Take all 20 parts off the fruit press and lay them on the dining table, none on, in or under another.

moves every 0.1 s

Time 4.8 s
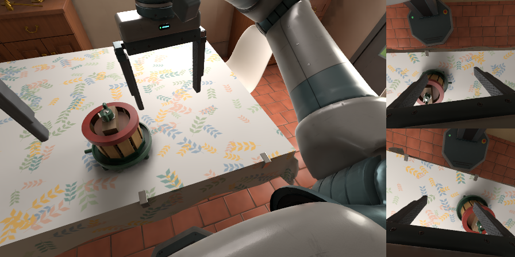C552 R486569326500600500410500457128e552537365 L419563286500600500410500457128e349514242 E475551

R501499499 L501499499500500500496
L502502505
L505505513500501500488
L508511526500502500500
L512516539500503500488
L514520548500503500500
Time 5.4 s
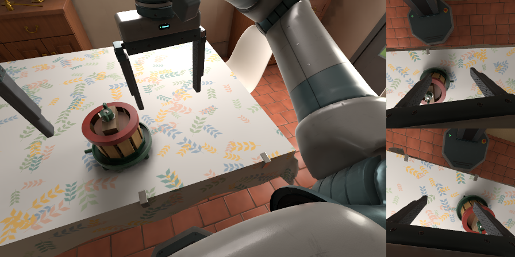C552 R486569326500600500410500457128e552537366 L421566293500600500409500459108e351515248 E475551

L515522553501503500492
L515523554501503501500
L515524554501504501492
L516524554501504501500
L517524554501504500492
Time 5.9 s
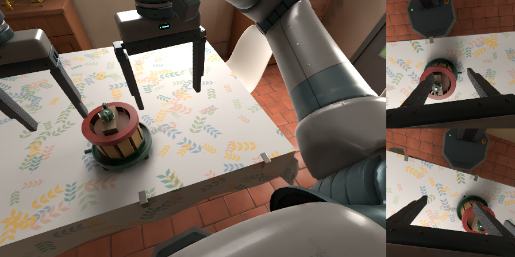C552 R486569326500600500410500457128e552537365 L426575315500600499407499463092e359521266 E475551

L517523553501504500500
L517522553502504500496e526513536
L515520547
L513516539502502500500
L509511526
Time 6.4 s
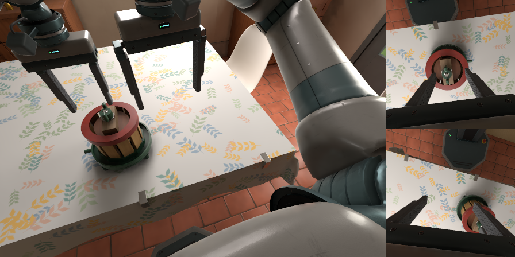C552 R486569326500600500410500457128e552537365 L433584335500600499405499468080e369525280 E475551

L505506514501501500500
hold
hold
hold
hold
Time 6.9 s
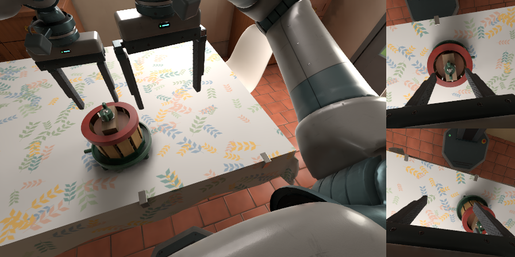C552 R486569326500600500410500457128e552537365 L434585339500600500405500468080e371526283 E475551

hold
L500498499
L500498498
hold
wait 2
L500499499500502500500
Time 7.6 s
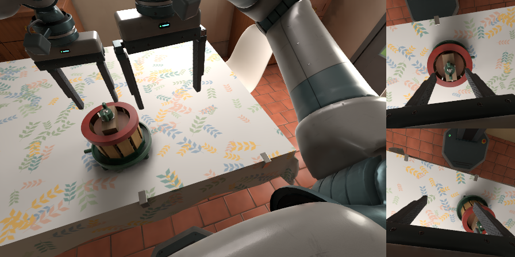C552 R486569326500600500410500457128e552537365 L434585339500600500405500468080e371526282 E475551

L500499499500511500500
L500499499500523500500
L501500499500541500500
L501500499500555500500e500510503
L500501499500565500500
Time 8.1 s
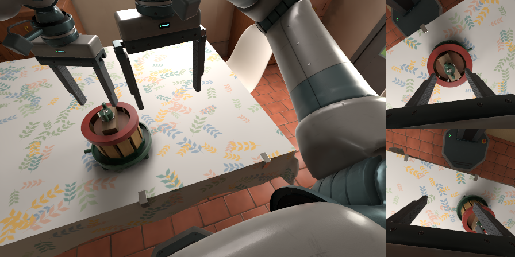C552 R486569326500600500410500457128e552537365 L434585339500600500401500515080e371528283 E475551

L500500499500568500500
L500500499500569500500
L501500499500569501500e501511504
L500500499500570501500
L501499499500570501500
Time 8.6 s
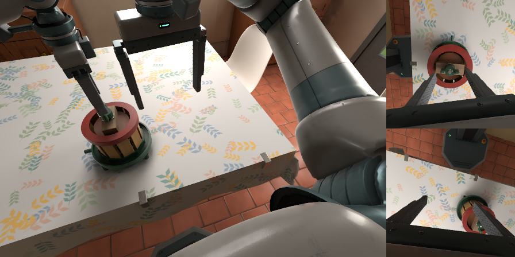C552 R486569326500600500410500457128e552537365 L434586339500600500448500585080e371533284 E475551

L501499498500570500500e500501501
L500500498500570500500e500495499
L500499499500570500500
L500500499500570500500
L500499499500569500500e500508502
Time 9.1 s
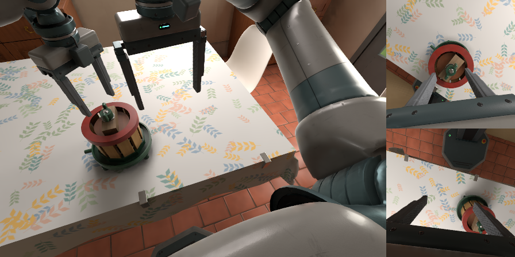C552 R486569326500600500410500457128e552537365 L434586339500600500551500586080e371533284 E475551

L500500499500568500500
L500500499500559500500e500495499
L500499499500547500500e500491498
L500499499500529500500
hold
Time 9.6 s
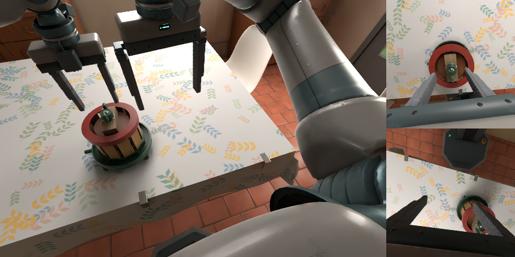C552 R486569326500600500410500457128e552537365 L434586339500600500594500533080e371533284 E475551

hold
L500499499
hold
hold
L501502499501503500503
L501505500501507500491
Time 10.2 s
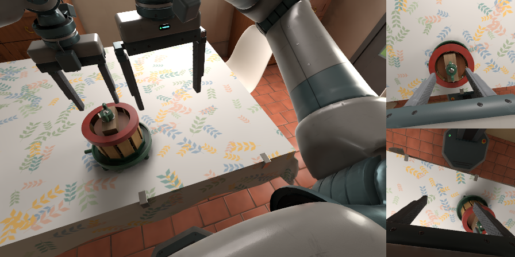C552 R486569326500600500410500457128e552537365 L434586339500600500595500531083e371533284 E475551

L501510499500512500500
L501513499500516500484
L501516499500519500500
L501516499500520500494
L501517499500521500500
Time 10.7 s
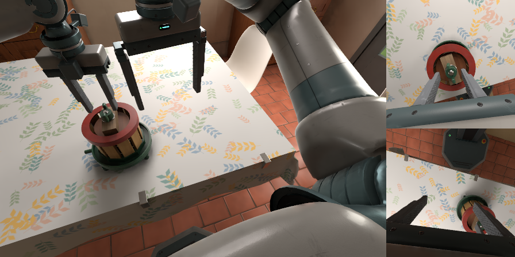C552 R486569326500600500410500457128e552537365 L434592339500600500600500510059e370537284 E475551

L501517499500520500497
L501514499500518500500
L500511499500514500500
L500506499
hold
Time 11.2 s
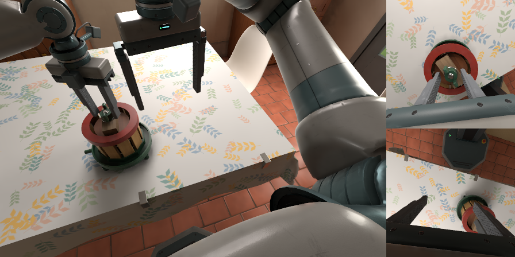C552 R486569326500600500410500457128e552537365 L434598339500600500599500486056e370542285 E475551

hold
hold
L500499499501500500460
L500499499500500500460
L500499499500500500460
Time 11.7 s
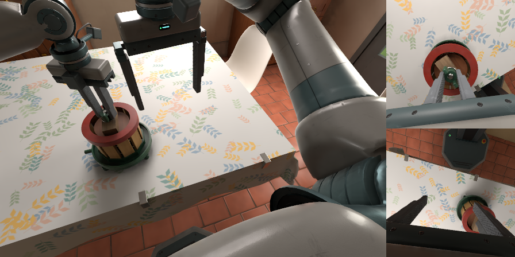C552 R486569326500600500410500457128e552537365 L435598339500600500599500485032e370542285 E475551

L499499499500500500468
hold
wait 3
L500499500500496500500
L500499500500490500500e501496500
L499499500500482500500
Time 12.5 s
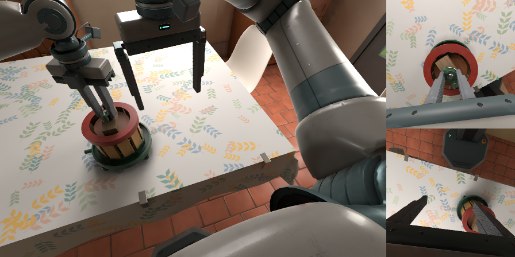C552 R486569326500600500410500457128e552537365 L435598339500600500600500491031e370541285 E475551

L499499499500475500500
R500499499 L499499499500471500500
L499499499500470500500
L499499499500473500500
L499499499500479500500
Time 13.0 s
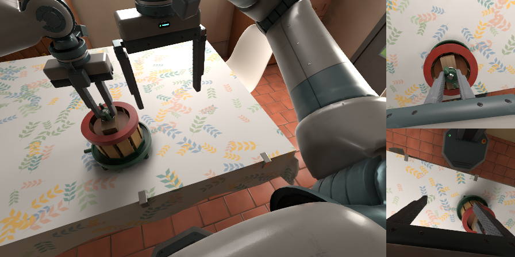C552 R486568326500600500410500457128e552537365 L434597339500600500596500529031e370539285 E475551

L499499499500487500500
hold
hold
hold
hold
L499499499500490500500
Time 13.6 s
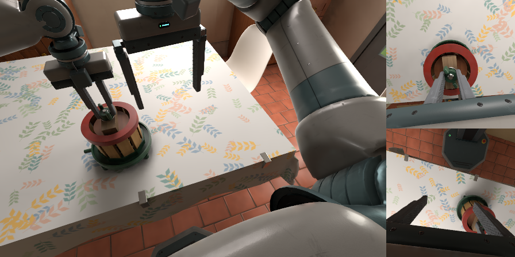C552 R486569326500600500410500457128e552537365 L434597339500600500593500536031e370539285 E475551

L499499499500478500500
L499499499500462500500
L500499499500450500500e501494500
L500499499500441500500
L500499499500437500500
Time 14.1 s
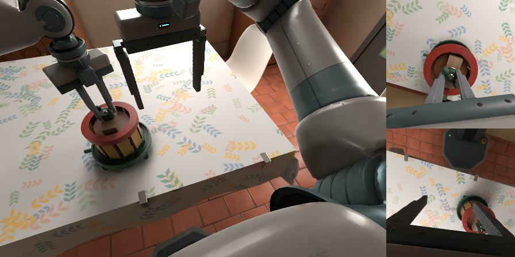C552 R486569326500600500410500457128e552537365 L434597339500600500564500577031e370538284 E475551

L500499499500436500500
L501499499500437500500e501492500
L501499499500437500500
L501499500500437500500
L501499500500437500500
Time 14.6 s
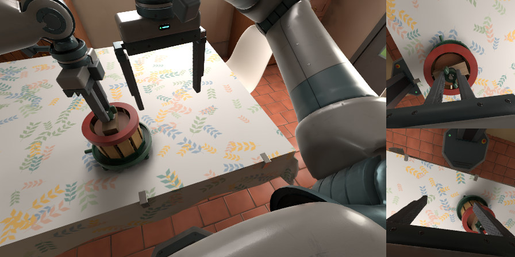C552 R486569326500600500410500457128e552537365 L434598339500600500480500598031e370535284 E475551

L501499500500437500500e501493499
L500499500500437500500
L500499500500437500500
L500499501500437500500
L500499501500436500500e502491500
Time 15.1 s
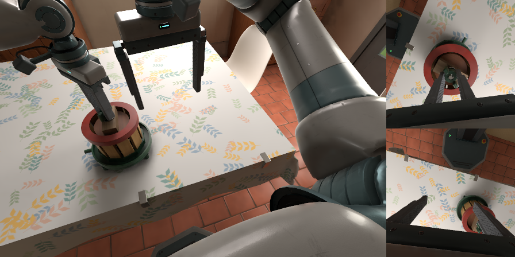C552 R486569326500600500410500457128e552537365 L434597338500600500412500547031e370532283 E475551

L500499501500436500500
L500499501500436500500
L500499502500437500500e502490499
L499499502500437500500
L499499501500437500500
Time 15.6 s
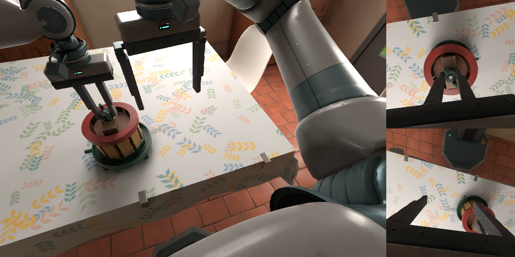C552 R486569326500600500410500457128e552537366 L435597339500600500408500461031e371528283 E475551

L499499501501436500500
L499499501501436500500e502489498
L499499501501436500500
L498499501501437500500
L498499501501439500500e503489498
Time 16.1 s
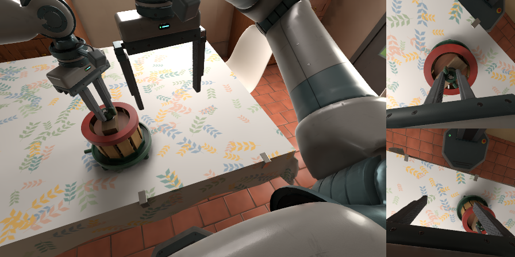C552 R486569326500600500410500457128e552537365 L435597339500600500473500404031e371523282 E475551

L498499501501447500500
L498499500501458500500
L498499500501473500500
hold
hold
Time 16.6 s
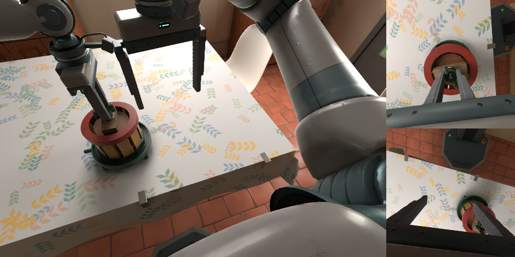C552 R486569326500600500410500457128e552537365 L435596339500600500528500404031e372520281 E475551

hold
hold
L498499500501500500540
L498499500501500500540
L499499499500501500531
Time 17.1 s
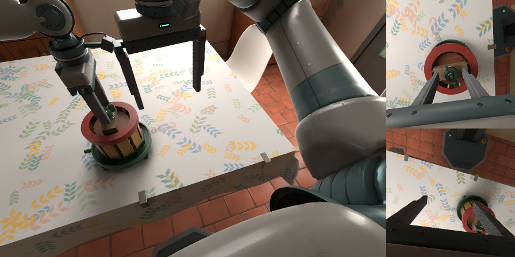C552 R486569326500600500410500457128e552537365 L434596339500600500529500404071e372520281 E475551

hold
hold
hold
hold
hold
L500499499501510500500
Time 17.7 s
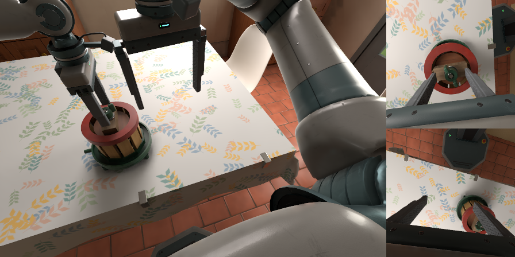C552 R486569326500600500410500457128e552537365 L434596339500600500528500404080e372519281 E475551

L500499499501522500500
L500499499500540500500e498508502
L500499499500553500500
L500499500500562500500
L500500499500565500500
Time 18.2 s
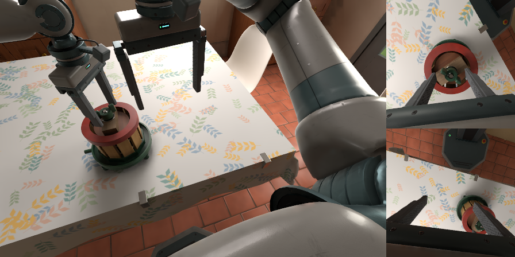C552 R486569326500600500410500457128e552537365 L434597339500600500475500403080e371523282 E475551

L500499499500566501500e499512503
L500499499500566501500
L500499499500567501500
L501499499500567500500e499512503
L500500499500567500500
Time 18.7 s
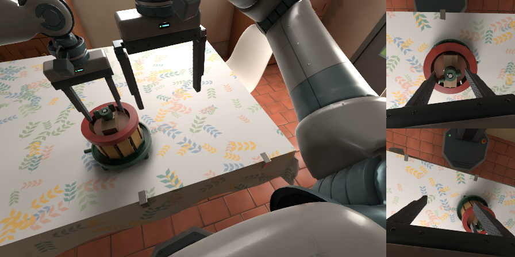C552 R486569326500600500410500457128e552537365 L434596339500600500407500462080e371528283 E475551

L500499499500567500500
L500500499500567500500e499511503
L501500499500567501500
L501499499501566500500
L501500498501566500500
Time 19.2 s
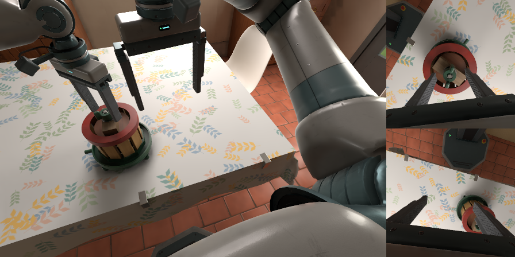C552 R486570326500600500410500457128e552537365 L434597339500600500415500553080e370532283 E475551

L500499498500566500500e499510501
L500500499500567501500
L500499499500567501500
L500499499500567501500e500508502
L500499499500567500500
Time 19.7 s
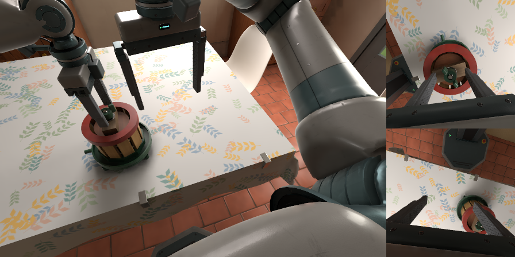C552 R486569326500600500410500457128e552537365 L434597339500600500492500600080e370536284 E475551

L500499499500567500500
L501499499500567500500
L501500499501566500500e500507501
L501499499501566500500
L500499499501566500500
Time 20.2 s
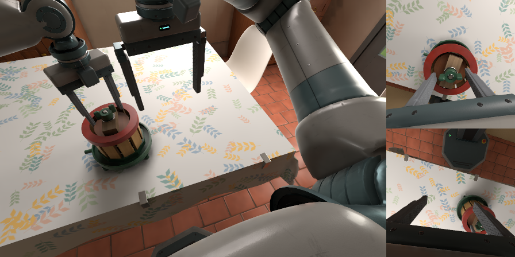C552 R486569326500600500410500457128e552537365 L434597339500600500576500565080e370539284 E475551

L500499498500567500500
L500499499500567500500
L500500499500567501500e501506502
L500500499500565500500
L500500499500556500500
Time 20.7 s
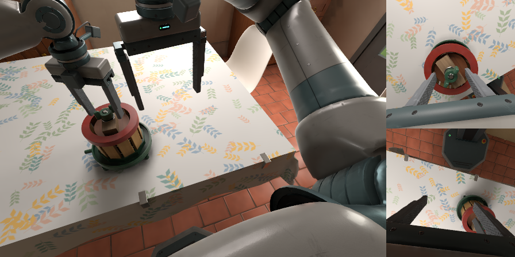C552 R486569326500600500410500457128e552537365 L434597339500600500597500477080e370541285 E475551

L500499499500544500500
L500499499500528500500
hold
hold
hold
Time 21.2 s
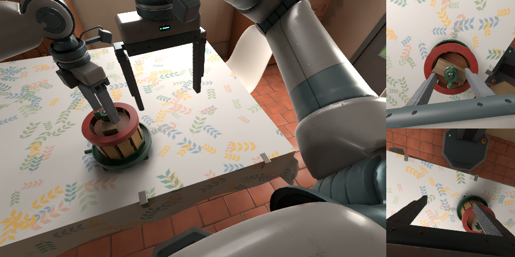C552 R486570326500600500410500457128e552537365 L434597339500600500580500441080e370543285 E475551

hold
L500499499501500500460
L500499499501500500460
L500499499500500500460
L500499499500500500460
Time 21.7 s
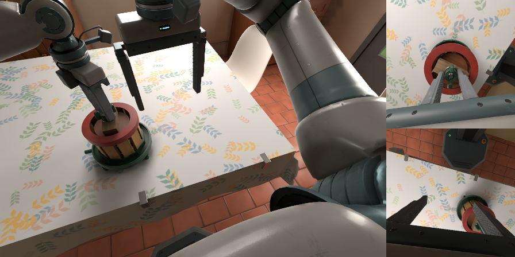C552 R486570326500600500410500457128e552537365 L435597339500600500580500440032e370543285 E475551

L501499499500500500462
hold
L499499500500498500500
L499499500500489500500
L499499500500478500500
L499499500500462500500e501495500
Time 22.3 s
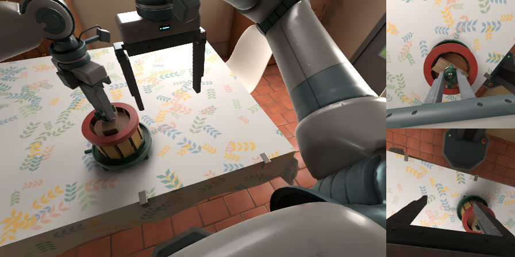C552 R486570326500600500410500457128e552537365 L434597339500600500587500452032e370543285 E475551

L500499499500450500500
L499499499500441500500
L499499499500437500500
L499499500500436500500e500494499
L499499500500436500500
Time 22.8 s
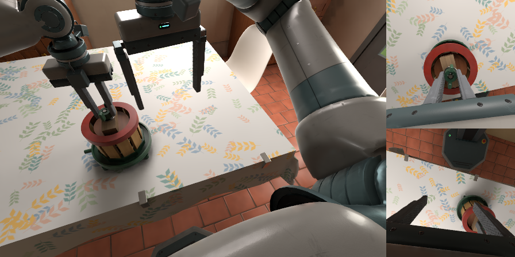C552 R486569326500600500410500457128e552537365 L434597339500600500595500531032e370540285 E475551

L499499500500436500500
L499499499500436500500
L499499499500436500500e500493499
L499499499500436500500
L499499499500436500500
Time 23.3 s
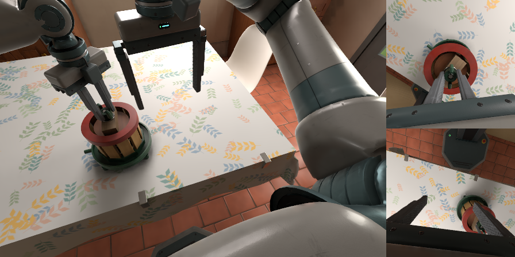C552 R486569326500600500410500457128e552537365 L435597339500600500536500593032e370537284 E475551

L499499499500436500500
L499499499500436500500e500492499
L499499499500436500500
L499499499500436500500
L499499499500435500500
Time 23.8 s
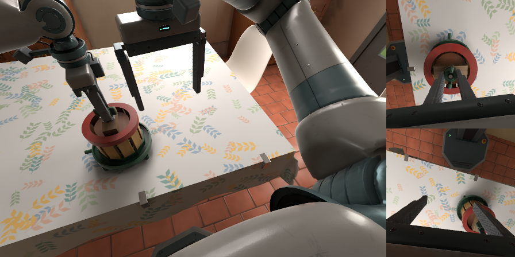C552 R486570326500600500410500457128e552537365 L434597339500600500450500586032e370535284 E475551

L499498499500435500500e501491498
L499498498500436500500
L499498498500436500500
L499498498500436500500
L499498498500436500500e502489499
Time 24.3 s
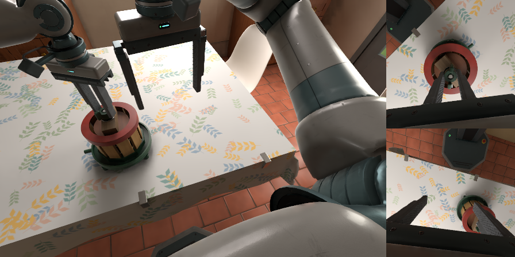C552 R486569326500600500410500457128e552537365 L434596338500600501401500514032e370530283 E475551

L500498498500436500500
L499498499500436500500
L499498499500436500500
L499498500500436500500e502489499
L498498499500436500500
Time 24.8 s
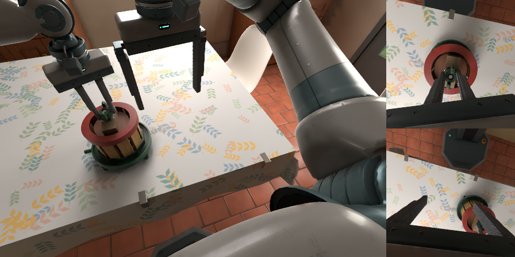C552 R486569326500600500410500457128e552537365 L435596338500600500427500432031e371526282 E475551

L498498499500436500500
L498498499500436500500e502488497
L498498499500436499500
L498498499500437499500
L498498498500446499500
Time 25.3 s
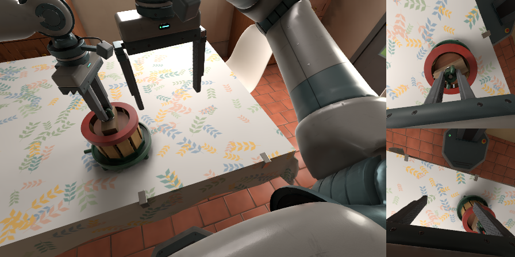C552 R486569326500600500410500457128e552537365 L435596338500600500507500400031e372521281 E475551

L498498498500457500500
L498498498500473500500
hold
hold
hold
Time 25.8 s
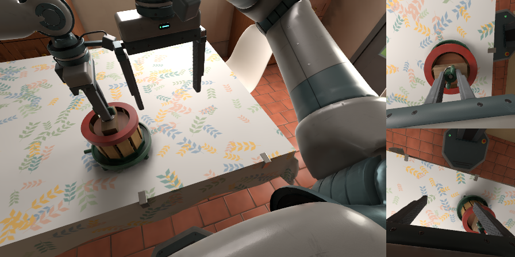C552 R486569326500600500410500457128e552537365 L435596338500600500537500407031e372519281 E475551

hold
L498498498500500500540
L498498498500500500540
L498498498500500500540
L500499498500500500516
hold
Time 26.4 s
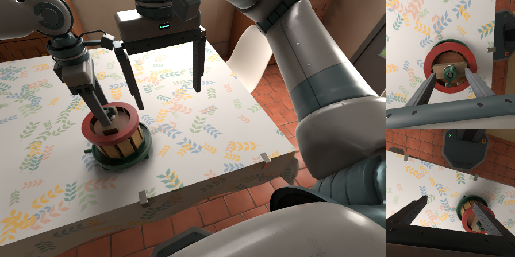C552 R486569326500600500410500457128e552537365 L434596338500600500537500407080e372519281 E475551

hold
hold
L500499499
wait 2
L500499499501510500500e500500500
L500499499501522500500
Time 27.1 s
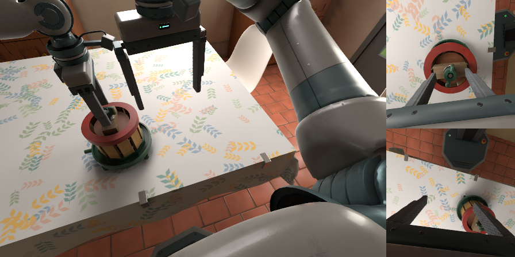C552 R486569326500600500410500457128e552537365 L434596338500600500535500406080e372519281 E475551

L500499499500539500500
L500499499500552500500
L500499500500561500500
L501499500500564500500e498513503
L501499499500565500500
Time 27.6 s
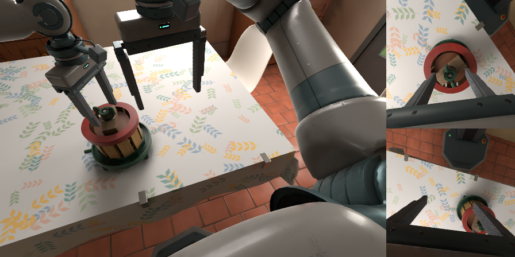C552 R486569326500600500410500457128e552537365 L434596338500600500467501405080e371523281 E475551

L501499499500565501500
L500499499500565501500
L500499499500565500500e499511503
L500499499500565500500
L500499499500565500500
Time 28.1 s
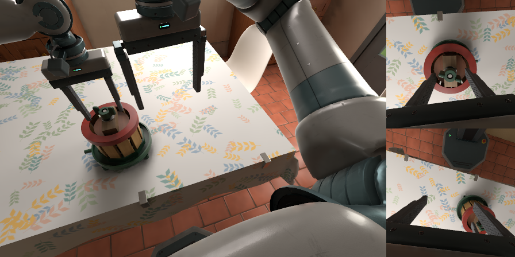C552 R486569326500600500410500457128e552537365 L434596338500600500405500468080e370527282 E475551

L500499499500565500500
L500499499500566501500e500511503
L500499499501566501500
L500499499501566501500
L501499499500565500500e500509502
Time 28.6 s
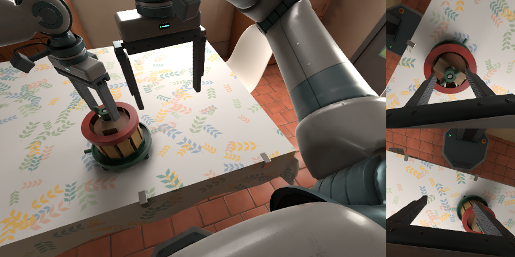C552 R486569326500600500410500457128e552537365 L434595338500600501418500557080e370531283 E475551

L500500499500565500500
L500499499500565500500
L500499499500565500500
L500499499500565501500e501508503
L500499500500565501500
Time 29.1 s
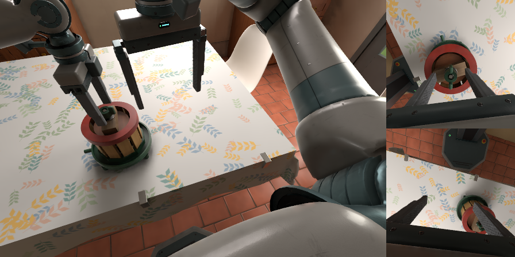C552 R486569326500600500410500457128e552537365 L434595339500600500495500600080e370535284 E475551

L500499499501565501500
L500499499500565500500
L501499499500565500500e500508502
L501499500500565500500
L501499499500566500500
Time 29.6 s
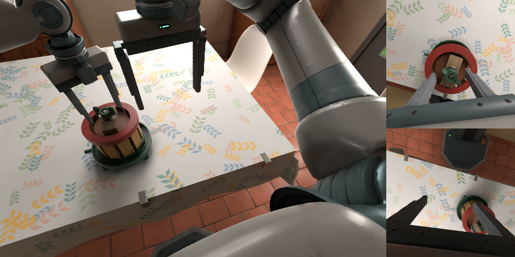C552 R486569326500600500410500457128e552537365 L434596339500600500576500565080e370538284 E475551

L500499499500564500500
L500499499500555500500e500505501
L500499499500543500500
L501499499501527500500
L501499499
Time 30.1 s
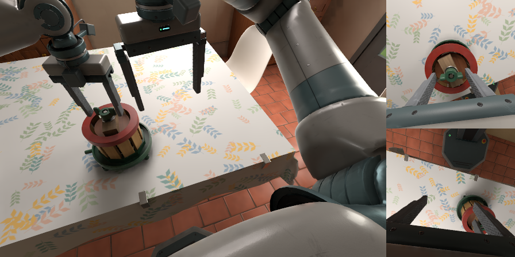C552 R486570326500600500410500457128e552537365 L434596339500600500600500498080e370541285 E475551

hold
L500499499500501500500
hold
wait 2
L500499499500500500460
L500499499500500500460
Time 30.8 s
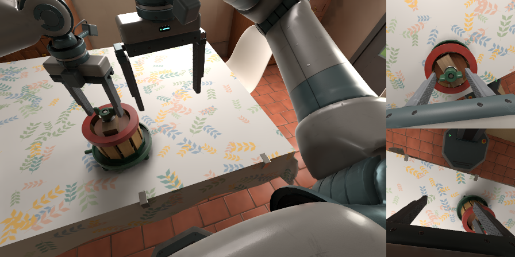C552 R486570326500600500410500457128e552537365 L434596339500600500600500494068e370541285 E475551

L500499499500500500460
L499499499500500500490
L499499499500494500490
L499499499500485500490
L499498499500471500500
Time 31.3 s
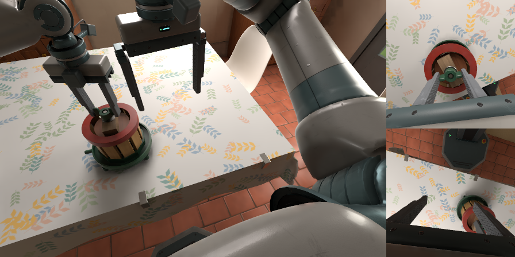C552 R486570326500600500410500457128e552537365 L434596339500600500600500502059e370541285 E475551

L499498499500457500500
L499498499500447500500e500494499
L500498499500441500500
L500498499500439500500
L500498499500439500500
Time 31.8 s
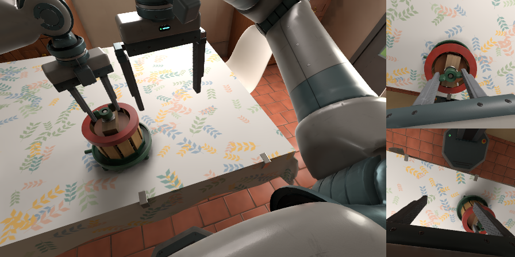C552 R486570326500600500410500457128e552537365 L434596339500600500572500570059e370539284 E475551

L500498499500439500500e500493499
L500498499500439500500
L500498499500439500500
L500498499500439500500e500492498
L500498499500439499500
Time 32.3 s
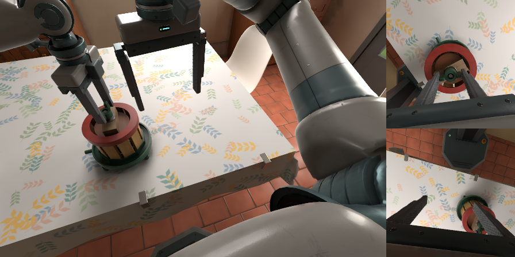C552 R486570326500600500410500457128e552537365 L434596339500600500495500600059e370536284 E475551

L500498499500439499500
L500498499500439500500
L500498499500439500500e500491498
L500498499501439500500
L500497499501439500500
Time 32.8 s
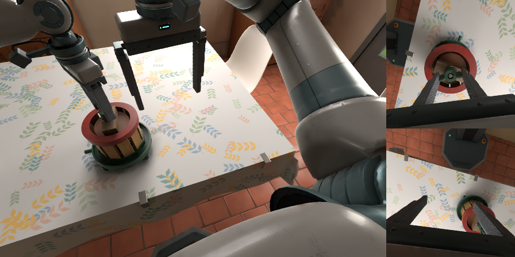C552 R486569326500600500410500457128e552537365 L434595338500600500421500561059e370532283 E475551

L500497499501439499500
L500497500501439500500e501491498
L500497500501439500500
L500497499501439500500
L500497499501439500500e501489498
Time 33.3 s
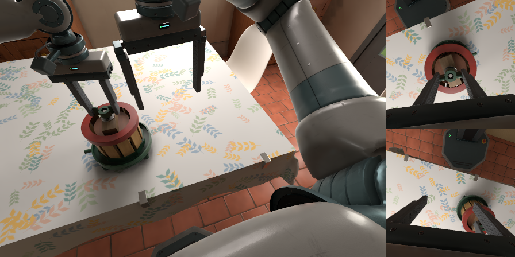C552 R486569326500600500410500457128e552537365 L435595338500600500402500480059e371528283 E475551

L500497499501439500500
L500497499501439500500
L500497499501439500500e502488498
L500497499501439500500
L500497499501439500500
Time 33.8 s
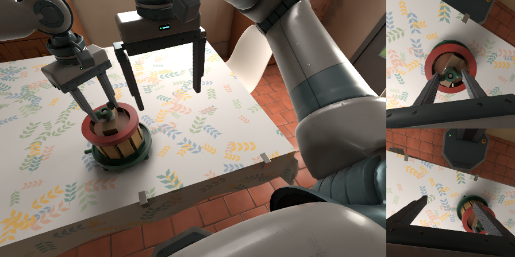C552 R486569326500600500410500457128e552537365 L435595338500600500451500413059e371524282 E475551

L499497499501439500500
L499497499501439500500e504487498
L499497499501444500500
L499497499501453500500
L499497499500467500500
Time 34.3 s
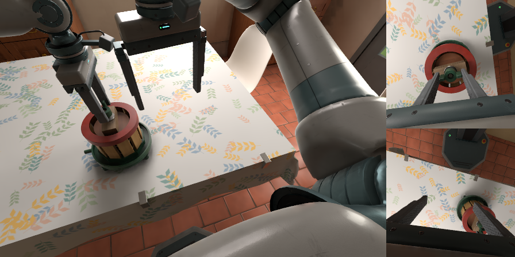C552 R486569326500600500410500457128e552537365 L435595338500600500526500404059e372519281 E475551

hold
L499497499501492500500
hold
hold
hold
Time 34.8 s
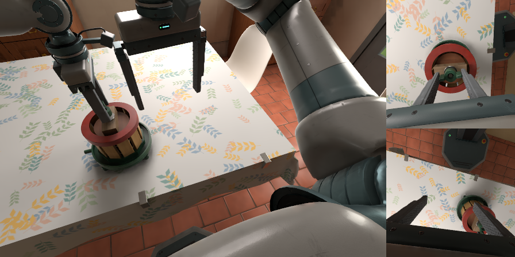C552 R486569326500600500410500457128e552537365 L435595338500600500537500407059e373518280 E475551

L499497499500501500521
hold
hold
hold
hold
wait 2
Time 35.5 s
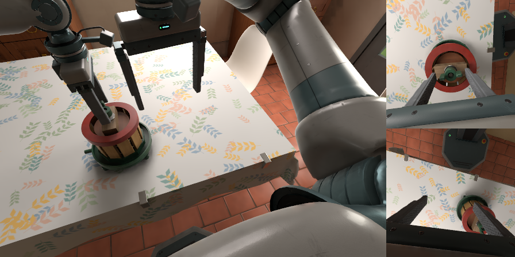C552 R486569326500600500410500457128e552537365 L434594339500600500536500407080e373518281 E475551

hold
L501499499501510500500
L501499499501522500500
L501500499500539501500e499508503
L500500499500552501500
L500499499500561501500
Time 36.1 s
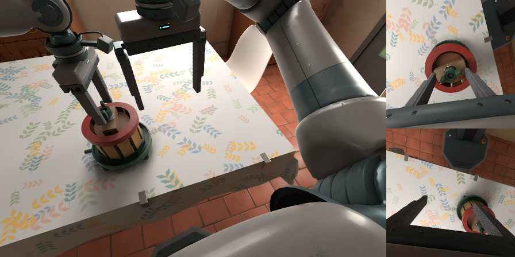C552 R486569326500600500410500457128e552537365 L435594339500600500502500400080e372520281 E475551

L500499498500564500500
L500500498500565500500e497514502
L500500498500566500500
L500500499500566500500
L500499499500566500500
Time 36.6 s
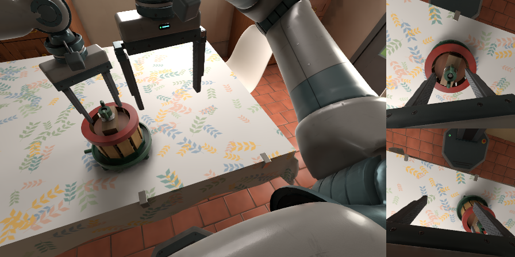C552 R486569326500600500410500457128e552537365 L435594338500600500422501437080e371525282 E475551

L500499500500566501500e499511503
L500500499500566501500
L501500499500566501500
L501500499500566500500
L501500499500565500500e500511503
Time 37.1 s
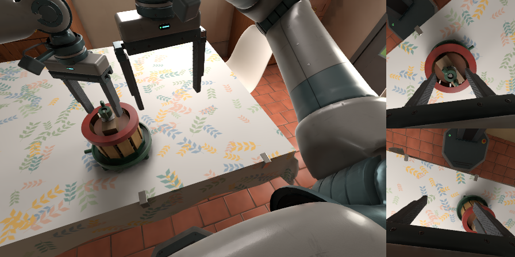C552 R486569326500600500410500457128e552537365 L435595338500600500403500525080e370530283 E475551

L500499499500565500500
L500499499501566500500
L500499499501566500500
L500500499501566501500e500509502
L500500499500566501500
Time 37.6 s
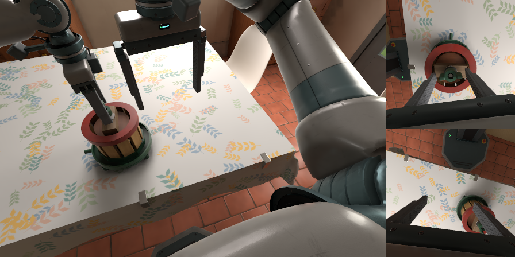C552 R486569326500600500410500457128e552537365 L434595339501600500462500592080e370534283 E475551

L500500499500566501500
L501499499500566500500
L500499499500565500500e500508502
L500499499500565500500
L500499499500566500500
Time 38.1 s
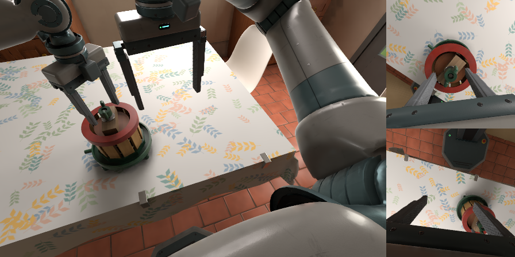C552 R486569326500600500410500457128e552537365 L435595339500600500551500586080e370537284 E475551

L501500499501566500500
L501500499501566500500e501508502
L501500499501564500500
L500500499500555501500
L500499499500544501500
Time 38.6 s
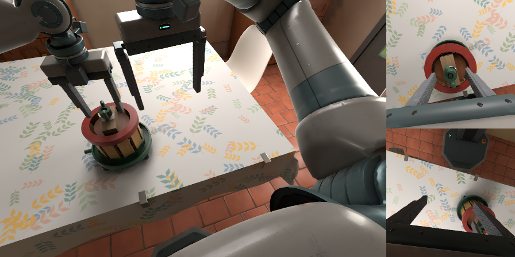C552 R486569326500600500410500457128e552537365 L435595339500600500599500514080e370540285 E475551

L500499499500527500500
L500499499500514500500
hold
hold
hold
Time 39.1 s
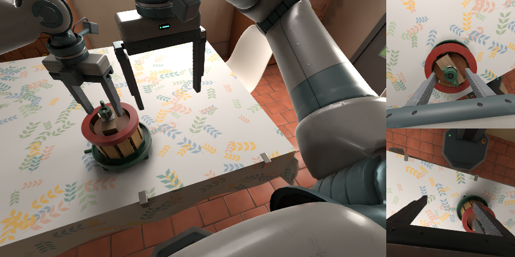C552 R486569326500600500410500457128e552537365 L435595339500600500599500489080e370541285 E475551

hold
L500499499500500500460
L500499499500500500460
L500499499500500500460
L500499499500500500460
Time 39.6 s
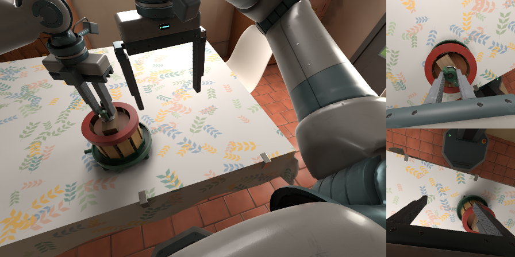C552 R486569326500600500410500457128e552537365 L435595339500600500599500489032e370541285 E475551

hold
hold
L500499499500494500500
L500499499500485500500
L500499499500471500500e500495499
L500499499500458500500
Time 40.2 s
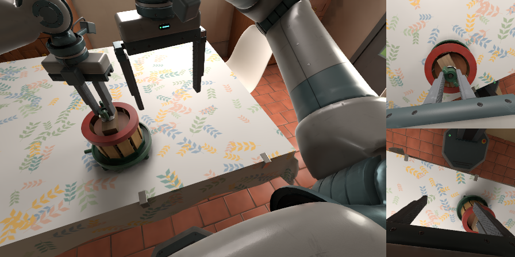C552 R486569326500600500410500457128e552537365 L435595339500600500600500503032e370540285 E475551

L500499499500447500500
L500499498500441500500
L500499498500439500500
L500498499501439500500
L500498499500439500500e500492499
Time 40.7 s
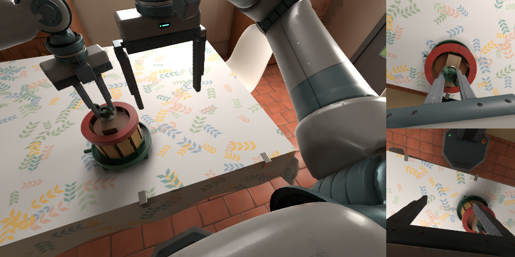C552 R486569326500600500410500457128e552537365 L435594339500600500568500573032e370537284 E475551

L501498499500439500500
L501498499500438500500
L501498499500438500500
L501498499500438500500e501492499
L501498499500439500500
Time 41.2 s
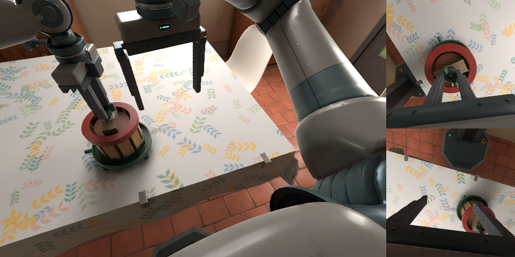C552 R486569326500600500410500457128e552537365 L435595339500600500489500599032e370535284 E475551

L500498498500439500500
L500498498500439500500
L500498498500439500500e500491498
L500497498500439500500
L500497498500438500500
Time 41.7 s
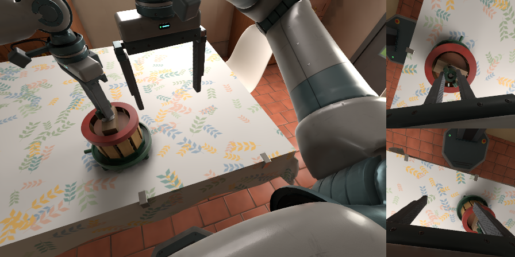C552 R486569326500600500410500457128e552537365 L435595338500600500417500556031e370531283 E475551

L500497498500438500500
L500497498501438500500e501490498
L501497498501439500500
L501497498500439500500
L500497498500439500500
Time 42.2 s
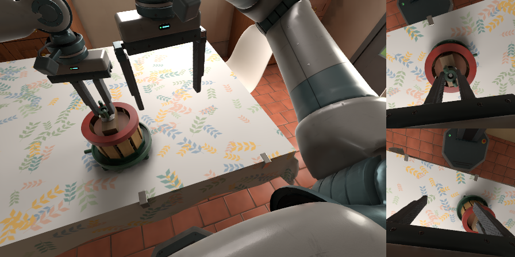C552 R486569326500600500410500457128e552537365 L435594338500600500404500474031e371527282 E475551

L500497498500439500500e502488498
L500497498500438500500
L500497498500438500500
L501497498500438500500
L501497498500439500500e503488498
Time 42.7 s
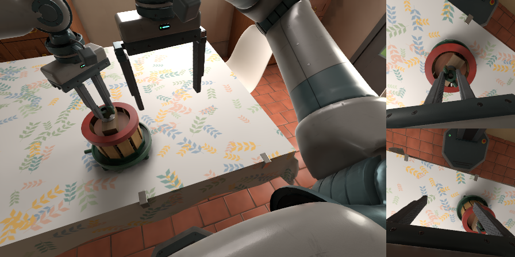C552 R486569326500600500410500457128e552537365 L435594338500600500458500409031e372522281 E475551

L501497498500439500500
L501497498500444500500
L501497498500453500500
L501497498500467500500
L501497499501481500500
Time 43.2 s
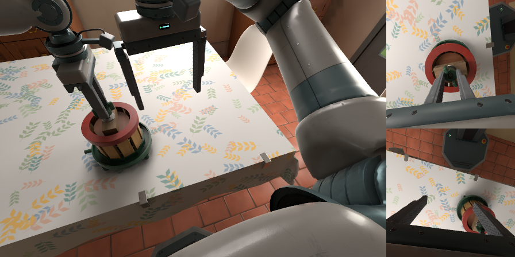C552 R486569326500600500410500457128e552537365 L435594338500600500529500404031e373518281 E475551

hold
hold
hold
hold
L501497499500500500540
L501497499500500500540
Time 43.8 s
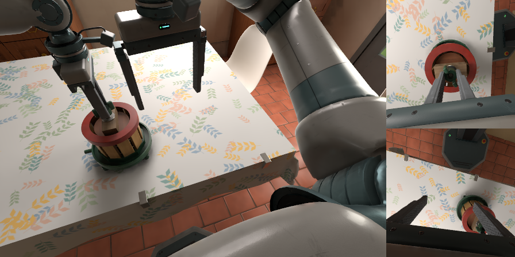C552 R486569326500600500410500457128e552537365 L435594338500600500536500407031e373518281 E475551

L501497499500500500540
L500500499501500500513
hold
hold
hold
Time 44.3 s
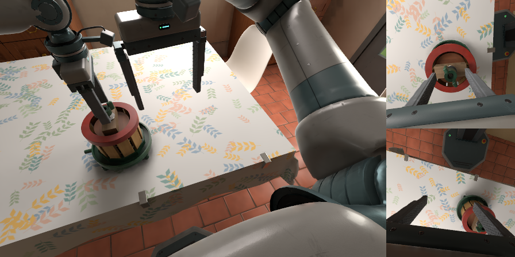C552 R486569326500600500410500457128e552537365 L435594339500600501536501407080e373518281 E475551

hold
L500499499500511500500
L500499499500523500500e500504502
L500499499500541500500
L500499499500554500500
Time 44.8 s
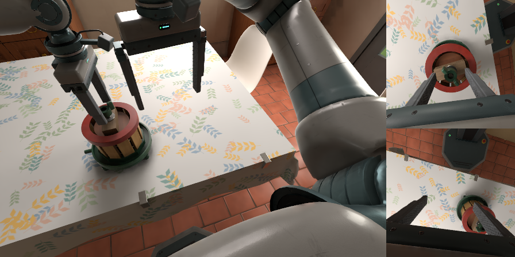C552 R486569326500600500410500457128e552537365 L435594339500600501509501400080e372518281 E475551

L500499498500563500500
L500499498500566501500e498514503
L500499499500568501500
L500499499500568501500
L501499499500568500500e499513504
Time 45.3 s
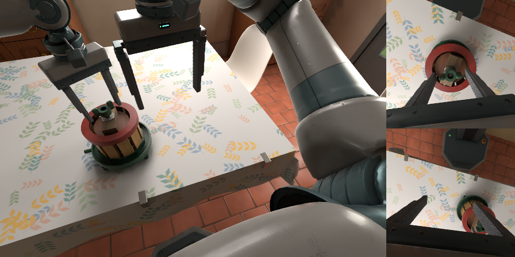C552 R486569326500600500410500457128e552537365 L435593338500600500425500434080e371524282 E475551

L500500499500568500500
L500499499500568500500
L500499499500568501500
L500499499500568501500e500511503
L500499499500568501500
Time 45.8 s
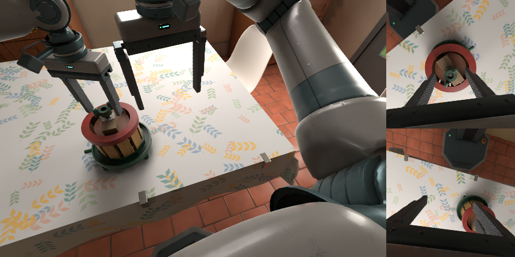C552 R486569326500600500410500457128e552537365 L435594338500600500403500523080e370529283 E475551

L500500499500568500500
L500499499500568500500
L500500499500568500500e499510502
L500499499500568500500
L500499499501568500500
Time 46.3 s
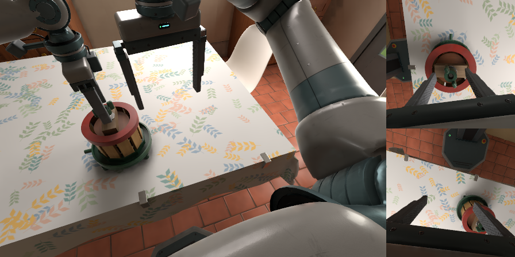C552 R486569326500600500410500457128e552537365 L434594338500600500463500593080e370533283 E475551

L500499499501568500500
L500499499501568501500e500509502
L500500499500568501500
L501499499500568501500
L500499499500567500500
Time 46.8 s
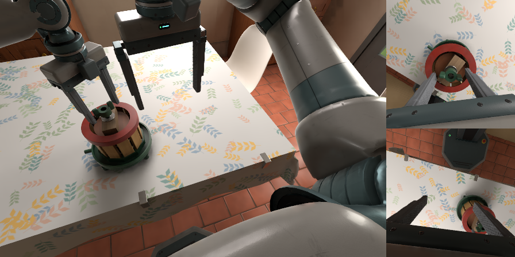C552 R486569326500600500410500457128e552537365 L434594339500600500555500584080e370536284 E475551

L500500499500567500500e500508502
L500500499500568500500
L500499499500568500500
L500499499500568500500
L500499499500568500500e500507501
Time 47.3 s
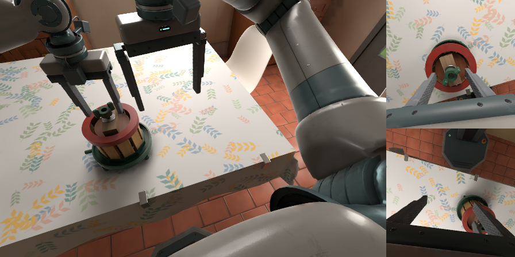C552 R486570326500600500410500457128e552537365 L434595339500600500600500504080e370540285 E475551

L500499499501566500500
L500499499501557500500
L500499498500545500500
L500499498500528500500
hold
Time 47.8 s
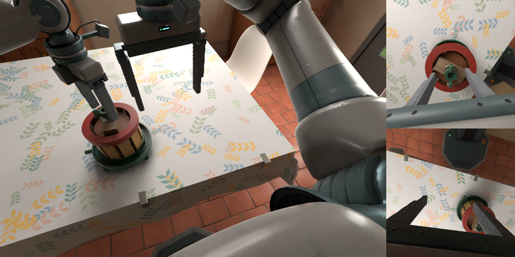C552 R486570326500600500410500457128e552537365 L434595338500600500580500440080e370542285 E475551

L500499499500505500500
hold
hold
hold
L501499499500500500460
L501499499500500500460
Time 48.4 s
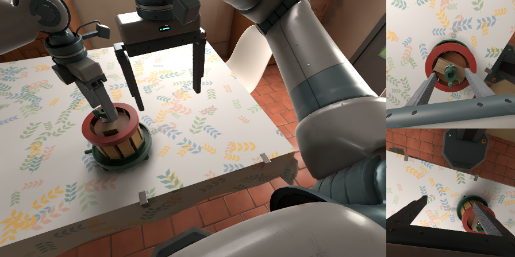C552 R486570326500600500410500457128e552537365 L434594338500600500579500438075e370543285 E475551

L501499499500500500460
L500499499501500500460
L500499499501500500465
hold
L500499499500495500500
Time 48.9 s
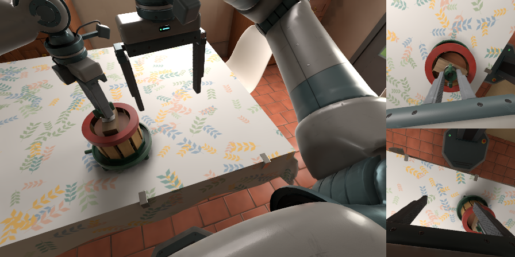C552 R486570326500600500410500457128e552537365 L434594338500600500579500438033e370543285 E475551

L500499499500485500500
L500499499500470500500
L500499499500455500500e501494500
L500499500500445500500
L499499500500439500500
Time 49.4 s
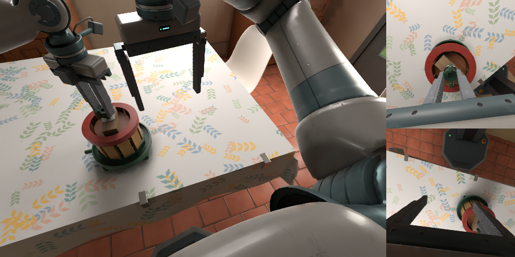C552 R486570326500600500410500457128e552537365 L435594338500600500597500476033e370541285 E475551

L499499500500437500500
L499499500500436500500e500493499
L499499500500436500500
L499499500500436500500
L499499500500436500500
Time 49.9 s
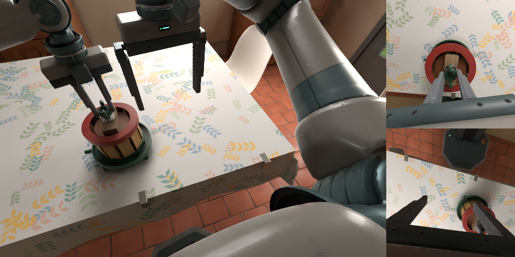C552 R486570326500600500410500457128e552537365 L435594339500600500580500561033e370538285 E475551

L499499500500436500500e501492499
L499498500500436500500
L499498500500436500500
L499498500500436500500
L499499499500436500500e500492498
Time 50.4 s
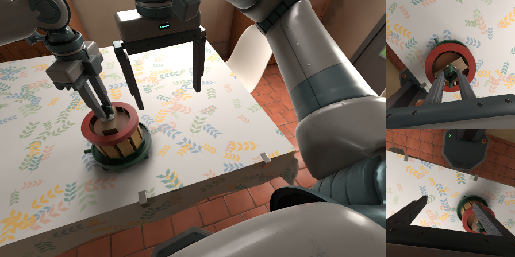C552 R486569326500600500410500457128e552537365 L435593339500600500502500600033e370535284 E475551

L499499499500436500500
L499498499500436500500
L499498499500436500500
L499498499500436500500e501490499
L499498499500436500500
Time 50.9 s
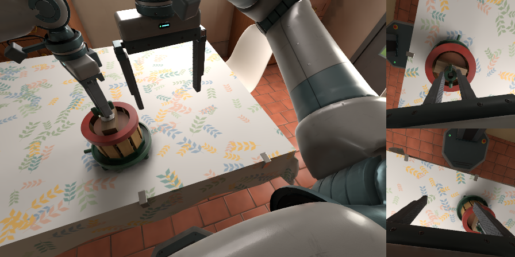C552 R486569326500600500410500457128e552537365 L435593339500600500429500571033e370531283 E475551

L499498499500436500500
L499498499500436500500
L499498499500436500500e502489498
L499498499500437500500
L500498499500437500500
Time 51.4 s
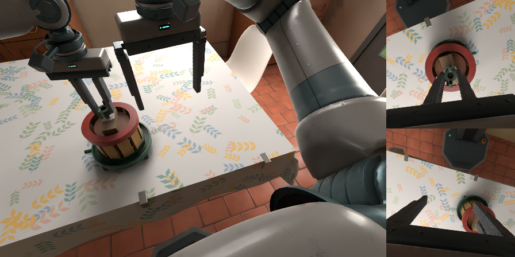C552 R486569326500600500410500457128e552537365 L434593339500600500402500480033e371527282 E475551

L500498499500436499500
L500497499500436499500e502488498
L500497499500436499500
L501497499500436500500
L501498499500436500500
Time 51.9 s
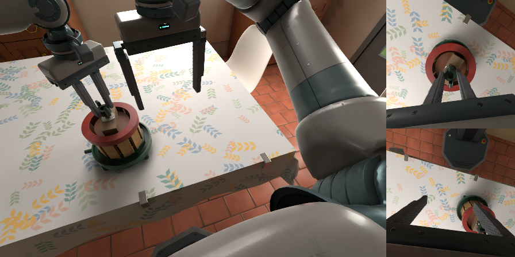C552 R486569326500600500410500457128e552537365 L434593339500600500455500411033e372522281 E475551

L501498500501436500500e504486498
L501498500501442500500
L501498499501452500500
L501498500501466500500
L501498500500481500500
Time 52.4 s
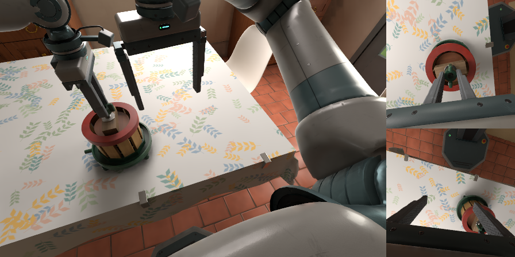C552 R486569326500600500410500457128e552537365 L434593339500600500529500404033e373517281 E475551

hold
hold
hold
L501499500501500500500
hold
hold
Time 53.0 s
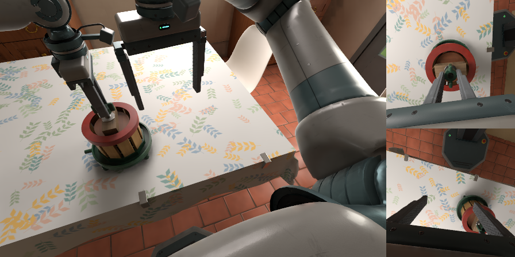C552 R486569326500600500410500457128e552537365 L434593339500600500537500407033e373516281 E475551

L501497500
hold
L501496500
hold
hold
L501498499501501500540
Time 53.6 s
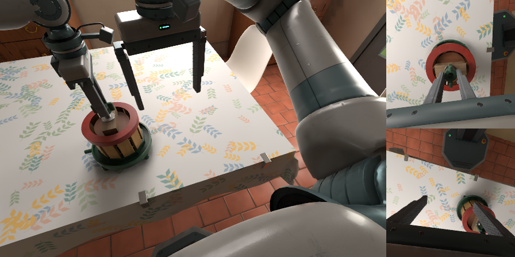C552 R486569326500600500410500457128e552537365 L435592339500600500537500407033e373516281 E475551

L501498499501501500540
L501499499501501500537
hold
L500499499
hold
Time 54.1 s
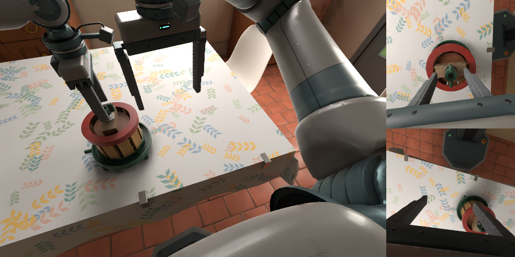C552 R486569326500600500410500457128e552537365 L435592339500600501536501407073e373516280 E475551

hold
hold
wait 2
L500499499500510500500
L500499499500522500500
L500500499500539500500
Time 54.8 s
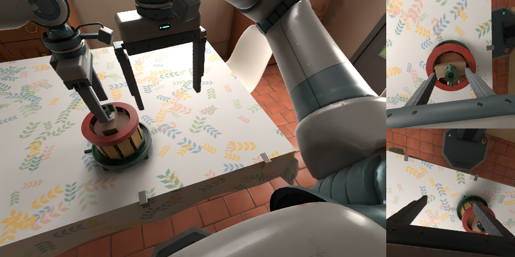C552 R486569326500600500410500457128e552537365 L435592339500600501527501404082e373517280 E475551

L500500499500553500500e498512503
L500500499500561500500
L500500499500565500500
L500499499500566500500
L500500499500566501500e499514505
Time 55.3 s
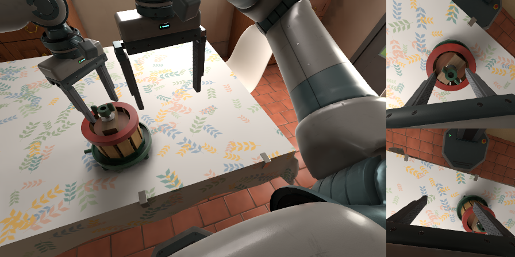C552 R486569326500600500410500457128e552537365 L434592339500600501449501414082e371522281 E475551

L500500499500566501500
L500500499500566501500
L501500499500566501500
L500500499500566500500e500512503
L501500499500566500500
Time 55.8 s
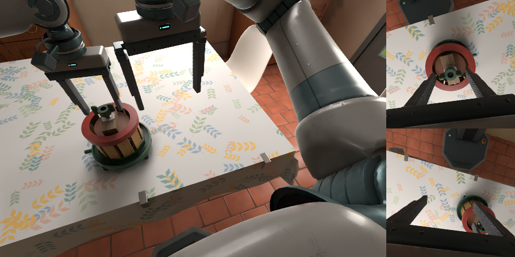C552 R486569326500600500410500457128e552537365 L435592339500600500401500489082e371527283 E475551

L501499499500567500500
L500499499500567501500
L500500499500566501500e500511504
L500500499500566501500
L500500499500566500500
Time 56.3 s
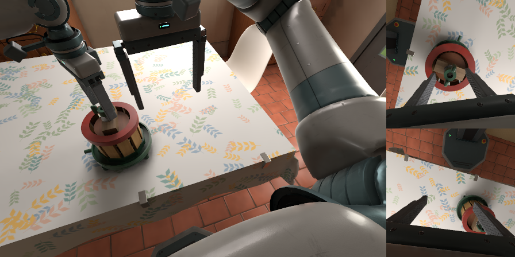C552 R486569326500600500410500457128e552537365 L434592339500600500432500574082e371531283 E475551

L500500498500566500500e499510502
L500500498500566500500
L499499499501566500500
L500500499501566500500
L500499499501566500500e501509502
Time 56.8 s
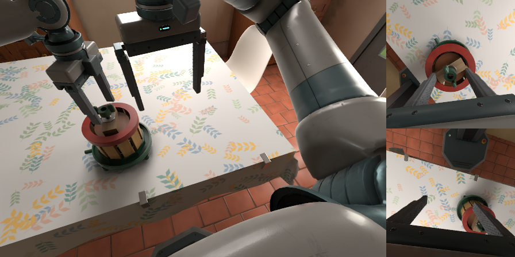C552 R486570326500600500410500457128e552537365 L434593339500600500519500598082e370536284 E475551

L500499499500566501500
L500499499500567501500
L501499499500565500500
L500500499500556500500e500507502
L500500499500544500500
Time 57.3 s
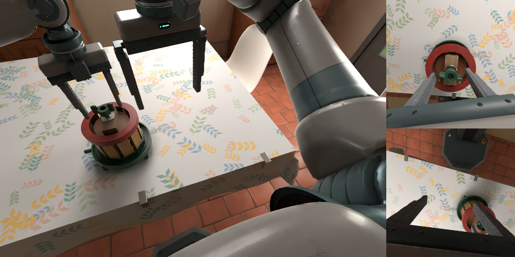C552 R486569326500600500410500457128e552537365 L434593339500600500589500545082e370539285 E475551

L500499499500527500500
L501500499500514500500
hold
hold
hold
hold
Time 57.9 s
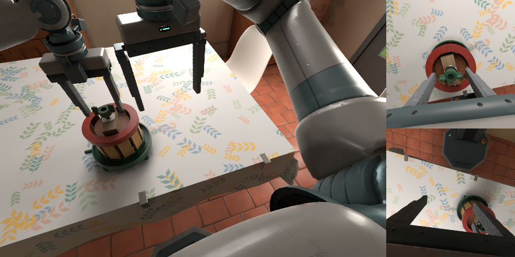C552 R486570326500600500410500457128e552537365 L434594339500600500597500522082e370540285 E475551

L500499498500500500460
L500499498500500500460
L500499499500500500460
L500499499500500500490
L500499499500494500490
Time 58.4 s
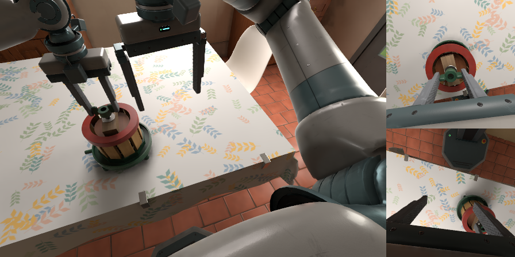C552 R486570326500600500410500457128e552537365 L434594339500600500597500522059e370540285 E475551

L500499499500485500490
L500499499500471500500
L500499499500457500500e500495499
L500498499500447500500
L500498499500441500500
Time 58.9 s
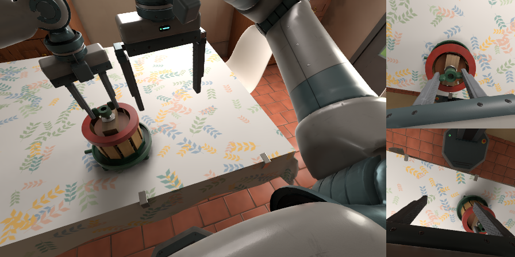C552 R486570326500600500410500457128e552537365 L434593339500600500575500566059e370538285 E475551

L500498499500439500500
L501498499501438500500e501492499
L501498499501438500500
L501498499501438500500
L501498499500438500500
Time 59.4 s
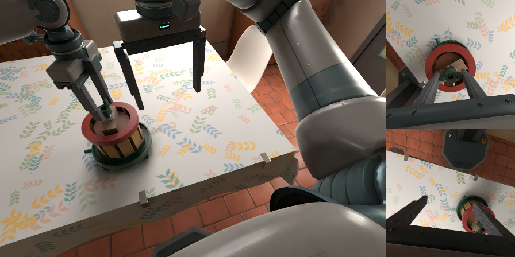C552 R486569326500600500410500457128e552537365 L434593339500600501498499600059e370535284 E475551

L501498499500438499500e501491499
L501498500500438499500
L501497500501438499500
L501497500500438500500
L501497500500438500500
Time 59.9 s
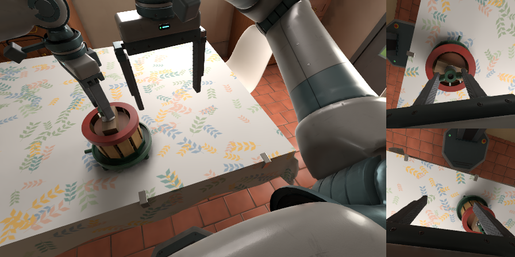C552 R486569326500600500410500457128e552537365 L434593339500600500422500562059e370531283 E475551

L501497500500438500500e502489499
L501497501501438500500
L501497501501438500500
L501498501501438500500
L500498501501438500500e502489498
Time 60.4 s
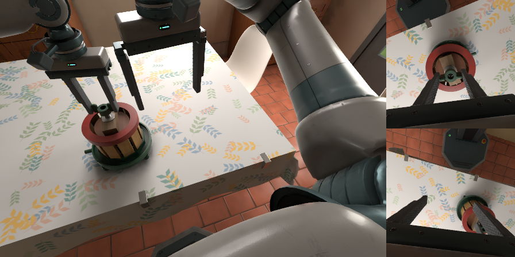C552 R486569326500600500410500457128e552537365 L435592339500600499402500480059e371527283 E475551

L500498501501438500500
L500497500501438500500
L500498500501438500500
L500498500501438500500e502487497
L500498500501438500500
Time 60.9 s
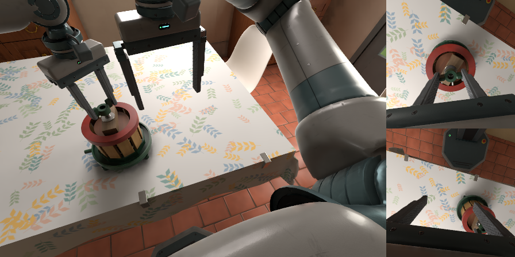C552 R486569326500600500410500457128e552537365 L435592338501600500452500412059e372522282 E475551

L500498500501438500500
L499497500501438501500
L499498500500443500500
L499498500500453500500
L499498499500467500500e503491499
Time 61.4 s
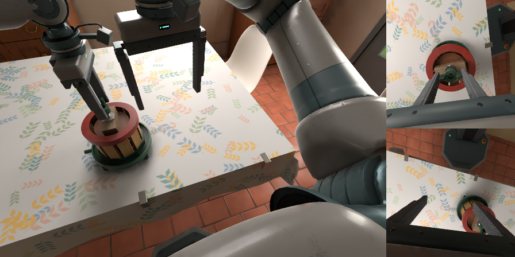C552 R486569326500600500410500457128e552537365 L435592339501600500529500404059e373518281 E475551

L499498499501481501500
hold
hold
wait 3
L500498499
L500497499
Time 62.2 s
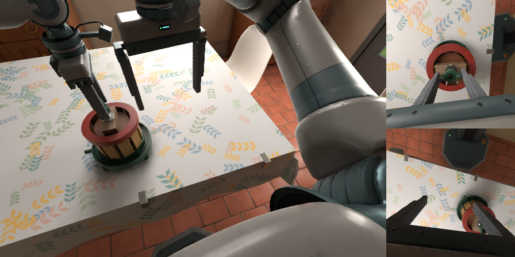C552 R486569326500600500410500457128e552537365 L435592339500600501539500408059e373515280 E475551

L500496499
L500495499
hold
hold
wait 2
L500492499
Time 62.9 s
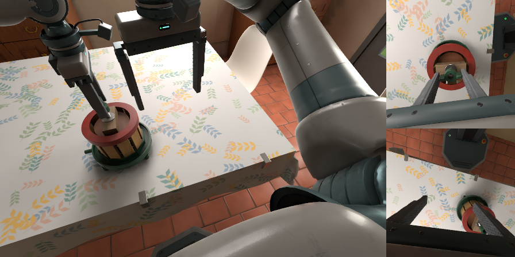C552 R486569326500600500410500457128e552537365 L435591339500600501539501408059e373515280 E475551

L500485498500501500500
L496479493500505500500
L492479486500510500500
L486486478500515500500
L481494472500520500500
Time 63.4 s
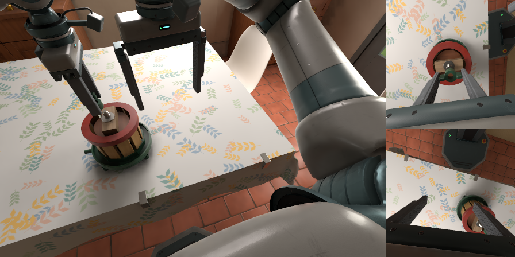C552 R486569326500600500410500457128e552537365 L432585336500600501531501405059e371513276 E475551

L479500468499522500500
L478502467499524500500
L478502467499524500500
L479502467500524500500
L478503467500524500500
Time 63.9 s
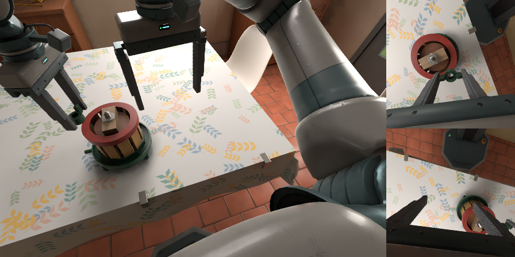C552 R486569326500600500410500457128e552537365 L424585323500600501499501400059e361516266 E475551

L478504466500524500500
L478504466499524500500
L478504466499523501500e480509469
L479504466499523501500
L479504467499524501500
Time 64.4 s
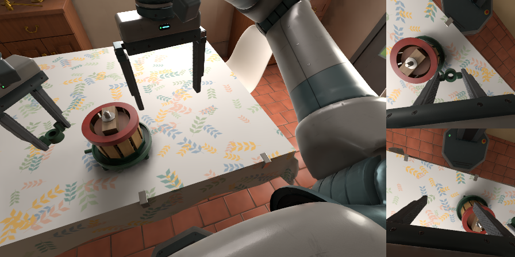C552 R486569326500600500410500457128e552537365 L415587310500600501466501406059e352520253 E475551

L481506469499524500500
L482509472499524500500
L484512475500524500500
L485516477500524500500
L486525478500524500500
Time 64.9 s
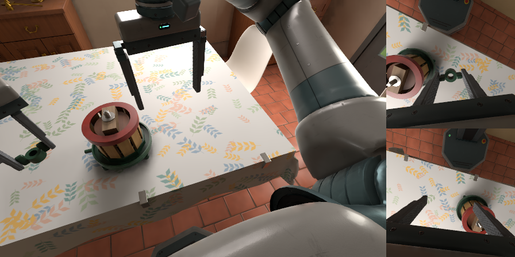C552 R486569326500600500410500457128e552537365 L408591300500600500439500421059e345526241 E475551

L487536479500523500500
L491549484500523500500e491530487
L496558489500522501500
L499563495500521501500
L500564497500521500500
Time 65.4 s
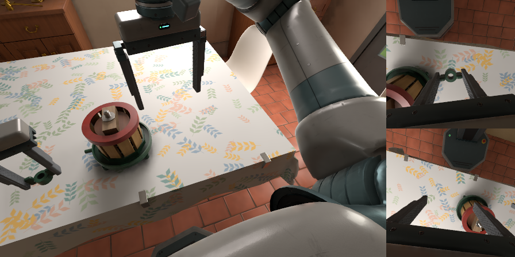C552 R486569326500600500410500457128e552537366 L403611293500600500415500447059e341539236 E475551

L500564499500520500500
L500561499500519500500e500534506
L501548500501513500500
L502534500501507500500
L502521500
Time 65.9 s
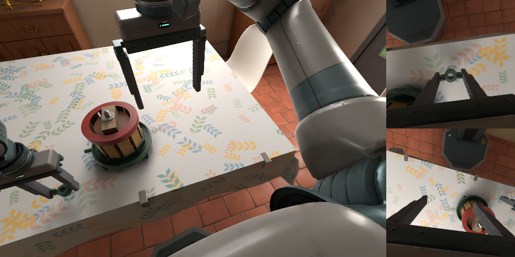C552 R486568326500600500410500457128e552537365 L403634293500600500405500468059e341551238 E475551

L502516499
L502513500
L502510500
hold
hold
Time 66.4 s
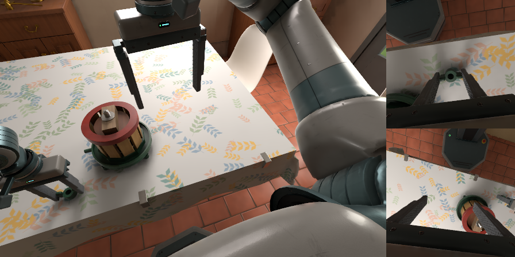C552 R486568326500600500410500457128e552536365 L403640293500600500405500468059e341554239 E475551

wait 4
L501499500
hold
hold
L501499499500501500516
hold
L501499499
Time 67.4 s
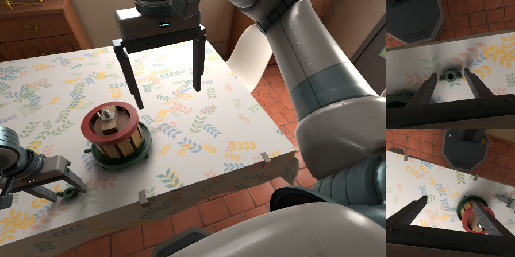C552 R486568326500600500410500457128e552536365 L404640293500600500405500469075e341554239 E475551

hold
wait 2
L501488500
L501476501e499484501
L501458502
L503447503500502500500
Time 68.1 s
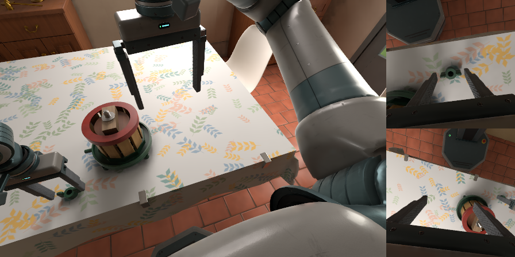C552 R486569326500600500410500457128e552537365 L404635294500600500405500469075e341551238 E475551

L505444504500508500500
L506446506500516500500
L507449508500521501500
L507450510500524501500
L507451509499524500500e507472511
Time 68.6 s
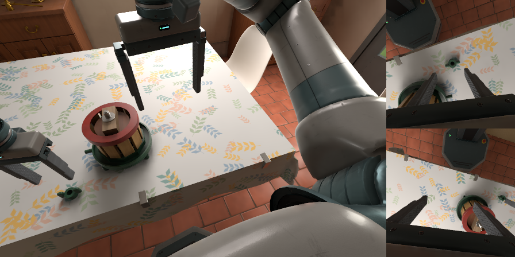C552 R486569326500600500410500457128e552537366 L405613297500600501401500489075e342540240 E475551

L508451508499524500500
L508452508500524500500
L508453509500524500500
L510456512500524500500
L512460515500524500497
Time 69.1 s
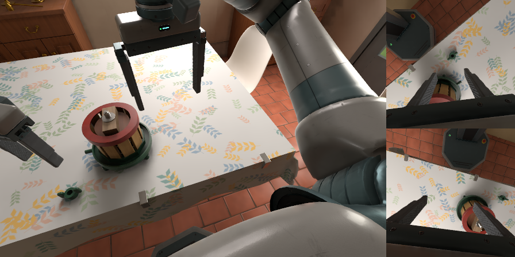C552 R486570326500600500410500457128e552537366 L408594301500600500403500523075e345530244 E475551

L515466519500524501507
L518473523500524501495
L522481529500524500500e519489534
L526488534500524500493
L528494538500524500500
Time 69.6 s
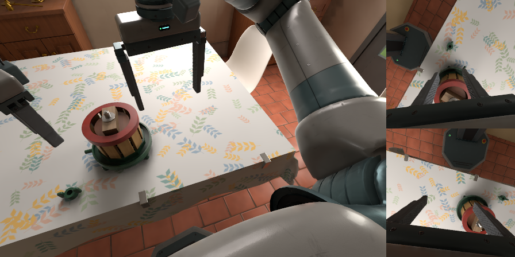C552 R486569326500600500410500457128e552537365 L415584311500600500416500554064e352524256 E475551

L530499540500524500495
L530502543501524500500
L530504544501524500496
L530504544501524500500
L530505542501524500497
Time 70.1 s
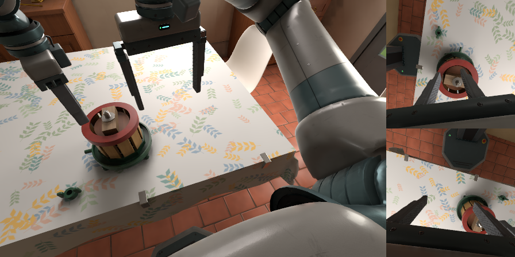C552 R486569326500600500410500457128e552537365 L427584328500600499439501579055e363525274 E475551

L526509536501523500500e528508533
L521517528501520500500
L513525516501516500500
L506530507501513500500
L502529501501509500500
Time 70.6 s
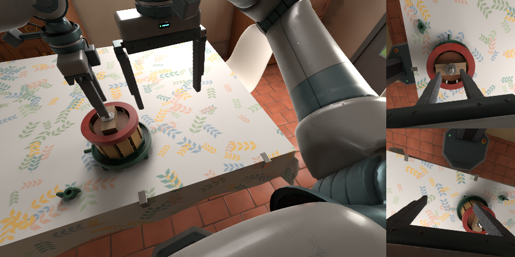C552 R486569326500600500410500457128e552537365 L435591339500600499463501593052e371529284 E475551

L501523499501507500500
L500514498
hold
hold
hold
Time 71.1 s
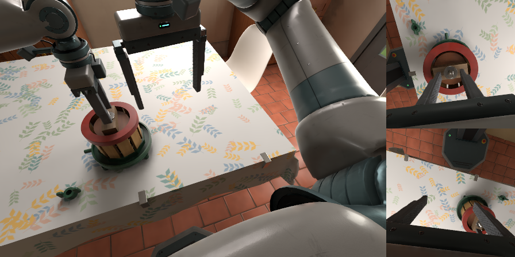C552 R486569326500600500410500457128e552537365 L435597339500600500469500595052e371533284 E475551

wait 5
L499500499
L499501498
L498503498
L498504498
L498504498
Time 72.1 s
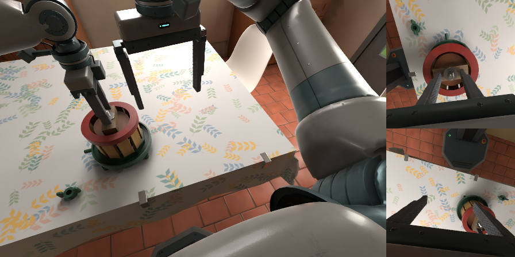C552 R486569326500600500410500457128e552537365 L434599338500600500469500595052e370534284 E475551

L499503498
hold
hold
L500500499
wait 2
L500499499500500500495
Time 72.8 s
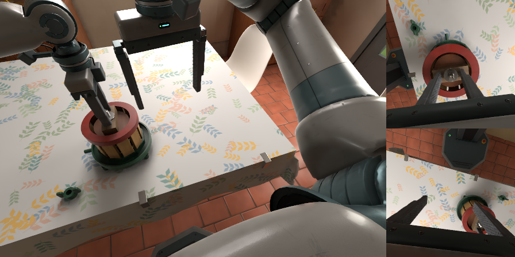C552 R486569326500600500410500457128e552537365 L434599338500600500469500595052e370535283 E475551

hold
L501499499500500500495
hold
L501499499500500500495
hold
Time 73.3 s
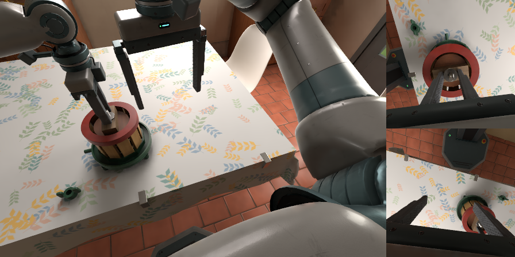C552 R486569326500600500410500457128e552537365 L434599338500600500469500595039e370535284 E475551

L500499499500500500495
hold
L500499499500500500495
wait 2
L500497499500500500504
L500495499
L500492499
L500490499
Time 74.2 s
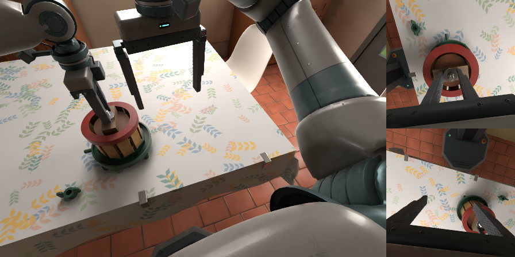C552 R486569326500600500410500457128e552537365 L434598338500600500469500595039e370534284 E475551

L500488499
L501487499
L500487499
L500487499
L499488499
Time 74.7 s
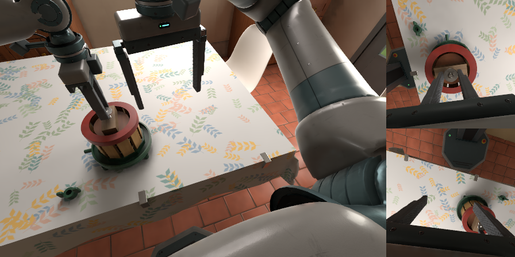C552 R486569326500600500410500457128e552537365 L434594338500600500469500595039e370532283 E475551

L499488499e500492499
L500488499
L500488499
L500489499
L500491499
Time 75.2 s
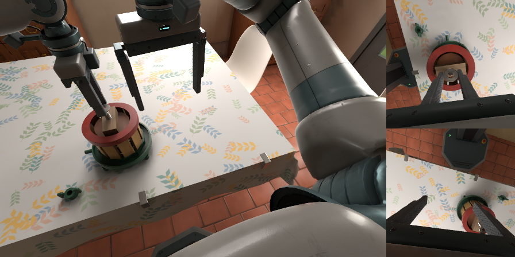C552 R486570326500600500410500457128e552537365 L434590338500600500469500595039e370530283 E475551

hold
L500496499
hold
hold
hold
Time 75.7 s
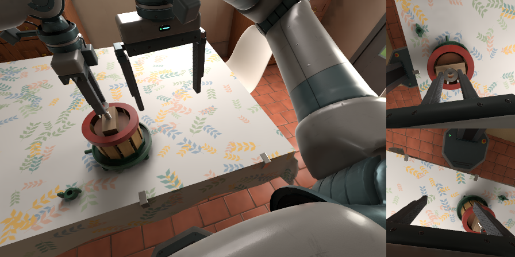C552 R486570326500600500410500457128e552537365 L434589338500600500469500595039e371529283 E475551

L492500491500498500500
L482500483500495500500
L468501472500491500500
L458502463500488499500
L452502458500486499500e460504450
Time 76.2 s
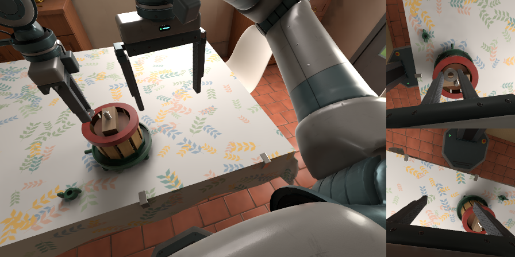C552 R486570326500600500410500457128e552537365 L424590330500600500459500591039e363530275 E475551

L449502455500485499500
L450504454500484500500
L451509453499484500500
L453517452499485500500
L456523451499486500500
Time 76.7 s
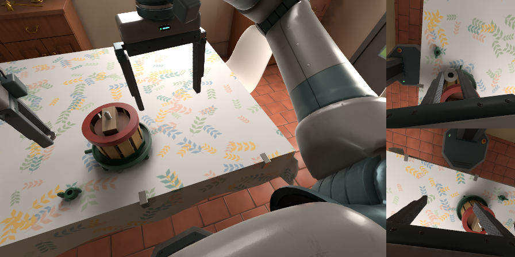C552 R486570326500600500410500457128e552537365 L403593312501600501441500580039e347533251 E475551

L459528450499486501500e475519439
L461532450499486501500
L464536453499486500500
L467541457499486500500
L474549465500488500500
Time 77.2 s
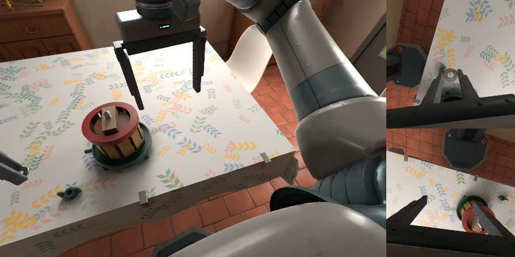C552 R486569326500600500410500457128e552537366 L388608293501600500426501567039e339542226 E475551

L481557473500490501500
L488563484500491501500e497527482
L494565492500493500500
L498559497500494500500
L501550498500496500500
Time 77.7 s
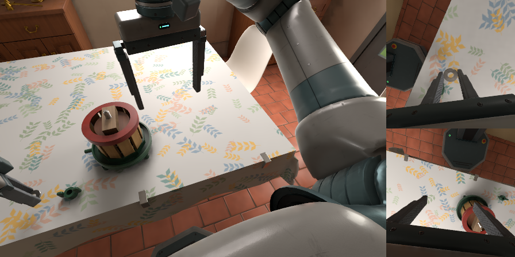C552 R486569326500600500410500457128e552537365 L383633288501600499419501558039e337553218 E475551

L502536499
L502524500
L502515500
L502509500
L501505499
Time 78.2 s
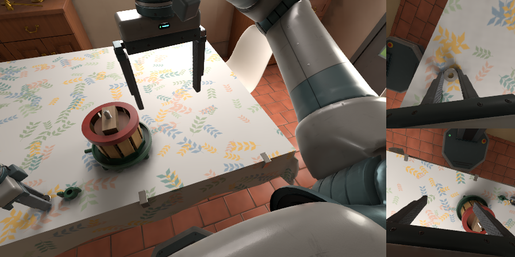C552 R486569326500600500410500457128e552537366 L384642288501600500418501557039e337558219 E475551

hold
hold
L501499500
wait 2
L501499500501500500517
hold
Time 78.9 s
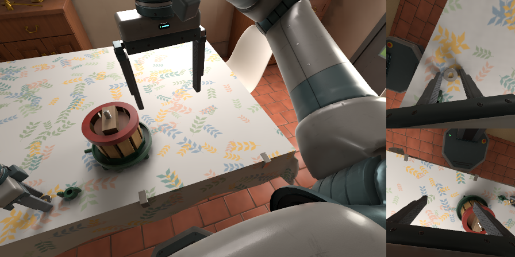C552 R486569326500600500410500457128e552537366 L384642288501600500418500557056e337558219 E475551

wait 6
L502499500
hold
hold
hold
hold
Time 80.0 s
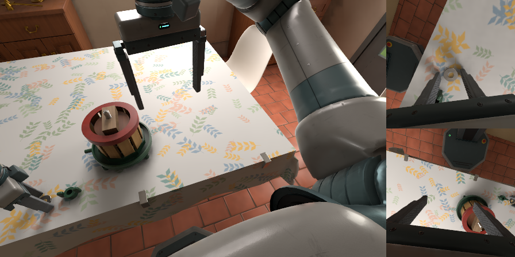C552 R486569326500600500410500457128e552537366 L384642288501600500418500557056e337558218 E475551

L501488499
L502475499e500486502
L503456501
L506443503499498500500
L512435510499493500500
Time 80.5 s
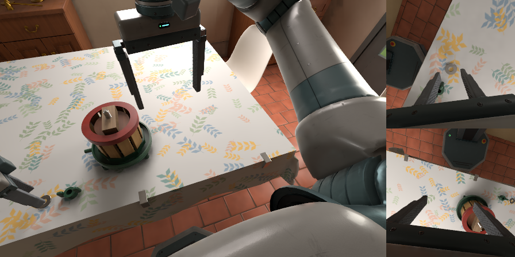C552 R486569326500600500410500457128e552537366 L385628288501600501417500556056e337552218 E475551

L517434516499486500500
L522436523500481500500
L524438526500478500500
L526439528500478500500e511466542
L527441528499478500500
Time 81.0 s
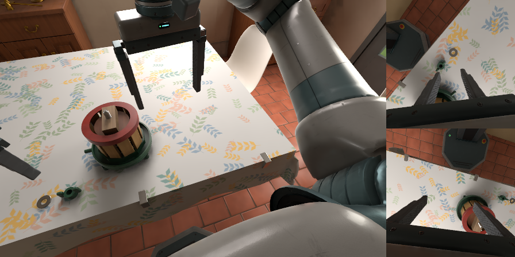C552 R486569326500600500410500457128e552537365 L393603298500600501405500532056e339542230 E475551

L531445530499478500500
L535450533500477500504
L541459537500478500500
L545468542500479500500e530472557
L548481546500480500500
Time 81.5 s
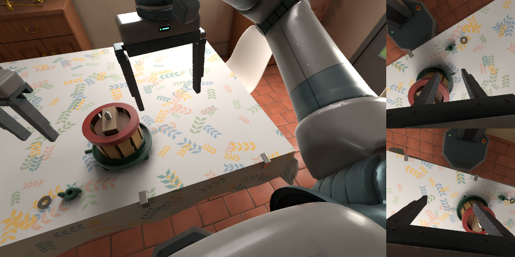C552 R486570326500600500410500457128e552537365 L408587313500600500400500502060e348529250 E475551

L550490549500481500500
L551497549500482500500
L551500548501482500500
L549505546501483500500e542495551
L545510541501484500500
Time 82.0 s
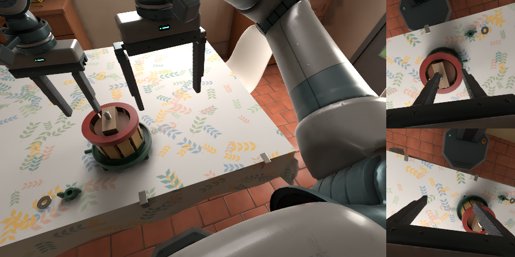C552 R486569326500600500410500457128e552537365 L428586332500600499403500476060e364523274 E475551

L532519530501489500500
L519526517
L508528506
L502523501
L501514500
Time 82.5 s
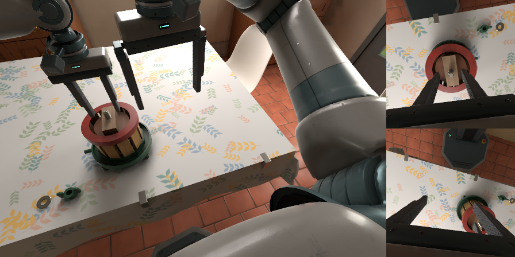C552 R486569326500600500410500457128e552537365 L435595339500600500405500469060e371526283 E475551

L500507499
hold
hold
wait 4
L499499499
hold
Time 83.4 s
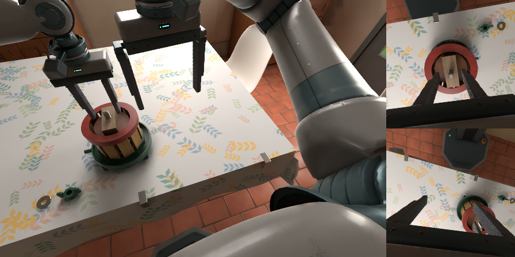C552 R486569326500600500410500457128e552537365 L435596339500600500405500469060e371527283 E475551

hold
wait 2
L501504498
L501509498
L501517498
L501521500
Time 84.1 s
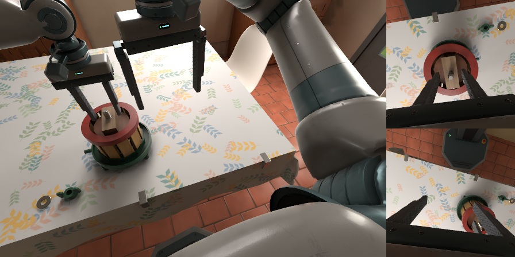C552 R486569326500600500410500457128e552537365 L435598338500600500405500469060e371529283 E475551

L500521500
L500516499
L500509499e499504501
hold
L500501499
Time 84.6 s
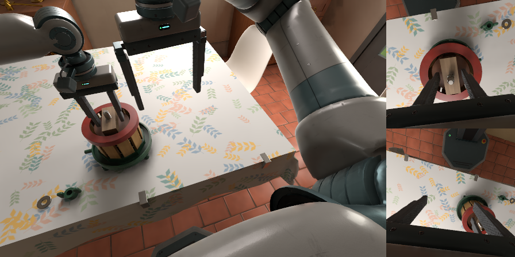C552 R486569326500600500410500457128e552537365 L435605339500600500405500469060e370533283 E475551

hold
hold
hold
L500499499500499500460
L500499499500499500460
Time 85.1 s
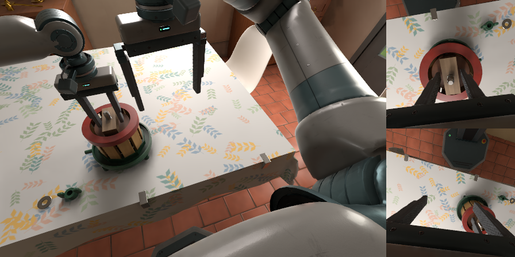C552 R486570326500600500410500457128e552537365 L435606339500600500405500469041e370533284 E475551

L500499499500500500460
L500499499500500500490
L500499499500500500490
L501499499500500500490
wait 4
L500495499
L499491499
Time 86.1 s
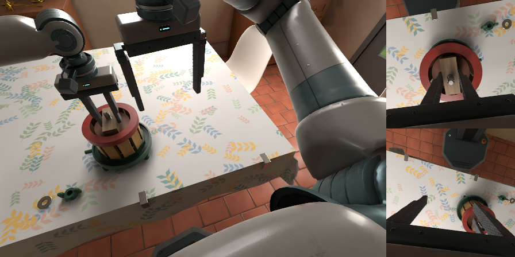C552 R486570326500600500410500457128e552537365 L435605339500600500405500469040e370533284 E475551

L499485499
L499482499
L500479499
L501478499
L501477499
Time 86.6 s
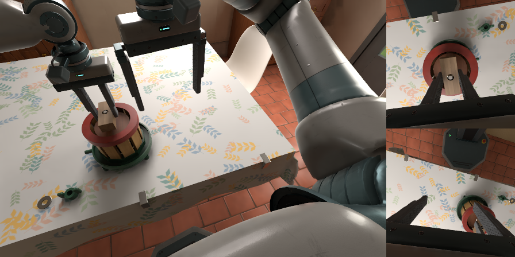C552 R486570326500600500410500457128e552537365 L435598339500600500405500469040e370529283 E475551

L501477499
L501478499
L501478499
L501477499
L501477499
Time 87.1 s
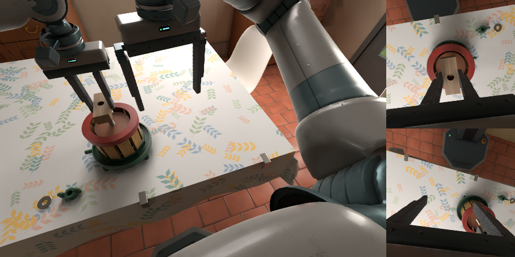C552 R486570326500600500410500457128e552537365 L435589339500600500405500469040e371525282 E475551

L500480499
L500484499e503491498
hold
hold
hold
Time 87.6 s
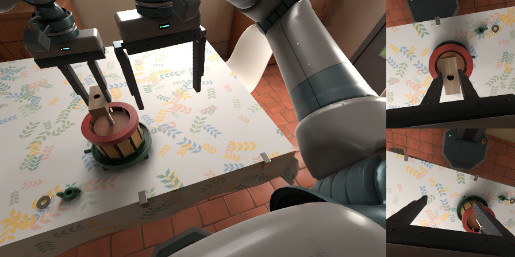C552 R486569326500600500410500457128e552537365 L435584339500600500405500469040e372521281 E475551

hold
hold
L491499493
L481499485
L466499475
L456499467
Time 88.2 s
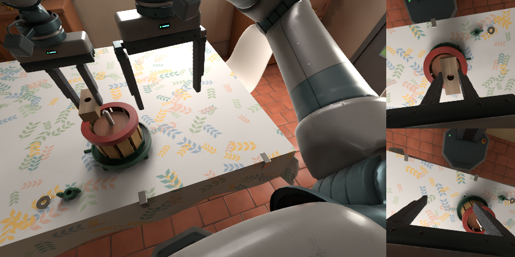C552 R486569326500600500410500457128e552537365 L428584334500600500405500469040e368521277 E475551

L449500462e461506453
L447500459
L446502458
L447504458
L447507459
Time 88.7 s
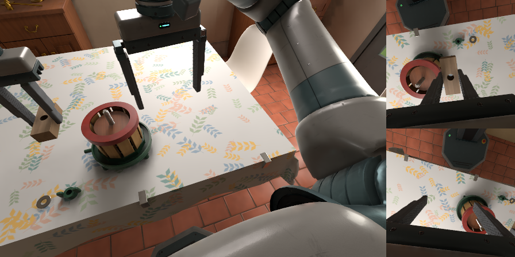C552 R486569326500600500410500457128e552537365 L407585318500600500405501469040e352524256 E475551

L448510460
L449515461e474517445
L451521460
L453526460
L455530460
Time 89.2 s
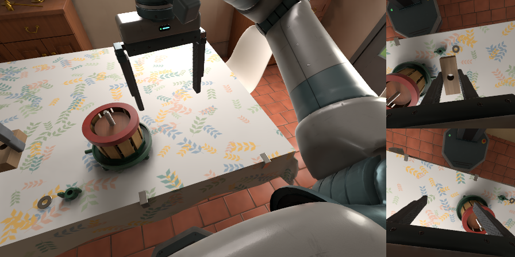C552 R486570326500600500410500457128e552537366 L386594303500600500405501469040e341533233 E475551

L455531461
L455532461
L456534462
L459537463
L464543468
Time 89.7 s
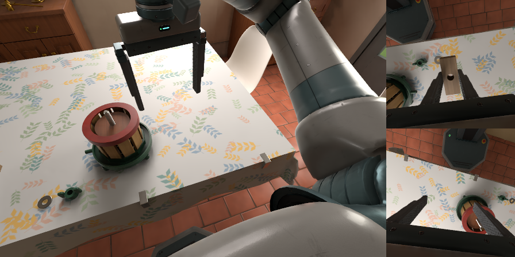C552 R486570326500600500410500457128e552537366 L368608288501600500405501469040e337543210 E475551

L471551474e500519467
L482558484
L491562492
L498556497
L501547499
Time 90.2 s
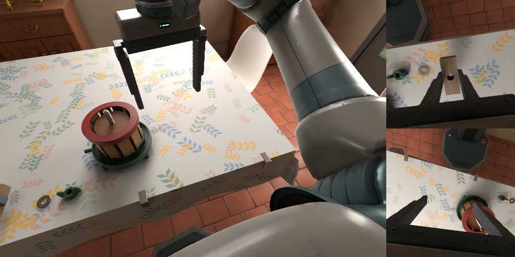C552 R486569326500600500410500457128e552537366 L361631282500600499405500469040e337550202 E475551

L502534499
L501523499
L501514500
L501509500
L501504500
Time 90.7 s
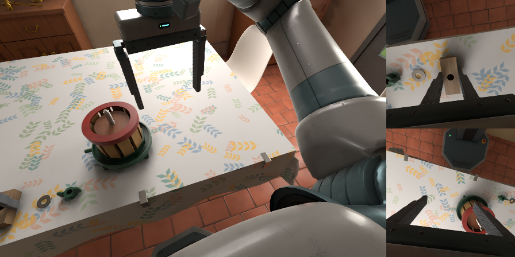C552 R486569326500600500410500457128e552537366 L361640282500600500405500469040e337554203 E475551

hold
hold
L501500499500500500522
hold
hold
hold
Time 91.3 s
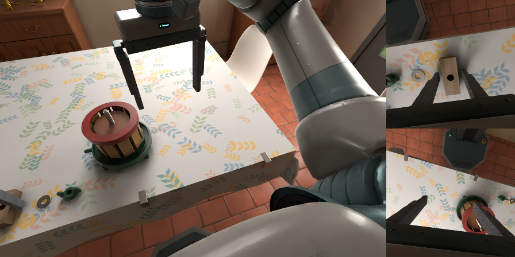C552 R486569326500600500410500457128e552537366 L361640282500600500405500469062e337554203 E475551

L502493499
L502482499e500492501
L502467500
L502451501
L506442504
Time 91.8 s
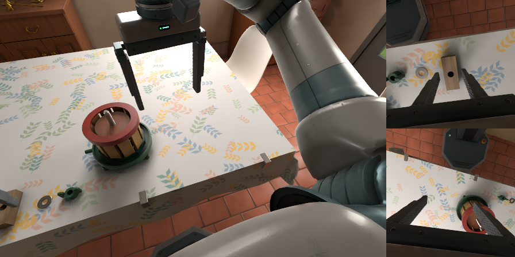C552 R486570326500600500410500457128e552537366 L362633282500600500405500469062e337552202 E475551

L511438509
L517438515
L520439520e501476530
L520444521
L518453519
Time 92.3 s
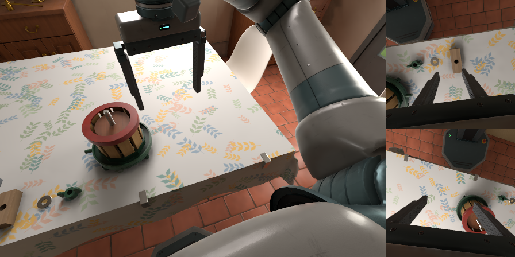C552 R486569326500600500410500457128e552537366 L367608288500600500405500469062e337543209 E475551

L514467513
L508482507
hold
hold
hold
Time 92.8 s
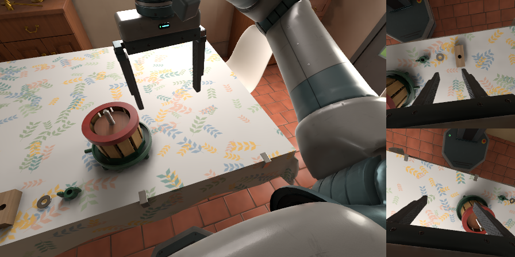C552 R486569326500600500410500457128e552537366 L370600292500600500405500469062e338539214 E475551

hold
hold
L502499500
hold
L503499500
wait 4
R493502504500500500491e499496500
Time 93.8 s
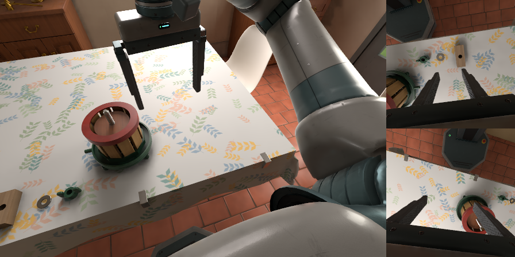C552 R486569326500600500410500457128e552537366 L371600292500600500405500469062e338539214 E475551

R484506510500500500472e498490499
R470511517e494482497
R459516522500500500481e490475495
R452518526e484472494
R449518529501500501481e476481495
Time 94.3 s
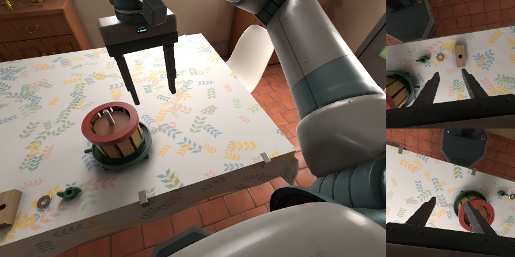C552 R474573333501600499410501457081e549529364 L371600292500600500405500469062e338539214 E475551

R449518530 L501498500
R450520530501500502486
R455525527
R462530523501500501496
R475535516501500501500
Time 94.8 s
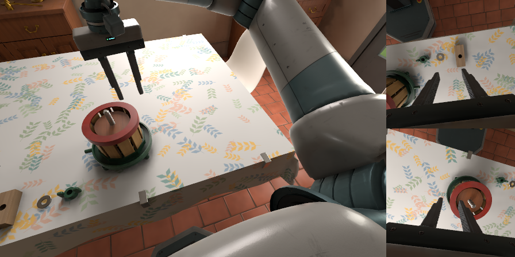C552 R455583344501600499410500457044e536531363 L371600292500600500405500469062e338539214 E475551

R487537509
R496533503
R500526501
R501515500
R501507499500500501503
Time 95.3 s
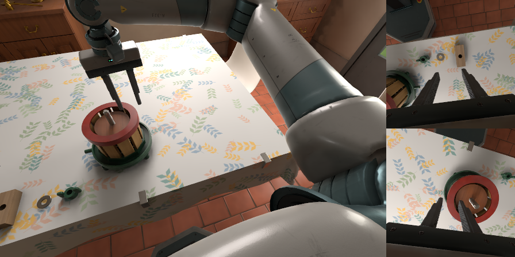C552 R451595347500600500410500457044e533539364 L371600292500600500405500469062e338539214 E475551

hold
R501500499500500500495
hold
hold
hold
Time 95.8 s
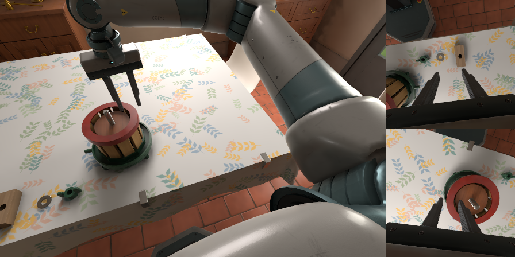C552 R451596347500600500410500457042e534539364 L371600292500600500405500469062e338539214 E475551

hold
hold
R502499499
R503498499
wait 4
R501502499
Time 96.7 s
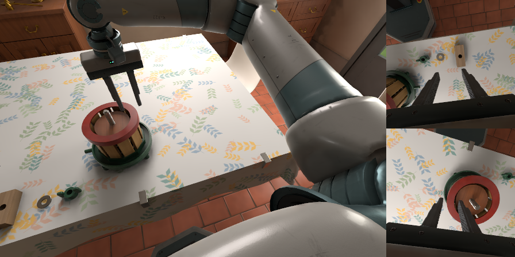C552 R451596347500600500410500457042e534539364 L371600292500600500405500469062e338539214 E475551

R501506499
R502511499
R502515499
R502519499e501509501
R502520499
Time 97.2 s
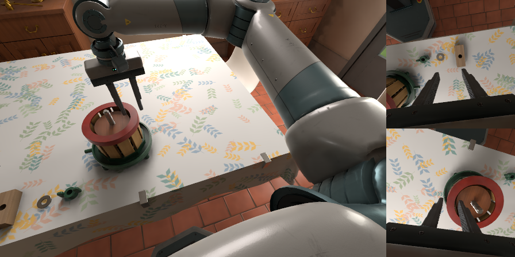C552 R452601347500600500410500457042e534542364 L371600292500600500405500469062e338539214 E475551

R501518499
R502514499
hold
hold
hold
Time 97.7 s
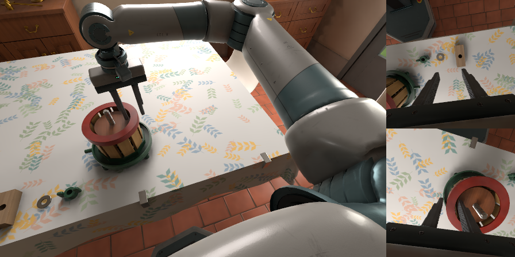C552 R452606346500600500410500457042e534544365 L371600292500600500405500469062e338539214 E475551

hold
R501500500500500501460
R501500500500500501460
R501499500500500500463
hold
R501499499
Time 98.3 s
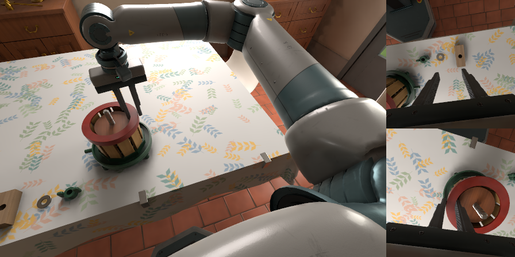C552 R452606347500600500410500457025e534544365 L371600292500600500405500469062e338539214 E475551

hold
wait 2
R501497500
R501495500
R501493500
R500492499
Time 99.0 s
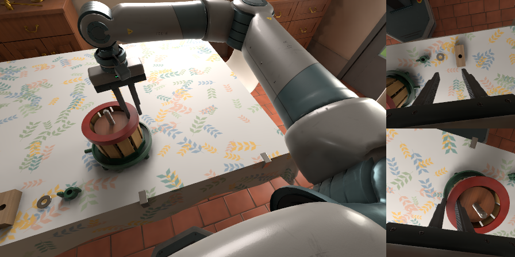C552 R452605347501600500410501457025e534544365 L371600292500600500405500469062e338539214 E475551

R500492499
R500492499
R501492499
R501492500
R501492500500500501500
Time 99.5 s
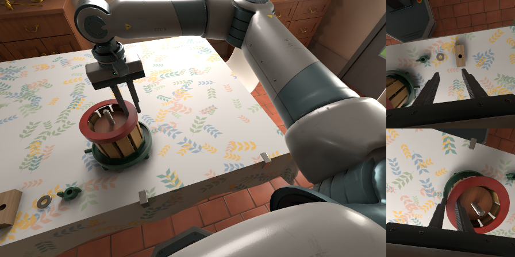C552 R451602347501600500410501457025e534542364 L371600292500600500405500469062e338539214 E475551

R501493500
R501494500
hold
hold
R502498499
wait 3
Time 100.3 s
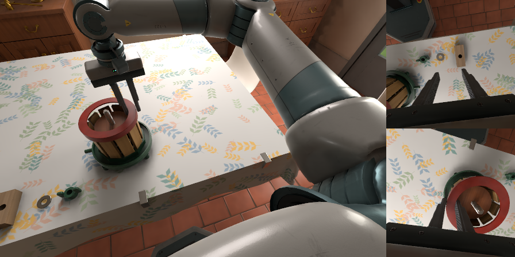C552 R452601347501600500410501457025e534541364 L371600292500600500405500469062e338539214 E475551

R501491499
R501483499
R500471500
R501462500
R501456500
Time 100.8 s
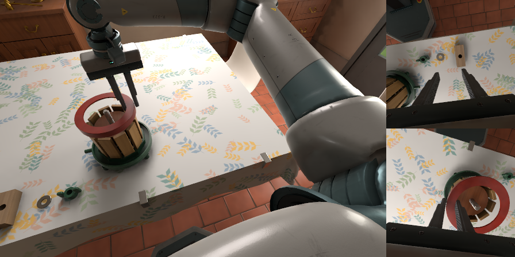C552 R452594347501600500410501457025e534537364 L371600292500600500405500469062e338539214 E475551

R505455500
R519464503
R536474508
R553486513e553488504
R564494515e565487502
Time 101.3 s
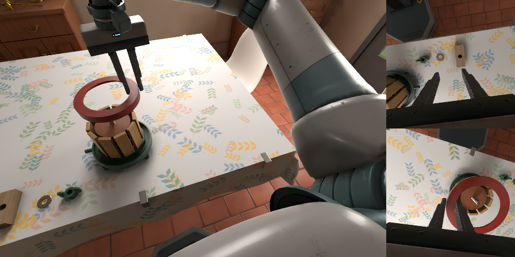C552 R460581349500600501410500457025e542530364 L371600292500600500405500469062e338539214 E475551

R568499515499500501500
R568501515
R568501515e567507495
R567502516
R567506515
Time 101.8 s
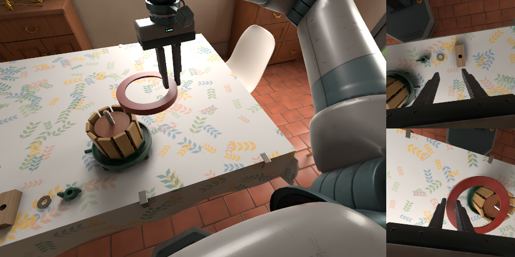C552 R487582355499600500410499457025e571530363 L371600292500600500405500469062e338539214 E475551

R567510514
R567516513
R566521511e562519480
R565525509
R564527508
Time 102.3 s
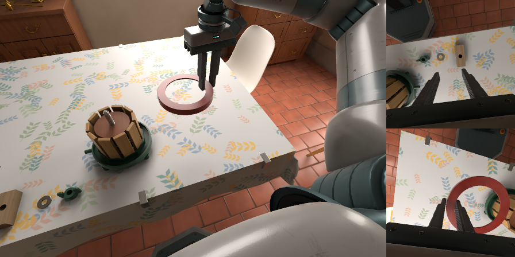C552 R513589361500600500410500457025e597538356 L371600292500600500405500469062e337539214 E475551

R562528507
R561528507
R560528507
R560528507
R558531506
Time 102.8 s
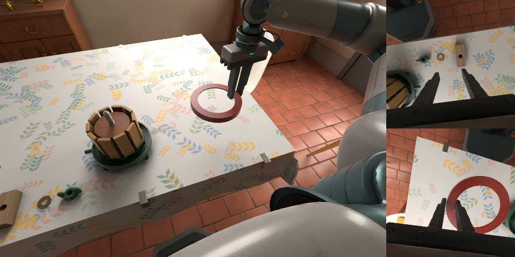C552 R538601364500600500410499457025e620546342 L371600292500600500405500469062e337539214 E475551

R554536506
R544545505
R533553504
R520560503
R511562501
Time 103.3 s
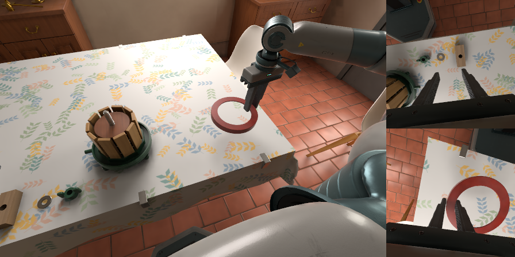C552 R555621367500600500410500457025e632553331 L370600292500600500405500469062e337539214 E475551

R505554499
R502542498
R501528498
R500520498
R500513498
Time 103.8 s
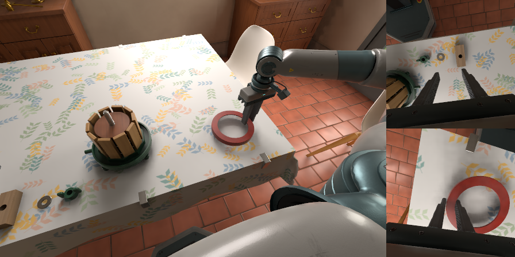C552 R557638367500600500410500457025e632557330 L371600292500600500405500469062e337539214 E475551

R500509499
hold
hold
hold
R500500500
R500501500500500500517
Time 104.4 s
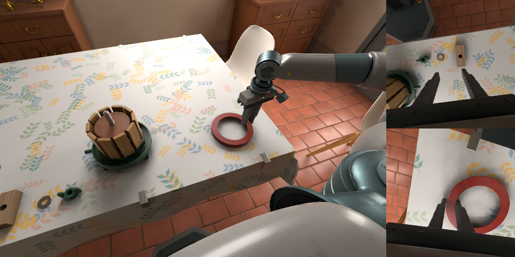C552 R557641367500600500410500457025e632558330 L371600292500600500405500469062e337539214 E475551

hold
hold
R500500499
R500498499
R499489499
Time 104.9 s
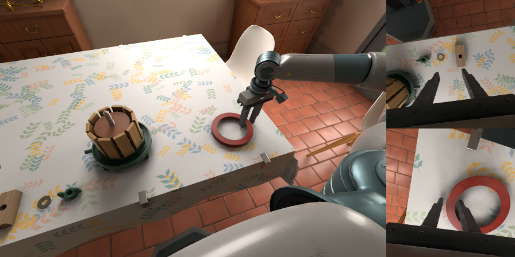C552 R557641367500600500410500457042e632558330 L371600292500600500405500469062e337539214 E475551

R499478499
R498462500
R496451500e499485503
R487446500
R476447499
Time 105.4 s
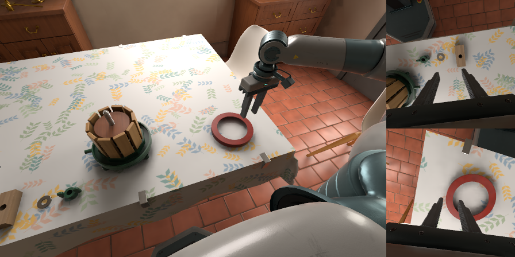C552 R554625367500600500410500457042e632554331 L370600292500600500405500469062e337539214 E475551

R466450498
R462454499
R465461499
R472470499
R483481498
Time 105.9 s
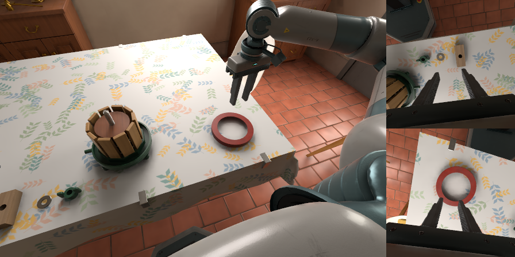C552 R541609367500600500410500457042e622550340 L371600292500600500405500469062e337539214 E475551

hold
hold
hold
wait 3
R499500499
hold
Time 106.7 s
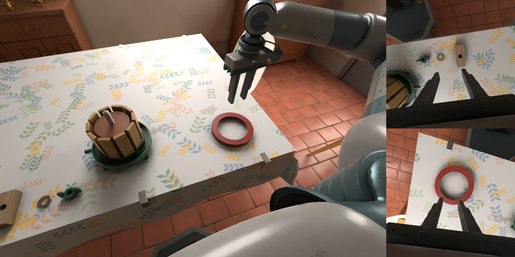C552 R539607367500600500410500457042e620549342 L371600292500600500405500469062e337539214 E475551

hold
hold
hold
L507497506497500499497
L514494514493500498491
L525490527488500496500
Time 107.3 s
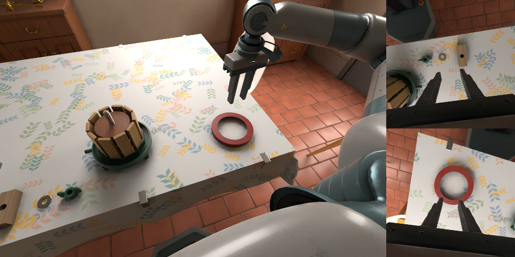C552 R539607367500600500410500457042e620549342 L373599295501600496405500469053e338539218 E475551

L533487537484500495494
L539485543481500494500e524484588
L542484544480500493493
L543483544479500493500e539482588
L542484543479500493494e547475584
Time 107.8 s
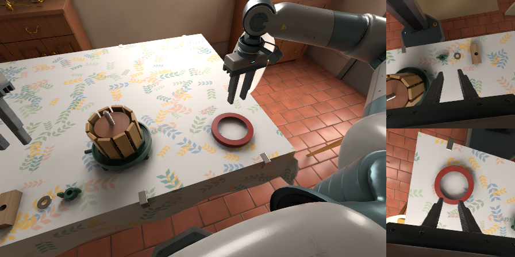C552 R539608367500600500410500457042e620549342 L388594312511594469405500469033e347533250 E475551

L542483544480500493500e556470582
L542483544480500494496e562475578
L544487541482500494500
L547493536483500495500e561506568
L549504528485500495500
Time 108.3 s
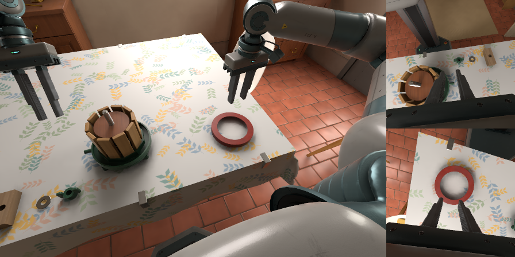C552 R539607367500600500410500457042e620549342 L406588329519581444405500469030e370525281 E475551

L548513521487500496500
L537522512492500497500
L524528505
L510527500e508517510
L503522499
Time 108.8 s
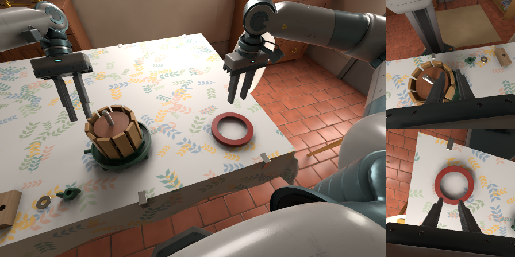C552 R539607366500600500410500457042e620549341 L418597333521574436405500469030e382534294 E475551

L500513499
hold
hold
L500500498500500500500
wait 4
L498499498
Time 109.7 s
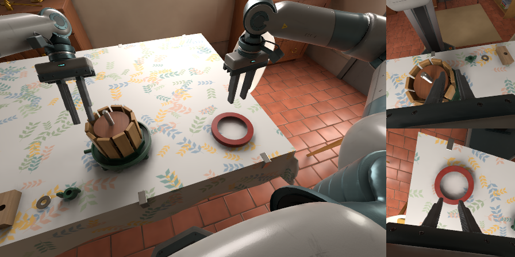C552 R539607367500600500410500457042e620549342 L418600333521574436405500469030e382536294 E475551

hold
hold
L499499498
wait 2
L499501498
L499504498
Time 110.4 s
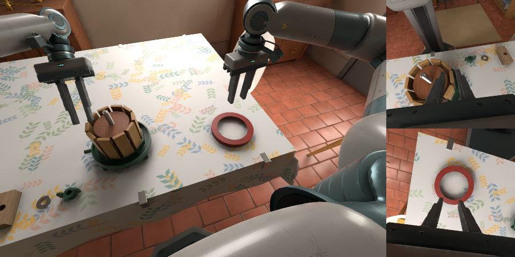C552 R539607367500600500410500457042e620549342 L418600333521574437405500469030e382535294 E475551

L499508498
L499511498
L499511498
L499510498
hold
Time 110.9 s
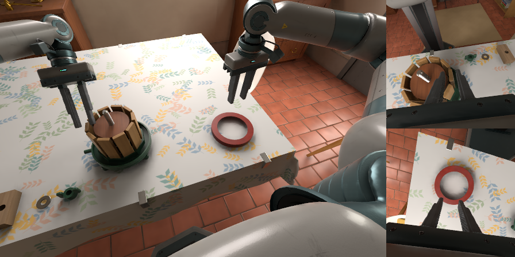C552 R539607367500600500410500457042e620549341 L418603333521574436405500469030e382538294 E475551

hold
hold
hold
L500499498500500500470
hold
hold
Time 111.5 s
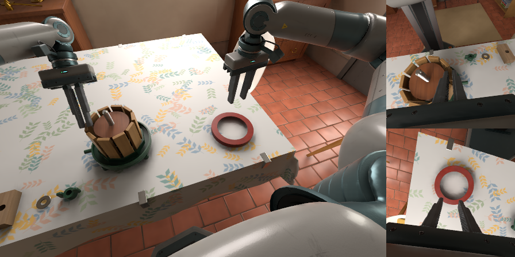C552 R539607367500600500410500457042e620549342 L418605333521574436405500469010e382538294 E475551

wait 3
L499497499
L499495499
L500492498
L500489498
L500487498
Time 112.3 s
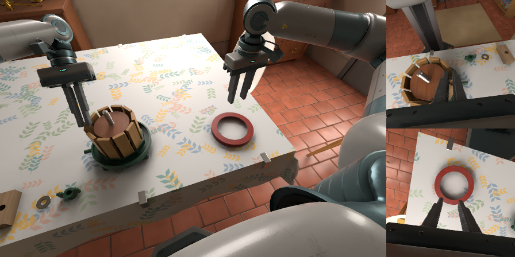C552 R539607367500600500410500457042e620549341 L418603333521574436405500469010e382537294 E475551

L500486499
L500485499
L500485498
L500487498
L500490497e503493501
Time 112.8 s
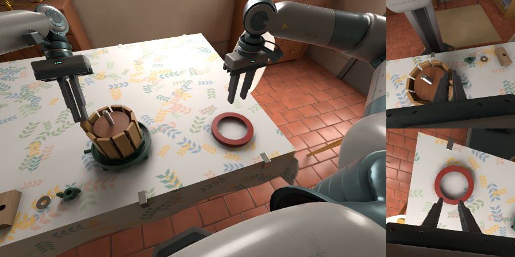C552 R539607367500600500410500457042e620549341 L418597333521574437405500469010e381535294 E475551

L500493498
hold
hold
hold
L499496499
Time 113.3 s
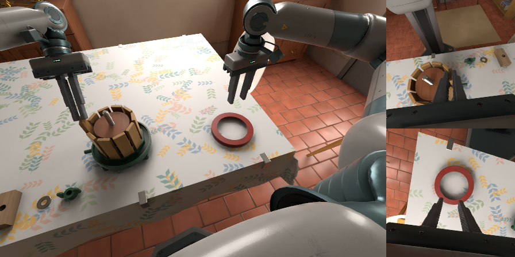C552 R539608367500600500410500457042e620549341 L418596333521574436405500469010e382533294 E475551

L498491498501500500500
L491483497503500501500
L482476495506500502500
L467472493510499504500
L456471491514499505500e473466466
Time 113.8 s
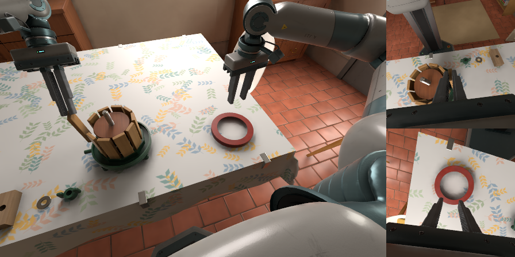C552 R539608366500600500410500457042e620549341 L411589331519579442405500469010e378528289 E475551

L451478491517498507500e471461460
L452486493520499508500
L455495495521498509500
L455500496522499509500e468483453
L455503497523498509500
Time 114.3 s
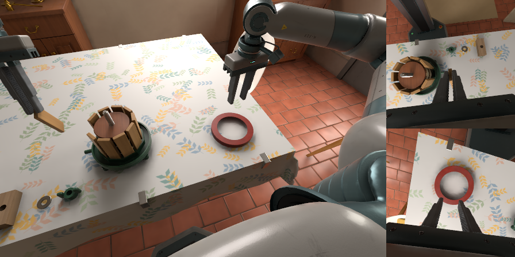C552 R539608367500600500410500457042e620549342 L392585330510594467406498466010e365516272 E475551

L454503497523499509500
L455502498523499509500
L455501498522499509500
L456502498522498509500
L456503498522498509500
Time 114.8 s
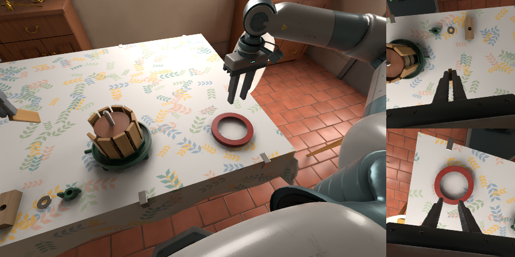C552 R539608367500600500410500457042e620549342 L374587329498600498407497463010e353514251 E475551

L458507498523498509500
L458510498523499509500
L454517498522499508500
L449525497521499508500
L447535496519499508500
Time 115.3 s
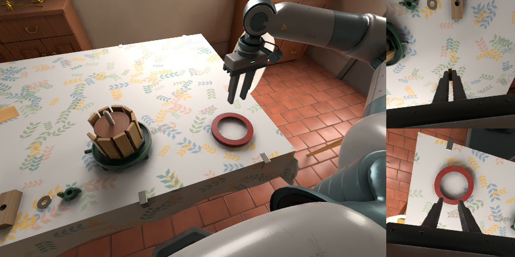C552 R539608367500600500410500457042e620549342 L355593329486595528408498461010e343522230 E475551

L448541495519499508500
L450543495519499508500
L451543494519499507500e490537458
L451542494519498507500
L451543494519498507500
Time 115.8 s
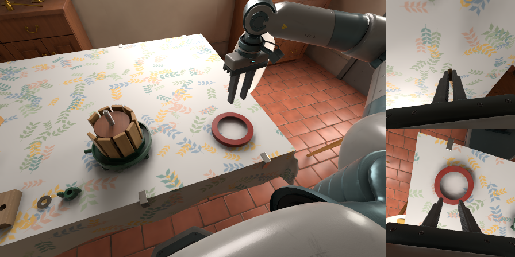C552 R539607367500600500410500457042e620549342 L335610328476583551409499459010e337537212 E475551

L451542494519498508500
L453543494518499508500
L462543494515499506500
L474542496510500504500
L486537498506500503500e500518503
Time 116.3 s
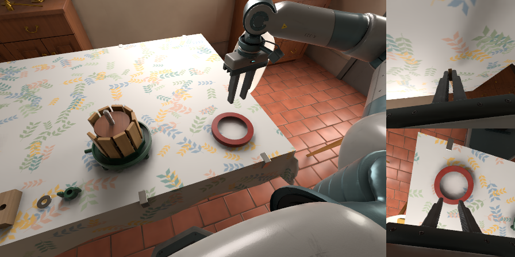C552 R539607367500600500410500457042e620549342 L319628326469568566409500457010e337550202 E475551

L495529499
L500518500
L501508499
hold
L500499499
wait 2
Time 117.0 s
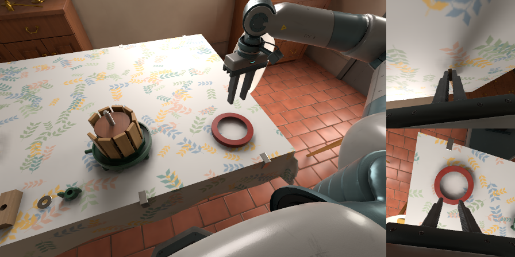C552 R539608367500600500410500457042e620549342 L318635326468567567409500458010e337554203 E475551

hold
hold
L501498500
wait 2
E509500
E532498
E562496
E586495
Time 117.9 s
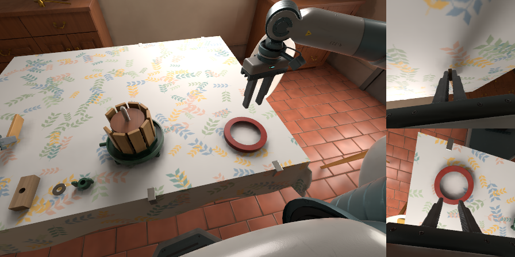C552 R558608360500600500404500470042e635549324 L334635351478567571404500471010e334554227 E483551

E591495
E572496
hold
hold
hold
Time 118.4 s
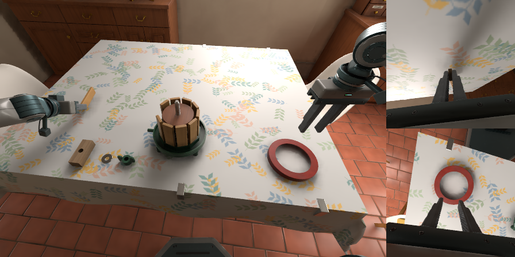C551 R594608337500600500400500500042e656550280 L376635394500567574400500500010e341555275 E500550

hold
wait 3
L501501499
L501503500
L501507500
L501509500
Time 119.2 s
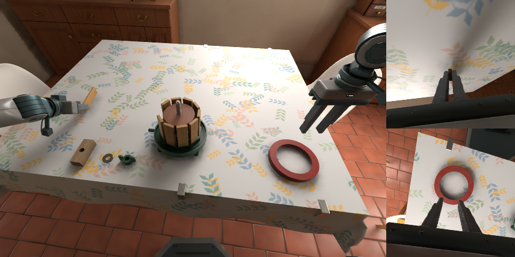C551 R594608336500600500400500500042e657550279 L377636395500567574400500500010e341555276 E500550

L501509499
L501506499
L501503499
hold
hold
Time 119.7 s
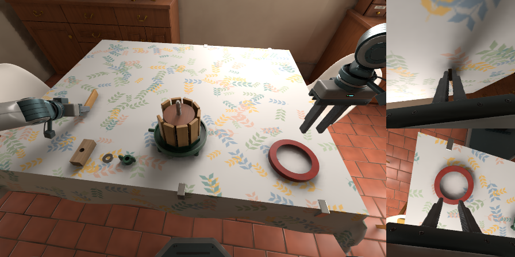C551 R594608336500600500400500500042e657550279 L377639395500567574400500500010e341557276 E500550

hold
L500499499500500500520
hold
hold
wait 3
L500495495
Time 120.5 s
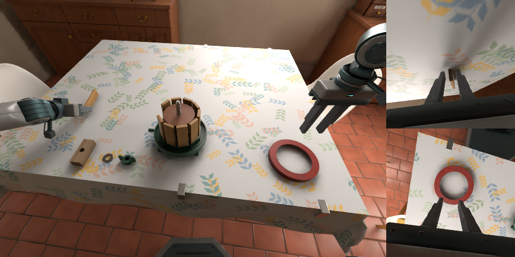C551 R594608336500600500400500500042e657550279 L377639394500567574400500500030e341557276 E500550

L500490490
L500481483498499499500
L500471480496498499500
L501458480491497497500
L505449482486496496500e499471495
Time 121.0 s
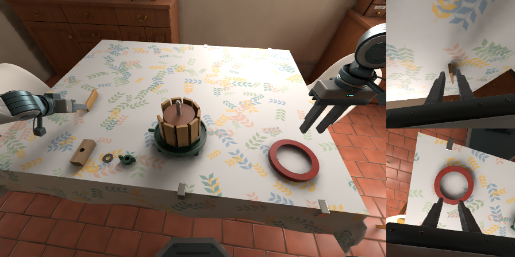C551 R594608336500600500400500500042e657550279 L377629388499571571400502498030e339553271 E500550

L513448483481495495500
L525453482478495494500
L536461481477495494500
L543467480476495494500
L548470479476495494500e522469539
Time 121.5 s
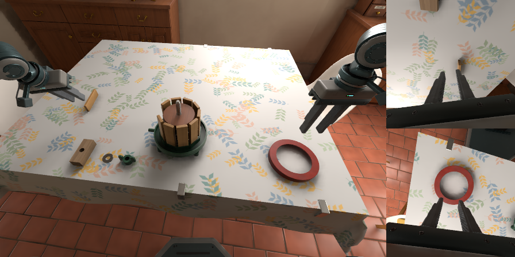C551 R594608336500600500400500500042e657550279 L388612381502588547401508489030e342541276 E500550

L550472478476495494500
L551471478477494494500
L552471478477494494500
L552470478477494494500e533472540
L552470478477495494500
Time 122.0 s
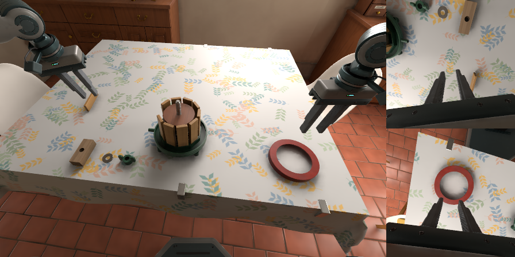C551 R594608336500600500400500500042e657549279 L409601373507598518403511478030e352530291 E500550

L553473478476495494500
L554476479477495494500
L556482478477494494500
L558486477477494494500e538491537
L559491475477494494500
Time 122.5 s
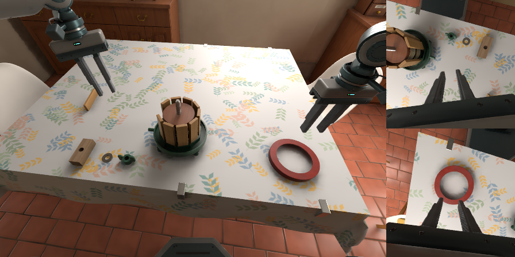C551 R594608336500600500400500500042e656549279 L431592364515598487406510467030e366522305 E500550

L559493475477495494500
L559496475477495494500
L559498476477494494500e537508532
L560499476478494494500
L561499476478494494500
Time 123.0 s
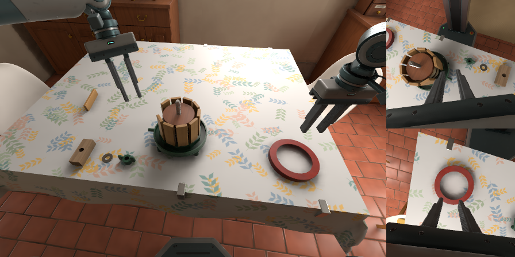C551 R594608336500600500400500500042e656549279 L455591354524588458410504457030e380523318 E500550

L559499478478494493500
L554502480479494493500e533521525
L539512485485496495500
L522522490
L509525495
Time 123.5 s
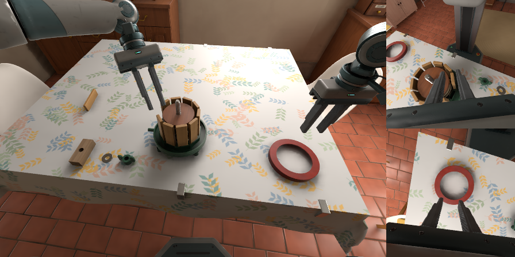C551 R594608336500600500400500500042e656549279 L472595348532575441412500452030e391530327 E500550

L502522497
L500514499
L499507499
hold
hold
hold
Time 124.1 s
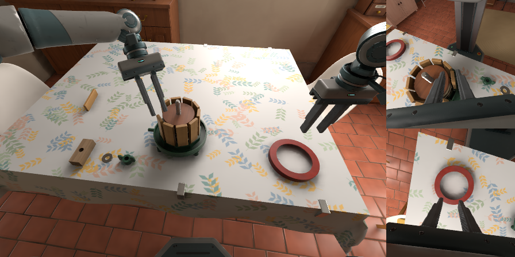C551 R594608336500600500400500500042e656549279 L473600348532574441412500452030e391534328 E500550

hold
hold
L498499499
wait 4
L499502499
L499504498
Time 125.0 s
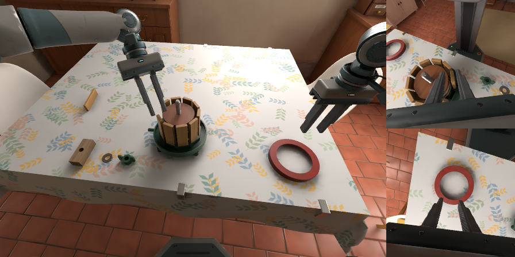C551 R594608336500600500400500500042e656549279 L473600348532574442412500452030e391534328 E500550

L498509498
L498511498
L498511498
L498509498
hold
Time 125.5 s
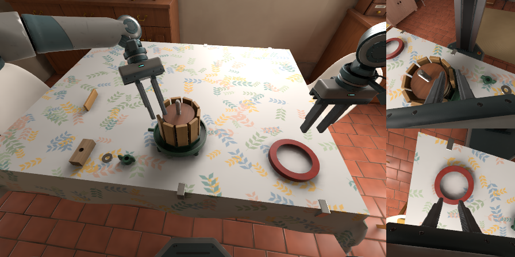C551 R594608336500600500400500500042e656549279 L472604347532574441412500452030e391537328 E500550

hold
L499500499
hold
hold
L499499499500500500470
hold
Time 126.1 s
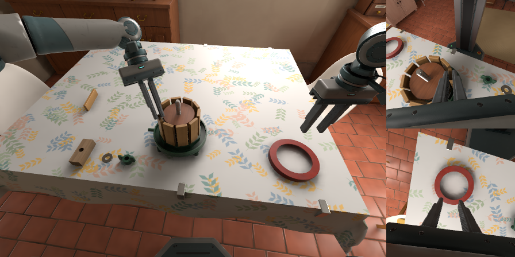C551 R594608336500600500400500500042e656549279 L472605347532574441412500452010e391537328 E500550

hold
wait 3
L499496499
L500491498
L499485498e502491500
L499480498
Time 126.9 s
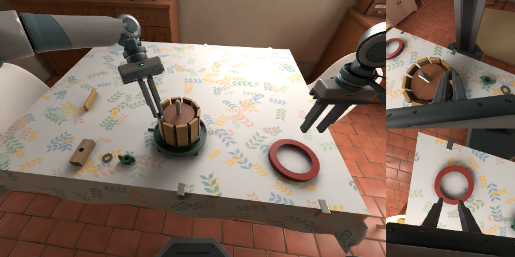C551 R594608336500600500400500500042e656549279 L472603347532574442412500452010e391536328 E500550

L498477498
L497476498
L493473496502500500500
L487471493504501501500
L473468489509502503500e478473480
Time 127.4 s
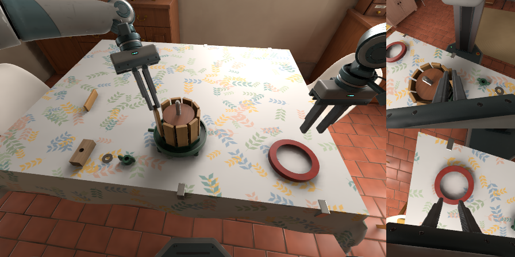C551 R594608336500600500400500500042e656550279 L470593346532576443412501452010e388530325 E500550

L461467487514504504500
L455473493518505505500
L456483503521506505500
L459494514522506506500
L462501522522506506500e481487480
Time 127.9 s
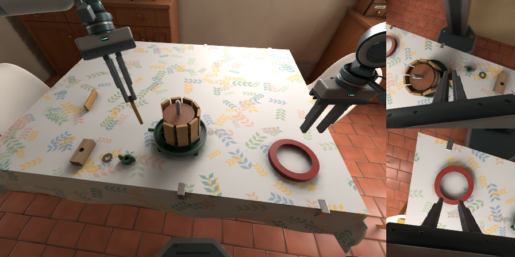C551 R594608336500600500400500500042e656549279 L453585347523590464409507459010e376520314 E500550

L463503525523506507500
L463504526523506506500
L463503526524506506500
L463503525523506506500
L464503526523506506500
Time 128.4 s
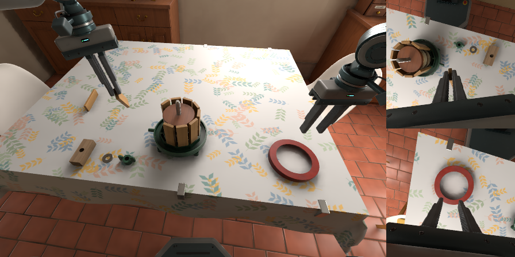C551 R594608336500600500400500500042e656550279 L438587357513599493405510470010e368517305 E500550

L465504526523506507500
L466506526524506506500e479505478
L466508526524506506500
L462514527523506506500
L458522529522505506500
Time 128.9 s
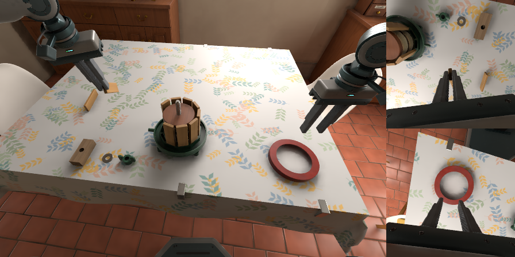C551 R594608336500600500400500500042e656550279 L424590369505597524402510482010e358520296 E500550

L455532529521505506500
L455539529521505505500
L456543529521505505500e478534478
L457546529521505505500
L457546529521505506500
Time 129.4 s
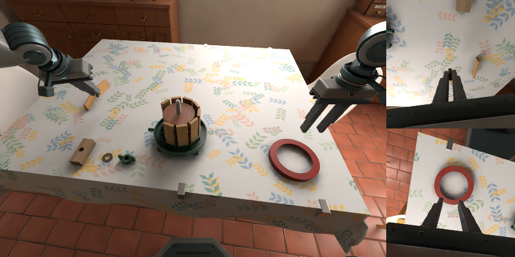C551 R594607336500600500400500500042e657549279 L406606381501586551401507491010e349532287 E500550

L458545529521505506500
L459545528521505505500
L462545527520505505500e490535488
L470546521516504504500
L479544515512503503500
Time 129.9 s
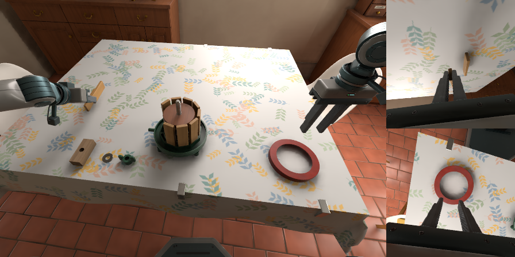C551 R594608336500600500400500500042e657550279 L392626393500570571400501499010e344547281 E500550

L488538507
L494529503
L498517500
hold
L500502499
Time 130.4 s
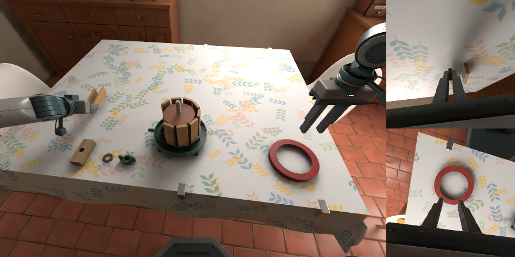C551 R594608336500600500400500500042e657550279 L389635394500567574400500500010e344554281 E500550

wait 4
L501499500
hold
hold
hold
L501500499
L501502499
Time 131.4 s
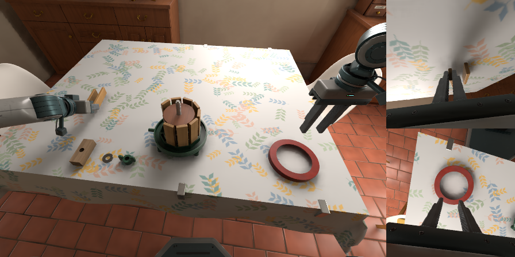C551 R594608336500600500400500500042e657550279 L389636394500567574400500500010e344554282 E500550

L500505499501500500500
L500507499
L499507499
L499506499
Le502499504
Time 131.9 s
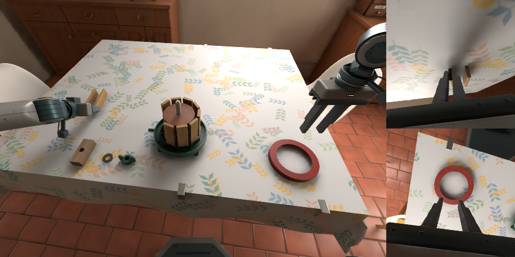C551 R594608336500600500400500500042e657550279 L389638394500567574400500500010e344556282 E500550

hold
hold
L500500499500501501500
hold
hold
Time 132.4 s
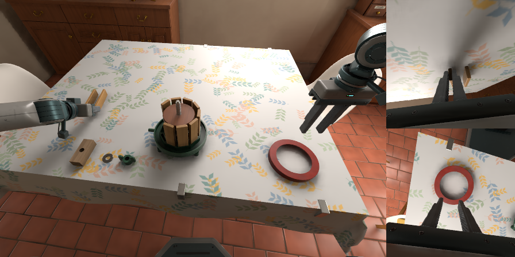C551 R594608336500600500400500500042e657550279 L389639394500566575400500500010e344555283 E500550

L500500499500500500500
L500500499500500500520
hold
hold
hold
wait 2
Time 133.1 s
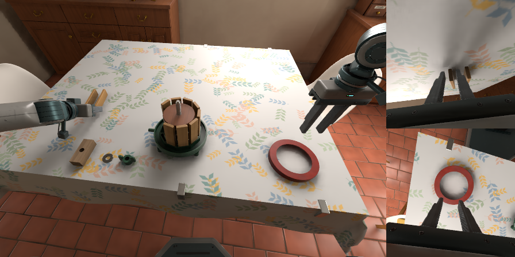C551 R594608336500600500400500500042e657550279 L389639394500566575400500500030e344556283 E500550

L500495495
L500489490
L500479484498499499500
R500499499 L500469480496497497500
L500457480491494494500
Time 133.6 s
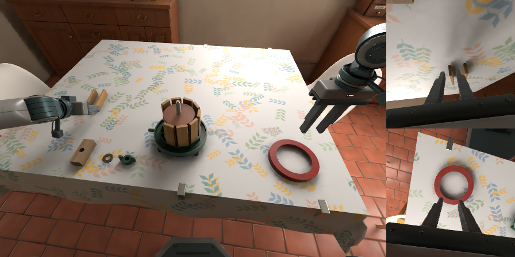C551 R594608336500600500400500500042e657550279 L389633389500568573400501499030e342553279 E500550

L503449481486491491500
L512449482483489489500e502467501
L521454481481489488500
L532463479481489488500
L538468478481489488500
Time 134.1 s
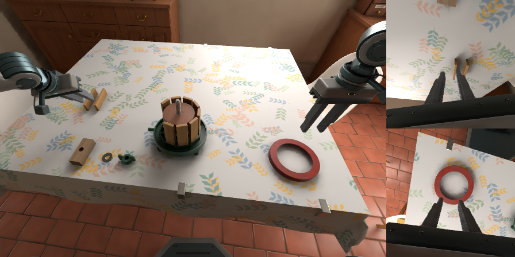C551 R594607337500600500400500500042e656549279 L395613382502583556403514482030e342541278 E500550

L543472477481489488500
L544474477481488488500e518474528
L544475476480488488500
L543475476480488488500
L543475476480489488500
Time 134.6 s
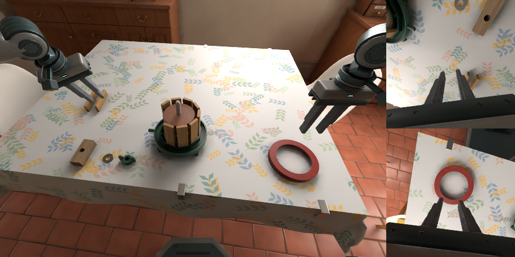C551 R594609336500600500400500500042e656550279 L413605373509594533410522461030e349533287 E500550

L543474476481489488500
L544474475481489488500
L545476475481488488500e519484520
L547479475481488488500
L548482476482488488500
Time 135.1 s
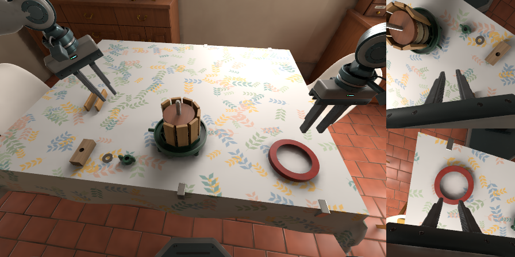C551 R594608336500600500400500500042e656549279 L431595363522597510422523441030e356526295 E500550

L549485476482489488500
L549489476481489488500
L550494475481489488500e517500521
L551497475481488488500
L552498475482488488500
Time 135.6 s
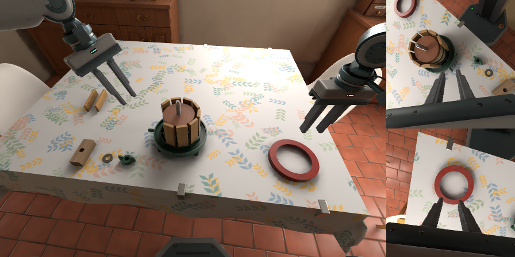C551 R594608336500600500400500500042e656550279 L451592354537592490437517424030e362525303 E500550

L553498474482488488500
L553497474482489487500e514510517
L553498474481489487500
L551499475481488487500
L547502477482489488500
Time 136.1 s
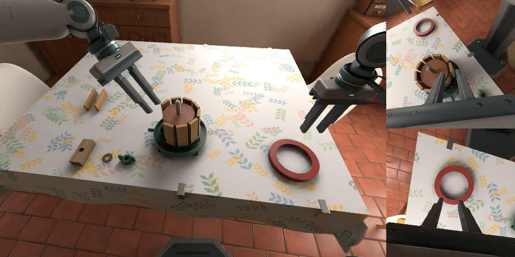C551 R594608336500600500400500500042e656549279 L473591344554580475452505412030e367528309 E500550

L535512483488492491500
L522522489493495495500
L510525495
L504522498e503511505
L501514499
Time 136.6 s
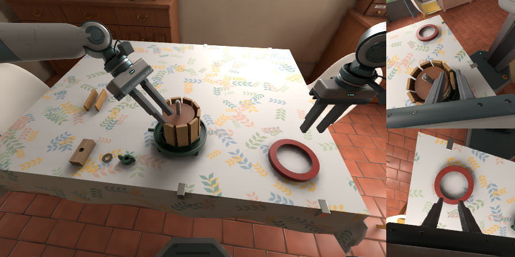C551 R594608336500600500400500500042e656549279 L480599340560574471458499409030e369534313 E500550

L499507499
hold
L499500499
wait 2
L500502499
L499505499
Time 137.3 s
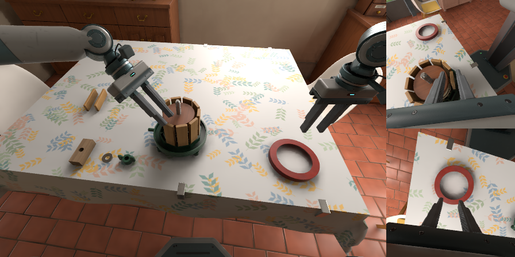C551 R594608336500600500400500500042e656549279 L480600340560574471458500409030e370535313 E500550

L499509499
L498512499
L499512499
L499510499
L499506499
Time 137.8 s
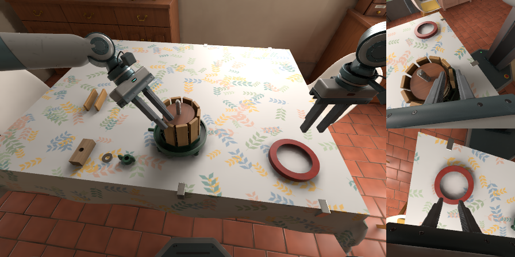C551 R594608336500600500400500500042e656549279 L480605340561574471458500409030e370537314 E500550

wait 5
L499499499
hold
hold
L499499499501501499470
hold
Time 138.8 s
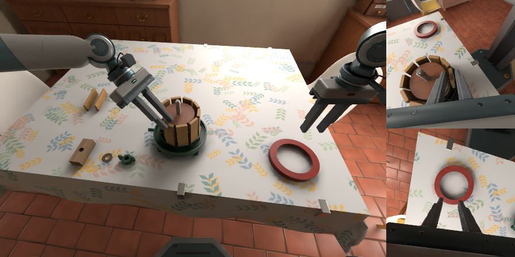C551 R594608336500600500400500500042e656549279 L480605340561574472457500410011e369538314 E500550

hold
L499500499500500500500
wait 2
L500496499
L500491499
L500484499
L499479499
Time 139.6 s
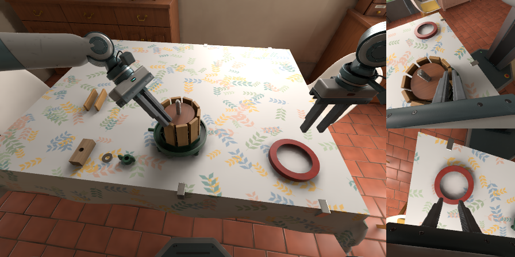C551 R594608336500600500400500500042e656549279 L480603340561574471457500410010e369537313 E500550

L499476499e501487498
L498475498
L496472493502501501500
L492469485504503503500
L485465472508505505500
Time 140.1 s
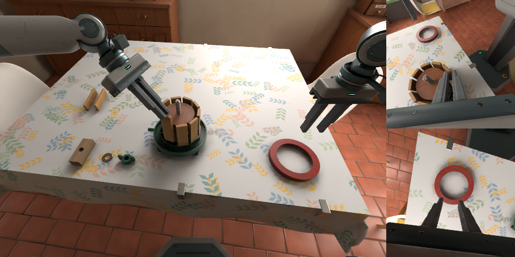C551 R594607336500600500400500500042e656549279 L479593339560575472456501410010e368531311 E500550

L477464465512508508500
L471471473515510510500
L468480489517511511500e491473481
L466491507517512512500
L465497520518512512500
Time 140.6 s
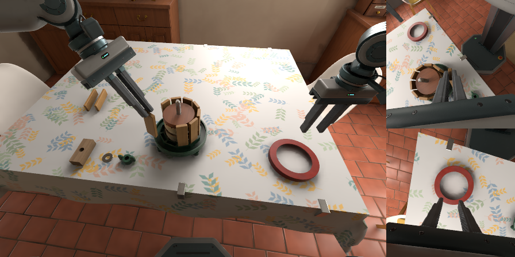C551 R594608337500600500400500500042e656550279 L468583332546587482444513418010e363520302 E500550

L465501526518512512500
L466502528519512512500
L466503528519512512500
L466503528519512513500
L466503529519511512500e498493493
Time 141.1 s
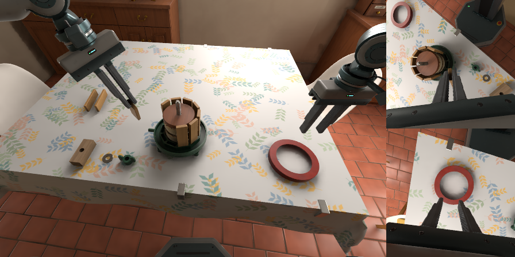C551 R594608336500600500400500500042e656550279 L454585343530595499429522433010e361518299 E500550

L467503530519511512500
L467504530520511512500
L467505530519512512500
L467507529519512513500
L467510530519512512500
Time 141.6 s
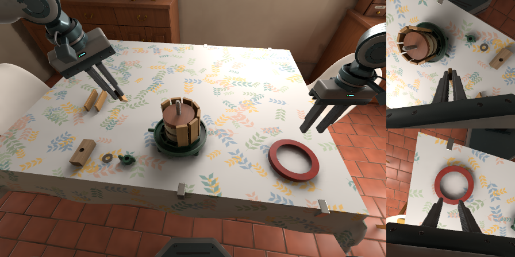C551 R594608336500600500400500500042e656550279 L441587355515596521415524453010e359517295 E500550

L464518534519511512500
L460526538519511512500
L458535540518511512500e486525492
L458541540518511511500
L460545538518511511500
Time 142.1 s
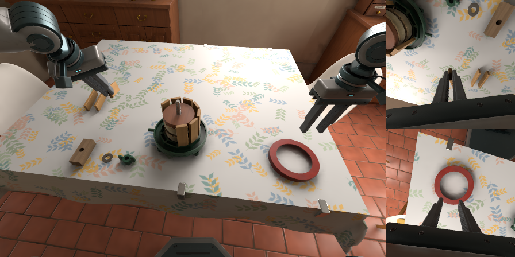C551 R594608336500600500400500500042e656549279 L426597371505590544406519473010e354525292 E500550

L461546536518511511500
L462545536518511511500e488533494
L461544535518510511500
L461543536518510511500
L463544534518510510500
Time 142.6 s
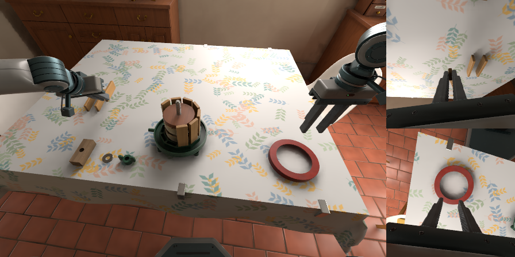C551 R594608336500600500400500500042e656550279 L410616386500577564401508491010e349539289 E500550

L471545528515509508500e496533499
L480545520511507506500
L489539511
L496532504
L499519501
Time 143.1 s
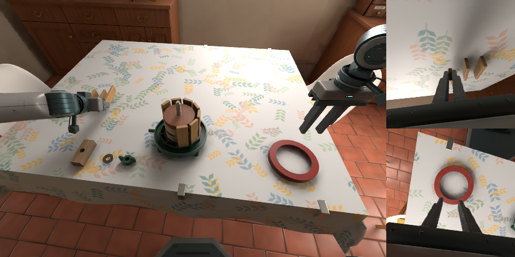C551 R594609336500600500400500500042e657550279 L402634394501567574400500501010e348551290 E500550

L500509499
hold
hold
hold
L500501499501500500500
L500502500
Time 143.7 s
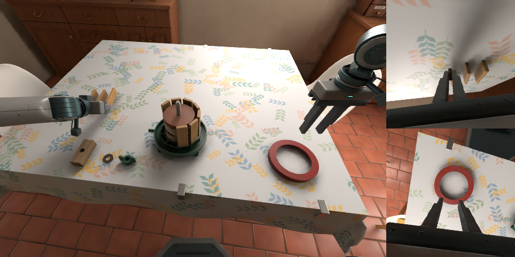C551 R594609336500600500400500500042e657550279 L402637394501567574400501500010e348553290 E500550

L499505500
L499507500501499501500
L500507499
L501506499
hold
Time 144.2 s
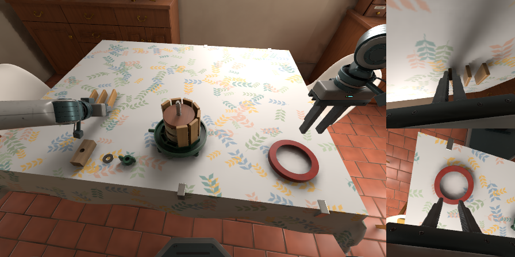C551 R594609336500600500400500500042e657550279 L402639395500566575400500500010e349555291 E500550

hold
hold
hold
L500500499500500500520
hold
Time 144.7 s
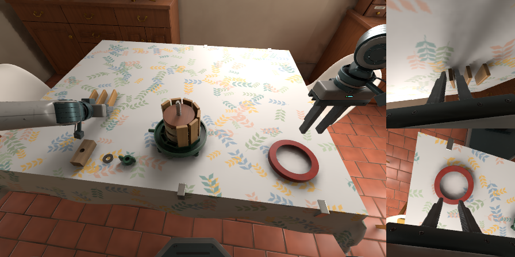C551 R594609336500600500400500500042e656550279 L402640395499566575400500500030e349555291 E500550

hold
hold
L500499499
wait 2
L500495495
L500489490499500500500
L500479482498501500500
L500469478495502502500
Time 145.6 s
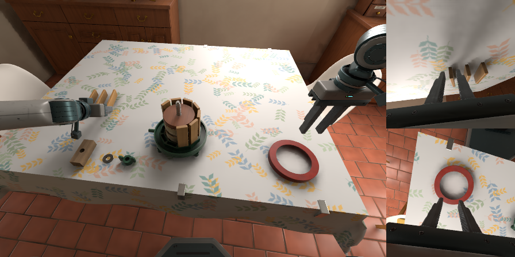C551 R594609336500600500400500500042e657550279 L402636391500567574400500500030e348554289 E500550

L501456478490504504500e495463490
L505447482485506506500
L512447486481507507500e508455508
L519454487479508508500
L527463487477509508500
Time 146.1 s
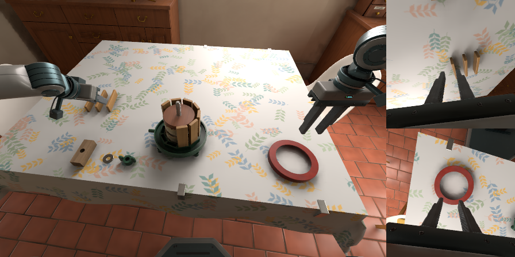C551 R594609336500600500400500500042e657550279 L405618385499581558401492509030e348539288 E500550

L533467488477509509500
L538470488477509509500
L540471489478509509500
L540471489478509509500
L539471489478509508500
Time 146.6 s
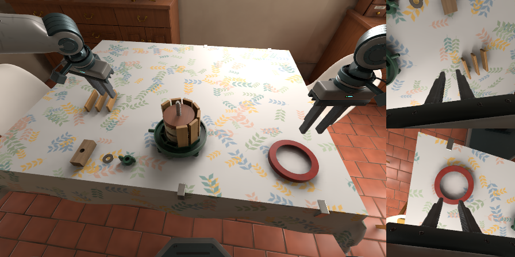C551 R594609336500600500400500500042e656550279 L420606380493595531404485525030e361524302 E500550

L539471489478508508500
L539473489478508508500
L540476489478508509500
L541478489478509509500e562484537
L541482488478509508500
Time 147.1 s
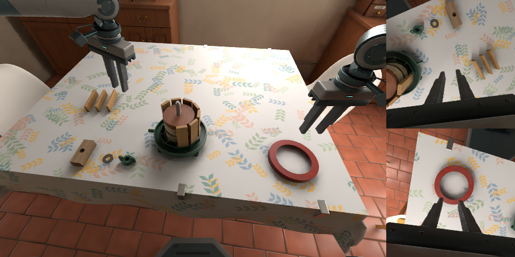C551 R594609336500600500400500500042e656550279 L436596376484599502410484541030e383515317 E500550

L542486489478509508500
L542490488478508508500e570498533
L543494489478508509500
L543496489479508509500e576507528
L544497489479509509500
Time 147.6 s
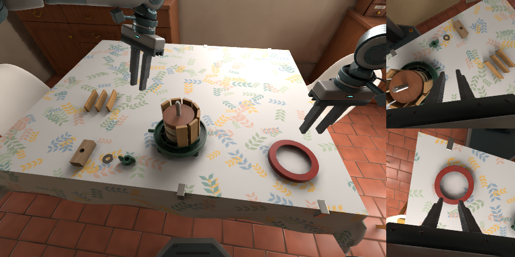C551 R594609336500600500400500500042e656550279 L454593372471592475418489556030e410514329 E500550

L544498489479509508500
L543498489479509508500
L539500489479508508500e578527515
L535502489480508508500e583518507
L527508491486506506500
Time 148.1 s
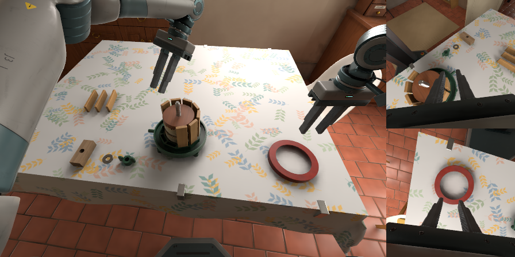C551 R594609336500600500400500500042e656550279 L470593368457577453426499567030e440523336 E500550

L519518494492504504500
L509523496e523520502
L502523498
L499516499
L499508499
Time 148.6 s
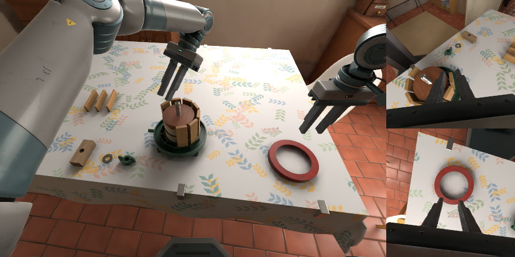C551 R594609336500600500400500500042e656550279 L474601367454574451427500569030e452528337 E500550

hold
hold
hold
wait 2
L500502498
L500505498
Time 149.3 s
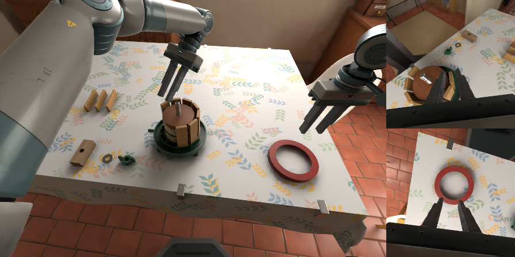C551 R594609336500600500400500500042e656550279 L474602367454574451427500569030e451528337 E500550

L500509497
L500512498
L499512498500500499500
L499510498
hold
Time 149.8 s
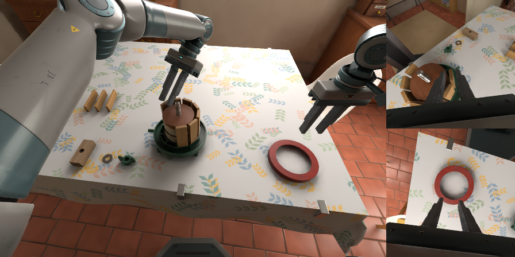C551 R594609336500600500400500500042e656550279 L474606367454574451427501569030e451531338 E500550

hold
hold
hold
L499499499501500500470
hold
hold
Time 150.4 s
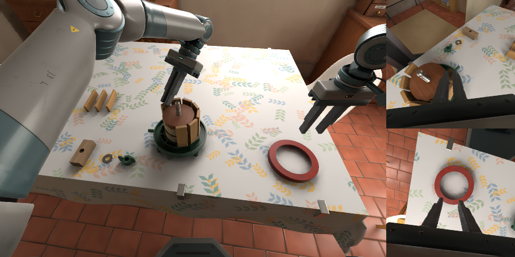C551 R594609336500600500400500500042e656550279 L474607367454575451427500569010e451531338 E500550

hold
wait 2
L499496499
L499491499500500500500
L498485499
L498480499e505491498
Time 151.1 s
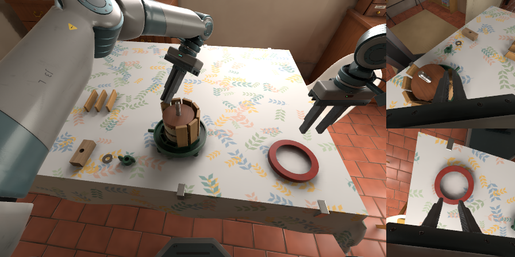C551 R594609336500600500400500500042e656550279 L474604367454574451427500569010e451530338 E500550

L498477499
L498475500
L496473503502499500500
L490472509504498498500
L479470519509496497500
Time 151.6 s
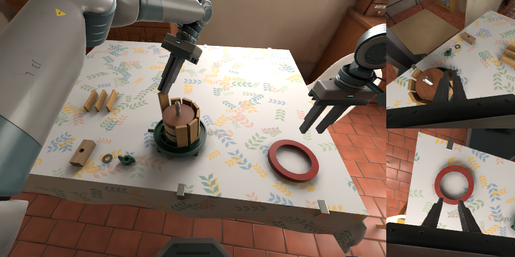C551 R594609336500600500400500500042e656550279 L472594369456576453426499568010e450524336 E500550

L469469527513495495500
L466475527517493493500e462470492
L469484522520492492500
L474494515521492492500
L477500511521492492500
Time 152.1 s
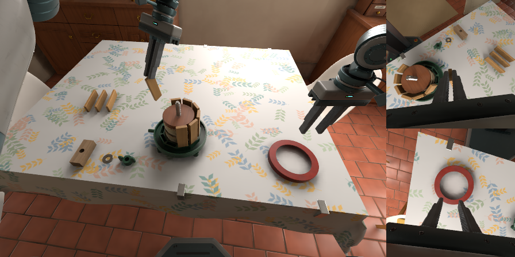C551 R594609336500600500400500500042e656550279 L461587379467589470420490559010e434512333 E500550

L478502509521492491500
L477503508521492491500
L476502507521491491500e440491482
L476502507521491491500
L477503508521491491500
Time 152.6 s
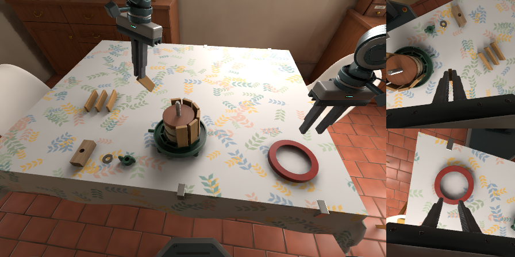C551 R594609336500600500400500500042e656550279 L452588383480598495412485545010e410505325 E500550

L478504508522492491500
L478505507522492491500
L477507506521492491500
L475511507521492491500e451510477
L472516508521492491500e450521479
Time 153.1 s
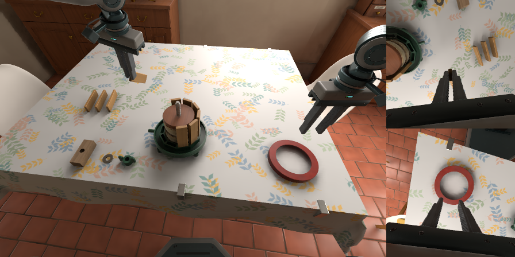C551 R594609336500600500400500500042e656550279 L443592386491597523406484529010e390504316 E500550

L468525509521492491500
L465533510521492491500e448540480
L464541510521492491500e449550482
L465546510522491491500
L466549509522491491500
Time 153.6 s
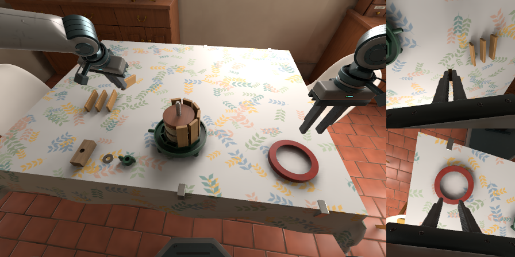C551 R594609336500600500400500500042e657550279 L429607391498587550401490514010e369520307 E500550

L467549507522492491500
L467549506522492492500
L468548506521492492500
L473547504517494494500
L480545502512496495500e489544491
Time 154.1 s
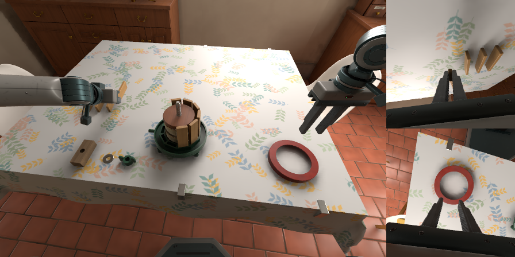C551 R594609336500600500400500500042e657550279 L417627394500570571400499502010e355543299 E500550

L489538501507498498500
L495529500
L498517500
hold
hold
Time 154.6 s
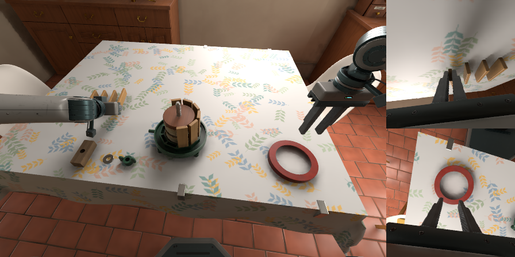C551 R594610336500600500400500500042e657550279 L415637394500567574400500500010e354552298 E500550

L500499499
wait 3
L500500499
L500503500
L500506500
L500509500501500499500
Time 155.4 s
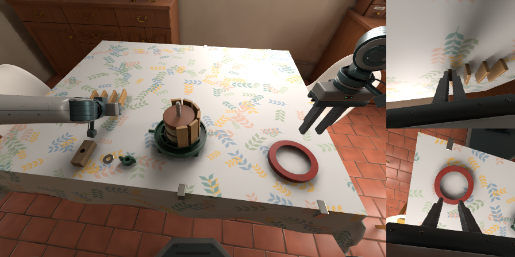C551 R594610336500600500400500500042e657550279 L415639394500567574400500500010e354553299 E500550

L500509500
L500507499
hold
L500501499
hold
hold
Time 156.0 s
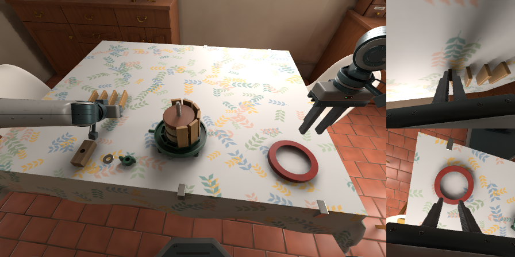C551 R594610336500600500400500500042e656550279 L415641394501566575400501500010e354555299 E500550

L500501499499500500520
hold
hold
hold
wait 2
L500495495
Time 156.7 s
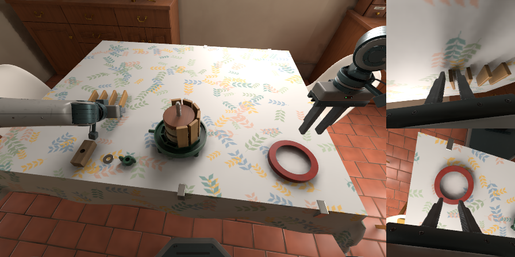C551 R594610336500600500400500500042e657550279 L415641394501567574400501500030e355555299 E500550

L500490490
L499481484500499499500
Re498500502 L499473481498497497500e492484489
L498462482495493493500
L500455485491489490500
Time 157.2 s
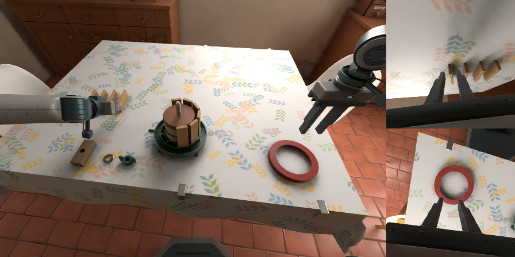C551 R594609336500600500400500500042e657550279 L415631388500569572400505496030e352550295 E500550

L505453488489487487500
L512456490488486486500e505469503
L517463492487485485500
L520470493487485485500
L522475493487485485500
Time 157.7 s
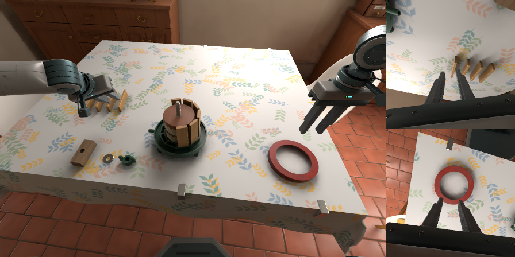C551 R594609336500600500400500500042e656550279 L419616385502580560406522473030e352539295 E500550

L524478492488486485500
L525478492488486486500
L525479492488486486500
L527478493488486485500e514485513
L527479493488485485500
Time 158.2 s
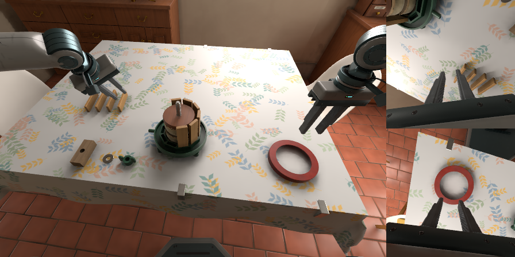C551 R594609336500600500400500500042e656549279 L430607382508588546420533451030e357533300 E500550

L528478493488485485500
L528478493487485485500
L528479492487486485500
L529480493488486485500
L529482493488486485500
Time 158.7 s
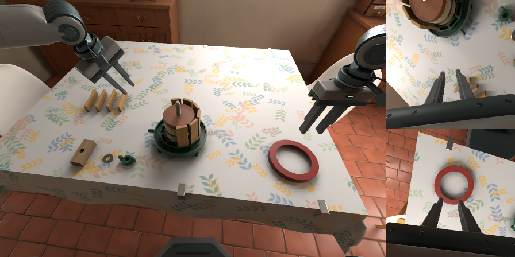C551 R594609336500600500400500500042e656549279 L441599380519592533440538430030e362529304 E500550

L530483494488485485500
L530485494488485485500e512496511
L531487495488485485500
L531489494488486485500
L531492493488486485500
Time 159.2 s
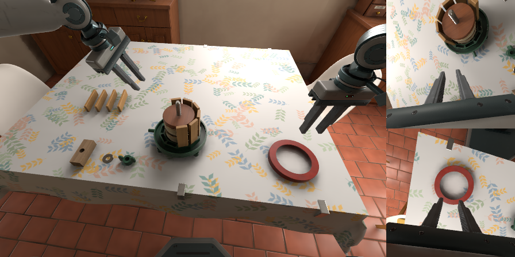C551 R594609336500600500400500500042e656549279 L453594378531592524461535415030e366527308 E500550

L531494493488486485500
L531495494488486485500
L532496495488486485500
L532498496488485485500
L532498496488485485500e507508509
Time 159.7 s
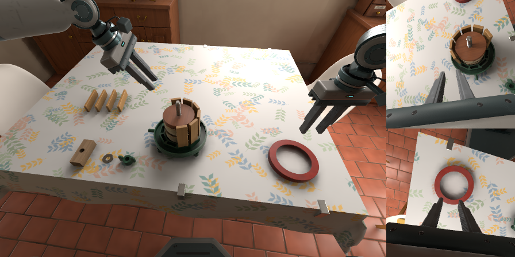C551 R594609336500600500400500500042e656549279 L467592376547587515489523403030e369530311 E500550

L532498496488485485500
L533497495488486485500
L532498495488486485500
L530501495489486485500
L527505495489486486500
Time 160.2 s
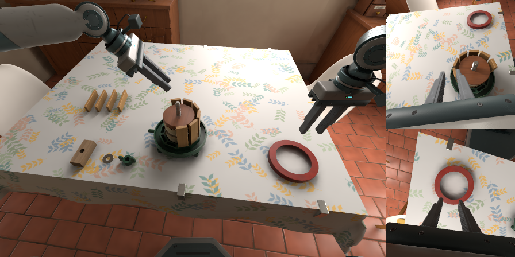C551 R594609336500600500400500500042e656550279 L480593374561578512512506401030e371534314 E500550

L520514496493490490500
L514523498
L507526499
L503523498e503511504
L500513498500500499500
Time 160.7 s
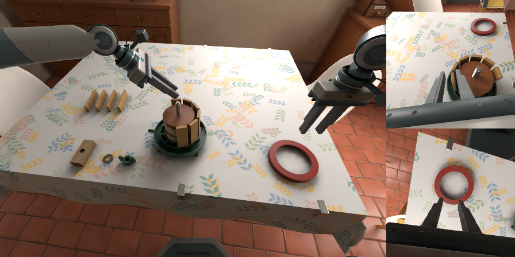C551 R594609336500600500400500500042e656549279 L485601374565575513519500402030e372540316 E500550

L499506498
hold
hold
hold
L500501498
L500504498
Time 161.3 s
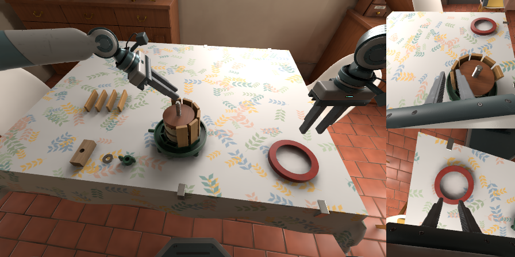C551 R594609336500600500400500500042e656549279 L485602374566574512519500402030e372540316 E500550

L499508497
L499510497
L499510497
L499508498
L499505498
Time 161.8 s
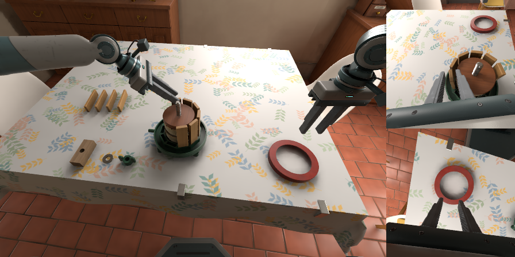C551 R594609336500600500400500500042e656549279 L485606373566574512519500402030e371542316 E500550

hold
hold
hold
L499499499500500500470
hold
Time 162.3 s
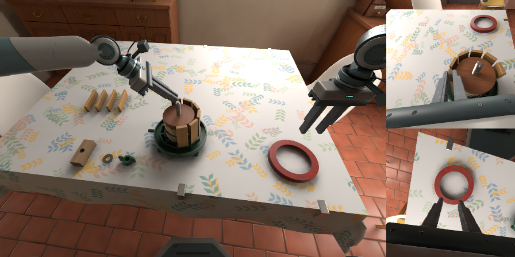C551 R594609336500600500400500500042e656549279 L484607373566574512519500402010e371543316 E500550

hold
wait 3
L500495499
L500490499
L500483499
L499479499
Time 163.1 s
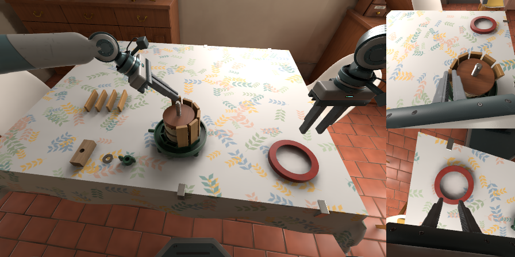C551 R594609336500600500400500500042e656549279 L485603373566574512519500402010e371542316 E500550

L499476499
L499475500e503486500
L498473506502502502500
L496471513503504504500
L491468525507508508500
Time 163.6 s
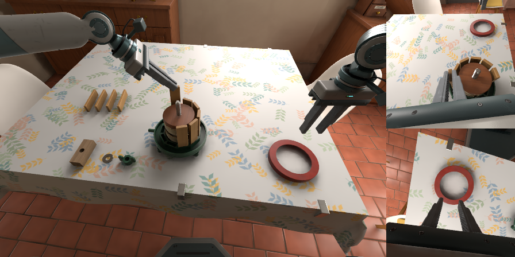C551 R594609336500600500400500500042e656549279 L484593376564576512516502401010e372536316 E500550

L485468534509511512500
L481475533512514514500
L480485524512515515500
L480493515513515515500
L479498509513515515500
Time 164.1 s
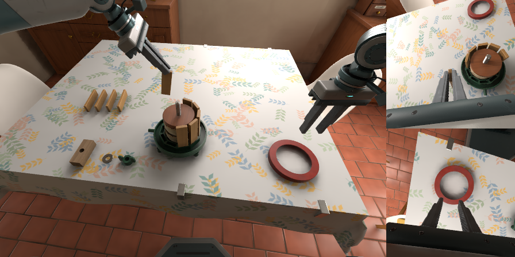C551 R594609336500600500400500500042e656549279 L477585386551585514495519402010e379529319 E500550

L477500507513515516500
L476501506513515516500
L475501505513515516500e502488498
L475501505513515515500
L474500504512515515500
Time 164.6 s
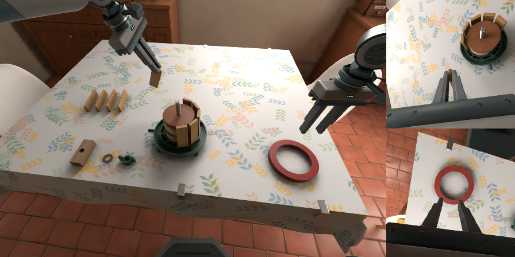C551 R594609336500600500400500500042e656549279 L467586389536591521469533411010e379525318 E500550

L475501504512515515500
L476502504512515515500
L476504504513515516500
L477505504513515516500
L478505504513515515500
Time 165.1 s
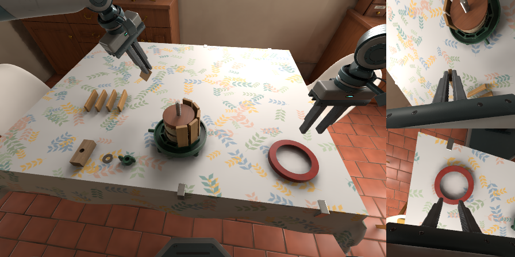C551 R594609336500600500400500500042e656549279 L458588391521593531443537427010e378523316 E500550

L479505504512515515500e496495495
L479506504512515515500
L478510503512515515500
L475515502512515516500
L472522502513515515500
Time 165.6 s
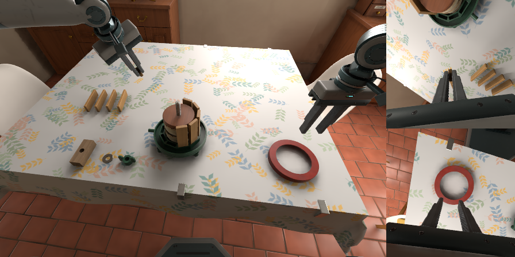C551 R594609336500600500400500500042e656549279 L449592393509590543422534447010e375522314 E500550

L471528502513515515500
L473535501513515515500e485517493
L474538500512515515500
L477540499512515515500
L477540498512515515500
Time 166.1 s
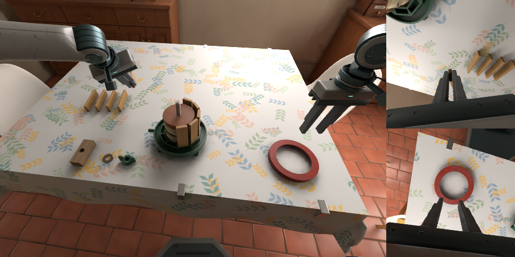C551 R594609336500600500400500500042e656549279 L438607394502582557407523471010e368528310 E500550

L478540498513515515500e488526495
L478540498513515515500
L479539498513515515500
L479539498512515515500
L482540499510512512500e492532496
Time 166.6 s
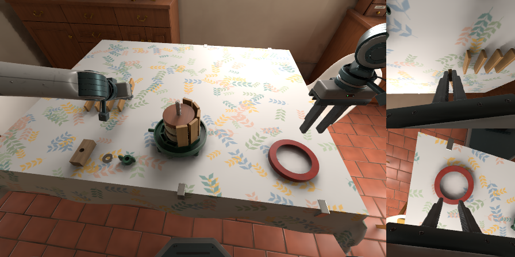C551 R594608336500600500400500500042e656549279 L429623394500571571400505494010e363539308 E500550

L487541499507508508500
L493536499504504504500
L496528499502502502500e503520504
L499517499
hold
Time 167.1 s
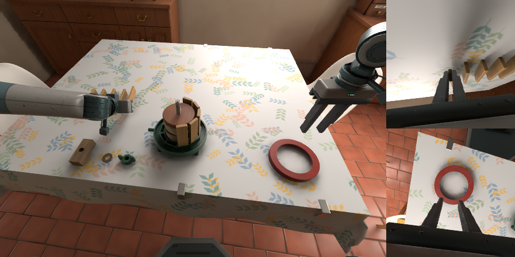C551 R594608336500600500400500500042e656549279 L427635394500567574400500500010e362548307 E500550

hold
hold
L499500499
L500502499
L500505500
L501507500501500500500
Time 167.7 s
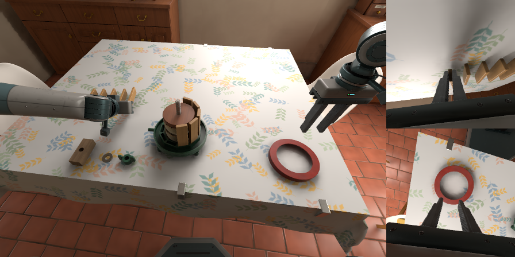C551 R594608336500600500400500500042e656549279 L427636394500567574400500500010e362549308 E500550

L501508500
L500506500
L500503500
hold
hold
hold
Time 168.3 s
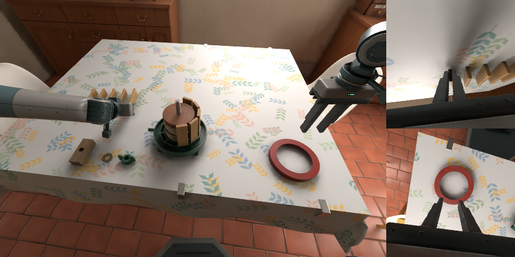C551 R594608336500600500400500500042e656549279 L427638394500567574400500500010e362551308 E500550

L499499499500500500520
hold
hold
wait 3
L501495495
L501490490
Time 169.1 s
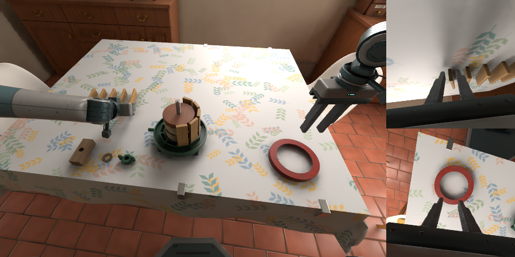C551 R594608336500600500400500500042e656549279 L427638394500567574400500500030e362551308 E500550

L501480483498499499500
L500471479496498497500e492478490
L501457481491494494500
L503448484487491491500
L508447488483489490500
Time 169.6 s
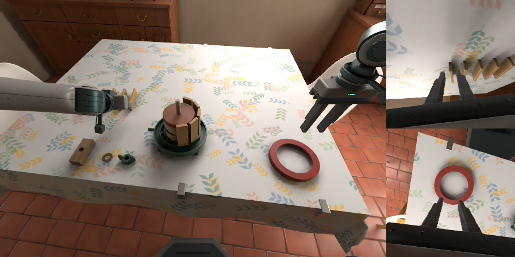C551 R594607336500600500400500500042e657549279 L428626388500572569400505495030e359542304 E500550

L515454489482489489500e511456503
L521463490481489488500
L525468491481488488500
L528471491481488488500
L530473490481488488500
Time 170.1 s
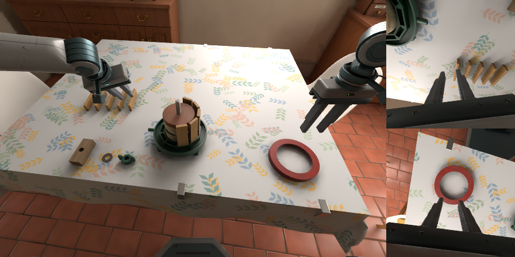C551 R594608336500600500400500500042e656549279 L435611384503587549405517476030e365527306 E500550

L532473490481489488500
L533474490481489488500
L533474491481489488500e523487515
L533475491482489488500
L533476491482488488500
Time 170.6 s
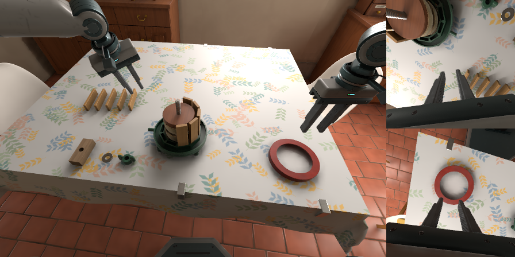C551 R594607336500600500400500500042e656549279 L448600380512596526413523456030e373520312 E500550

L534478491482488488500
L535481492481488488500
L535484492481489488500
L536486491482489488500
L536488491482489488500e520507516
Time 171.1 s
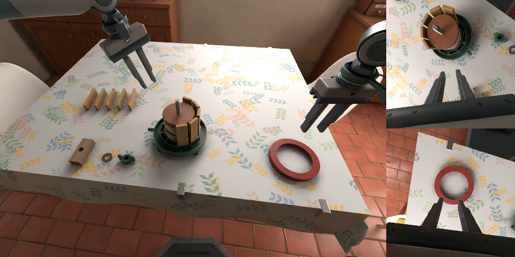C551 R594607336500600500400500500042e656549279 L463592377526597503426522436030e382521318 E500550

L537491490482488488500
L538493491482488488500
L539496491482488488500
L539498492482489488500
L539499493482488487500e517520515
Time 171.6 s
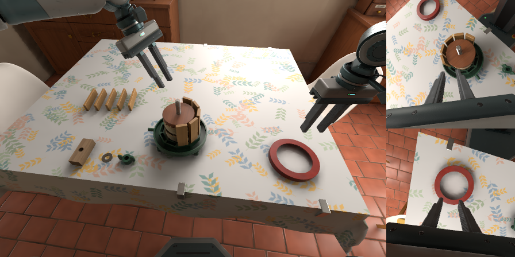C551 R594607336500600500400500500042e656549279 L478590374542589485441514420030e389525324 E500550

L539500493482488487500
L536501493482488487500
L532504494483489488500
L523513495487492492500
L514523497
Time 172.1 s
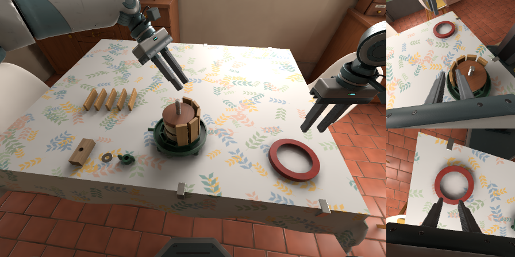C551 R594607336500600500400500500042e656549279 L493592372559576472456501410030e394534329 E500550

L507525498
L502522498
L500513498
hold
L499501499
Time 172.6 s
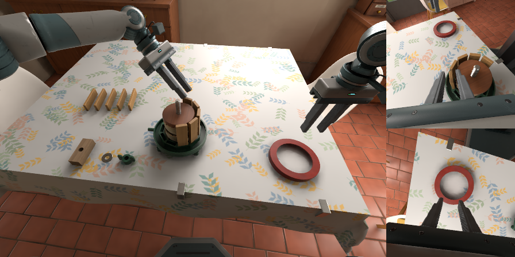C551 R594607336500600500400500500042e656549279 L495600371560575471457500410030e394540330 E500550

hold
hold
L500501499500500499500
L500504499
L501508500e504503502
L500511500
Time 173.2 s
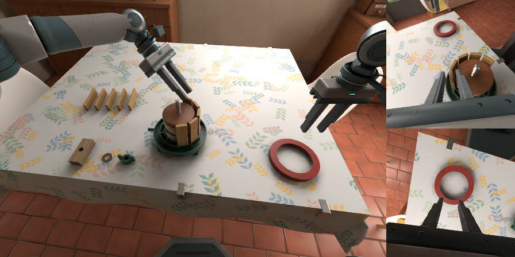C551 R594607336500600500400500500042e656549279 L495601371561574471457500410030e394541330 E500550

L500511500
L500509500
hold
L500502499
hold
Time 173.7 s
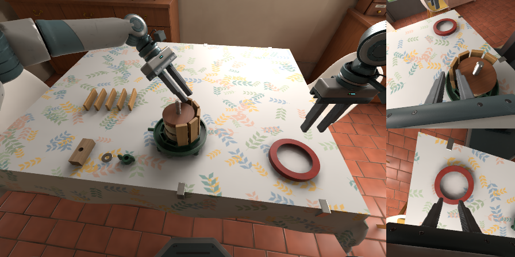C551 R594607336500600500400500500042e656549279 L495604372561574471457500410030e395542331 E500550

hold
hold
L499499499501500500470
hold
hold
L499499499500500500500
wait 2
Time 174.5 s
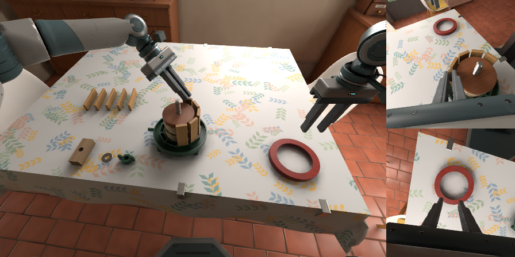C551 R594607336500600500400500500042e656549279 L495604372561574472457500410010e395541330 E500550

L499495499
L498491499
L499485499
L499481499
L499477499
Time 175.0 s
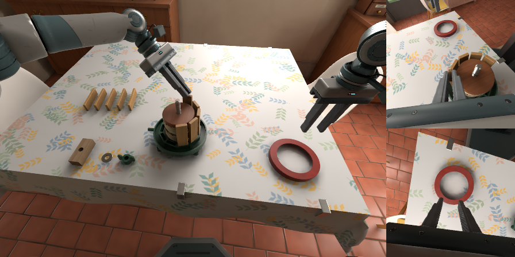C551 R594607336500600500400500500042e656549279 L495600372561574472457500410010e395540330 E500550

L499475500
L501473504502501501500
L504471512504503502500
L507468525508505505500
L507467537512508508500e545473512
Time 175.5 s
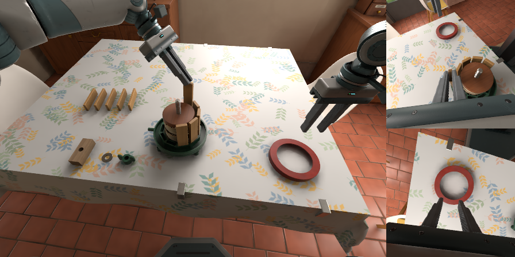C551 R594607336500600500400500500042e656549279 L497589377557577473454504411010e399534331 E500550

L500474538516510510500
L491483532518511511500
L479493523519511512500
L471498518519511512500
L466502516519511512500
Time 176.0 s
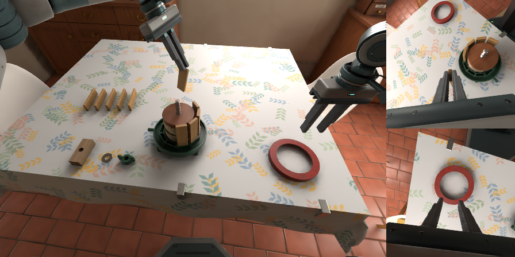C551 R594608336500600500400500500042e656549279 L491584389541590487440516422010e408524332 E500550

L465503515518511511500e491485493
L465503515518511512500
L465502515518511512500
L464502515518511512500
L464502514518512512500
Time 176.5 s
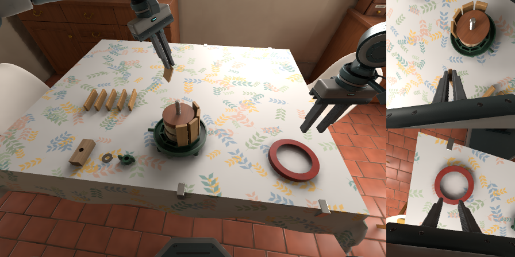C551 R594608336500600500400500500042e656549279 L477586395525597505425523438010e403519329 E500550

L464503513518512511500
L466504512518512511500e482491488
L468507511519511511500
L469510509519511512500
L469516507518511512500
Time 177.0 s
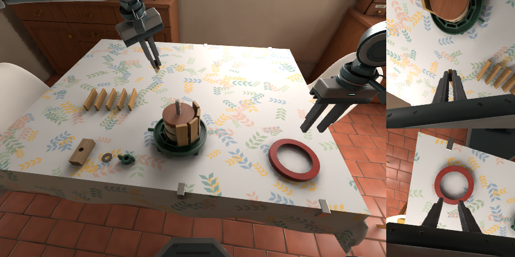C551 R594607336500600500400500500042e656549279 L464589400512595528413523457010e395515324 E500550

L467522505518511512500
L468530501518511512500
L469536497518511511500
L472541492518512511500e477514492
L473544489518512511500
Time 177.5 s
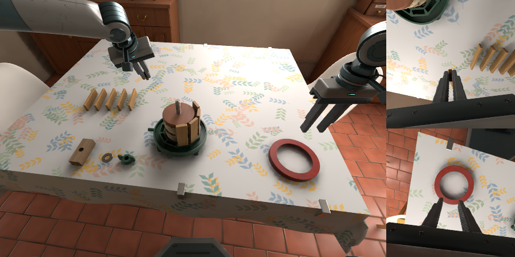C551 R594608336500600500400500500042e656549279 L452603401503587550404517477010e385518319 E500550

L475545487518512512500
L476546486518511512500
L477545487518511511500e474549495
L477545487518511511500
L481545490514509508500
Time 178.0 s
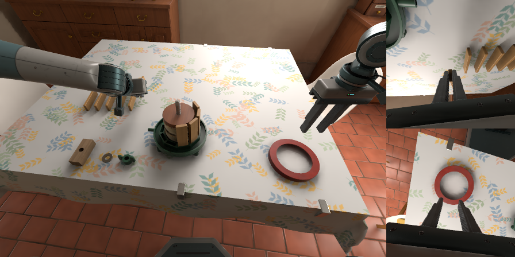C551 R594608336500600500400500500042e656549279 L443620396500574568400505494010e375532317 E500550

L488543492511507506500
L494537496
L498529497
L499517499
hold
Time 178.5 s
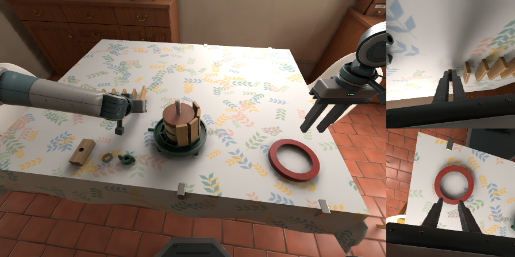C551 R594608336500600500400500500042e656549279 L440635394500567574400500500010e371547316 E500550

hold
hold
L499501499
L499502499
L499505498
L498507498
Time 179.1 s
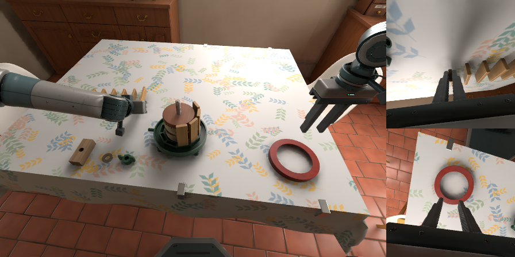C551 R594608336500600500400500500042e656549279 L440636394500567574400500500010e372548317 E500550

L498508498
L498507499
hold
hold
hold
hold
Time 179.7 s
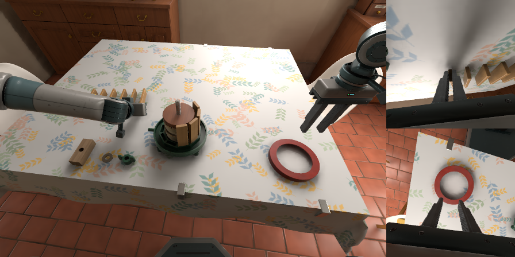C551 R594608336500600500400500500042e656549279 L439639394500567574400500500010e371550316 E500550

L500500499500500500520
hold
hold
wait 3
L500495495e502495501
L500490490
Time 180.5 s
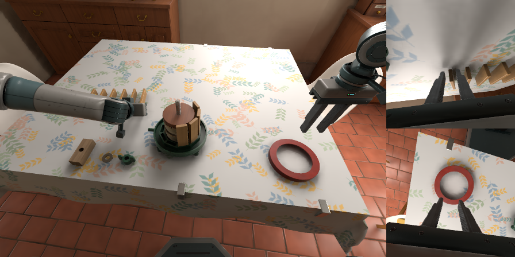C551 R594608336500600500400500500042e656549279 L440639394500567574400500500030e372550317 E500550

L500481484499500500500
L498473480497499500500
L496462479492499500500e487475487
L494454480486500500514
L492453480481500500500
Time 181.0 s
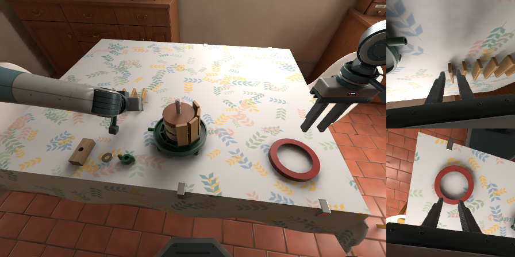C551 R594607336500600500400500500042e656549279 L439627387500572569400500499031e368541313 E500550

L491458478479500500531
L488465475478500500500
L486469473477500500518
L485472472476500500500
L484473471476500500519
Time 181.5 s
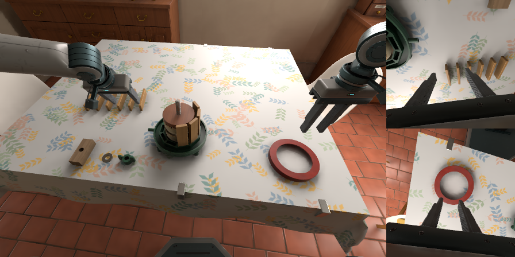C551 R594608336500600500400500500042e656549279 L434613378500589545400500500080e365525306 E500550

L484473471476500500500
L484473471477500500519
L484472470477500500500
L484472470477500500510
L486475473480500499500e504489498
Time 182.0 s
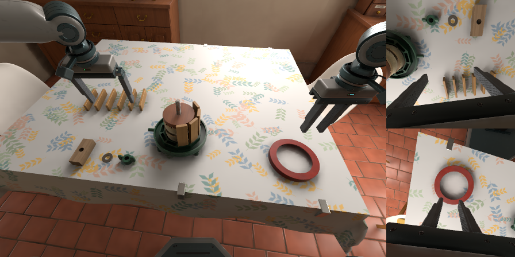C551 R594608336500600500400500500042e656549279 L427602366500599515400500500128e364518302 E500550

L489480478484500500500
L494487486490500500500
hold
hold
hold
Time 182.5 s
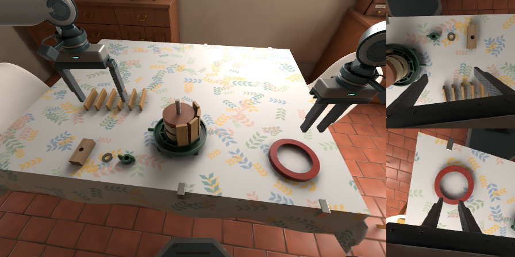C551 R594607336500600500400500500042e656549279 L425597361500600501400500500128e365515301 E500550

hold
R490496501498500500500
R478493504495501500497
R462488508491502500507
R450484511487502500500
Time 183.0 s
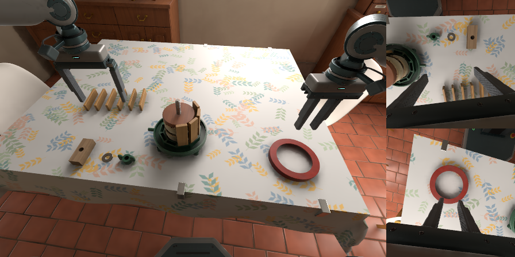C551 R587605338500600494400500501039e653548286 L425597361500600500400500500128e365515302 E500550

R442481512485502501500e455489564
R437479512484502501497
R436479511484503501500
R435479511485503501500e443486556
R436480511485503501500e442478550
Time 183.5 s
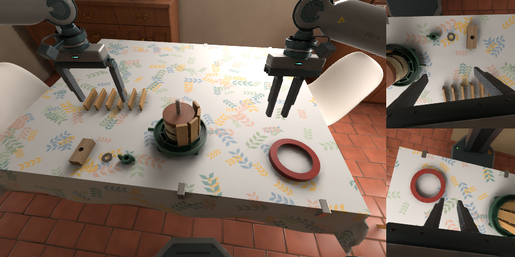C551 R562597343498596472400499505036e634543310 L425597361500600500400500500128e365515301 E500550

R436480512485502501496e440474545
R436480513485503501500
R435481514485503502500e434485539
R435484514484503502500e430489536
R434486513484502502500e427486532 L500499499
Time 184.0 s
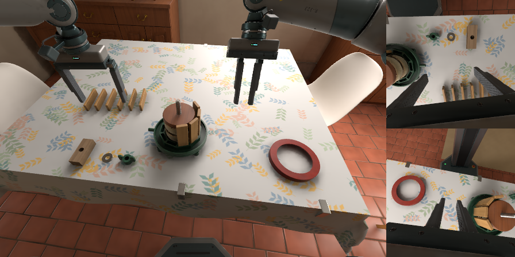C551 R536590349495587451400499509032e608535327 L425597361500600500400500500128e365515301 E500550

R434492511485502501500
R434497509487503501503e427502525
R435506506488503501500
R440513504489502501497
R455521502492501501500
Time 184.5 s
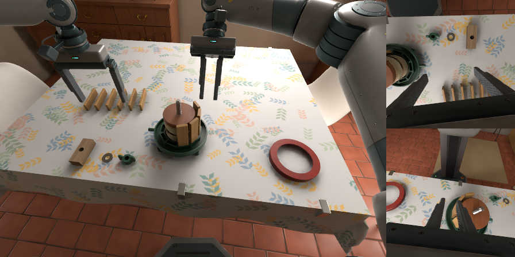C551 R509591353492576435401500512030e580537337 L425597360500600500400500500128e365515301 E500550

R472528500
R489528498
R497523498
R500514498
hold
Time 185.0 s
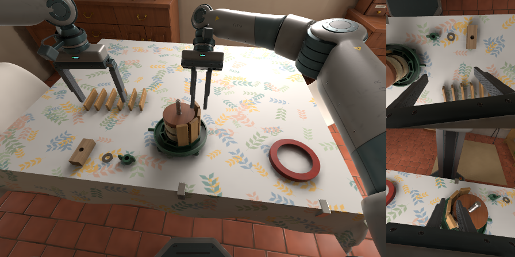C551 R504600353492574433401500512030e572544339 L425597360500600500400500500128e365515301 E500550

R501502499
hold
hold
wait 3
R502498498
hold
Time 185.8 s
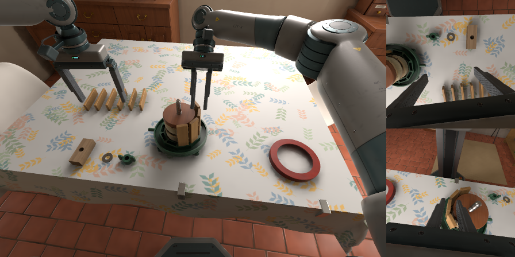C551 R505601353492574434401500512030e573545339 L425597360500600500400500500128e365515301 E500550

hold
hold
hold
R501502500
R501504500
R501508500
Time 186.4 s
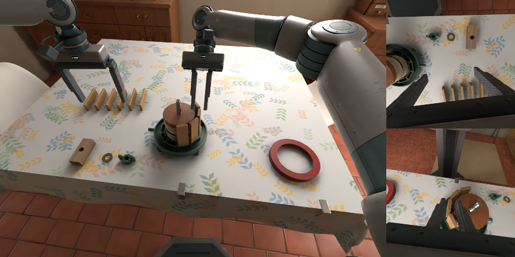C551 R505601353492574434401500512030e573545339 L425597360500600500400500500128e365515301 E500550

R502510500500501500500
R502511500
R502509500e496504501
hold
hold
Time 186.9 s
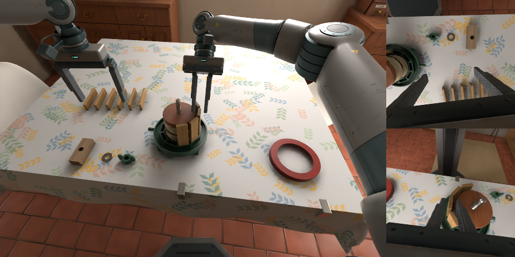C551 R505605353492574434401500513030e573546339 L425597360500600500400500500128e365515301 E500550

hold
hold
hold
R501500499500500500470
hold
hold
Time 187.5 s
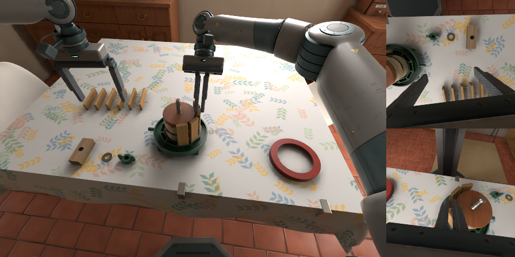C551 R505605354492574434401500513010e573546340 L425596360500600500400500500128e365515301 E500550

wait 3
R501495499
R501490499
R501483498
R502478498
R502475499
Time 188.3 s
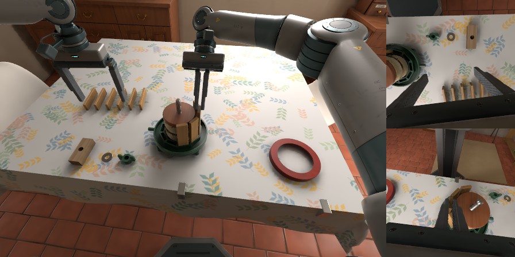C551 R505601353492574434401500513010e573544339 L425596360500600500400500500128e365515301 E500550

R503474499
R509472498503500500500
R517470498506499500500
R533468498511499500500e536470490
R544470500515499500500
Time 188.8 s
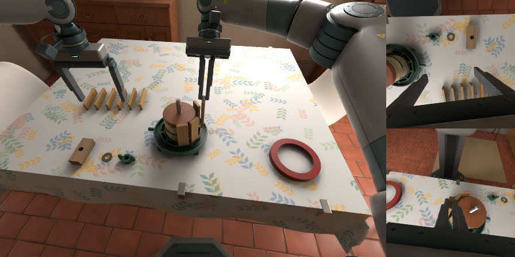C551 R510590353492578438401500512010e579536338 L425597360500600500400500500128e365515301 E500550

R546477506519499499500
R541487511522499499500
R535495517523498498500
R532500520524498498500e534482483
R531502521525498498500
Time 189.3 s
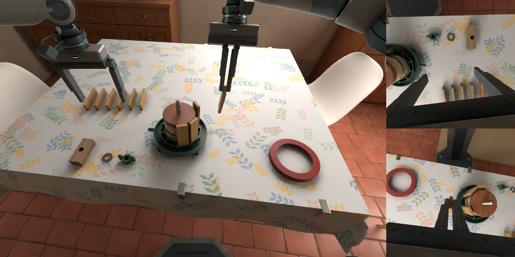C551 R526585358495593463401498510010e597526331 L425597360500600500400500500128e365515301 E500550

R531503521525499498500
R530503521525499499500
R530503521525499499500
R530504521525498499500
R530505521525498498500
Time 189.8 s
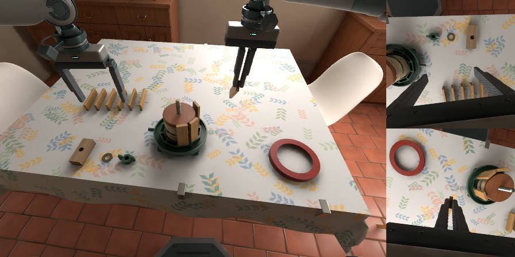C551 R538587367497600498400497508010e611522322 L425597361500600500400500500128e365515301 E500550

R530508522525498498500
R531513522525498498500e533507480
R535523524525498499500
R540532526524499499500
R541542526524499499500
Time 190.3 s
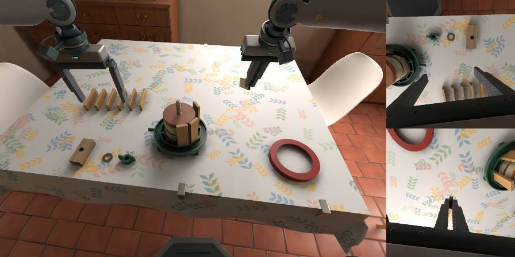C551 R551594377499595532400498504010e626526314 L425597361500600500400500500128e365515301 E500550

R541547526523499499500
R539550525524498498500
R538551524524498498500
R537551524524498498500e526546479
R536550523523499499500
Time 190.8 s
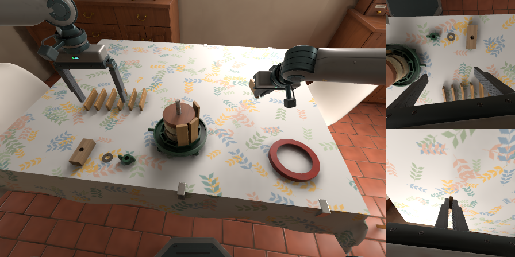C551 R567614388500579561400499502010e639543305 L425597361500600500400500500128e365515301 E500550

R529548519518499499500
R521546513513499499500
R511539507508499499500
R506531503
R502518501
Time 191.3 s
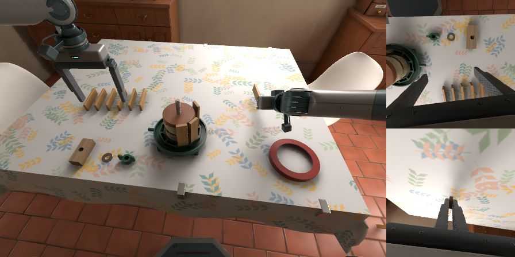C551 R575632394500567574400500500010e643558301 L425597361500600500400500500128e365515301 E500550

hold
hold
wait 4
R499498499
hold
R498499499
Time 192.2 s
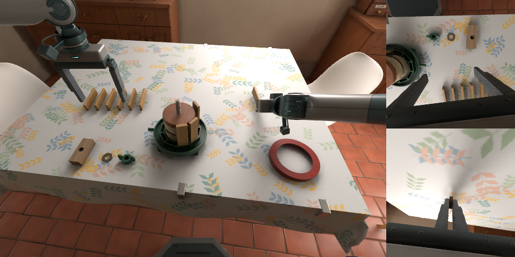C551 R575634394500567574400500500010e642559301 L425597361500600500400500500128e365515301 E500550

R499499500
hold
hold
hold
R499500499
R499502499
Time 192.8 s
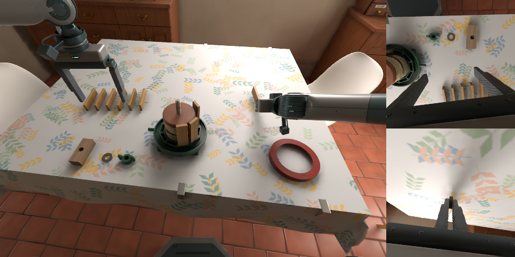C551 R575634394500567574400500500010e642559301 L425597361500600500400500500128e365515301 E500550

R499506499
R499508499
R499508499
R499506499
hold
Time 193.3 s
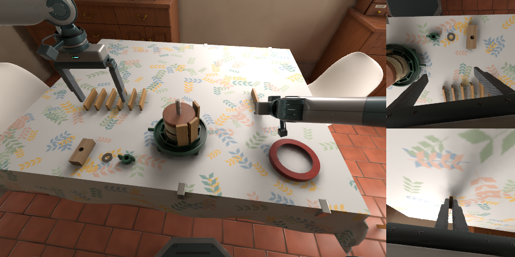C551 R575637394500567574400500500010e642561302 L425597361500600500400500500128e365515301 E500550

hold
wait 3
R500500499500500501520
hold
hold
R500498499
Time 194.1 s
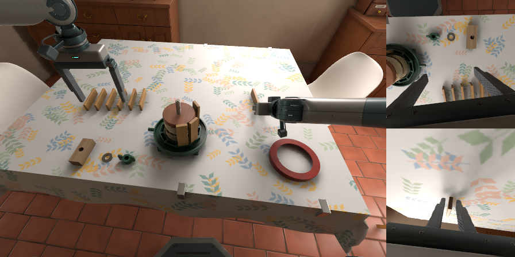C551 R575638394500567574400499500030e642562302 L425597361500600500400500500128e365515301 E500550

hold
hold
hold
R500496495
R500491491
R500481484498501500500e505485496
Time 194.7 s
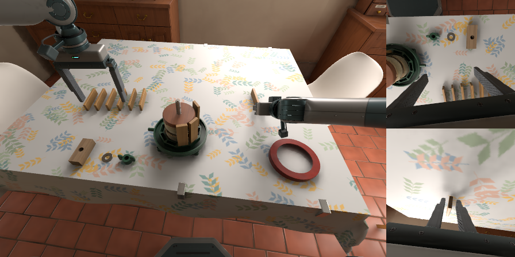C551 R574636393500567574400499500030e642561301 L425597361500600500400500500128e365515301 E500550

R499470479496502501500
R498457478490504503500
R496449480485506506500
R489448481481507508500
R482453481479508509500
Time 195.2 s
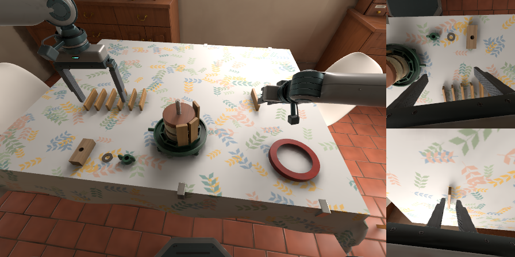C551 R573619385500578563401493508030e644549299 L425597361500600500400500500128e365515301 E500550

R473461479478508509500
R468467478478508508500
R463470476477508508500
R461472476477508508500e472473525
R460471475478509509500
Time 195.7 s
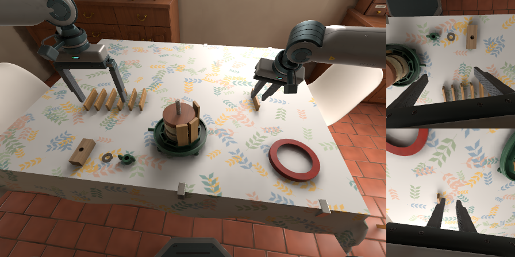C551 R560607376495593536403486522030e636537307 L425597361500600500400500500128e365515301 E500550

R460472475478509509500
R460472475478509509500
R460473476478508509500
R460476476478508509500
R459479476478508509500
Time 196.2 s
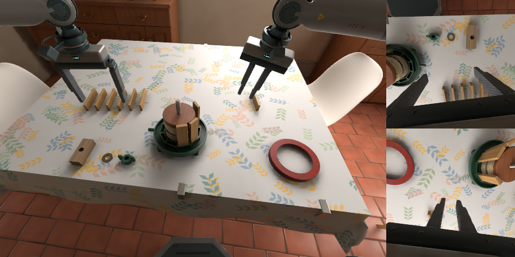C551 R545597368487599511409484537030e626530315 L425597361500600500400500500128e365515301 E500550

R458483475478508509500
R457486475478508509500e472500520
R455489475479508509500
R454491475479508508500
R453495474479508509500
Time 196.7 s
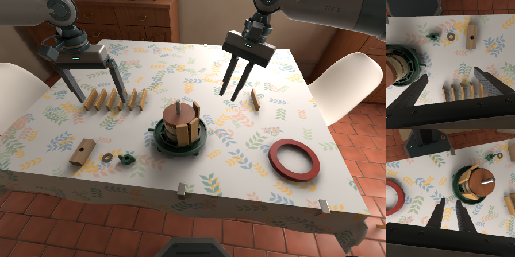C551 R525592357474595481416488553030e616530322 L425597361500600500400500500128e365515301 E500550

R453497475478508509500
R453498475478509509500
R454498475478509509500e478520515
R455499475478509509500
R459502477480508509500
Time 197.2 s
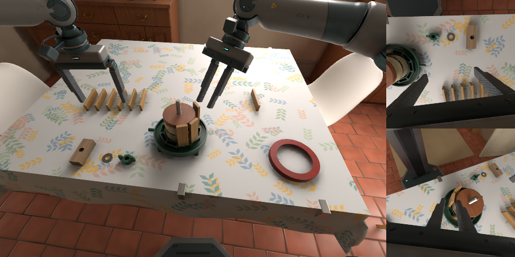C551 R506591347459581458425496566030e606537329 L425597360500600500400500500128e365515301 E500550

R469513482485506507500
R481522489492503504500
R491526494
R497523497
R500514499
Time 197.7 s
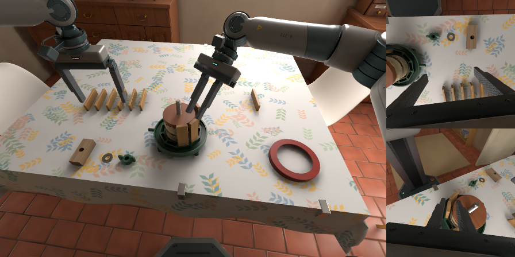C551 R500599344454574451427500568030e603546331 L425597360500600500400500500128e365515301 E500550

R501507499
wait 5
R501499499
hold
hold
R501501499
R501504499
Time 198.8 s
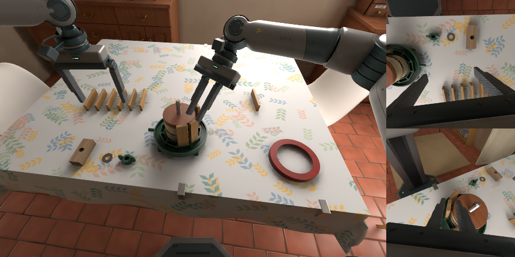C551 R500601344454574451427500569030e603548331 L425597360500600500400500500128e365515301 E500550

R502508498
R502511498e498504501
R501511498
R501509498
R500505499
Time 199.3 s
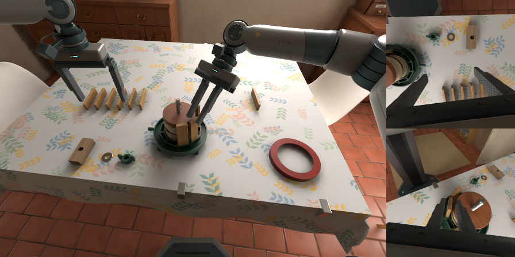C551 R500604343454574451427500568030e603548331 L425596360500600500400500500128e365515301 E500550

hold
hold
hold
R501499499500500500470
hold
hold
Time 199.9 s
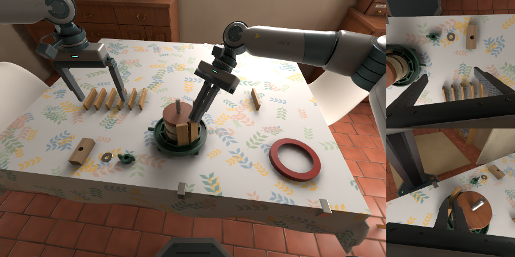C551 R500604344454574451427500568010e603548331 L425596360500600500400500500128e365515301 E500550

hold
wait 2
R500496499
R500491499
R500485499
R500480498
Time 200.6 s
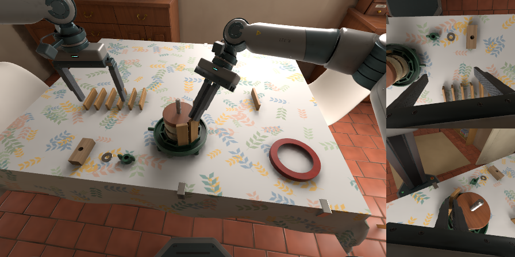C551 R500602344454574451427500569010e603547331 L425596360500600500400500500128e365515301 E500550

R500477498
R502475498
R506474496502499499500
R512471492504498498500
R524467485509496496500e518469487
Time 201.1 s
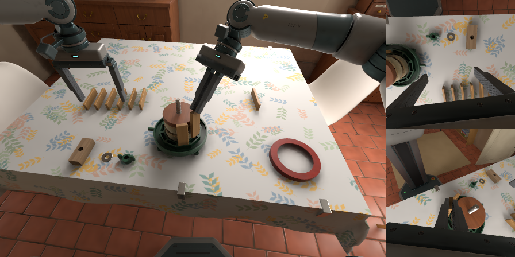C551 R502591342455576453426499568010e604542330 L425596360500600500400500500128e365515301 E500550

R535467480514494495500
R540473486518493493500
R537484497519492492500
R532494511520492491500
R528500520520491491500
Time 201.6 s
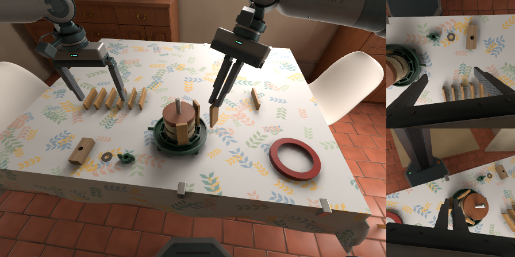C551 R516583341467590470420490559010e614528323 L425596361500600500400500500128e365515301 E500550

R527502525521491491500
R527502526522491492500e506484492
R528502527522492492500
R528502529522492492500
R527503529522492491500
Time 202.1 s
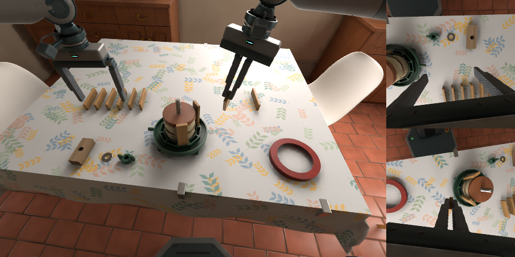C551 R527585352481598495412485545010e617523319 L425596361500600500400500500128e365515301 E500550

R526504529522492491500
R525506528521492491500
R525508527521492491500
R527512528521492492500
R529516530522491492500e515507491
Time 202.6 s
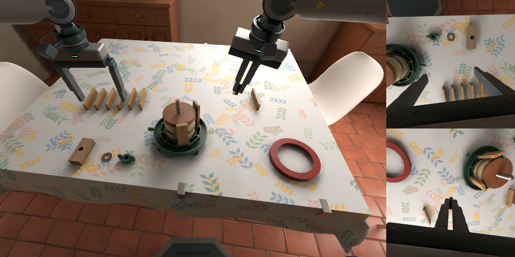C551 R537589364492597523406485529010e621522316 L425596361500600500400500500128e365515301 E500550

R531526534522491492500
R532535536522492491500
R531543537521492491500
R530547536521492492500
R529549536521492492500
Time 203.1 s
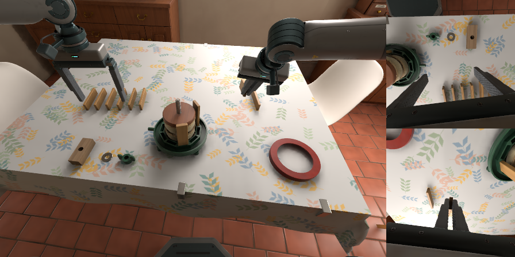C551 R550604379498587550401490514010e628531313 L425596361500600500400500500128e365515301 E500550

R529549536522492492500
R529549535522492492500e515542494
R528548533521492492500
R524547526517493494500
R517545518512495496500
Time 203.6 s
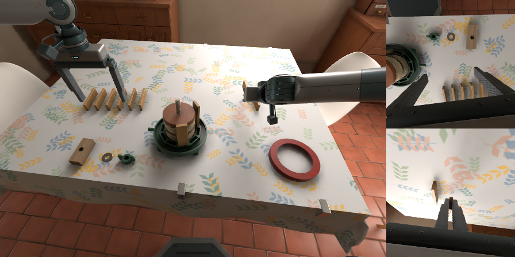C551 R560624392500570571400498502010e633548311 L425597361500600500400500500128e365515301 E500550

R510538510
R505530504503499499500
R502518501
hold
hold
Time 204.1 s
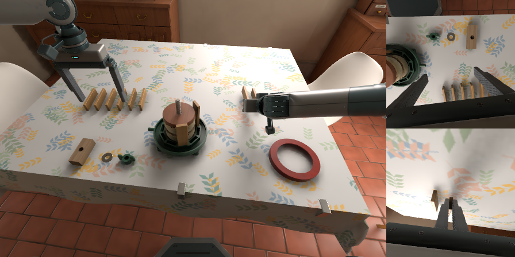C551 R562634394500567574400500500010e634557311 L425597361500600500400500500128e365515301 E500550

hold
hold
R500499499501500500500
hold
R500501499
R500502499
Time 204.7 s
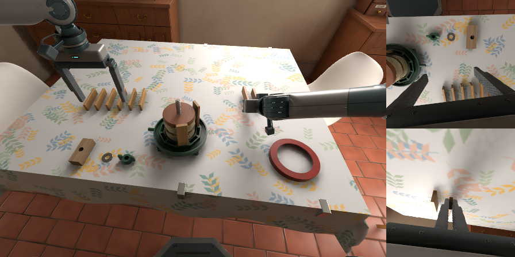C551 R562635394500567574400500500010e634557310 L425597361500600500400500500128e365515301 E500550

R500506499
R499508499
R499508499
R499506499
R500503499
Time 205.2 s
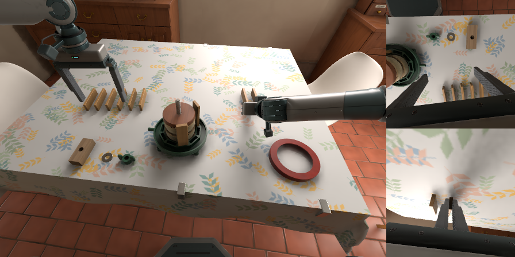C551 R562638394500567574400500500010e633559311 L425597361500600500400500500128e365515301 E500550

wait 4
R500500499
hold
hold
R499501499500501500520
hold
hold
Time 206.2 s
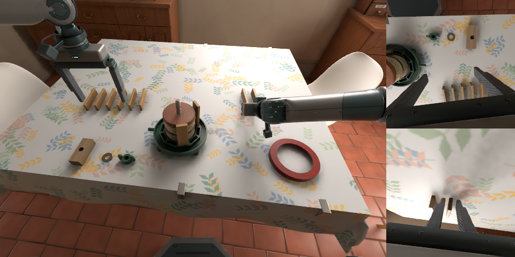C551 R562638394500567575400500501030e633560311 L425597361500600500400500500128e365515301 E500550

hold
R500498499
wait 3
R501495495
R501490490
R501480483499501501500e507486495
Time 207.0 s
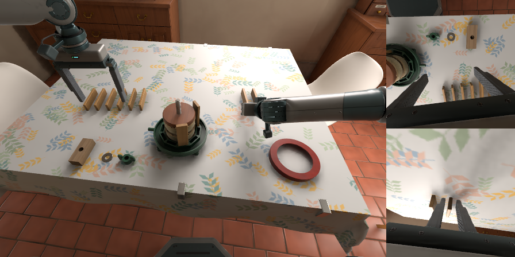C551 R562637393500567575400500501030e633559311 L425597361500600500400500500128e365515301 E500550

R501471480497502502500
R499459480492506506500
R497451482488509509500
R492450482485512512500
R487455481484513513500
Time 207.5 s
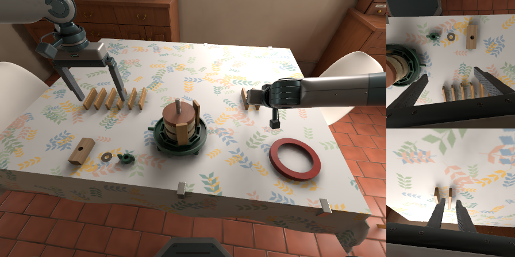C551 R561621386500574567401492510030e636547308 L425596361500600500400500500128e365515301 E500550

R480463480484513514500
R476469480483513513500
R472474479483514513500e485478512
R469476479483514513500
R468476478484513513500
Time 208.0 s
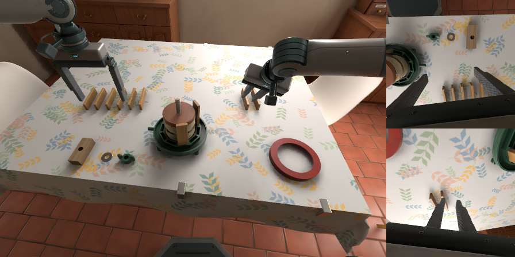C551 R552609378496587549408478532030e632537311 L425596361500600500400500500128e365515301 E500550

R467476478484513514500
R467475477484513514500
R467475476484513514500
R467476475484513513500e486489509
R468478475484513513500
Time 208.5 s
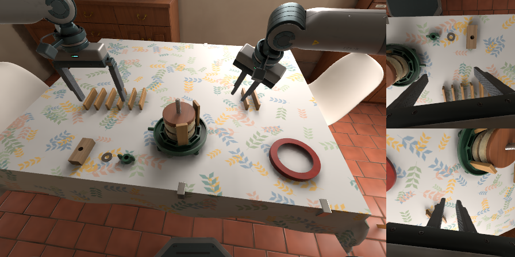C551 R539599369486594530421471554030e626533315 L425596361500600500400500500128e365515301 E500550

R467479476484513513500
R467481477484513514500
R465484477484513514500
R465488476484513514500
R464491475484513514500e490505508
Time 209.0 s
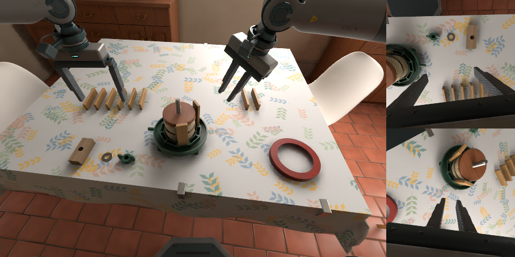C551 R525592360472595513438472573030e622531318 L425596361500600500400500500128e365515301 E500550

R462492475484513514500
R461494474484513514500
R461496474484513514500
R462498474484513514500
R462498475484513514500
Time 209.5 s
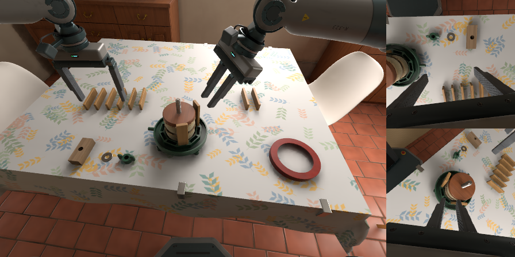C551 R509590350456590499458480589030e619534321 L425596361500600500400500500128e365515301 E500550

R462498475484513514500e493515507
R462499476484513514500
R464500477484513514500
R468504480485512513500
R476513485489508510500
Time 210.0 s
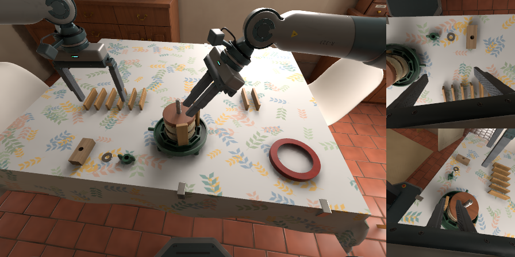C551 R494591341439578490478496597030e617541324 L425596361500600500400500500128e365515301 E500550

R485523490
R493526495
R497522498
R500513498
R500506499
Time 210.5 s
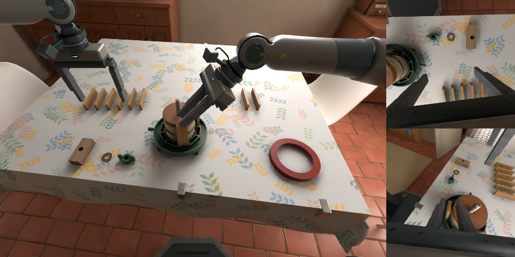C551 R490599339434574488481500598030e616549324 L425596361500600500400500500128e365515301 E500550

hold
hold
hold
R501502499
R501504499500501500500
R501508499
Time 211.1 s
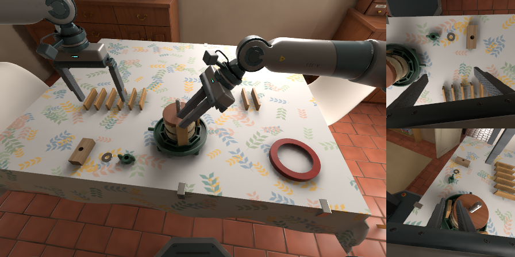C551 R490601339434575488481500598030e616549324 L425596361500600500400500500128e365515301 E500550

R502510499
R502510500
R502508500e499503500
hold
hold
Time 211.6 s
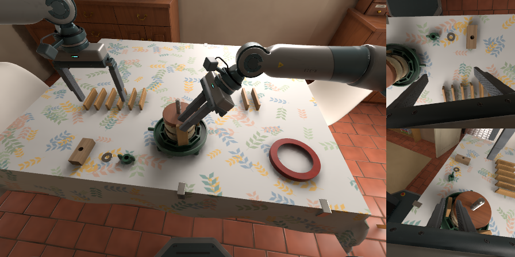C551 R490604339434574488482500598030e617551324 L425596361500600500400500500128e365515301 E500550

R500500499
hold
hold
R500499499500500500470
hold
hold
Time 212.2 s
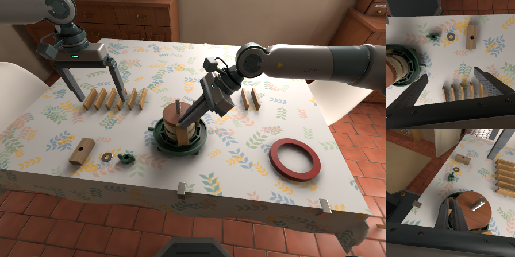C551 R490604339434575488482500598010e616551324 L425596361500600500400500500128e365515301 E500550

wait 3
R501495499
R501491499
R501484499
R500480499
R500477499
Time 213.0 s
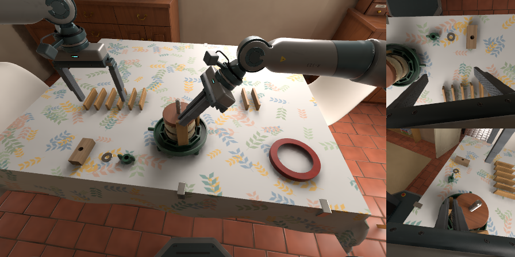C551 R490600339434575488482500598010e616549324 L425596361500600500400500500128e365515301 E500550

R500476498
R501473493501499499500
R503469485503497498500
R507465471506494495500
R511462461509492492500e501458494
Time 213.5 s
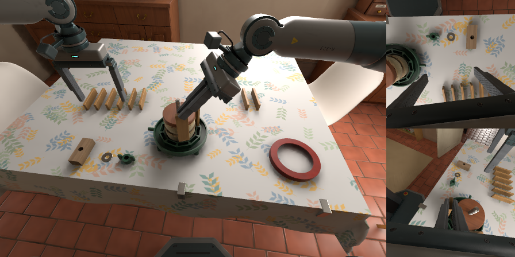C551 R491588334437577489479497598010e617541323 L425596361500600500400500500128e365515301 E500550

R518467464512490489500
R524474476514488488500
R531486495515487487500
R535495510515486487500
R538500521515486487500
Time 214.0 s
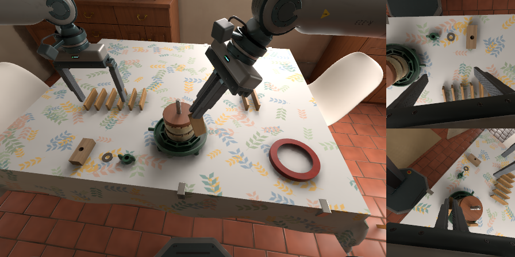C551 R502581329452588496461483590010e618527320 L425597361500600500400500500128e365515301 E500550

R538502525516487486500e505488492
R538503527516487486500
R537503528517487486500
R537503529516487486500
R536502529516487486500
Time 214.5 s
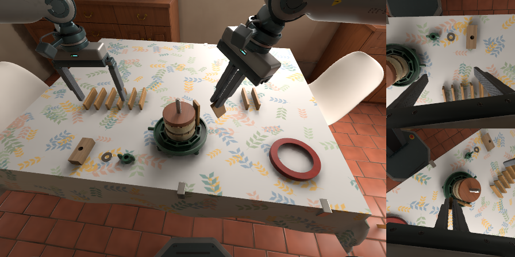C551 R516581339468594508443474578010e621523317 L425596361500600500400500500128e365515301 E500550

R536502529516487486500e506493494
R535502529516487487500
R534503528516487487500
R533505528516487487500
R531508528517487486500
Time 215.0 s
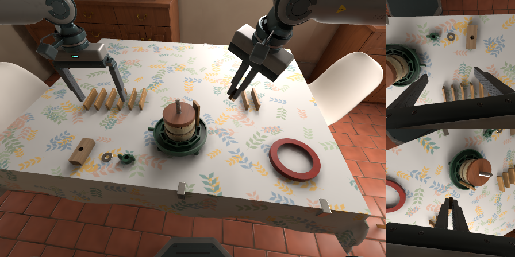C551 R531584352483595526423471557010e624522314 L425596361500600500400500500128e365515301 E500550

R529511530517487486500
R527519533517487486500e505508499
R526527536516487487500
R523535539516487487500
R520541540516487487500
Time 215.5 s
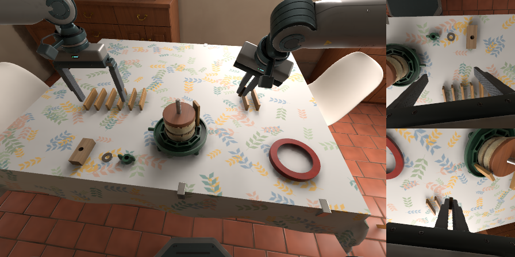C551 R541594367494589545409477535010e627526313 L425597361500600500400500500128e365515301 E500550

R516545540517487487500
R514546539517487487500
R512547539517487487500e495532510
R511548539516487487500
R510549539516487487500
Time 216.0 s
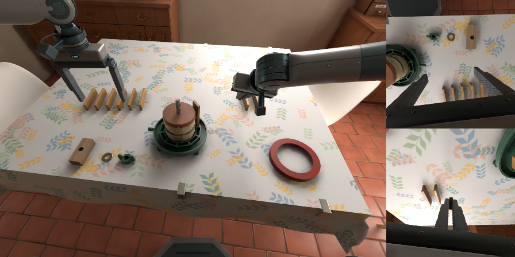C551 R547613383500578563402489514010e626538317 L425596361500600500400500500128e365515301 E500550

R510548537516487487500
R508547530513489490500
R507544521510492493500
R504537511
R501528504
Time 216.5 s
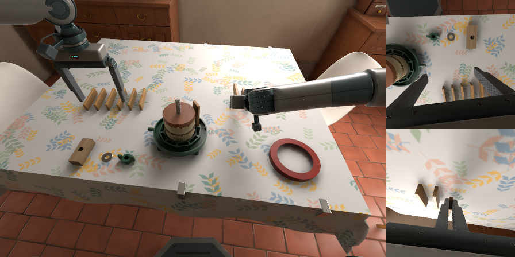C551 R550631394500567574400500500010e625553319 L425596361500600500400500500128e365515301 E500550

R500517500
hold
hold
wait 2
R500500499
R500502499
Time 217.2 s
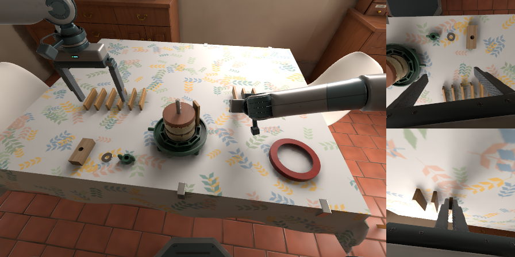C551 R550634394500567574400500500010e624556319 L425596361500600500400500500128e365515301 E500550

R501506499501500499500
R501508499
R501508499e496503503
R500506499
hold
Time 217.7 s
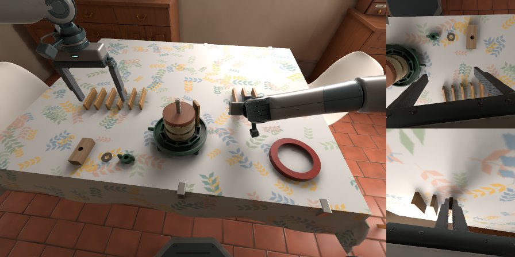C551 R550637394501567575400501500010e623557319 L425596361500600500400500500128e365515301 E500550

R500501499
hold
hold
R500500499500500500520
hold
hold
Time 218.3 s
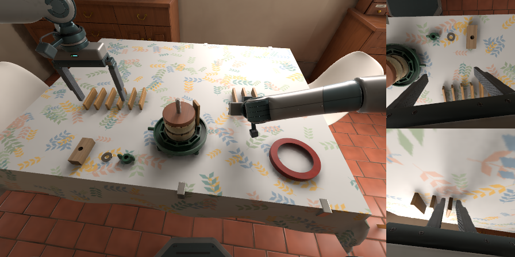C551 R550637394501567575400501500030e623557320 L425596361500600500400500500128e365515301 E500550

hold
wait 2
R500494495
R500489490
R500479483498500500500
R500469479496499499500
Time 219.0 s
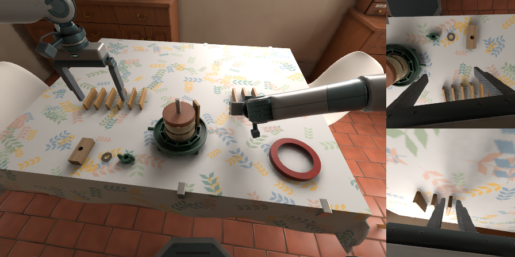C551 R550634390501567574400501500030e624555319 L425596361500600500400500500128e365515301 E500550

R499456479490497498500
R496448482485496496500
R491447485481495495500
R486452487479494495500
R481460487477494494500
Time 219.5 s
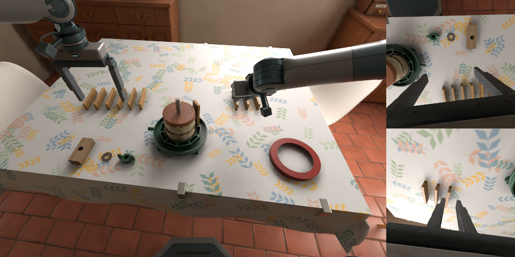C551 R547615384501582558400506493030e624537318 L425596361500600500400500500128e365515301 E500550

R477464486476494494500
R475467485476494494500
R474468485476494494500
R473469485477493495500e460473515
R473470485477493495500
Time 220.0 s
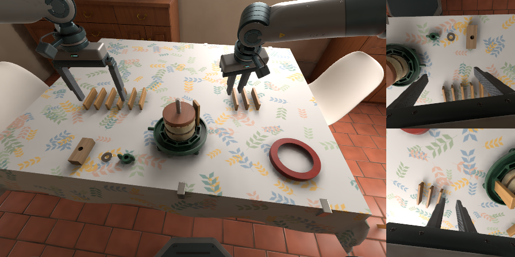C551 R537602379505596529402510482030e611522323 L425596361500600500400500500128e365515301 E500550

R472472485477493495500
R472474484476494494500
R470477484476494494500
R469480484477494494500
R469484484477493494500
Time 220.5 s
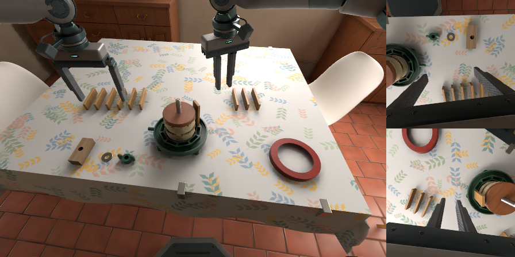C551 R525593373511599497405510470030e592517329 L425596361500600500400500500128e365515301 E500550

R470487484477493494500
R470491485477493494500
R469495485477494494500
R469497485477494494500
R469498484477494494500
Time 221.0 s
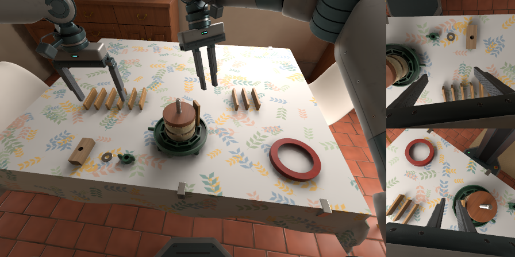C551 R512590367521592466409505459030e568522336 L425596360500600500400500500128e365515301 E500550

R473499486479494495500e434522505
R478502486481494495500e433512499
R483505490485495496500e437502494
R487514493490497497500
R491520497
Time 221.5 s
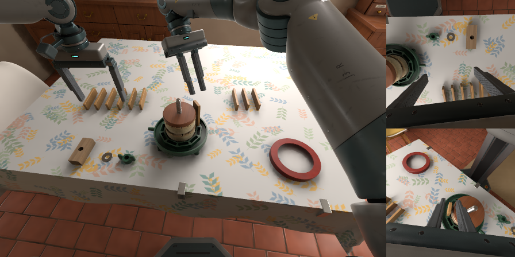C551 R504592364529580447412500452030e543527336 L425596360500600500400500500128e366515301 E500550

R497524499e486515500
R500521499
R501513499
hold
hold
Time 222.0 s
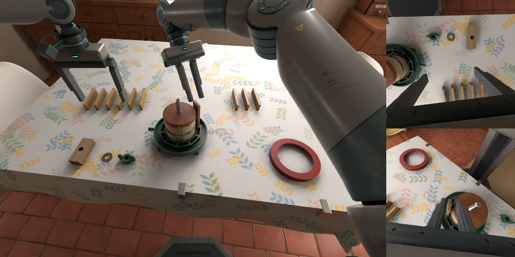C551 R503599363529580447412500452030e540530336 L425596360500600500400500500128e366515301 E500550

hold
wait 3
R502498498
R503498498
hold
hold
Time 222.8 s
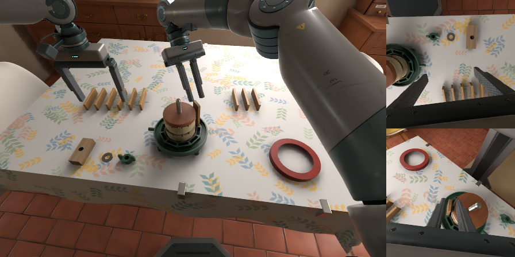C551 R503599363529580447412500452030e541530336 L425596360500600500400500500128e366515301 E500550

hold
R501502499
R501505499
R501510498
R502512498
R502512498
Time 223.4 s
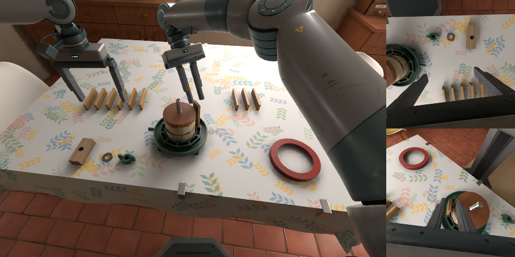C551 R503602363529580447412500452030e541532337 L425596360500600500400500500128e366515301 E500550

R501510498
R501506498
hold
hold
hold
R501499498501500500470
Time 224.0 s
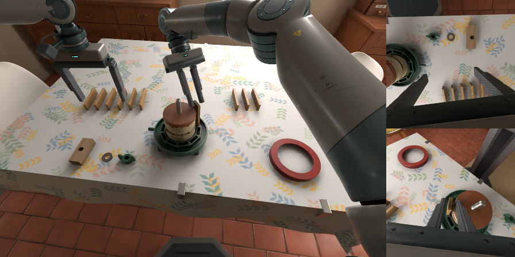C551 R504605363529580447412500452030e541533337 L425596360500600500400500500128e366515301 E500550

hold
hold
hold
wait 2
R501496499
R501491499
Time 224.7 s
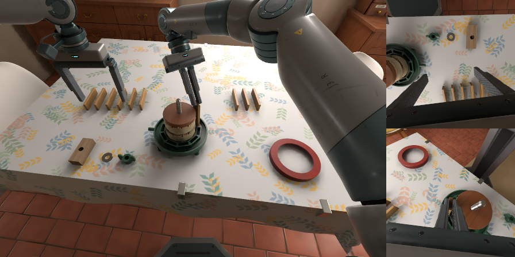C551 R504604363529580448412501452010e541533337 L425596360500600500400500500128e366515301 E500550

R501484500
R501479499
R502476499
R503474499
R509471503502501501500
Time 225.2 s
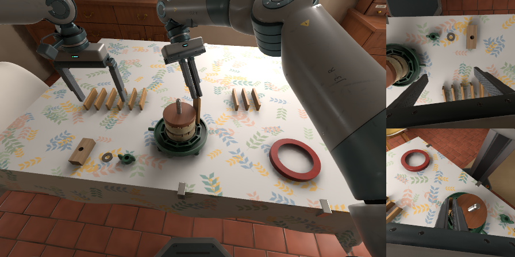C551 R504596364529580448412501452010e542529336 L425596360500600500400500500128e366515301 E500550

R517469509505502502500
R530467518510503503500e529469495
R540468525515504504500
R538476525519505505500
R530486521522505506500
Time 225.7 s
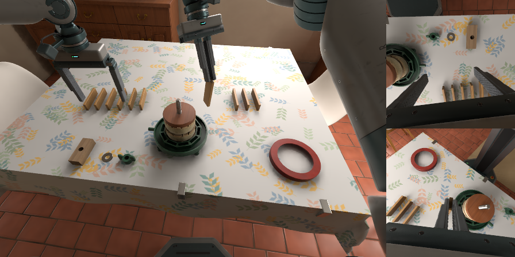C551 R516585372523589461410504457010e555516334 L425596360500600500400500500128e365515301 E500550

R520495517523505506500
R516499516524506506500
R516501516523506507500e544476485
R517502515524506507500
R518502515523506507500
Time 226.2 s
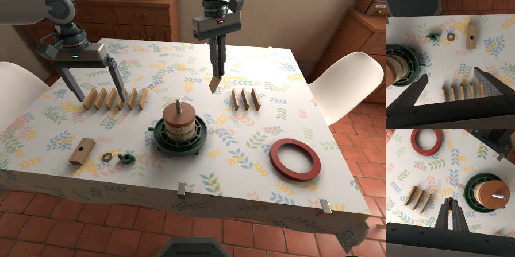C551 R523585379513599492406510466010e574504328 L425596360500600500400500500128e365515301 E500550

R517503514524506507500
R516504514524506507500
R515506513524506506500
R514508513523506506500
R514511513523506506500
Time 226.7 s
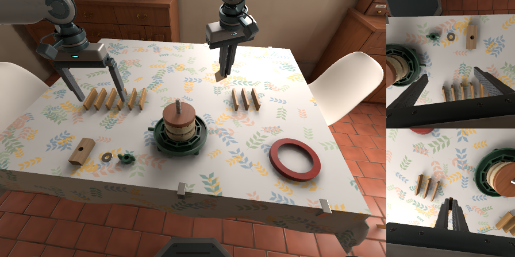C551 R529587385506597524403511478010e590497321 L425596361500600500400500500128e365515301 E500550

R515519513523506507500e529507493
R515528513524506507500e534525500
R514539511524506507500e534540508
R512547510524506507500
R510552509524506506500
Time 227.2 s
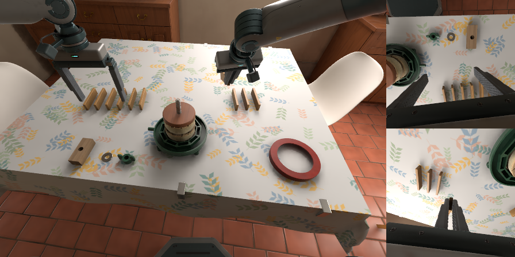C551 R534602390501584554401508490010e602506320 L425596361500600500400500500128e365515301 E500550

R508554508524505506500
R506554507524505506500
R506554507524505507500
R505552505520504506500e511583514
R505549503515503504500e509578509
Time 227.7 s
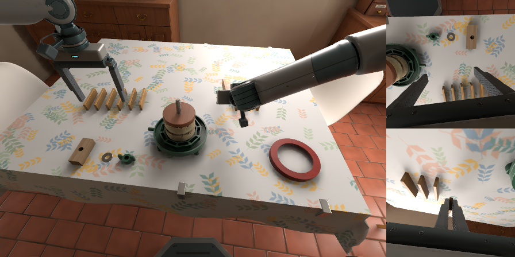C551 R537624393500564577400501499010e607532327 L425597361500600500400500500128e365515301 E500550

R504540501
R503530500504501501500
R501516500
hold
R500502499
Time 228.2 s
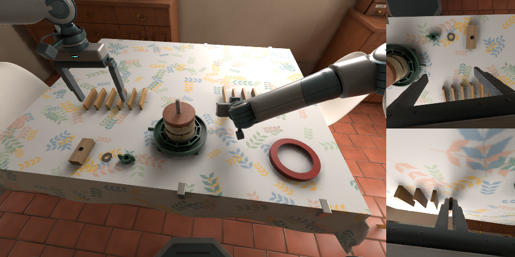C551 R537634394500560580400500500010e609548329 L425596360500600500400500500128e365515301 E500550

hold
hold
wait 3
R499499500
hold
hold
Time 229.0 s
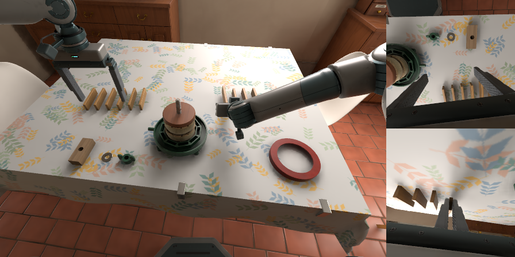C551 R537634394500560580400500500010e608548329 L425596361500600500400500500128e365515301 E500550

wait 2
R501501499501500500500
R501503499
R501505499
R501507499
R501506499
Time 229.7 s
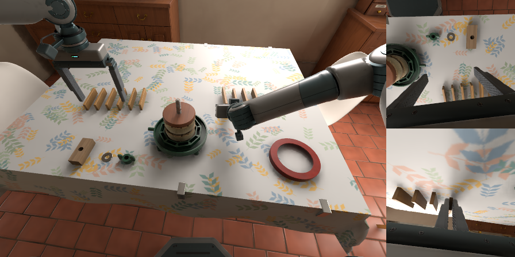C551 R537636394500560580400500500010e608549329 L425596361500600500400500500128e365515301 E500550

R501506499
hold
hold
hold
hold
R500499499500500500520
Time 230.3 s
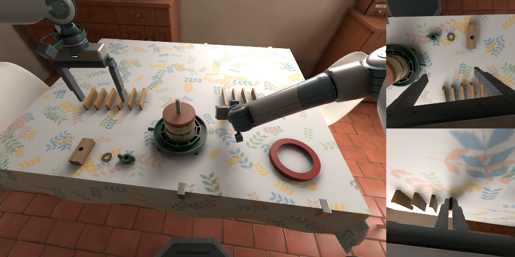C551 R537638394500560580400500500010e608551329 L425596361500600500400500500128e365515301 E500550

hold
hold
hold
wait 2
R501496494
R501491489
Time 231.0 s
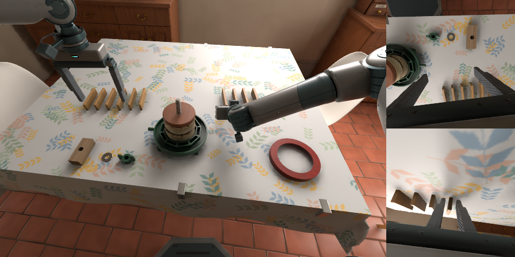C551 R537638394500560580400500500030e608551329 L425596361500600500400500500128e365515301 E500550

R502481482499500500500
R502470479496500500500
R502456480491500500500
R502446482486501500512
R498440482482501500500e504433486
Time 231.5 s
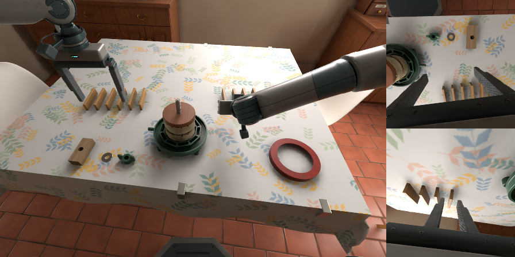C551 R538625387500566575400500500042e612539326 L425596361500600500400500500128e365515301 E500550

R493439478479500500520
R485440475477500500500
R480441472476500500521
R476442470475500500500
R473444468475500501519e478454492
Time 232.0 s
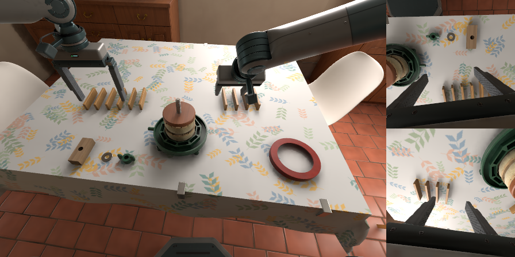C551 R533601377501585552400501500083e609513321 L425596361500600500400500500128e365515301 E500550

R467450467475500501500
R461457467476500501509
R452468469478500500500
R444477472481500500508
R437487474483500500500e441496519
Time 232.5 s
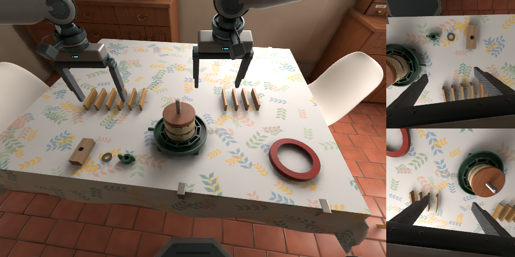C551 R516586365500597523400500500119e595503322 L425596361500600500400500500128e365515301 E500550

R434493476485500501508
R434499477485500501500
R438504478486500501500
R454516483489500500500e453517515
R471527489
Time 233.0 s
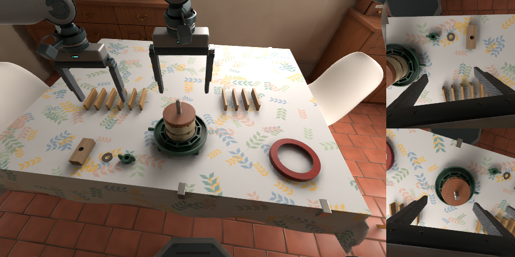C551 R491586357500600502400500501127e571505329 L425597361500600500400500500128e366515301 E500550

R487537494
R495540497
R499536499
R501529500500500501500
R501518500
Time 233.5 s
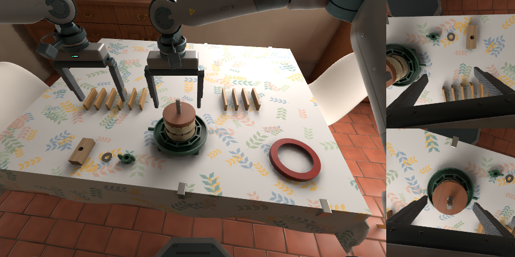C551 R487599355500600500400500501127e567513333 L425596361500600500400500500128e365515301 E500550

hold
hold
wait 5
R502499499
hold
hold
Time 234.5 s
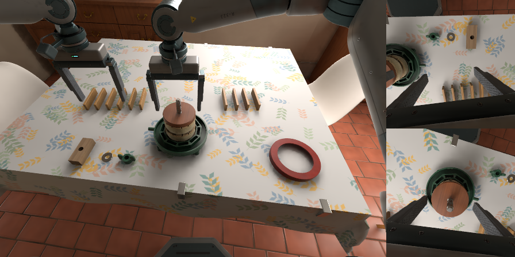C551 R488603356500600500400500501127e568514333 L425596361500600500400500500128e366515301 E500550

hold
hold
R501502499
R501506499
R501512499500499500500e497506503
R501516498
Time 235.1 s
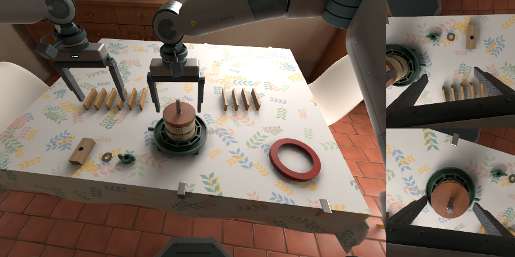C551 R488605356500600500400500500127e567515334 L425596361500600500400500500128e365515301 E500550

R501515498
R501512498
R502507499
hold
hold
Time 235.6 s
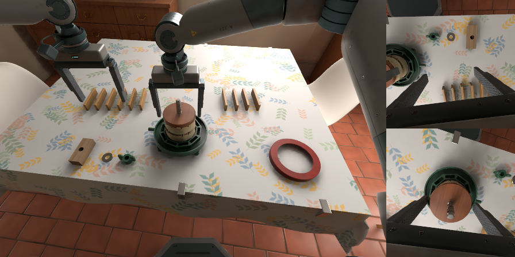C551 R488610355500600500400500500127e567517335 L425597360500600500400500500128e365515301 E500550

hold
R501499499500500500493
hold
R501499499500500500493
hold
R501499499500500500493
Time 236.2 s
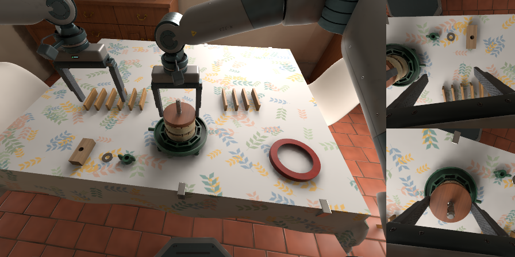C551 R488610355500600500400500500113e567518335 L425597361500600500400500500128e365515301 E500550

hold
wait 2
R501495499
R501491499
R501484500
R501479500
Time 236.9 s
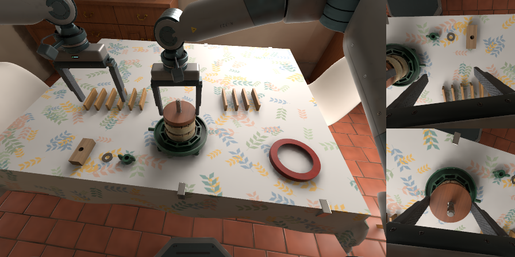C551 R488607356500600500400500500112e567517334 L425597360500600500400500500128e366515301 E500550

R501475500
R501473499
R501473499
R502474499
R502474499e500488494
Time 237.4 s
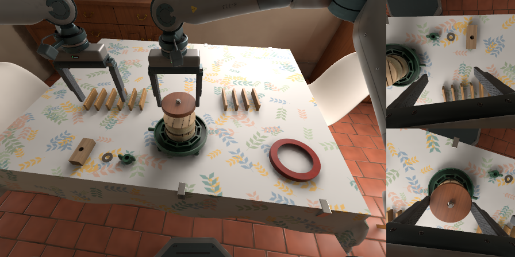C551 R488597356500600500400500500112e568512333 L425597361500600500400500500128e366515301 E500550

R502474499
R501475500
R501475500
R501479500
R500483499
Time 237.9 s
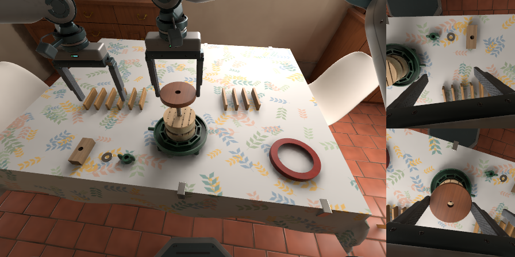C551 R488587356500600500400500500112e568506330 L425596361500600500400500500128e365515301 E500550

R501489498
hold
R501497499
R501498499
hold
hold
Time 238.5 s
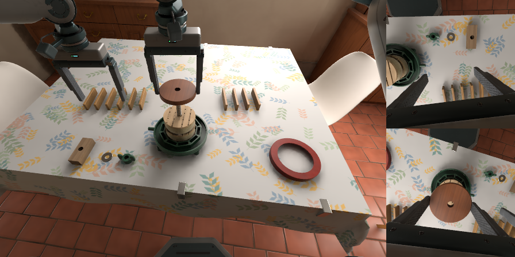C551 R488585356500600500400500500112e568505330 L425596361500600500400500500128e366515301 E500550

R512499500
R524498502
R542498505e536500495
R556498506
R564498507
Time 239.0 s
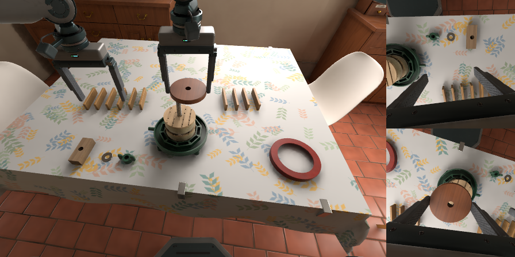C551 R499585357500600500400500500112e578505328 L425596360500600500400500500128e366515301 E500550

R568498507e556505488
R569498507
R569498506
R570499505e554508480
R570500505
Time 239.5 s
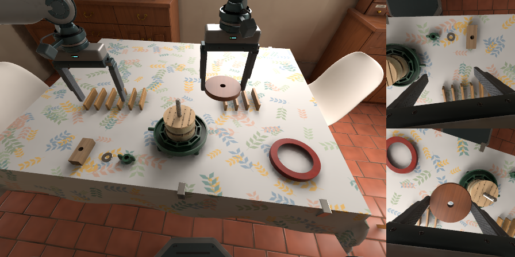C551 R526585360500600500400500500112e602508322 L425596361500600500400500500128e365515301 E500550

R569500506
R567501507e545512478
R567505509
R566510509
R565517509e537519480
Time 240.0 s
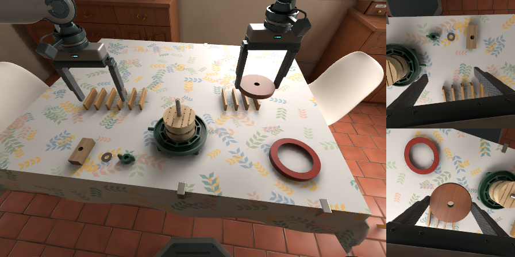C551 R553586364499600500400499500112e621513312 L425596361500600500400500500128e365515301 E500550

R564522508
R562528509
R560532509
R559534509e525525485
R558534509
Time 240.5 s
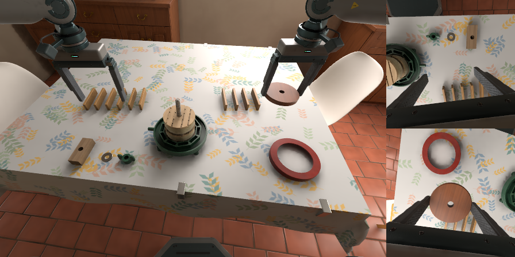C551 R578598368500600499400500500112e634522304 L425596361500600500400500500128e365515301 E500550

R558534508
R556536507
R551542506e515524490
R544548506
R531556504
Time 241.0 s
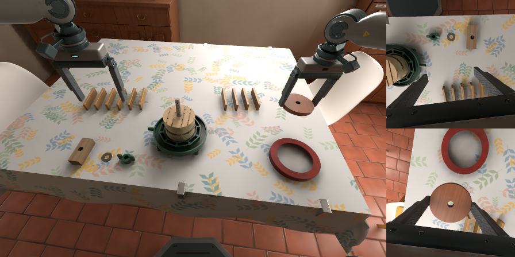C551 R600614371500600499400500500112e642532299 L425596361500600500400500500128e365515301 E500550

R519559502
R509554500e499523507
R503543499
R500526499
hold
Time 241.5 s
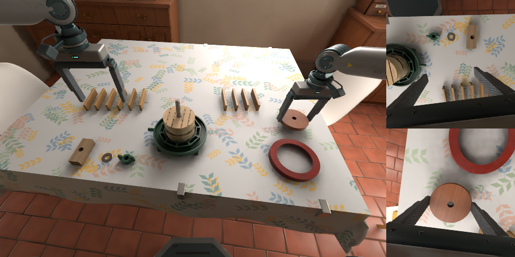C551 R605636372500600500400500500112e643542300 L425597361500600500400500500128e365515301 E500550

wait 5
R499498499
hold
hold
R498500499
R498502499
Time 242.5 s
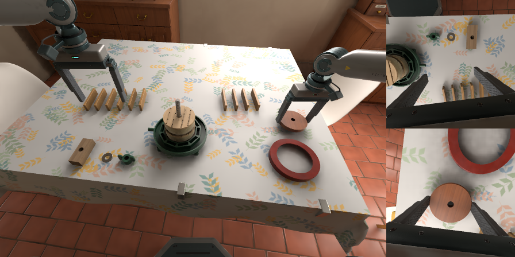C551 R604637372500600500400500500112e643542300 L425597361500600500400500500128e365515301 E500550

R498506499
R499508500501501500500
R499509500
R499507500
R499503499500500500500
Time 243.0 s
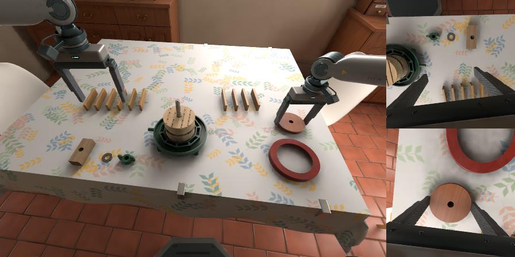C551 R604640372500600501400500501112e642544301 L425597361500600500400500500128e365515301 E500550

hold
R500499499
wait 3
R500499499500500500516
hold
hold
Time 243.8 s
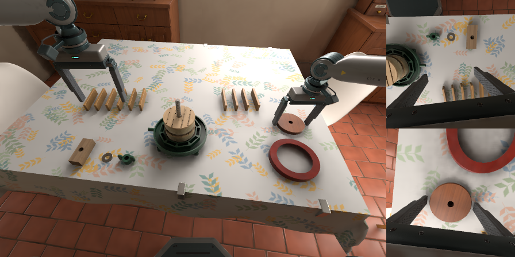C551 R604641372500600500400500500128e642544301 L425597361500600500400500500128e365515301 E500550

hold
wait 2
R499490500
R499481500
R499466500
R498456498e500481496
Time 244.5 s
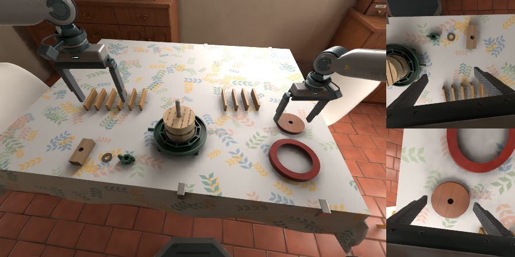C551 R604634372500600500400500500128e643542300 L425597361500600500400500500128e365515301 E500550

R490449497
R479448496
R463451493
R451456491e484476513
R444459489
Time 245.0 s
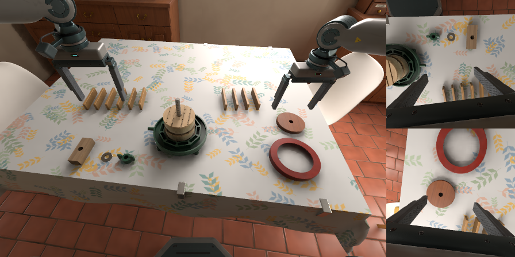C551 R592614370500600501400500500128e641532300 L425596361500600500400500500128e365515301 E500550

R441459490
R441460490
R442460491e471474520
R443461491
R442462490
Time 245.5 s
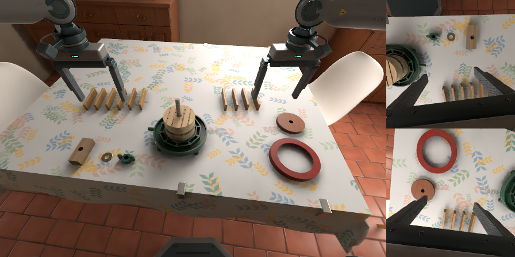C551 R569598367500600500400500500128e631522307 L425596361500600500400500500128e365515301 E500550

R440464490
R438466490e461475521
R436470490
R435474491
R433481490e452482523
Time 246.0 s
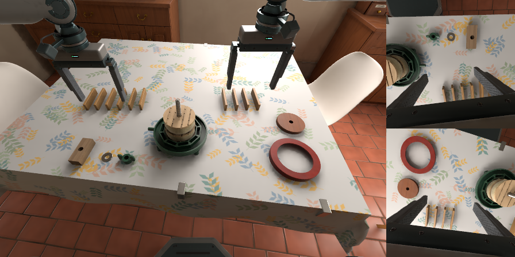C551 R543586364501600500400501500128e616512315 L425596361500600500400500500128e365515301 E500550

R432487491
R431492490
R431496489e445491521
R432498488
R433498489
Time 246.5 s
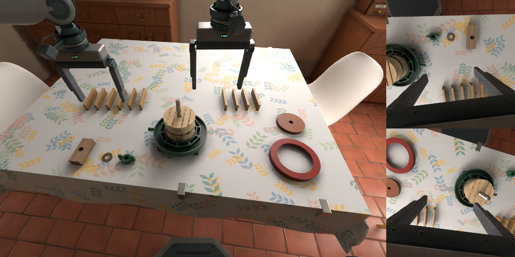C551 R515584360501600500400501500128e594506324 L425597361500600500400500500128e365515301 E500550

R434499489e443497515
R435501489
R440508490
R448516491
R466528493e467514510
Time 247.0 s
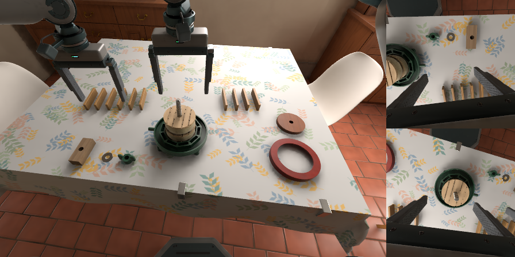C551 R491587356501600500400501501128e572506330 L425596361500600500400500500128e366515301 E500550

R482537495
R495542497
R499544498
R501538499
R501530499
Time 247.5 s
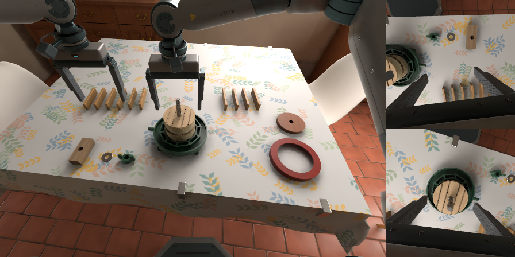C551 R488603356500600500400500500128e567513333 L425596361500600500400500500128e365515301 E500550

R501517499
R501508499
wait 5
R502499499
hold
hold
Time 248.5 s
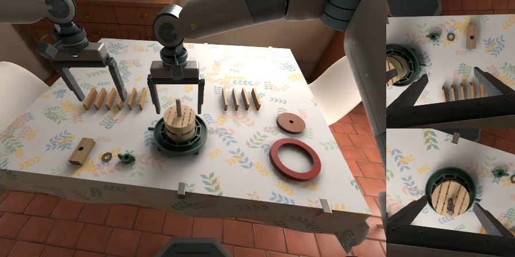C551 R488606356500600500400500500128e567516334 L425596361500600500400500500128e366515301 E500550

hold
hold
R501502499
R502505499
R501511499e498505502
R501514499
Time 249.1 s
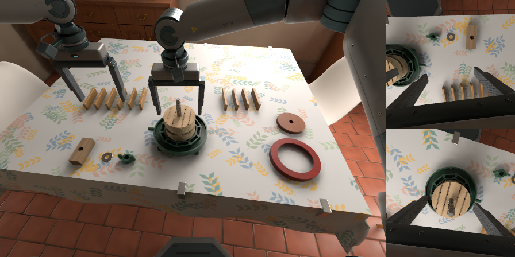C551 R488608356500600500400500500128e567517334 L425596361500600500400500500128e366515301 E500550

R500514499
R501511499
R501507499
hold
hold
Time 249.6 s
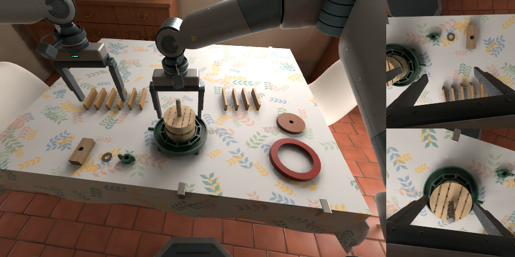C551 R488613356500600500400500500128e567519335 L425596360500600500400500500128e365515301 E500550

hold
R501499499500499500493
hold
R501498499500500500493
hold
R501498499500500500493
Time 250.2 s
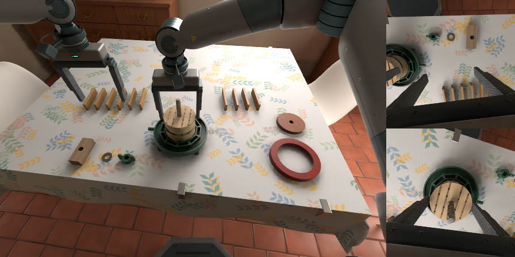C551 R488612356500600500400500500116e567519335 L425596360500600500400500500128e366515301 E500550

R501499499
R501499499500500500493
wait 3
R501496499
R501492499
R501485499
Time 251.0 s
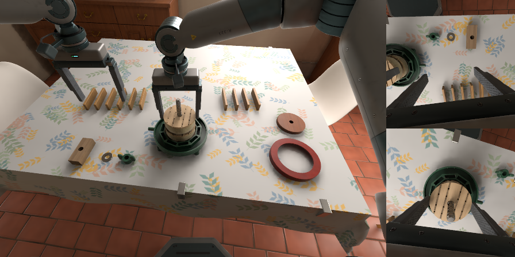C551 R488612356500600500400500500112e567519335 L425596360500600500400500500128e366515301 E500550

R501480499
R501477499
R502476499
R501475499
R501475499
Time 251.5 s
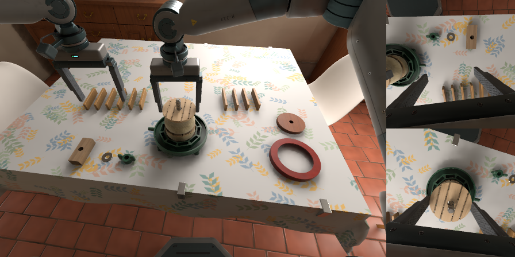C551 R488603356500600500400500500112e568514334 L425596360500600500400500500128e366515301 E500550

R501476499
R501476499e500488495
R501476499
R501476500
R501477500
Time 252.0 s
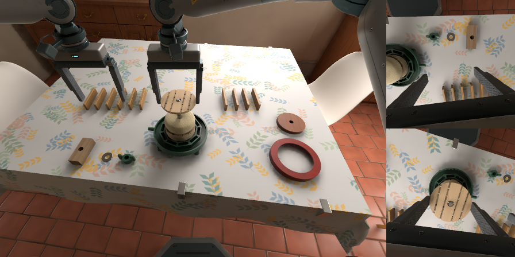C551 R488594356500600500400500500112e568509331 L425596361500600500400500500128e366515301 E500550

R501477500
R501480499
R501483499
hold
R501494499
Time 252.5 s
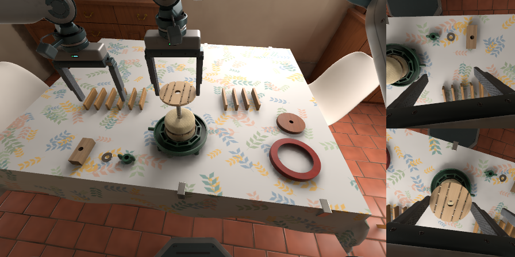C551 R488586356500600500400500500112e568506330 L425596361500600500400500500128e366515301 E500550

hold
hold
hold
R512499500
R525500501
R543500504e537501496
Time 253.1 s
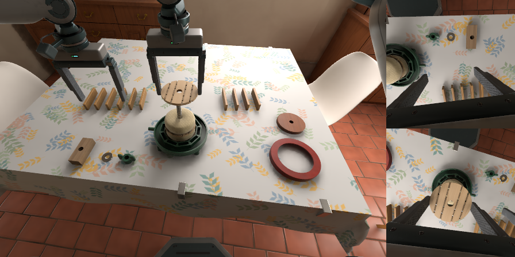C551 R491586356500600500400500500112e571506330 L425596361500600500400500500128e366515301 E500550

R556501505
R564500506
R566500506e556505487
R567500506
R566499506
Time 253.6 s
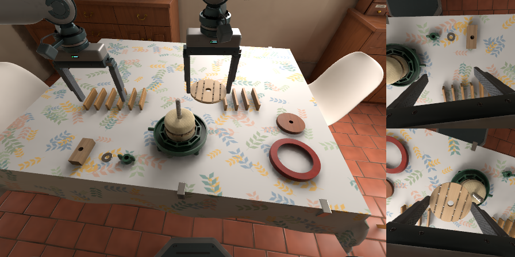C551 R514587359500600500400500500112e592507325 L425596360500600500400500500128e365515301 E500550

R567499506e552508482
R567501507
R566507507
R564516507e544518482
R557529506
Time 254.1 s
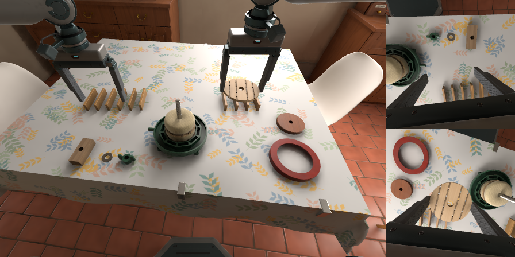C551 R541589362500600500400500500112e613512317 L425597361500600500400500500128e365515301 E500550

R549540506
R538550505
R528556505e516531500
R521561504
R515565503
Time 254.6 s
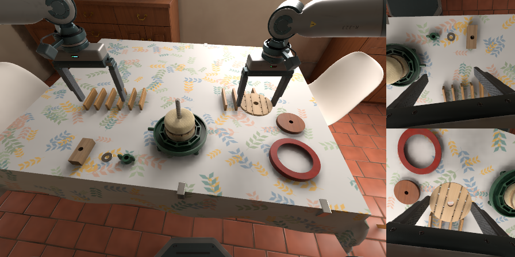C551 R556608365500600500400500500112e623523315 L425596361500600500400500500128e365515301 E500550

R509567502e502534509
R504566501
R501556500
R500543500
R500525500
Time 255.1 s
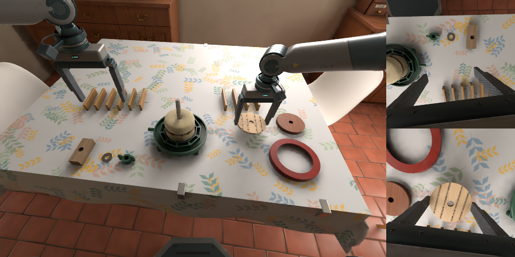C551 R559634365500600500400500500112e623536318 L425597361500600500400500500128e365515301 E500550

R501512499
hold
hold
R500499499
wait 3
R499499499
hold
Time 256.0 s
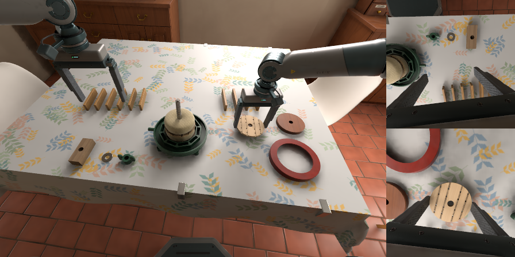C551 R559637366500600500400500500112e623538319 L425597361500600500400500500128e365515301 E500550

hold
hold
hold
R500501499
R500503499
R500507499
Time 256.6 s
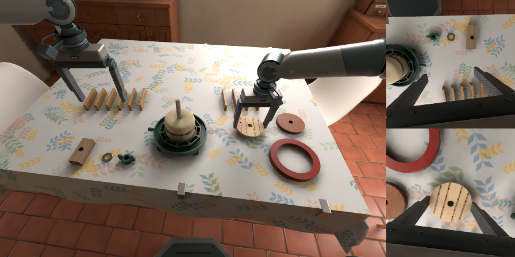C551 R558638366500600500400500500112e623539319 L425597361500600500400500500128e365515301 E500550

R500509499
R500509499
R500507499501500501500
R500504499
hold
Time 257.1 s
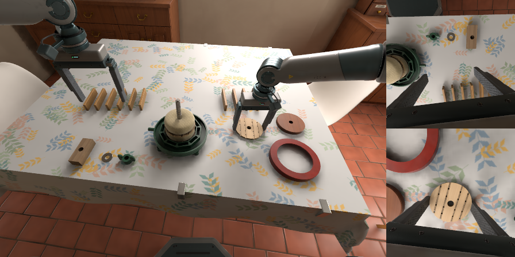C551 R558641366500600500400500500112e623541319 L425597361500600500400500500128e365515301 E500550

hold
hold
R501499499500500500516
hold
hold
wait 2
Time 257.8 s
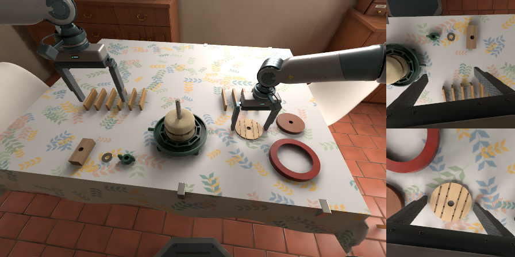C551 R559641366499600501400499500128e623541319 L425597361500600500400500500128e365515301 E500550

hold
R500491500
R500481499e498488499
R500467499
R499456498
R494447498
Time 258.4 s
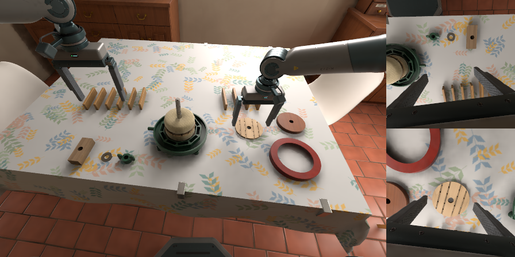C551 R559632366499600501400499500128e624535318 L425596360500600500400500500128e365514301 E500550

R489443498
R481441497e487469502
R474439496
R469438494
R466438493
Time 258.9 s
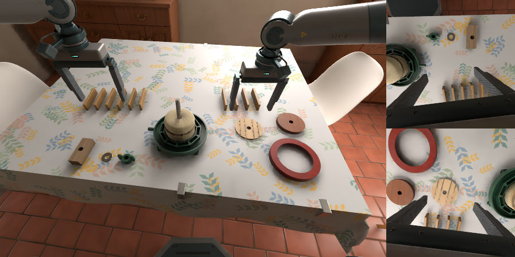C551 R551609365499600501400499500128e620523317 L425596361500600500400500500128e365515301 E500550

R464440493499500499500e471467506
R460443493
R453452492
R445461492e456475513
R439475490
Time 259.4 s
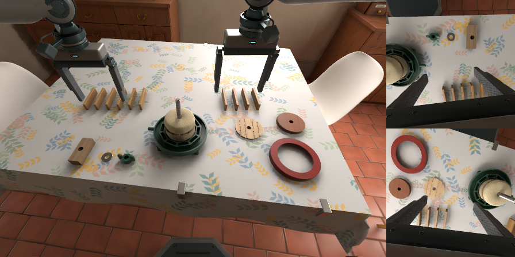C551 R534587362500600500400500500128e607510320 L425596361500600500400500500128e365515301 E500550

R434486490
R432495489e443492519
R431499489
R432500488
R434501488e441498513
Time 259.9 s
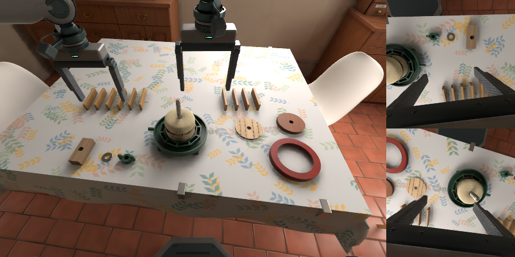C551 R506584358501600500400501500128e584505327 L425596361500600500400500500128e365515301 E500550

R441509489
R452519492
R470534496
R487544499
R497550499e493527512
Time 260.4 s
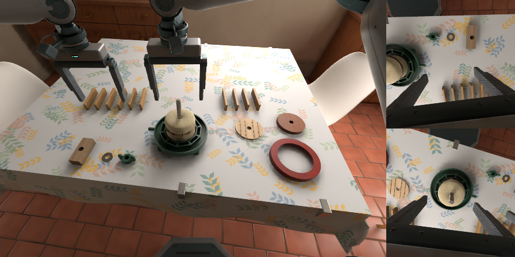C551 R489593356501600500400501500128e568510332 L425596361500600500400500500128e366515301 E500550

R501551499
R500544498
R500534499
R500520499
hold
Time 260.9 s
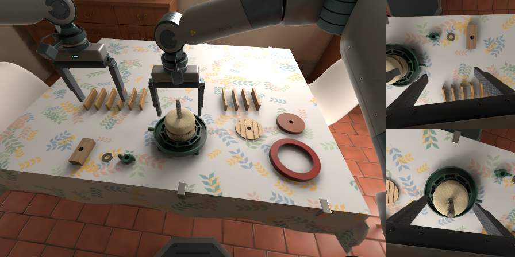C551 R488611356500600500400500500128e567518335 L425597360500600500400500500128e366515301 E500550

hold
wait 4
R502499499
hold
hold
R502499499
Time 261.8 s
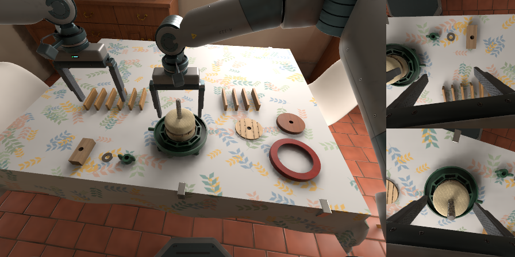C551 R488611356500600500400500500128e567519335 L425597361500600500400500500128e365515301 E500550

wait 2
R501502499
R500506499
R500511499
R500514499
R500516499
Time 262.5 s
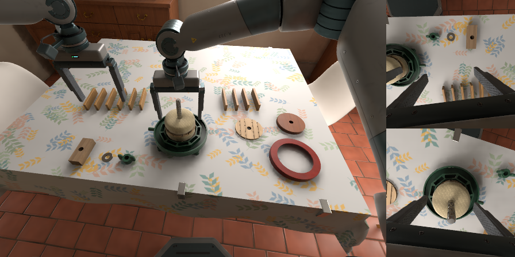C551 R488614356500600500400500500128e567521336 L425597361500600500400500500128e366515301 E500550

R500516498
R500514498
R500511498e497506502
hold
hold
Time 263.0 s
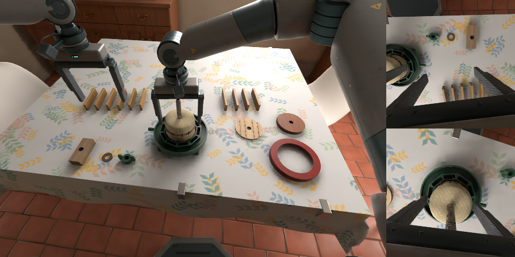C551 R488620356500600500400500500128e566524337 L425597361500600500400500500128e365515301 E500550

hold
hold
R501499499500500500495
hold
R501499499500500500495
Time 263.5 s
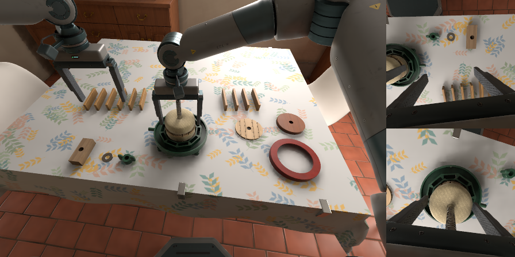C551 R488620356500600500400500500123e566524337 L425597360500600500400500500128e365515301 E500550

hold
R501499499500500500495
hold
R501499499500500500495
hold
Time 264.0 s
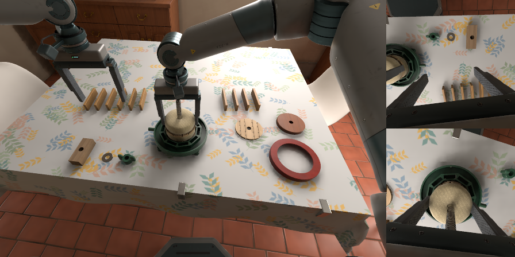C551 R488620356501600500400501500109e566524337 L425597360500600500400500500128e366515301 E500550

R501499499500500501495
hold
hold
R501499499500500500500
hold
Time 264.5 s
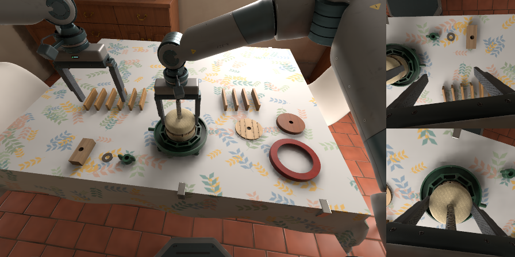C551 R488620356500600500400500500109e566524337 L425597360500600500400500500128e366515301 E500550

hold
R501497499
R501494499
R501489499
R500485499
R500483499
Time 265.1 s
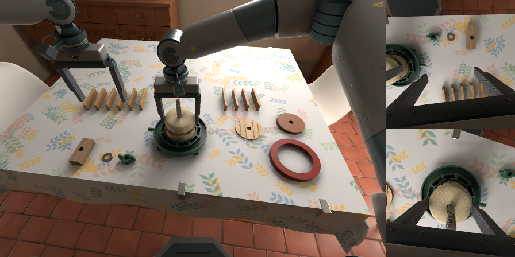C551 R488618356500600500400500500109e566523336 L425597360500600500400500500128e365515301 E500550

R500481498
R500478499
R500475499
R500473500
R500472499
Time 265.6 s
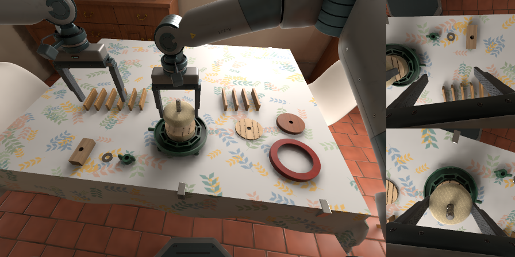C551 R488610356500600500400500500109e567518335 L425597360500600500400500500128e365515301 E500550

R501471499e501486495
R501471499
R501471499
R501471500
R501472500
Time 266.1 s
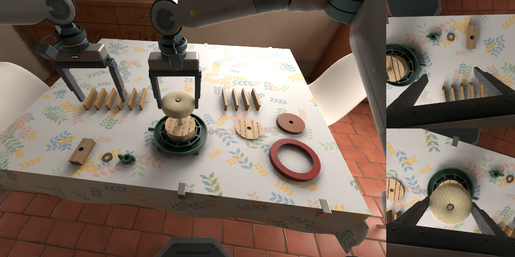C551 R488599356500600500400500500109e568512333 L425597360500600500400500500128e365515301 E500550

R501471500
R501472499
R501472499e499487494
R501476499
R501480499
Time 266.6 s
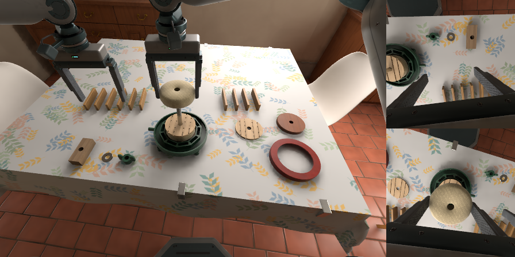C551 R488588356500600500400500500109e568507330 L425597360500600500400500500128e366515301 E500550

R501488498
hold
hold
R501498499
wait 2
R511498494
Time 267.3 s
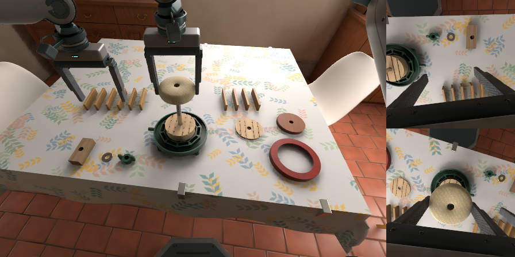C551 R488585356500600500400500500109e568506330 L425596360500600500400500500128e366515301 E500550

R522499489
R537498481
R549498474e548494488
R556498470
R559498468
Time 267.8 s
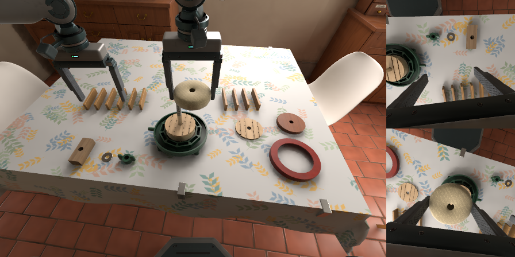C551 R502585349500600500400500500109e583503326 L425596360500600500400500500128e365515301 E500550

R558499468e556498481
R557502467
R556509468
R555518468e552511479
R551529471
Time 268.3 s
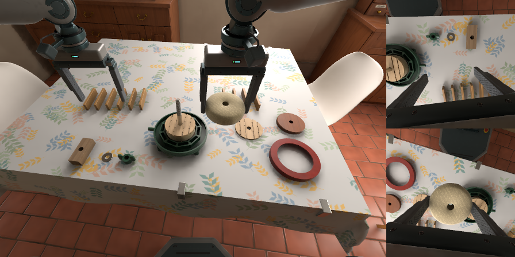C551 R524588336500600500400500500109e606504318 L425596361500600500400500500128e365515301 E500550

R545539474
R537548477e532528494
R531555481
R523559485
R517561489e510537509
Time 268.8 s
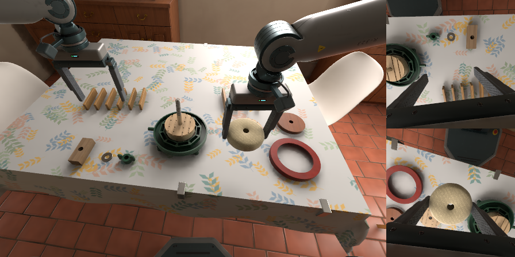C551 R539608328500600500400500500109e619515315 L425596361500600500400500500128e365515301 E500550

R510562492
R505561494
R502553496e495535514
R500542497
R499525499
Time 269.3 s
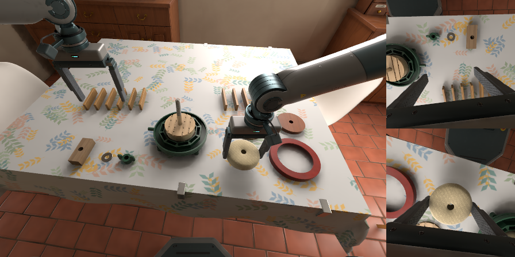C551 R542632326500600499400500500109e619530320 L425596361500600500400500500128e365515301 E500550

R499511499
hold
hold
hold
R501500499
R500502499
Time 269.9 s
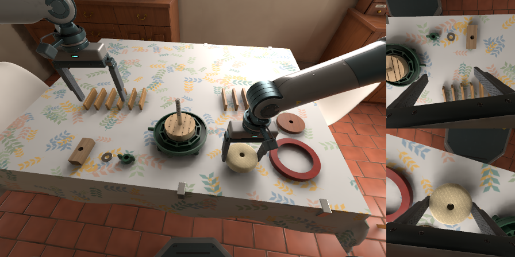C551 R541635326500600500400500500109e618532321 L425596361500600500400500500128e365515301 E500550

R500504499
R500506499
R500507499501500500500
R500508499
R500507499
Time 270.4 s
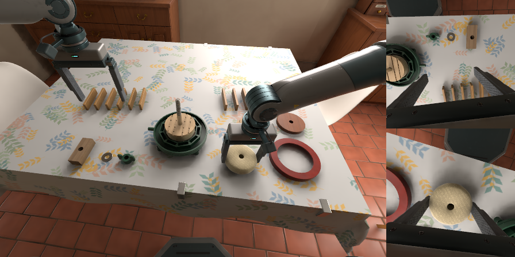C551 R541638326500600500400500500109e618534322 L425596361500600500400500500128e365515301 E500550

R500505499
hold
hold
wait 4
R499499498
hold
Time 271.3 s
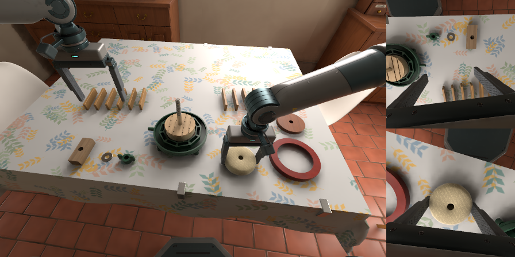C551 R541640326500600500400500500109e618536322 L425596361500600500400500500128e365515301 E500550

hold
R500498499
hold
hold
R500499499500500500519
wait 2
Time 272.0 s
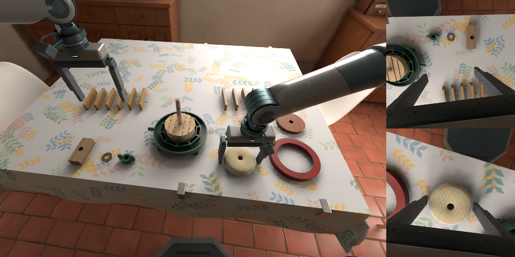C551 R541640326500600500400500500128e618536322 L425596361500600500400500500128e365515301 E500550

hold
R501496500
R500488500
R500477500e502482495
R500465499
R501456499
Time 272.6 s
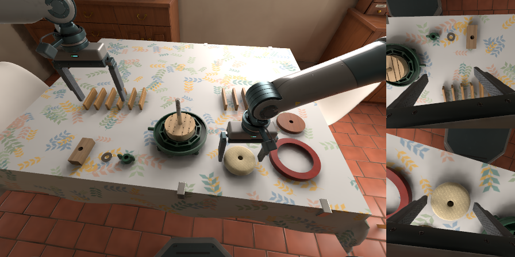C551 R541634326500600500400500500128e618531321 L425596361500600500400500500128e365515301 E500550

R503452500
R508450502e512469483
R515449504
R523448507
R530449509
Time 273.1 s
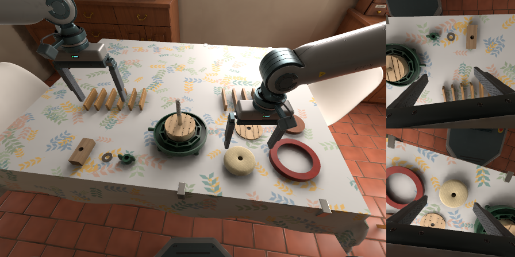C551 R545614327500600501400500500128e624520313 L425597361500600500400500500128e365515301 E500550

R531453510e528483467
R528460509
R519471506
hold
R504493501
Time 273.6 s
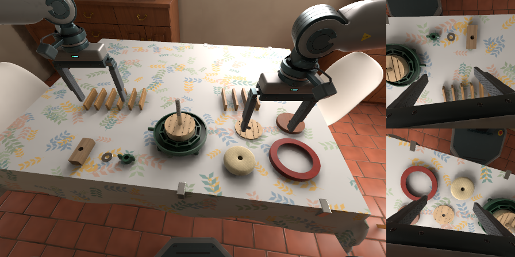C551 R554599331500600500400500500128e633514302 L425596361500600500400500500128e365515301 E500550

hold
hold
hold
L509493498502500500500
L519487496506500500500
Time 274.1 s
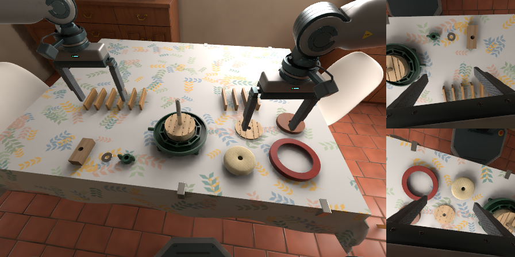C551 R555599331500600500400500500128e633514302 L426596361500600501400500500128e365515301 E500550

L534478495510500500500
L546473493514500500500
L555472493515500500500e523473507
L560475493516500500500
L563482495514500500500
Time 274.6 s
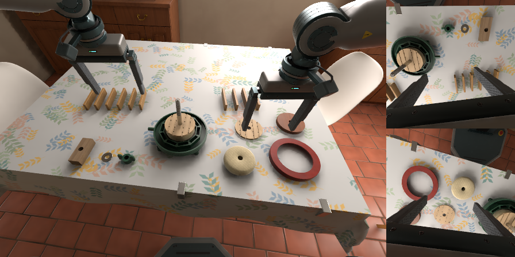C551 R555599331500600500400500500128e633514302 L445586359499598520400499500128e372506303 E500550

L565488496512500499500e544476522
L566493497510500499500
L566494497510500499500
L565496496510500499500
L564499496509501499500e558484522
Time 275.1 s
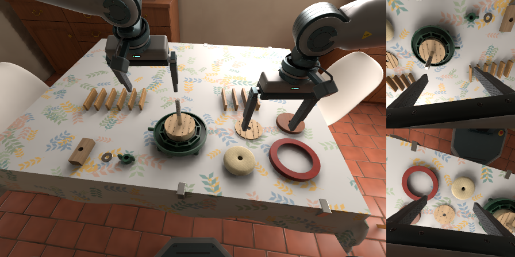C551 R555599331500600500400500500128e632514302 L472583357499594535400500499128e391497312 E500550

L558507497508501499500
L548517498507501500500
L532529498
L517539498
L506545498501500499500
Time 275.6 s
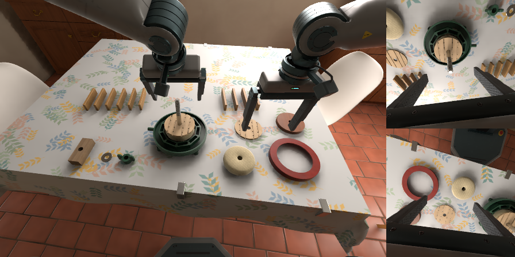C551 R555599331500600500400500500128e632514302 L487593357499591541400499500128e410496320 E500550

L501549498e510529520
L499550498
L499548498
L499541498
L499532498
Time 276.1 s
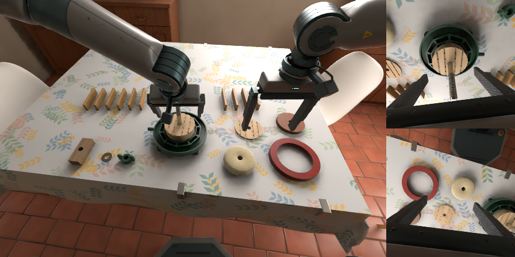C551 R555599331500600500400500500128e632514302 L488612357500591542400500500128e414508328 E500550

L499520498
hold
hold
hold
hold
L499502500e502501501
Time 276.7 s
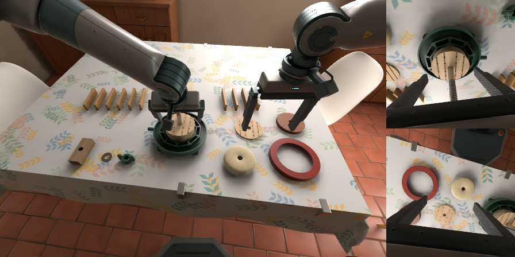C551 R555599331500600500400500500128e632514302 L488616356500591542400500500128e414512330 E500550

L498506500
L498511500
L498515501501500500500
L498515501
L498513500
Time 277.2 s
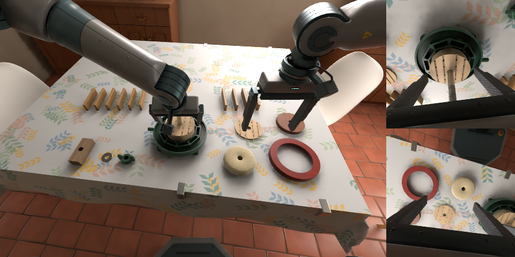C551 R555599331500600500400500500128e632514302 L487621357500591542400500500128e415515331 E500550

hold
L499503499
hold
hold
hold
L499500499500500500492
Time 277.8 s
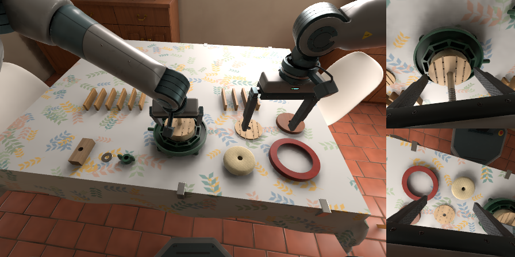C551 R555599331500600500400500500128e632514302 L487623357500591542400500500128e415517332 E500550

hold
hold
L500499499500500500492
hold
L499499499500500500492
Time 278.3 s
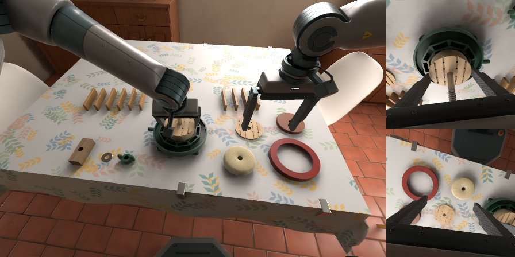C551 R555599331500600500400500500128e632514302 L487623357500591542400500500112e415517332 E500550

hold
L499499499500500500492
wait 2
L500497499
L500494500
L500490500
L500487500
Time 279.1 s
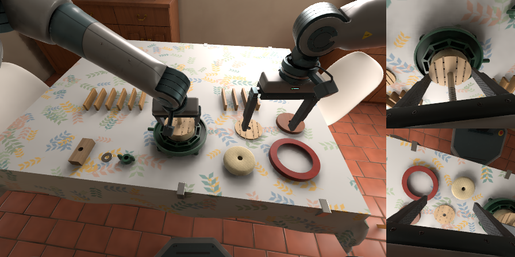C551 R555599331500600500400500500128e632514302 L487622357500591542400500500112e415516332 E500550

L499485499e498489495
L499482499
L499479499
L499477499
L499475499
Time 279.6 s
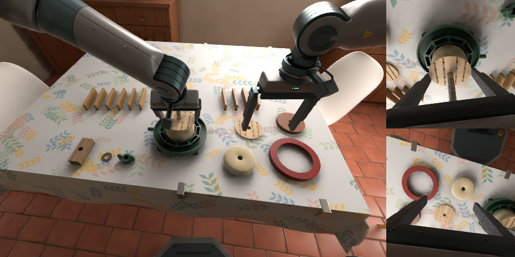C551 R555599331500600500400500500128e632514302 L487614357500591542400500500112e414510329 E500550

L499474499
L499473499e496482490
L500473499
L499474498
L499474499
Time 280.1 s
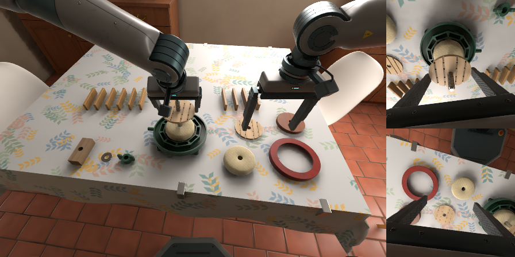C551 R555599331500600500400500500128e632514302 L487604357500591542400500500112e412503325 E500550

L498473499
L499473500
L499474500
L500474499e497486491
L500475499
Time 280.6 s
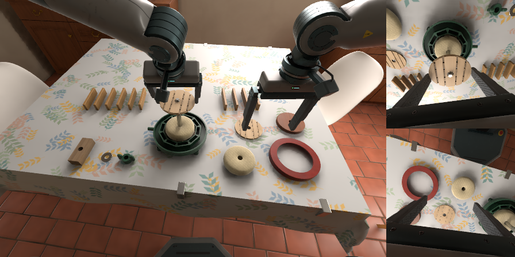C551 R555599331500600500400500500128e632514302 L487594357500591542400500500112e410497321 E500550

L500475499
L499479499
L499483499
L498488499
hold
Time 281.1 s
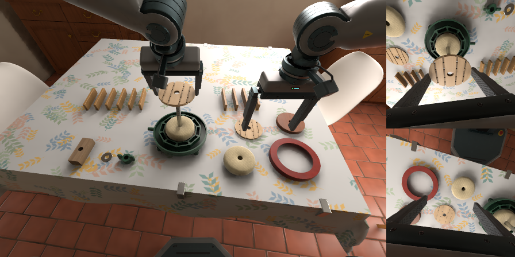C551 R555599331500600500400500500128e632514302 L487586357500591542400500500112e409493318 E500550

hold
hold
hold
L489500500
L477500501e478503494
L458499502
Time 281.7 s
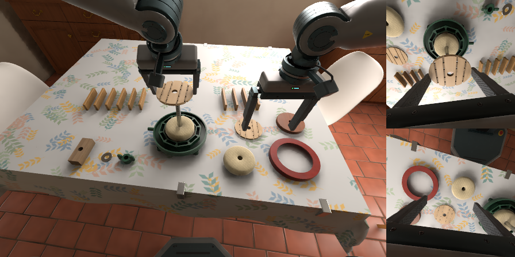C551 R555599331500600500400500500128e632514302 L485585357499591542400499500112e406493317 E500550

L445499503
L435499503e439512475
L432499505
L432499506
L434499506e443519467
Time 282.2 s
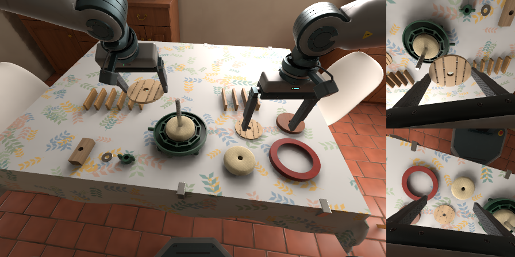C551 R555599331500600500400500500128e633514302 L460585360500591542400500500112e383498307 E500550

L434499507
L433500507e449521464
L432501507
L432503506
L433506506
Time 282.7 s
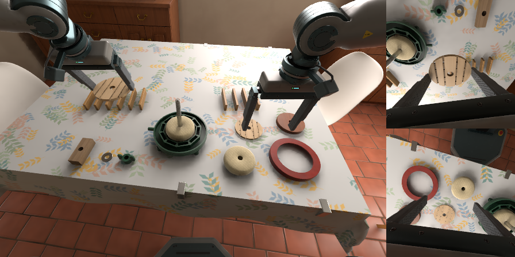C551 R555599331500600500400500500128e633514302 L433586363500591542400500500112e361508292 E500550

L434510506e459539465
L436516506
L438522507
L440527508
L442531508
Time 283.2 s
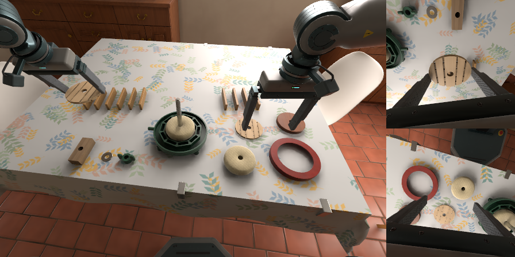C551 R555598331500600500400500500128e633514302 L407593366500591542400500500112e347523279 E500550

L443533508501500500500e480538477
L444534508
L444535508
L446537508
L452542508
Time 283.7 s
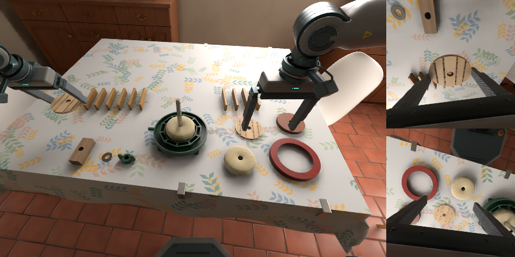C551 R555599331500600500400500500128e633514302 L385608370501591542400501500112e340537270 E500550

L461548507
L473556504
L485559501
L494553499
L500541499
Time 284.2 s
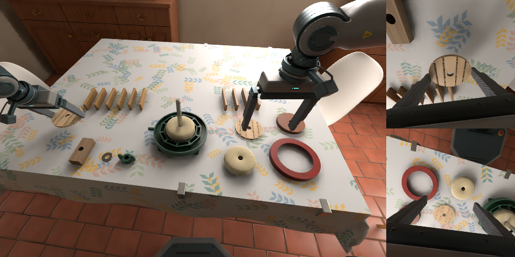C551 R555599331500600500400500500128e633514302 L373630372500591542400500500112e339544269 E500550

L502524499
L502511499
hold
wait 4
L501498500
L502498500
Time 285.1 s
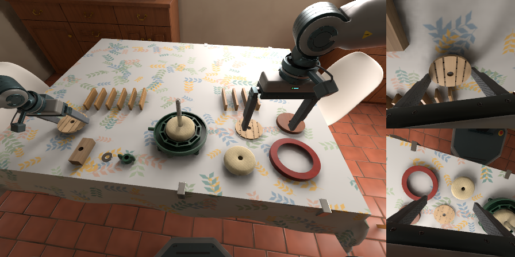C551 R555599331500600500400500500128e633514302 L373636372500591543400500500112e339546271 E500550

hold
hold
L501498499
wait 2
L501501499
L501503499
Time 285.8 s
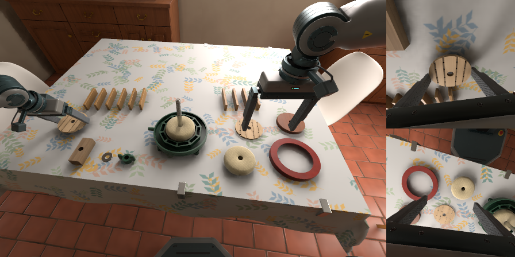C551 R555599331500600500400500500128e633514302 L374636372500591543400500500112e339546271 E500550

L501507499
L501509499
L501508498
L501506499
L501503499
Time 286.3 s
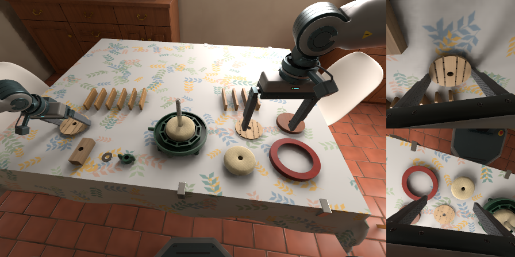C551 R555599331500600500400500500128e633514302 L374640372500591543400500500112e340547272 E500550

hold
hold
hold
L500499499500500500516
hold
hold
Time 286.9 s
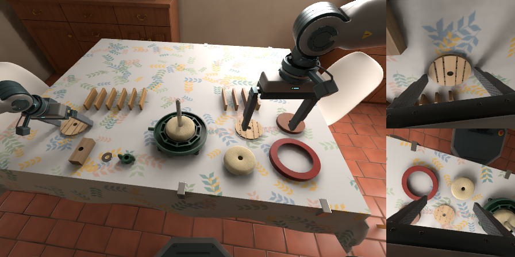C551 R555599331500600500400500500128e633514302 L374640372500591543400500500128e340548272 E500550

L501498499
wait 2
L501490499
L501481499
L501467499
L502457498
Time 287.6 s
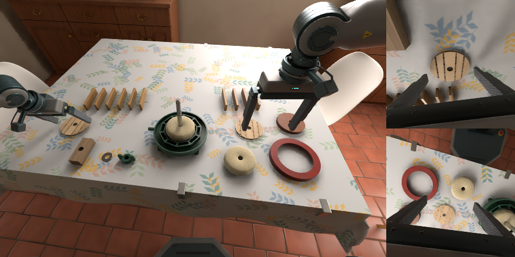C551 R555599331500600500400500500128e633514302 L374634372500590543400500500128e339547271 E500550

L508449498
L516445497501500500500
L527444496502500500500e502483501
L536444494503500500500
L542445493503500501500
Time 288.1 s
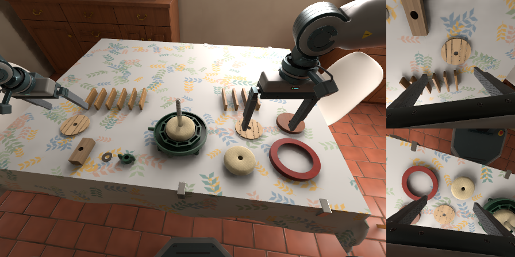C551 R555599331500600500400500500128e633514302 L383612371500589545400500500128e339541268 E500550

L545446493503500500500
L546447494504500500500
L546449494504500500500
L548451494504501500500e513473520
L551455494504501500500
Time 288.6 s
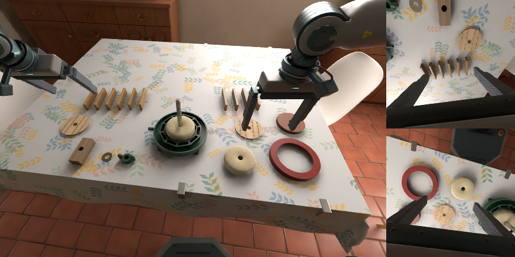C551 R555599331500600500400500500128e633514302 L401592369500587550400500500128e342534273 E500550

L556462494
L561472493503500500500
L565483491e529471540
L569490489502500500500
L570494489
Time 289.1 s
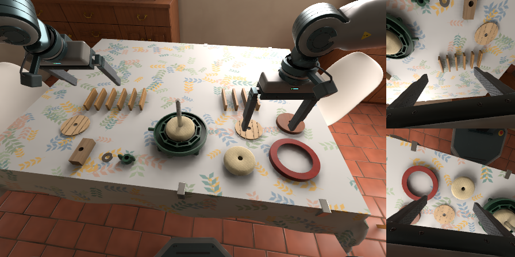C551 R555599331500600500400500500128e633514302 L426583366499585553400500500128e351522286 E500550

L570496489502501500500e543474546
L569498490
L568499490502501499500
L568499490e555479544
L567499489502500499500
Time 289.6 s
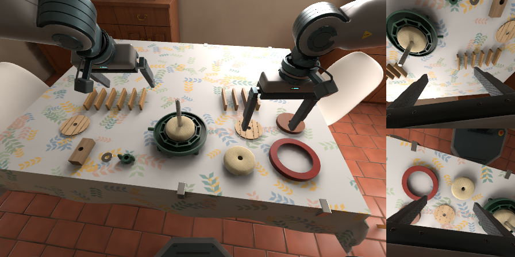C551 R555599331500600500400500500128e633514302 L454582362500584555400500500128e370512305 E500550

L567499489
L567500489502500500500e565484537
L567500489
L565503489
L552515491501501500500
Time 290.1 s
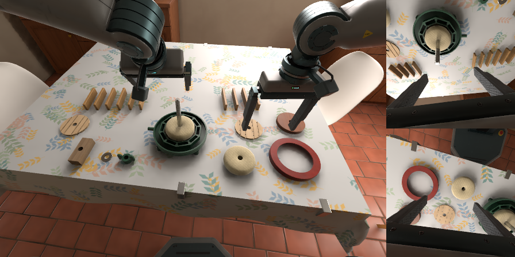C551 R555599331500600500400500500128e632514302 L481582358499583556400499500128e397504320 E500550

L537529493e543512525
L518542496
L506548497501500499500
L500551497
L499551497e508536517
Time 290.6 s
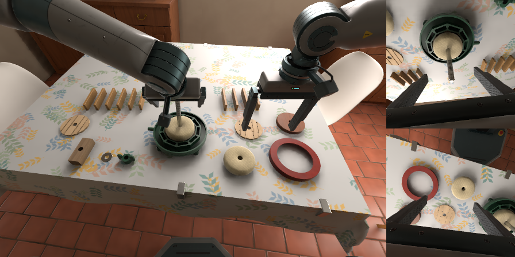C551 R555599331500600500400500500128e632514302 L487600357500582557400500500128e409513329 E500550

L499551498
L500550498
L499543498
L498534499e504526508
L498520499
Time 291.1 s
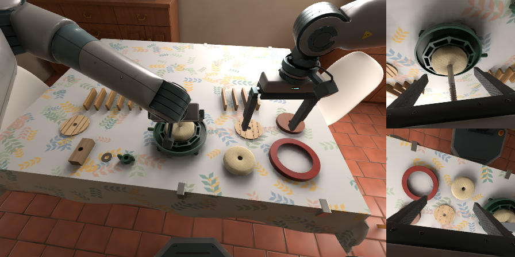C551 R555599331500600500400500500128e632514302 L487618356500582557400500500128e412527334 E500550

hold
hold
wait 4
L498500499
hold
hold
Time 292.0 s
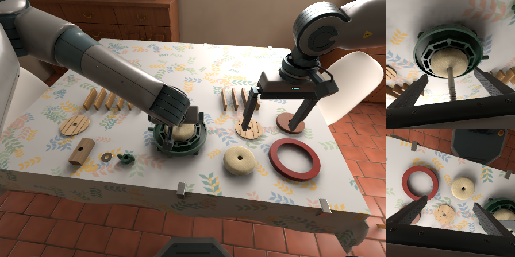C551 R555599331500600500400500500128e632514302 L487620356500582557400500500128e412528335 E500550

hold
L499499499
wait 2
L499501499
L499504499
L500508499
L500511500
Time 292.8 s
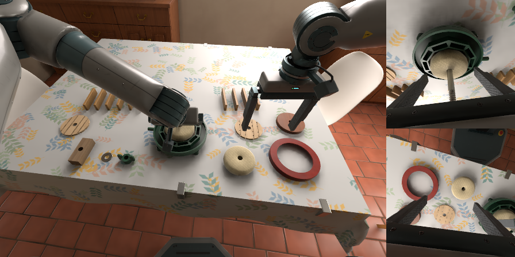C551 R555599331500600500400500500128e632514302 L487622356500582557400500500128e412529335 E500550

L500513500
L499513500
L499511499
L500509499
hold
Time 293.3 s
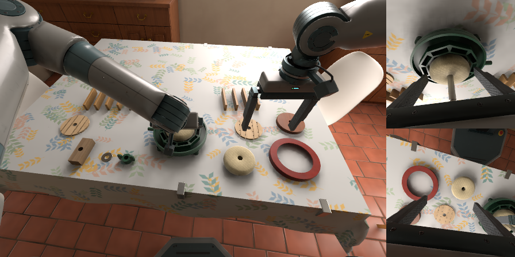C551 R555599331500600500400500500128e632514302 L487627357500582557400500500128e413534336 E500550

hold
hold
hold
L499499499500500500494
hold
L499499499500500500494
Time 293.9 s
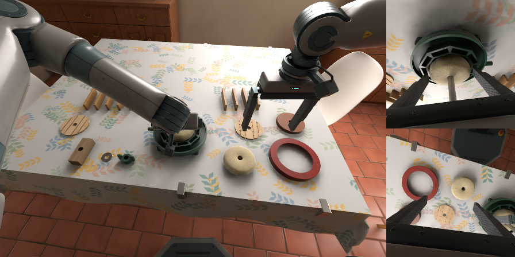C551 R555599331500600500400500500128e632514302 L487627357500582557400500500122e413535336 E500550

hold
L499499499500500500494
hold
L499499499500500500494
hold
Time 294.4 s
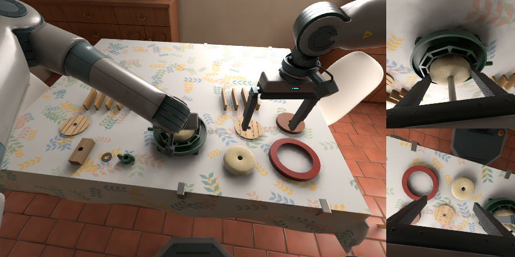C551 R555599331500600500400500500128e632514302 L487627357500582557400500500109e413534336 E500550

hold
hold
L499499499500500500494
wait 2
L499497499
L499495499
L500490499
L500486499
L500482500e498486497
L500480500
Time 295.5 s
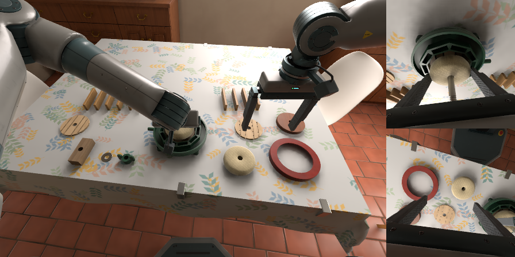C551 R555599331500600500400500500128e632514302 L487624356500582557400500500109e413532335 E500550

L500475499
L500472499
L500470499e495478493
L500470499
L499470499
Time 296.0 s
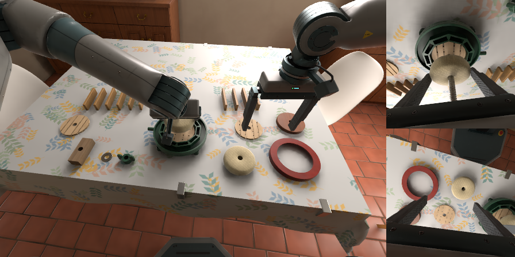C551 R555599331500600500400500500128e632514302 L487613357500582557400500500109e411523333 E500550

L499470499
L499470499e494479492
L499470499
L499470498
L499470498
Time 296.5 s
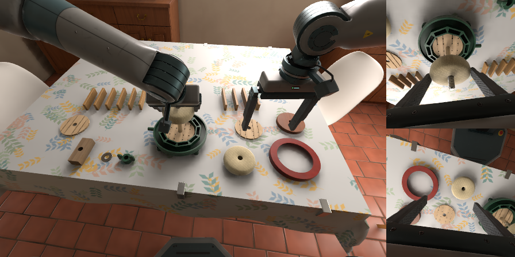C551 R555599331500600500400500500128e633514302 L487602357500582557400500500109e409515330 E500550

L500471499e495481491
L500471500
L500470499
L500469498
L499468498
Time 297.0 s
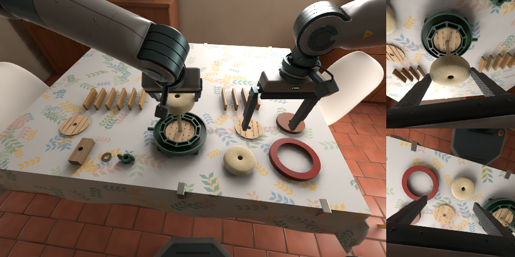C551 R555599331500600500400500500128e632514302 L487590356500582557400500500109e408507326 E500550

L499469498e495482489
L499474498
L500479499
L500487499
L499492500
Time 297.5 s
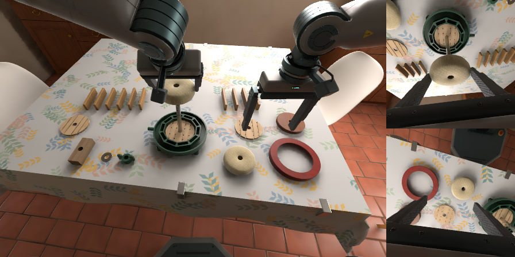C551 R555599331500600500400500500128e632514302 L487581356500582557400500500109e406501322 E500550

hold
L499498499
hold
hold
L489499500
L477500502
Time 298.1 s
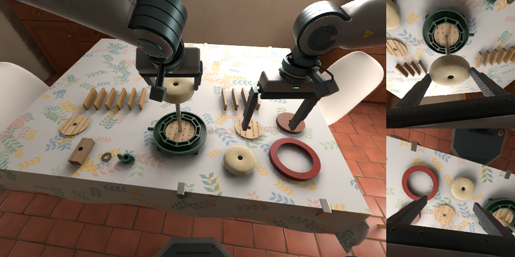C551 R555599331500600500400500500128e632514302 L486580357500582557400499500109e406501322 E500550

L459500505e457509486
L446501507
L438501508
L435502507e435518469
L434501508
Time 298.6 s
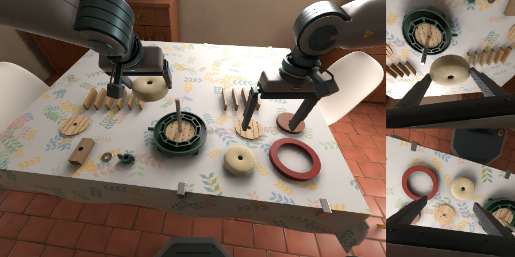C551 R555599331500600500400500500128e633514302 L464582360500582557400500500109e385507314 E500550

L433499509
L435499509e442521458
L436501509
L437507508501500500500
L439515508e456530461
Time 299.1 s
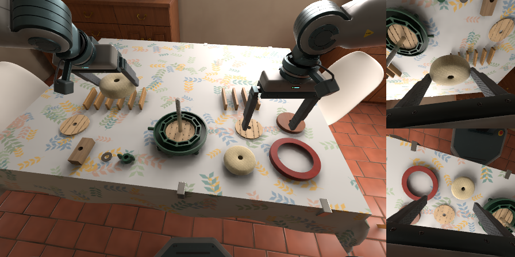C551 R555598331500600500400500500128e633514302 L438583364500582557400500501109e361515297 E500550

L445528508
L455540507
L466551506
L475557505e488533494
L482560503
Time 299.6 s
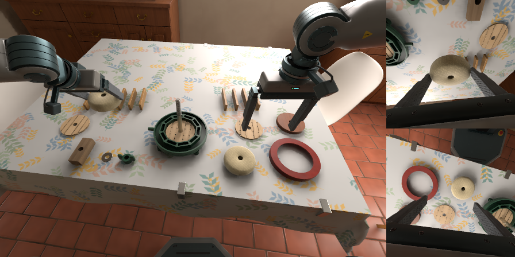C551 R555599331500600500400500500128e633514302 L422602368500582557400500501109e350530287 E500550

L487561501
L491561500e498530506
L494560499
L497552499
L500542499e504520510
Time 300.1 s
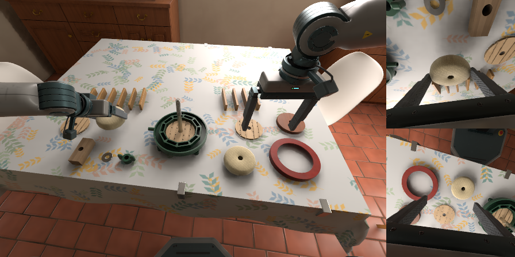C551 R555599331500600500400500500128e633514302 L418626368500582557400500500109e349542289 E500550

L501525499
hold
hold
hold
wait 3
L502497499
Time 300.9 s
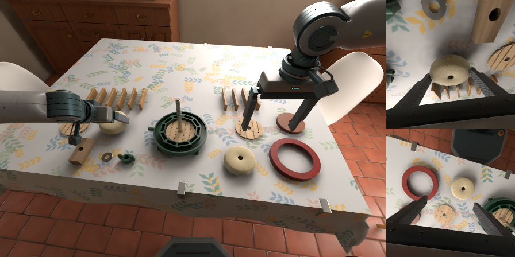C551 R555599331500600500400500500128e633514302 L419631368500582557400500500109e349545291 E500550

hold
hold
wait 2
L500500499
L500502499
L500504499
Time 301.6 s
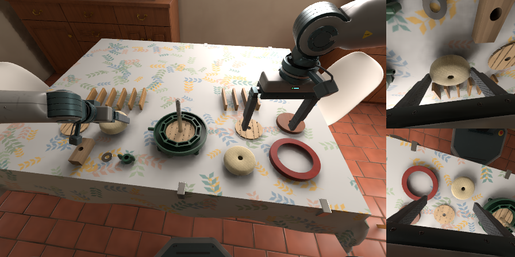C551 R555599331500600500400500500128e633514302 L419632368500582557400500500109e349545291 E500550

L500506498
L500507498
L500508498
L499507498
L499505499
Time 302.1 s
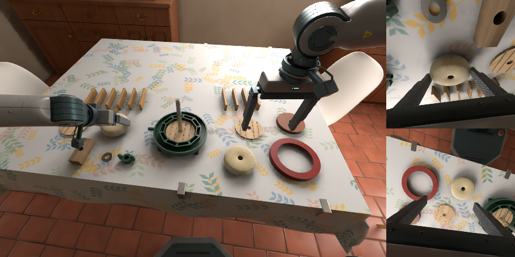C551 R555599331500600500400500500128e633514302 L419635368500582557400500501109e350547291 E500550

L500502499
hold
hold
L500500499500500499519
L500500499
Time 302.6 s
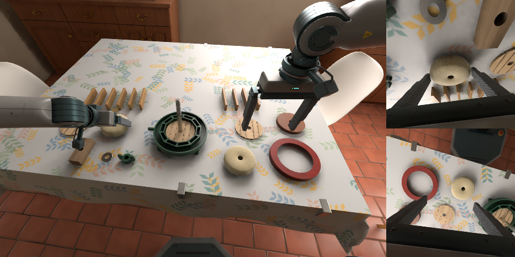C551 R555599331500600500400500500128e633514302 L419636368500582557400500501128e350548292 E500550

hold
hold
L500498499
L500492498
L500483496e500490498
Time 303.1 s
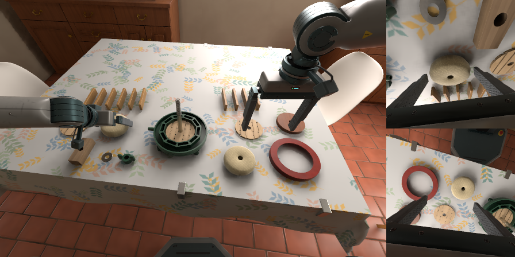C551 R555599331500600500400500500128e633514302 L418635368501582557400501500128e349548291 E500550

L501471494
L501461493
L504457491499500501500
L507457491496499501500
L513461489490500500500e510470509
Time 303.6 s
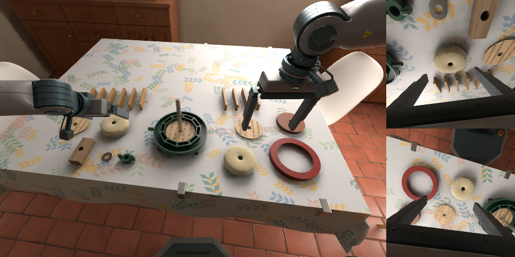C551 R555599331500600500400500500128e633514302 L420620365500583556400500500128e348541288 E500550

L517465488484500500500
L521468485479500500500
L523471483478500500500
L522474484481500500500
L518480487485500500500
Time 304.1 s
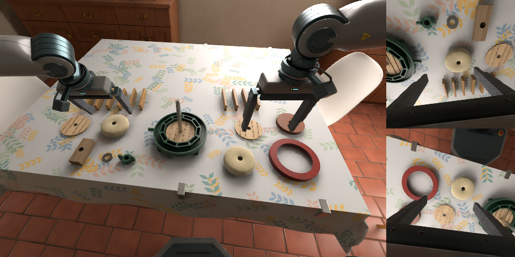C551 R555600331500600500400500500128e633514302 L427610360500594534400500500128e355529295 E500550

L511487491490500500500
hold
hold
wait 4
L500500499
hold
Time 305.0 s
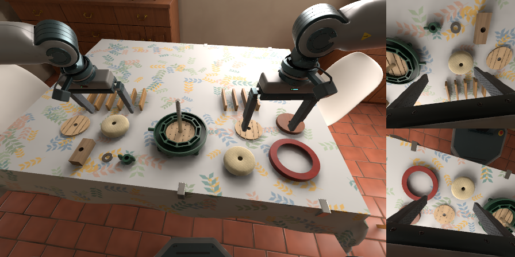C551 R555599331500600500400500500128e633514302 L430607358500597526400500500128e358526298 E500550

L500500499
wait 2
L506492499499500500494
L514483499497500500500
L525470499494500500494e523477517
L534460498491500500500
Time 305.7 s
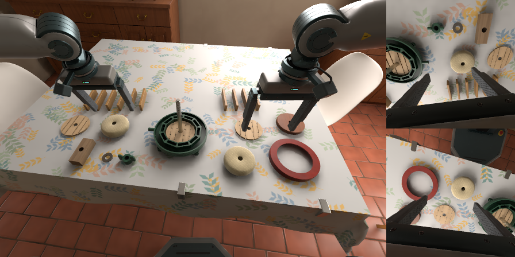C551 R555599331500600500400500500128e633514302 L433603358500597523400501500116e361523300 E500550

L542455497490500500494
L548457496489500500500
L554465496491500500494
L559475496492500500500e552477531
L563484496494500500494
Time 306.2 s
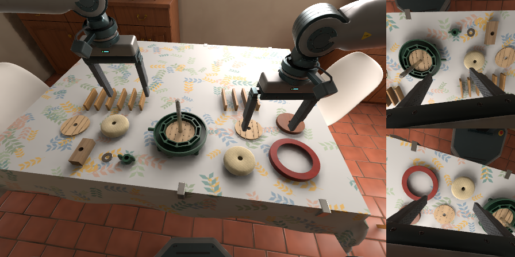C551 R555599331500600500400500500128e633514302 L452588357500599510400500500104e377511311 E500550

L565492496495500500500
L566496496495500500494
L565499496495500500500e558495529
L561504497495500499494
L554510498496500499500
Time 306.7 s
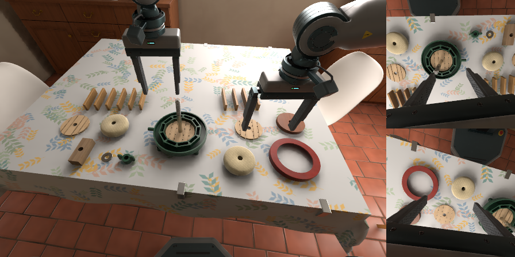C551 R555599331500600500400500500128e632514302 L478586356499600502400499500086e400506322 E500550

L537519499498500499494
L520526500
L506531500500500499494e508516510
L500532499
L499529499500500499494
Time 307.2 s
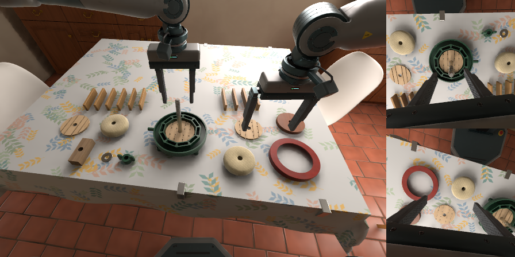C551 R555599331500600500400500500128e632514302 L488596356500600500400500499074e409511328 E500550

L499523499
L499514499500500500494
hold
L499501499501500500494
hold
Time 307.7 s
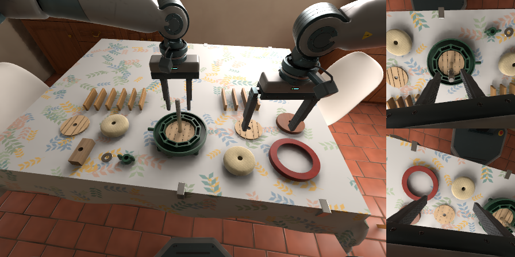C551 R555599331500600500400500500128e632514302 L488602356500600500400500500056e409514329 E500550

L499499499500500500494
hold
L499499499500500500494
hold
L499499499500500500460
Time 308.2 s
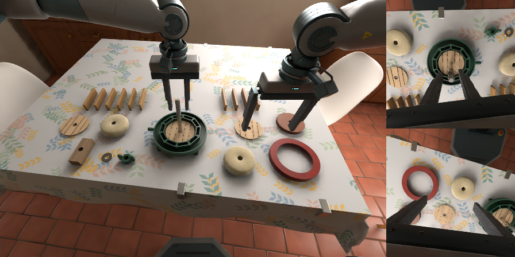C551 R555599331500600500400500500128e632514302 L488602356500600500400500500044e409514329 E500550

L499499499500500500460
L501499499500500499484
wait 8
L501498499
L501497499
L500496499
L500495499
L500494499
hold
hold
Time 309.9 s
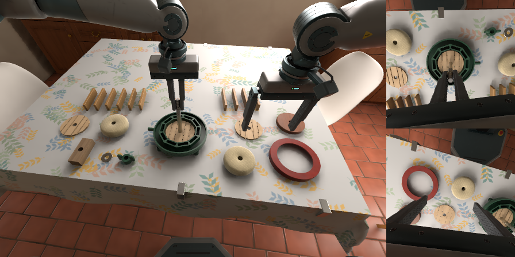C551 R555599331500600500400500500128e633514302 L487602356500600500400500499016e409514329 E500550

hold
L500493499
L500492498
hold
L500490498
hold
L500489498
L500488498
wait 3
L500487497
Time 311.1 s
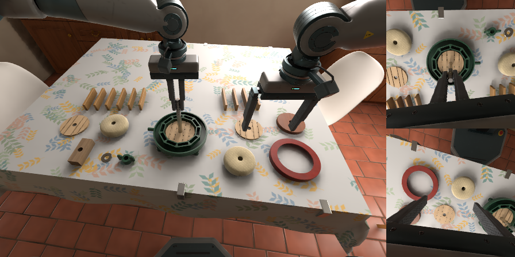C551 R555599330500600500400500500128e633514301 L487602355500600500400500499016e409514328 E500550

L500487496
L500487495
L500487495
L500488495
L499489495
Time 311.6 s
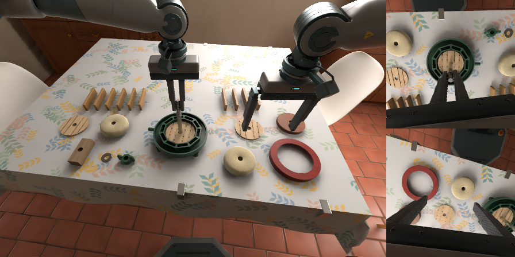C551 R555599330500600500400500500128e633514301 L487602354500600500400500499016e409514328 E500550

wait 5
L500489498
L500489500
L500490501
L500491501
L500492501
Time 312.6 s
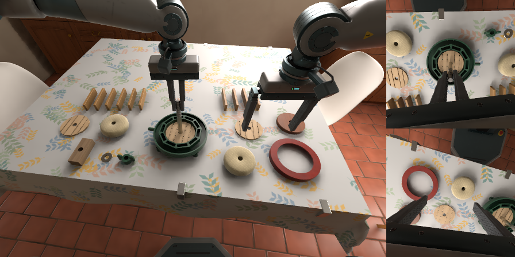C551 R555599331500600500400500500128e633514301 L488602354500600500400500499016e409514328 E500550

L499494500
L499496500
L499498500
L499500500
L498501500
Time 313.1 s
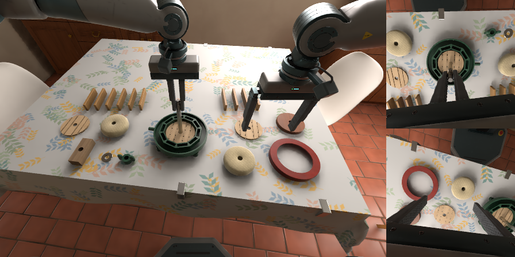C551 R555599331500600500400500500128e633514302 L488602355500600500400500499016e409515329 E500550

L498502500
hold
hold
L498502500500500500530
hold
hold
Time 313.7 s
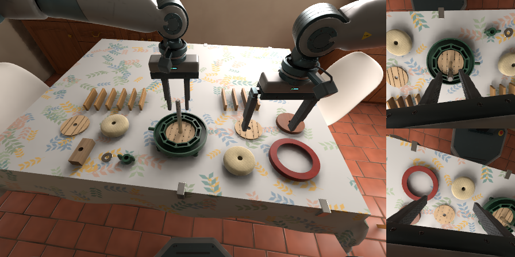C551 R555599331500600500400500500128e632514302 L487602356500600500400500499046e409515329 E500550

hold
hold
hold
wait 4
L499499498
hold
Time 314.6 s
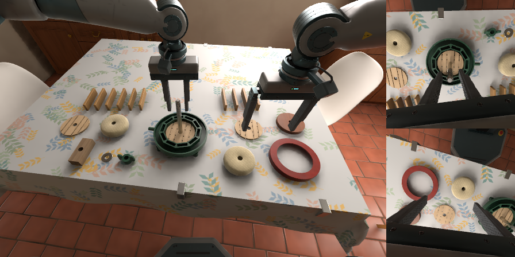C551 R555599331500600500400500500128e632514302 L487603355500600500400500499046e409515329 E500550

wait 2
E502500
E514501
E538502
E570504
E602506
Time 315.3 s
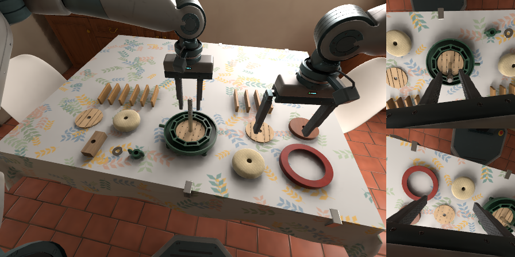C551 R566599324500600500401500512128e640514286 L502602356500600500401500511046e421515340 E507550

E630508
E651509
E663509
E666509
L498499500 E659509
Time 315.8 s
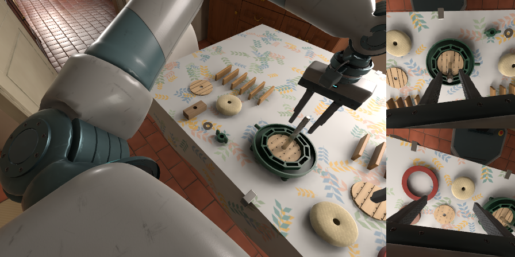C553 R613598253500600500436500576128e641513175 L587602321500600500435500576046e517514364 E550553

E643509
E619507
E587505
E553503
hold
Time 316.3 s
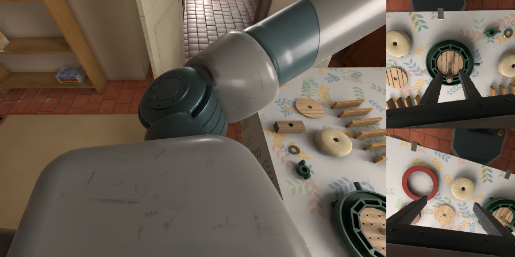C555 R606598186500600500490500599128e585512106 L623601256500600500489500599046e589513332 E584555

hold
hold
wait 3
E499500
E491500
E475500
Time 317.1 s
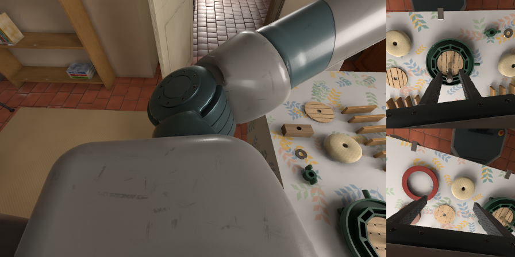C555 R605597184500600500492500600128e583512104 L624601254500600500491500600046e591513330 E585555

E453500
E430500
E406500
E384500
E364500
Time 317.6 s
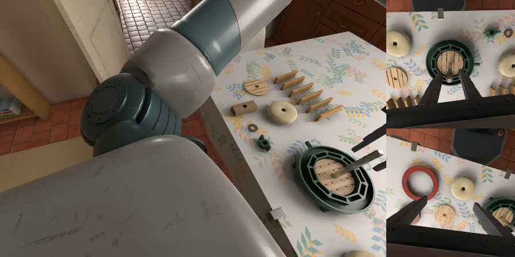C555 R615597232500600500452500587128e627512150 L603601303500600500451500587046e542513359 E561555

E347500
E333500
E321500
E313500
E308500
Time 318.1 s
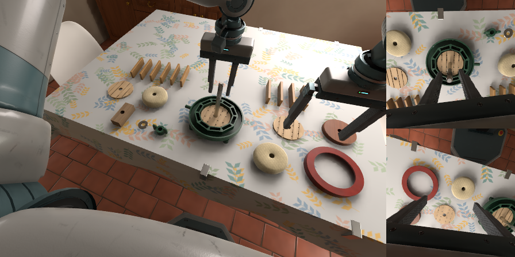C556 R571597321500600500401500517128e643512279 L509601357500600500401500517046e427513345 E510555

E307500
E309500
E315500
E324500
E337500
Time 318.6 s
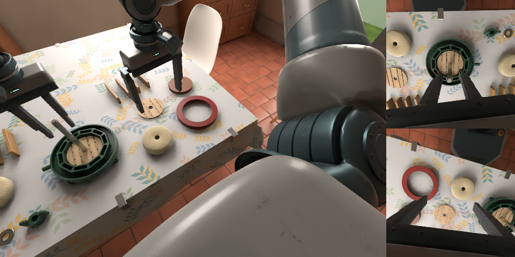C556 R465597341500600500430500428128e540512377 L401601309500600500431500428046e364513235 E454555

E353500
E372500
E393500
E416500
E440500
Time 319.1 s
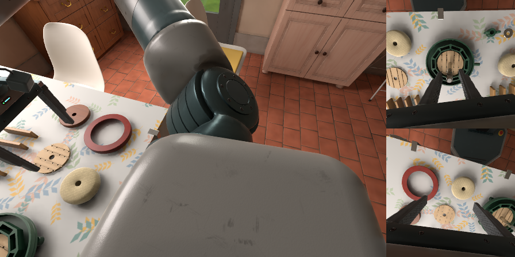C555 R408597302500600500484500401128e449512374 L374601238500600500485500401046e386513157 E419555

hold
hold
hold
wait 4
E501500
E513499
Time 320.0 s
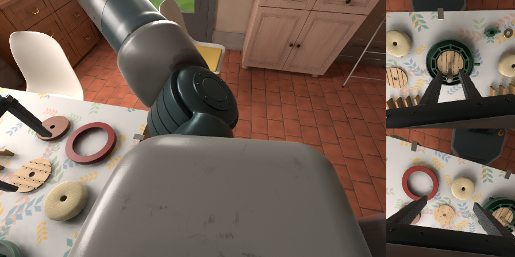C555 R403597294500600500492500400128e437512369 L373601228500600500493500400046e393513147 E414555

E536498
E567496
E599495
E627493
E649492
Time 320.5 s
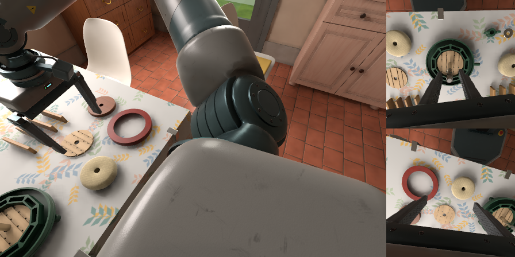C554 R430598323500600500459500409128e488513382 L380601271500600500459500409046e371514188 E434554

E663491
E669491
E665491
E653492
E632493
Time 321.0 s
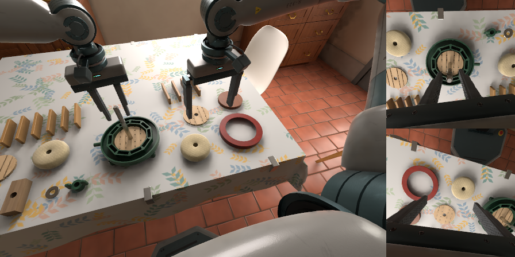C552 R522599343500600500405500470128e605514339 L450602346500600500405500470046e383515298 E483551

E605494
E572496
hold
hold
hold
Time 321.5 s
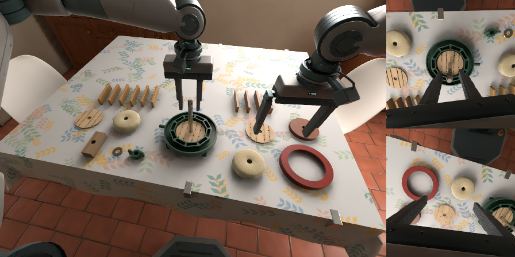C551 R563599326500600500400500508128e638514291 L497602356500600500400500508046e417515337 E505550

hold
hold
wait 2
B497500500
B488500500
B474500500
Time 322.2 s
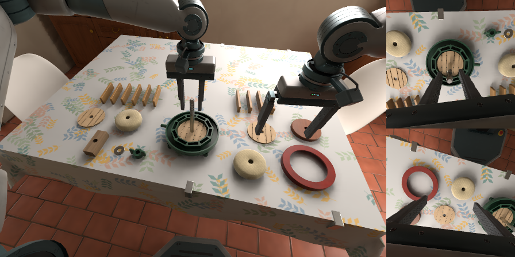C551 R564599325500600500400500509128e638514289 L498603355500600499400500508046e417515336 E505550

B459500500
B448500500
B440500500
B436500500
B437500500
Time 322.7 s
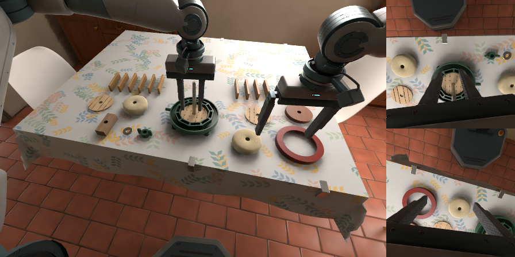C551 R564599325500600500400500509128e639514290 L498602356500600500400500508046e417515337 E505550

B442500500
B449500502
B460500501
B474501498
hold
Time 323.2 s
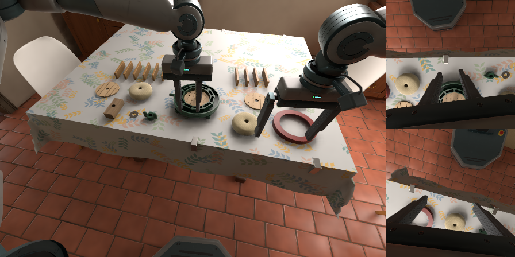C552 R563598320501600500400501509128e640512282 L497603351501600500400501508046e416513330 E505550

hold
hold
hold
hold
hold
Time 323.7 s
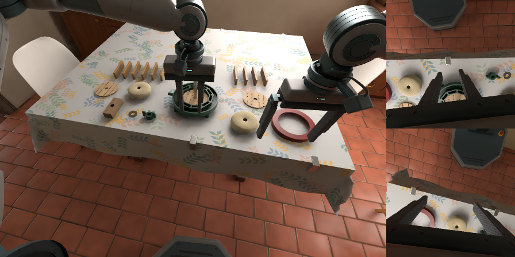C552 R563599319500600500400500509128e639513281 L497602349500600500400500508046e415512329 E505550

hold
hold
hold
hold
hold
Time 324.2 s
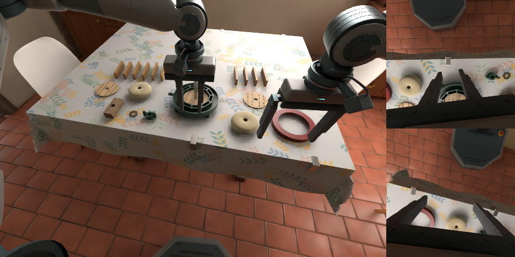C552 R563599319500600500400500509128e639513281 L498602350500600500400500508046e416512329 E505550

R499501498 L496499500498497498500
L494497503495494496500
L490495509492489494500
R499500499 L488493512489485492500
L485491514487483491500
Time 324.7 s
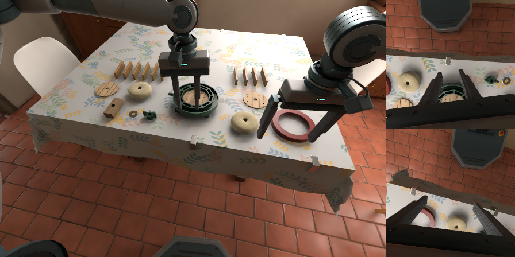C552 R563599319500600500400500509128e639513281 L495601352506600493400506499046e410515329 E505550

L485490515486482490500
L485490514486482490500
L485490515486481489500
L485490515486481490500
L485490516486481490500
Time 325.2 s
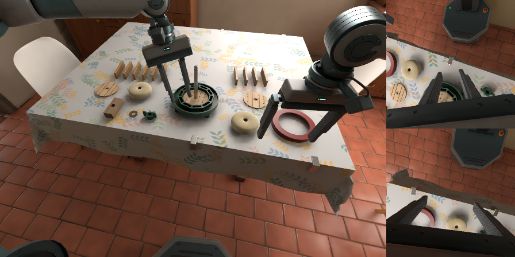C552 R564599319500600500400500509128e639513281 L489597359524594477406516471046e398523327 E505550

L487489516486482490500e495525504
L488490516486482490500
L490490517486482489500
L491492518486482490500
L493494521486482490500
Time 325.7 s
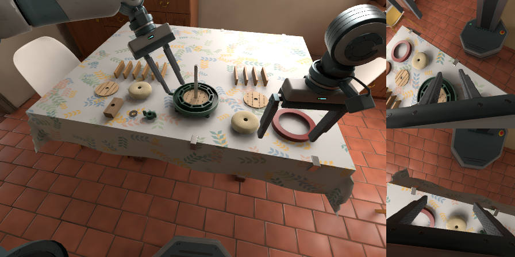C552 R564599319500600500400500509128e639513281 L485592366544584467419520444046e391529326 E505550

L495495523486482490500
L498497527486481490500
L501498531486481490500
L505500535486481490500e528542519
L508502537486482490500e534549520
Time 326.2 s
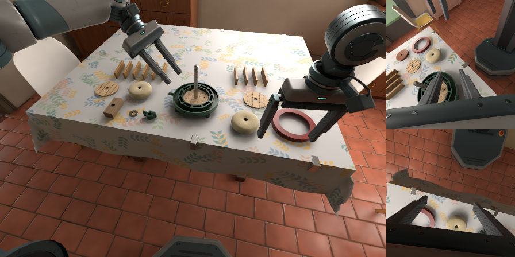C552 R564599319500600500400500509128e640513281 L484590378563570466439516422046e390539327 E505550

L511503538486482490500e539553522
L511505539486482490500
L514504537486482490500e549545520
L517503534487483490500e552543518
R499500498 L521506526489485491500
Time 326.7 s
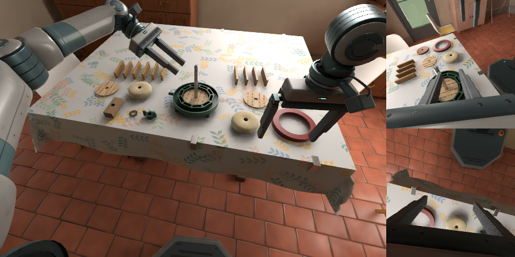C552 R564598319500600500400500509128e640513281 L489591394580553471462506408046e398555331 E505550

L523509518491488493500
L525512507
L528511497498497498500
L529512490
L530512487
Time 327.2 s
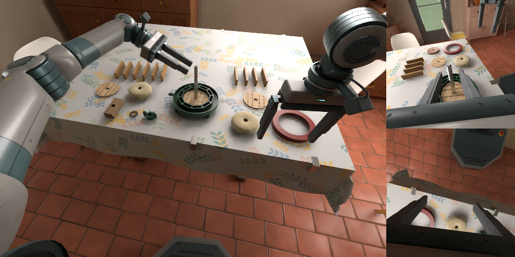C552 R564599319500600500400500509128e639513281 L497597401586546477474500403046e404564333 E505550

L527510487
L522507487
L515503489
hold
hold
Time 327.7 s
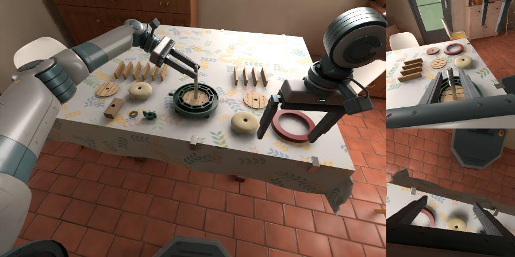C552 R564599319500600500400500509128e639513281 L504600399586546477475500403046e406566333 E505550

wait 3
L505499490
L506499489
hold
L506499490500501500500
hold
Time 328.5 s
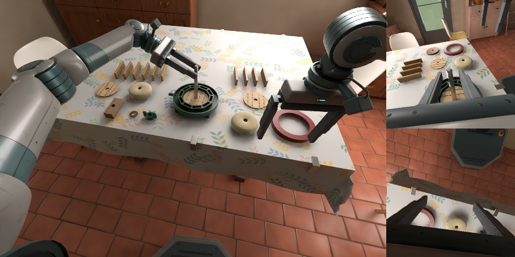C552 R564599319500600500400500509128e639513281 L505600399586546477475500403046e406566333 E505550

hold
hold
L505500491
L506500491501502499500
L509502491
L510502491
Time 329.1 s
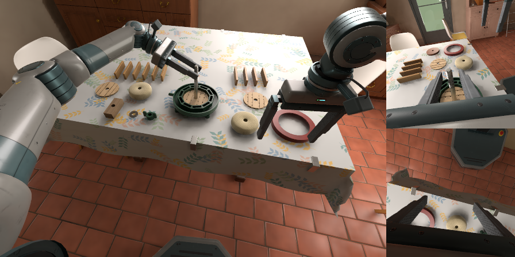C552 R564599319500600500400500509128e639513281 L506600398586545478475500403046e406567333 E505550

L510502491501502500500
L508502491
L507501491
hold
L504499492
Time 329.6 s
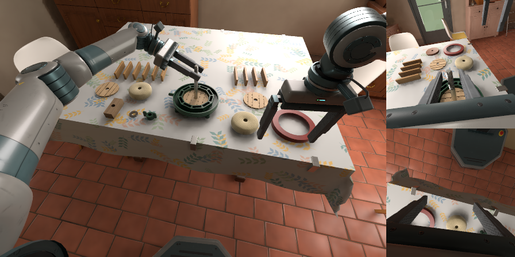C552 R564599319500600500400500509128e639513281 L508601398586545477475500403046e407568333 E505550

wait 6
L503499492501502500460
L503499492501502500460
L503499492501502500466
hold
hold
hold
L502498491502501500500
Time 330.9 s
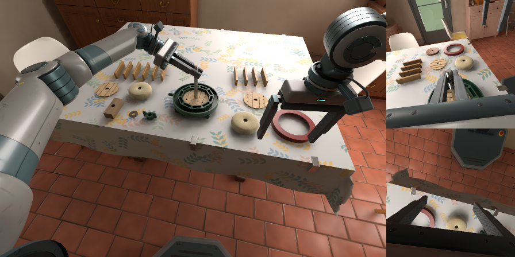C552 R564599319500600500400500509128e639513281 L508601398586545477474500403016e407568333 E505550

L501497491503501499500
L499497490505500499500
L498495489507500498500
L496494487509499498500
L496494485510500497500
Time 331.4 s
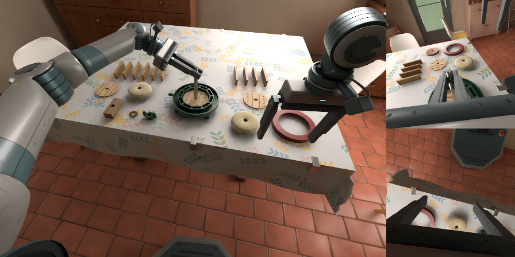C552 R563599319500600500400500509128e639513280 L507601396586546479475504403016e403568331 E505550

L496494484510500497500
L496495484510501497500
L496495484510501497500
L496495484510501497500
L496495484510501497500
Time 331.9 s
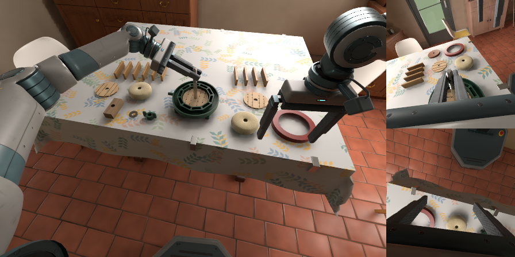C552 R563599319500600500400500509128e639513280 L506599392588545485476515404016e395569328 E505550

L496495484509501497500
L496496484509501497500
L496496483509501497500
L496497483510501497500
L495497483510501497500
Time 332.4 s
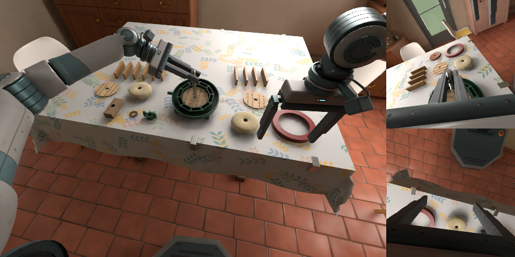C552 R564599319500600500400500509128e639513280 L505598387589544489476525406016e388570324 E505550

L496498484510501498500
L496498484509501498500
L497499486508501498500
L497499488507501498500
L498500490
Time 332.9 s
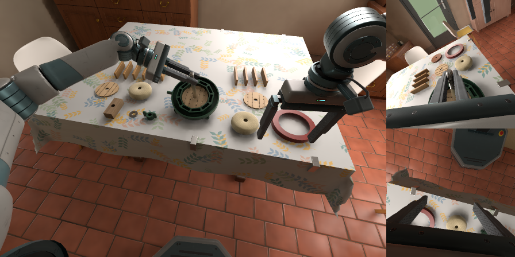C552 R564599319500600500400500509128e639513281 L504597383590542494477535409016e383572321 E505550

hold
hold
hold
L499500493503501499500
L498500491505501499500
L497500487507501498500
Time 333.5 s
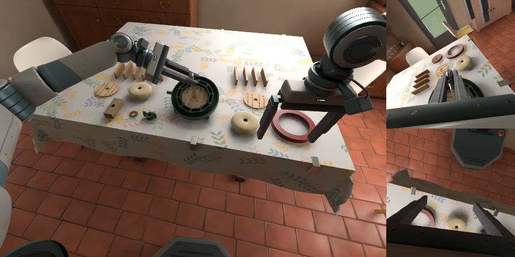C552 R564600319500600500400500509128e639513281 L503597382591542494477537410016e381572320 E505550

L496500485509501498500
L496501483510501498500e499510497
L496501482511501498500
L496501482511501498500
L496502482511501498500
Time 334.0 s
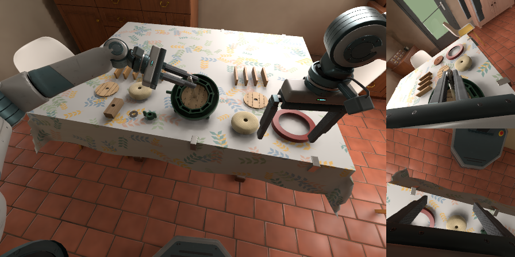C552 R564599319500600500400500509128e640513281 L502596377592540499479547415016e376573316 E505550

L496503482511501498500
L496503482511501498500
L496504483511501498500
L497504483510501498500
L497504483510501498500
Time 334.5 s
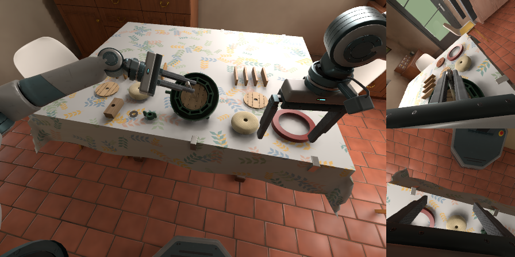C552 R564599319500600500400500509128e640513281 L501597372593536503480558421016e371576311 E505550

L497504483511501498500
L497503483511500498500
L497503483511501498500
L496504482511501498500
L496504482511501498500
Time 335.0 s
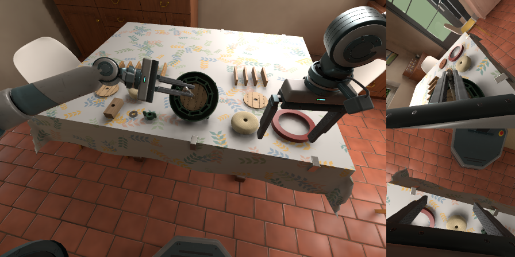C552 R564599319500600500400500509128e639513281 L499597367594533508482567428016e366578307 E505550

L496505482511501498500
L496506482511501499500
L496506483511501498500
L496507483511501498500
L497507484511500498500
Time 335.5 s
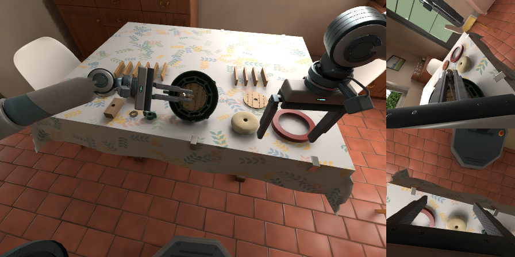C552 R564599319500600500400500509128e640513281 L498598361595528511485576437016e363581301 E505550

L497508484511500499500
L497508484511500499500
L497509484511501499500
L497509484511501499500
L497509485510500498500e503518494
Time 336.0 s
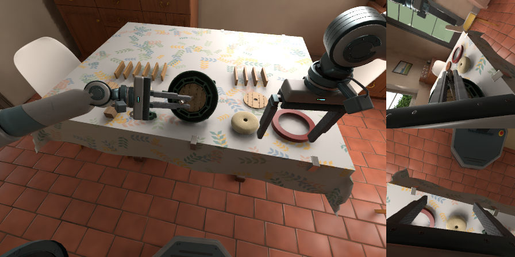C552 R564599320500600500400500509128e639513281 L497600356596524515487584447016e359584296 E505550

L497510486510500498500
L497510486510500498500
L498510488509500499500
L499509490508500500500
hold
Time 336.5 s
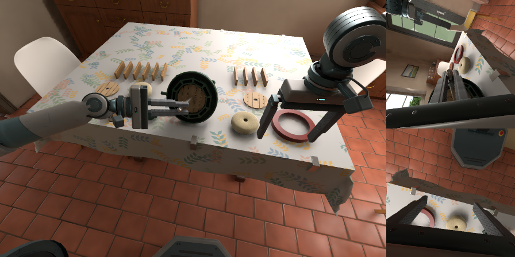C552 R564599320500600500400500509128e640513282 L495602352597519517490589457016e357588292 E505550

hold
hold
L500504499
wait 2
L500505497504500500500
L499507495505500500500
L498508492508500499500
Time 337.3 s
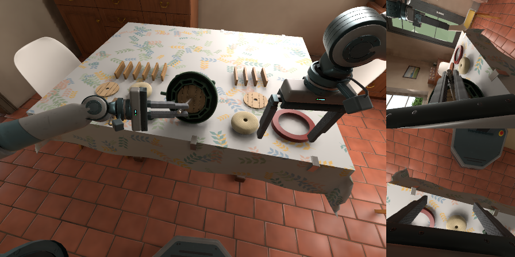C552 R564599320500600500400500509128e639513282 L495603350597518517490591459016e357589290 E505550

L498510490509500499500
L498511489510500498500
L498511489510500498500
L498512489511500498500
L498512489511499498500
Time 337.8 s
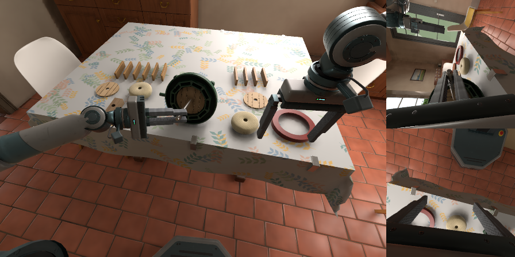C552 R564599320500600500400500509128e640513282 L494606346597513519493595469016e356595284 E505550

L499512490511500498500
L499512491510500498500
L498512492510500498500
L498513492511500498500
L498513492511499498500
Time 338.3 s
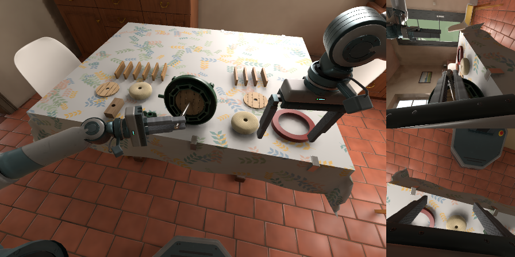C552 R564599320500600500400500509128e640513282 L493609342598508520496598482016e356604277 E505550

L499513492511499498500
L499513493510499498500
L499513493510499497500
L499513493510499497500
L499513493510499497500
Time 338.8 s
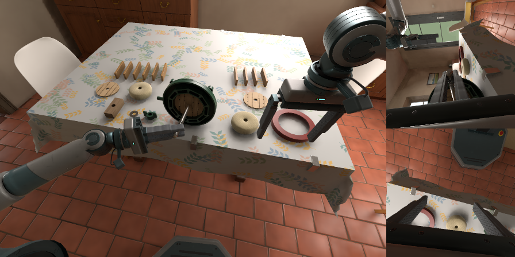C552 R564599320500600500400500509128e640513282 L492614338598502521499600495016e359614267 E505550

L499512494510500498500
L499512494510500498500
L499511495510500498500
L499512494510500497500
L499513495510499497500
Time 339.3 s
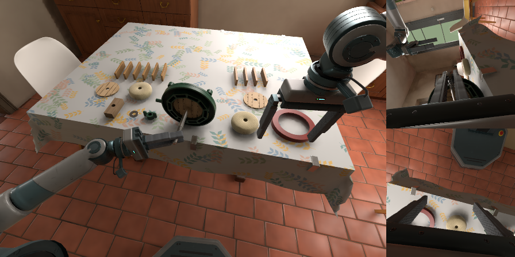C552 R564599320500600500400500509128e640513282 L491618335598497521502600508016e363623259 E505550

L500513495510499497500
L500513496510499497500e523525493
L500513497510499497500
L499513497510499497500
L499513497510499498500
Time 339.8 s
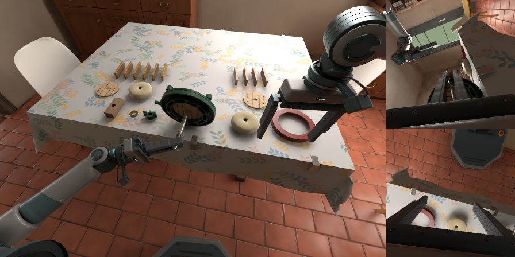C552 R564599320500600500400500509128e640513282 L491623332598490520506598521016e369631251 E505550

L499512498509499498500
L499512498509499498500
L499510499507499497500
L500508500506499498500
hold
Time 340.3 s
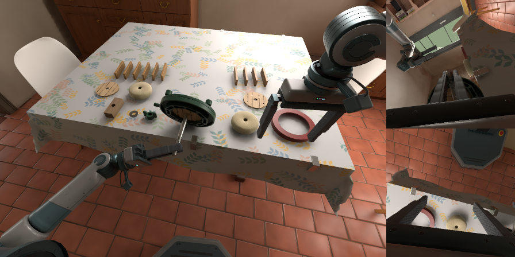C552 R564599320500600500400500509128e640513282 L490627330597485518508594532016e375637245 E505550

hold
L500501503
hold
L499500503501498499500
hold
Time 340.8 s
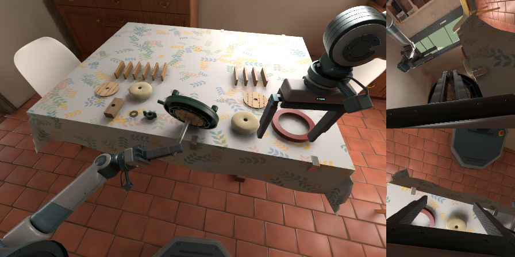C552 R564599320500600500400500509128e640513282 L490628330597484518509594533015e376637244 E505550

hold
hold
L500499502500499500500
L500499502498499501500
L500497502497499501500
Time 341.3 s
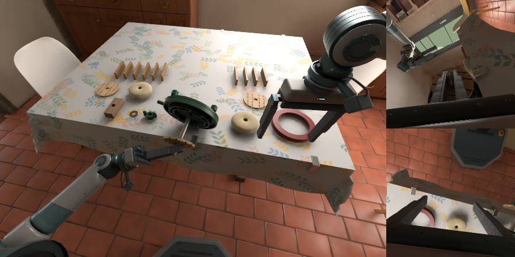C552 R564599320500600500400500509128e640513282 L490628330597485518509594533016e376637244 E505550

L501495503495499502500
L501493503494499502500
L501492504493499503500
L500492504494499502500
L500492504494499502500
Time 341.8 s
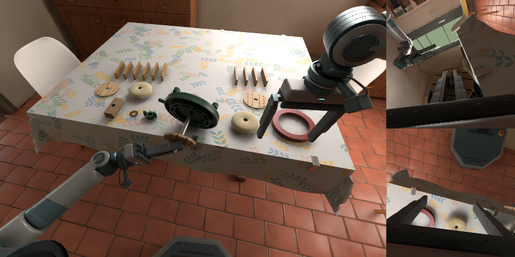C552 R564599320500600500400500509128e640513282 L491625331598489519506597526016e371633248 E505550

L500492504494499502500
L500492504494499503500
L500492504494499502500
L500492504494499502500
L500492504494499502500
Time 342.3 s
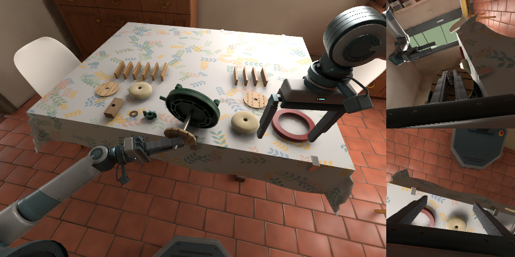C552 R564599320500600500400500509128e639513282 L491622332598494520502598517016e366628253 E505550

L500492505494499502500
L500493505494499502500
L500493505495499502500
L500493505495499502500
L500493505494499502500
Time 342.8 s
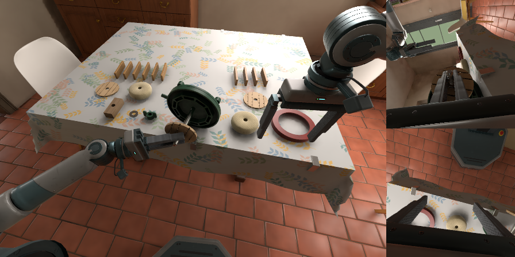C552 R564599320500600500400500509128e639513282 L492619334598499520499600508016e362621260 E505550

L500492505494498501500
L501493505494498500500
L501493506493497498500
L501492506493496497500
L501492507492495496500
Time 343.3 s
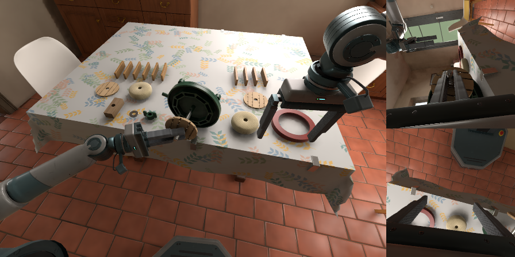C552 R564599320500600500400500509128e639513282 L493616337598501522499600499016e360617265 E505550

L500492507491494495500
L500492508491494494500
L499492508491493494500
L499492509492493494500
L499492509492494494500
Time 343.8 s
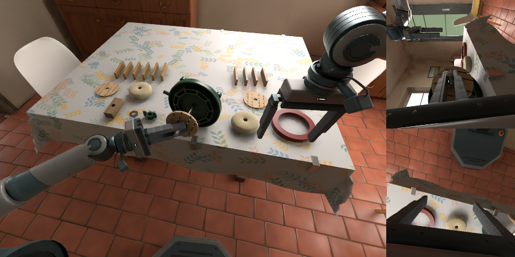C552 R564599320500600500400500509128e639513282 L493612339596498529506599486016e359615266 E505550

L499492510493494495500
L499493510493495496500
L500494509495496498500
L500495507497497499500
L499497505
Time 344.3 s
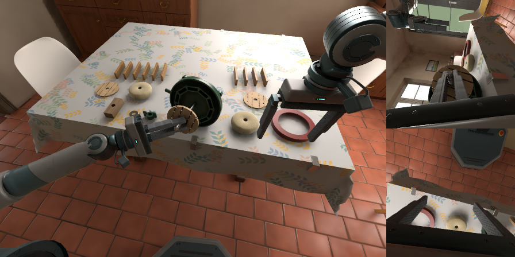C552 R564599320500600500400500509128e639513282 L493609342594498533511596475016e358611270 E505550

hold
hold
hold
L500500502
L502500501
L503500500503497499500
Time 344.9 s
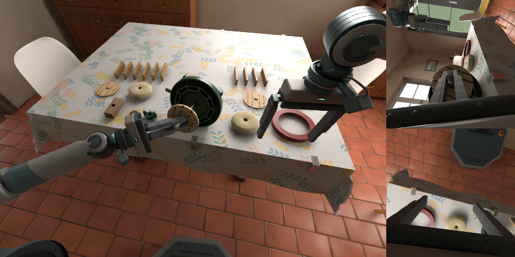C552 R564599320500600500400500509128e640513282 L494609343594498533511596474016e358610271 E505550

L505501499503497498500
L507500498
L509500498503498498500
L510499497503499498500
L511499496504500498500
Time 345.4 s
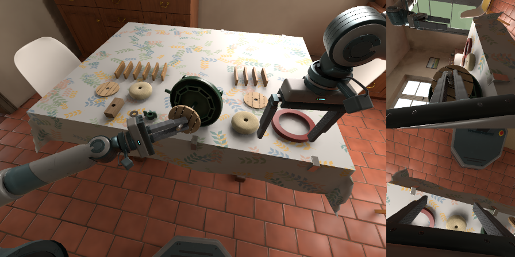C552 R564599320500600500400500509128e640513282 L495609342593497537513596475016e358609272 E505550

L512499496504500497500
L512498496
L512498497503500498500
L511498498504500498500
L512498498504500498500
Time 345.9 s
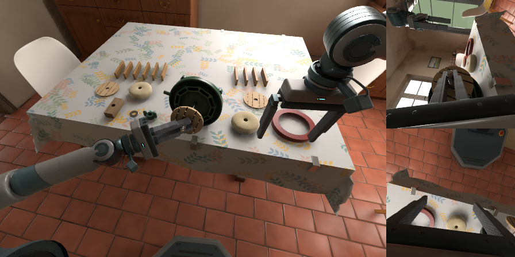C552 R564599320500600500400500509128e640513282 L498609341592495538515596477016e360611273 E505550

L512497498
L512497498504500498500
L513497498504500498500
L511497499504500498500
L510497499504500498500
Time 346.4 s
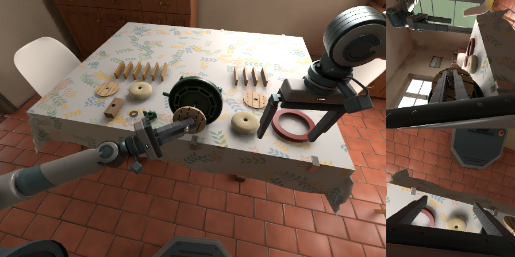C552 R564599320500600500400500509128e640513282 L501609341592493539517596478016e361612274 E505550

hold
L506498499
hold
hold
hold
R495501500501501503500
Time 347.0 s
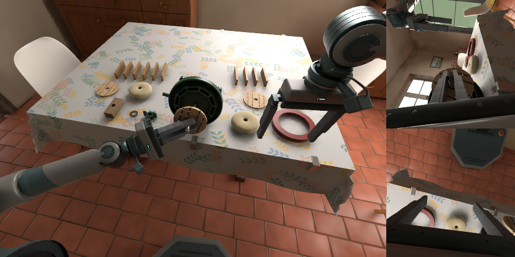C552 R564599320500600500400500509128e640513282 L501609341592492539517596479016e362614274 E505550

R490502503503503506500
R484503506505505510500
R479504508506507514500 L504498499
R475505509507508516500
R473506510507509518500 L504498498
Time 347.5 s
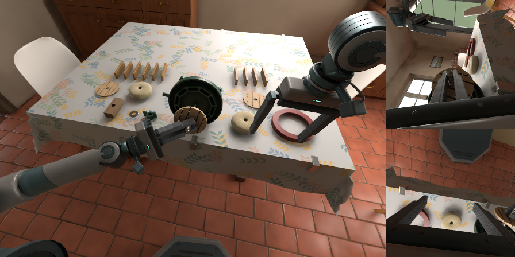C552 R557600323487599507402486516128e643517280 L501609341592492539517596479016e362614274 E505550

R471507510507509518500e506522503
R471507510507509518500 L503498498
R471506510508509518500
R472505510508509518500
R472505511508509518500
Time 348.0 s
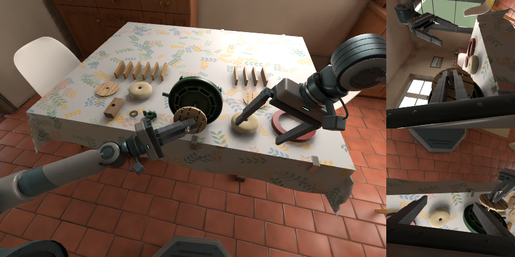C552 R546602327465592520411461525128e647525278 L501609341592492539517596479016e362614274 E505550

R472505511508508517500 L502498498
R472505511508508517500
R473505510507508517500
R473504509507509518500e500531509
R473504510507509518500
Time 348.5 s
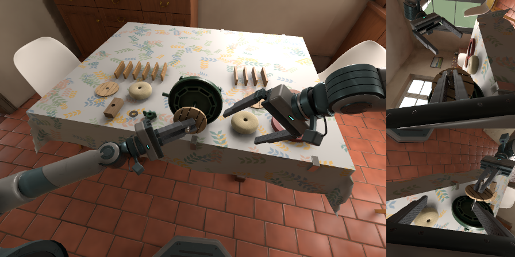C552 R535604333448578534427439530128e649535278 L501609341592492539517596479016e362614273 E505550

R472504510508509518500
R473504510508508518500 L501497498
R473504510508508518500
R473503509508508518500
R473503509507509518500
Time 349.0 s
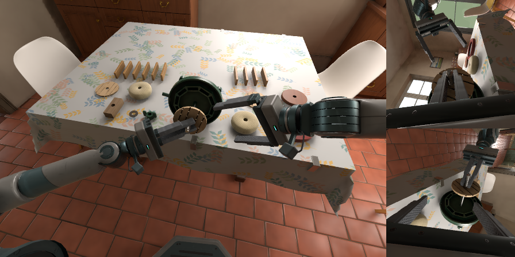C552 R525605338436559548448420530128e649553280 L501609341592492539517596479016e362614273 E505550

R473502508508509518500 L501498498
R474502509508509517500e485571504 L500498498
R474502509508509517500e481576500
R477501507507507515500e479579493
R484502505505506512500e479576486
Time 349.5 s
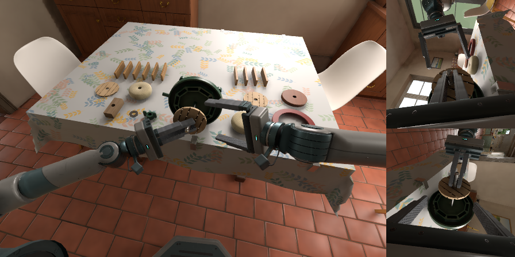C552 R514606342431538561472408526128e644582280 L501609340592492538517596479016e363615272 E505550

R491502502504504508500
R497502501502503504500
hold
hold
hold
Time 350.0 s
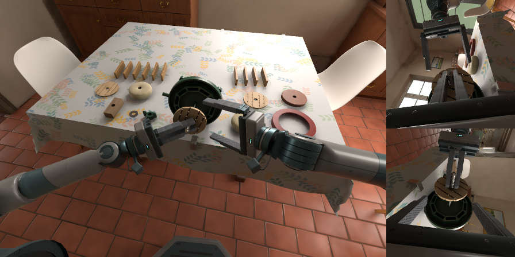C552 R512606343431532565479405524128e640596276 L501609340592492538517596479016e363615272 E505550

hold
R499500498
R498501497
hold
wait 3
R495502499e493504506
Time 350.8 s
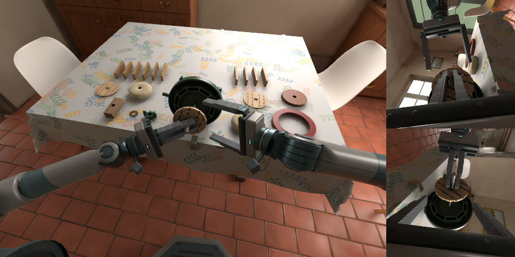C552 R512607343431532565479405524128e640597276 L501609340592492538518596479016e363615272 E505550

R490503500
R482505501e481518512
R477507501e475523514
R473508502e470528514
R472509502e468528514
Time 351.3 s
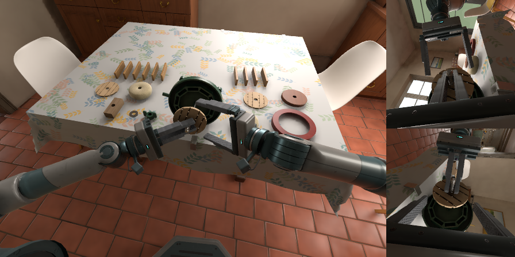C552 R506608344431531565479405524128e633605279 L501609340592492538518596479016e363615272 E505550

R471509502e466529512
R472508502e466528510
R475507501e470524507
R481506500
R488504499e486510504
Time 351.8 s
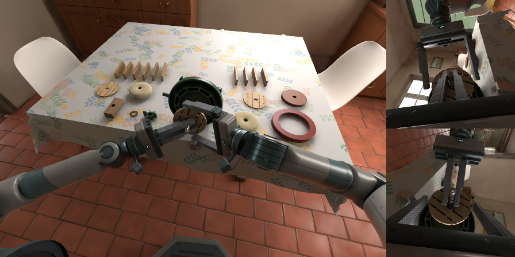C552 R496611346430532565479405524128e620617281 L501609340592492538518596479016e363616272 E505550

hold
hold
hold
hold
R499501498500500500492
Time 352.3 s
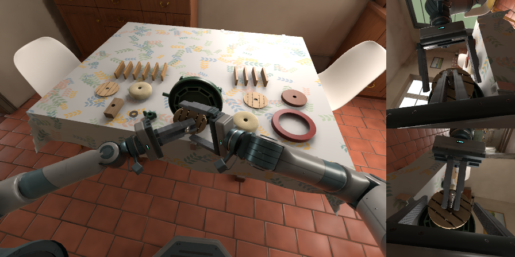C552 R494611346431531565479405524128e618619281 L501609340592492538518596479016e363616272 E505550

hold
hold
R500501498500500500492
hold
R500501498500500499492
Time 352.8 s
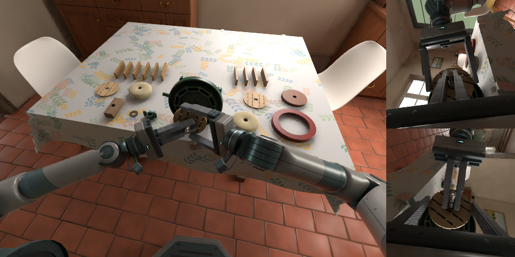C552 R494612346431532565480405524113e618619281 L501609340592492538518596479016e363616272 E505550

hold
R499500498501500500492
hold
hold
R499500498
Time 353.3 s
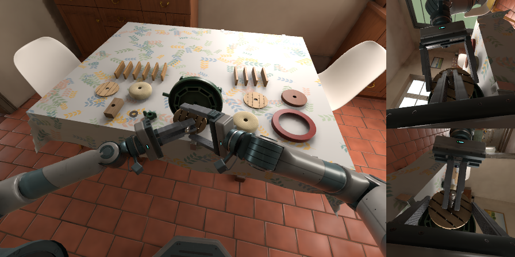C552 R494612346431531565480405524113e618619281 L501609340592492538518596479016e363616272 E505550

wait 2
R500499500499500499500e501494506 L501497500502499500500
R500498502498500500500e500495506 L502495501500499500500
R501496505496500500500e499494508 L503493503498499500500
R501497506494499501500e499493509 L503492505497499501500
R502496508493499501500 L503492506496500501500
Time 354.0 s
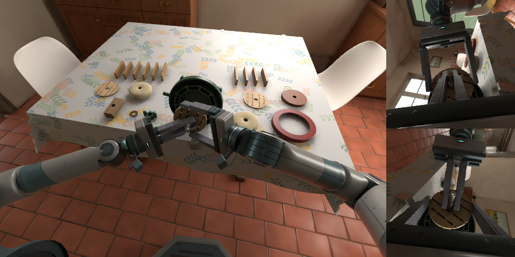C552 R495610347431533564480406527113e617619282 L501608342592494539517595475016e361610277 E505550

R502495509493500501500 L503492506496500501500
R502494509493500501500 L502491507496500501500
R501495509493500501500 L502492507496500501500
R501495509493500501500 L502492508496500501500
R501496509493500501500 L502492508496500501500
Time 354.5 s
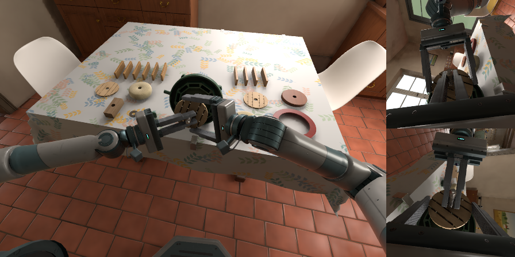C552 R495608352430539560481409537113e618614287 L502605346592499539516592465016e359597287 E505550

R501496508493500501500 L503493508496500501500
R501495508493500501500 L503493508496500501500
R501495508493500501500 L503493508497500501500
R501495507493500501500 L503492508497500501500
R501495507493500501500 L503492507497500501500
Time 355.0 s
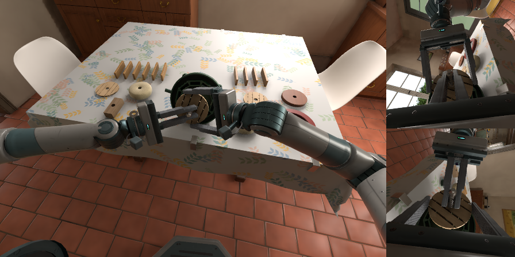C552 R496606356429544556483413546113e618608291 L502602350592505539514588455016e359586295 E505550

R501495507493500501500 L503492507497499500500
R499496507493500500500 L501492507496499499500
R498496507493500500500 L500492508496500499500
R497497508493500499500 L499492508496500498500e507498510
R497497508493500498500 L498493508496500498500
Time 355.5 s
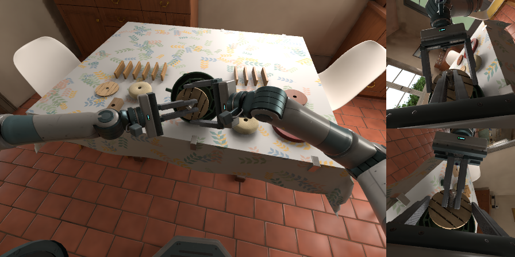C552 R496605359429549551483418555113e618603296 L503600354592510538514583446016e360579299 E505550

R497498507493500498500 L498494508496500498500
R497497507493500498500 L498494508497500498500
R497498505494500499500 L498495506498500498500
R498499504495500499500 L498495504499499498500
R498500502
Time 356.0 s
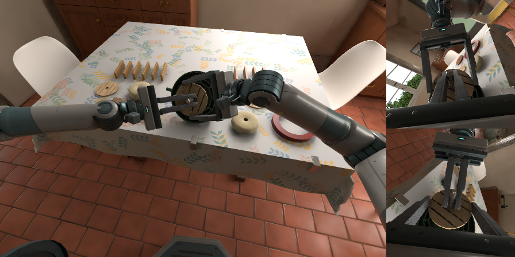C552 R495603363430555546481424563113e615597301 L502598358592511537515577438016e360575300 E505550

hold
hold
hold
R499500499499500500500 L500498498502500499500
R498500501497499499500 L499497500501500499500
R497500504495499499500 L499496504499500499500
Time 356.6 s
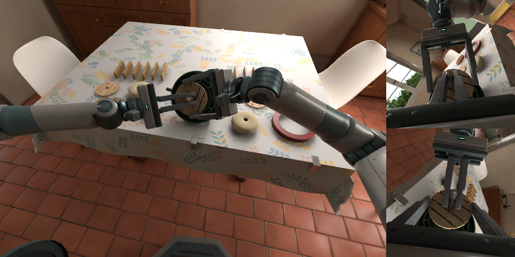C552 R495603364431556545481426564113e615596302 L501598359592511537516576437016e360574301 E505550

R497500507493500498500 L498496506497500499500
R497500508492500499500 L498496508496500499500
R497500509492500499500 L498496509496500498500
R497501508492500499500 L499497509496500499500
R497501508492500499500 L499497509495499499500
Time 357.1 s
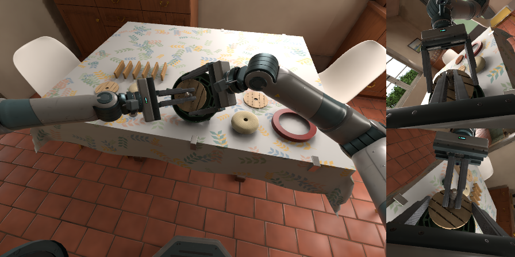C552 R495603368431562538480433572113e612592306 L501597364593513535517568429016e361572302 E505550

R497501508491500499500 L500497509495499499500
R497501508491500499500 L500498509495499499500
R497501508491500499500 L500498509495500499500
R498501508492500500500 L500498509496500499500e513508511
R499501508492500500500 L501498509496500500500
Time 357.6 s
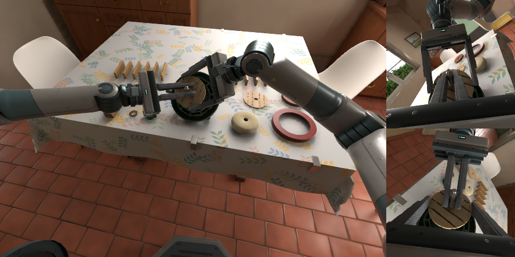C552 R494603372432567531479443579113e609588309 L500596369592517534518559422016e362567305 E505550

R500500508492500501500 L502498509496500501500e514504513
R501500508492500501500 L503498508496500502500
R501499508492500502500 L503497510495500502500
R501499508493500503500 L503498510495500502500
R501499508493500503500 L503498510495499502500
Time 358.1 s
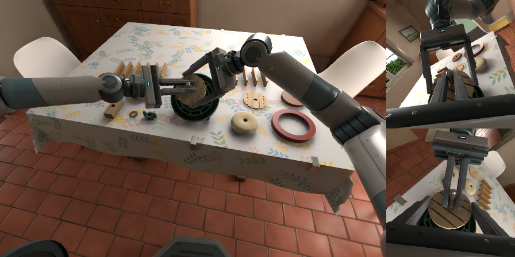C552 R495604377431569523480452585113e606586311 L502597374592523531516551415016e365561309 E505550

R501499507493500503500 L502499510496499502500e517506515
R501499507493500502500 L502499509496499502500
R501499507493500502500 L502499509496499502500
R501500507493500502500 L502499509496499502500
R502500507493500503500 L502499509496499502500
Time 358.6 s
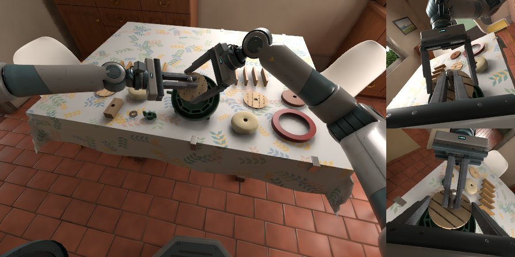C552 R496603381429568516481460590113e604585313 L503596379591529529515542410016e369555313 E505550

R502501507493500503500 L502500509496500502500
R502501507493500503500 L503500509496500502500
R501502507492500502500 L503500509496500502500
R502502507492500502500e478500509 L503500509496499503500e520512515
R502502507493500502500 L503500509497499503500
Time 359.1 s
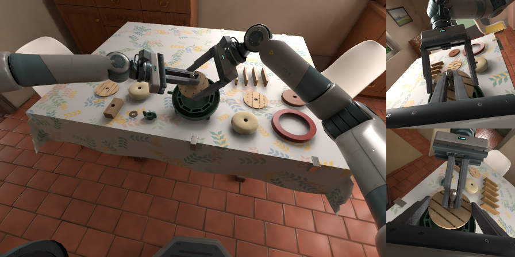C552 R497604385426567508483470594113e601584314 L504596383590535525514532406016e373551316 E505550

R501502506494500502500 L503500507498500502500
R500502503495500501500 L502500504499500502500
R500501501 L501499501
hold
L500498497
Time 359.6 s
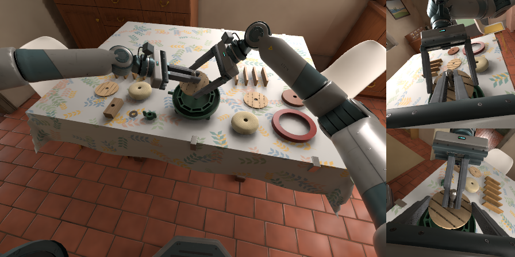C552 R498604387425566504483475595113e599584315 L505597386590538523513527405016e376551318 E505550

hold
hold
R499500499499500501500 L500498498502500501500
R500501500498500501500 L501499500501500501500
R500501502497500501500 L502500502500500501500
R501502503496500501500 L502500504499500502500
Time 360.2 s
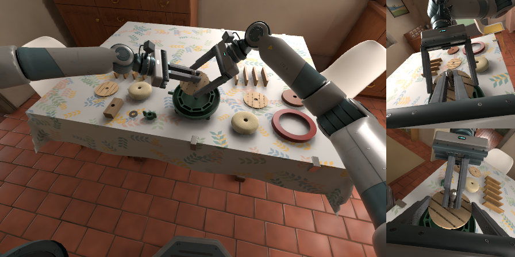C552 R499605388424565502484478596113e598584316 L506597387589539522513524404016e377551318 E505550

R501502504494500502500 L502501505498500502500
R502503505493500502500 L502502506497500502500
R502503505493500502500 L503502507497500502500
R502503505493500502500 L503502507497500503500
R502503505494500502500e473495509 L503502507497500503500e524517515
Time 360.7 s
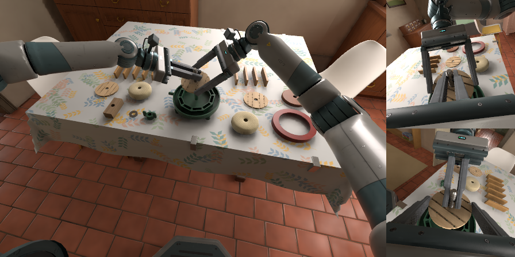C552 R500606391422563496484487598113e594583317 L507599391588544518512516402016e381550321 E505550

R502503504494500502500 L503502506497500503500
R502503504494500502500 L503502506498500502500
R502501502495500501500 L504501505498500502500
R502500501496499501500 L505500504499500502500
R501499499497499501500 L505500502500500502500
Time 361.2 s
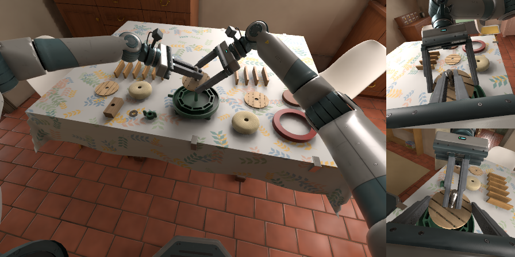C552 R500607394421560491484494599113e590581319 L508600395587548514513507401017e385550324 E505550

R500497497497498501500 L505499501501501502500
R498496496498498501500 L504498500501501501500
R497496495499498501500 L504498500501501501500e521520511
R496495495500498501500 L503498501501500501500
R495495495501498501500 L503499502501500501500
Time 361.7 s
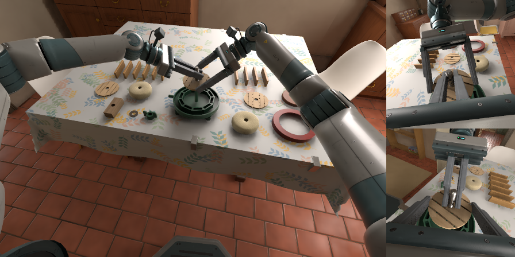C552 R501608396420559487484500599113e587580321 L508601397586549512512504401017e388552326 E505550

R495495495501498501500 L504500503501500501500
R495495495
L504500503502500501500
hold
hold
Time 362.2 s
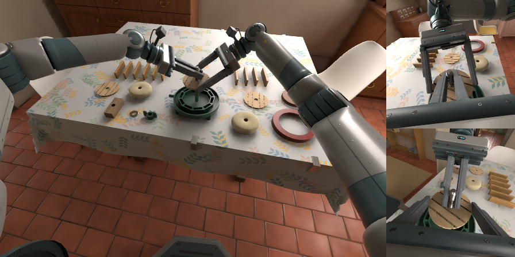C552 R501608397420558487484500599113e586580322 L509601397586550511511502401016e389552327 E505550

L503499501
hold
R495495492 L502499500
R494496490 L500499499
L499498499504500500539
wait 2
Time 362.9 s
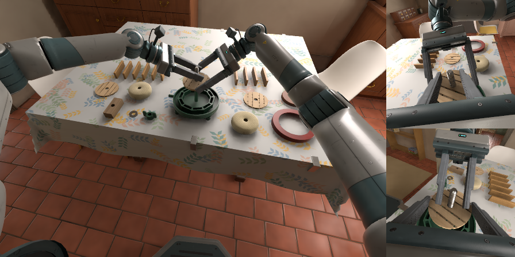C552 R501609396420558487484500599113e586581321 L508601397586550512511504401055e388552326 E505550

hold
R494494491 L500501498
L500501498500499501500
hold
hold
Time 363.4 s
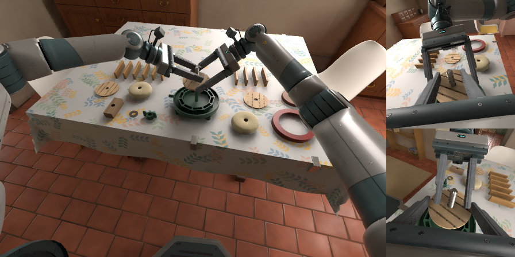C552 R501608396420558487484500599113e586581321 L508601397586550513512504401055e388552326 E505550

R494494491 L501500498
hold
hold
hold
L501500499
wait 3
L492494497
L482488496
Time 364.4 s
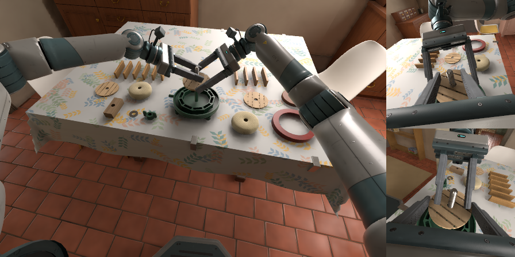C552 R501608396420558487485500599113e586581321 L508601397586550513512504401055e388552326 E505550

L467480495
L456474493
L448470492
R494493491 L445469489500501500503
R494490491 L447472483
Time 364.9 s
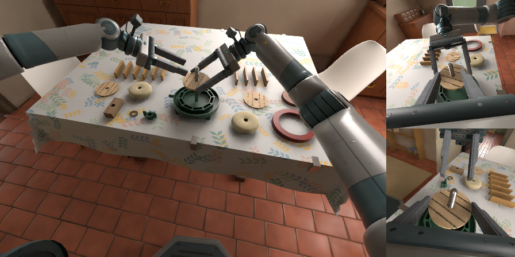C552 R501609396420558487485500599113e586581321 L491591395586550513512505401058e375548318 E505550

R494485491 L450474477500501500506
R495478491 L454479466e475498477
R495473491 L457482458500500500507
R495470491 L459486451
R494469491 L461487449500500501506
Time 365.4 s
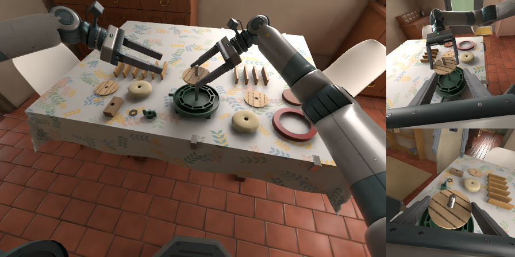C552 R501601396420558487484500599113e587577322 L471581382586549513512505401071e359544302 E505550

R494469490501498500500 L462488448
R494470490 L464489449500501501503e478502470
R495469490 L470491456
R495469491 L477493464499501500500
R495470491 L486496477
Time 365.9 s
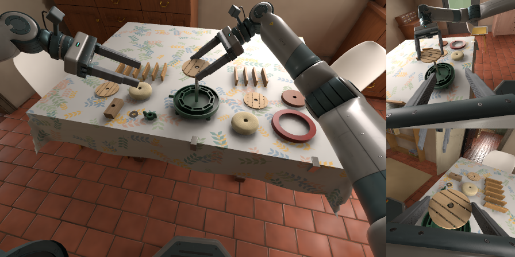C552 R501593395420558487484500599113e587572323 L457579364586550513512505401080e346546283 E505550

R495471492 L494498488
R496474493
R497479493502498500500
hold
R497491493
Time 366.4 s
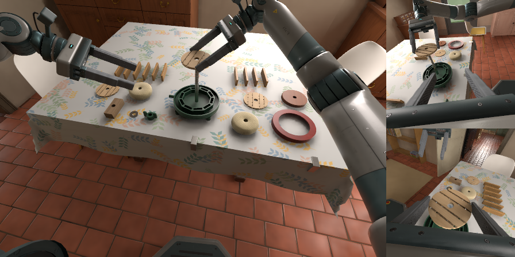C552 R501584395420558487484500599113e587568324 L456578362586550512512504401080e344547281 E505550

hold
hold
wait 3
R498497493
R499497494
hold
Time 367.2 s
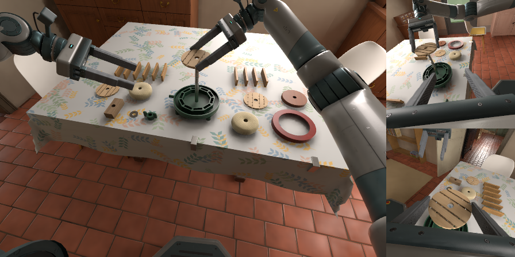C552 R501584396420558487484500599113e587567324 L456578362586550512512504401080e345547281 E505550

hold
hold
hold
B502500500
R497497493 B509500500
B519500500
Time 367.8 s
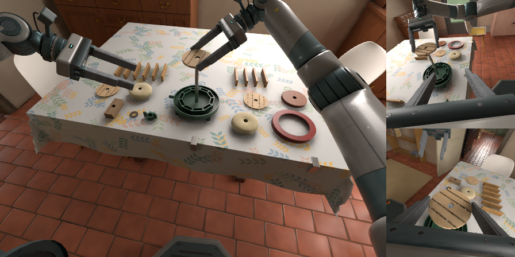C552 R501583396420558487484500599113e587567325 L456578362586550512512505401080e345547282 E505550

B529500500
R498501497 B537500500
R499501499500500500500 B543500499
R499504504 B548499500
R496507509498502499500 B551500501
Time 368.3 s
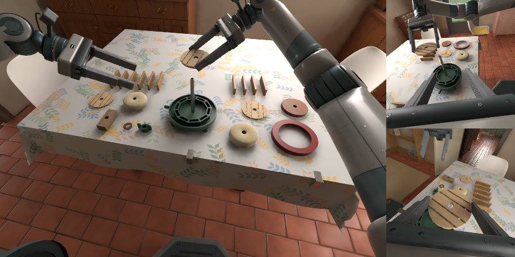C551 R499582399420558487483498598113e582566331 L454577365586550513511505401080e343547289 E505550

R500508510 B550501501
B549501500
B545499499
R505498498 B539499499
R500497497 B531500499
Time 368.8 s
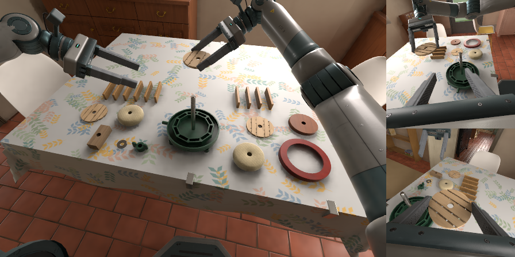C551 R502585402420558487484500599113e582565331 L456579367586550512511504401080e347547290 E505550

B522501500
B511500500
hold
hold
hold
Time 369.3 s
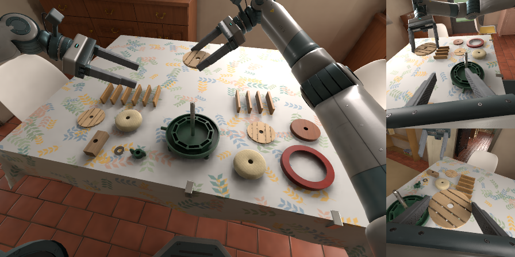C551 R502584402420558487484500599113e582565332 L456578367586550512512504401080e347547291 E505550

R501500500
hold
hold
L501498498
hold
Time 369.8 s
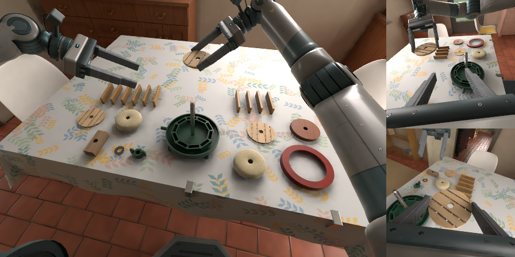C551 R502584402420558487484500599113e582565332 L456579368586550512512504401080e347547291 E505550

hold
hold
R500504502500503500500
R500510505500508499500
R500518511500514498500
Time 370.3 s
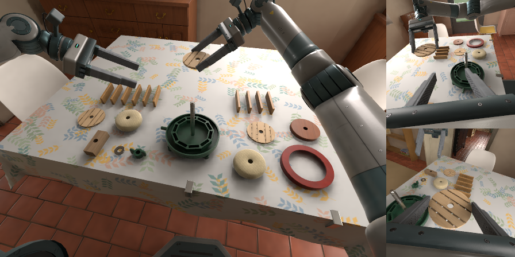C551 R502586404420559491489500599113e583566332 L456579368586550512512504401080e347547291 E505550

R500524515500518498500
R501528517499520498500
R501530517499522498500
R501531517499522498500
R501531518500522498500
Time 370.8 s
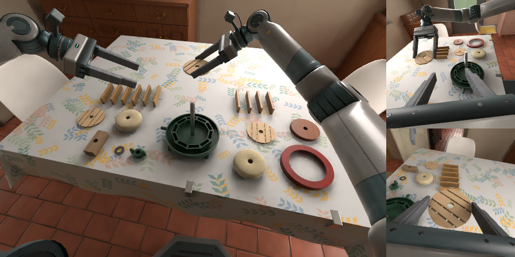C551 R502598411423562513518502598113e590575328 L456579368586550512512504401080e347547291 E505550

R501531517500522497500
R501532517500522497500
R502531515500522497500
R503531513500521498500
R503536511500518498500
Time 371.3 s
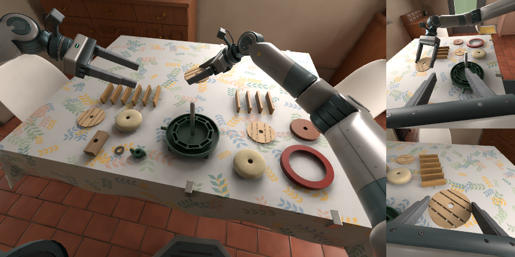C551 R502612418433565535547501588113e595582325 L456579368586550512512504401080e347547291 E505550

R501542510500515499500
R500551508500511499500
R501556505500509499500
R502550502500506499500
R503540501500505499500
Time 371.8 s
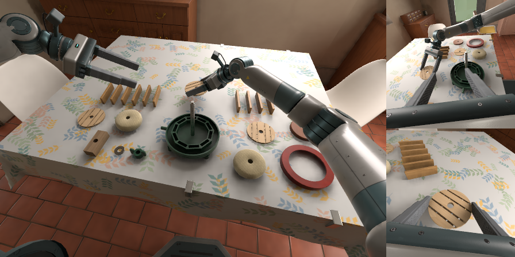C551 R502632421439566544559500581113e593591322 L456579368586550512512504401080e347547291 E505550

R503524500
hold
hold
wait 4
R500497498
R500496498
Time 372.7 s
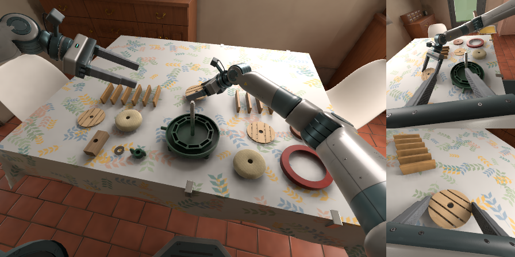C551 R503637421440567545560500580113e592594321 L456579368586550512512504401080e347547291 E505550

hold
hold
hold
R501500499
R501502499
R501506499
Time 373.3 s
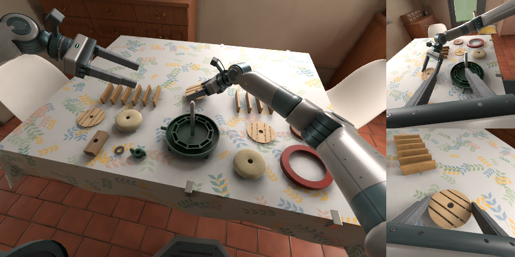C551 R503636421440567545560500580113e592594321 L456579368586550512512504401080e347547291 E505550

R500508499501500501500
R501508499
R501506500
hold
R501501499
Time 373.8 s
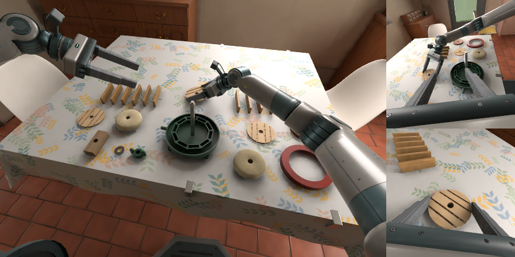C551 R503640421440566545560500580113e592596320 L456579368586550512512504401080e347547291 E505550

hold
hold
hold
R501499499500500500515
hold
hold
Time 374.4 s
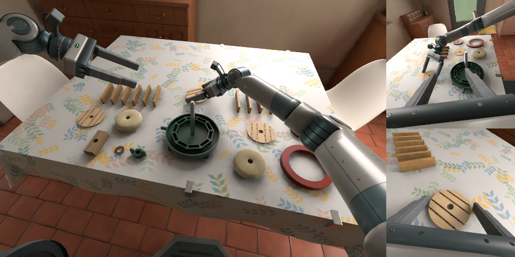C551 R503640421440566545560500580128e592596320 L456579368586550512512504401080e347547291 E505550

hold
hold
hold
R503488496
R506477493
R510459490
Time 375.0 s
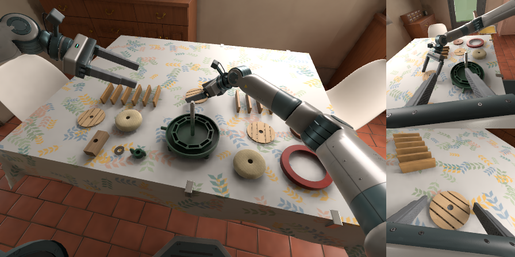C551 R503637420440566545560500580128e593595320 L456579368586550512512504401080e347547291 E505550

R513447486
R515439483
R519439479
R524443475
R530449470
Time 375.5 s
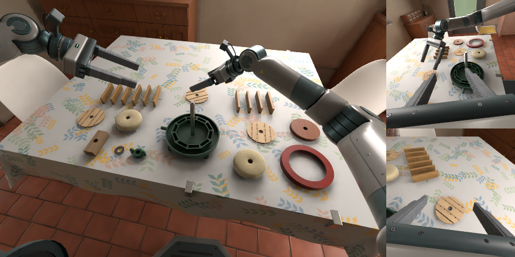C551 R510615414440566546561499580128e605585319 L456579368586550512512504401080e347547291 E505550

R536457464
R540464459
R542470455
R544474452
R544475451
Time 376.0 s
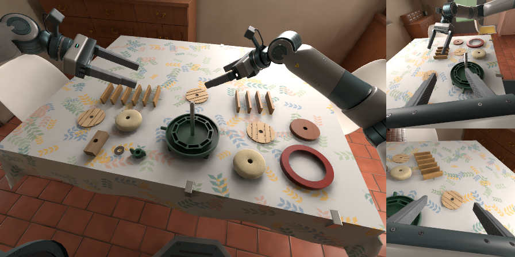C551 R525601398440566546561499579128e623579310 L456579368586550512512504401080e347547291 E505550

R544476451
R544476452
R544477453
R546478453
R547479453
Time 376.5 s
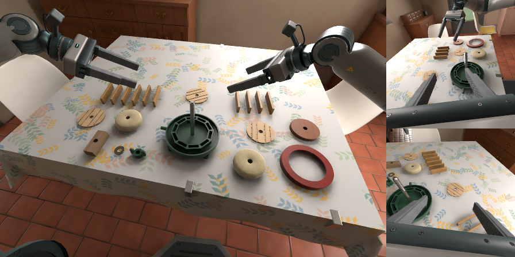C551 R542591379440566546561499580128e642575294 L456579368586550512512504401080e347547291 E505550

R546478453
R543478455
R536481461
R528486469
R517491480
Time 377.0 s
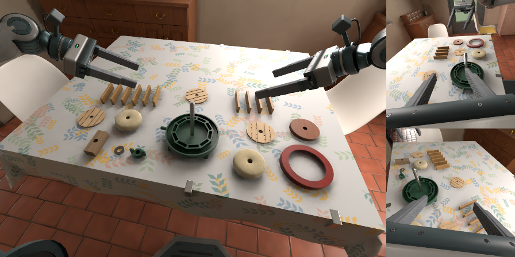C551 R559583363440566546560499580128e655569275 L456578368586550512512504401080e347547292 E505550

hold
hold
hold
hold
hold
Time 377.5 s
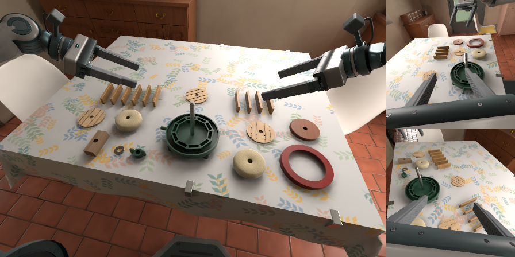C551 R561582361440566545560500580128e656568272 L456579368586550512512504401080e347547292 E505550

hold
hold
hold
hold
hold
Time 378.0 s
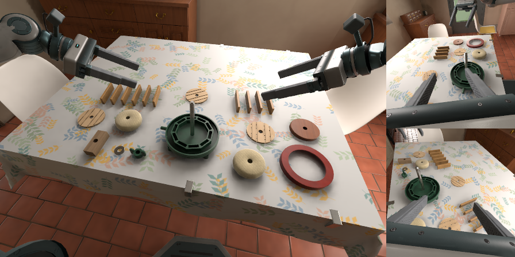C551 R561582361440566545560500580128e656568272 L456579368586550512512504401080e347547292 E505550

done
